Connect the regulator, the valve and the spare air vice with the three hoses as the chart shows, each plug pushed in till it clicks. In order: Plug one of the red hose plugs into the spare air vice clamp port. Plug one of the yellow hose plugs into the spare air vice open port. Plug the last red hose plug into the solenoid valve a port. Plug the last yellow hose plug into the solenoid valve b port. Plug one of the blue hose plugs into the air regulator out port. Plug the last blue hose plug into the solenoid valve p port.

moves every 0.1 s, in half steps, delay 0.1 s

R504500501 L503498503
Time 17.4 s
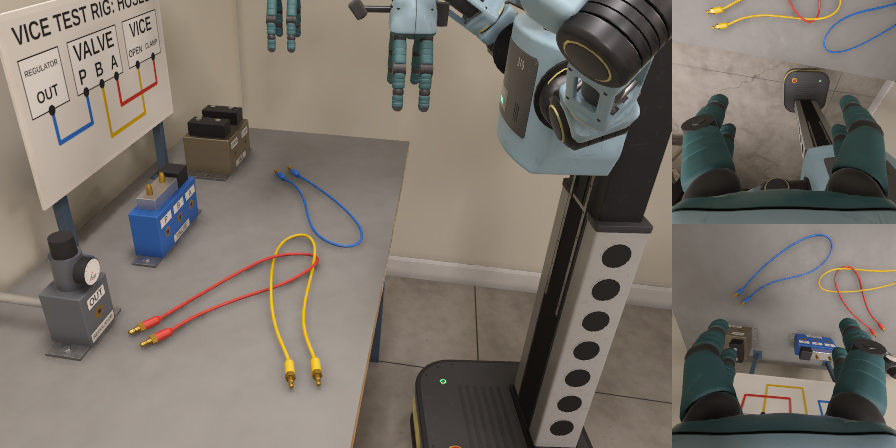C530 R478560539500600500498500400112t519434631i519566631m481566631r481434631e545528568 L530560461500600500502500600112t519566631i519434631m481434631r481566631e577527404

B503502503
B509508509
R502500501 B518517518
B526525526
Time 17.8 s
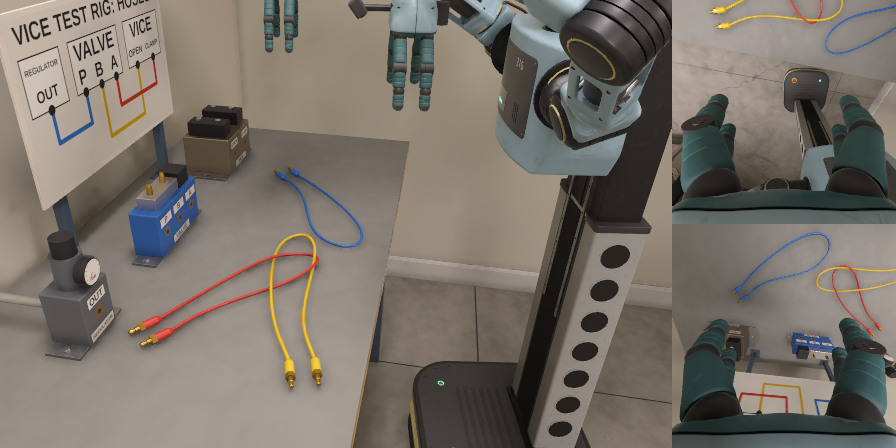C530 R474559534500600499500499400112t519434631i519566631m481566631r481434631e540528562 L529560457500600500499500600112t519566631i519434631m481434631r481566631e576526400

L494504487 B533532534
B539538540
B544543545
B546545547
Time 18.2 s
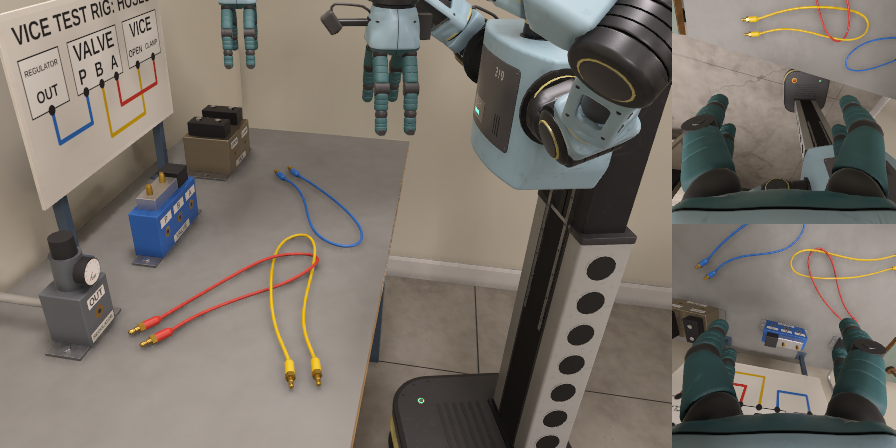C530 R456560500500600500512500401112t519434631i519566631m481566631r481434631e519528537 L518560430500600500488500599112t519566631i519434631m481434631r481566631e573527380

B546545548
B545544547
B542542544
B538538539
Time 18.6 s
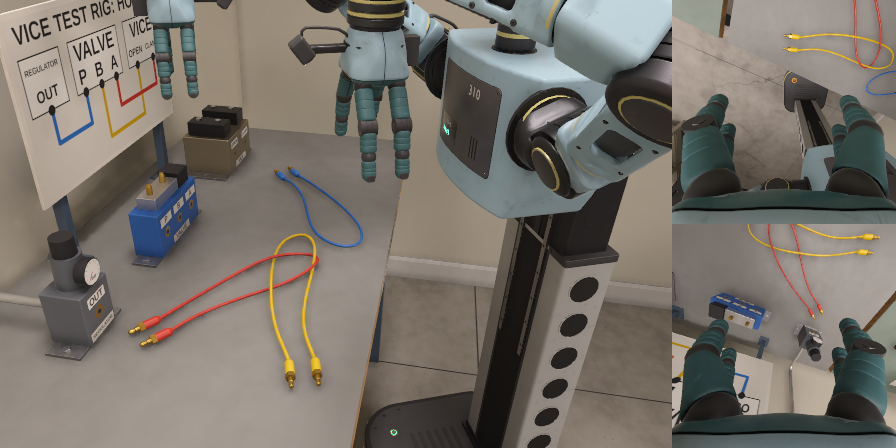C530 R440560458500600500526500403112t519434631i519566631m481566631r481434631e498528504 L512560397500600500474500597112t519566631i519434631m481434631r481566631e573527356

B532531533
B525524526
B517516518
B508507508
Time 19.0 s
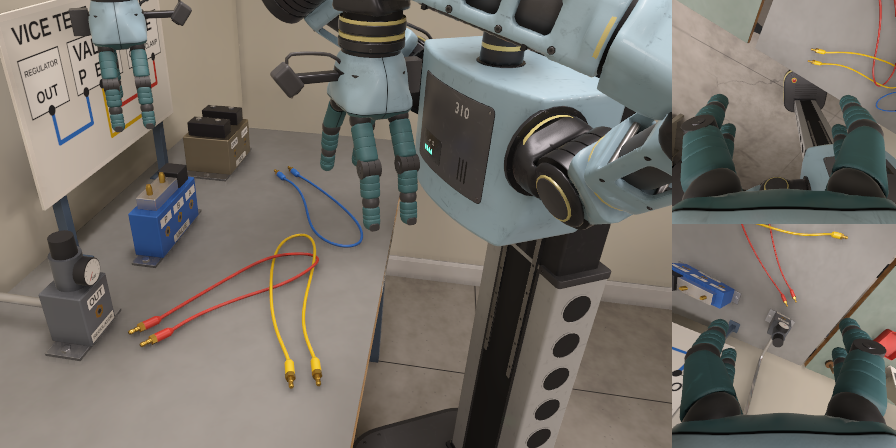C530 R434560433500600500533500406112t519434631i519566631m481566631r481434631e489527487 L511561379500600501467499594112t519566631i519434631m481434631r481566631e575526344

hold
hold
hold
hold
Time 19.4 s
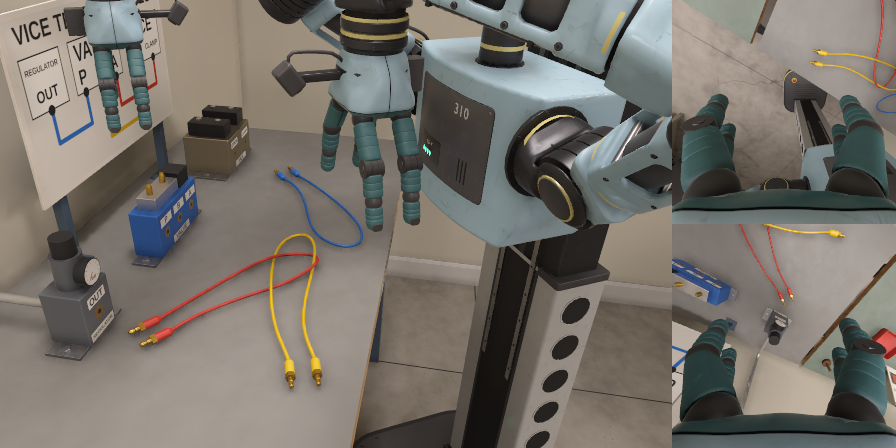C530 R434559433500600500534500406112t519434631i519566631m481566631r481434631e487527484 L511560379500600500466500594112t519566631i519434631m481434631r481566631e575526342

hold
hold
hold
hold
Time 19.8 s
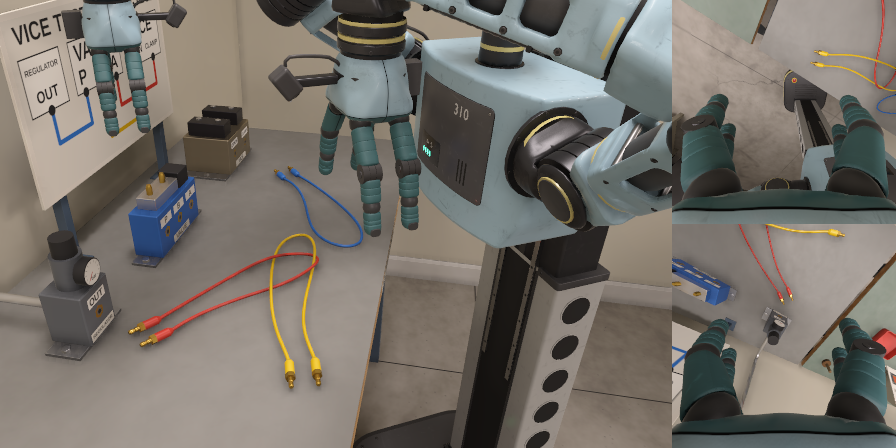C530 R434560432500600500534500406112t519434631i519566631m481566631r481434631e487528483 L511560378500600500466500594112t519566631i519434631m481434631r481566631e575527342

R505512508t500509500i500491500m500491500r500509500 L512514492t500490500i500510500m500510500r500490500e503522486
R504526508500498500500t500512500i500488500m500488500r500512500 L521534472t500488500i500512500m500512500r500488500e513546471
R503544510500494500500t500511500i500489500m500489500r500511500 L535556451t500489500i500511500m500511500r500489500
R506556513500492500500t500511499i500490499m500490499r500510499 L545572438t500489500i500511500m500511500r500489500
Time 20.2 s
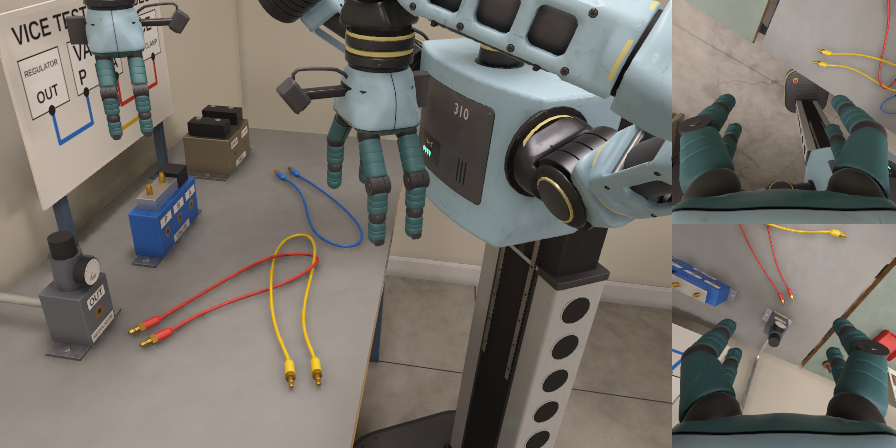C530 R434562433500600500534500406097t519444631i519557632m481557632r481443632e487527485 L513564375500600500466500594097t519556631i519443631m481443631r481557631e576530340

R508566518500490500500t500511500i500489500m500489500r500511500e478502552 L555584427t500489500i500511500m500511500r500489500
R507572520498490499500t500511500i500489500m500489500r500511500 L559590422t500489500i500511500m500511500r500489500
R506574519498488499500t500512500i500488500m500488500r500512500 L555586427t500489500i500511500m500511500r500489500
R504576518500488500500t500512500i500489500m500489500r500511500 L547576437t500489500i500511500m500511500r500489500
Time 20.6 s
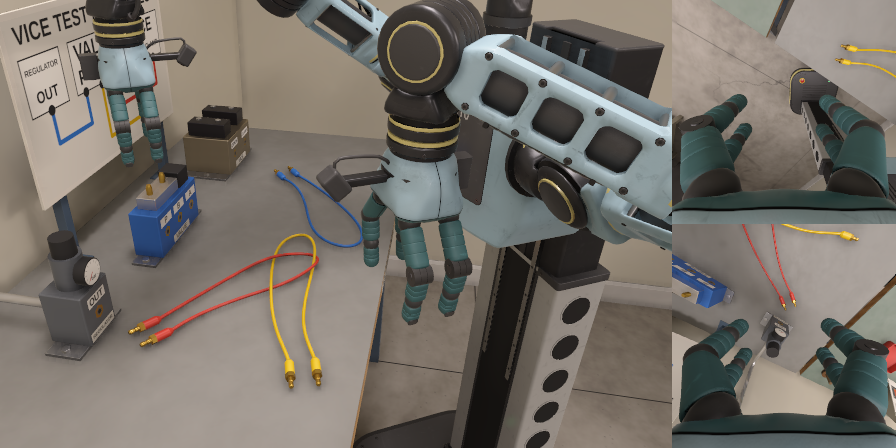C530 R435575435500600500540500408071t519457631i519545631m481545631r481455631e484527494 L522579361499600501466499594072t519543631i519455631m481455631r481545631e586548332

R504576518500486500500t500512500i500489500m500489500r500511500 L537558452t500489500i500511500m500511500r500489500
R506578519500486500500t500512500i500489500m500489500r500511500e477528532 L527540467t500488500i500511500m500511500r500489500
R506578519498486499500t500512500i500488500m500488500r500512500e476530529 L517520483496500499500t500488500i500512500m500512500r500488500
R504576517498486499500t500505500i500488500m500488500r500512500e478530524 Lt500494500i500512500m500512500r500488500
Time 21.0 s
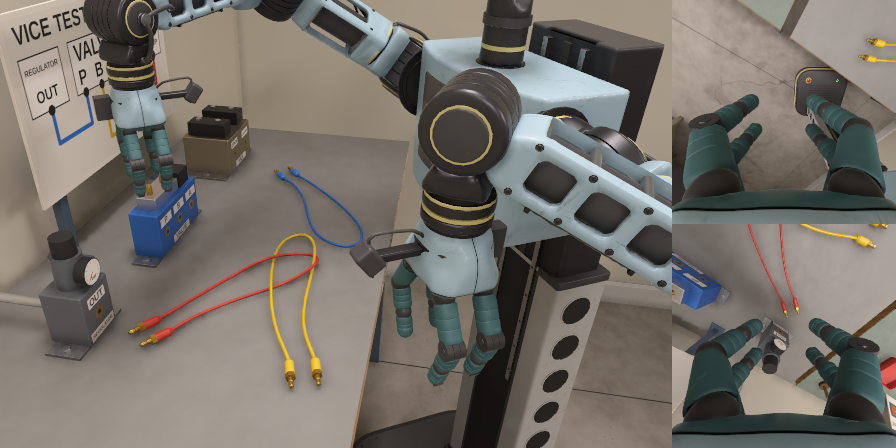C530 R435589438500600500548500412043t519472631i519532631m481532631r481468631e480529500 L529589353499600501466499594045t519529632i519468632m481468632r481532632e595565332

R503576516500486500500t500505500i500494500m500494500r500506500 L502500501t500494499i500506499m500506499r500494499
R505578515500486500500i500494500m500494500r500506500 Li500506499m500506499r500494499
R506578513500486500500t500505499i500494498m500494498r500506498 Lt500495498i500506498m500506498r500494498
R506576513499484502500t500501499i500498499m500498499r500502499 Lt500499500i500503500m500503500r500497500
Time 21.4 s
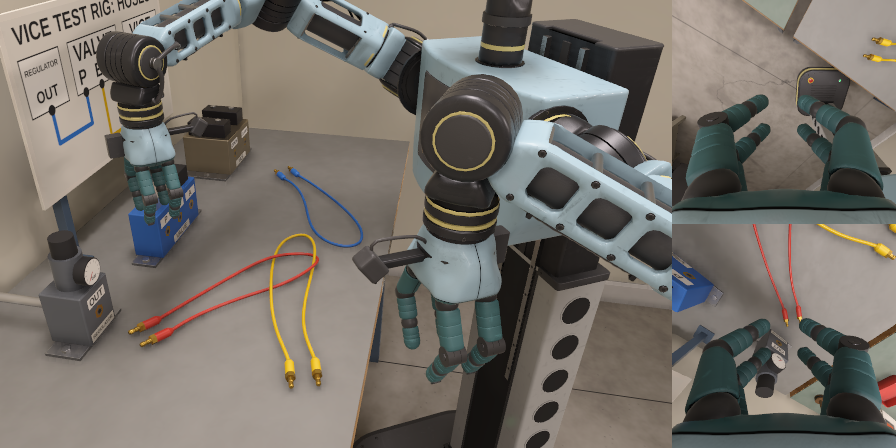C530 R436605440500600500556500417026t519479631i519522631m481522631r481478631e476536504 L529590352500600500466500594027t519521630i519478631m481478631r481522631e596566332

R504576512499486502500t500499500i500499500m500499500r500501500 Lt500496499i500506498m500506498r500494498
R503576514500486500500e484538509 Lt500502501i500499501m500499501r500501501
R504578512498486499500t500499501e480548507 Lt500501501i500499501m500499501r500501501
R505578510498488499500e483548506 Lt500502501
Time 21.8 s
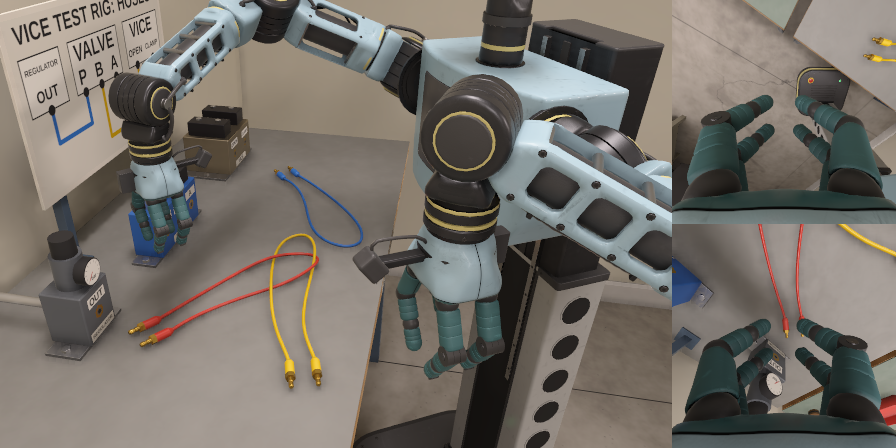C530 R436617442500600500562500422026t519479631i519521631m481521631r481479631e474540505 L529590352500600500466500594023t519520630i519481630m481481630r481519630e596566332

R503578510500488500500
R504576508500490500500
R502570505499492502500
R502560505499494502500
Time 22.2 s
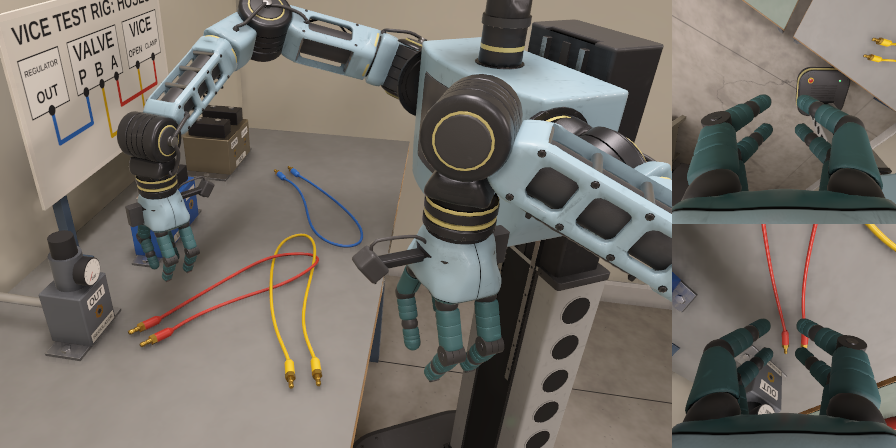C530 R437633443500600500568500427026t519478632i519521631m481521631r481479631e471549505 L529590352500600500466500594026t519521631i519479631m481479631r481521631e596566332

R502544505
R502530505
R501516503e496518500
hold
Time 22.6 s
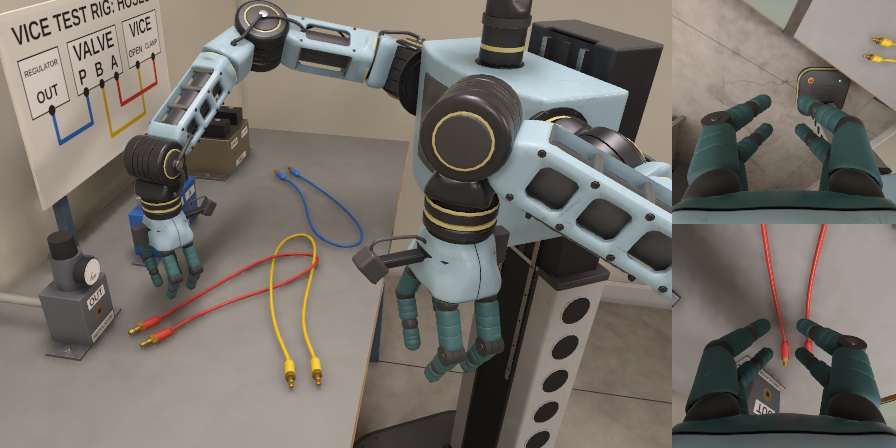C530 R437639443500600500569500428026t519478632i519521631m481521631r481479631e470553505 L529590352500600500466500594026t519521631i519479631m481479631r481521631e596566332

hold
hold
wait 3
R502498505 L502498505
hold
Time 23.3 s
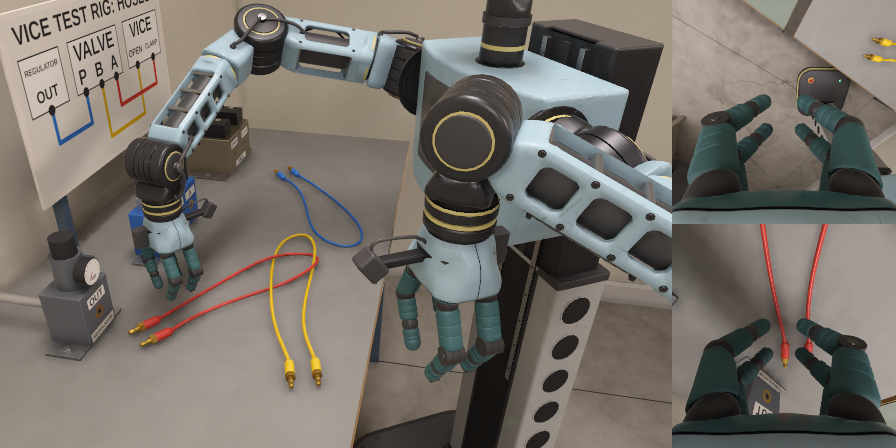C530 R437640443500600500569500428026t519478632i519521631m481521631r481479631e470553505 L529590352500600500466500594026t519521631i519479631m481479631r481521631e596566332

hold
hold
hold
R494520493508498490500t500504499i500496499m500496499r500504499
R489542485516498480500t500508498i500490497m500490497r500510497
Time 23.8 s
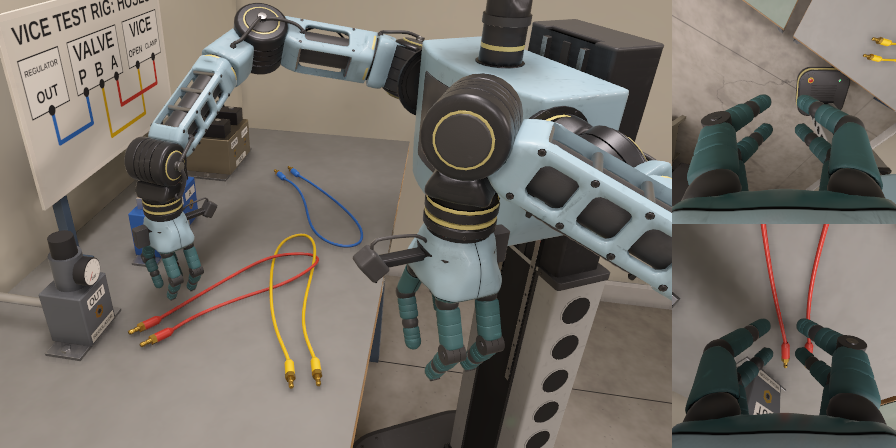C530 R437640444500600500569500428026t519479632i519521631m481521631r481479631e470554504 L529590352500600500466500594026t519521631i519479631m481479631r481521631e596566332

R490554486516500480500t500504499i500496499m500496499r500504499 L501498503
R495550490511500489500t500499500i500501500m500501500r500499500
R499538497t500498501i500502502m500502502r500498502
R502524501t500503500i500498501m500498501r500502501
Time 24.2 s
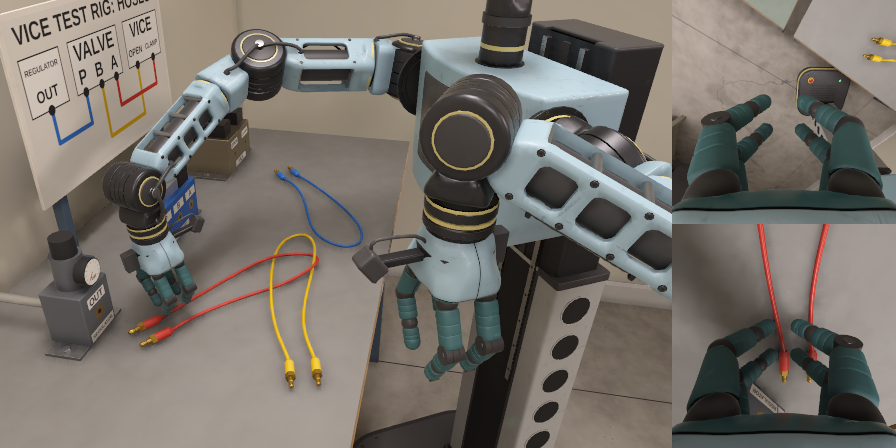C530 R435648441510599509570499428016t519483630i519516630m481516630r481484630e470563495 L529590352500600500466500594026t519521631i519479631m481479631r481521631e596566332

R503512503t500504501
R501506503t500504500i500495500m500495500r500505500
R501502503500500500500t500504500i500496500m500496500r500504500
Rt500505500i500496500m500496500r500504500
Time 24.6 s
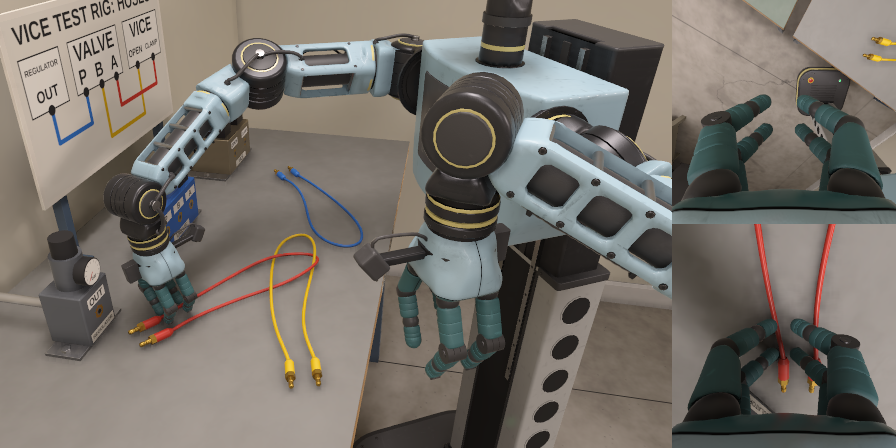C530 R435651441510599509570500428010t519486631i519513631m481513631r481487631e471565493 L529590352500600500466500594026t519521631i519479631m481479631r481521631e596566332

Rt500505500i500496500m500496500r500504500
Rt500505500i500496500m500496500r500504500
Rt500505500i500496500m500495500r500504500
R501500503t500505500i500496500m500495500r500505500
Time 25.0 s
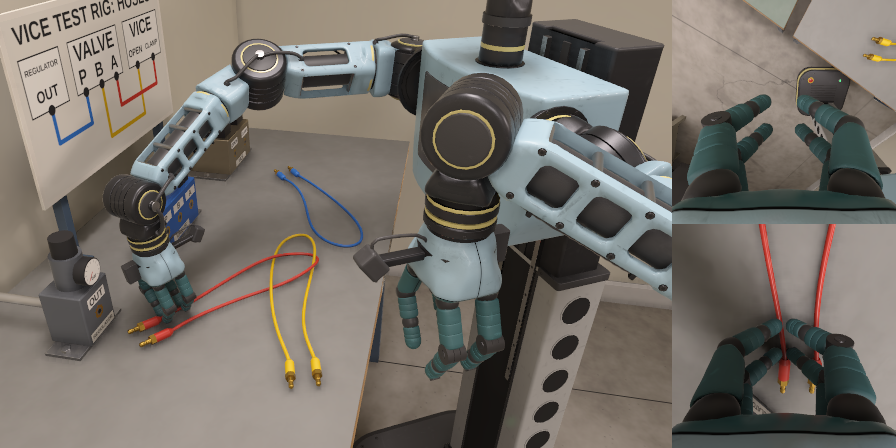C530 R435651441510599509570500428000t519492631i519509631m481510631r481490631e471565493 L529590352500600500466500594026t519521631i519479631m481479631r481521631e596566332

Rt500505500i500495500m500494500r500506500
Rt500506500i500495500m500495499r500507499
Ri500494500m500498499r500502499
Rt500503499i500494499m500495498r500505498
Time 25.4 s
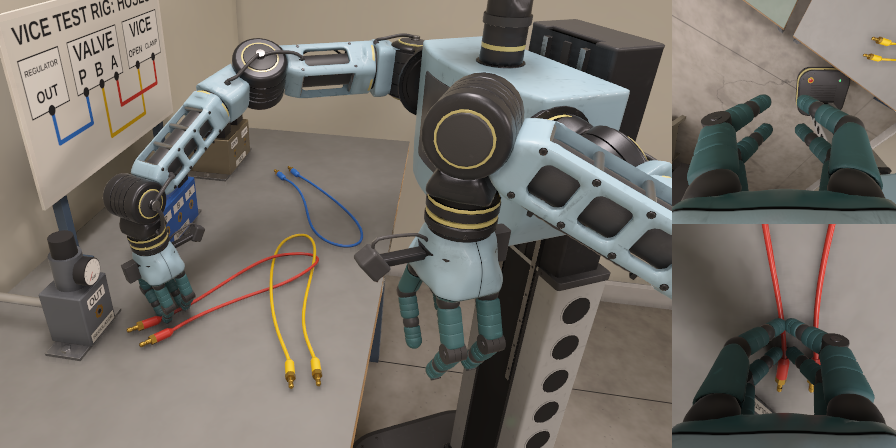C530 R435651441510599509570500428000t519495632i519508632m481510633r481491633e471565493 L529590352500600500466500594026t519521631i519479631m481479631r481521631e596566332

Rt500508496i500488495m500487495r500513495
Rt500513493i500481490m500479491r500520491
R503496503t500518489i500474484m500472485r500527485
R504476508t500520488i500472482m500469482r500530482
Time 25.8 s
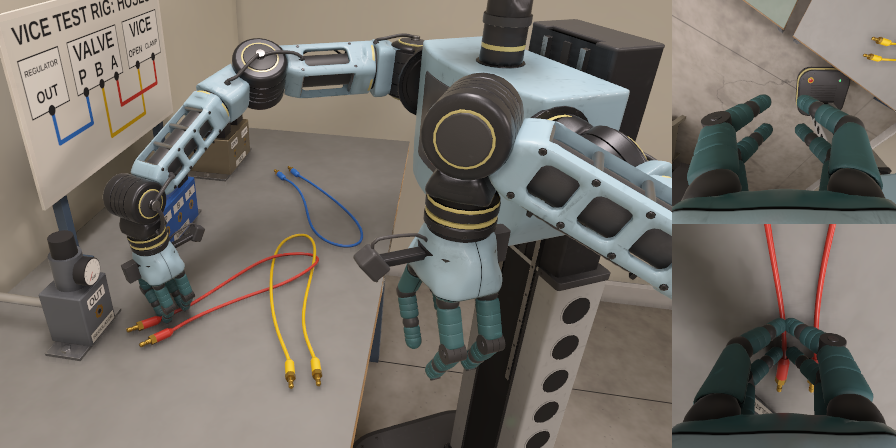C530 R435651441510599509570500428000t519496632i519507633m481510633r481491633e471565493 L529590352500600500466500594026t519521631i519479631m481479631r481521631e596566332

R506448519498502499500i500472482
R510420540498506499500r500531482
R518404565500510500500
R525402593500512500500 L503498503
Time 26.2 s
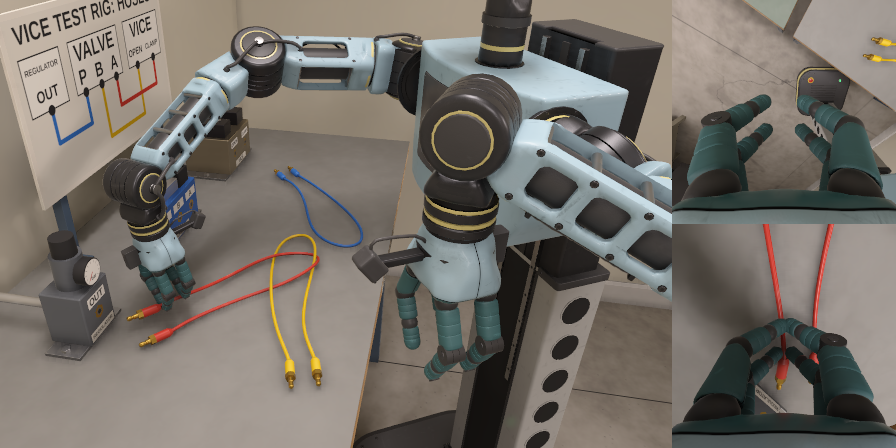C530 R436641445510599508568499427000t519497632i519507633m481509633r481491633e470556502 L529590352500600500466500594026t519521631i519479631m481479631r481521631e596566332

R531408612501514498500e517440626
R534418626501518498500e527458638
R538428632501520498500
R538436636501520498500e549494642
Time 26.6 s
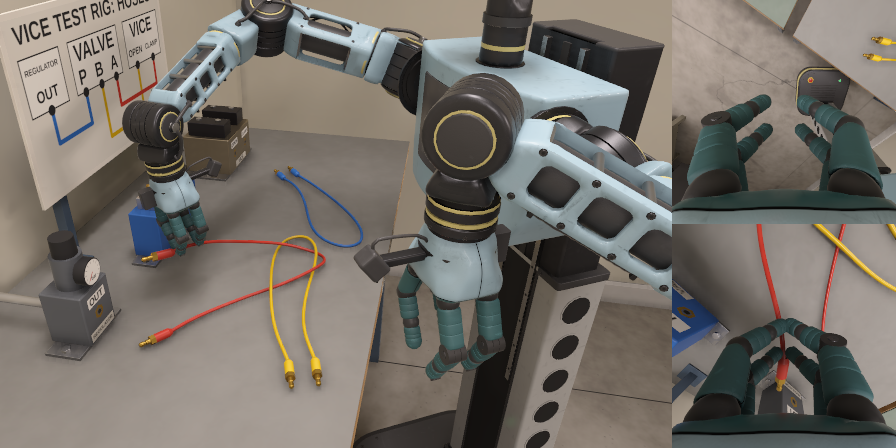C530 R440627462510599507563499422000t519497632i519507633m481509633r481491633e472548520 L529590352500600500466500594026t519521631i519479631m481479631r481521631e596566332

R540442639501520496500e559508638
R539446641501522496500e568522630
R540452643501522496500e578540623
R540456643501522496500
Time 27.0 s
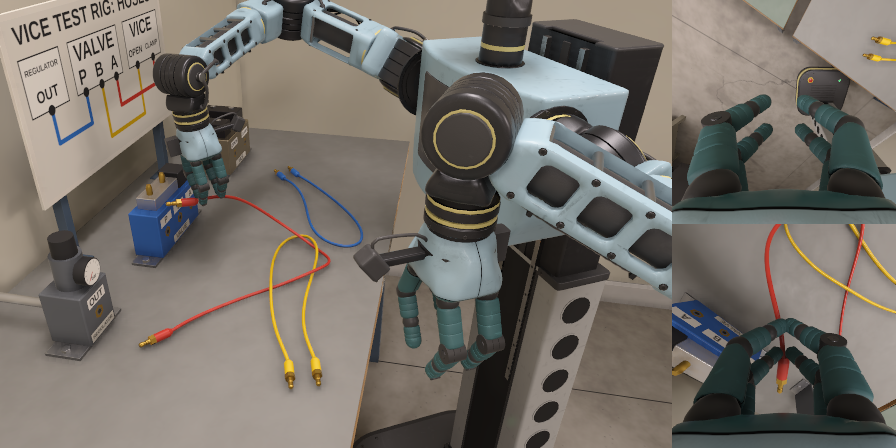C530 R447616486511599505552499415000t519497632i519507633m481509633r481491633e483548546 L529590352500600500466500594026t519521631i519479631m481479631r481521631e596566332

R541462646503522499500
R541468646503524499500
R543474647503524497500r500530482
R543482647503524497500
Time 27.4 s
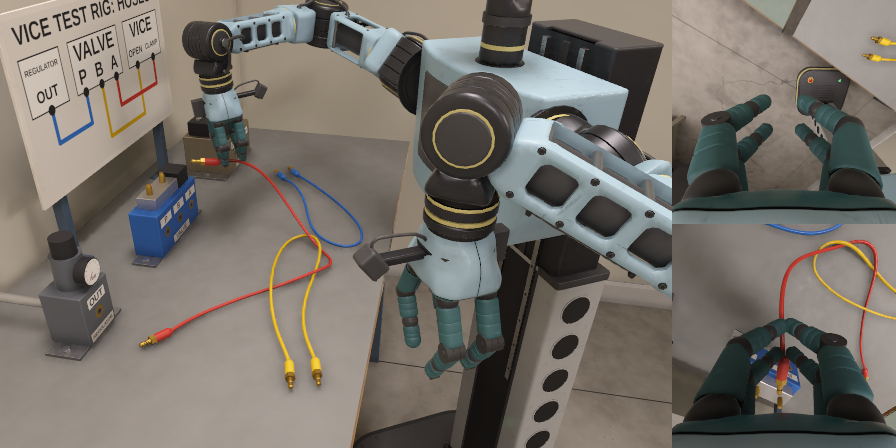C530 R454609512511599503540498408000t519497632i519507633m481510633r481491633e500559566 L529590353500600500466500594026t519521631i519479631m481479631r481521631e596566332

R546492645503524497500
R546502645503524497500e594566529
R548512646503524497500e596538523
R548524646503522499500e600514518
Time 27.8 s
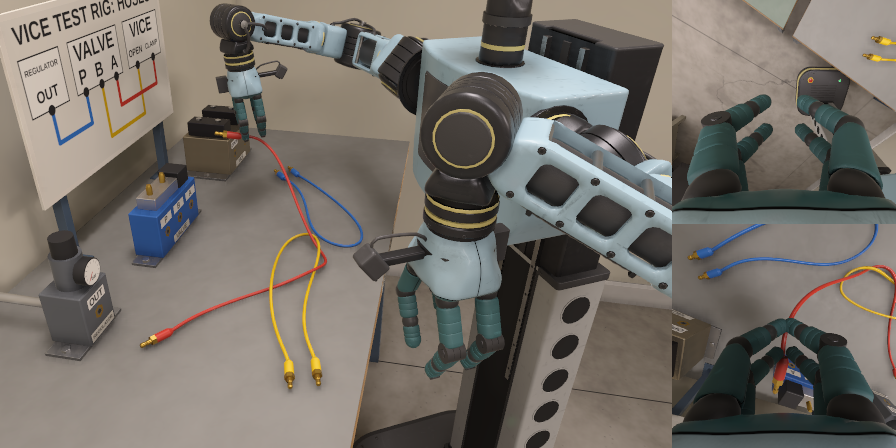C530 R462607541512599500524497403000t519497632i519507633m481510633r481492633e522575576 L529590353500600500466500594026t519521631i519479631m481479631r481521631e596566332

R548534646503522499500e595488514
R545544641503522499500e586472509
R544554638503520499500e575462505
R541560635504520500500
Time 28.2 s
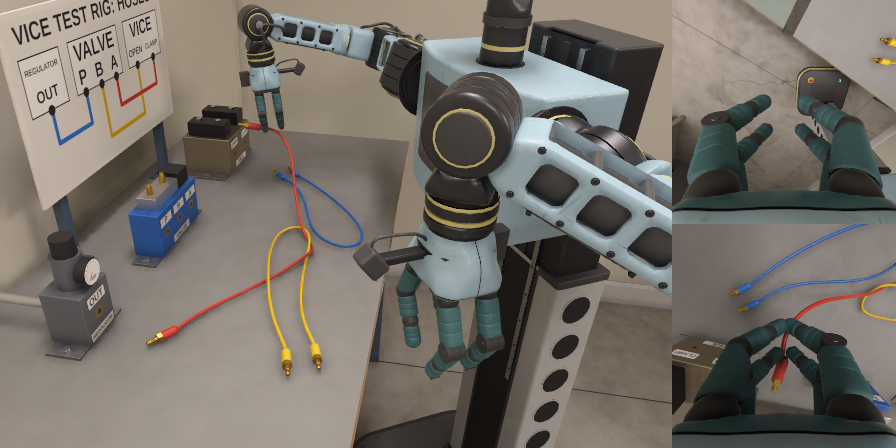C530 R469614566513599498511497401000t519497632i519507633m481510633r481492633e538572578 L529590353500600500466500594026t519521631i519479631m481479631r481521631e596566332

R537568636504518500500
R527576632504518501500
R515580625502516501500
R497580606504514501500e465506502
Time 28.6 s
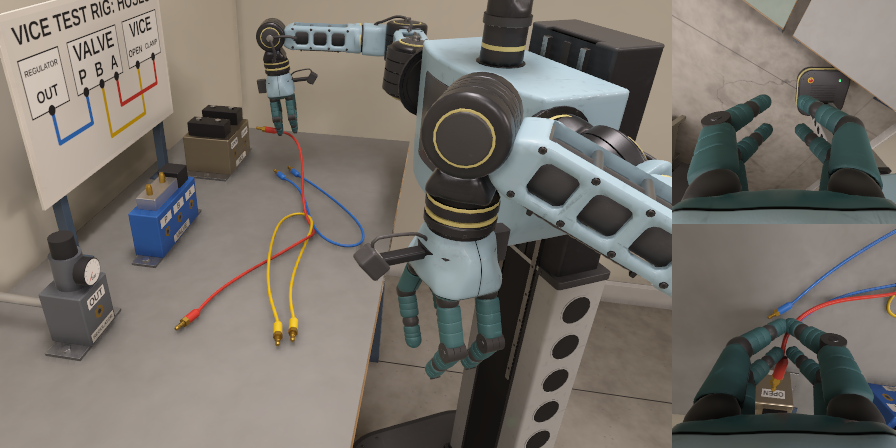C530 R474627590513599497499497400000t519497632i519507633m481510633r481492633e542569578 L529590353500600500466500594026t519521631i519479631m481479631r481521631e596566332

R482570581504510501500e452510501
R474554552
R474536529504502501500
R484518513
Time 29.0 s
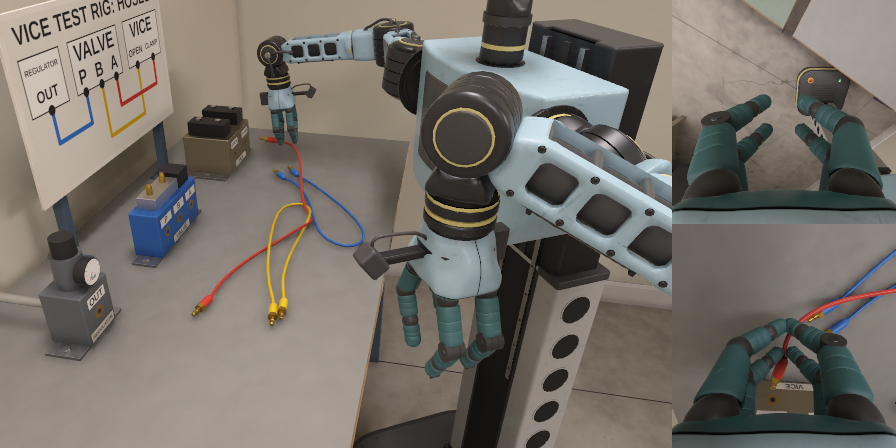C530 R472638602513599496494497400000t519497632i519507633m481510633r481492633e535571578 L529590353500600500466500594026t519521631i519479631m481479631r481521631e596566332

hold
hold
hold
hold
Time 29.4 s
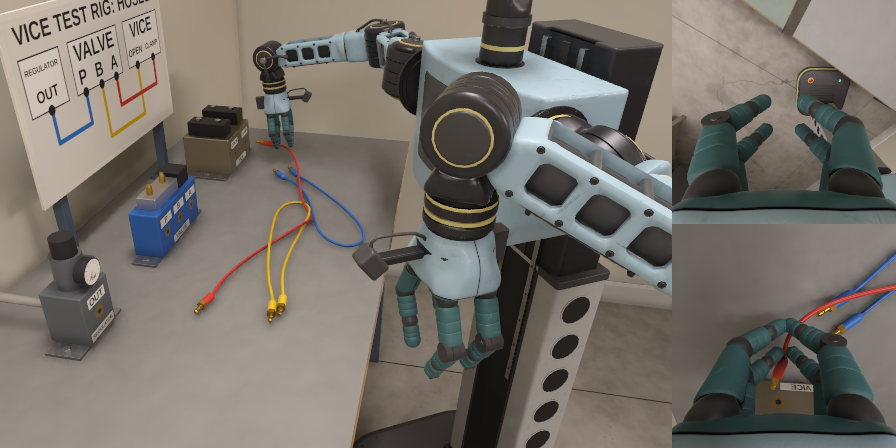C530 R470640604513599497494498400000t519497632i519507633m481510633r481492633e532571578 L529590353500600500466500594026t519521631i519479631m481479631r481521631e596566332

hold
hold
R501500496
hold
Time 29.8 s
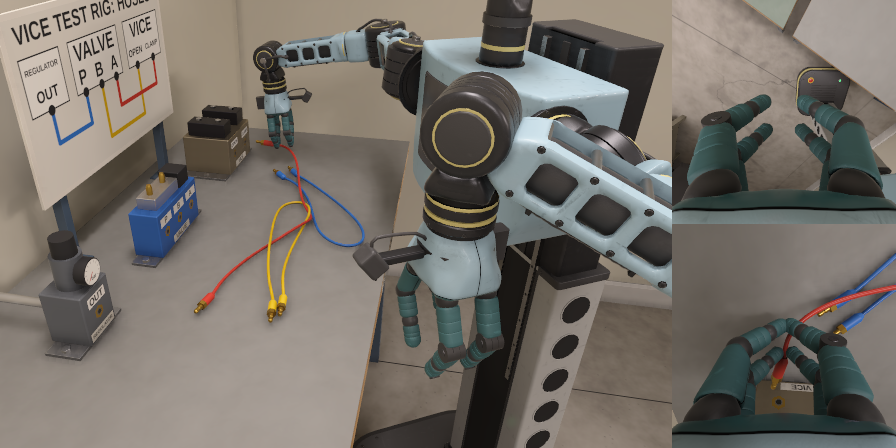C530 R470640604513599498494498400000t519497632i519507633m481510633r481492633e532571578 L529590353500600500466500594026t519521631i519479631m481479631r481521631e596566332

hold
hold
hold
R497498503499490502500
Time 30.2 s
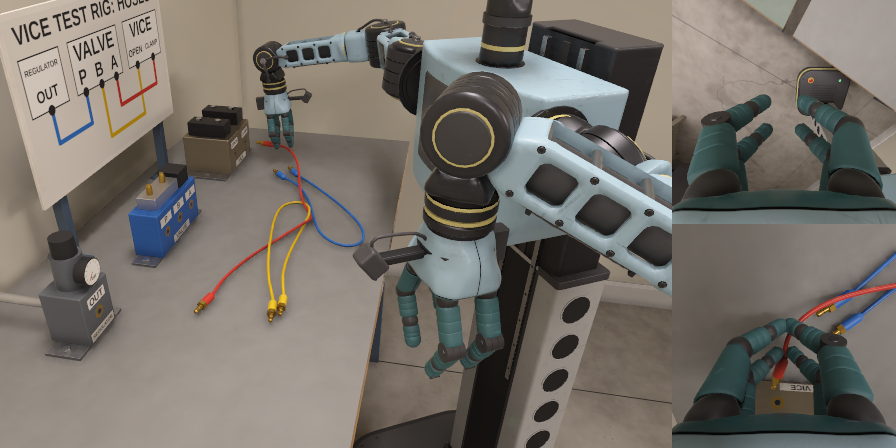C530 R470640604513599498494498400000t519497632i519507633m481510633r481492633e532571578 L529590353500600500466500594026t519521631i519479631m481479631r481521631e596566332

R493496508497480501500
R490496509497472501500
R488496510497472501500
R488498508
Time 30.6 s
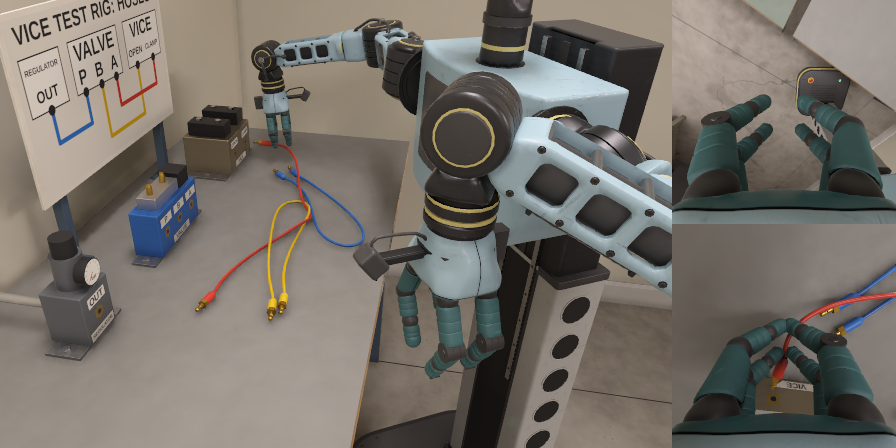C530 R468640605513599498508497400000t519497632i519507633m481510633r481492633e530570577 L529590353500600500466500594026t519521631i519479631m481479631r481521631e596566332

R487498506499490502500
R486498503
R480498501499500502500
R480498501501506503500
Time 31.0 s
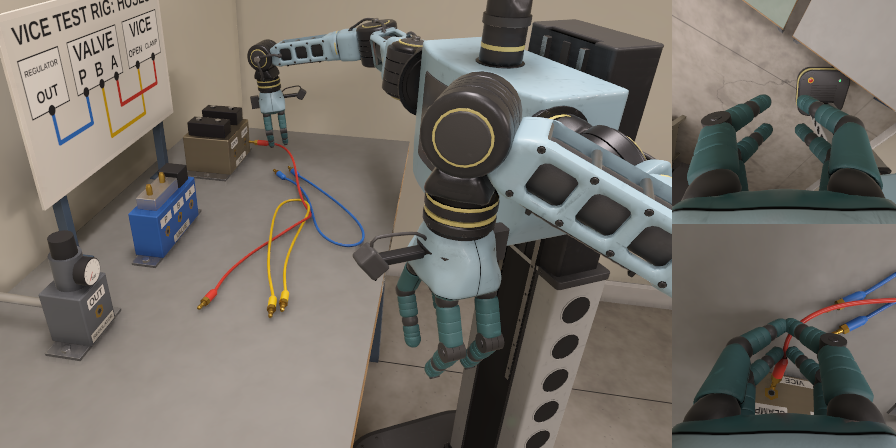C530 R465640606512599497512496401000t519497632i519507633m481510633r481492633e526570577 L529590353500600500466500594026t519521631i519479631m481479631r481521631e596566332

R480500501503512503500
R485500501505520504500
R487500500504524506500
R485498501502518505500
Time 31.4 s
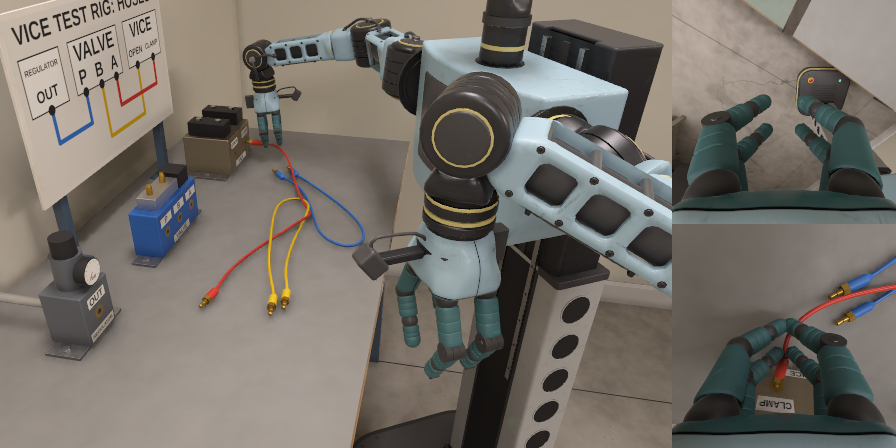C530 R462640606510599498501498400000t519497632i519507633m481510633r481492633e524570577 L529590353500600500466500594026t519521631i519479631m481479631r481521631e596566332

R478498502
R473498503
R471500504
R471500504
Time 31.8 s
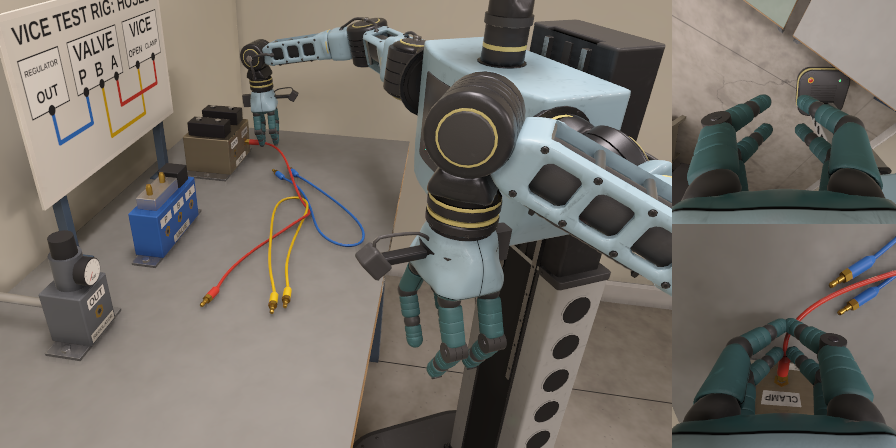C530 R459640607509600498497498400000t519497632i519507633m481510633r481492633e521570576 L529590353500600500466500594026t519521631i519479631m481479631r481521631e595566332

R469498503
R469500503501500503500
R478500502
R492500499
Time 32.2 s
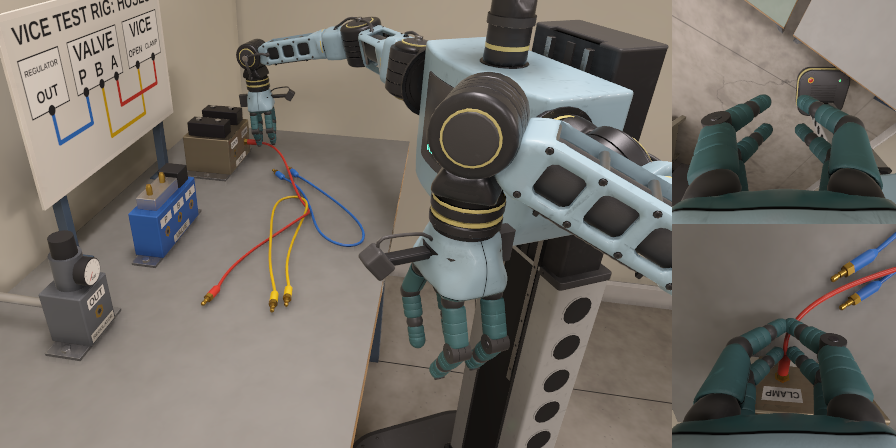C530 R458640607510599498498498400000t519497632i519507633m481511633r481492633e517569575 L530590352499600500466500594026t519521631i519479631m481479631r481521631e595566332

R505500498
R514500497
R518500496
R515498495
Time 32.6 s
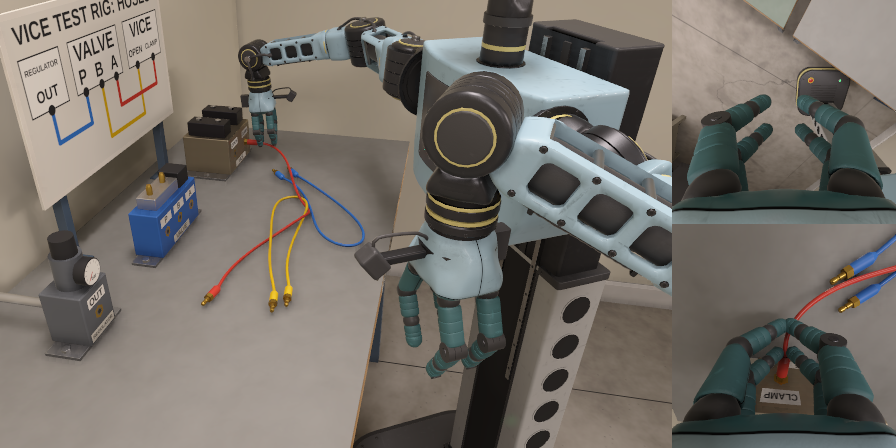C530 R459640606509600498498499400000t519497632i519507633m481510633r481492633e522569576 L529590353500600500466500594026t519521631i519479631m481479631r481521631e596566332

hold
hold
hold
hold
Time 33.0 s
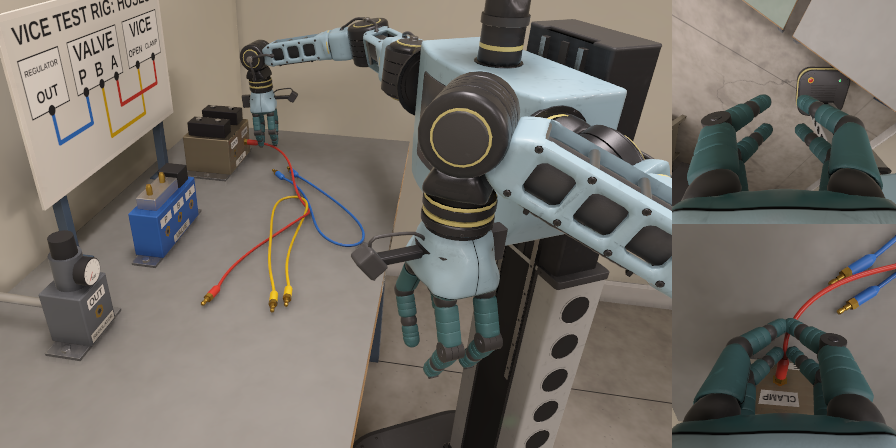C530 R459640606508600498498499400000t519497632i519507633m481510633r481492633e523569576 L529590353500600500466500594026t519521631i519479631m481479631r481521631e596566332

hold
hold
hold
hold
hold
hold
hold
hold
R511498500
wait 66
R509498499
R506498500t500515491i500476485m500473484r500525485
R504498500t500501496i500492493m500489492r500510493
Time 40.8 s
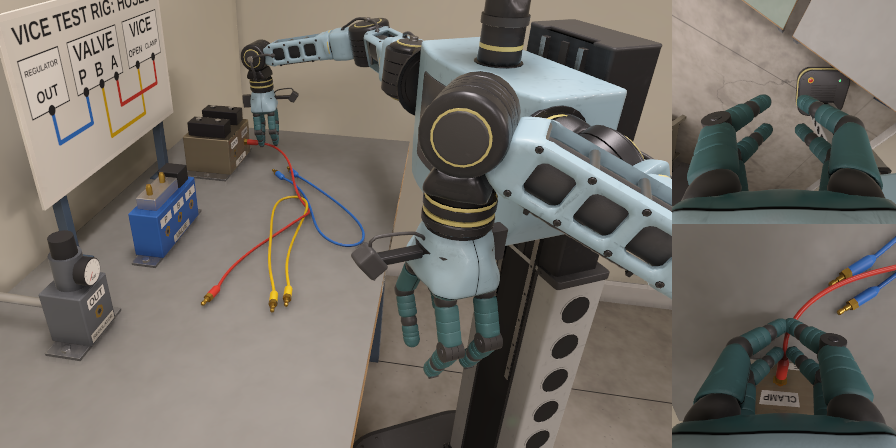C530 R459640606508600498498499400000t519497632i519507633m481510633r481492633e524569576 L529590353500600500466500594026t519521631i519479631m481479631r481521631e596566332

R506496500t500486499i500509498m500506497r500492498
R508490496t500483500i500514499m500511498r500488499
R513474488m500513500r500486500e523508502
R515460471i500509501m500509501r500491501
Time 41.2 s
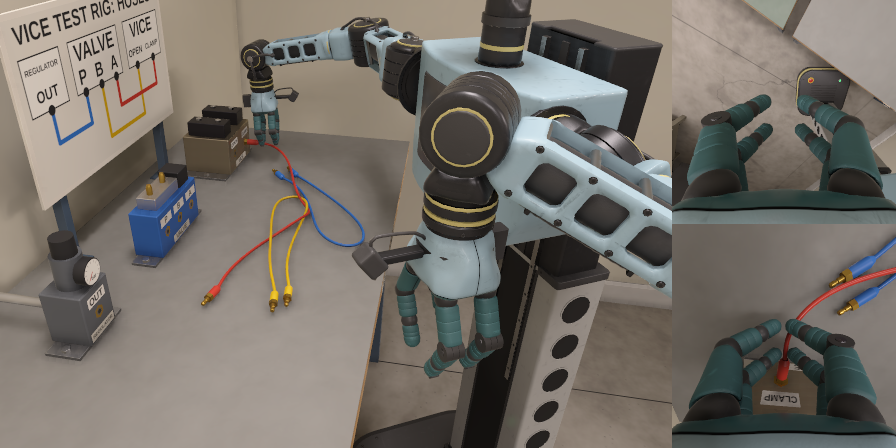C530 R460640606509600498497499400010t519486630i519512630m481514630r481487631e524569576 L529590353500600500466500594026t519521631i519479631m481479631r481521631e596566332

R518454441500494500500m500503500r500496500
R523454410500488500500
R525460383500478500500
R523468365499468502500e549504501
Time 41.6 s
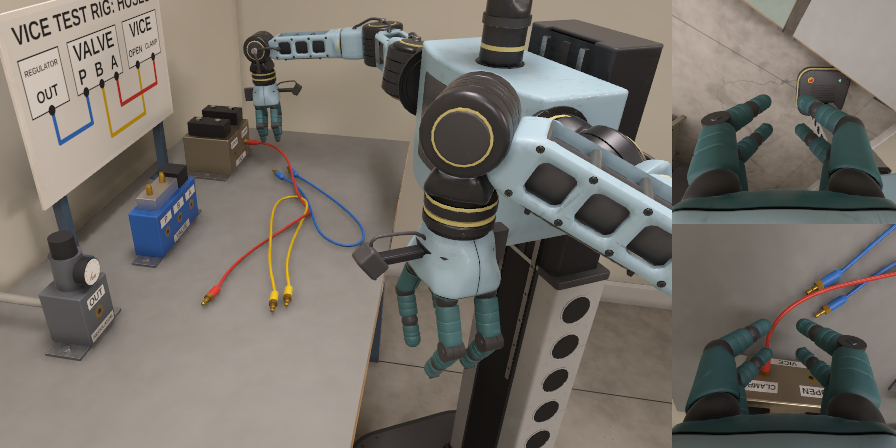C530 R463633597508600499501499400025t519479631i519521631m481521631r481478631e532570578 L529590353500600499466500594026t519521631i519479631m481479631r481521631e595566332

R522478357497460501500r500501500e534506500
R520486351497454501500e522508500
R520492351497450501500e504502500
R518494351496448500500e489498500
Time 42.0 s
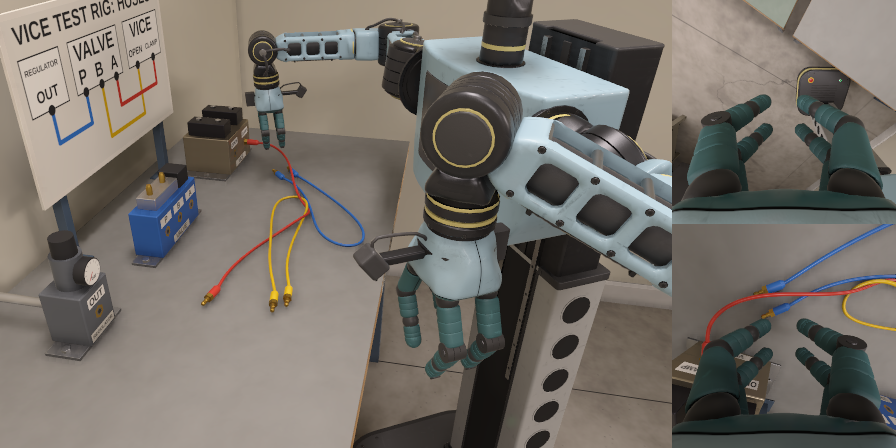C530 R466628570506600502526501404025t519479631i519521631m481521631r481479631e539571578 L529590353500600500466500594026t519521631i519479631m481479631r481521631e596565332

R516498350496446500500e472496500
R513500351496444500500e456498498
R509502352495442502500
R507502351495440502500
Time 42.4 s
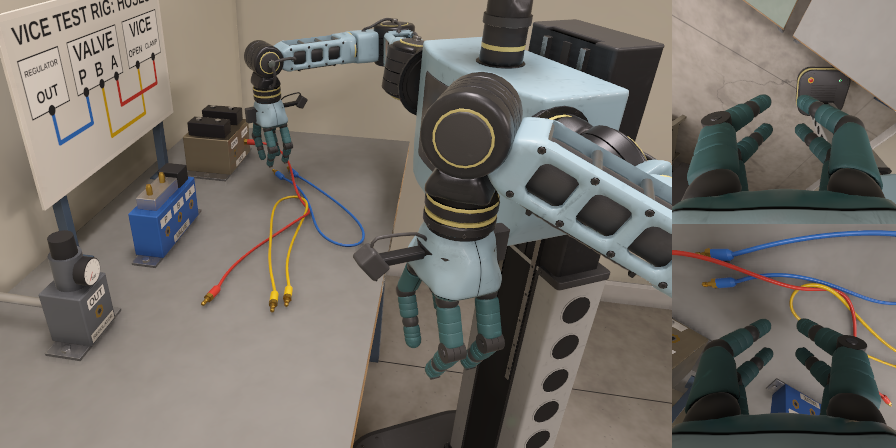C530 R469628543504600504557501418025t519479631i519521631m481521631r481479631e532570578 L529590353500600500466500594026t519521631i519479631m481479631r481521631e596565332

R503506349495440502500
R503506351496440500500
R503508351496442500500
R507510351496444500500
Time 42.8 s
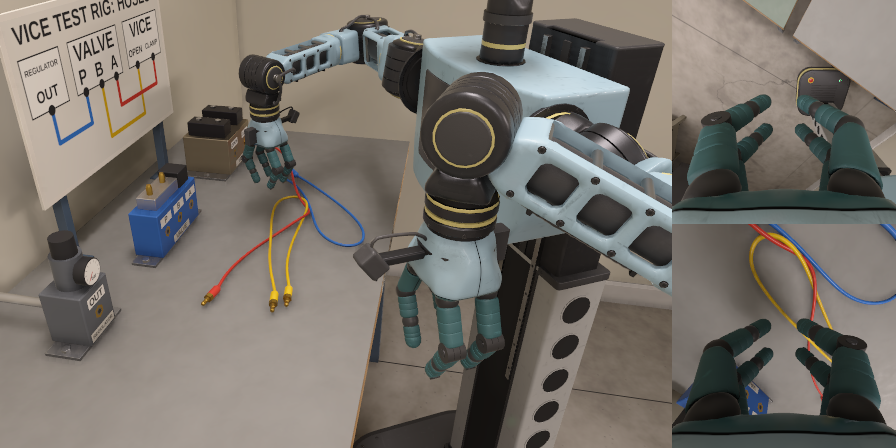C530 R469629517502600504582501443025t519479631i519521631m481521631r481479631e513567573 L529590353500600500466500594026t519521631i519479631m481479631r481521631e596565332

R515512352493446502500
R523514353493446502500
R532518354494450500500
R536522360496454500500e393496393 Le500502500
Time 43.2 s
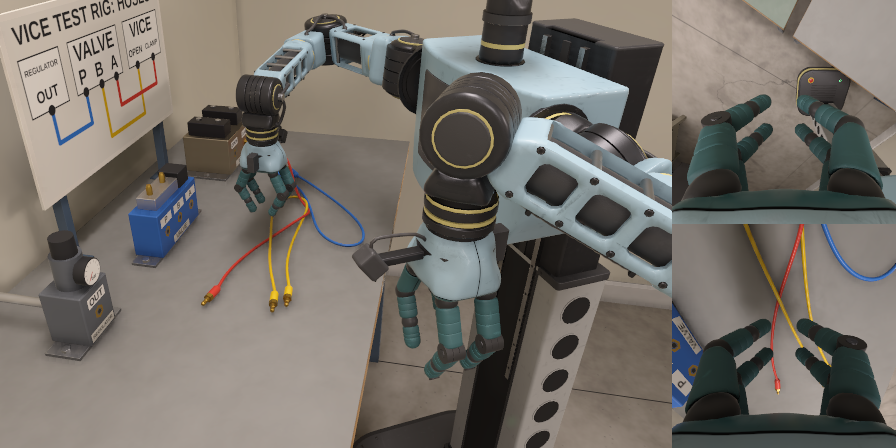C530 R471631491500600502596500473025t519479631i519521631m481521631r481479631e491566560 L529590352500600499466500594026t519521631i519479631m481479631r481521631e596565332

R531528373496462500500e409500395
R525534394496470500500e430504403
R516536425496480500500
R511534455
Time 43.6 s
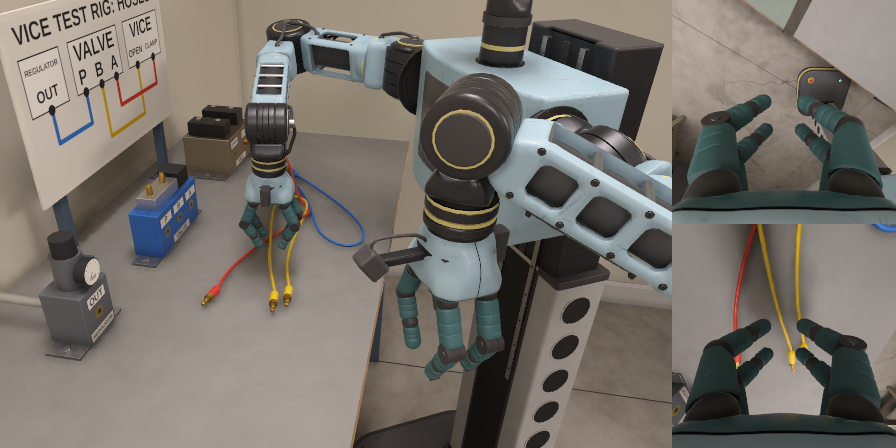C530 R476636469500600501600500495025t519479631i519521631m481521631r481479631e477567542 L529590352500600500466500594026t519521631i519479631m481479631r481521631e596566332

R506524479
R505512493498498499500
hold
hold
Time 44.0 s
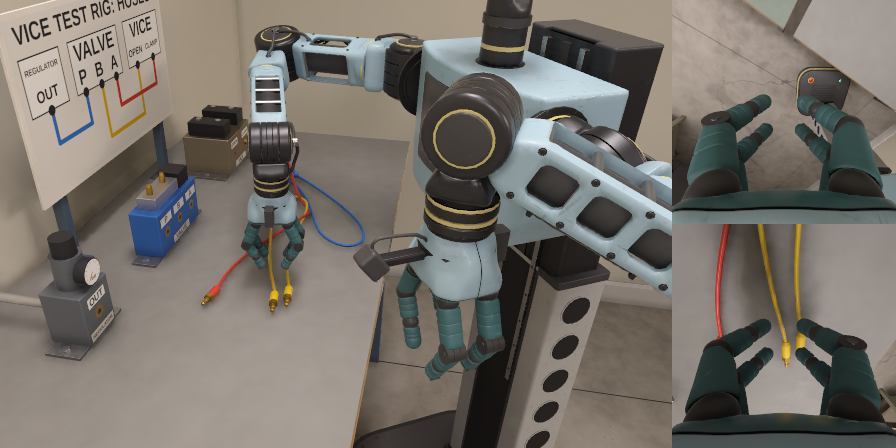C530 R477640465500600500600500498025t519479631i519521631m481521631r481479631e476568539 L529590352500600500466500594026t519521631i519479631m481479631r481521631e596566332

hold
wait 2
R500498504
hold
hold
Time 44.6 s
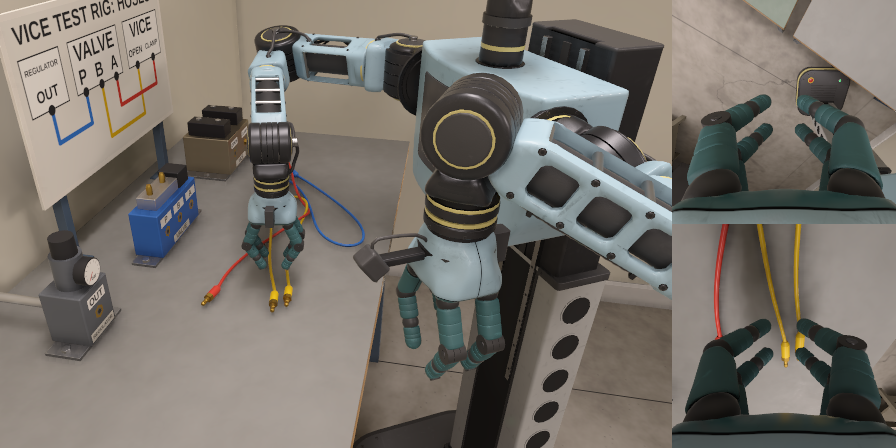C530 R477640465500600500600500499025t519479631i519521631m481521631r481479631e476568539 L529590352500600500466500594026t519521631i519479631m481479631r481521631e596566332

R501500503
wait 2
R501510496506498500500t500501499i500497499m500498499r500503499
R501520492515498499500t500506498i500491497m500492497r500509497
R499528487522496500500t500501500i500497499m500498500r500503499
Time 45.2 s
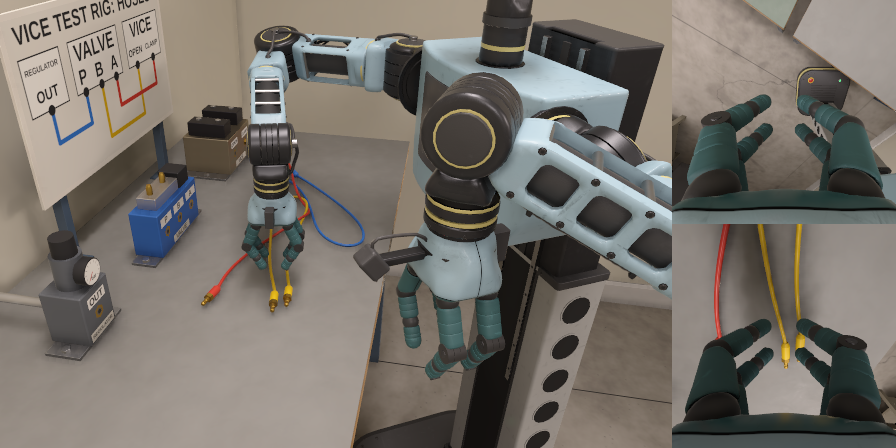C530 R477641465500600502600500499023t519480630i519520631m481520630r481481631e476568539 L529590352500600500466500594026t519521631i519479631m481479631r481521631e596566332

R499532487521496501500t500505499i500492498m500492498r500508498
R501536492515498501500t500500502i500502502m500500502r500498502
R501538498t500503499i500496499m500496499r500504499
R501532503t500498501i500503502m500503502r500497502
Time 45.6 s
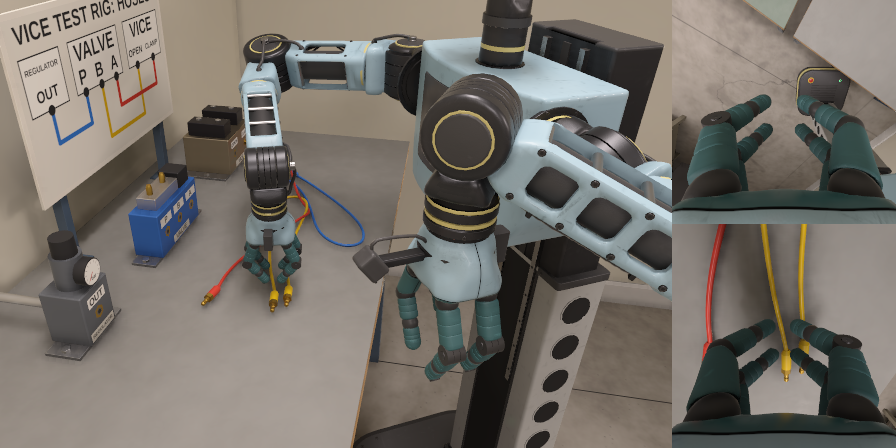C530 R476648463500599514600500501015t519484631i519515630m481515630r481485630e472571528 L529590352500600500466500594026t519521631i519479631m481479631r481521631e596566332

R501522503t500499500i500501501m500502501r500499501
Rt500503499i500497499m500497499r500503499
R502506501t500504500i500496500m500497500r500504500
R502504501t500503501m500497501
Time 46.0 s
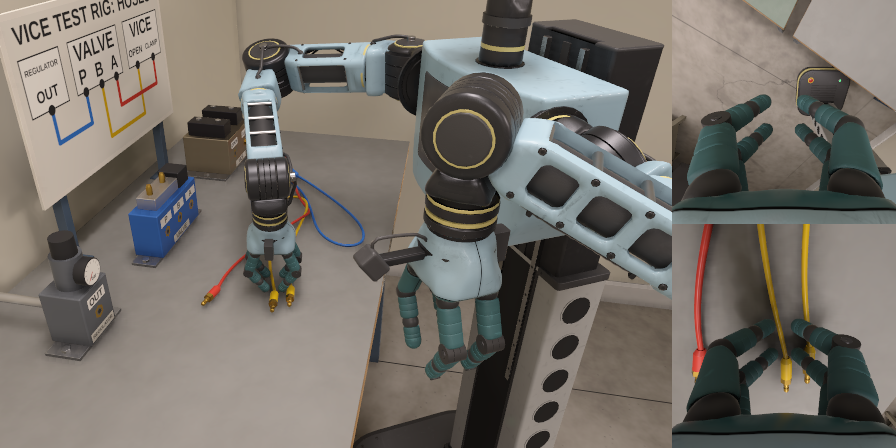C530 R476651463500599514600500501011t519486630i519513630m481514630r481487630e472572528 L529590352500600500466500594026t519521631i519479631m481479631r481521631e596566332

R504504501t500502501i500497501m500498501r500502501
Rt500504501i500497501m500497501r500503501
Rt500505500i500496500m500496500r500504500
Rt500505500i500495500m500496500r500505500
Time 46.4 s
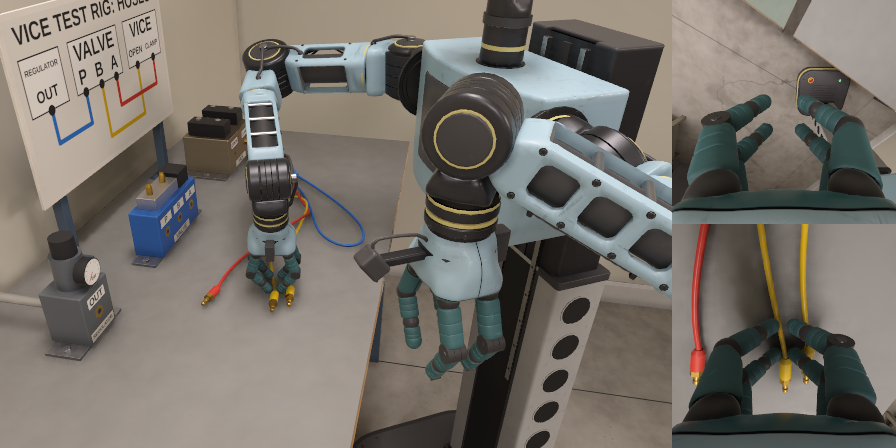C530 R477651463500599514600500501004t519490631i519510631m481511631r481490631e472573528 L529590352500600500466500594026t519521631i519479631m481479631r481521631e596566332

Rt500506500i500495500m500495500r500505500
Rt500505500i500495500m500495500r500505500
Rt500506500i500495500m500494500r500506500
Rt500507499i500494499m500493499r500507499
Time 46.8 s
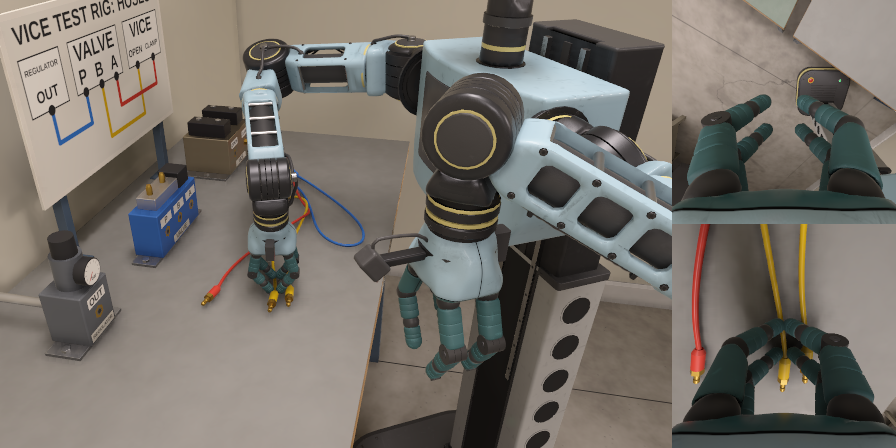C530 R477651463500599513600500501000t519494632i519507632m481511632r481491632e472573528 L529590352500600500466500594026t519521631i519479631m481479631r481521631e596566332

Rt500506499i500493499m500492499r500508499
Rm500491498
Rt500507497i500491496m500490496r500509496
Rt500513494i500483492m500482492r500517492
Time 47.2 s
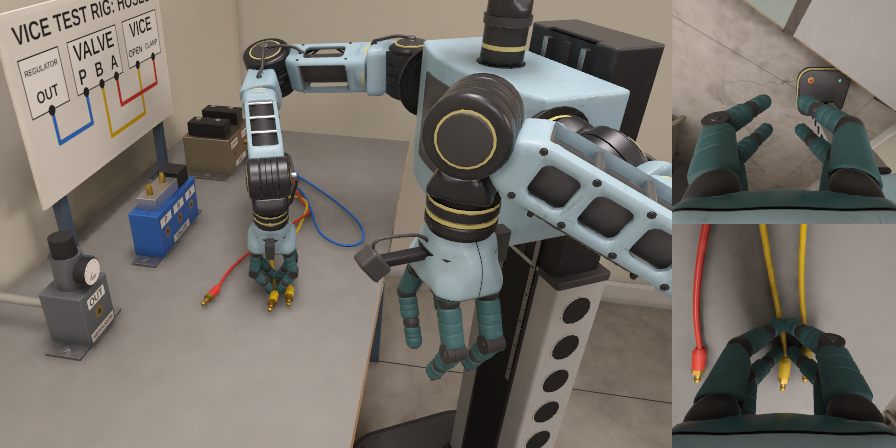C530 R477651463500599513600500501000t519495633i519507633m481511633r481492634e472572528 L529590352500600500466500594026t519521631i519479631m481479631r481521631e596566332

Rt500517491i500476487m500475487r500524487
R500502504t500519489i500472483m500472484r500528483
R502482507500502500500t500520488i500470481m500470482r500530481
R501456513500504500500t500520488m500469482r500530481
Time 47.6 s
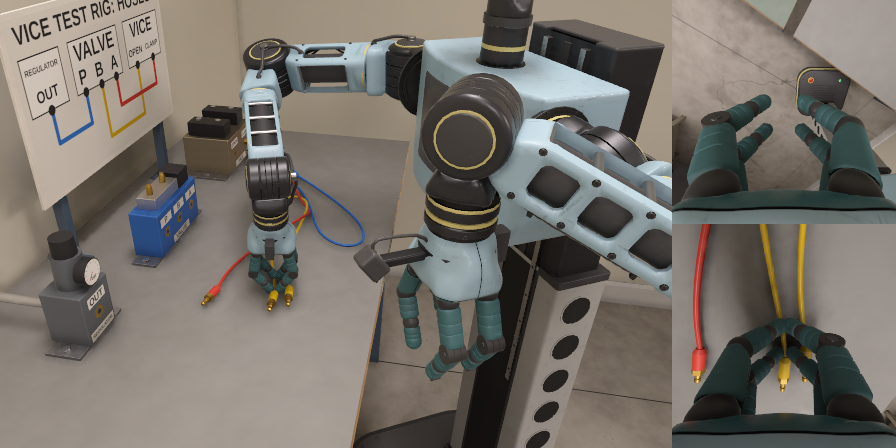C530 R477650463500599513600500500000t519497632i519507633m481510633r481492633e472572528 L529590352500600500466500594026t519521631i519479631m481479631r481521631e596566332

R499422530500514500500
R496400550500524500500
R488392577500534500500
R482394598500540500500r500531481
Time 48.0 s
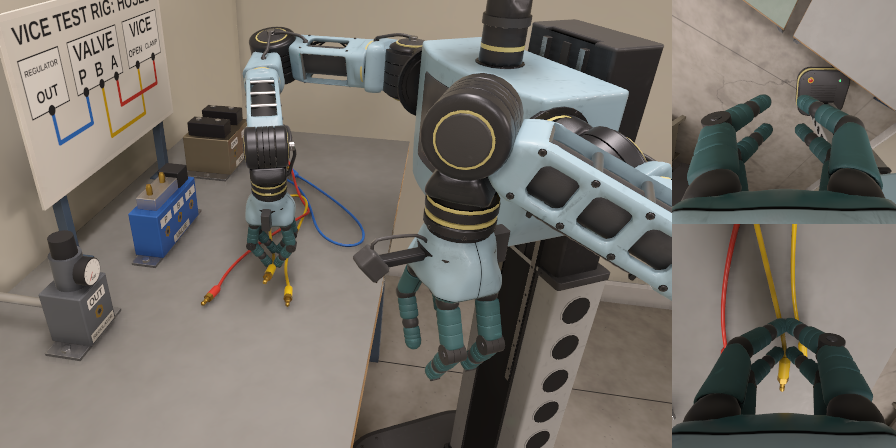C530 R476634470501599512599501488000t519497632i519507633m481509633r481492633e476566539 L529590352500600500466500594026t519521631i519479631m481479631r481521631e596566332

R477404617501546498500
R475412628501550498500
R477422635503554499500
R482430639503556499500
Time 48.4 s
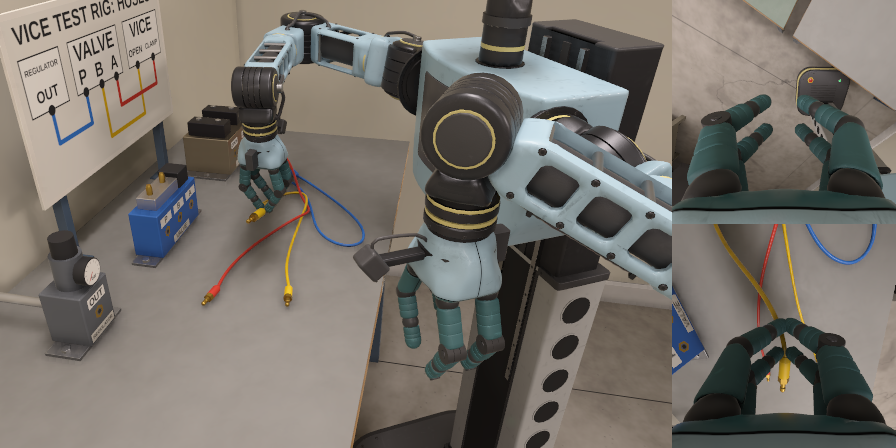C530 R472620489504599511593500463000t519497632i519507633m481509633r481492633e486563555 L529590352500600500466500594026t519521631i519479631m481479631r481521631e596566332

R493440645503558499500
R502448648503560499500m500470482
R514460651503560499500
R522472651503560499500e623536542
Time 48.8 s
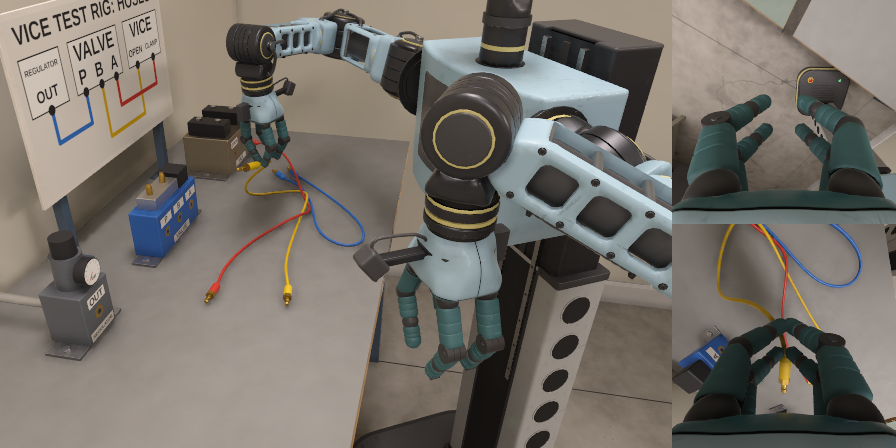C530 R470609518509599508571499430000t519497632i519507633m481509633r481492633e512566573 L529590353500600500466500594026t519521631i519479631m481479631r481521631e596566332

R526490653501560498500e623534531
R526508653501560496500e618514521
R522530651501560496500e613484513
R517546647503558499500e596468506
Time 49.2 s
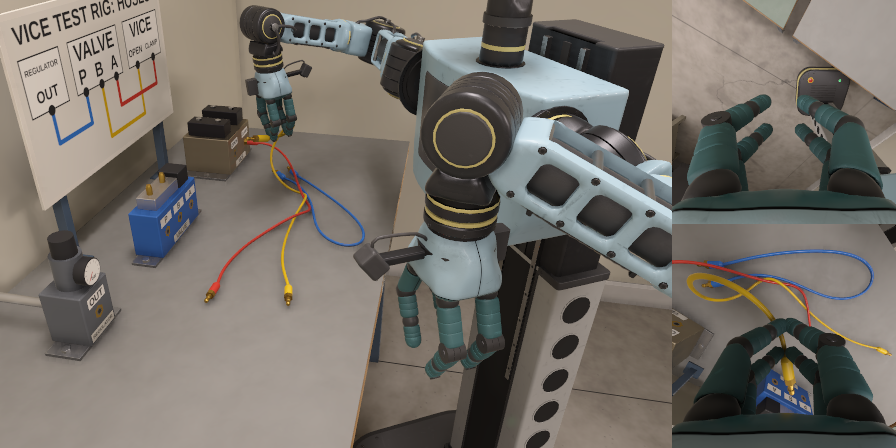C530 R474609544512599503541497409000t519497632i519507633m481509633r481492633e534569578 L529590353500600500466500594026t519521631i519479631m481479631r481521631e596566332

R511564641504556500500
R507578635504552500500
R495590626504548501500
R483596618504544501500
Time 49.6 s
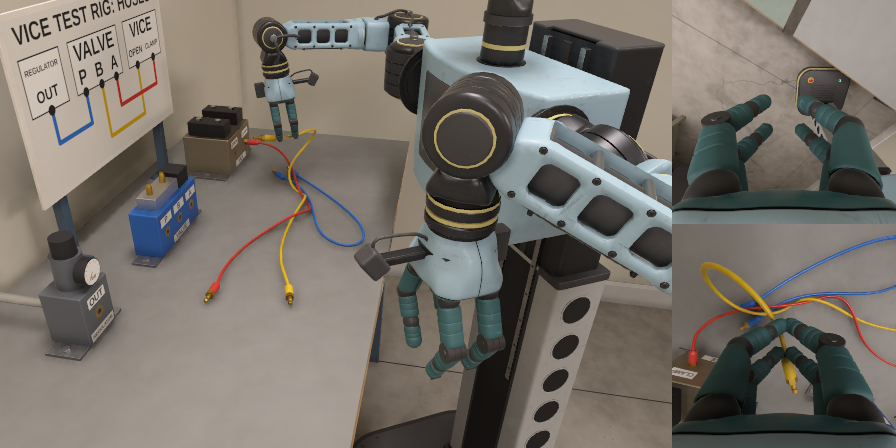C530 R475622568514599499509498400000t519497632i519507633m481509633r481493633e543566578 L529590353500600500466500594026t519521631i519479631m481479631r481521631e596566332

R469592599504538501500e466506504
R462580578504530501500e452510503
R460560549503520503500e451510501
R466542528e460506500
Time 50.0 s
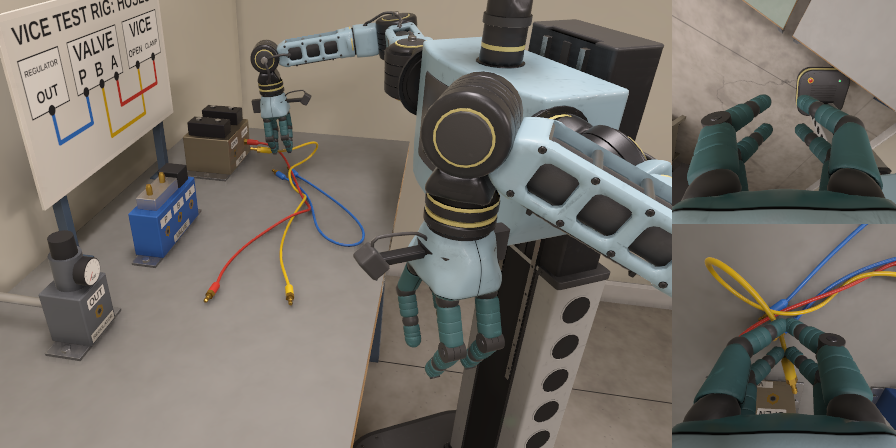C530 R470636582514599497491498400000t519497632i519507633m481509633r481493633e538567578 L529590353500600500466500594026t519521631i519479631m481479631r481521631e596566332

R478522513
hold
Rt500517490i500473484m500474485r500527484
Rt500512494i500480490m500481491r500520490
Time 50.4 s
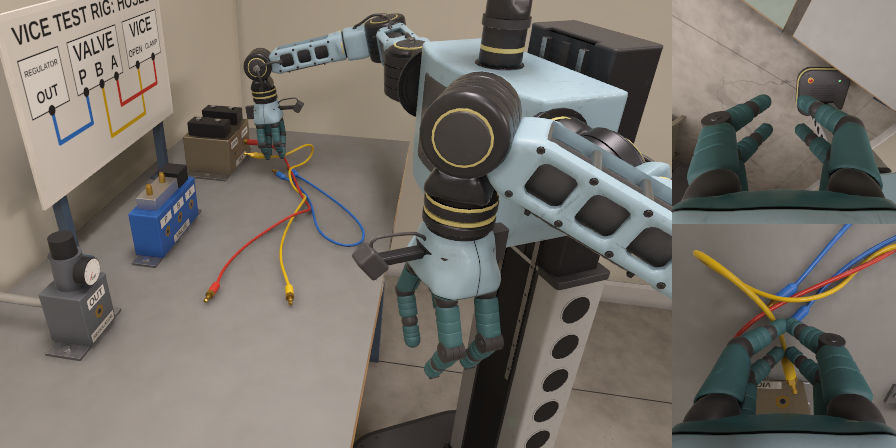C530 R466640585513599497488499401000t519497632i519507633m481509633r481493633e532567578 L529590353500600500466500594026t519521631i519479631m481479631r481521631e595566332

Rt500511495i500483491m500483492r500517492
hold
Rm500483492
R501500498
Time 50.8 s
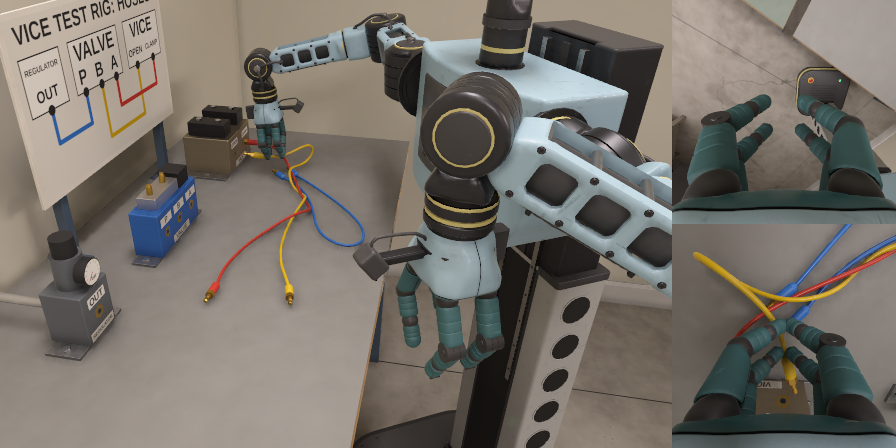C530 R465640585513599498488499401000t518497632i519507633m481509633r481492633e532567578 L529590353500600500466500594026t519521631i519479631m481479631r481521631e595566332

hold
hold
R503498499
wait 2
R501498498501502498500
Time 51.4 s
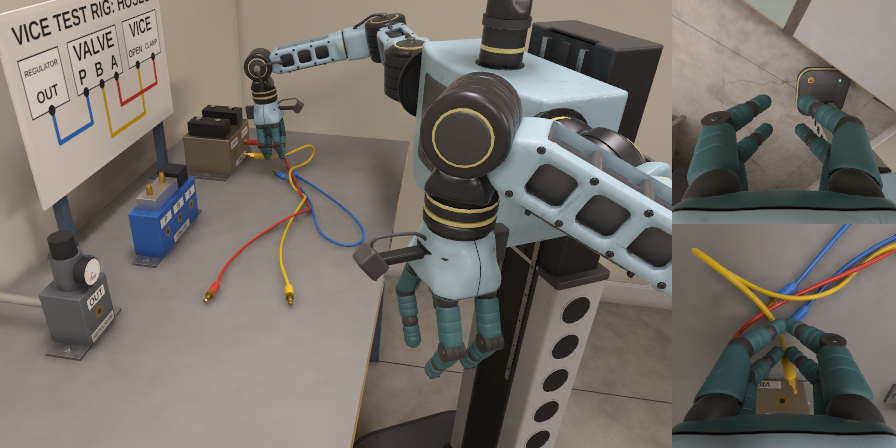C530 R466640584513599498488499401000t518497632i519507633m481509633r481492633e532567578 L529590353500600500466500594026t519521631i519479631m481479631r481521631e595566332

R499498497500512494500
R498496495502522488500
R496496494503530486500
R494494493504532484500
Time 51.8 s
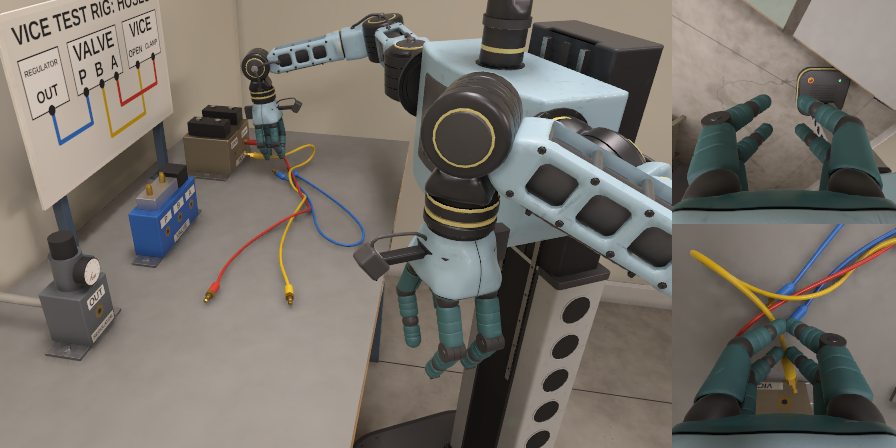C530 R465640584517598497480501402000t518497632i519507633m481509633r481492633e529567577 L529590353500600500466500594026t519521631i519479631m481479631r481521631e595566332

R494494493504532484500
R496494494504530484500
R498496495504520489500
R501498498502510494500
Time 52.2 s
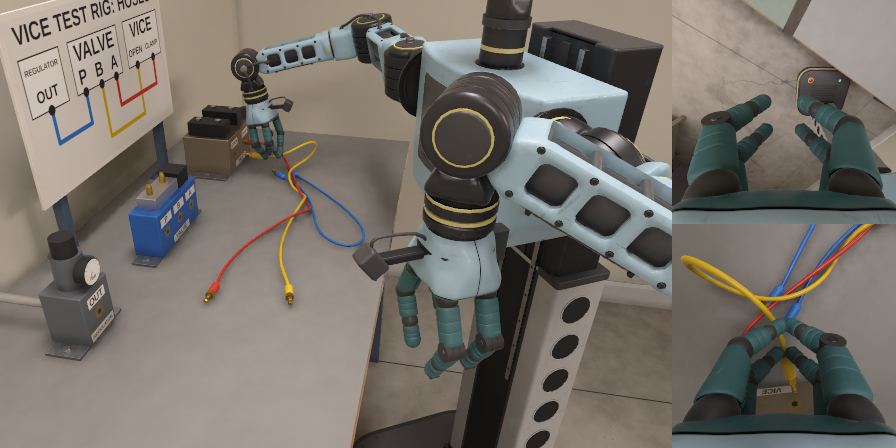C530 R464639583526596495462506408000t518497632i519507633m481509633r481492633e523567576 L529590353500600500466500594026t519521631i519479631m481479631r481521631e595566332

hold
hold
hold
R491498501
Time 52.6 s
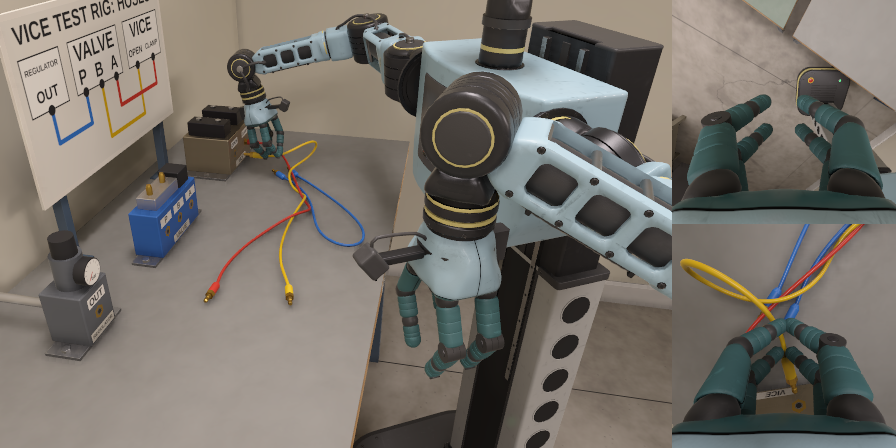C530 R464639583527596495460507409000t518497632i519507633m481509633r481492633e523567576 L529590353500600500466500594026t519521631i519479631m481479631r481521631e595566332

R480498503
R473498503
R475500503501500503500
R480500503501498509500
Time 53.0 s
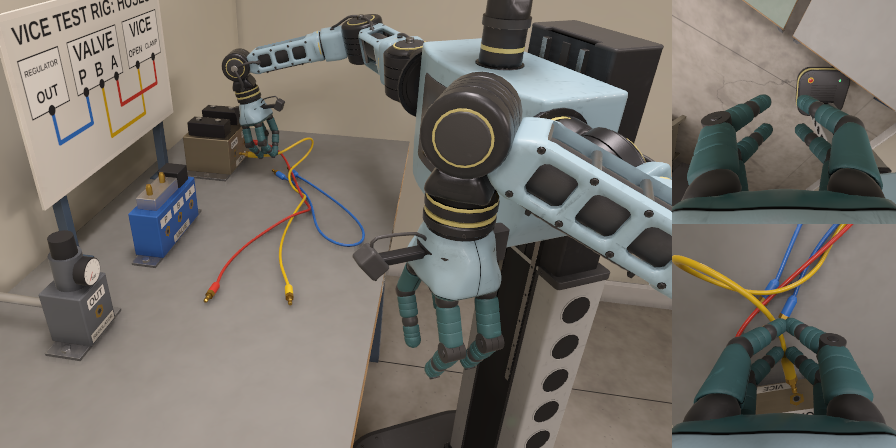C530 R460639583527596495459507409000t518497632i519507633m481509633r481492633e518568575 L529590353500600500466500594026t519521631i519479631m481479631r481521631e595566332

R485500505502494518500
R492500505503488527500
R494502504503484533500
R488502504503486527500
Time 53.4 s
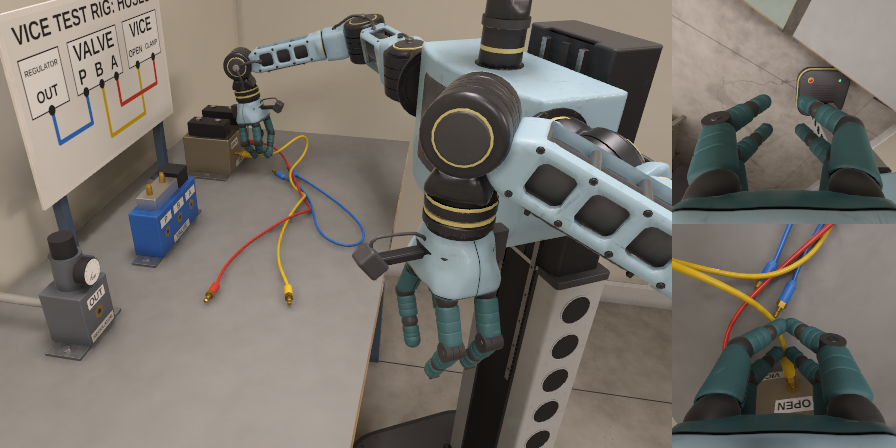C530 R457639584517598497463504407000t518497632i519507633m481509633r481492633e521568576 L529590353500600500466500594026t519521631i519479631m481479631r481521631e595566332

R482502504t500512494i500481490m500482491r500519490
R473502505t500514493i500478489m500479490r500522489
R471502504t500512494i500481490m500482491r500519490
R471500504t500509496i500486493m500487494r500514493
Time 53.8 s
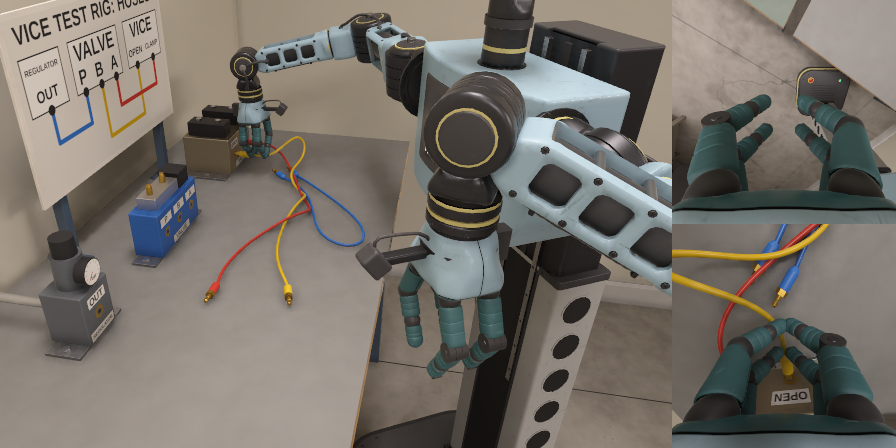C530 R455640585509600498467502405000t518497632i519507633m481509633r481492633e523567576 L529590353500600500466500594026t519521631i519479631m481479631r481521631e595566332

R471500504
R475504503
R483508504i500485494
R502510501r500513495
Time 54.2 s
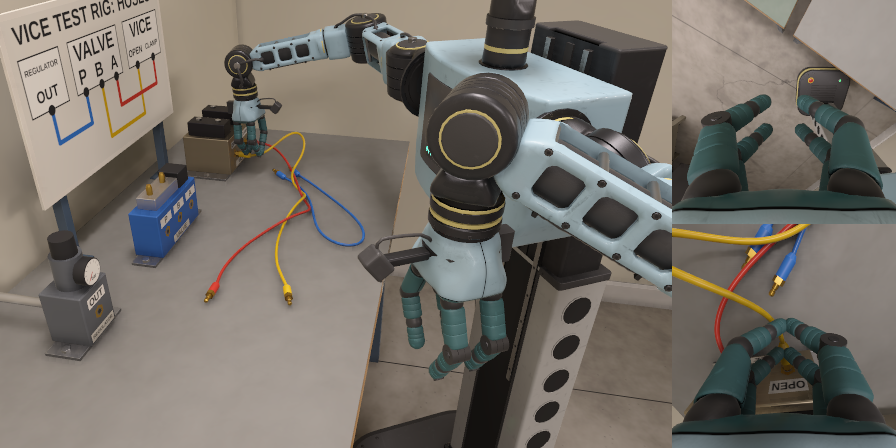C530 R452639585508600499467501406000t519497632i519508633m481506631r481493632e520567576 L530590352500600500466500594026t519521631i519479631m481479631r481521631e595566332

R520508497
R530508494
R533508493e528504506 Le500498500
R526506495
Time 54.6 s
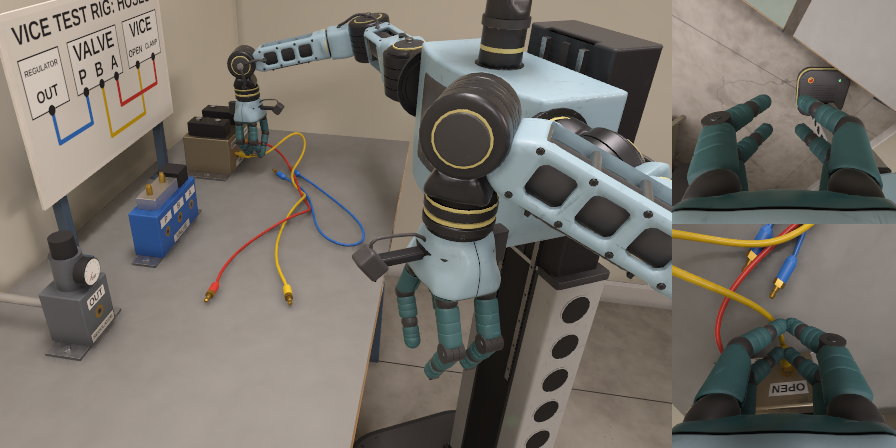C530 R455639585507600499468502405000t518497632i519508633m481506631r481494632e525567577 L529590353500600500466500594026t519521631i519479631m481479631r481521631e595566332

R514504497i500484492m500489495r500512494
Rt500510495i500483492m500488494r500514493
Rt500511495i500482491m500487494r500515493
Rt500512494i500481490m500485493r500516492
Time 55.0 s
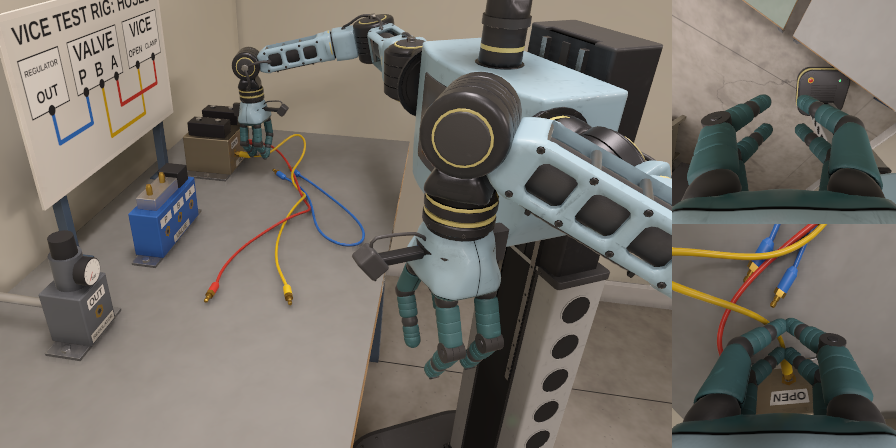C530 R456640584507600499468501405000t518497632i519507633m481506631r481495632e526568577 L529590353500600500466500594026t519521631i519479631m481479631r481521631e595566332

Rt500513493i500479489m500484492r500517491
R504500500t500512494i500481490m500485493r500516492
R503498499500500500500t500503497i500490494m500493496r500507496
R501496498t500492499i500503497m500505499r500494499
Rt500487499i500509498m500510500r500488499
Rt500487499m500510500r500488499
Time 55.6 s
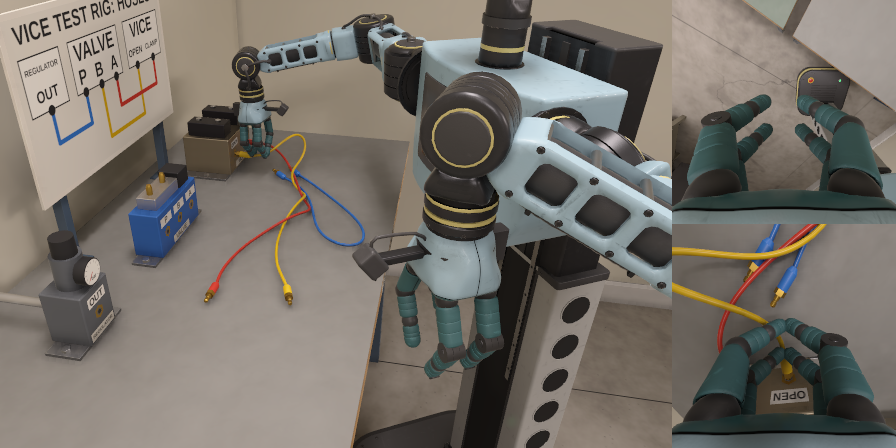C530 R456639584507600499467501405000t518495631i519508632m481507631r481494631e526568577 L529590353500600500466500594026t519521631i519479631m481479631r481521631e596566332

Rt500489500i500507500r500489500
Rt500492500r500496500
hold
R506500502499496502500r500501500
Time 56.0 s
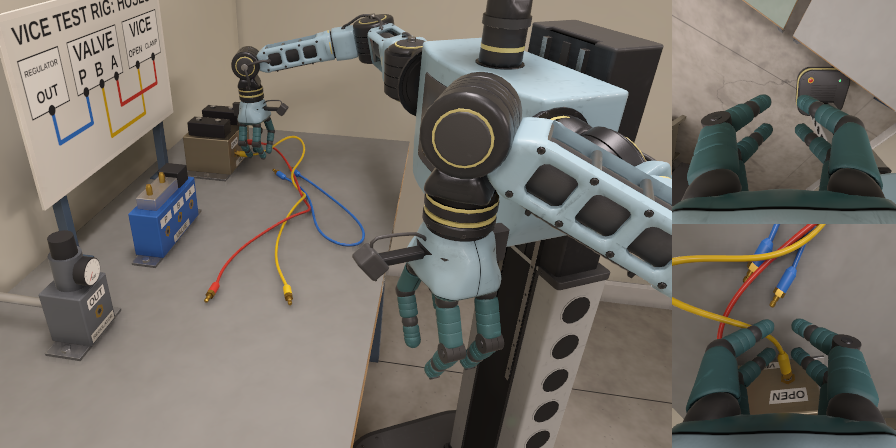C530 R456639584507600499467501405018t518482630i519516631m481516631r481482631e526568577 L529590353500600500466500594026t519521631i519479631m481479631r481521631e595566332

R510504502500488506500t501499501
R516508502500482511500t500502501i500499500m500498500r500503500
R518512503502478511500t500503501
R516512504500480511500t500504500i500495500m500495500r500504500
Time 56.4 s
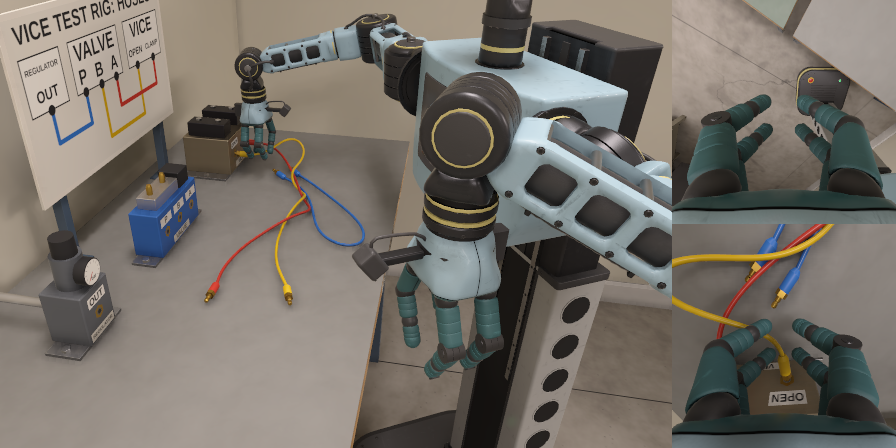C530 R457640584504600499473500404019t519481631i519516631m481517631r481483631e528567577 L529590353500600500466500594026t519521631i519479631m481479631r481521631e596566332

R507508503500486506500t500505500r500504500
R502504501t500505500i500495500m500495500r500504500
Rt500504500i500495500m500495500r500504500
R498500499t500504500i500495500m500495500r500504500
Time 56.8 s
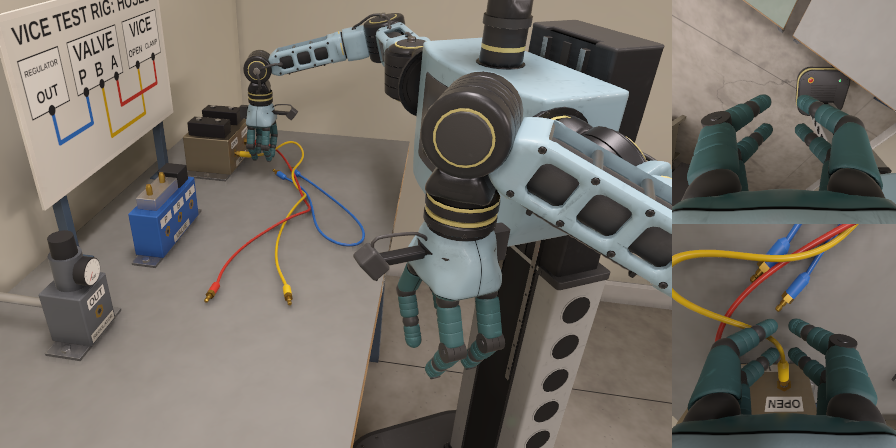C530 R458642585500600500482500402007t519487631i519511631m481511631r481488631e532567578 L529590353500600500466500594026t519521631i519479631m481479631r481521631e595566332

Rt500504500i500495500m500495500r500504500
R498498499t500505500i500495500m500495500r500505500
R496498500t500505500i500495500m500494500r500505500
R493496502t500505500i500495500m500493499r500506499
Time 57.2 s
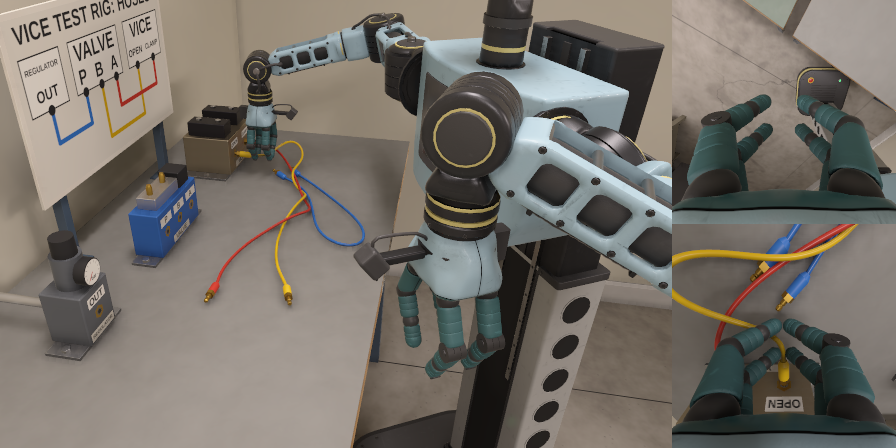C530 R458642585500600500482500402000t519491631i519506631m481509632r481489632e531567578 L529590353500600500466500594026t519521631i519479631m481479631r481521631e595566332

R486498503t500506500i500494500m500497499r500508499
R478498502t500507499r500504498
R471500504t500505498i500494497m500491497r500507497
R468500505t499511494i500483491m500480491r500518492
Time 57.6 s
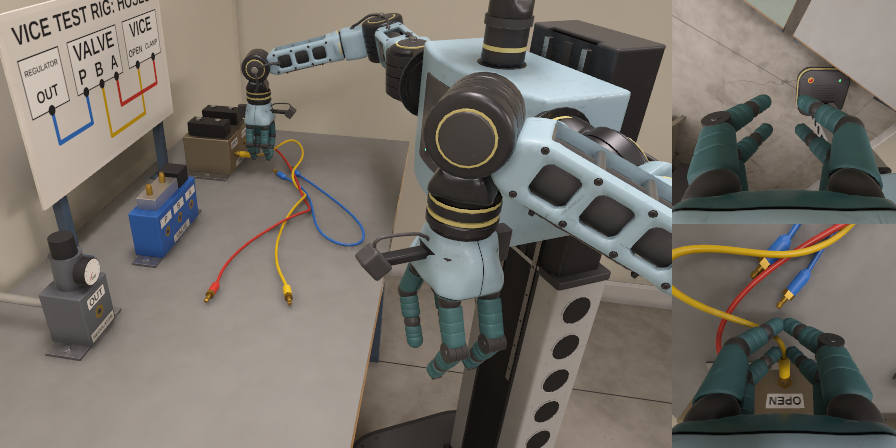C530 R456641585500600500482500402000t519494633i519506633m481510633r481490633e529567577 L530590353500600500466500594026t519521631i519479631m481479631r481521631e595566332

R466500504t499517490i500474484m500471484r500526486
R466500504t499520489i500471482m500467481r500530483
hold
R478504502m500468481r500529483
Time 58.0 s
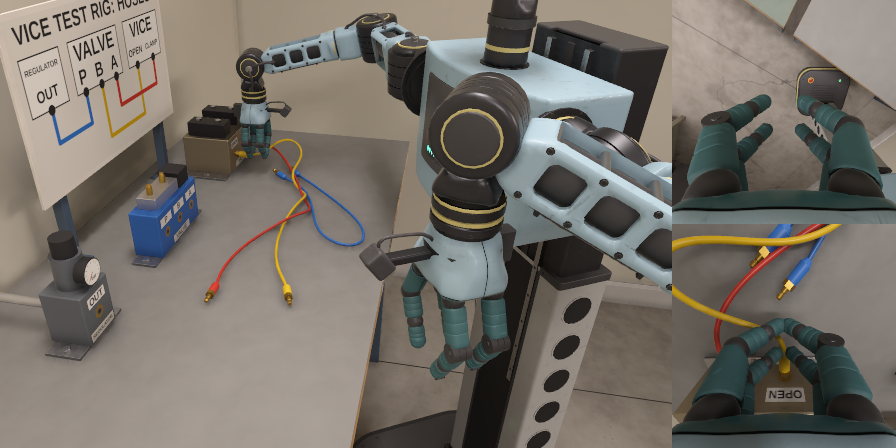C530 R454640586501600499482500402000t519495631i519505632m481509633r481491632e525568577 L530590352499600500466500594026t519521631i519479631m481479631r481521631e596566332

R500504500t500514493i500477487m500474486r500523488
R512506496t500510496i500484492m500480491r500517493
R521504495t500508497i500488495m500485494r500513495
R523504496e526504504 Le500498500
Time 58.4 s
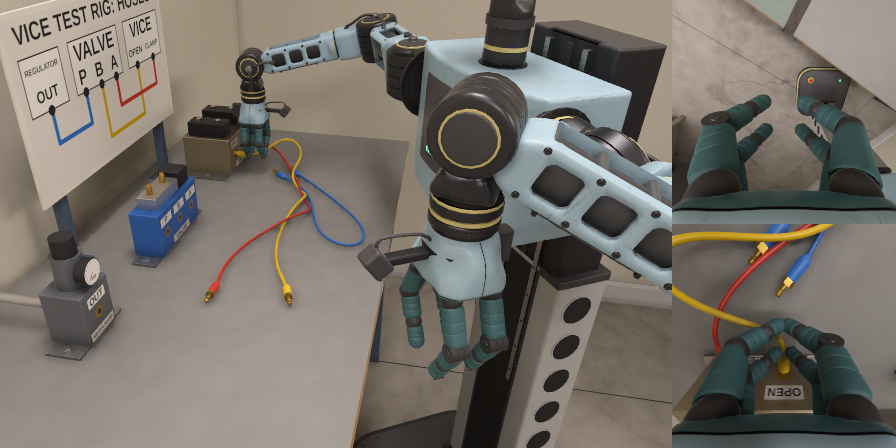C530 R454641586500600500482500402000t519495632i519505632m481509633r481491632e527567577 L530590352500600500466500594026t519521631i519479631m481479631r481521631e596566332

R518502496i500487494m500484493
Rt499509496i500485493m500483493r500515494
Rt499510495i500484492m500482491r500516493
Rt499511495i500482491m500481491r500518492
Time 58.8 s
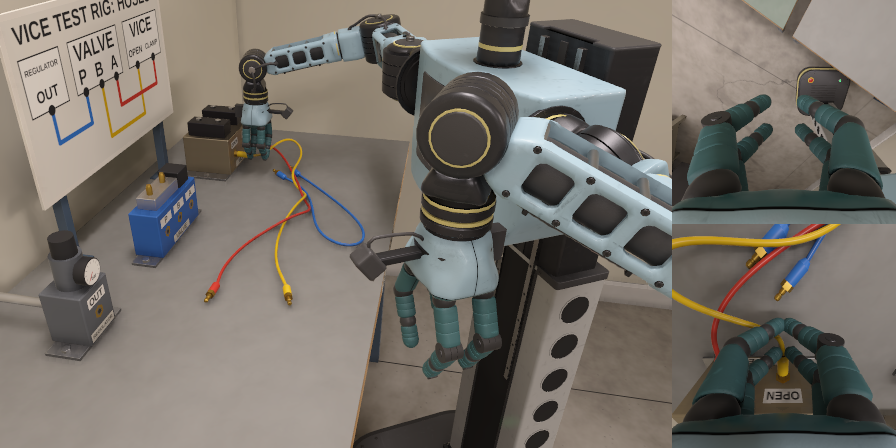C530 R455641585499600500483500402000t519494632i519505633m481508634r481490633e530568577 L529590353500600500466501594026t519521631i519479631m481479631r481521631e596566332

Rt500512494i500481490m500479489r500519491
Ri500480489m500478489r500520490
Rt500513493i500479488m500477487r500521489
Rt499514493i500478488m500476487r500523489
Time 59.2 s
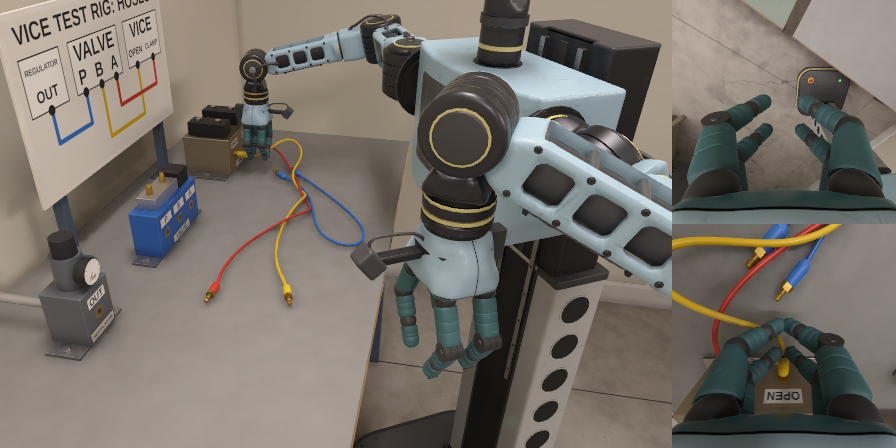C530 R455641585499600500482500402000t519495632i519505633m481508633r481490633e531568578 L529590353500600500466500594026t519521631i519479631m481479631r481521631e596566332

Ri500477487m500474486r500524488
Rt499515492i500476486m500473485r500525487
Rt500516492i500475485m500472484r500526486
Rt500517491i500473484m500471483r500527485
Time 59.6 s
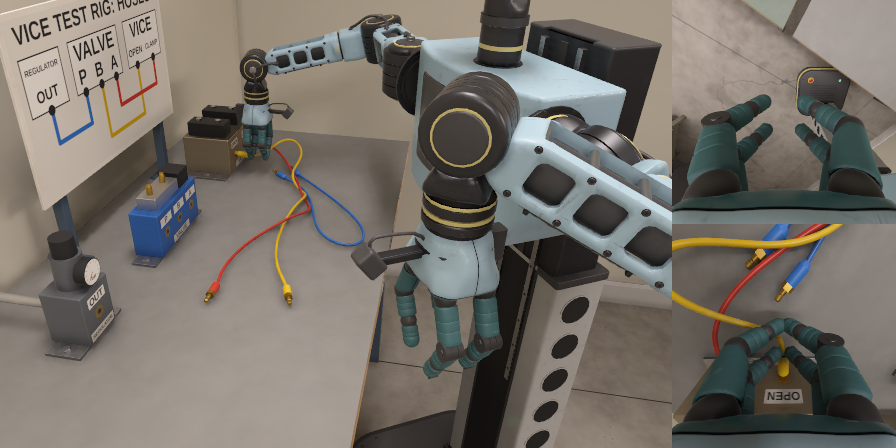C530 R455641585499600500482500402000t519495632i519505633m481508633r481490632e531568578 L529590353500600500466500594026t519521631i519479631m481479631r481521631e596566332

Ri500472483m500470482r500528484
Rt499518490i500471482m500469481r500529483
Ri500471481r500530482
hold
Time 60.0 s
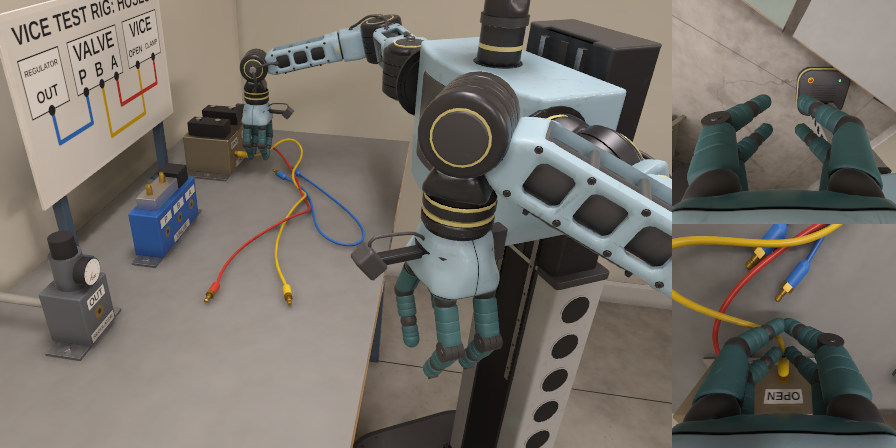C530 R455641585499600500482500402000t519495632i519505633m481508633r481490632e531568578 L529590353500600500466500594026t519521631i519479631m481479631r481521631e596566332

hold
hold
hold
hold
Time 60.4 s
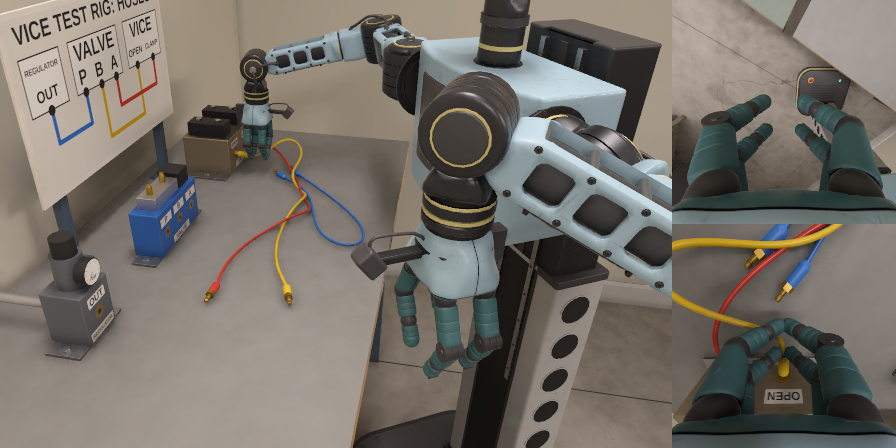C530 R455641585499600500482500402000t519495631i519505633m481508633r481491632e531568578 L529590353500600500466500594026t519521631i519479631m481479631r481521631e596566332

hold
hold
hold
hold
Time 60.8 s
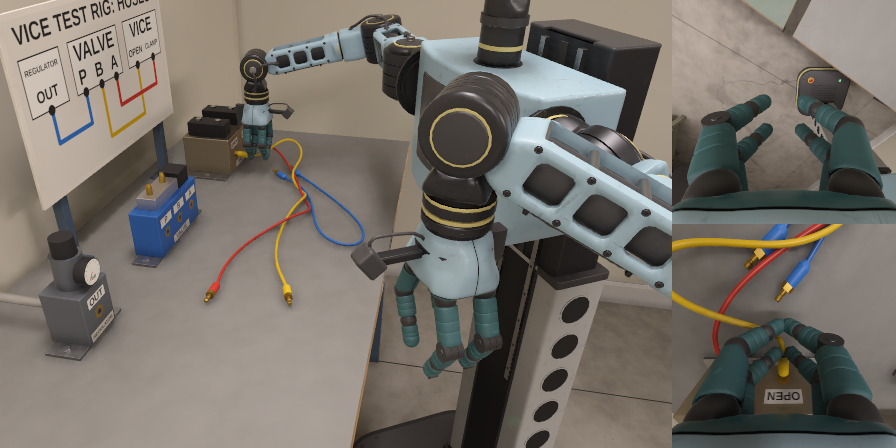C530 R455641585499600500482500402000t519495631i519505633m481508633r481490632e531568578 L529590353500600500466500594026t519521631i519479631m481479631r481521631e596566332

hold
hold
hold
hold
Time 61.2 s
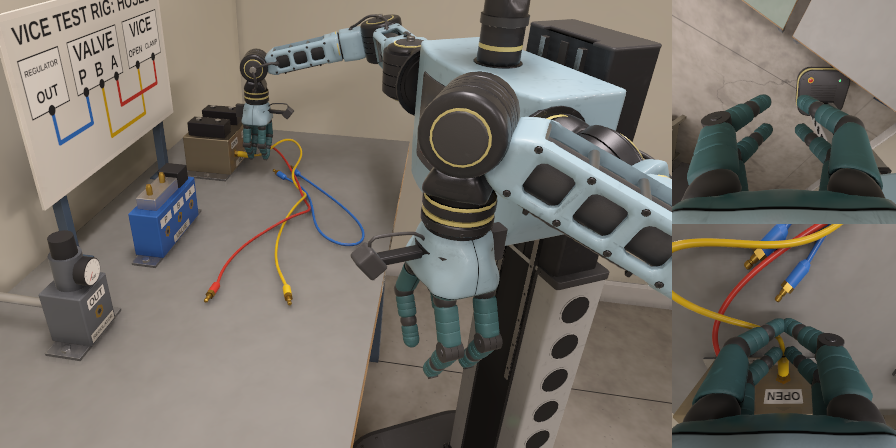C530 R455641585499600500482500402000t519495631i519505633m481508633r481490632e531568578 L529590353500600500466500594026t519521631i519479631m481479631r481521631e596566332

hold
hold
hold
hold
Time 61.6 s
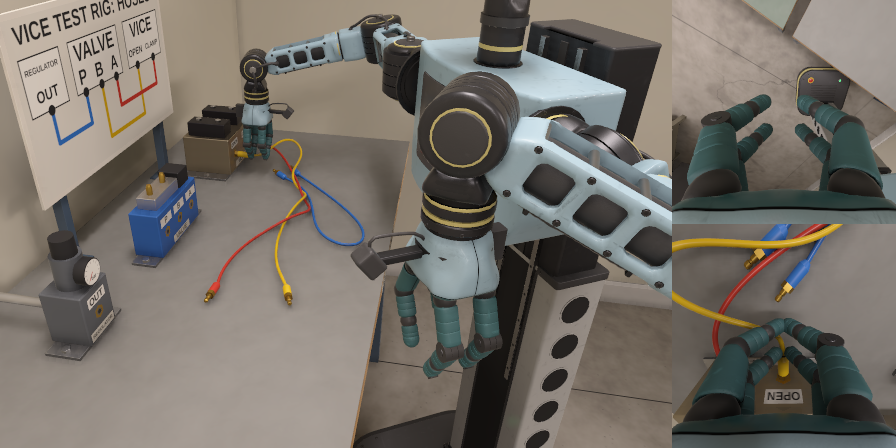C530 R455641585499600500482500402000t519495631i519505633m481508633r481490632e531568578 L529590353500600500466500594026t519521631i519479631m481479631r481521631e596566332

hold
R511500500t500517490i500473482m500470481r500529483
R509500499t500508495i500485490m500482489r500517490
R509498499t500493499i500504497m500501496r500499497
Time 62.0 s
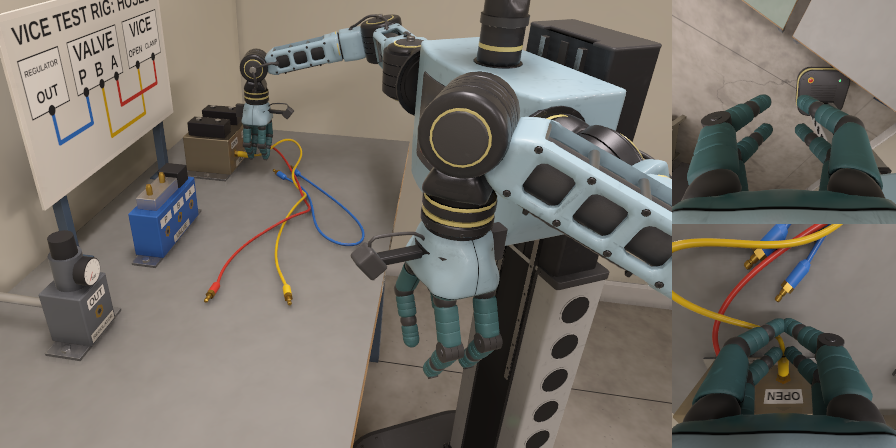C530 R455641585499600500482500402000t519495631i519505633m481508633r481490632e531568578 L529590353500600500466500594026t519521631i519479631m481479631r481521631e596566332

R511494498t500485500i500515499m500512498r500489499
R515476489500500500500t500483501i500515500m500514499r500488500
R514458473501498503500t500485501r500488500
R511450442499494502500t500490500i500506500m500506500r500495500
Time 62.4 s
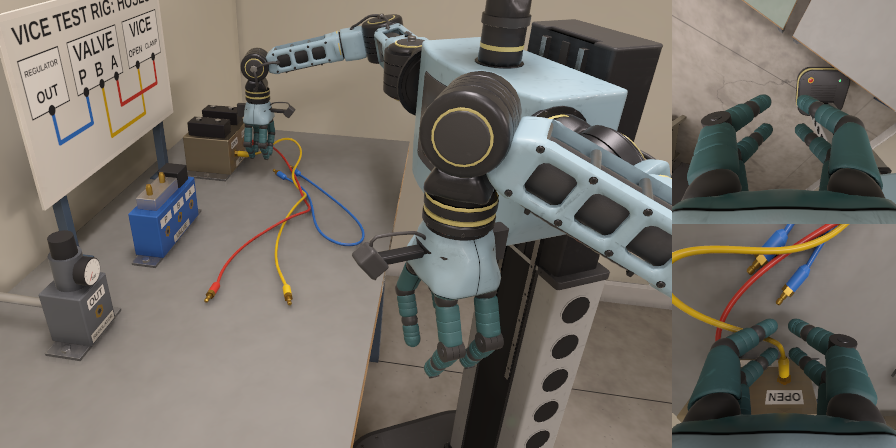C530 R457640585499600500482500402016t519483631i519515631m481516631r481483631e531568578 L529590353500600500466500594026t519521631i519479631m481479631r481521631e596566332

R507450413500486500500t500498500m500501500r500499500
R505458384500474500500t500503500e502500501
R501468368500462500500e487502500
R498478358498450499500t500503500e469502497
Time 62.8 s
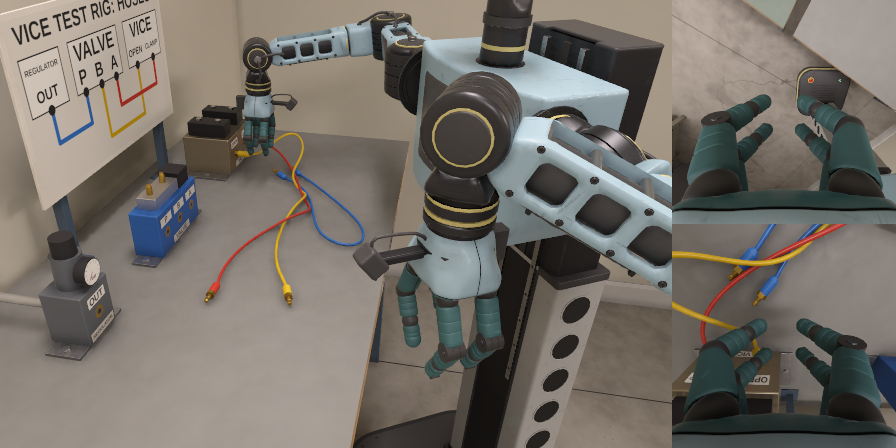C530 R458631568498600501493501400028t519477631i519521631m481521631r481478631e534567578 L529590353500600500466500594026t519521631i519479631m481479631r481521631e595566332

R496486353499444497500e453502495
R494494352499438497500
R494498352498434499500
R491500353498432499500
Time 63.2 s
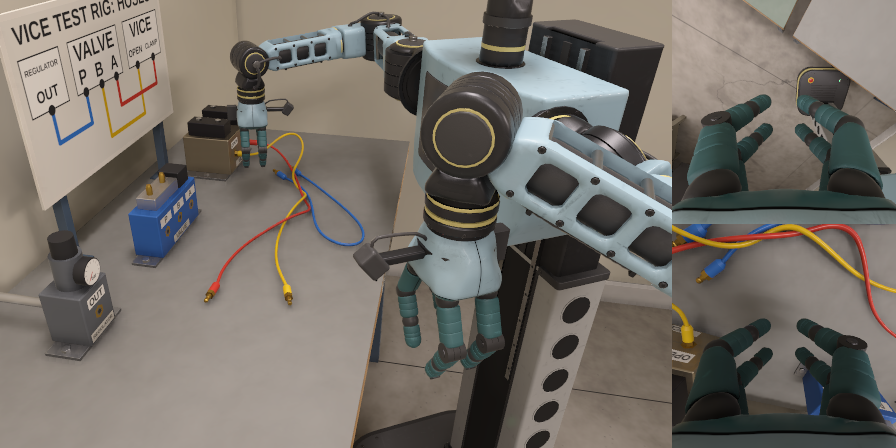C530 R457628546499600501522501403026t519479631i519521631m481521631r481479631e527567577 L529590353500600500466500594026t519521631i519479631m481479631r481521631e596566332

R491502353498430499500
R492504352498430499500
R492506352498430499500
R492510352498432499500
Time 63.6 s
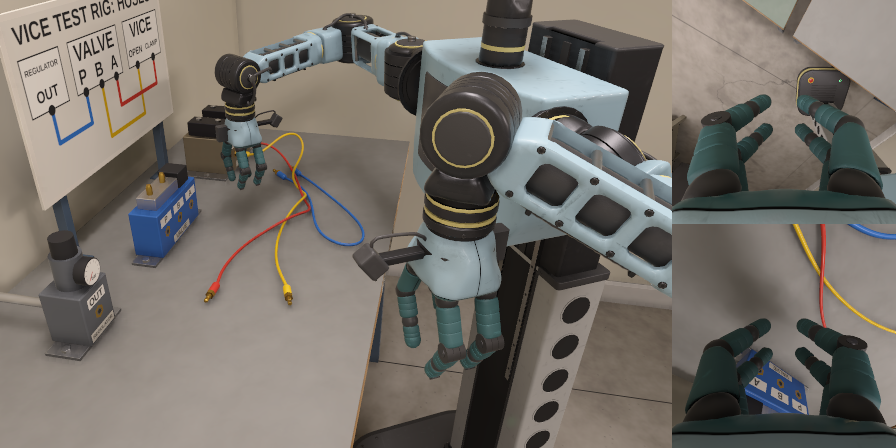C530 R455629517499600500565501424026t519479631i519521631m481521631r481479631e506568570 L529590353500600499466500594026t519521631i519479631m481479631r481521631e596566332

R491512353498436499500e389502426
R490516355498440499500e394502413
R492522358497444501500e403502406
R493530371497452501500
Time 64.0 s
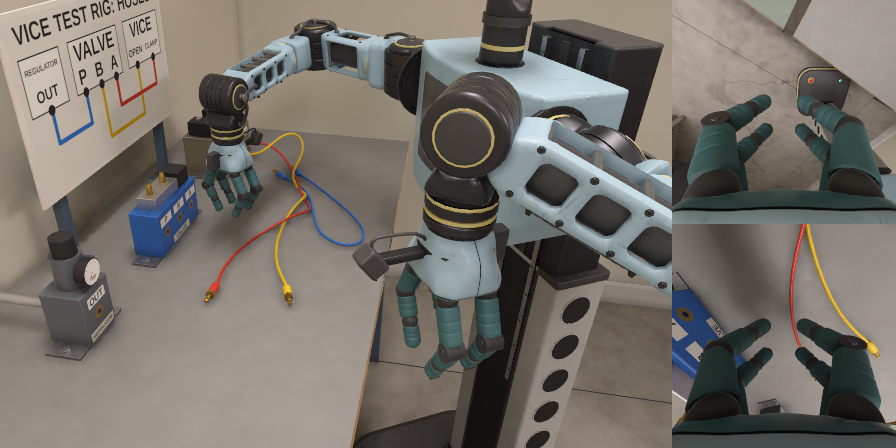C530 R454631494500600501587500450026t519479631i519521631m481521631r481479631e491568560 L529590352500600499466500594026t519521631i519479631m481479631r481521631e596566332

R495534393499462502500
R497536428499476502500
R499534457497486501500
R501524481
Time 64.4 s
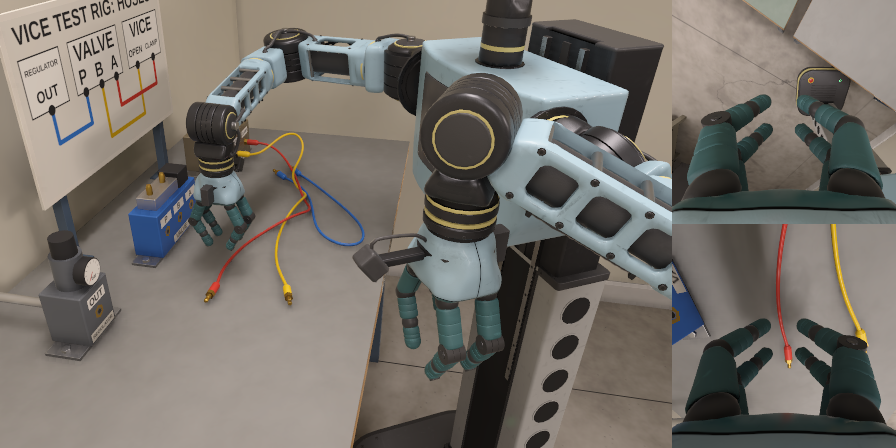C530 R452638473500600501597500474026t519479631i519521631m481521631r481479631e478571543 L529590352500600500466500594026t519521631i519479631m481479631r481521631e596566332

R500512494
hold
hold
hold
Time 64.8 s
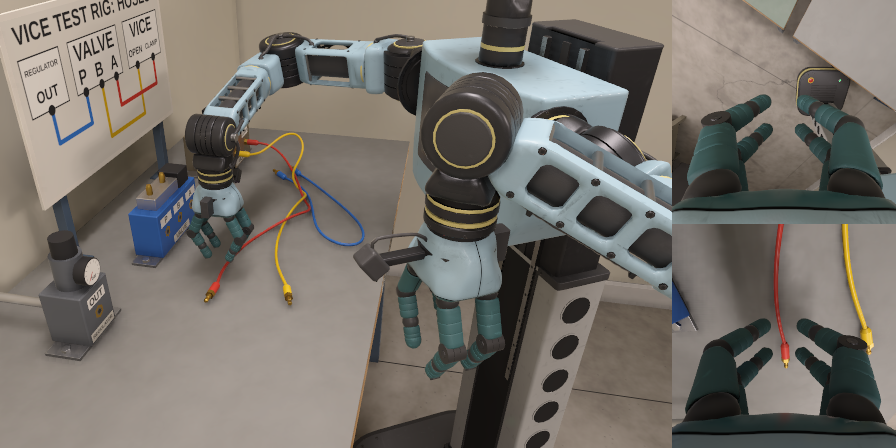C530 R452640471500600500597500476026t519479631i519521631m481521631r481479631e478571542 L529590352500600500466500594026t519521631i519479631m481479631r481521631e596566332

hold
hold
R501500503
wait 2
R499520491514496497500t500503499i500496499m500496499r500504499
R496540482526492495500t500507498i500490497m500489497r500510497
R494552481526490495500t500503499i500496499m500495499r500505499
R497548486516494497500t500506498i500492497m500491497r500509497
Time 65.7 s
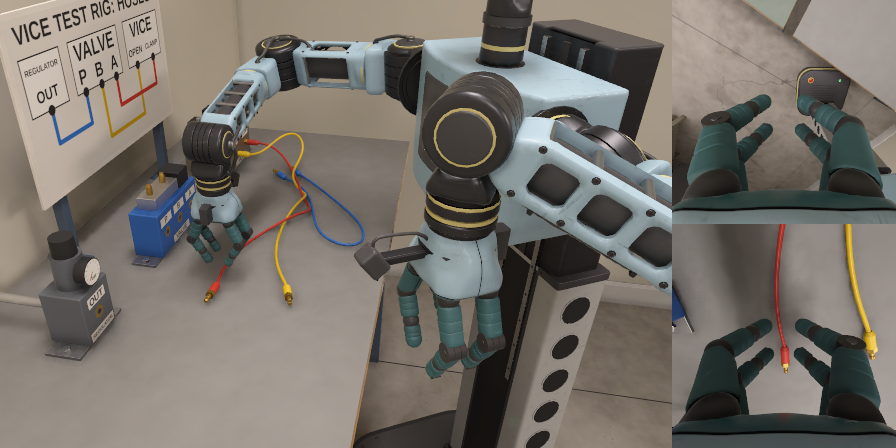C530 R452643470502600507598500478019t519482630i519518630m481518630r481482630e475573537 L529590353500600499466500594026t519521631i519479631m481479631r481521631e596566332

R500536496t500500501i500500501m500499500r500500501
R504524501t500504499i500494498m500494498r500506498
R503512503t500501501i500500502m500500502r500500502
R501506503t500502501m500500502r500501502
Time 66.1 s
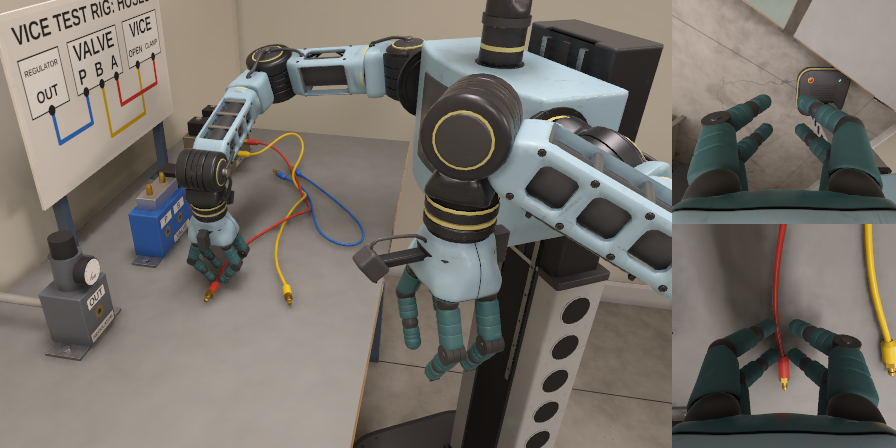C530 R451651469503599514598500480009t519486630i519512629m481511629r481488629e473576531 L529590352500600500466500594026t519521631i519479631m481479631r481521631e596566332

Rt500501501i500500502m500500502r500500502
Rt500503501i500498501m500498501r500502501
Rt500504501i500496501m500496501r500504501
Rt500504500i500496500m500496500r500504500
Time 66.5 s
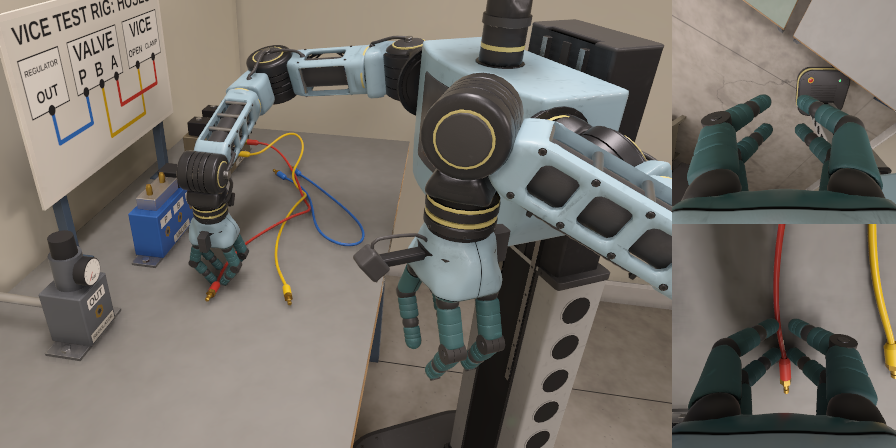C530 R451651468503599514598500480007t519488631i519511631m481510631r481489631e473576531 L529590352500600500466500594026t519521631i519479631m481479631r481521631e596566332

Rt500505500i500495500m500495500r500505500
Rt500506500i500495500m500494500r500506500
Ri500495500m500493499r500507499
Rt500506500i500495500m500492499r500508499
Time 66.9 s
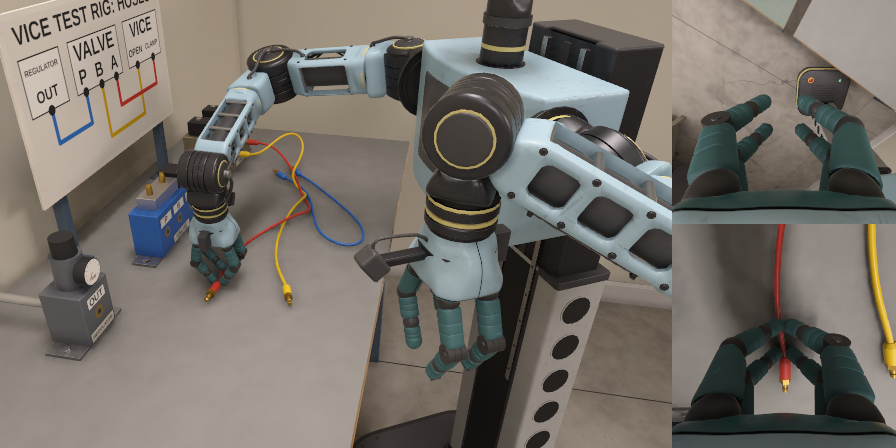C530 R451651468502599513598500480000t519494632i519507632m481510633r481490633e473576531 L529590352500600500466500594026t519521631i519479631m481479631r481521631e596566332

Rt500506499i500493499m500491498r500504498
Rt500506498i500492497m500490496r500510496
Rt500511494i500483492m500482491r500519491
Rt500516491i500477487m500475487r500526487
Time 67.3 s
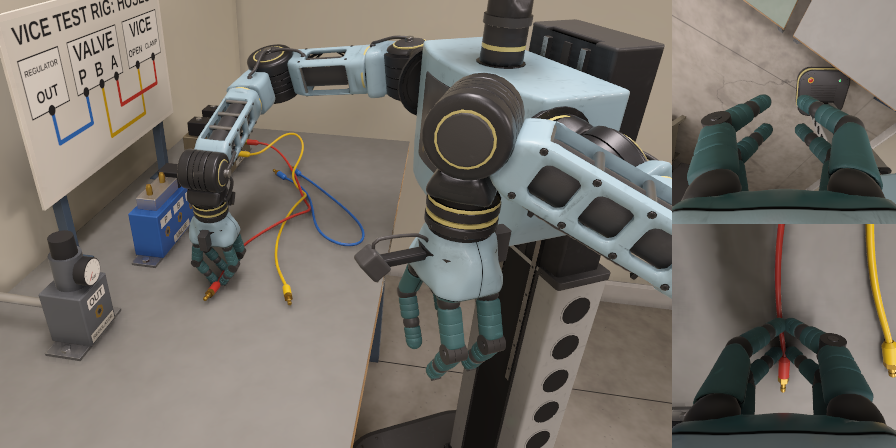C530 R451651468502599513598500481000t519495633i519507633m481509633r481490633e473576531 L529590352500600500466500594026t519521631i519479631m481479631r481521631e596566332

R501500503t500518490i500473484m500471484r500529484
R502480505502504501500t500518489i500471482m500470482r500531482
R503454510500512500500t500518489m500469481
R506428524500534500500r500531481
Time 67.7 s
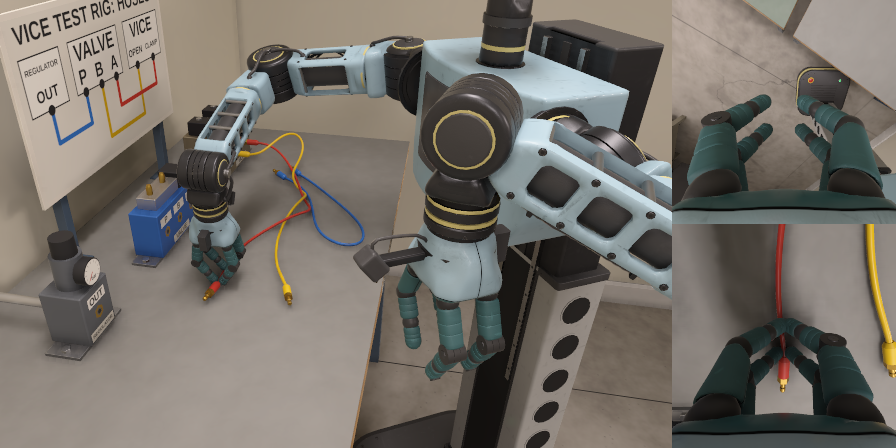C530 R451649469503599514598500479000t519497631i519507633m481509633r481491633e473575532 L529590352500600500466500594026t519521631i519479631m481479631r481521631e596566332

R512416541500554500500
R520422561500570500500
R524438578501580498500e536472574
R525460586501584498500
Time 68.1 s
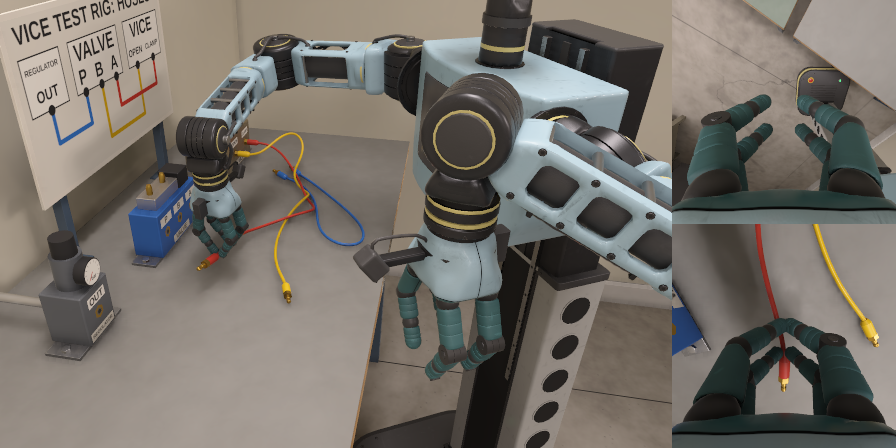C530 R453635476506599511586501448000t519497631i519507633m481508633r481491633e478570543 L529590352500600500466500594026t519521631i519479631m481479631r481521631e596566332

R528476592501586498500
R527488593501586498500
R526496595501584498500
R520506600501584498500
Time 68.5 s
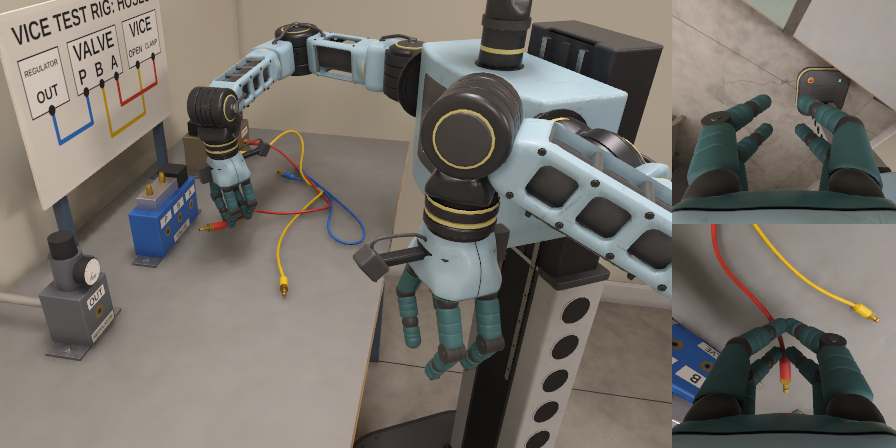C530 R458631492511599506548500412000t519497631i519507633m481509633r481491633e489568558 L529590352500600500466500594026t519521631i519479631m481479631r481521631e596566332

R511512600501582498500
R493526593501576498500
R476534581501564498500t499516492i500474485m500472485r500528485
R466536556501542498500t500511495i500481490m500480490r500521490
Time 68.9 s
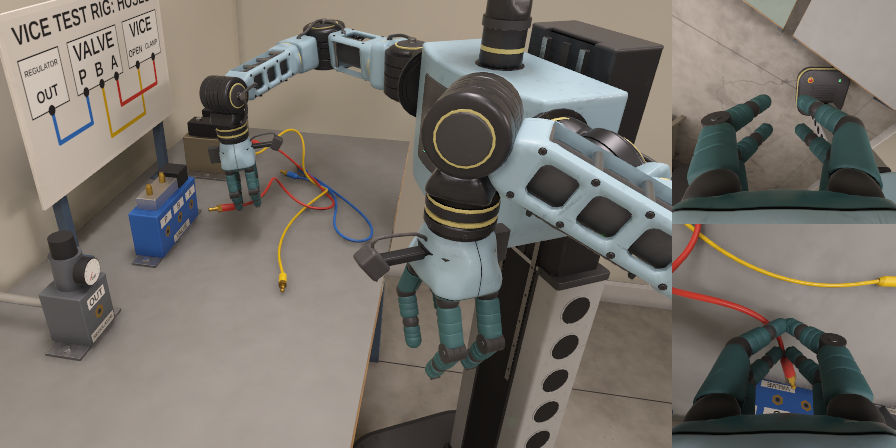C530 R459633507513599500506500400000t519497631i519507633m481509633r481491633e499569566 L529590353500600500466500594026t519521631i519479631m481479631r481521631e596566332

R466532532500522500500t500510495i500483491m500481491r500520491
R478520513t500512494i500480490m500478489r500522489
R492508505t500514493i500478488m500475487r500525487
Rt500512494i500480490m500478489r500523489
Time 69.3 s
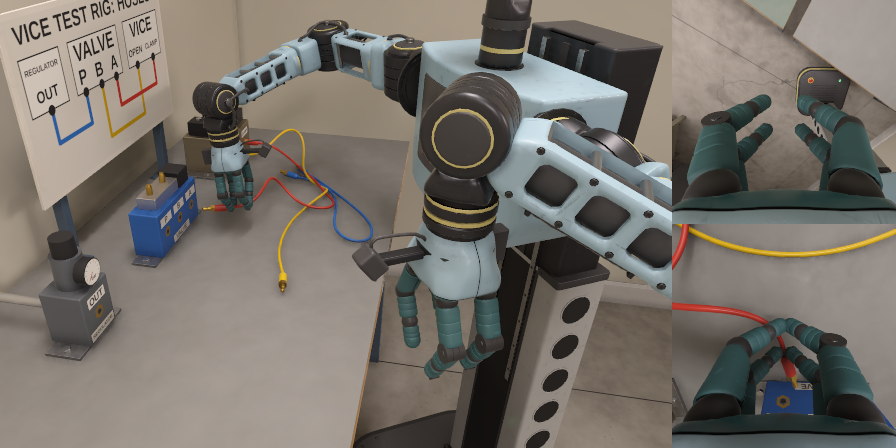C530 R453639515514599497486499401000t519496632i519507633m481509633r481491633e501570567 L529590352500600500466500594026t519521631i519479631m481479631r481521631e595566332

Rt500510495i500484492m500482491r500519491
hold
R500498500500502500500
hold
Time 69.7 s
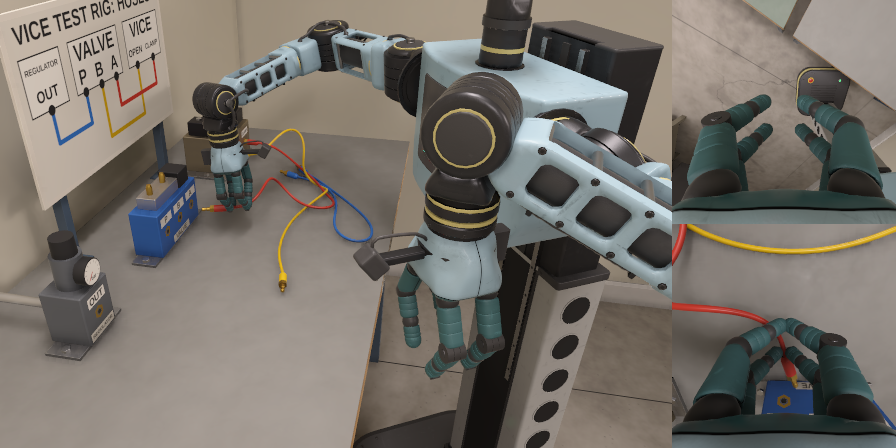C530 R453640515514599498486500401000t519496632i519507633m481509633r481491633e501570567 L529590353500600500466500594026t519521631i519479631m481479631r481521631e596566332

R501500498502508501500
R500500496504518501500
R496500492504528501500
R495500492504534501500
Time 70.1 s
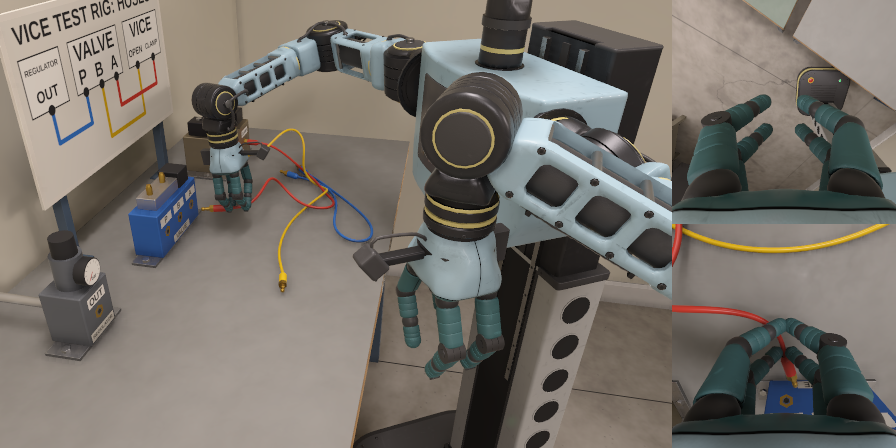C530 R453640514513599498477501403000t519496632i519507633m481509633r481491633e500570567 L529590353500600500466500594026t519521631i519479631m481479631r481521631e595566332

R494500493504536501500
R494500493506536502500
R496500494504528501500e493496495
R500500496504516501500
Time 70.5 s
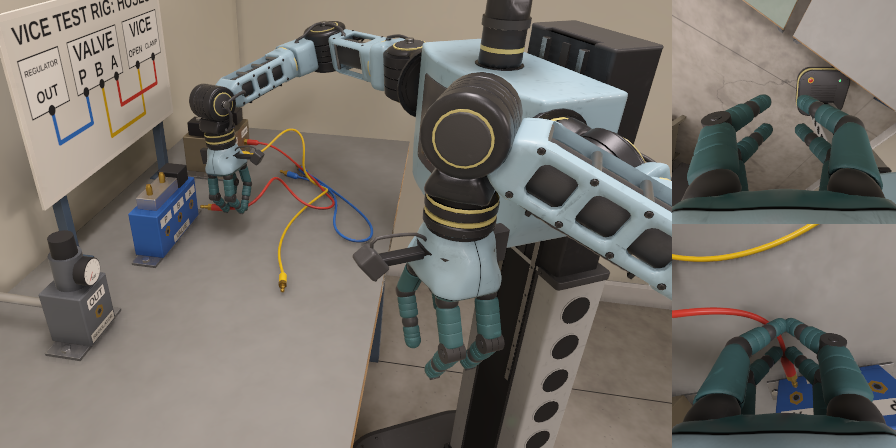C530 R451640513512599498458503409000t519496632i519507633m481509633r481490634e499570566 L529590352500600500466500594026t519521631i519479631m481479631r481521631e595566332

hold
R502500501499502502500
hold
hold
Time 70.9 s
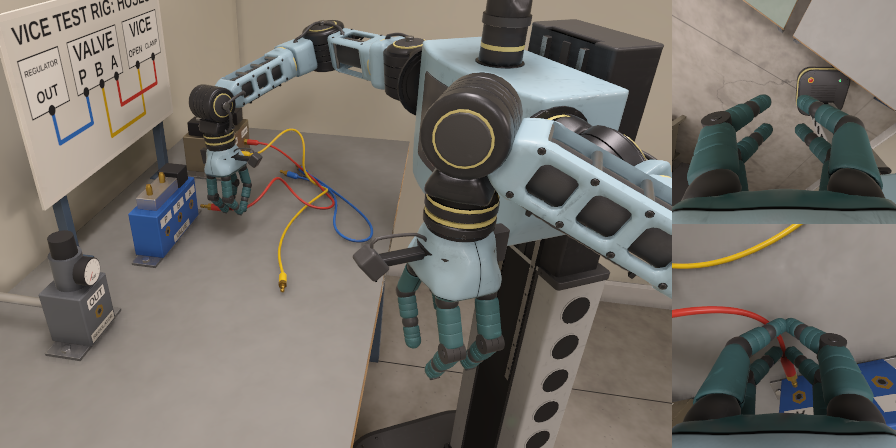C530 R451640513512599498454503411000t519496632i519507633m481509633r481490634e499569566 L529590352500600500466500594026t519521631i519479631m481479631r481521631e596566332

hold
R493498502
R483498504501498503500
R476498506m500482492
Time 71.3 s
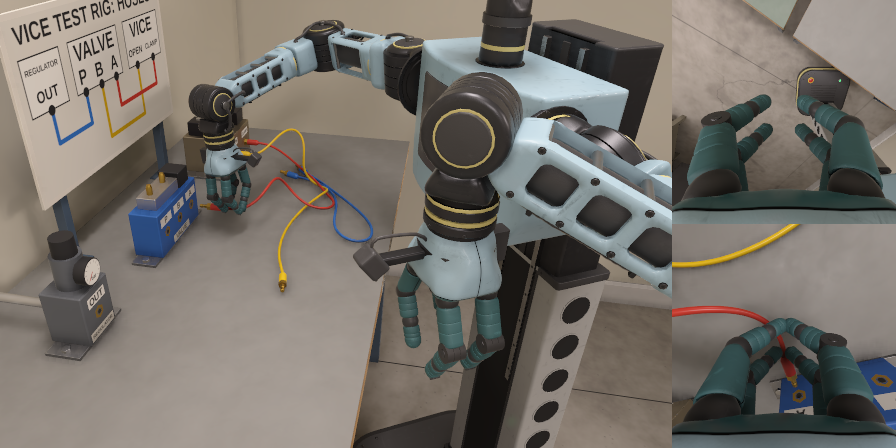C530 R450640513511599498454503411000t519496632i519507633m481509633r481490634e498569565 L529590352500600500466500594026t519521631i519479631m481479631r481521631e596566332

R476498506
R481498506499496502500
R483500506499490502500
R486500508499482504500
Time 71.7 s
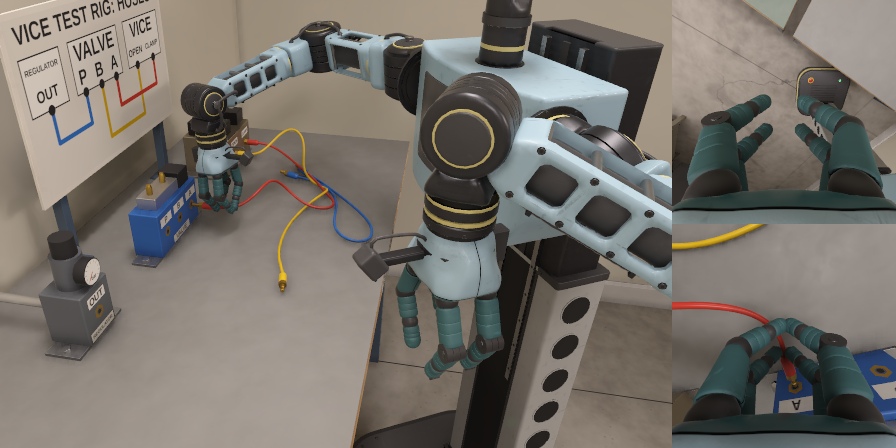C530 R445640514511599498457503410000t519496632i519507633m481509633r481490634e496570564 L529590352500600500466500594026t519521631i519479631m481479631r481521631e596566332

R486500508499476504500
R485500507499482504500
R478502507t500511495i500482491m500481491r500521490
R472502507t500512494i500480489m500479489r500524488
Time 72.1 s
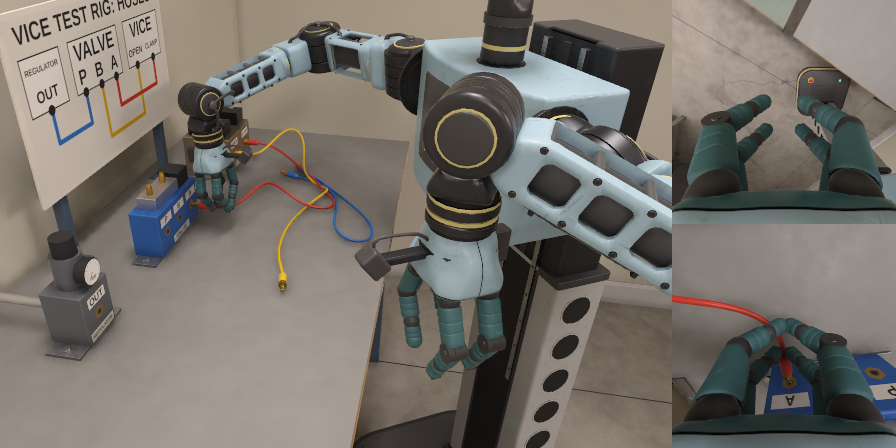C530 R444640515510600498466502406000t519496632i519507633m481508633r481490634e496570564 L529590352500600500466500594026t519521631i519479631m481479631r481521631e596566332

R472500507t500514492i500477487m500476487r500526486
R470498506t499516492i500475486m500474486r500528485
R469500508t499517490i500473484m500472483r500531482
R472502507t499518489i500471482m500469481r500533480
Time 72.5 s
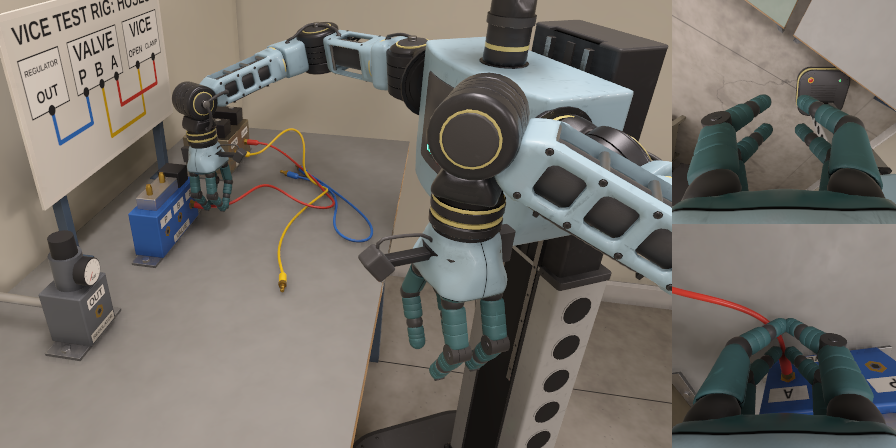C530 R441640515510599498467502406000t519497631i519507633m481508633r481490634e493570562 L530590352500600500466500594026t519521631i519479631m481479631r481521631e596566332

R478502507500500504500
R490502503t500518490
R504502501
R513502499
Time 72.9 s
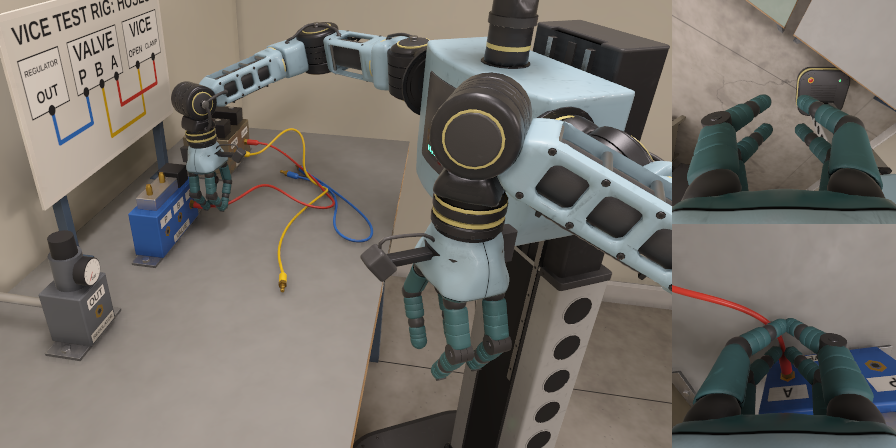C530 R441640515510600499467502406000t519497631i519507633m481508633r481490634e494570562 L530590352500600500466500594026t519521631i519479631m481479631r481521631e596565332

R518502498
R516500497
hold
hold
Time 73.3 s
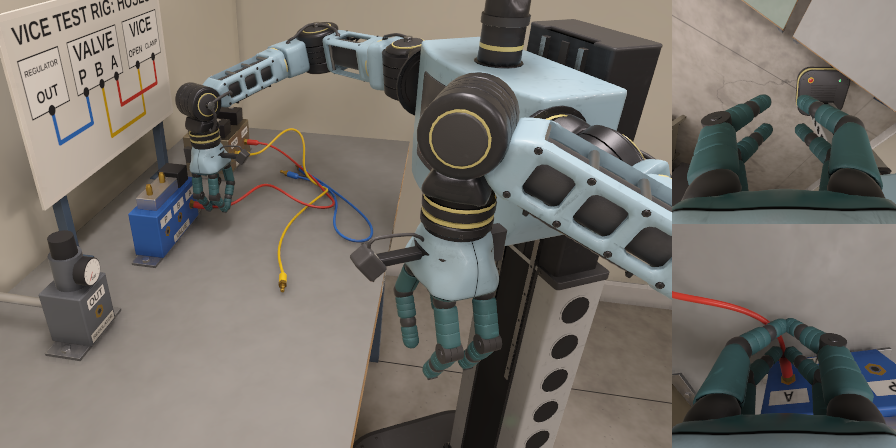C530 R442640515508600499467502406000t519497631i519507633m481508633r481490634e496570564 L529590353500600500466500594026t519521631i519479631m481479631r481521631e596566332

hold
R506500500m500470482r500532481
R504500500t500509494i500481488m500479488r500523487
R504498500t500494499i500499496m500498496r500504495
R507492498t500484500i500513498m500511498r500490497
R515472495t500482501i500514500m500513499r500488498
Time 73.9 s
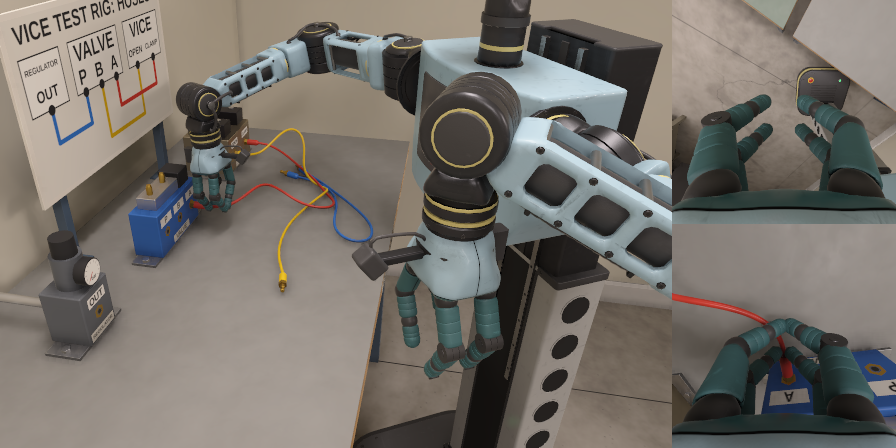C530 R442640515508600499467502406000t519495631i519507631m481509632r481490633e496570564 L529590353500600500466500594026t519521631i519479631m481479631r481521631e596566332

R526452486500498500500t500483501m500513500r500487499
R542442473502484501500t500489500m500507500r500494500
R555444457501468503500t500497500i500503500m500502500r500499500
R560458448499446502500t500502500
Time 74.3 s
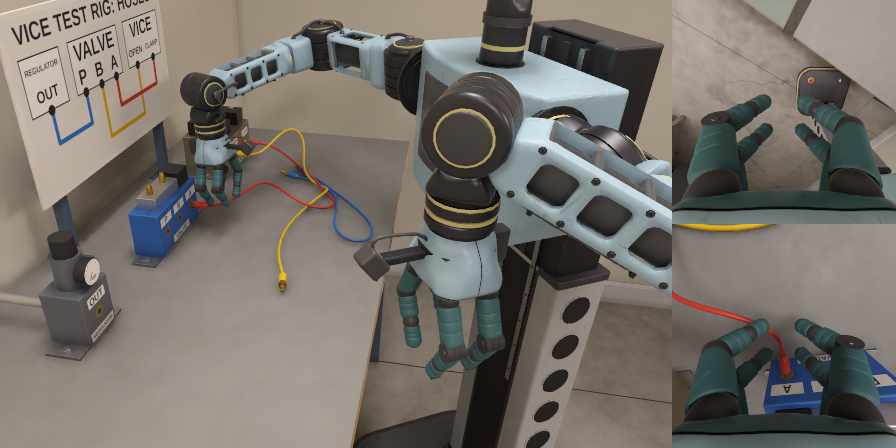C530 R446634513508600499470502405028t519476631i519520631m481521631r481478631e498569565 L529590353500600500466500594026t519521631i519479631m481479631r481521631e596566332

R559474445499430502500t500504500
R556488448499420502500e486494492
R553496450499416502500e483494489
R547500454497416501500t500501500e483494487
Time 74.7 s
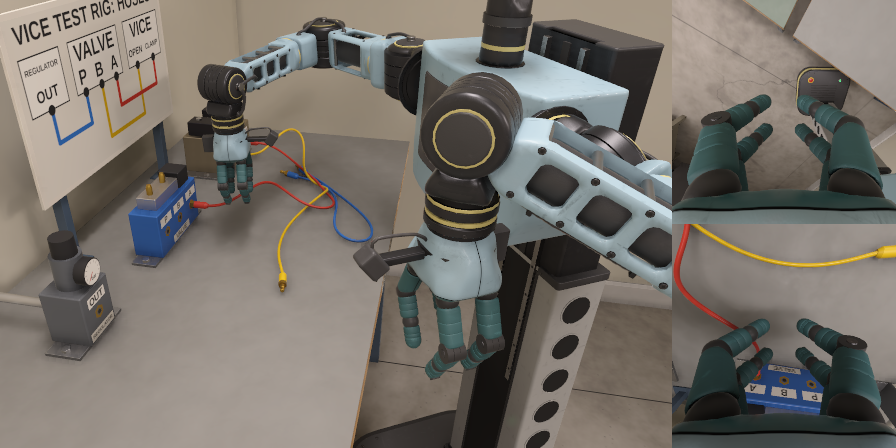C530 R456628503506600502508502400027t519478631i519521631m481521631r481479631e497568565 L529590352500600500466500594026t519521631i519479631m481479631r481521631e596566332

R545502455497416501500
R544504457497416501500
R545506455497416501500
R545510455496416500500
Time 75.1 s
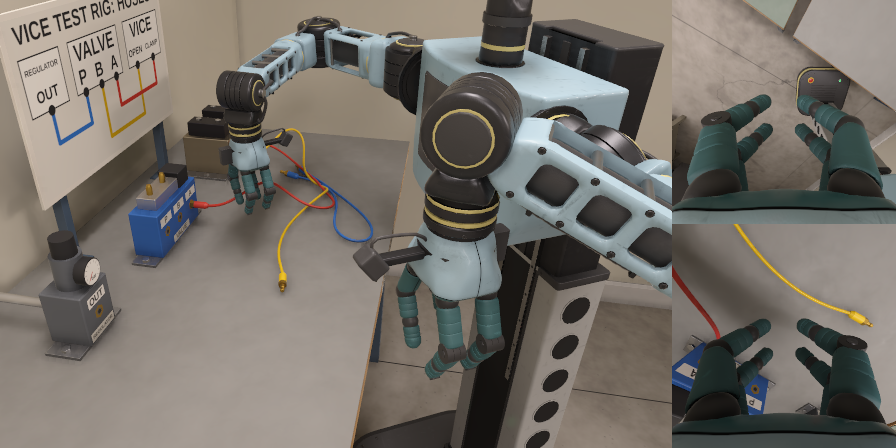C530 R465628494502600504562501422026t519479631i519521631m481521631r481479631e494567562 L529590352500600500466500594026t519521631i519479631m481479631r481521631e596566332

R545512455496416500500
R547518456496416500500
R547524456496418500500
R543532460496426499500e475508476
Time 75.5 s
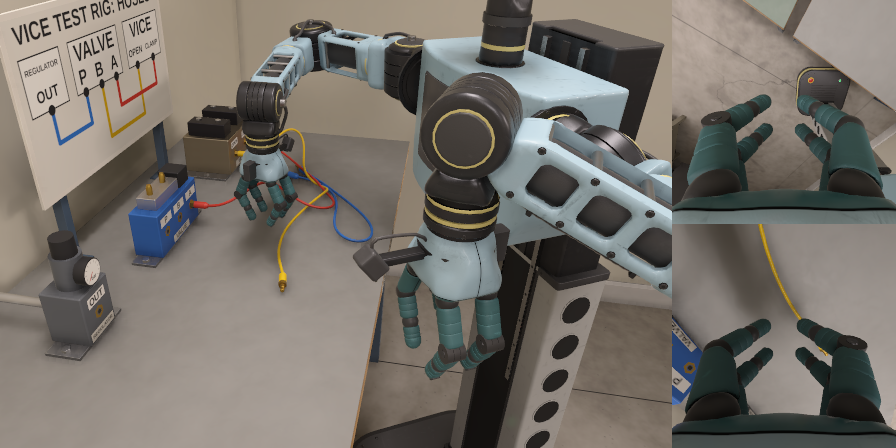C530 R473631486500600502593501464026t519479631i519521631m481521631r481479631e490569558 L529590352500600500466500594026t519521631i519479631m481479631r481521631e596566332

R536538467496436499500e477506476
R524540477498454499500e481506482
R516536487498472499500e489510489
R508524495
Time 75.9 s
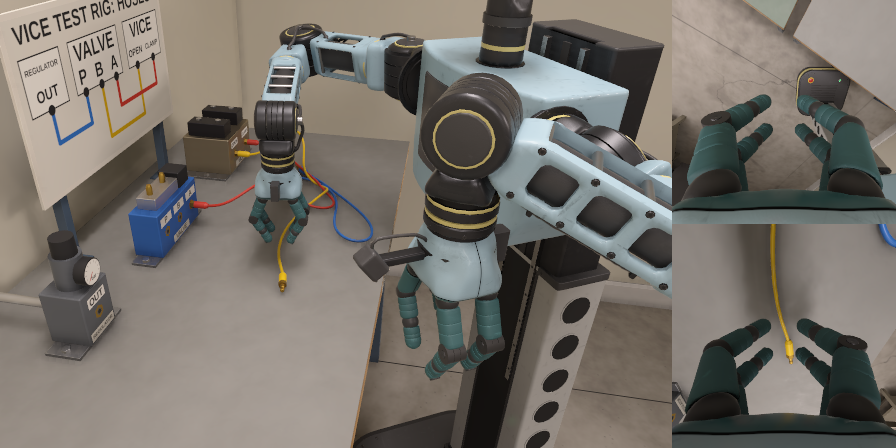C530 R479637480500600501600500498026t519479631i519521631m481521631r481479631e486570555 L529590352500600500466500594026t519521631i519479631m481479631r481521631e596566332

hold
hold
hold
R500520494512498502500t500501500i500499500m500499500r500501500
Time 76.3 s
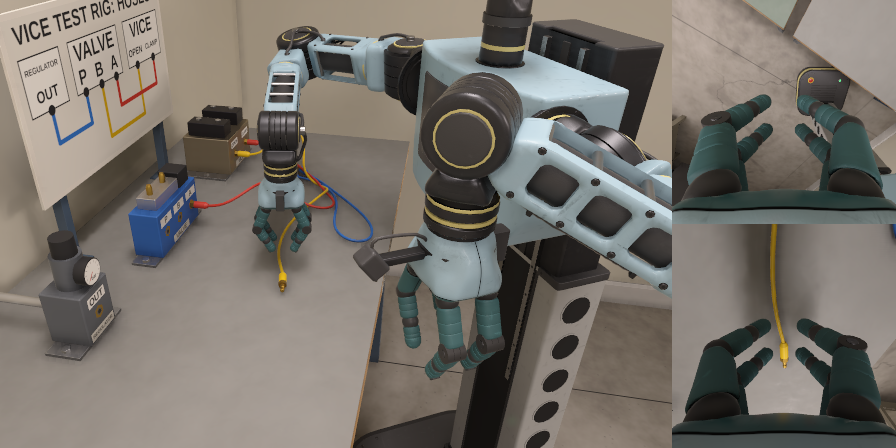C530 R480640479500600500600500503026t519479631i519521631m481521631r481479631e486571554 L529590352500600500466500594026t519521631i519479631m481479631r481521631e596566332

R499540485523494502500t500504499i500493498m500493498r500506498
R499552485523494502500t500501500i500499500m500499500r500501500
R500548489515496501500t500504499i500493498m500493498r500506498
R501536496t500501501i500500501m500499501r500501501
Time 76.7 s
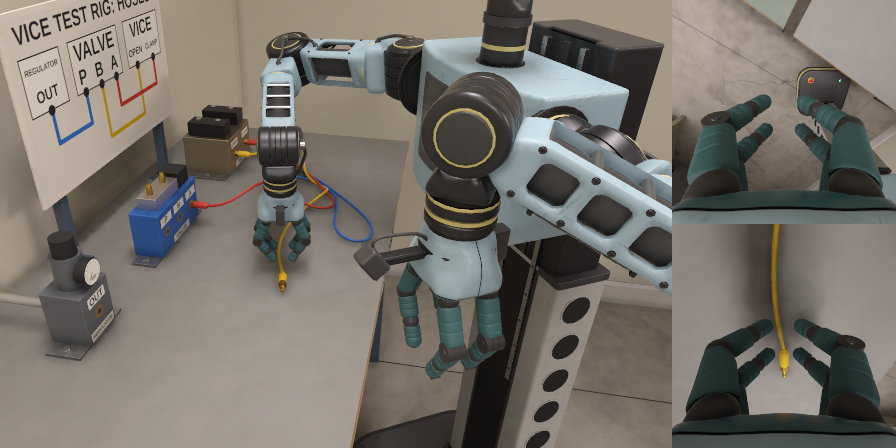C530 R479646478500599510600500506020t519481631i519518630m481518630r481482630e480574546 L529590352500600500466500594026t519521631i519479631m481479631r481521631e596566332

R502522501t500503499i500495499m500495499r500504499
R501512503t500503500i500498501m500498501r500502501
R501506503t500504500i500497501m500497501r500503501
Ri500497501m500497501
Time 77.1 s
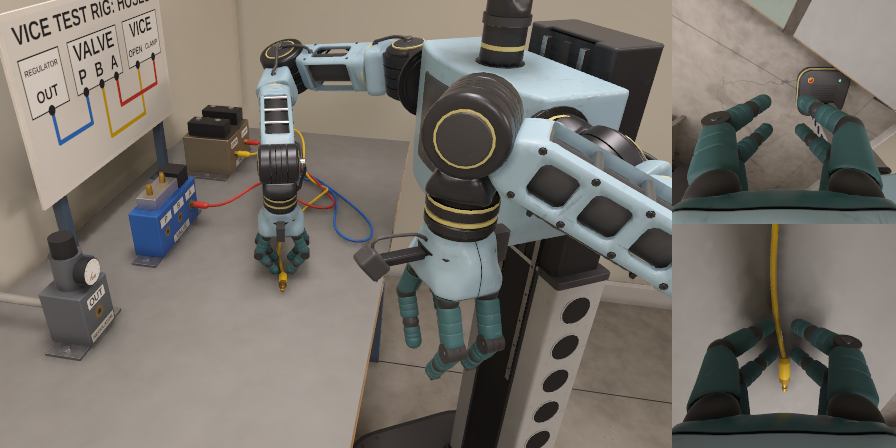C530 R479651477499599513600500506013t519485630i519514630m481514631r481485630e479576543 L529590352500600500466500594026t519521631i519479631m481479631r481521631e596566332

Rt500504500i500496500m500496500r500504500
Rt500504500i500495500m500495500r500505500
R500502500502500501500t500504500i500495500m500495500r500505500
Rt500504500i500495500m500495500r500504500
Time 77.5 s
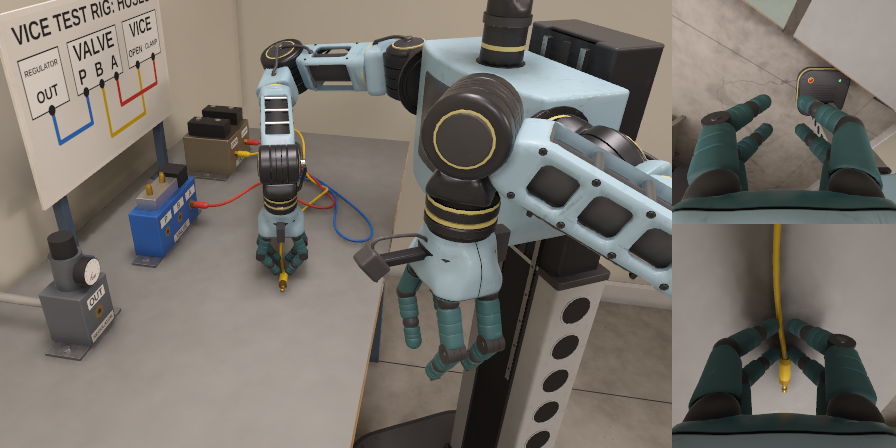C530 R479651477499599513600500506006t519489631i519511631m481511631r481488631e479576544 L529590352500600500466500594026t519521631i519479631m481479631r481521631e596566332

Rt500504500i500495500m500495500r500505500
R499502502t500505500i500495500m500494500r500506500
Rt500505500i500495500m500493499
Rt500505500i500494500m500497499r500508499
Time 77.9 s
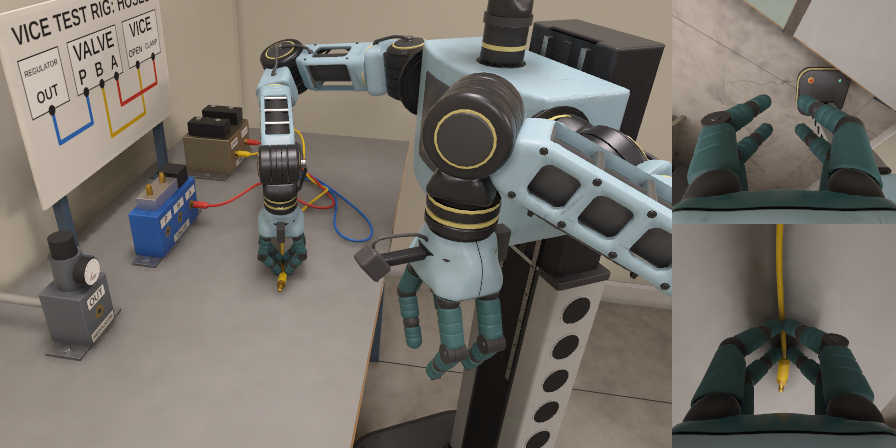C530 R479651477499599514600500507000t519492631i519506632m481510632r481490632e478576543 L529590352500600500466500594026t519521631i519479631m481479631r481521631e596566332

Rt500506499i500494499r500503498
Rt500506497i500491496m500490496r500510496
Rt500511495i500483491m500481492r500517492
Rt500516491i500475485m500473486r500526486
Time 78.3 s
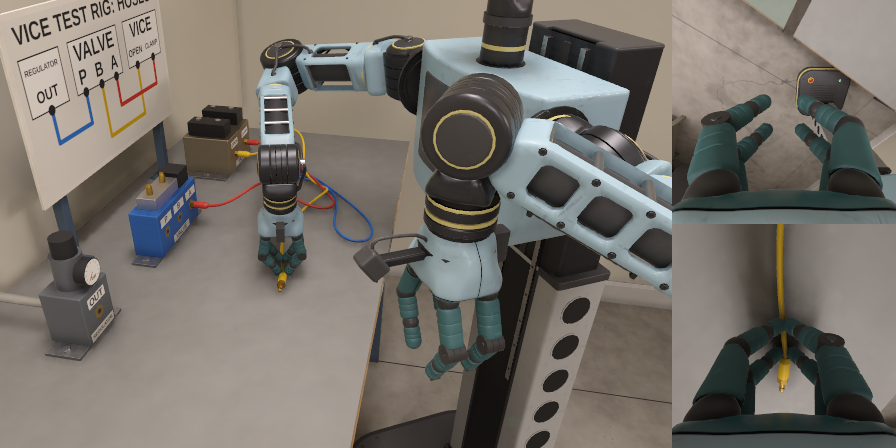C530 R479651477499599513600500506000t519494632i519506633m481510632r481491632e479576543 L529590352500600500466500594026t519521631i519479631m481479631r481521631e596566332

Rt500519489i500471481m500469482r500530482
hold
R501500503i500472482
R500482504500506500500
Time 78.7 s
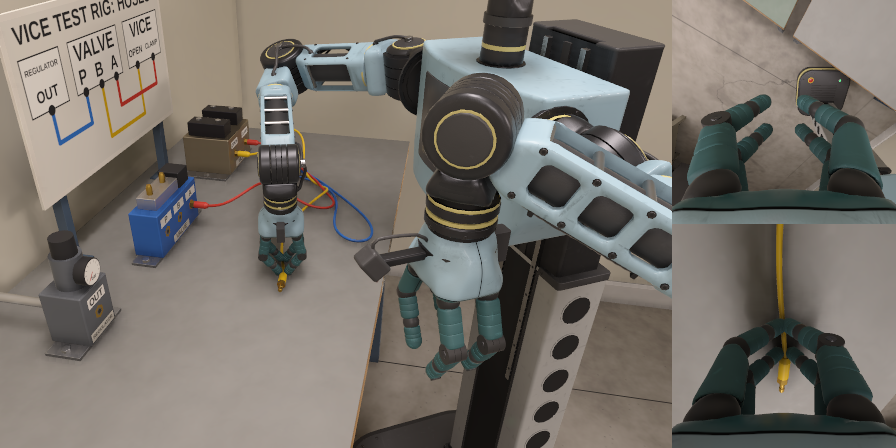C530 R479651477499599513600500507000t519495631i519505632m481510632r481492632e479576543 L529590352500600500466500594026t519521631i519479631m481479631r481521631e596566332

R498460506499514502500
R495438509499532502500
R492430514500552500500t500516491i500474484m500471484r500527484
R485432522500568500500t500518490i500472482m500469482r500530482
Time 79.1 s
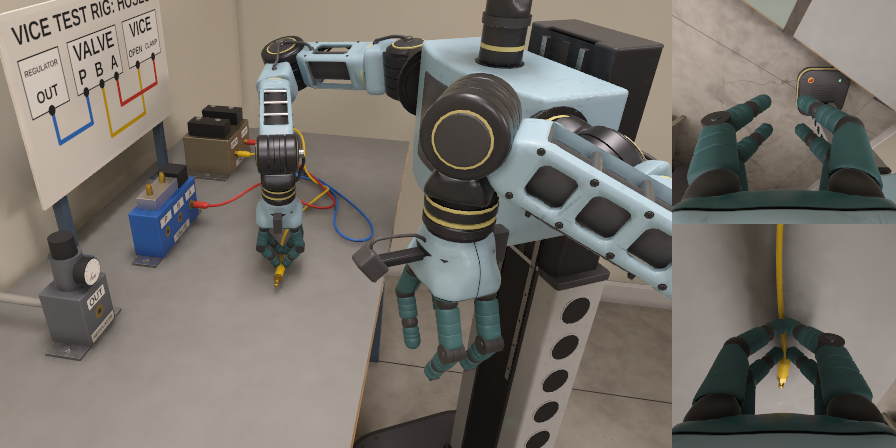C530 R479645478500599513600501498000t519495631i519505632m481510632r481492632e479574545 L529590352500600500466500594026t519521631i519479631m481479631r481521631e596566332

R478440530499578497500
R469452537499582497500
R463466546501582498500
R462480550500582500500e531484537
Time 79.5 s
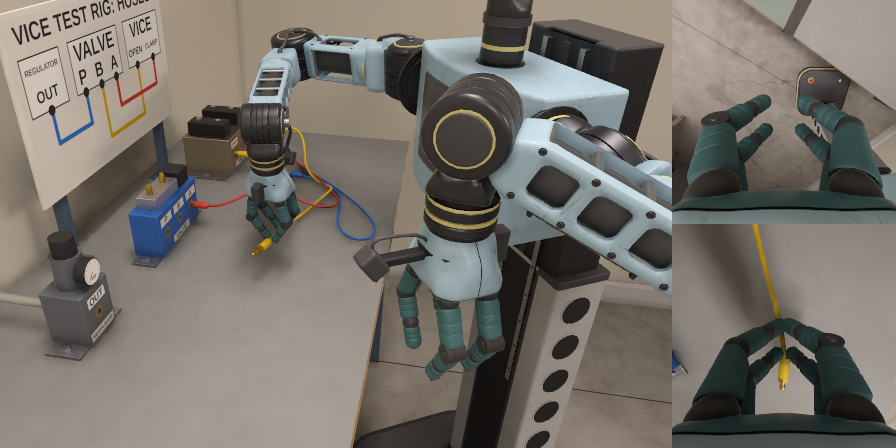C530 R474633483507599511586499449000t519495631i519505632m481510632r481492632e485570553 L529590352500600500466500594026t519521631i519479631m481479631r481521631e596566332

R460490549500582500500
R458500548500582500500
R456506548500582500500
R451514546500582500500
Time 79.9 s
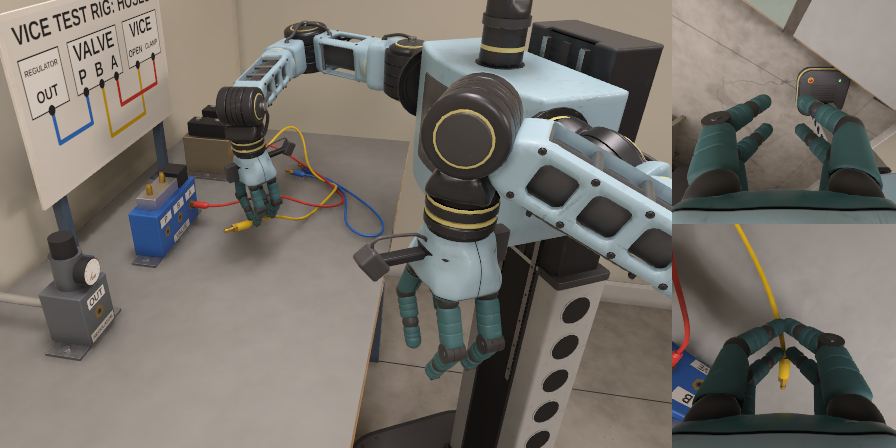C530 R467632492512599506550499413000t519495631i519505632m481509632r481492632e490569559 L529590352500600500466500594026t519521631i519479631m481479631r481521631e596566332

R446520542500580500500
R444526536500572500500
R446530529499562502500
R454528521499542502500
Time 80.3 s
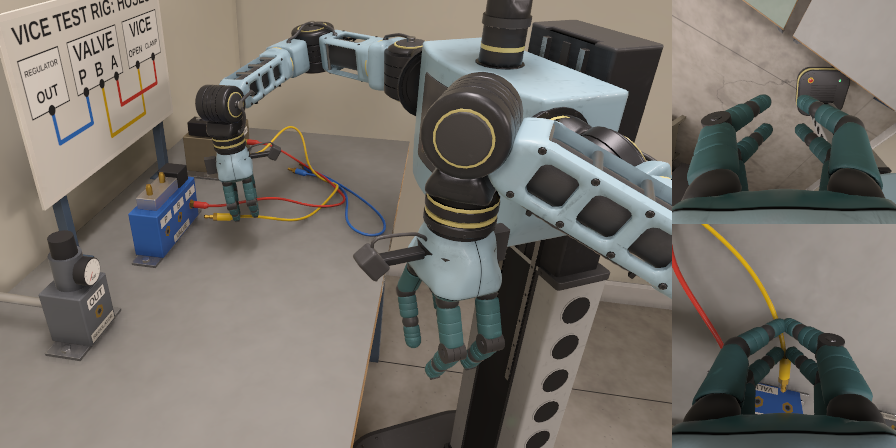C530 R458635498514599500508499400000t519495631i519505632m481509632r481492632e492569561 L529590352500600500466500594026t519521631i519479631m481479631r481521631e596566332

R465524514499524502500
R478516507
hold
hold
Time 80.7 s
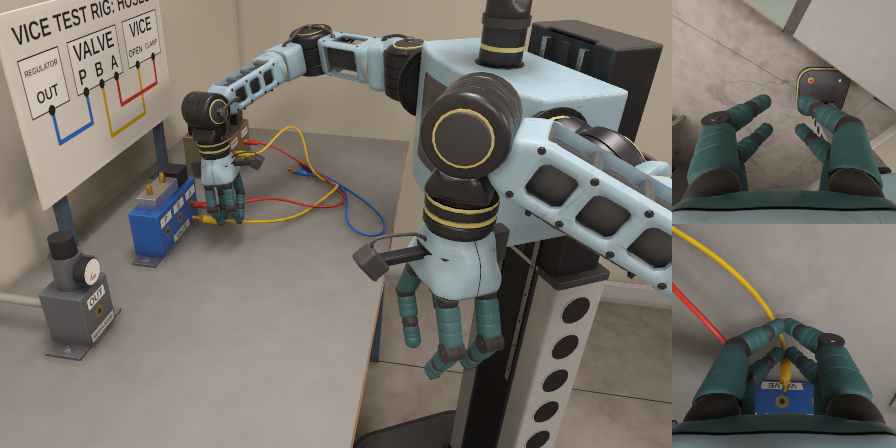C530 R451640501513599497488498401000t519495631i519505632m481509632r481492632e492571560 L529590352500600500466500594026t519521631i519479631m481479631r481521631e596566332

hold
hold
hold
R488496504500504494500
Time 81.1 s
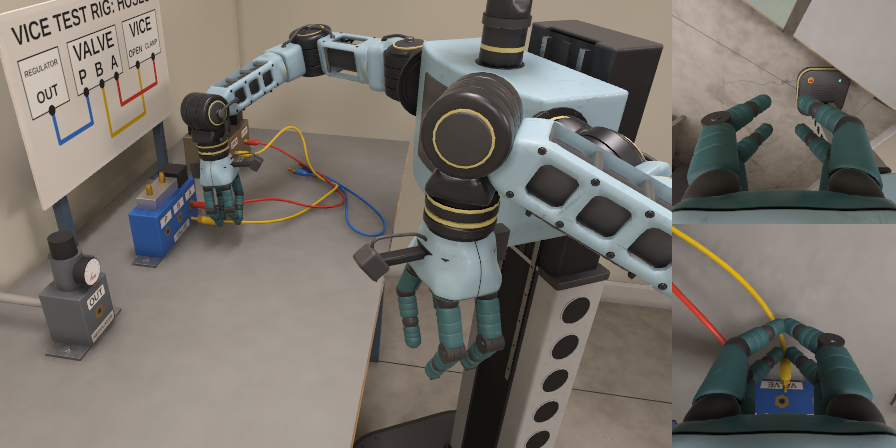C530 R450640501513599497489498401000t519495631i519505632m481509632r481492632e491571560 L529590352500600500466500594026t519521631i519479631m481479631r481521631e596566332

R474494505502508490500
R468496505502508490500
R473498505
R479498505501502503500
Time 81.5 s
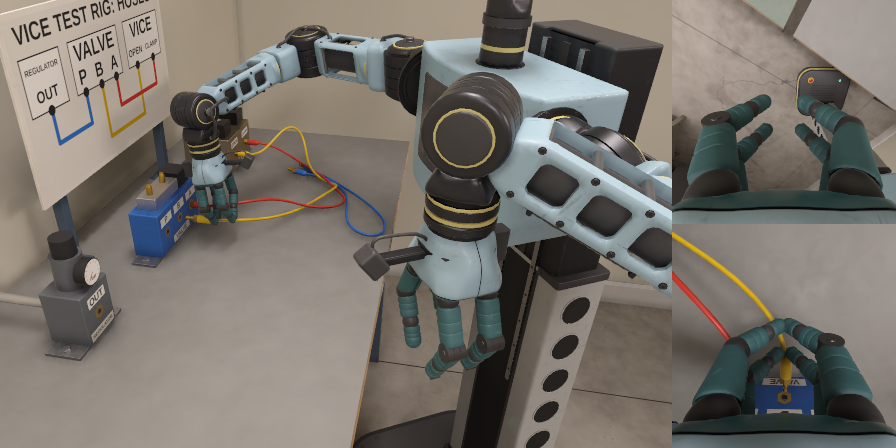C530 R446640501518598497485500401000t519495631i519505632m481509632r481492632e488571557 L529590352500600500466500594026t519521631i519479631m481479631r481521631e596566332

R483498504501502509500
R486500503503500516500
R488502504503500516500
R483502504501500513500
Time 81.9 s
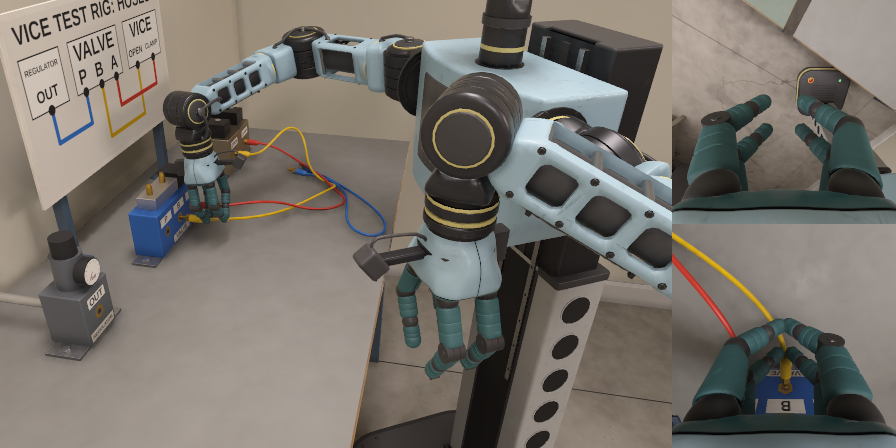C530 R443640502513599498484500401000t519495631i519505632m481509632r481492632e489571557 L529590353500600500466500594026t519521631i519479631m481479631r481521631e596566332

R477502504
R472502507
R472502507
R471500508
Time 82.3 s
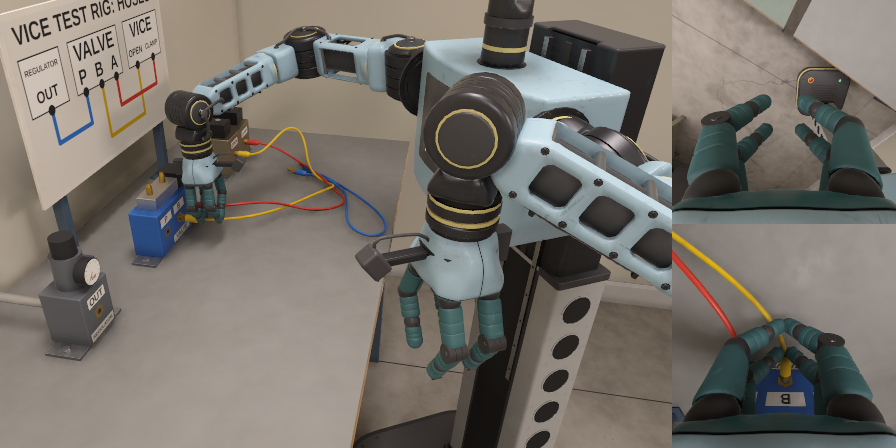C530 R440640502509600498485500401000t519495631i519505632m481509632r481492632e488571557 L529590352500600500466500594026t519521631i519479631m481479631r481521631e596566332

R469500508
R474500505
hold
R490502505
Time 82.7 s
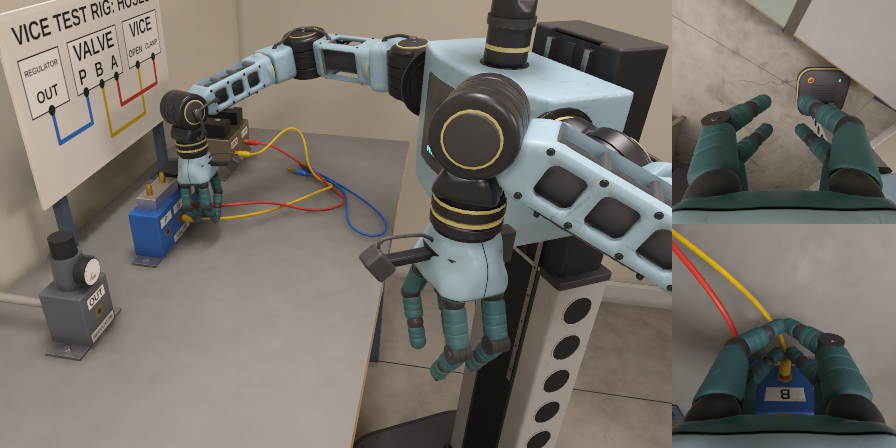C530 R439640503510600498485500401000t519495631i519505632m481509632r481492632e487571555 L530590352499600500466500594026t519521631i519479631m481479631r481521631e596566332

R504502501t500515492i500476485m500473486r500525486
R513502500t500513493i500479488m500476488r500522488
R518502498t500514493i500477487m500475487r500523487
R515500499t500515492i500476486m500474486r500525486
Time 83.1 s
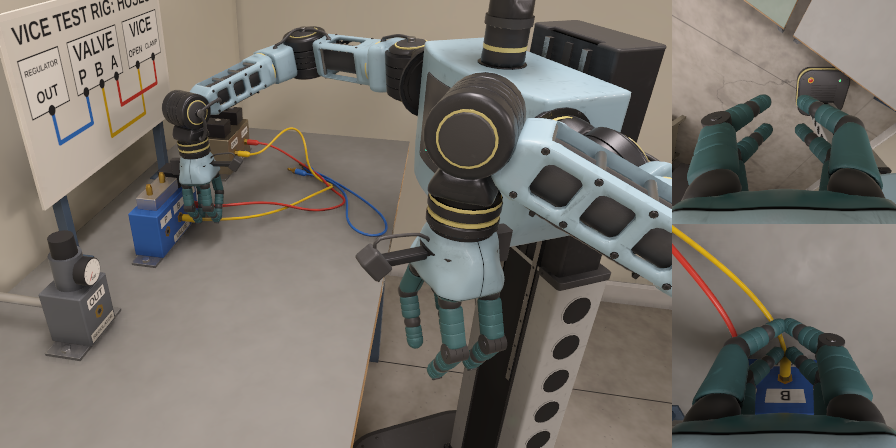C530 R440640502509600498484500401000t519495631i519505632m481509633r481492632e488571557 L529590352500600500466500594026t519521631i519479631m481479631r481521631e595566332

Ri500475485m500473485r500526485
Rt500516491i500474484m500472484r500527484
Rt500517491i500473483m500471483r500528484
Rt500518490i500472482m500470482r500529482
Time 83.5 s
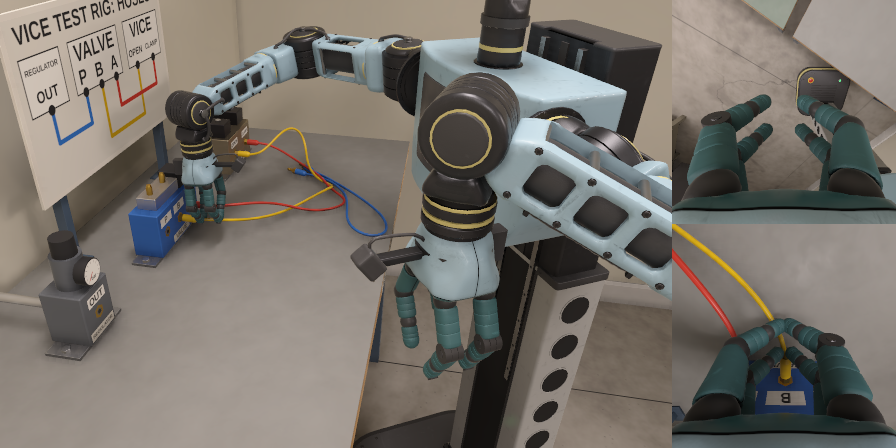C530 R440640502508600498484500401000t519495631i519505632m481509633r481492632e489571558 L529590352500600500466500594026t519521631i519479631m481479631r481521631e596566332

hold
hold
hold
hold
hold
hold
hold
hold
hold
hold
hold
hold
hold
hold
hold
hold
hold
hold
hold
hold
hold
hold
hold
hold
hold
hold
hold
hold
hold
hold
hold
hold
hold
hold
hold
hold
hold
Rr500530482
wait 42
Rt500517490r500530482 L494506521500492500500
R504498500t500510494i500482488m500479488r500521488 L482514547500480500500
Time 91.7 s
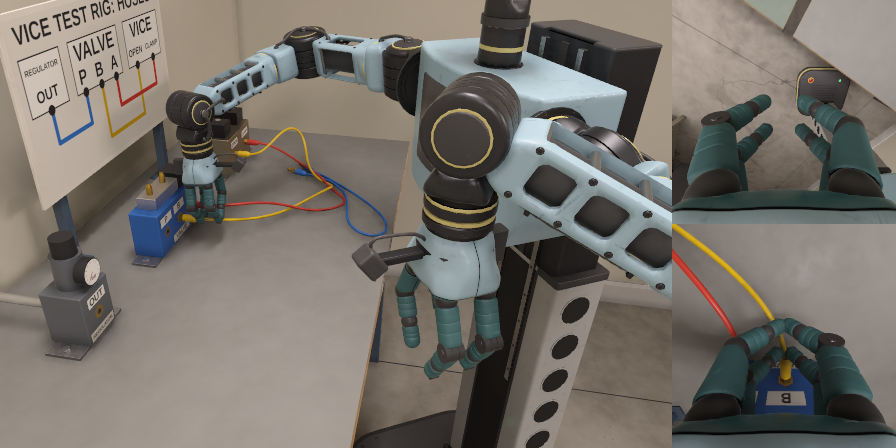C530 R440640502508600498484499401000t519495631i519505632m481509633r481491633e489571558 L529590353500600500466500594026t519521631i519479631m481479631r481521631e596566332

Rt500495499i500501496m500497496r500502496 L466524579500462500500
R506492500t500485500i500514499m500510498r500489498 L454532600500448500500
R513472500t500485501i500516500m500513499r500487499 L447538617501432503500
R523450502t500489501i500513501m500513500r500487500e510480512 L445540624501422503500
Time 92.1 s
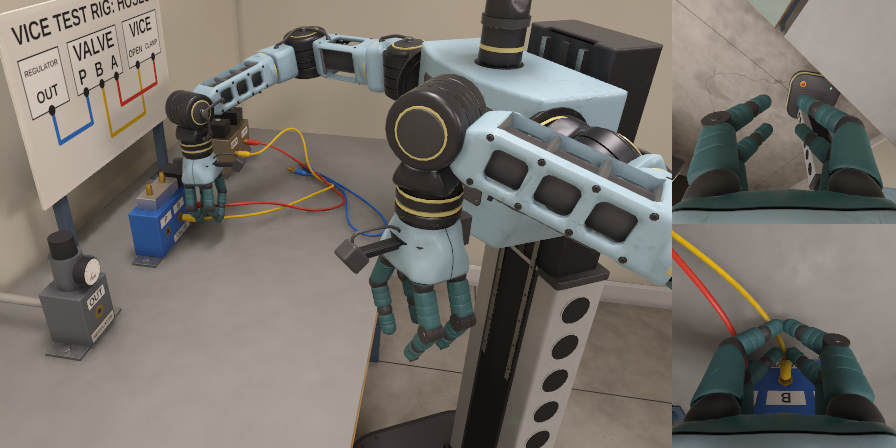C530 R441640502508600498484500401002t519490630i519508630m481510631r481489631e489571557 L523593364501600499448501586026t519521631i519479631m481479631r481521631e589557331

R536422507501498503500m500506500r500494500 L445542624503416503500
R550402515501496503500r500499500 L446542621503414503500e381412543
R564386522500494504500 L449542618503414503500e381424556
R577376529500492504500 L453540615503414503500e382434569
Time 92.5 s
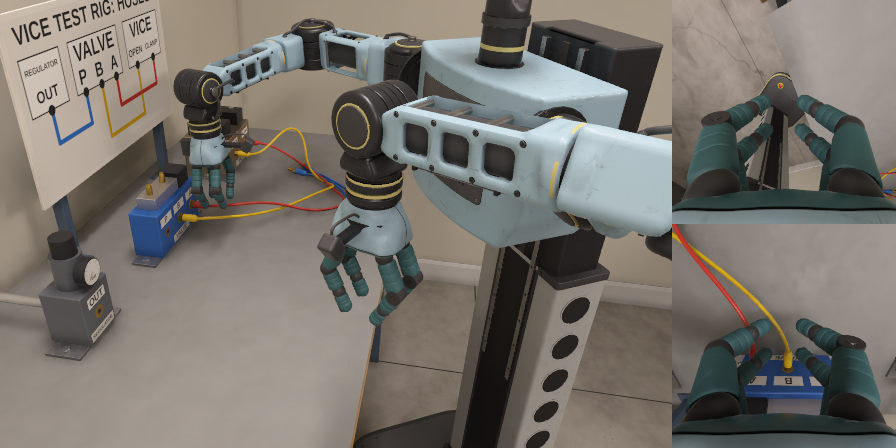C530 R446628503506600499485500401025t519479631i519520631m481521631r481478631e493567562 L513601386501600499414502551026t519521631i519479631m481479631r481521631e569540335

R584374534502490505500 L451542614503414503500
R585378536502488505500 L450544611503414503500
R577390533502490505500 L449548613503414503500
R568406530503492503500 L448552615503414503500
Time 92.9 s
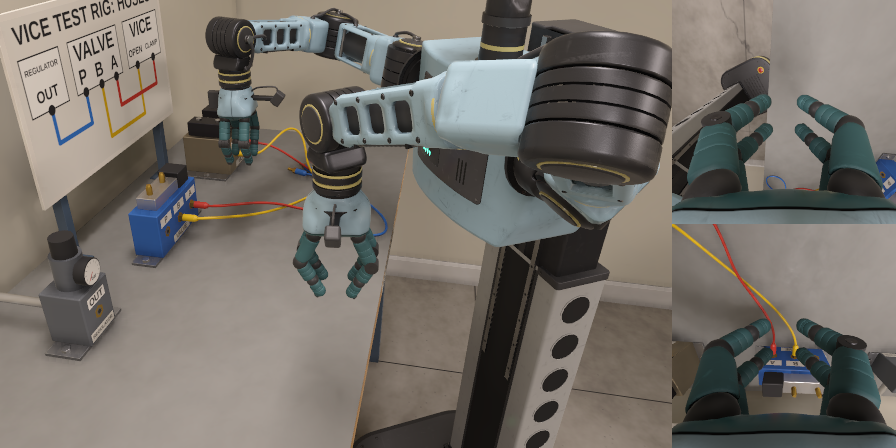C530 R461603510501600499492499400026t519479631i519521631m481521631r481479631e507564571 L502610408501600499400501494026t519521631i519479631m481479631r481521631e542528353

R554428522502494501500 L446560621500414504500
R539450515 L444566620500418504500
R524472509 L451570608502430505500e423520619
L460570590503444503500
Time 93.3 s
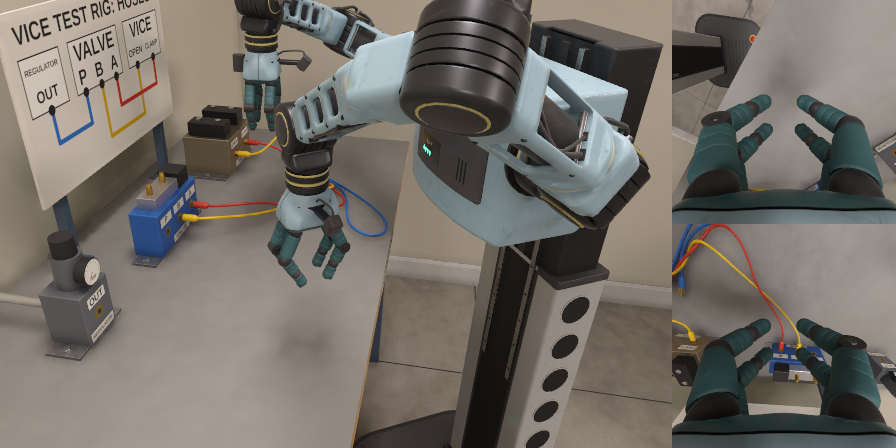C530 R470591514499600500495500400026t519479631i519521631m481521631r481479631e511564573 L492621429501600498416500445026t519521631i519479631m481479631r481521631e524529375

L476560559503462503500
L487548534503478503500
L495530513
hold
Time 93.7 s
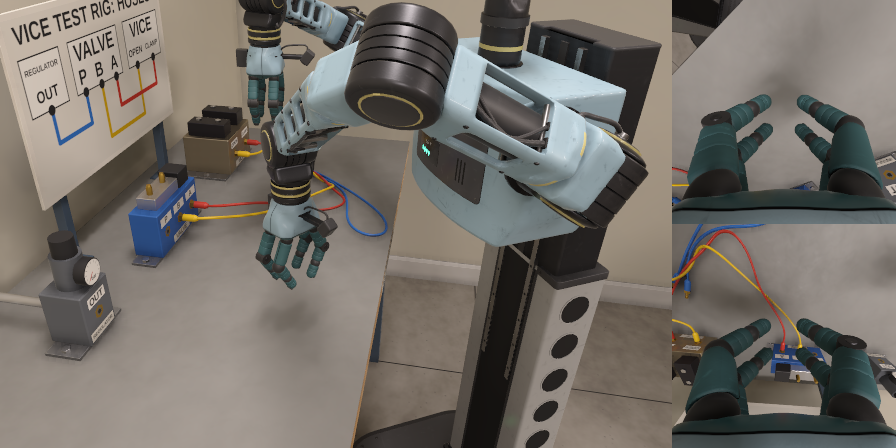C530 R471591515500600500495500400026t519479631i519521631m481521631r481479631e511564572 L487630439501600499430500428026t519521631i519479631m481479631r481521631e519533384

hold
hold
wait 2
R503498497 L503498497
R504498495 L504500495
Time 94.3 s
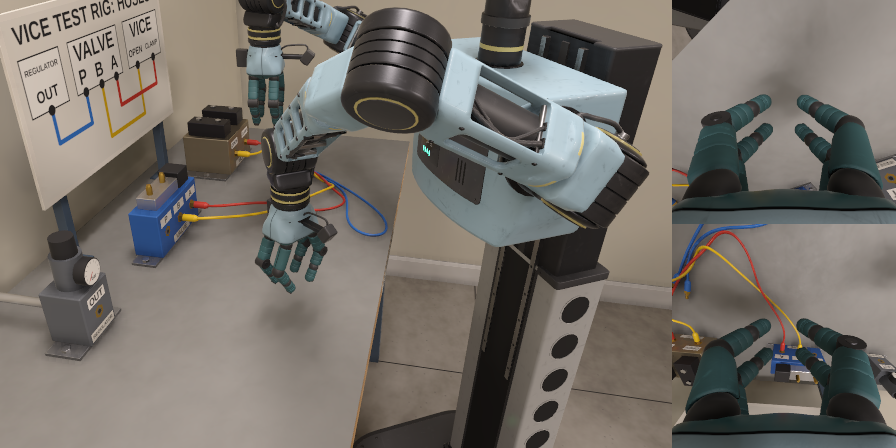C530 R471591514500600500495500400026t519479631i519521631m481521631r481479631e511564572 L487632440500600500431500428026t519521631i519479631m481479631r481521631e518534385

hold
hold
R503498499
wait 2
B500500497
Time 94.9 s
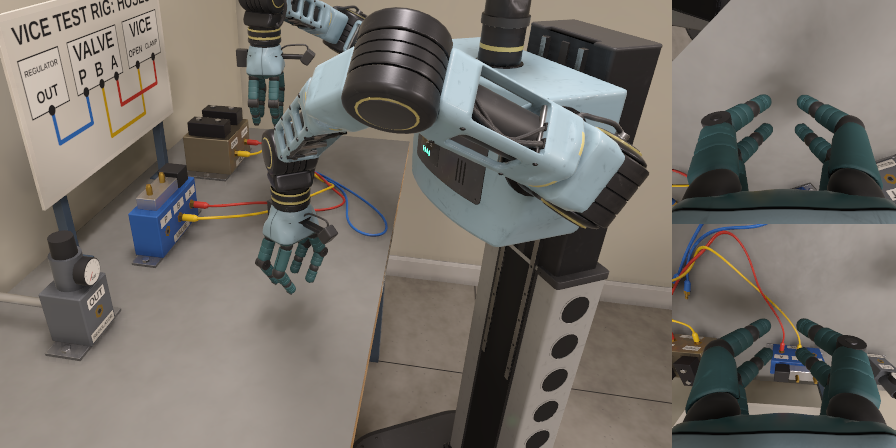C530 R471591514500600500495500400026t519479631i519521631m481521631r481479631e511564572 L487632440500600500431500428026t519521631i519479631m481479631r481521631e518534384

B499498490
B497496479
B496495467
B495493455
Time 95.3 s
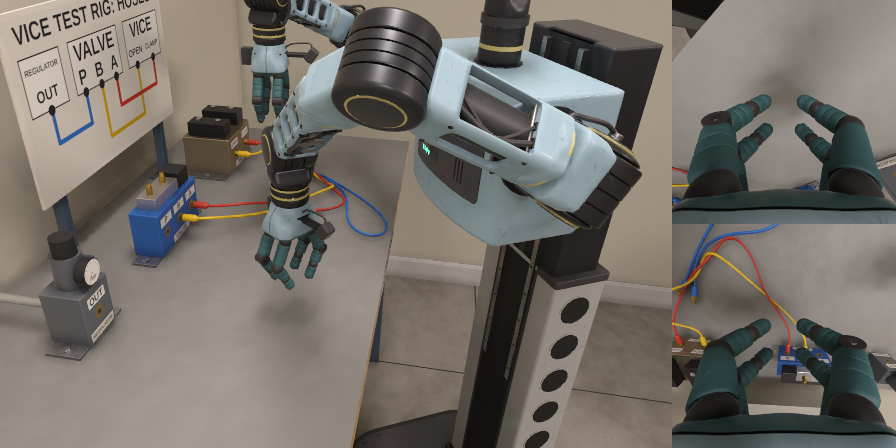C530 R474591521500600500489500401026t519479631i519521631m481521631r481479631e518564577 L486632446500600500427500432026t519521631i519479631m481479631r481521631e514534390

B494491446
B493490438
B492490432
B491489426
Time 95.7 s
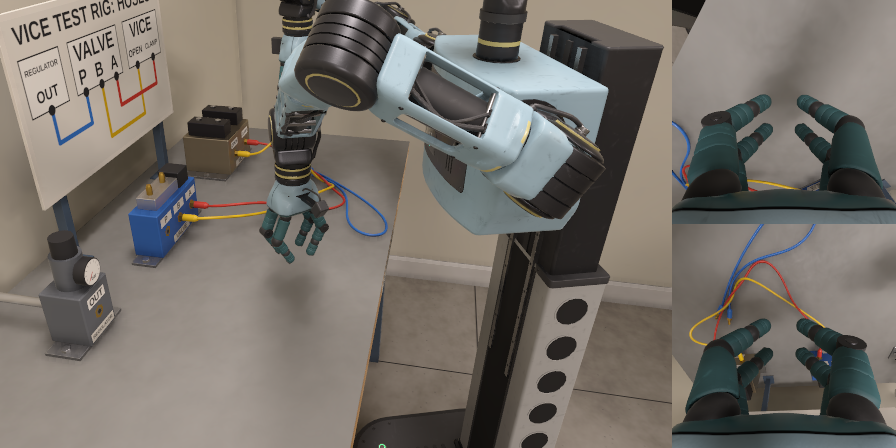C530 R489591543500600500471500404026t519479631i519521631m481521631r481479631e542564590 L487632467500600500416500446026t519521631i519479631m481479631r481521631e504534406

B491488423
L503498499 B491488421
B491488422
B491488424
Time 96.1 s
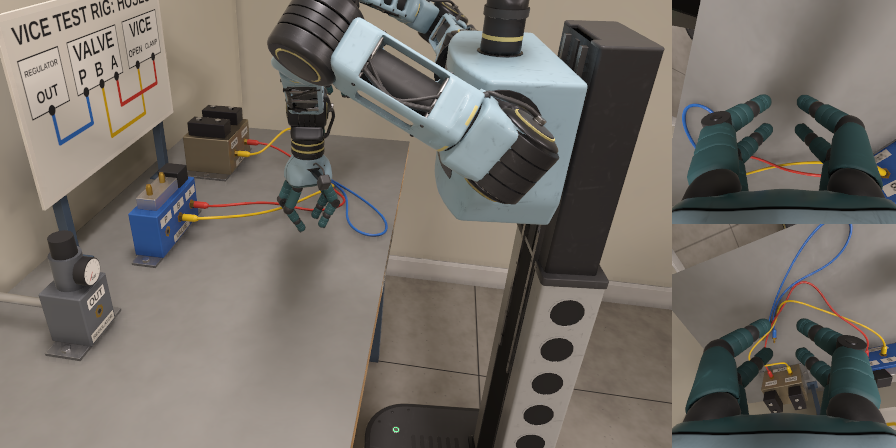C530 R513591567500600500450500413026t519479631i519521631m481521631r481479631e575564600 L493632493500600500406500467026t519521631i519479631m481479631r481521631e496534430

B491489427
B492490433
B493491440
B494492449
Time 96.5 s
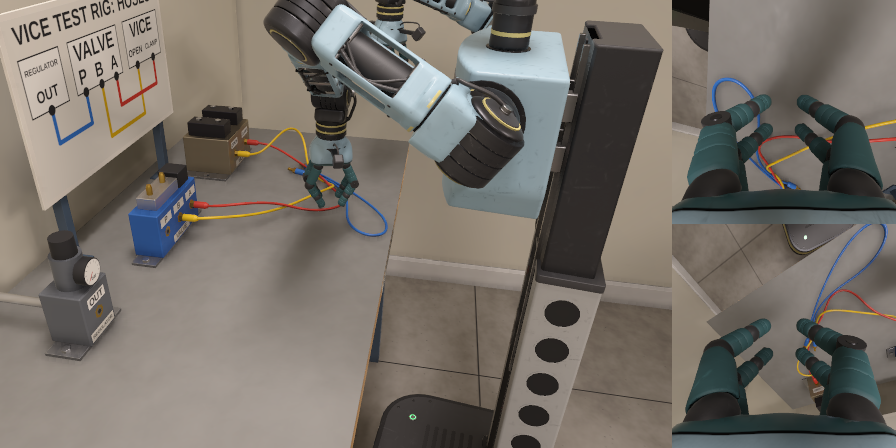C530 R535590581500600500435500424026t519479631i519521631m481521631r481479631e599564603 L503632512500600500401500485026t519521631i519479631m481479631r481521631e494534447

B495493458
B497495469
B498497481
B499499492
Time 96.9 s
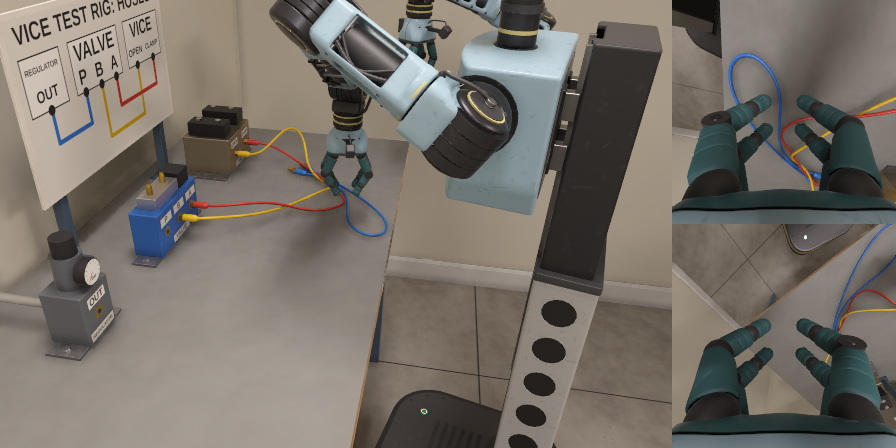C530 R551591588500600500427500432026t519479631i519521631m481521631r481479631e618564602 L510632523500600500400500496026t519521631i519479631m481479631r481521631e494534461

hold
hold
hold
hold
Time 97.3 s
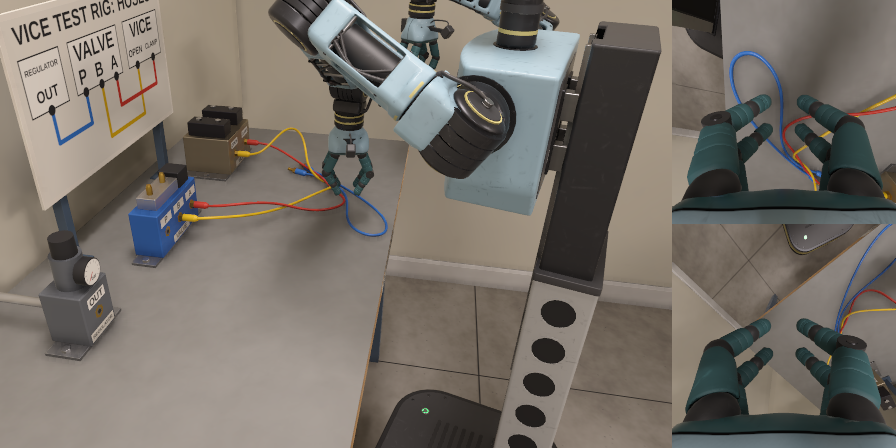C530 R551590587500600500426500432026t519479631i519521631m481521631r481479631e620564601 L510632523500600500400500497026t519521631i519479631m481479631r481521631e494534462

L505510504497500501500t500499500i500501500m500501500r500499500
L505526508496500500500t500496499i500507498m500507498r500493498
L506546513489500500500t500497500i500503500m500503500r500497500
L506560513485500499500t500495498i500508497m500509497r500492497
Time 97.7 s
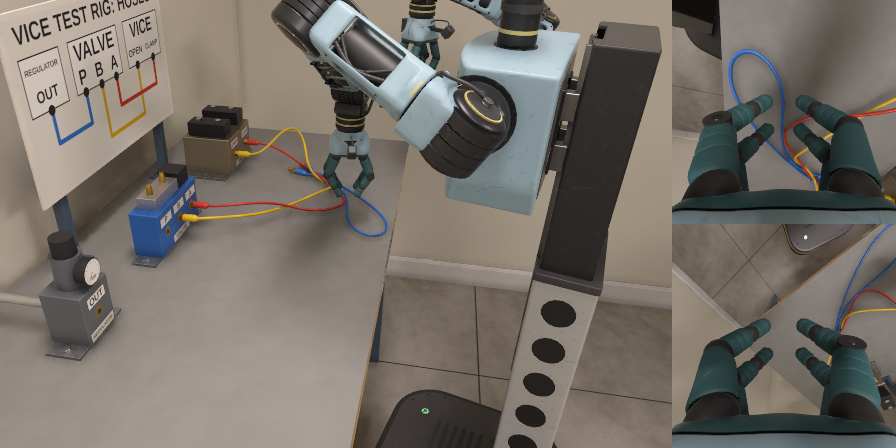C530 R551590588500600500426500432026t519479631i519521631m481521631r481479631e621564601 L511636525500600497400500497019t519518631i519483630m481483630r481517630e495537466

L505564508485500501500t500501500i500499500m500499500r500501500e504562546
L505560504487500501500t500501501i500498501m500498501r500502501e498564533
L503548499489500500500e494558521
L501536498t500496501i500502501m500502501r500498501e493546512
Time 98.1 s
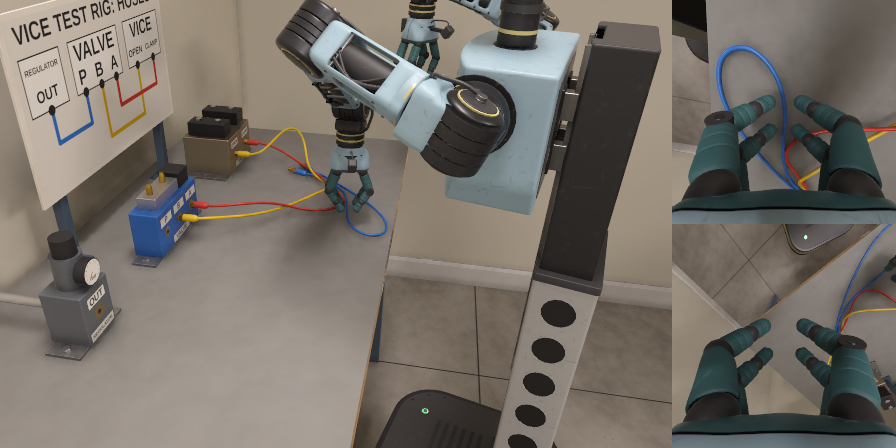C530 R551591588500600500426500432026t519479631i519521631m481521631r481479631e620564601 L512646526500599488400500497019t519518631i519483631m481483631r481517631e495546472

L501526498t500497499i500504499m500504499r500496499e493536506
L501520498t500493497i500511496m500511496r500489496e493528502
L501512498t500495500i500505500m500505500r500495500e496518500
L501506498t500497501e496510499
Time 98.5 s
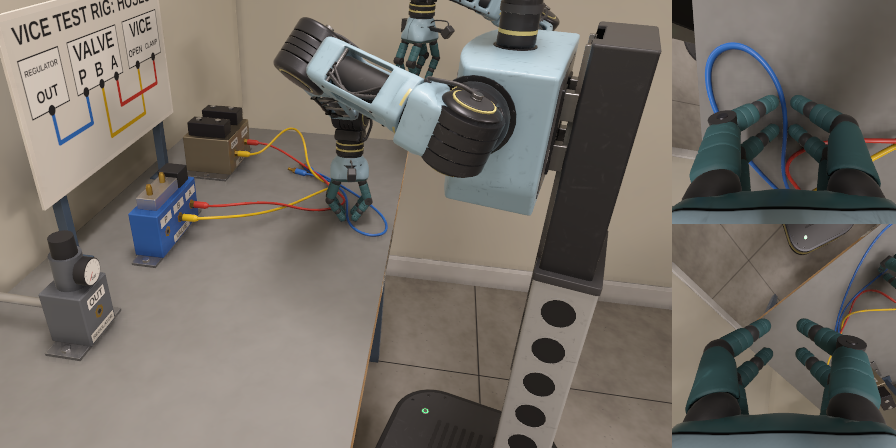C530 R551591588500600500426500432026t519479631i519521631m481521631r481479631e620564601 L512651526501599486400500497008t519513630i519489629m481489629r481511629e494553473

Lt500498501i500501502m500501502r500499502
Lt500496500i500503501m500502501r500498501
Lt500495500i500504500m500503501r500497501
Lt500496500i500505500m500504500r500496500
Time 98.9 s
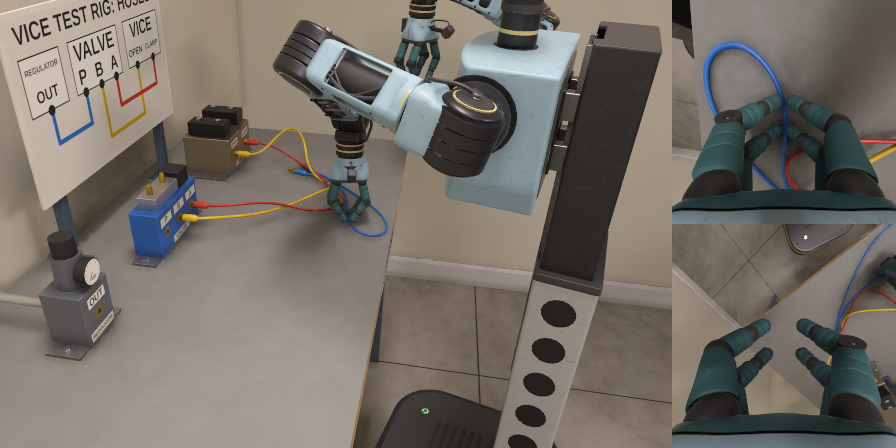C530 R551590588500600500426500432026t519479631i519521631m481521631r481479631e621564601 L512651526500599487400500497000t519508631i519492631m481491631r481509631e493554473

Lt500496500i500505500m500505500r500495500
Lt500495500i500505500m500505500r500495500
Lt500495500i500506500m500506500r500495500
Lt500494499i500507499m500507499r500493499
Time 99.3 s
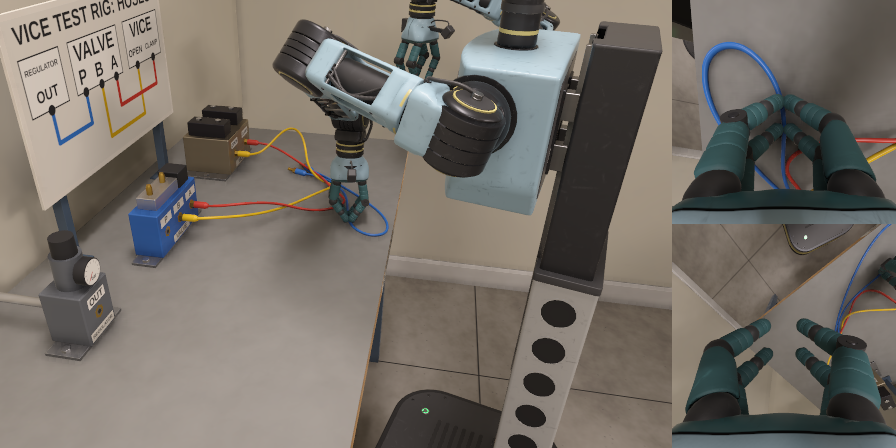C530 R551590588500600500426500432026t519479631i519521631m481521631r481479631e620564601 L512651527500599487400500497000t519506632i519493633m481492632r481508632e493553473

Lt500496499i500506498m500506499r500494499
L501506496497500501500t500491496i500514494m500512495r500488495
Lt500485492i500522488m500521489r500480489
Lt500481489i500528483m500527484r500474484
Lt500482490m500526485
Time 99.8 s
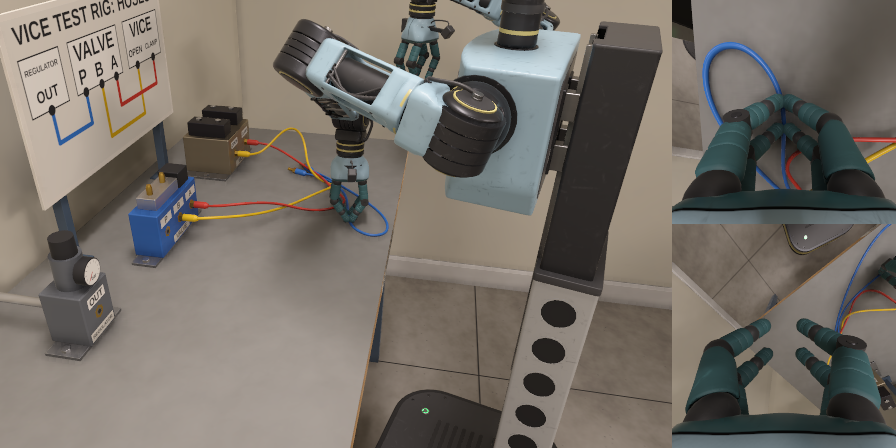C530 R551591588500600500426500432026t519479631i519521631m481521631r481479631e620564601 L512651527500599487400500497000t519504632i519494633m481493632r481506632e493553473

L497504490
L492502471r500475485
L482500446
L472498417
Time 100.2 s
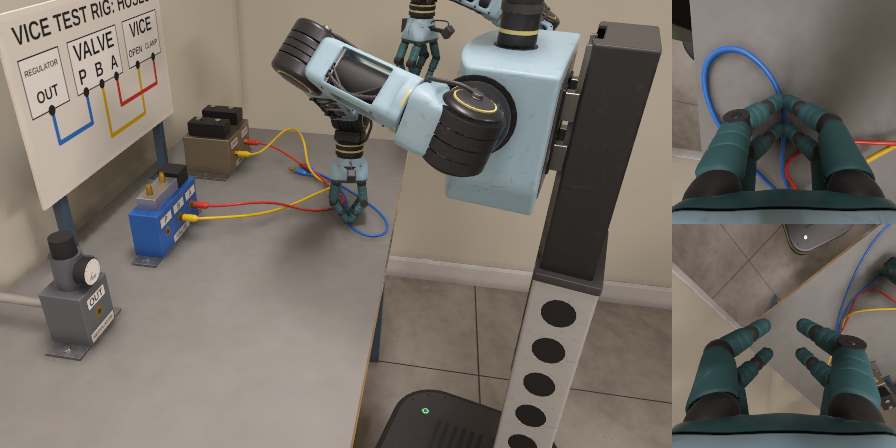C530 R551591588500600500426500432026t519479631i519521631m481521631r481479631e620564601 L510651523500599487400500497000t519504632i519494633m481494632r481506632e492552470

L462496396
L456496379498502499500
L454496372498508499500
L454496367498516499500e461484383
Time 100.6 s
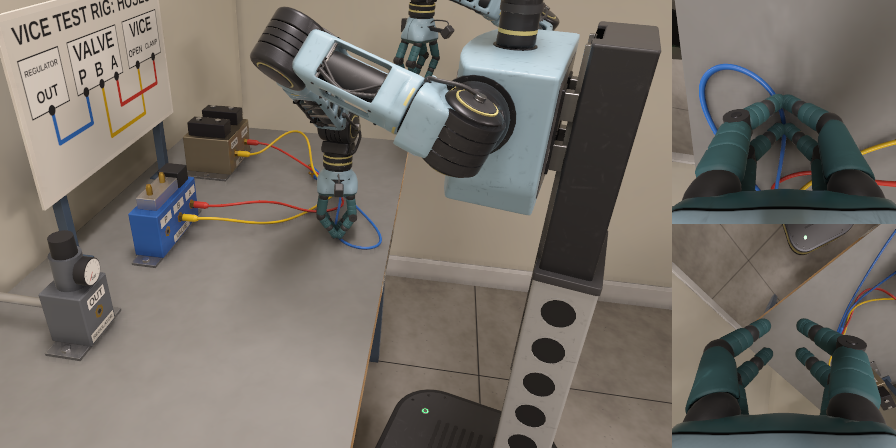C530 R551590588500600500426500432026t519479631i519521631m481521631r481479631e621564601 L503651503500599487400500499000t519504632i519494633m481494632r481506632e485545456

L454496367498526499500e457514358
L454496367498532499500e460544333
L454498367498534499500e478562321
L452500367497532501500e501568316
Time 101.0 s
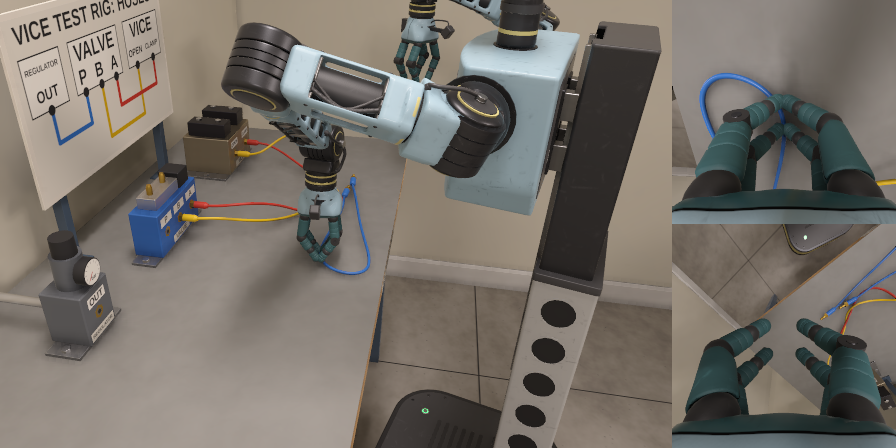C530 R551590588500600500426500432026t519479631i519521631m481521631r481479631e621564601 L495650483499599487401500514000t519504632i519494633m481494632r481506632e480547435

L452500367497526501500e529574310
L452500367497516501500e556576318
L455500370497508501500e577574335
L458502379e582552366
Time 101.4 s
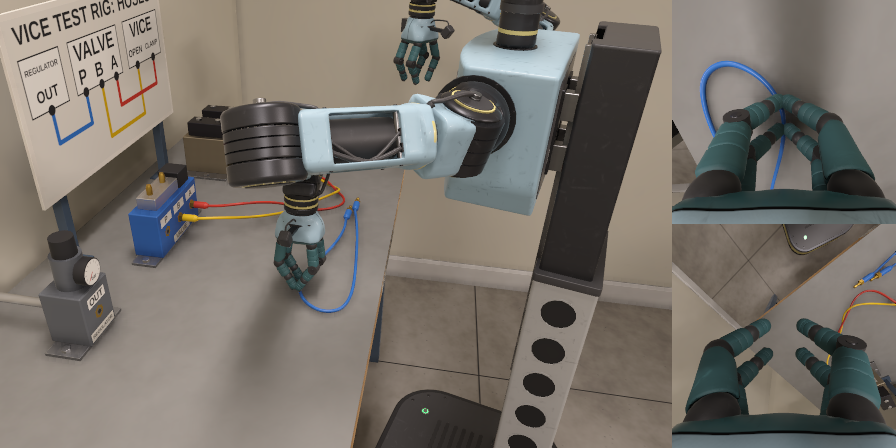C530 R551590587500600500426500432026t519479631i519521631m481521631r481479631e621564601 L486650457497599488404500528000t519504632i519494633m481495632r481506632e487563394

L463500399
L471500425
L480500450t500484491i500526484m500523486r500476486
L491500473t500494495i500514491m500512492r500487492
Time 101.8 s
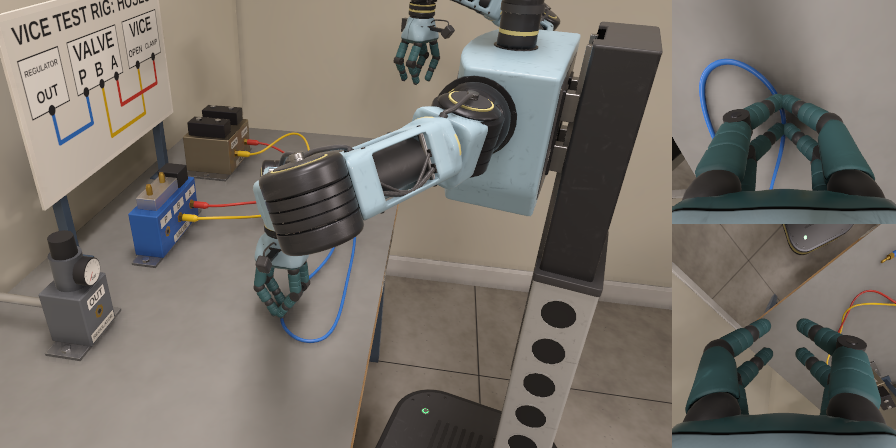C530 R551590587500600500426500432026t519479631i519521631m481521631r481479631e621564601 L480650442496599488404500528000t519504632i519494633m481495632r481506632e499568379

Lt500508499i500496497m500495498r500505498
Lt500516499i500486498m500485499r500514499
Li500485500m500484500r500516500
L501500498m500488500r500512500
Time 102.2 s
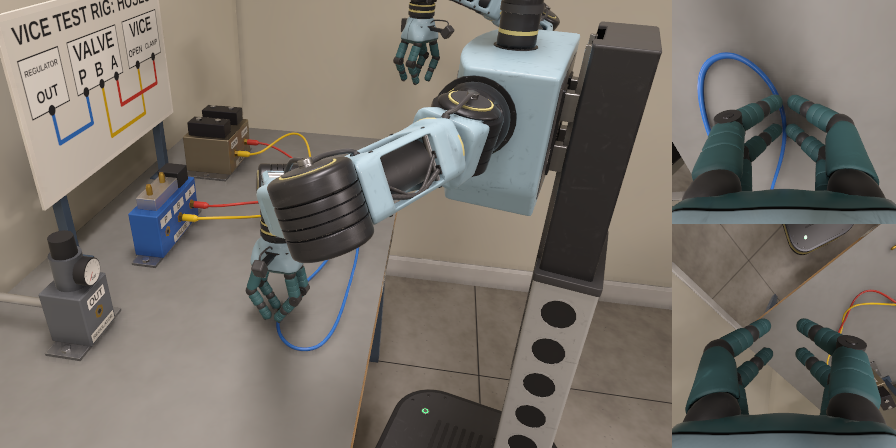C530 R551590587500600500426500432026t519479631i519521631m481521631r481479631e621564601 L480650440496599487404500528017t519517631i519485631m481484631r481516631e500568379

Lm500495500r500505500
Lt500502501
hold
hold
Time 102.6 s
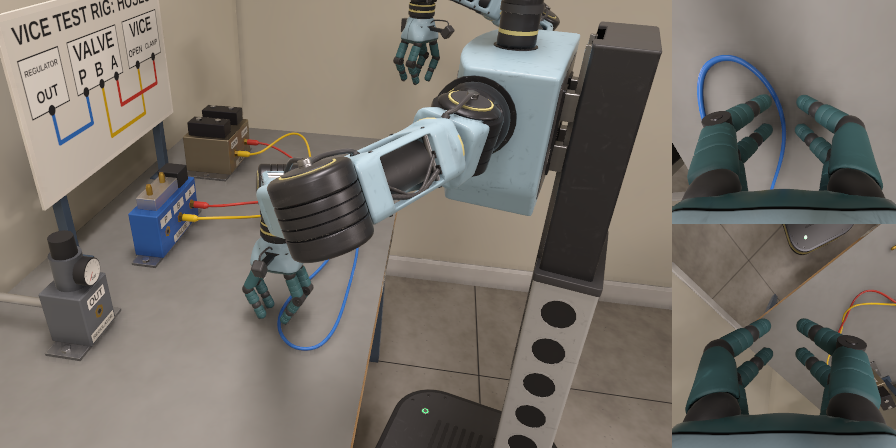C530 R551590587500600500426500432026t519479631i519521631m481521631r481479631e621564601 L480650440496599487404500528026t519521631i519479631m481479631r481521631e500568379

L503492503
L506474513
L511460534503500499500
L521454570505500498500
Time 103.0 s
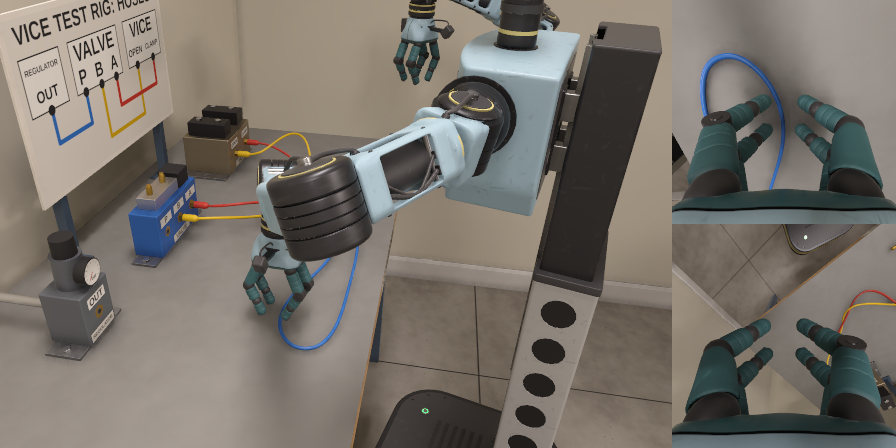C530 R551590587500600500426500432026t519479631i519521631m481521631r481479631e621564601 L480647442496599487404500528026t519521631i519479631m481479631r481521631e500567379

L530460603507500498500
L537470629510500497500e421474601
L543480642512500496500e423476620
L544488649512500496500
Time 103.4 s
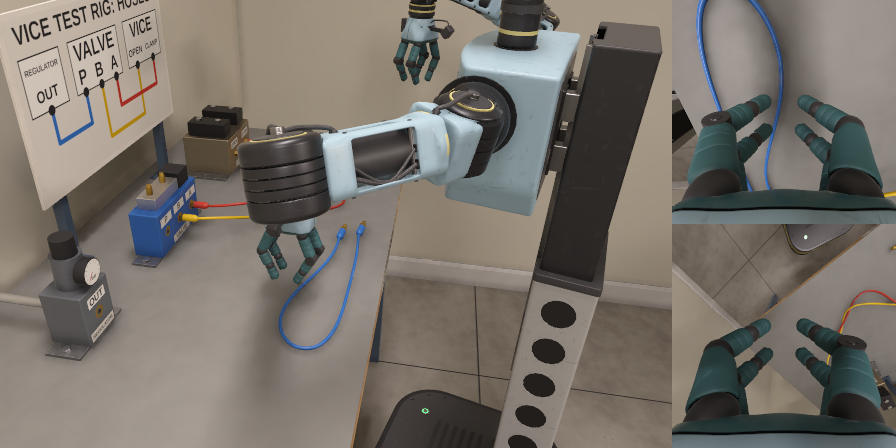C530 R551590587500600500426500432026t519479631i519521631m481521631r481479631e620564601 L485641460497600491404500528026t519521631i519479631m481479631r481521631e490564390

L544494645512500496500
L540498633512500496500
L535500611511500498500
L527502583510500497500
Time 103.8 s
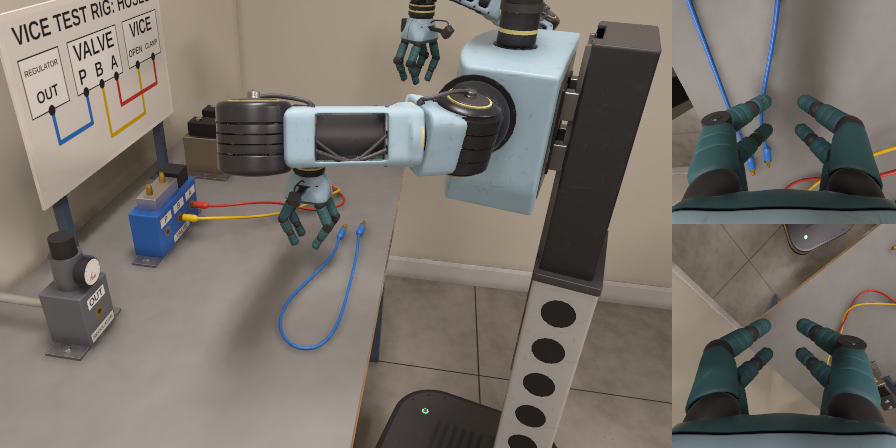C530 R551591588500600500426500432026t519479631i519521631m481521631r481479631e621564601 L492640486499600496404500528026t519521631i519479631m481479631r481521631e479562413

L519502556
L510502530
hold
hold
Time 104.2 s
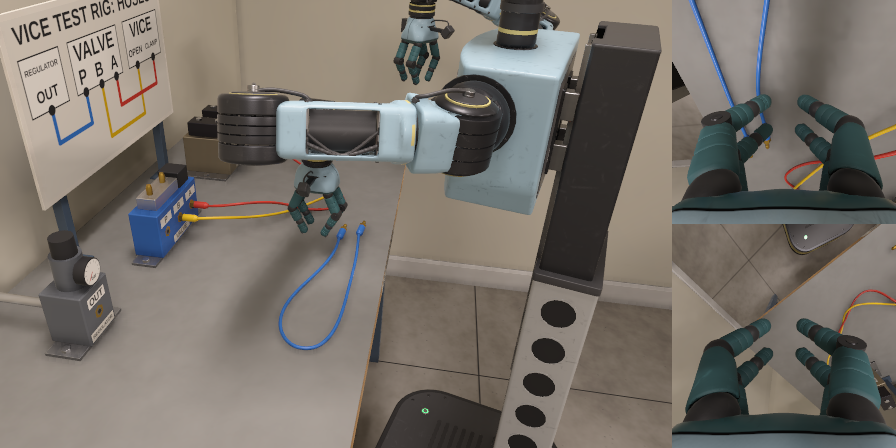C530 R551591588500600500426500432026t519479631i519521631m481521631r481479631e621564601 L495640496500600499404500528026t519521631i519479631m481479631r481521631e477564425

hold
L511486498502498501500e501488503
L526476499
L542480501502496501500
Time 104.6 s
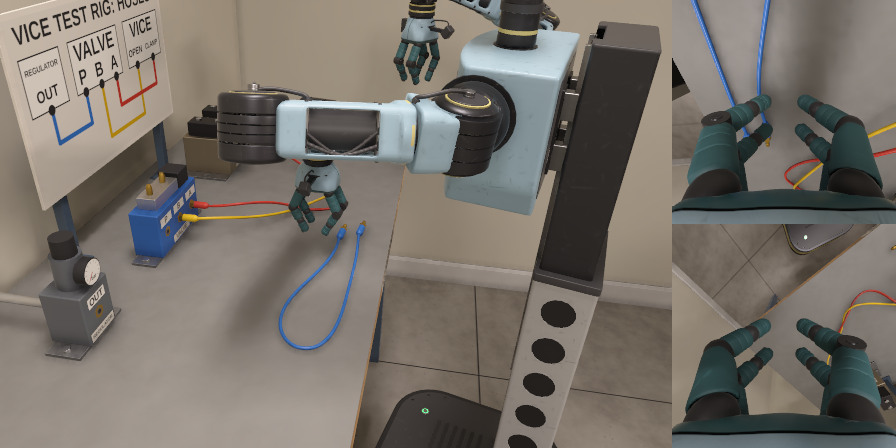C530 R551591588500600500426500432026t519479631i519521631m481521631r481479631e621564601 L497638496500600500404500528026t519521631i519479631m481479631r481521631e477562425

L549492501500494500500
L539510500
L522520500500498500500
L507520498
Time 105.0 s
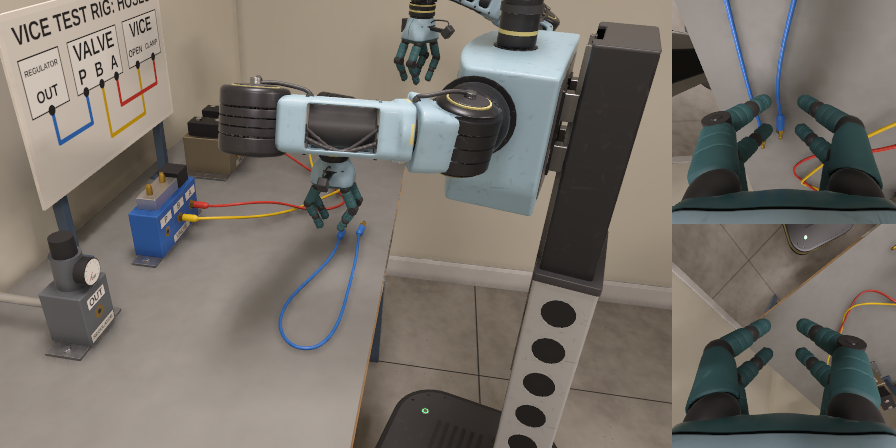C530 R551590588500600500426500432026t519479631i519521631m481521631r481479631e621564601 L504639497500600500403500525026t519521631i519479631m481479631r481521631e477563428

L503510497
hold
hold
hold
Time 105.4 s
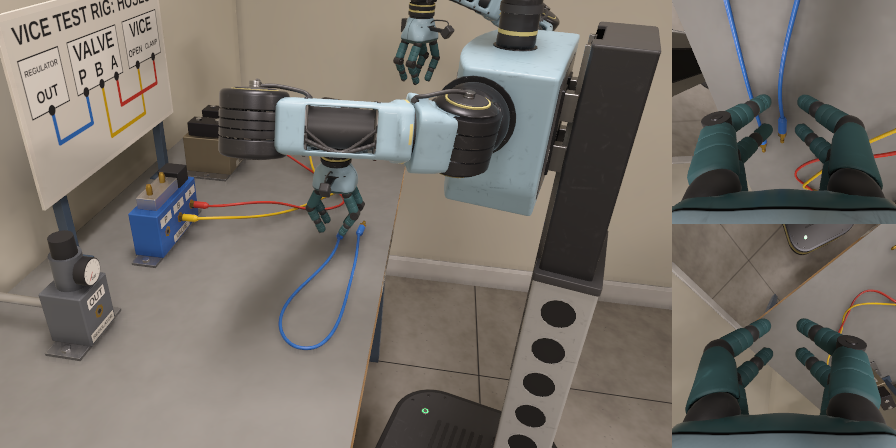C530 R551590588500600500426500432026t519479631i519521631m481521631r481479631e621564601 L504640496500600500403500525026t519521631i519479631m481479631r481521631e477563428

L503520503488500504500t500499499i500501499
L505540508476502506500t500495499i500507498m500505499r500494499
L505550508476502506500t500498500i500502500m500502500r500498500
L504546506484500503500t500496499i500506498m500505498r500494498
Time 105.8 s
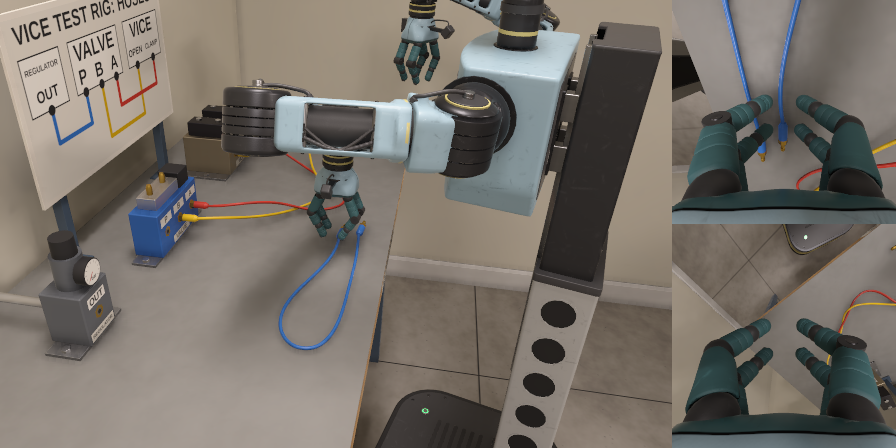C530 R551590588500600500426500432026t519479631i519521631m481521631r481479631e620564601 L504646498497599490403500526020t519518631i519483630m481481630r481518631e477566437

L503536499493500502500t500499501i500500501m500501501r500499501
L501524496t500497499i500504499m500505499r500495499
L501512496t500497500i500502501m500502501r500498501
L501506498t500495501i500503501m500503501r500496501
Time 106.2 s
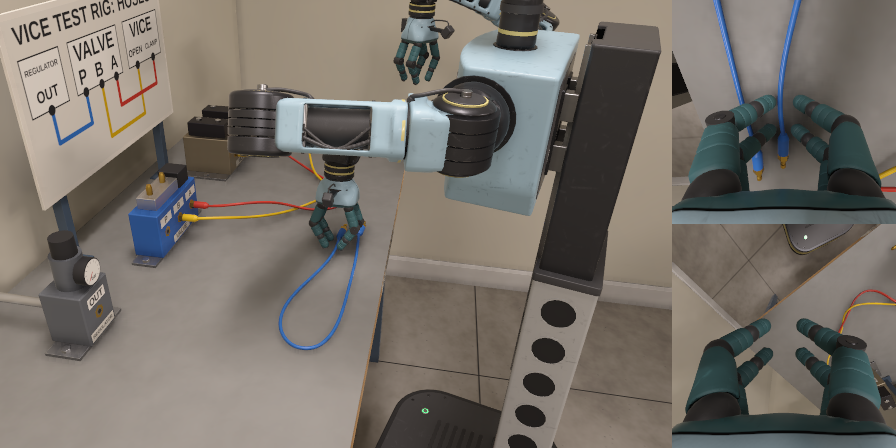C530 R551590588500600500426500432026t519479631i519521631m481521631r481479631e621564601 L504651498497599486403500526014t519516630i519485630m481485630r481515630e478568440

Lt500497501i500503501m500503501r500497501
Lt500496500i500504500m500504500r500496500
Lt500494500i500505500m500505500r500495500
Li500505500m500505500r500495500
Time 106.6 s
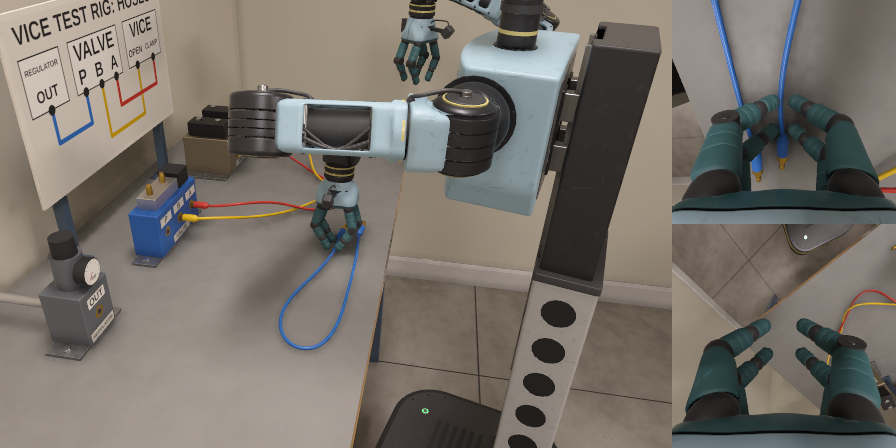C530 R551591588500600500426500432026t519479631i519521631m481521631r481479631e621564601 L504651498496599487403500526005t519510631i519489631m481488631r481512631e477568440

Lt500495500i500505500m500505500r500495500
Lt500494500i500505500m500505500r500495500
Lt500493500i500506500m500506500r500494500
Lt500493499i500507499m500507499r500493499
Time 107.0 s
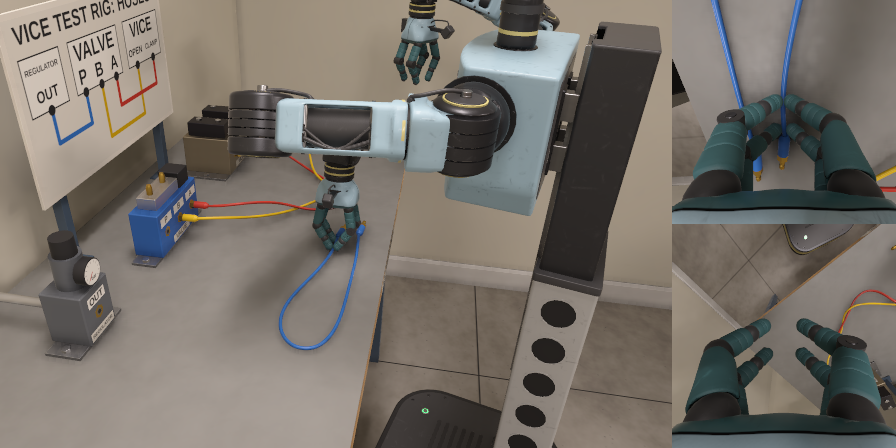C530 R551590588500600500426500432026t519479631i519521631m481521631r481479631e621564601 L504651498496599487403500526000t519507632i519491632m481490632r481510632e477568440

Lt500496499i500504499m500508499r500492499
Lt500494498i500506498m500505498r500494498
Lt500489495i500514494m500513494r500487494
L501502496t500484492i500522489m500521489r500479489
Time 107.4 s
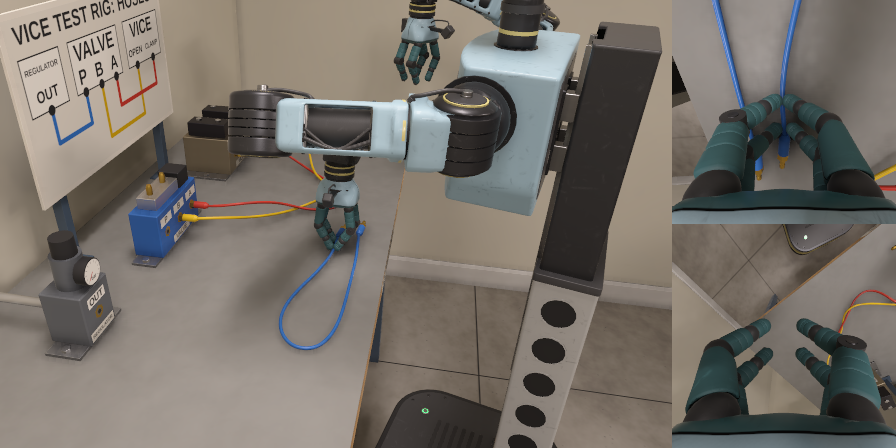C530 R551591588500600500426500432026t519479631i519521631m481521631r481479631e621564601 L504651498496599487403500526000t519505633i519491633m481491633r481510633e477568440

L500482494500498500500t500479488i500530482m500529483r500471483
L497456490500494500500i500531481m500529482r500470482
L486422480500484500500
L476402467500474500500t500481489i500528483m500527484r500472484e498446444
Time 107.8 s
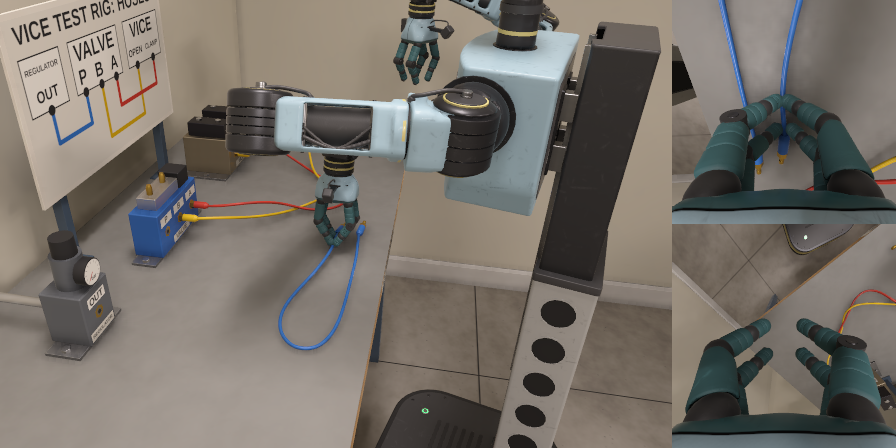C530 R551591588500600500426500432026t519479631i519521631m481521631r481479631e621564601 L504646497497599487403500524000t519504633i519492633m481491633r481510633e477567439

L460392448500462500500t500479488i500530482m500529482r500470482e502442420
L446390433500454500500i500529482
L437398418498448499500
L429404409498444499500
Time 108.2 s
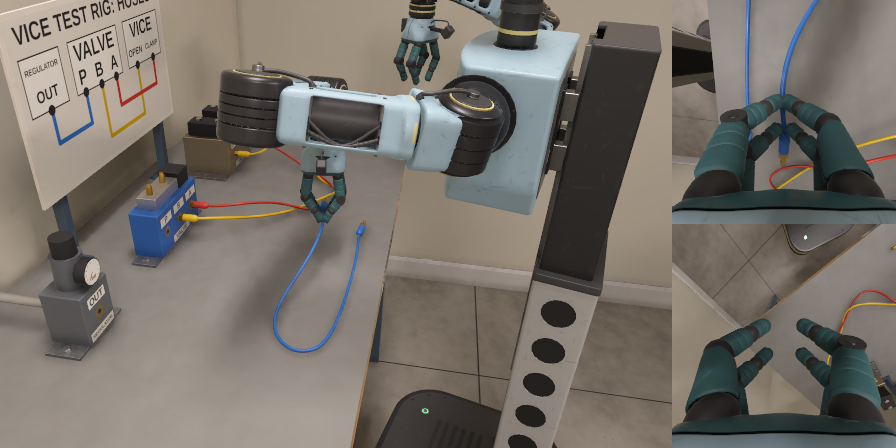C530 R551591588500600500426500432026t519479631i519521631m481521631r481479631e621564601 L496627488500599488400500500000t519504632i519493632m481491632r481510633e478557425

L425416403498440499500
L421424398498436499500
L416436394498434499500
L414448388498434499500
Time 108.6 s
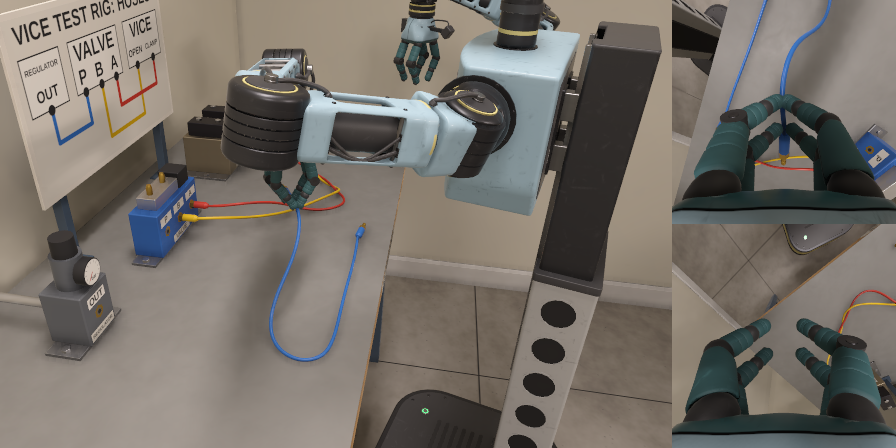C530 R551590588500600500426500432026t519479631i519521631m481521631r481479631e621564601 L483613471505599489407500464000t519503632i519493632m481491632r481510633e484554403

L413468386497434501500t500480488
L414490382497434501500
L416520383497434501500
L419546386497436501500
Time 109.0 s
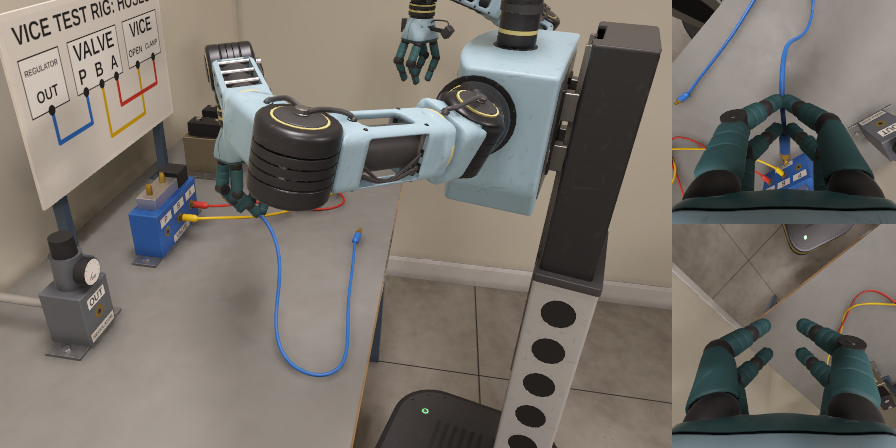C530 R551590587500600500426500432026t519479631i519521631m481521631r481479631e621564601 L468608451509599492429501430000t518503632i519493632m481491632r481510632e493557387

L424572395497438501500
L429588405497442501500
L427598417497444501500e509514493
L424600429497450501500
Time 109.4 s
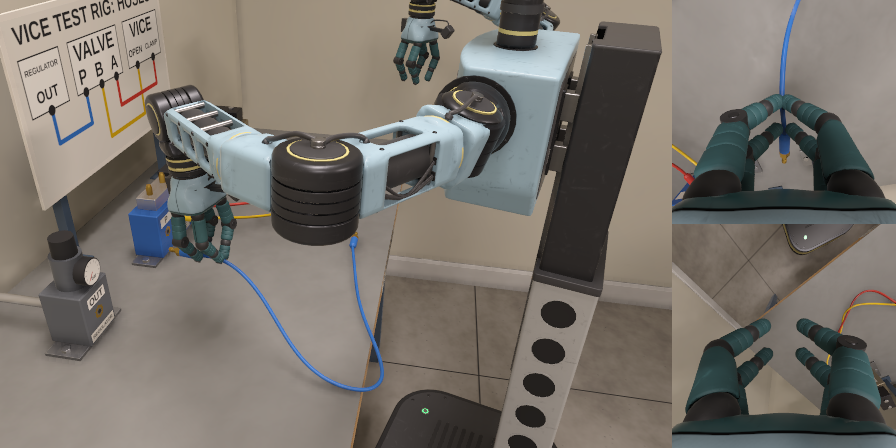C530 R551590587500600500426500432026t519479631i519521631m481521631r481479631e621564601 L452623431513599496463501407000t518503632i519493632m481491632r481509632e499563380

L424592446497458503500
L429580462497468503500
L443560481499478504500r500471483
L457542495
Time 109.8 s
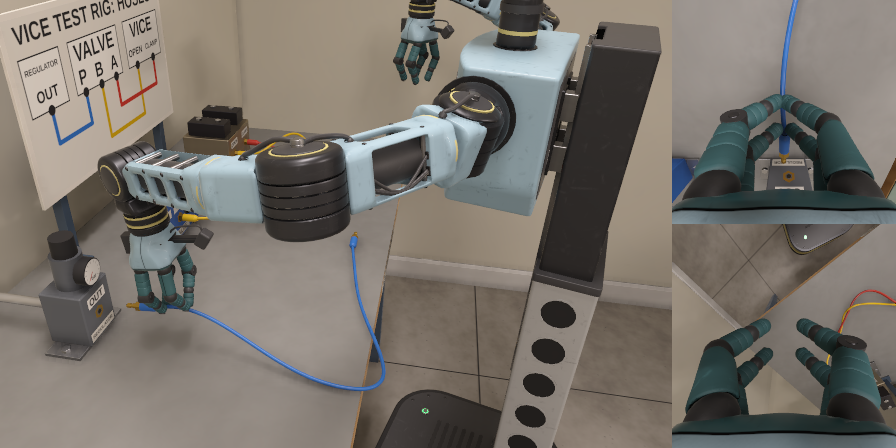C530 R551590587500600500426500432026t519479631i519521631m481521631r481479631e621564601 L439638424514599498485500401000t518502632i519493632m481491632r481509632e494565385

L477522500
L489508500
hold
Lt500486492i500522488m500522488r500478488
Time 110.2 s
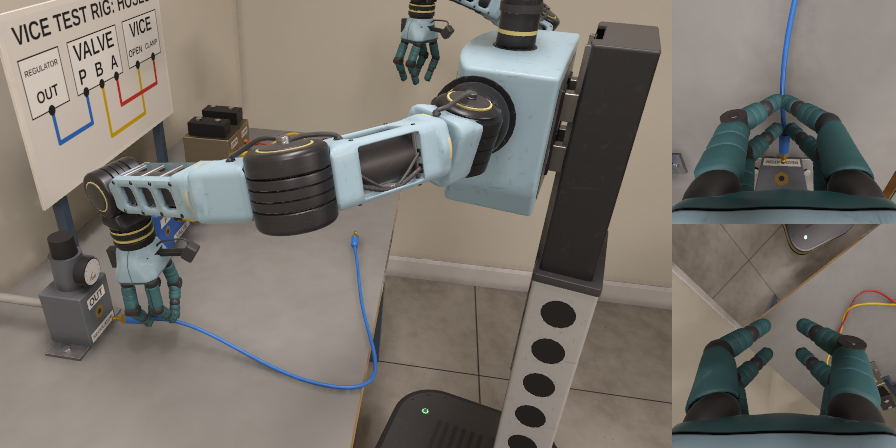C530 R551590587500600500426500432026t519479631i519521631m481521631r481479631e621564601 L436640424513599498486500401000t518502632i519493632m481491632r481509632e492565387

Lt500490496i500516493m500516493r500484493
Lt500490495i500516492
hold
hold
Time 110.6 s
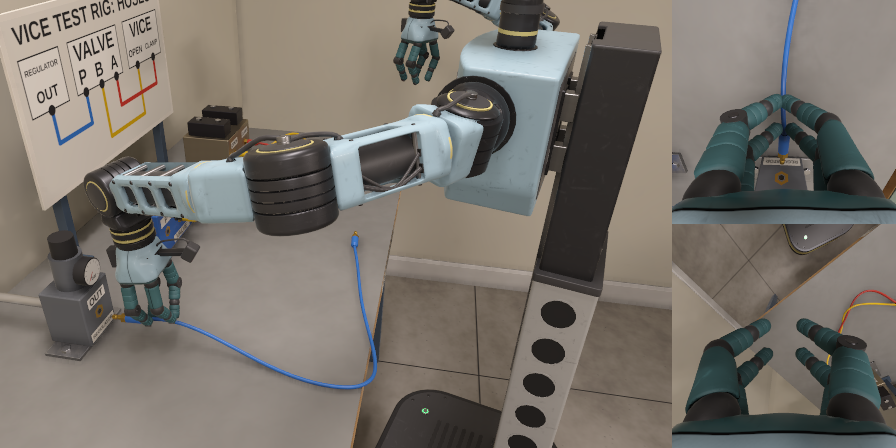C530 R551590587500600500426500432026t519479631i519521631m481521631r481479631e621564601 L436640424513599498486500401000t518503632i519492633m481491633r481509632e492565387

L504500501
hold
hold
hold
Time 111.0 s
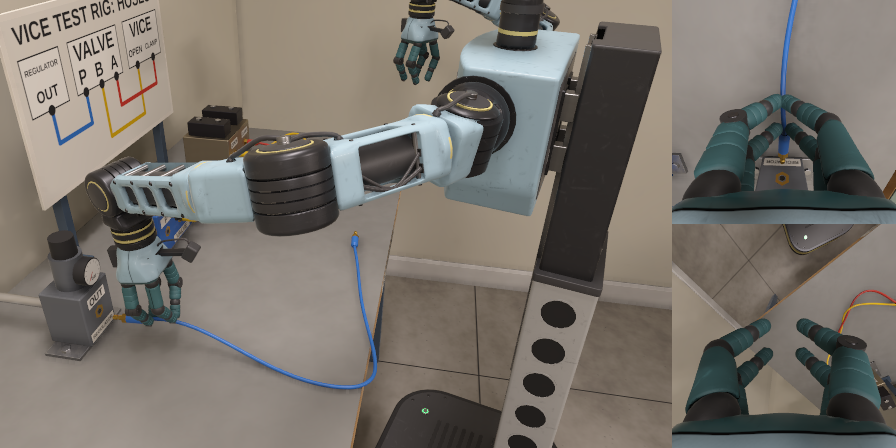C530 R551590587500600500426500432026t519479631i519521631m481521631r481479631e621564601 L436641424513599498486500401000t518503632i519492633m481491633r481509632e492565387

L500496500502498511500
L496494500503498520500
L493494502504498518500
L490496503
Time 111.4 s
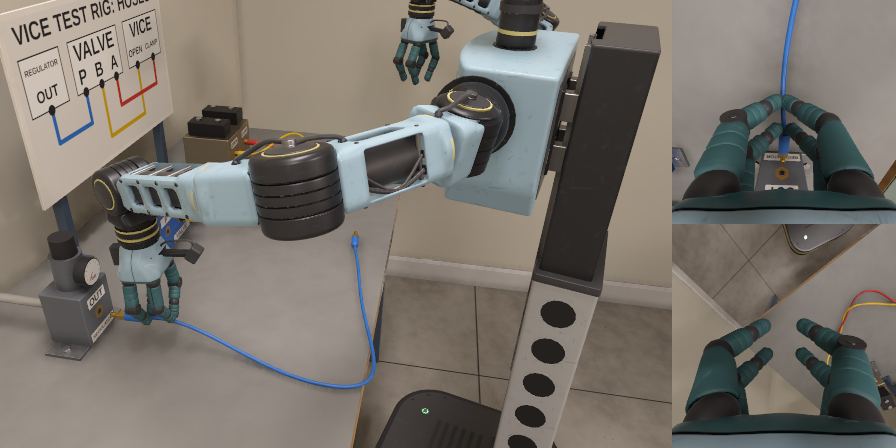C530 R551590587500600500426500432026t519479631i519521631m481521631r481479631e621564601 L435640424504600499487500401000t518503632i519492633m481491633r481509632e495565384

L486498503
L479500505
L480500503
L482498504
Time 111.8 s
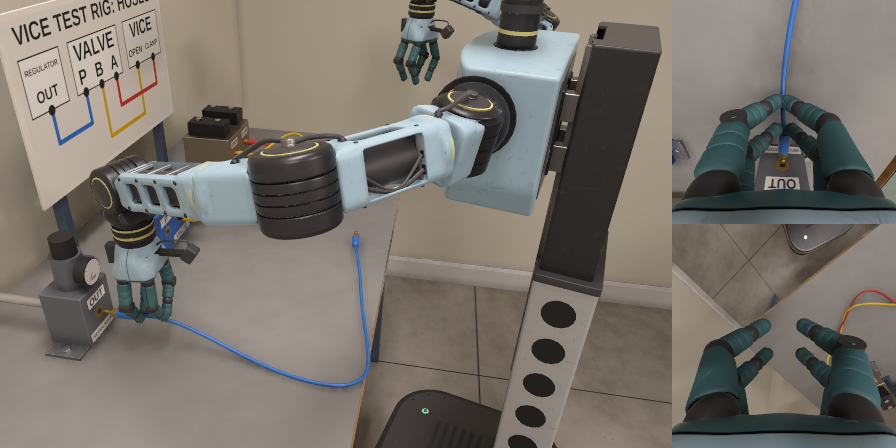C530 R551590587500600500426500432026t519479631i519521631m481521631r481479631e621564601 L432640425504600500487500401000t518503632i519492633m481491633r481509632e493565386

L484498503
L484498503
L482500502
L479502505t500489495i500518492m500518492r500483492
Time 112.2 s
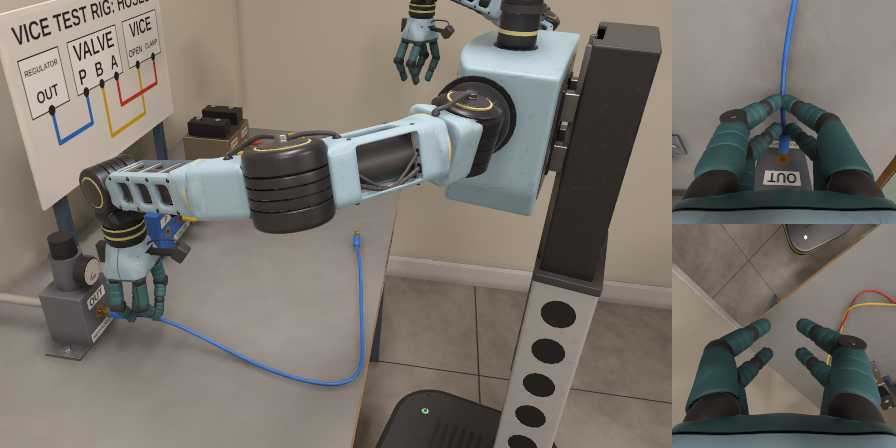C530 R551590587500600500426500432026t519479631i519521631m481521631r481479631e621564601 L429640425504600500487500401000t518503632i519492633m481491633r481509632e491565388

L472502507t500487494i500520490m500520490r500480490
L469500508t500485492i500523488m500523488r500478488
L470498506t500484491i500525486m500525486r500475487
L470498506t500482490i500527484m500527484r500473485
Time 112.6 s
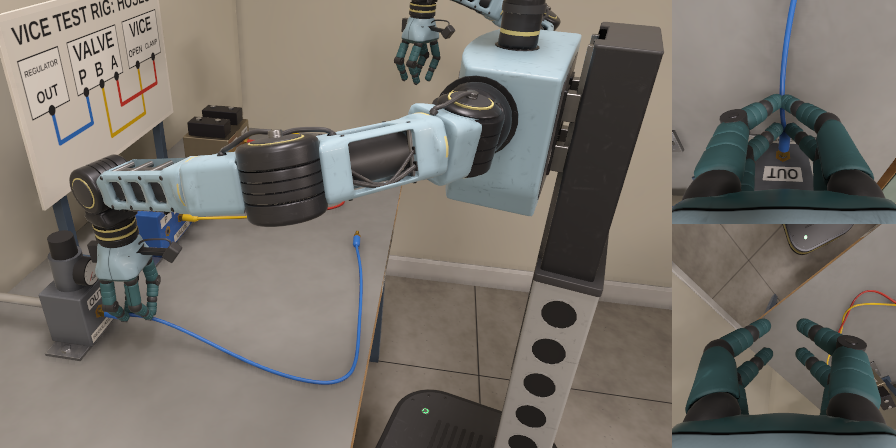C530 R552590587500600500426500432026t519479631i519521631m481521631r481479631e620564601 L426640426505600499488500401000t518502632i519492633m481492633r481509632e489566392

L473500503t500481489i500530482m500529482r500471483
L480500503
L493502502
L507502498t500484491i500526486m500525486r500475486
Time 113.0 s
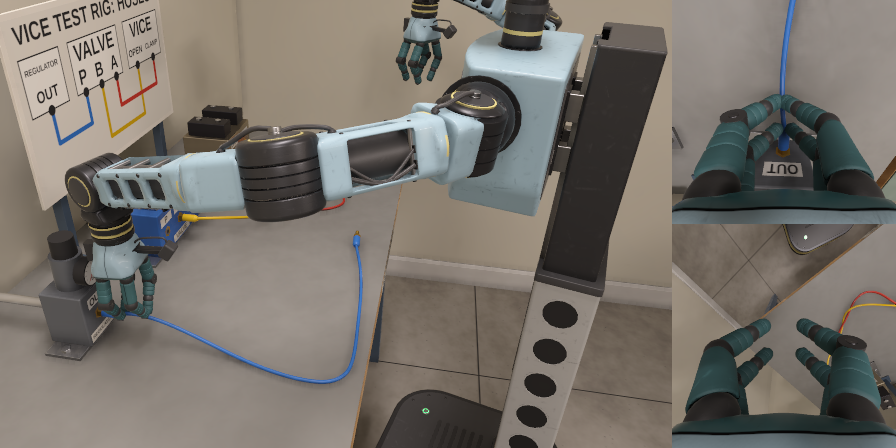C530 R552590587500600500426500432026t519479631i519521631m481521631r481479631e620564601 L425640426505600499488500401000t518502632i519492633m481492633r481509632e488566394

L514502497t500485492i500524487m500523487r500476487
L517500496t500484491i500525486m500525486r500475486
L514500497i500526485m500526485r500474486
L511498498t500483490i500528484m500527484r500473485
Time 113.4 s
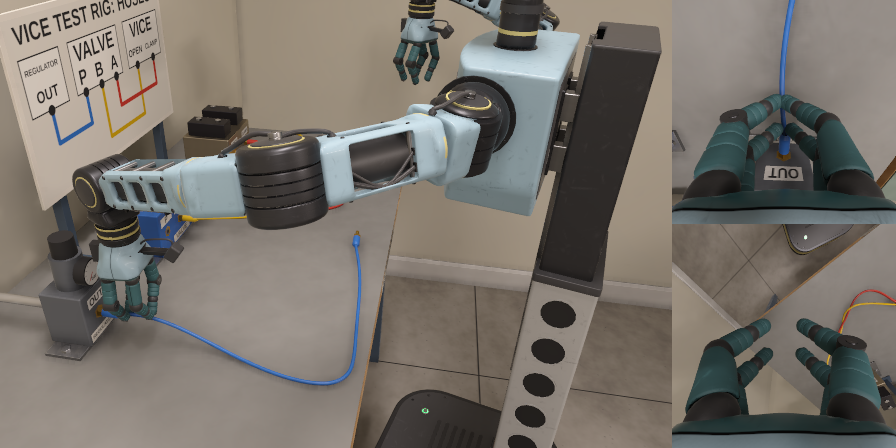C530 R551591588500600500426500432026t519479631i519521631m481521631r481479631e620564601 L427640426503600500487500401000t518502632i519492633m481492633r481509632e490566390

Lt500482490i500529483m500528483r500472484
Lt500481489i500530482m500529482r500471483
hold
Lt500482489i500529482m500528483
L504498500t500490493i500520488m500520488r500480488
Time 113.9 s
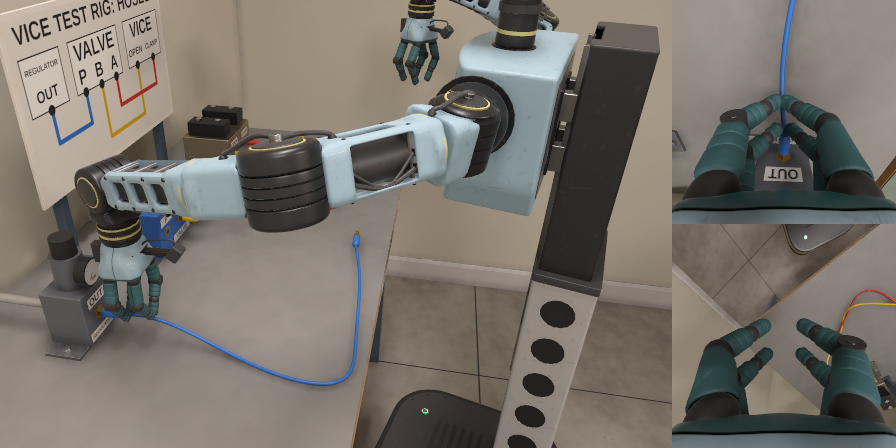C530 R551590587500600500426500432026t519479631i519521631m481521631r481479631e621564601 L427640426503600500487500401000t518502632i519492633m481492633r481509632e490566389

L503498499t500506498i500502496m500502496r500498496
Lt500517500i500488499m500489499r500510499
L506492500t500517500i500486499m500487499r500512499
L516474504i500486501m500487500r500512501
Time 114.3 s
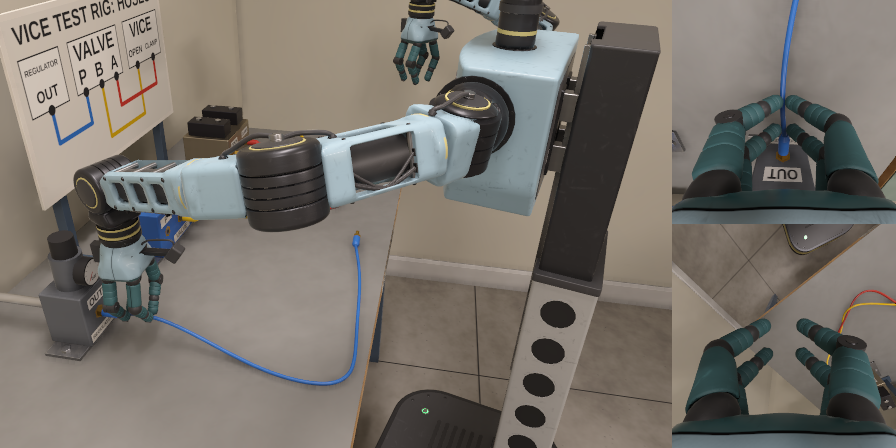C530 R551590587500600500426500432026t519479631i519521631m481521631r481479631e621564601 L428640426503600500487500401015t518516631i519485631m481484631r481515631e490566389

L530458511t500505500i500493500m500494500r500506500
L558448528500508500500
L583448546500518500500
L606458565500532500500e525490473
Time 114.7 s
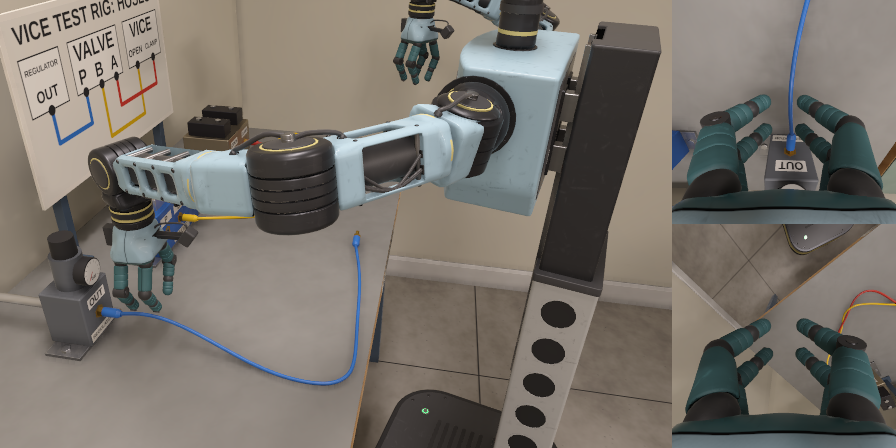C530 R551590587500600500426500432026t519479631i519521631m481521631r481479631e621564601 L436632430502600500483500401026t518521631i519479631m481478631r481521631e494564384

L620468579500546500500e517490483
L625480588501560498500e507492494
L628490591501568498500e496494505
L627496593501574498500e486490514
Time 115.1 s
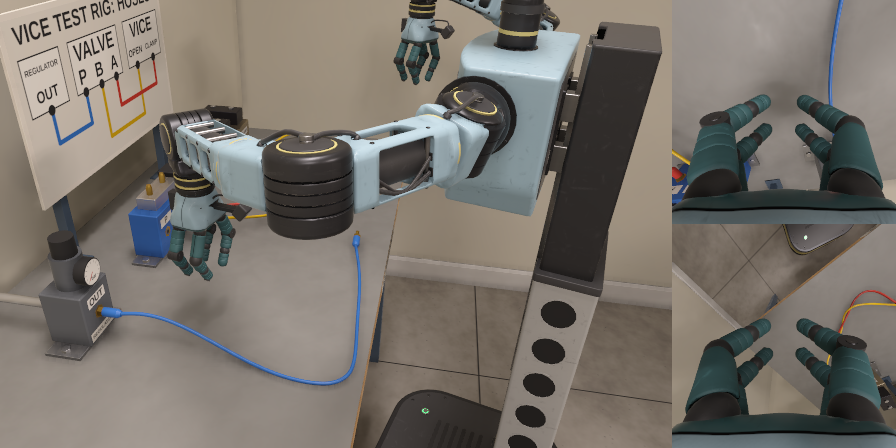C530 R551590587500600500426500432026t519479631i519521631m481521631r481479631e621564601 L454628443501600499457499410026t518521631i519478631m481478631r481521631e497563382

L626500592503578499500
L626504592503580497500i500501500
L625508594501582496500
L623510598501580498500
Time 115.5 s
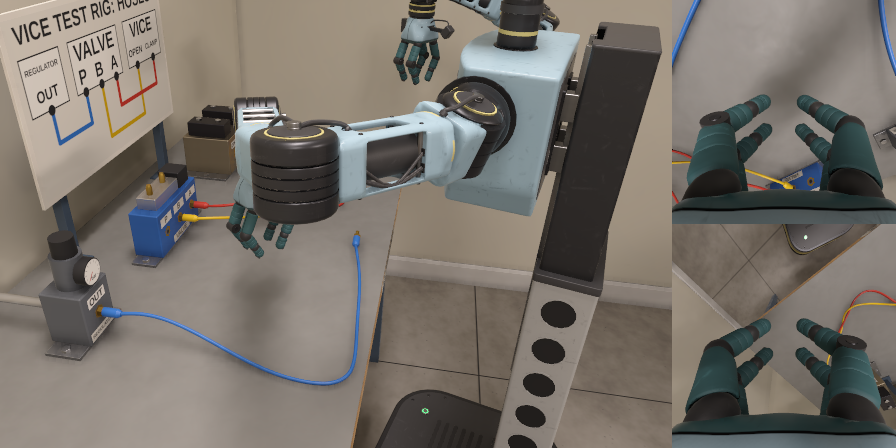C530 R551590587500600500426500432026t519479631i519521631m481521631r481479631e620564601 L476628460500600499420499439026t518521631i519479631m481478631r481521631e493561386

L620514601503578499500
L619520598503574497500e445488618
L619524594503568497500
L610532576503556497500
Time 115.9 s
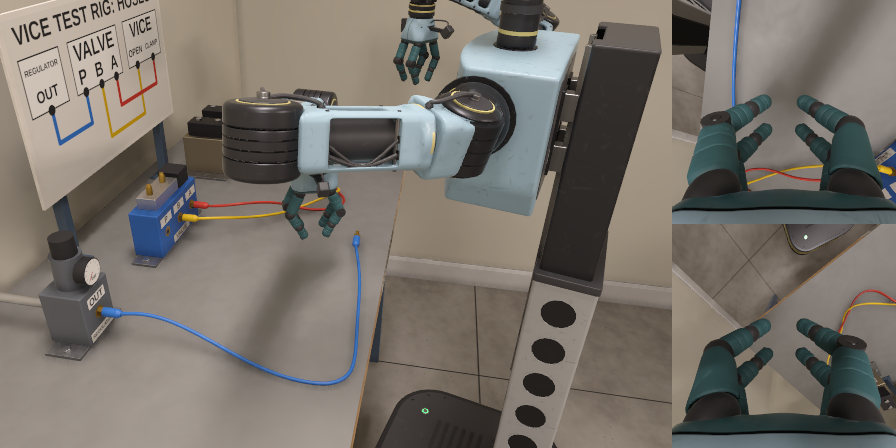C530 R551590588500600500426500432026t519479631i519521631m481521631r481479631e620564601 L496631478499600498402499482026t518521631i519479631m481478631r481521631e483559403

L598538558503544497500
L570540535503530497500
L544538519503518499500
L521526506
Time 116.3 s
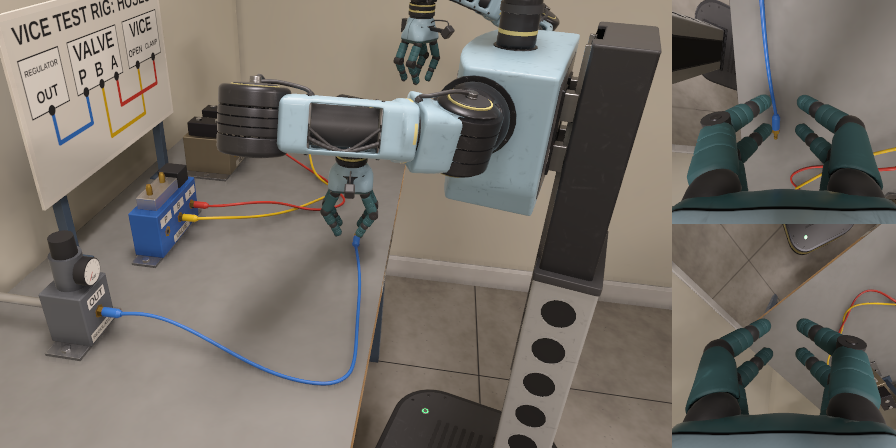C530 R551591588500600500426500432026t519479631i519521631m481521631r481479631e620564601 L512637489500600499400500508026t518521631i519479631m481478631r481521631e477560423

hold
hold
hold
hold
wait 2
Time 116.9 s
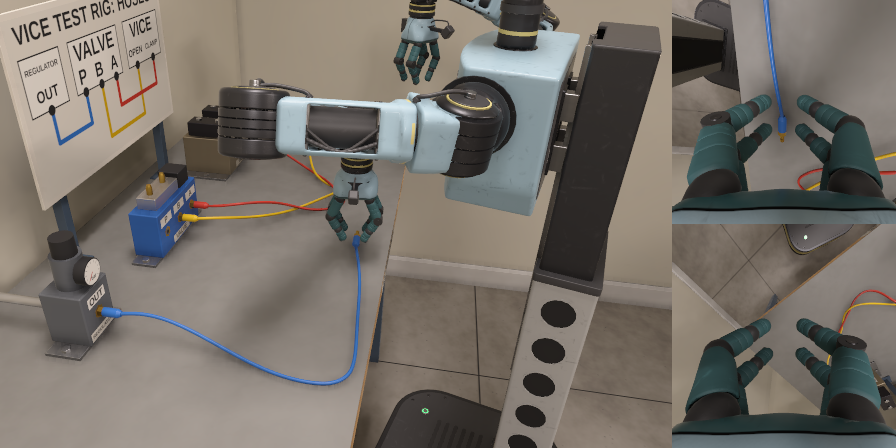C530 R551590588500600500426500432026t519479631i519521631m481521631r481479631e621564601 L513640489500600500400500510026t518521631i519479631m481478631r481521631e477562426

L501500496
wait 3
L504522501487500501500t500498499i500503499m500504499r500497499
L504542506476500502500t500494498i500509497m500510497r500490497
L506554507476502502500t500498500i500504499m500504499r500496499
L505548504484502503500t500495499i500508498m500508498r500492498
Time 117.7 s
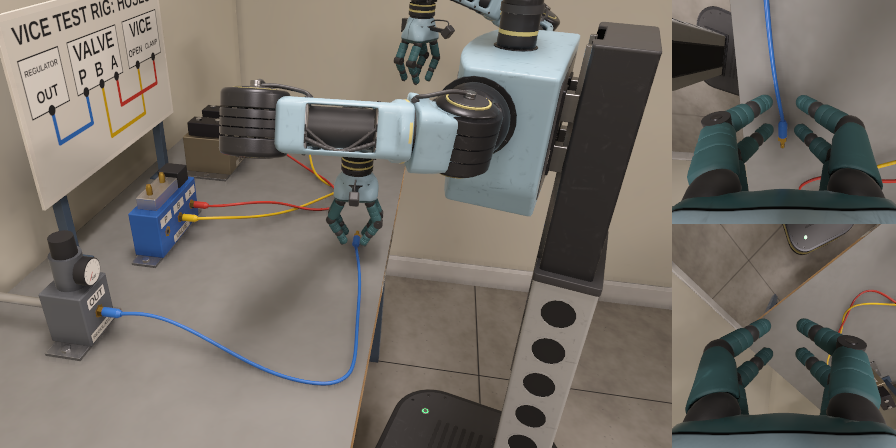C530 R551590587500600500426500432026t519479631i519521631m481521631r481479631e620564601 L514645490500600491400501510018t518517630i519484629m481484630r481516630e477565434

L503536499t500501501i500499501m500500501r500501501
L501522496t500496499i500505499m500506499r500495499e500504511
L501512498t500498501i500500502m500501502r500499502
L501506498i500501502
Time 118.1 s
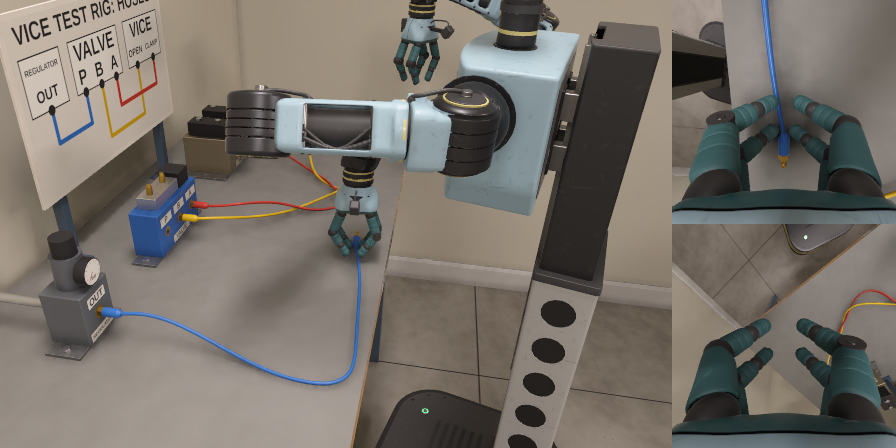C530 R551590588500600500426500432026t519479631i519521631m481521631r481479631e621564601 L514651490499599486401500510014t518516630i519486629m481487630r481514629e477568438

Lt500498502i500501502m500501502r500499502
L501502498t500497501i500503501m500504501r500497501
L501502498t500495500i500505500m500504500r500496500
Lt500494500i500505500m500505500r500495500
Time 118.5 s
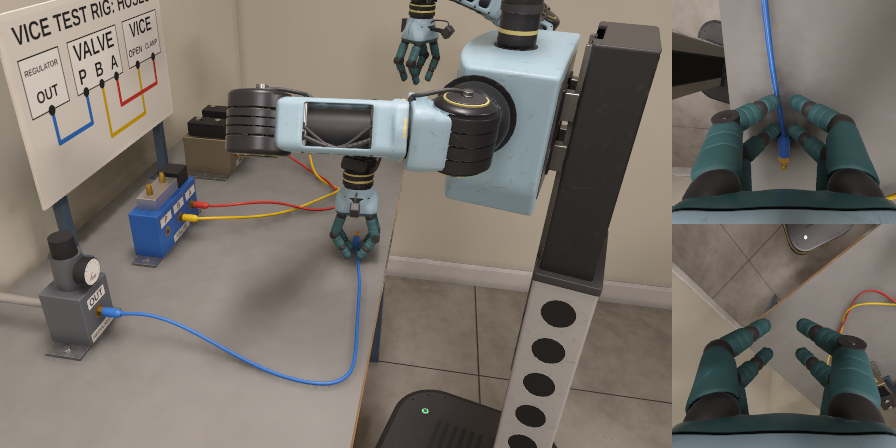C530 R551590588500600500426500432026t519479631i519521631m481521631r481479631e621564601 L514651490499599486401500510007t518512632i519489631m481489631r481512631e477567438

Lt500494500i500505500m500506500r500495500
Lt500495500i500505500r500494500
Lt500494500i500505500m500507500r500493500
Lt500494500i500506500m500508499r500492499
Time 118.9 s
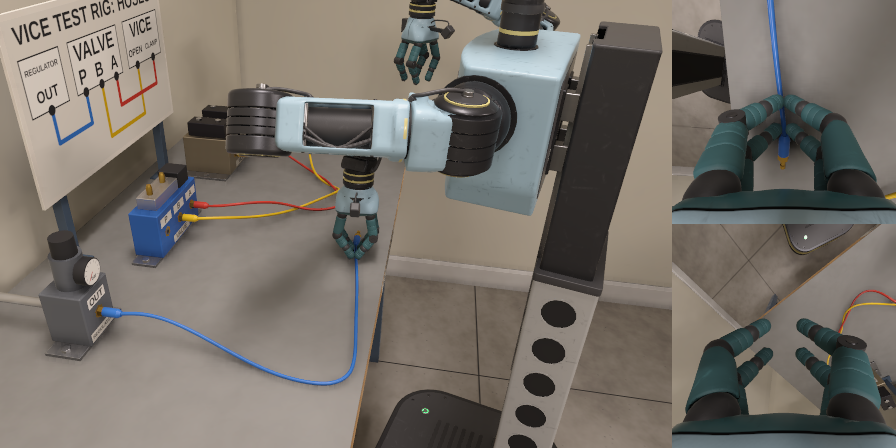C530 R551590588500600500426500432026t519479631i519521631m481521631r481479631e621564601 L514651490499599487401500510000t518506632i519493632m481490633r481509632e477567438

Lt500497498i500504498m500506497r500494497
Lt500491496i500513494m500515494r500486494
Lt500486493i500521489m500522489r500478489
Lt500483492i500524487m500526487r500474487
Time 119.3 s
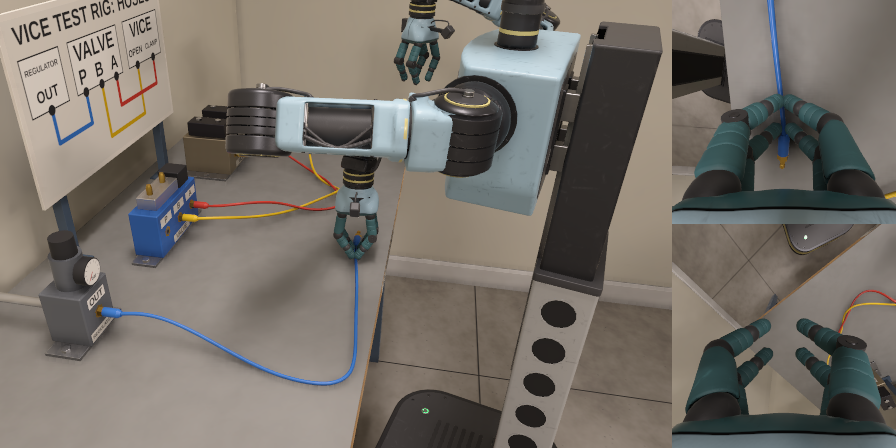C530 R551591588500600500426500432026t519479631i519521631m481521631r481479631e621564601 L514651490499599487401500511000t518505632i519493632m481490633r481509633e477567438

L499502497t500483491i500526485m500528485r500472485
L497486497500496500500t500481489i500529482m500531482r500470482
L493462495500492500500m500532482r500470482
L477434493500476500500m500532481
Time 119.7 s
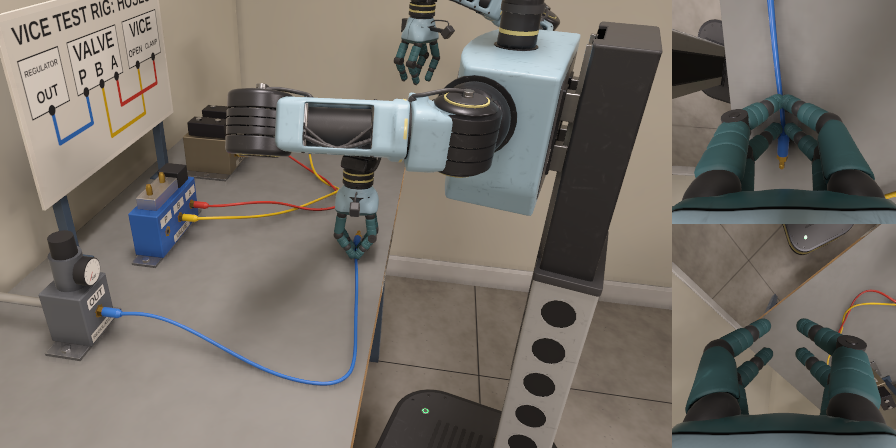C530 R551591588500600500426500432026t519479631i519521631m481521631r481479631e620564601 L514650490499599487400500510000t518504632i519494632m481491633r481508633e477567437

L458416493500460500500
L431422491500442500500
L409436487500432500500
L396458487500426500500
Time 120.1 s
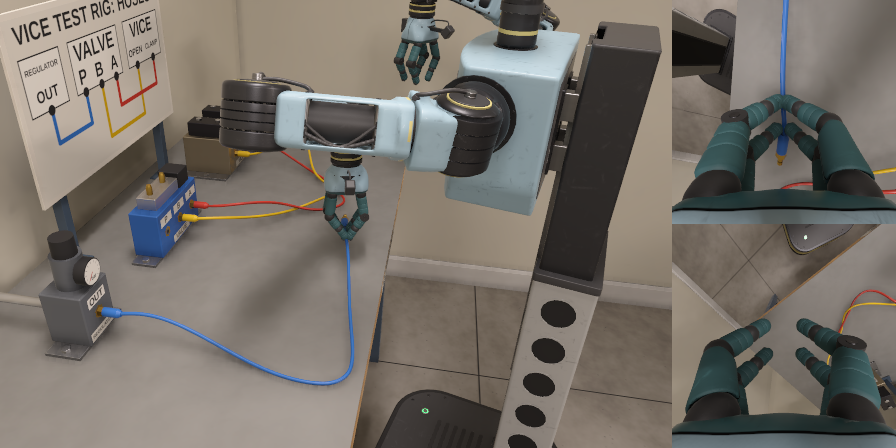C530 R551590588500600500426500432026t519479631i519521631m481521631r481479631e621564601 L507638489502599487401500489000t518503632i519494632m481491633r481508633e477561429

L394474486500424500500
L396486487499424502500
L399494485499426502500e505500470
L396500487499426502500e504500478
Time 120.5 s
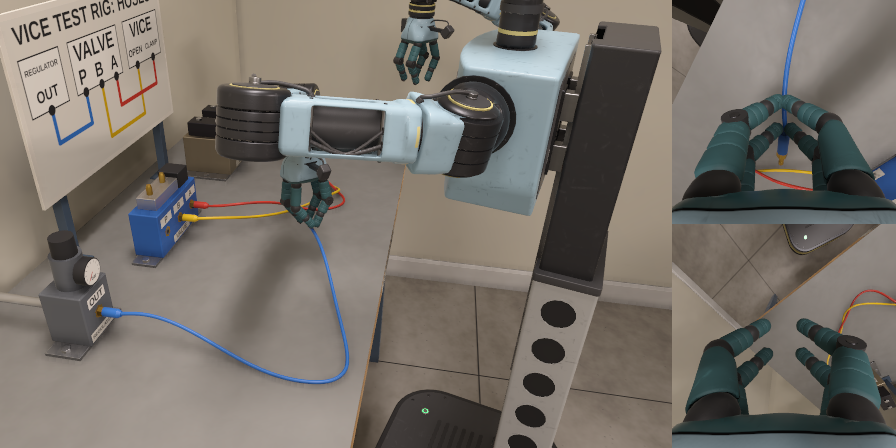C530 R551590588500600500426500432026t519479631i519521631m481521631r481479631e621564601 L486632487509599490420501440000t518503632i519494632m481491633r481508633e478560417

L395506488499426502500e502500488
L388512490499426502500
L385518493499426502500r500470482
L391526495499434502500
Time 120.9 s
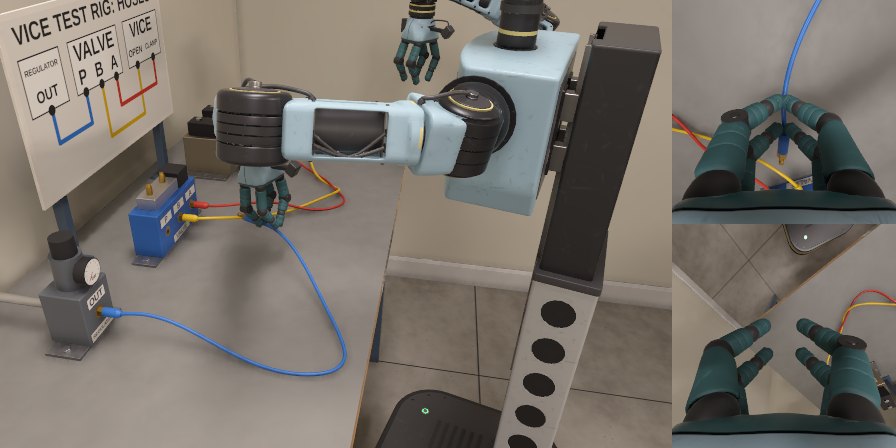C530 R551590588500600500426500432026t519479631i519521631m481521631r481479631e621564601 L470633485512599493450500414000t518503632i519494632m481492633r481508633e479560416

L402532499500446504500
L426532502500466504500
L450526503501482503500
L473518503
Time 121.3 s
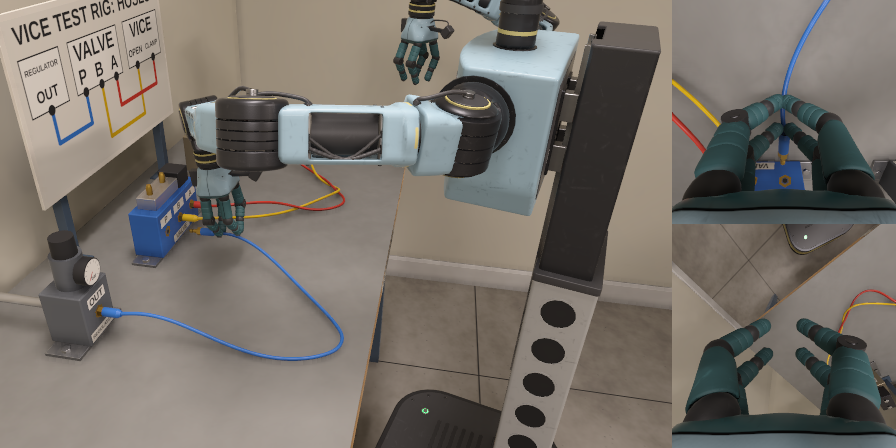C530 R551590588500600500426500432026t519479631i519521631m481521631r481479631e621564601 L450639485514599498484500401000t518503632i519494632m481492633r481508633e477565421

hold
hold
hold
hold
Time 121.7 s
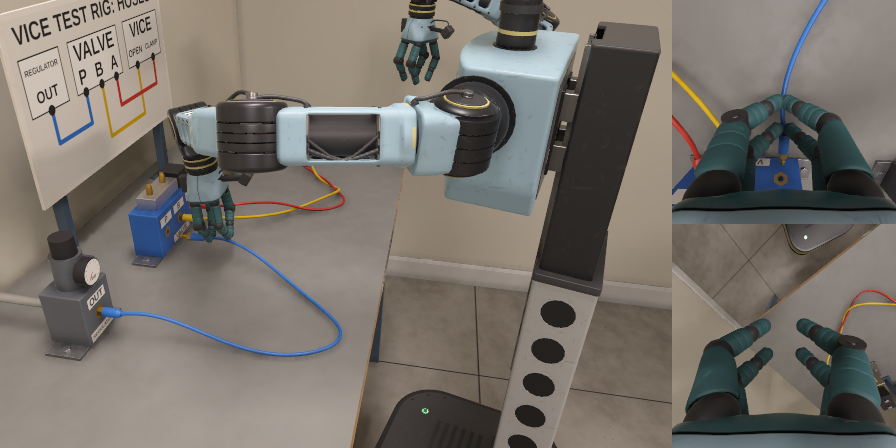C530 R551590588500600500426500432026t519479631i519521631m481521631r481479631e621564601 L448640485514599498486500401000t518503632i519494632m481492633r481508633e477565422

hold
L495498502501498509500
L490498505503498516500
L487498506501498515500
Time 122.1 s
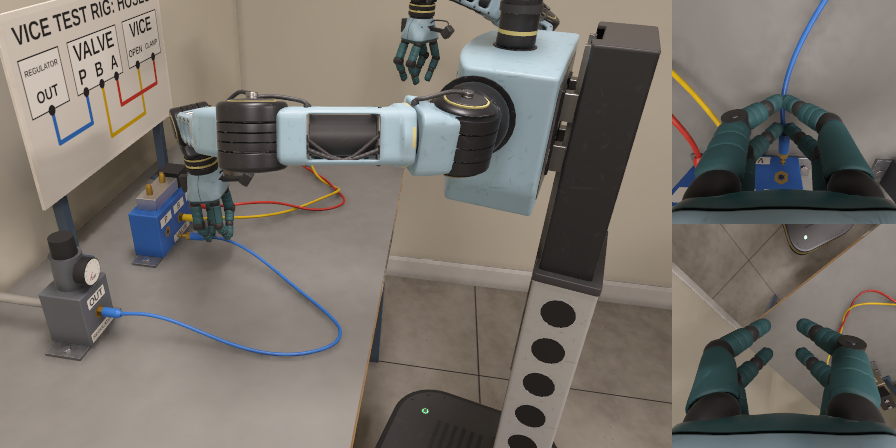C530 R551590588500600500426500432026t519479631i519521631m481521631r481479631e621564601 L447640486509600499486500401000t518503632i519494632m481492633r481508633e477565422

L488500504
L484500503
L480500501
L478498500
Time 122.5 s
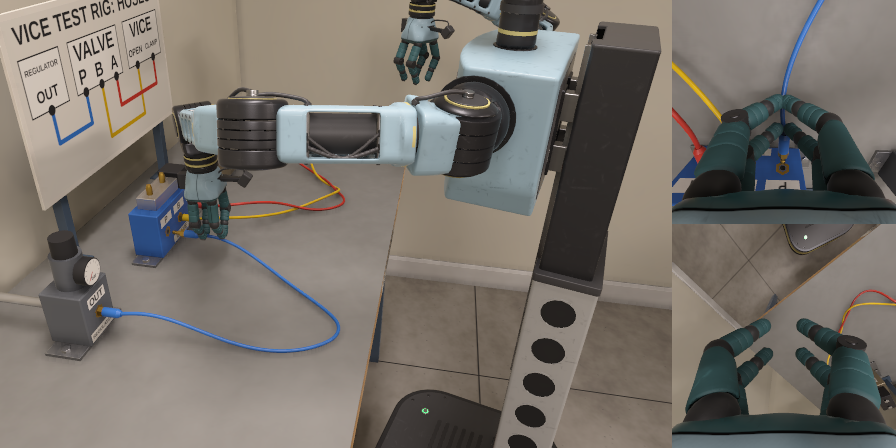C530 R551590588500600500426500432026t519479631i519521631m481521631r481479631e621564601 L444640487506600498487499401000t518503632i519494632m481492633r481508633e477565423

L482498502
L484498503
L484500503
L482500502
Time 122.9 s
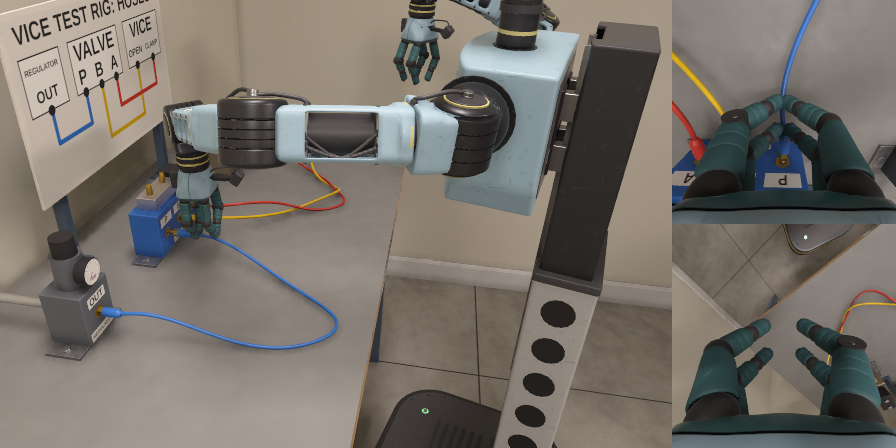C530 R551590588500600500426500432026t519479631i519521631m481521631r481479631e621564601 L440640487506600498487499401000t518503632i519494632m481492633r481508633e477566426

L478500502
L471500504
L471500504
L471498504
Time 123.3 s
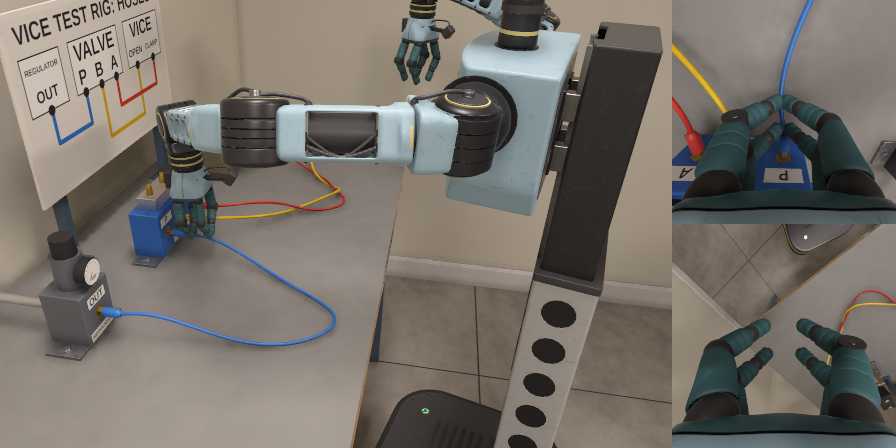C530 R552590588500600500426500432026t519479631i519521631m481521631r481479631e621564601 L438641488507600498487499401000t518503632i519494632m481492633r481508633e477567429

L469498503
L473502503
L477500500
L490502498
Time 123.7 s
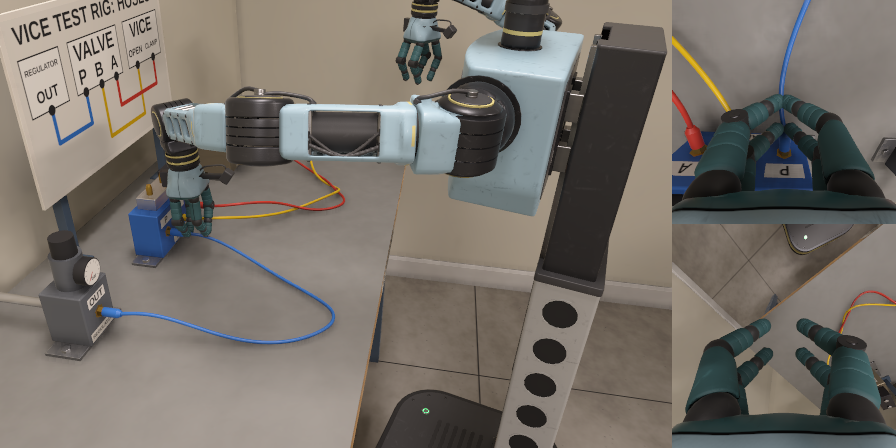C530 R553590587500600500426500432026t519479631i519521631m481521631r481479631e620564601 L437640488507600498487499401000t518503632i519494632m481492633r481508633e477567431

L503502497
L513502494
L517502494
L515500493
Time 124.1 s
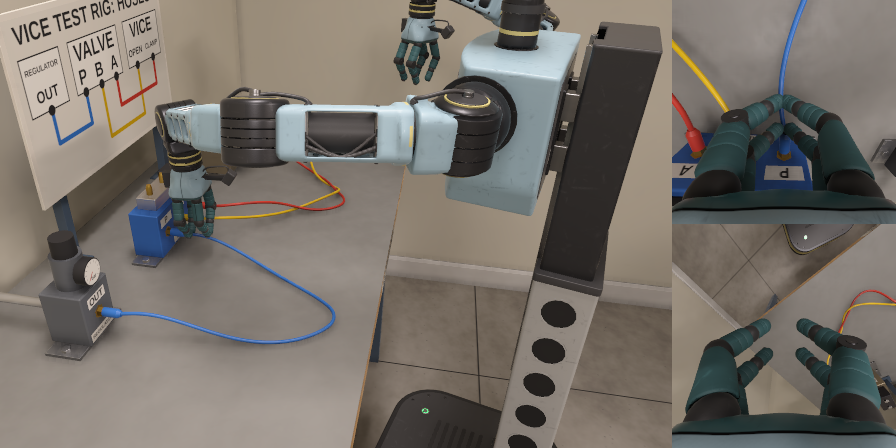C530 R551591588500600500426500432026t519479631i519521631m481521631r481479631e620564601 L438641488506600498487499401000t518503632i519494632m481492633r481508633e477566428

hold
hold
hold
hold
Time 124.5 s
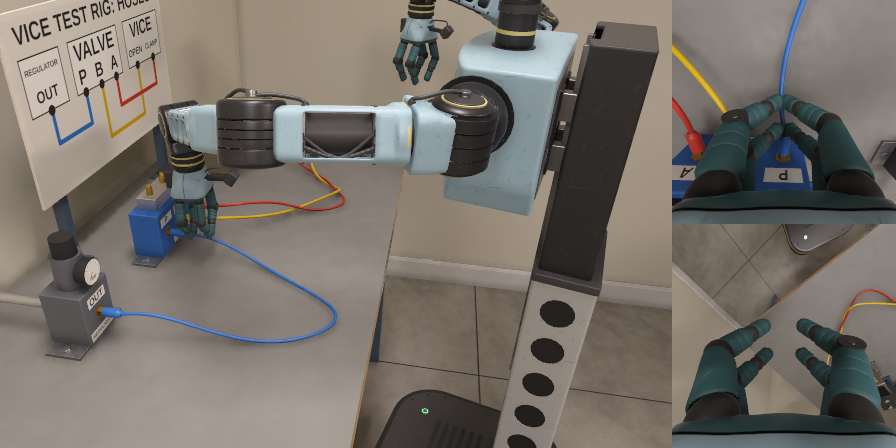C530 R551591588500600500426500432026t519479631i519521631m481521631r481479631e621564601 L438641488505600499487499401000t518503632i519494632m481492633r481508633e477566427

hold
L505498498m500530482
L503498499t500489493i500521488m500522487r500478487
Lt500504498i500503496m500504495r500496495
L505492498t500516499i500488498m500489498r500511498
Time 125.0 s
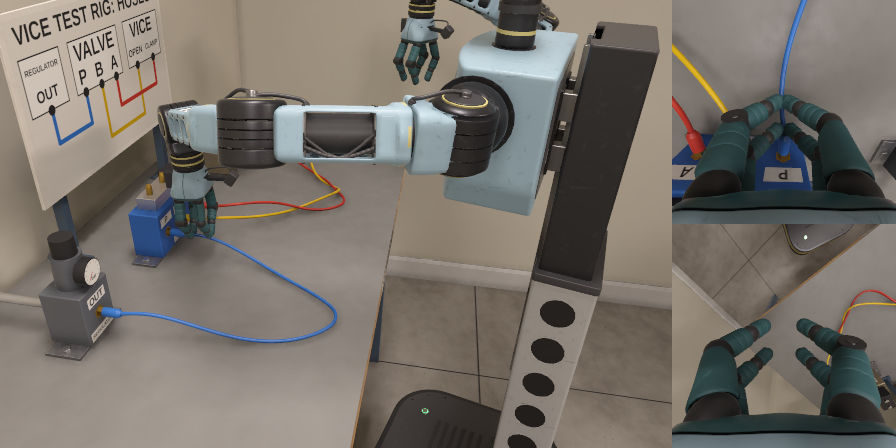C530 R551590588500600500426500432026t519479631i519521631m481521631r481479631e621564601 L438640488505600499487499401000t518504631i519494632m481492633r481508633e477566427

L512474496t500516500i500485500m500487499r500513499
L521452495499500502500i500486501m500486500r500514500
L535430492m500493500r500507500
L549412489501500503500m500498500
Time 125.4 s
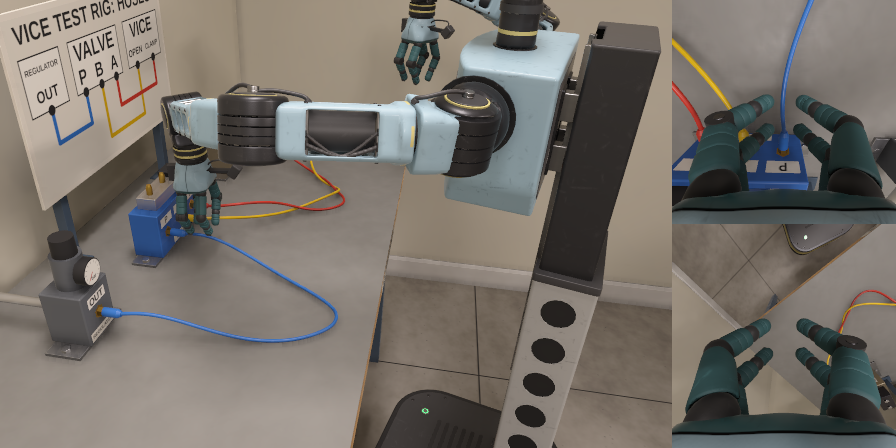C530 R551590588500600500426500432026t519479631i519521631m481521631r481479631e621564601 L441633487504600498487499401025t518521631i519480631m481479631r481521631e477562424

L565400486501500503500
L577396484502500505500e517444449
L579404483500500504500e518454451
L572418484500500504500e517464461
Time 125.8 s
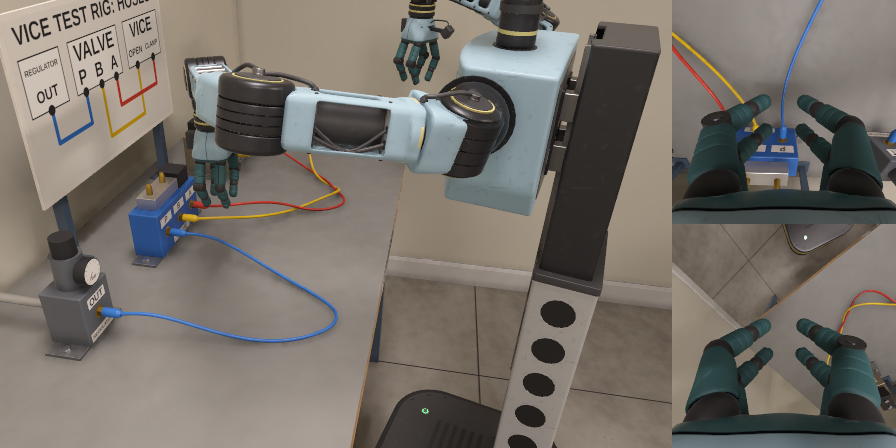C530 R551590588500600500426500432026t519479631i519521631m481521631r481479631e621564601 L452618486501600500487500401026t518521631i519479631m481479631r481522631e479556416

L556440487e512478473
L540458491e509480488
L524476494e504490495
hold
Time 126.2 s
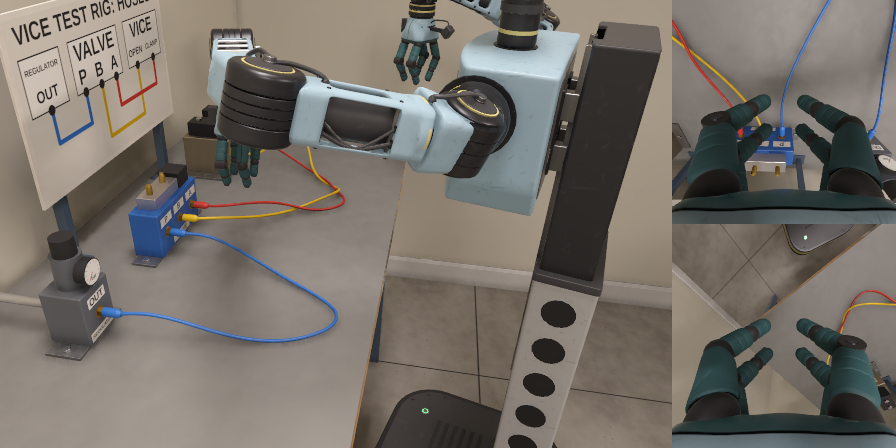C530 R551590588500600500426500432026t519479631i519521631m481521631r481479631e621564601 L462607484499600500487500401027t518521631i519479631m481479631r481522631e482550410

hold
L503500499500500500500
hold
hold
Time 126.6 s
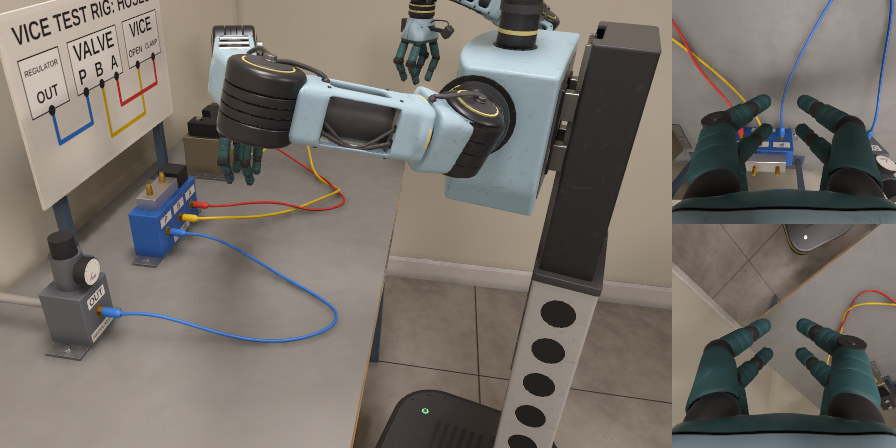C530 R551590588500600500426500432026t519479631i519521631m481521631r481479631e621564601 L462607484499600500487500401027t518521631i519479631m481479631r481522631e482550410

hold
hold
hold
hold
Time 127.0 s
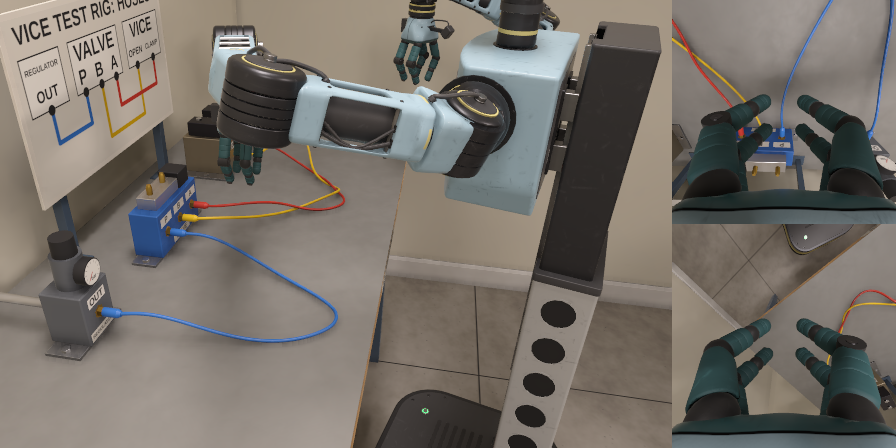C530 R551590588500600500426500432026t519479631i519521631m481521631r481479631e621564601 L462607484499600500487500401027t518521631i519479631m481479631r481522631e482550410

done
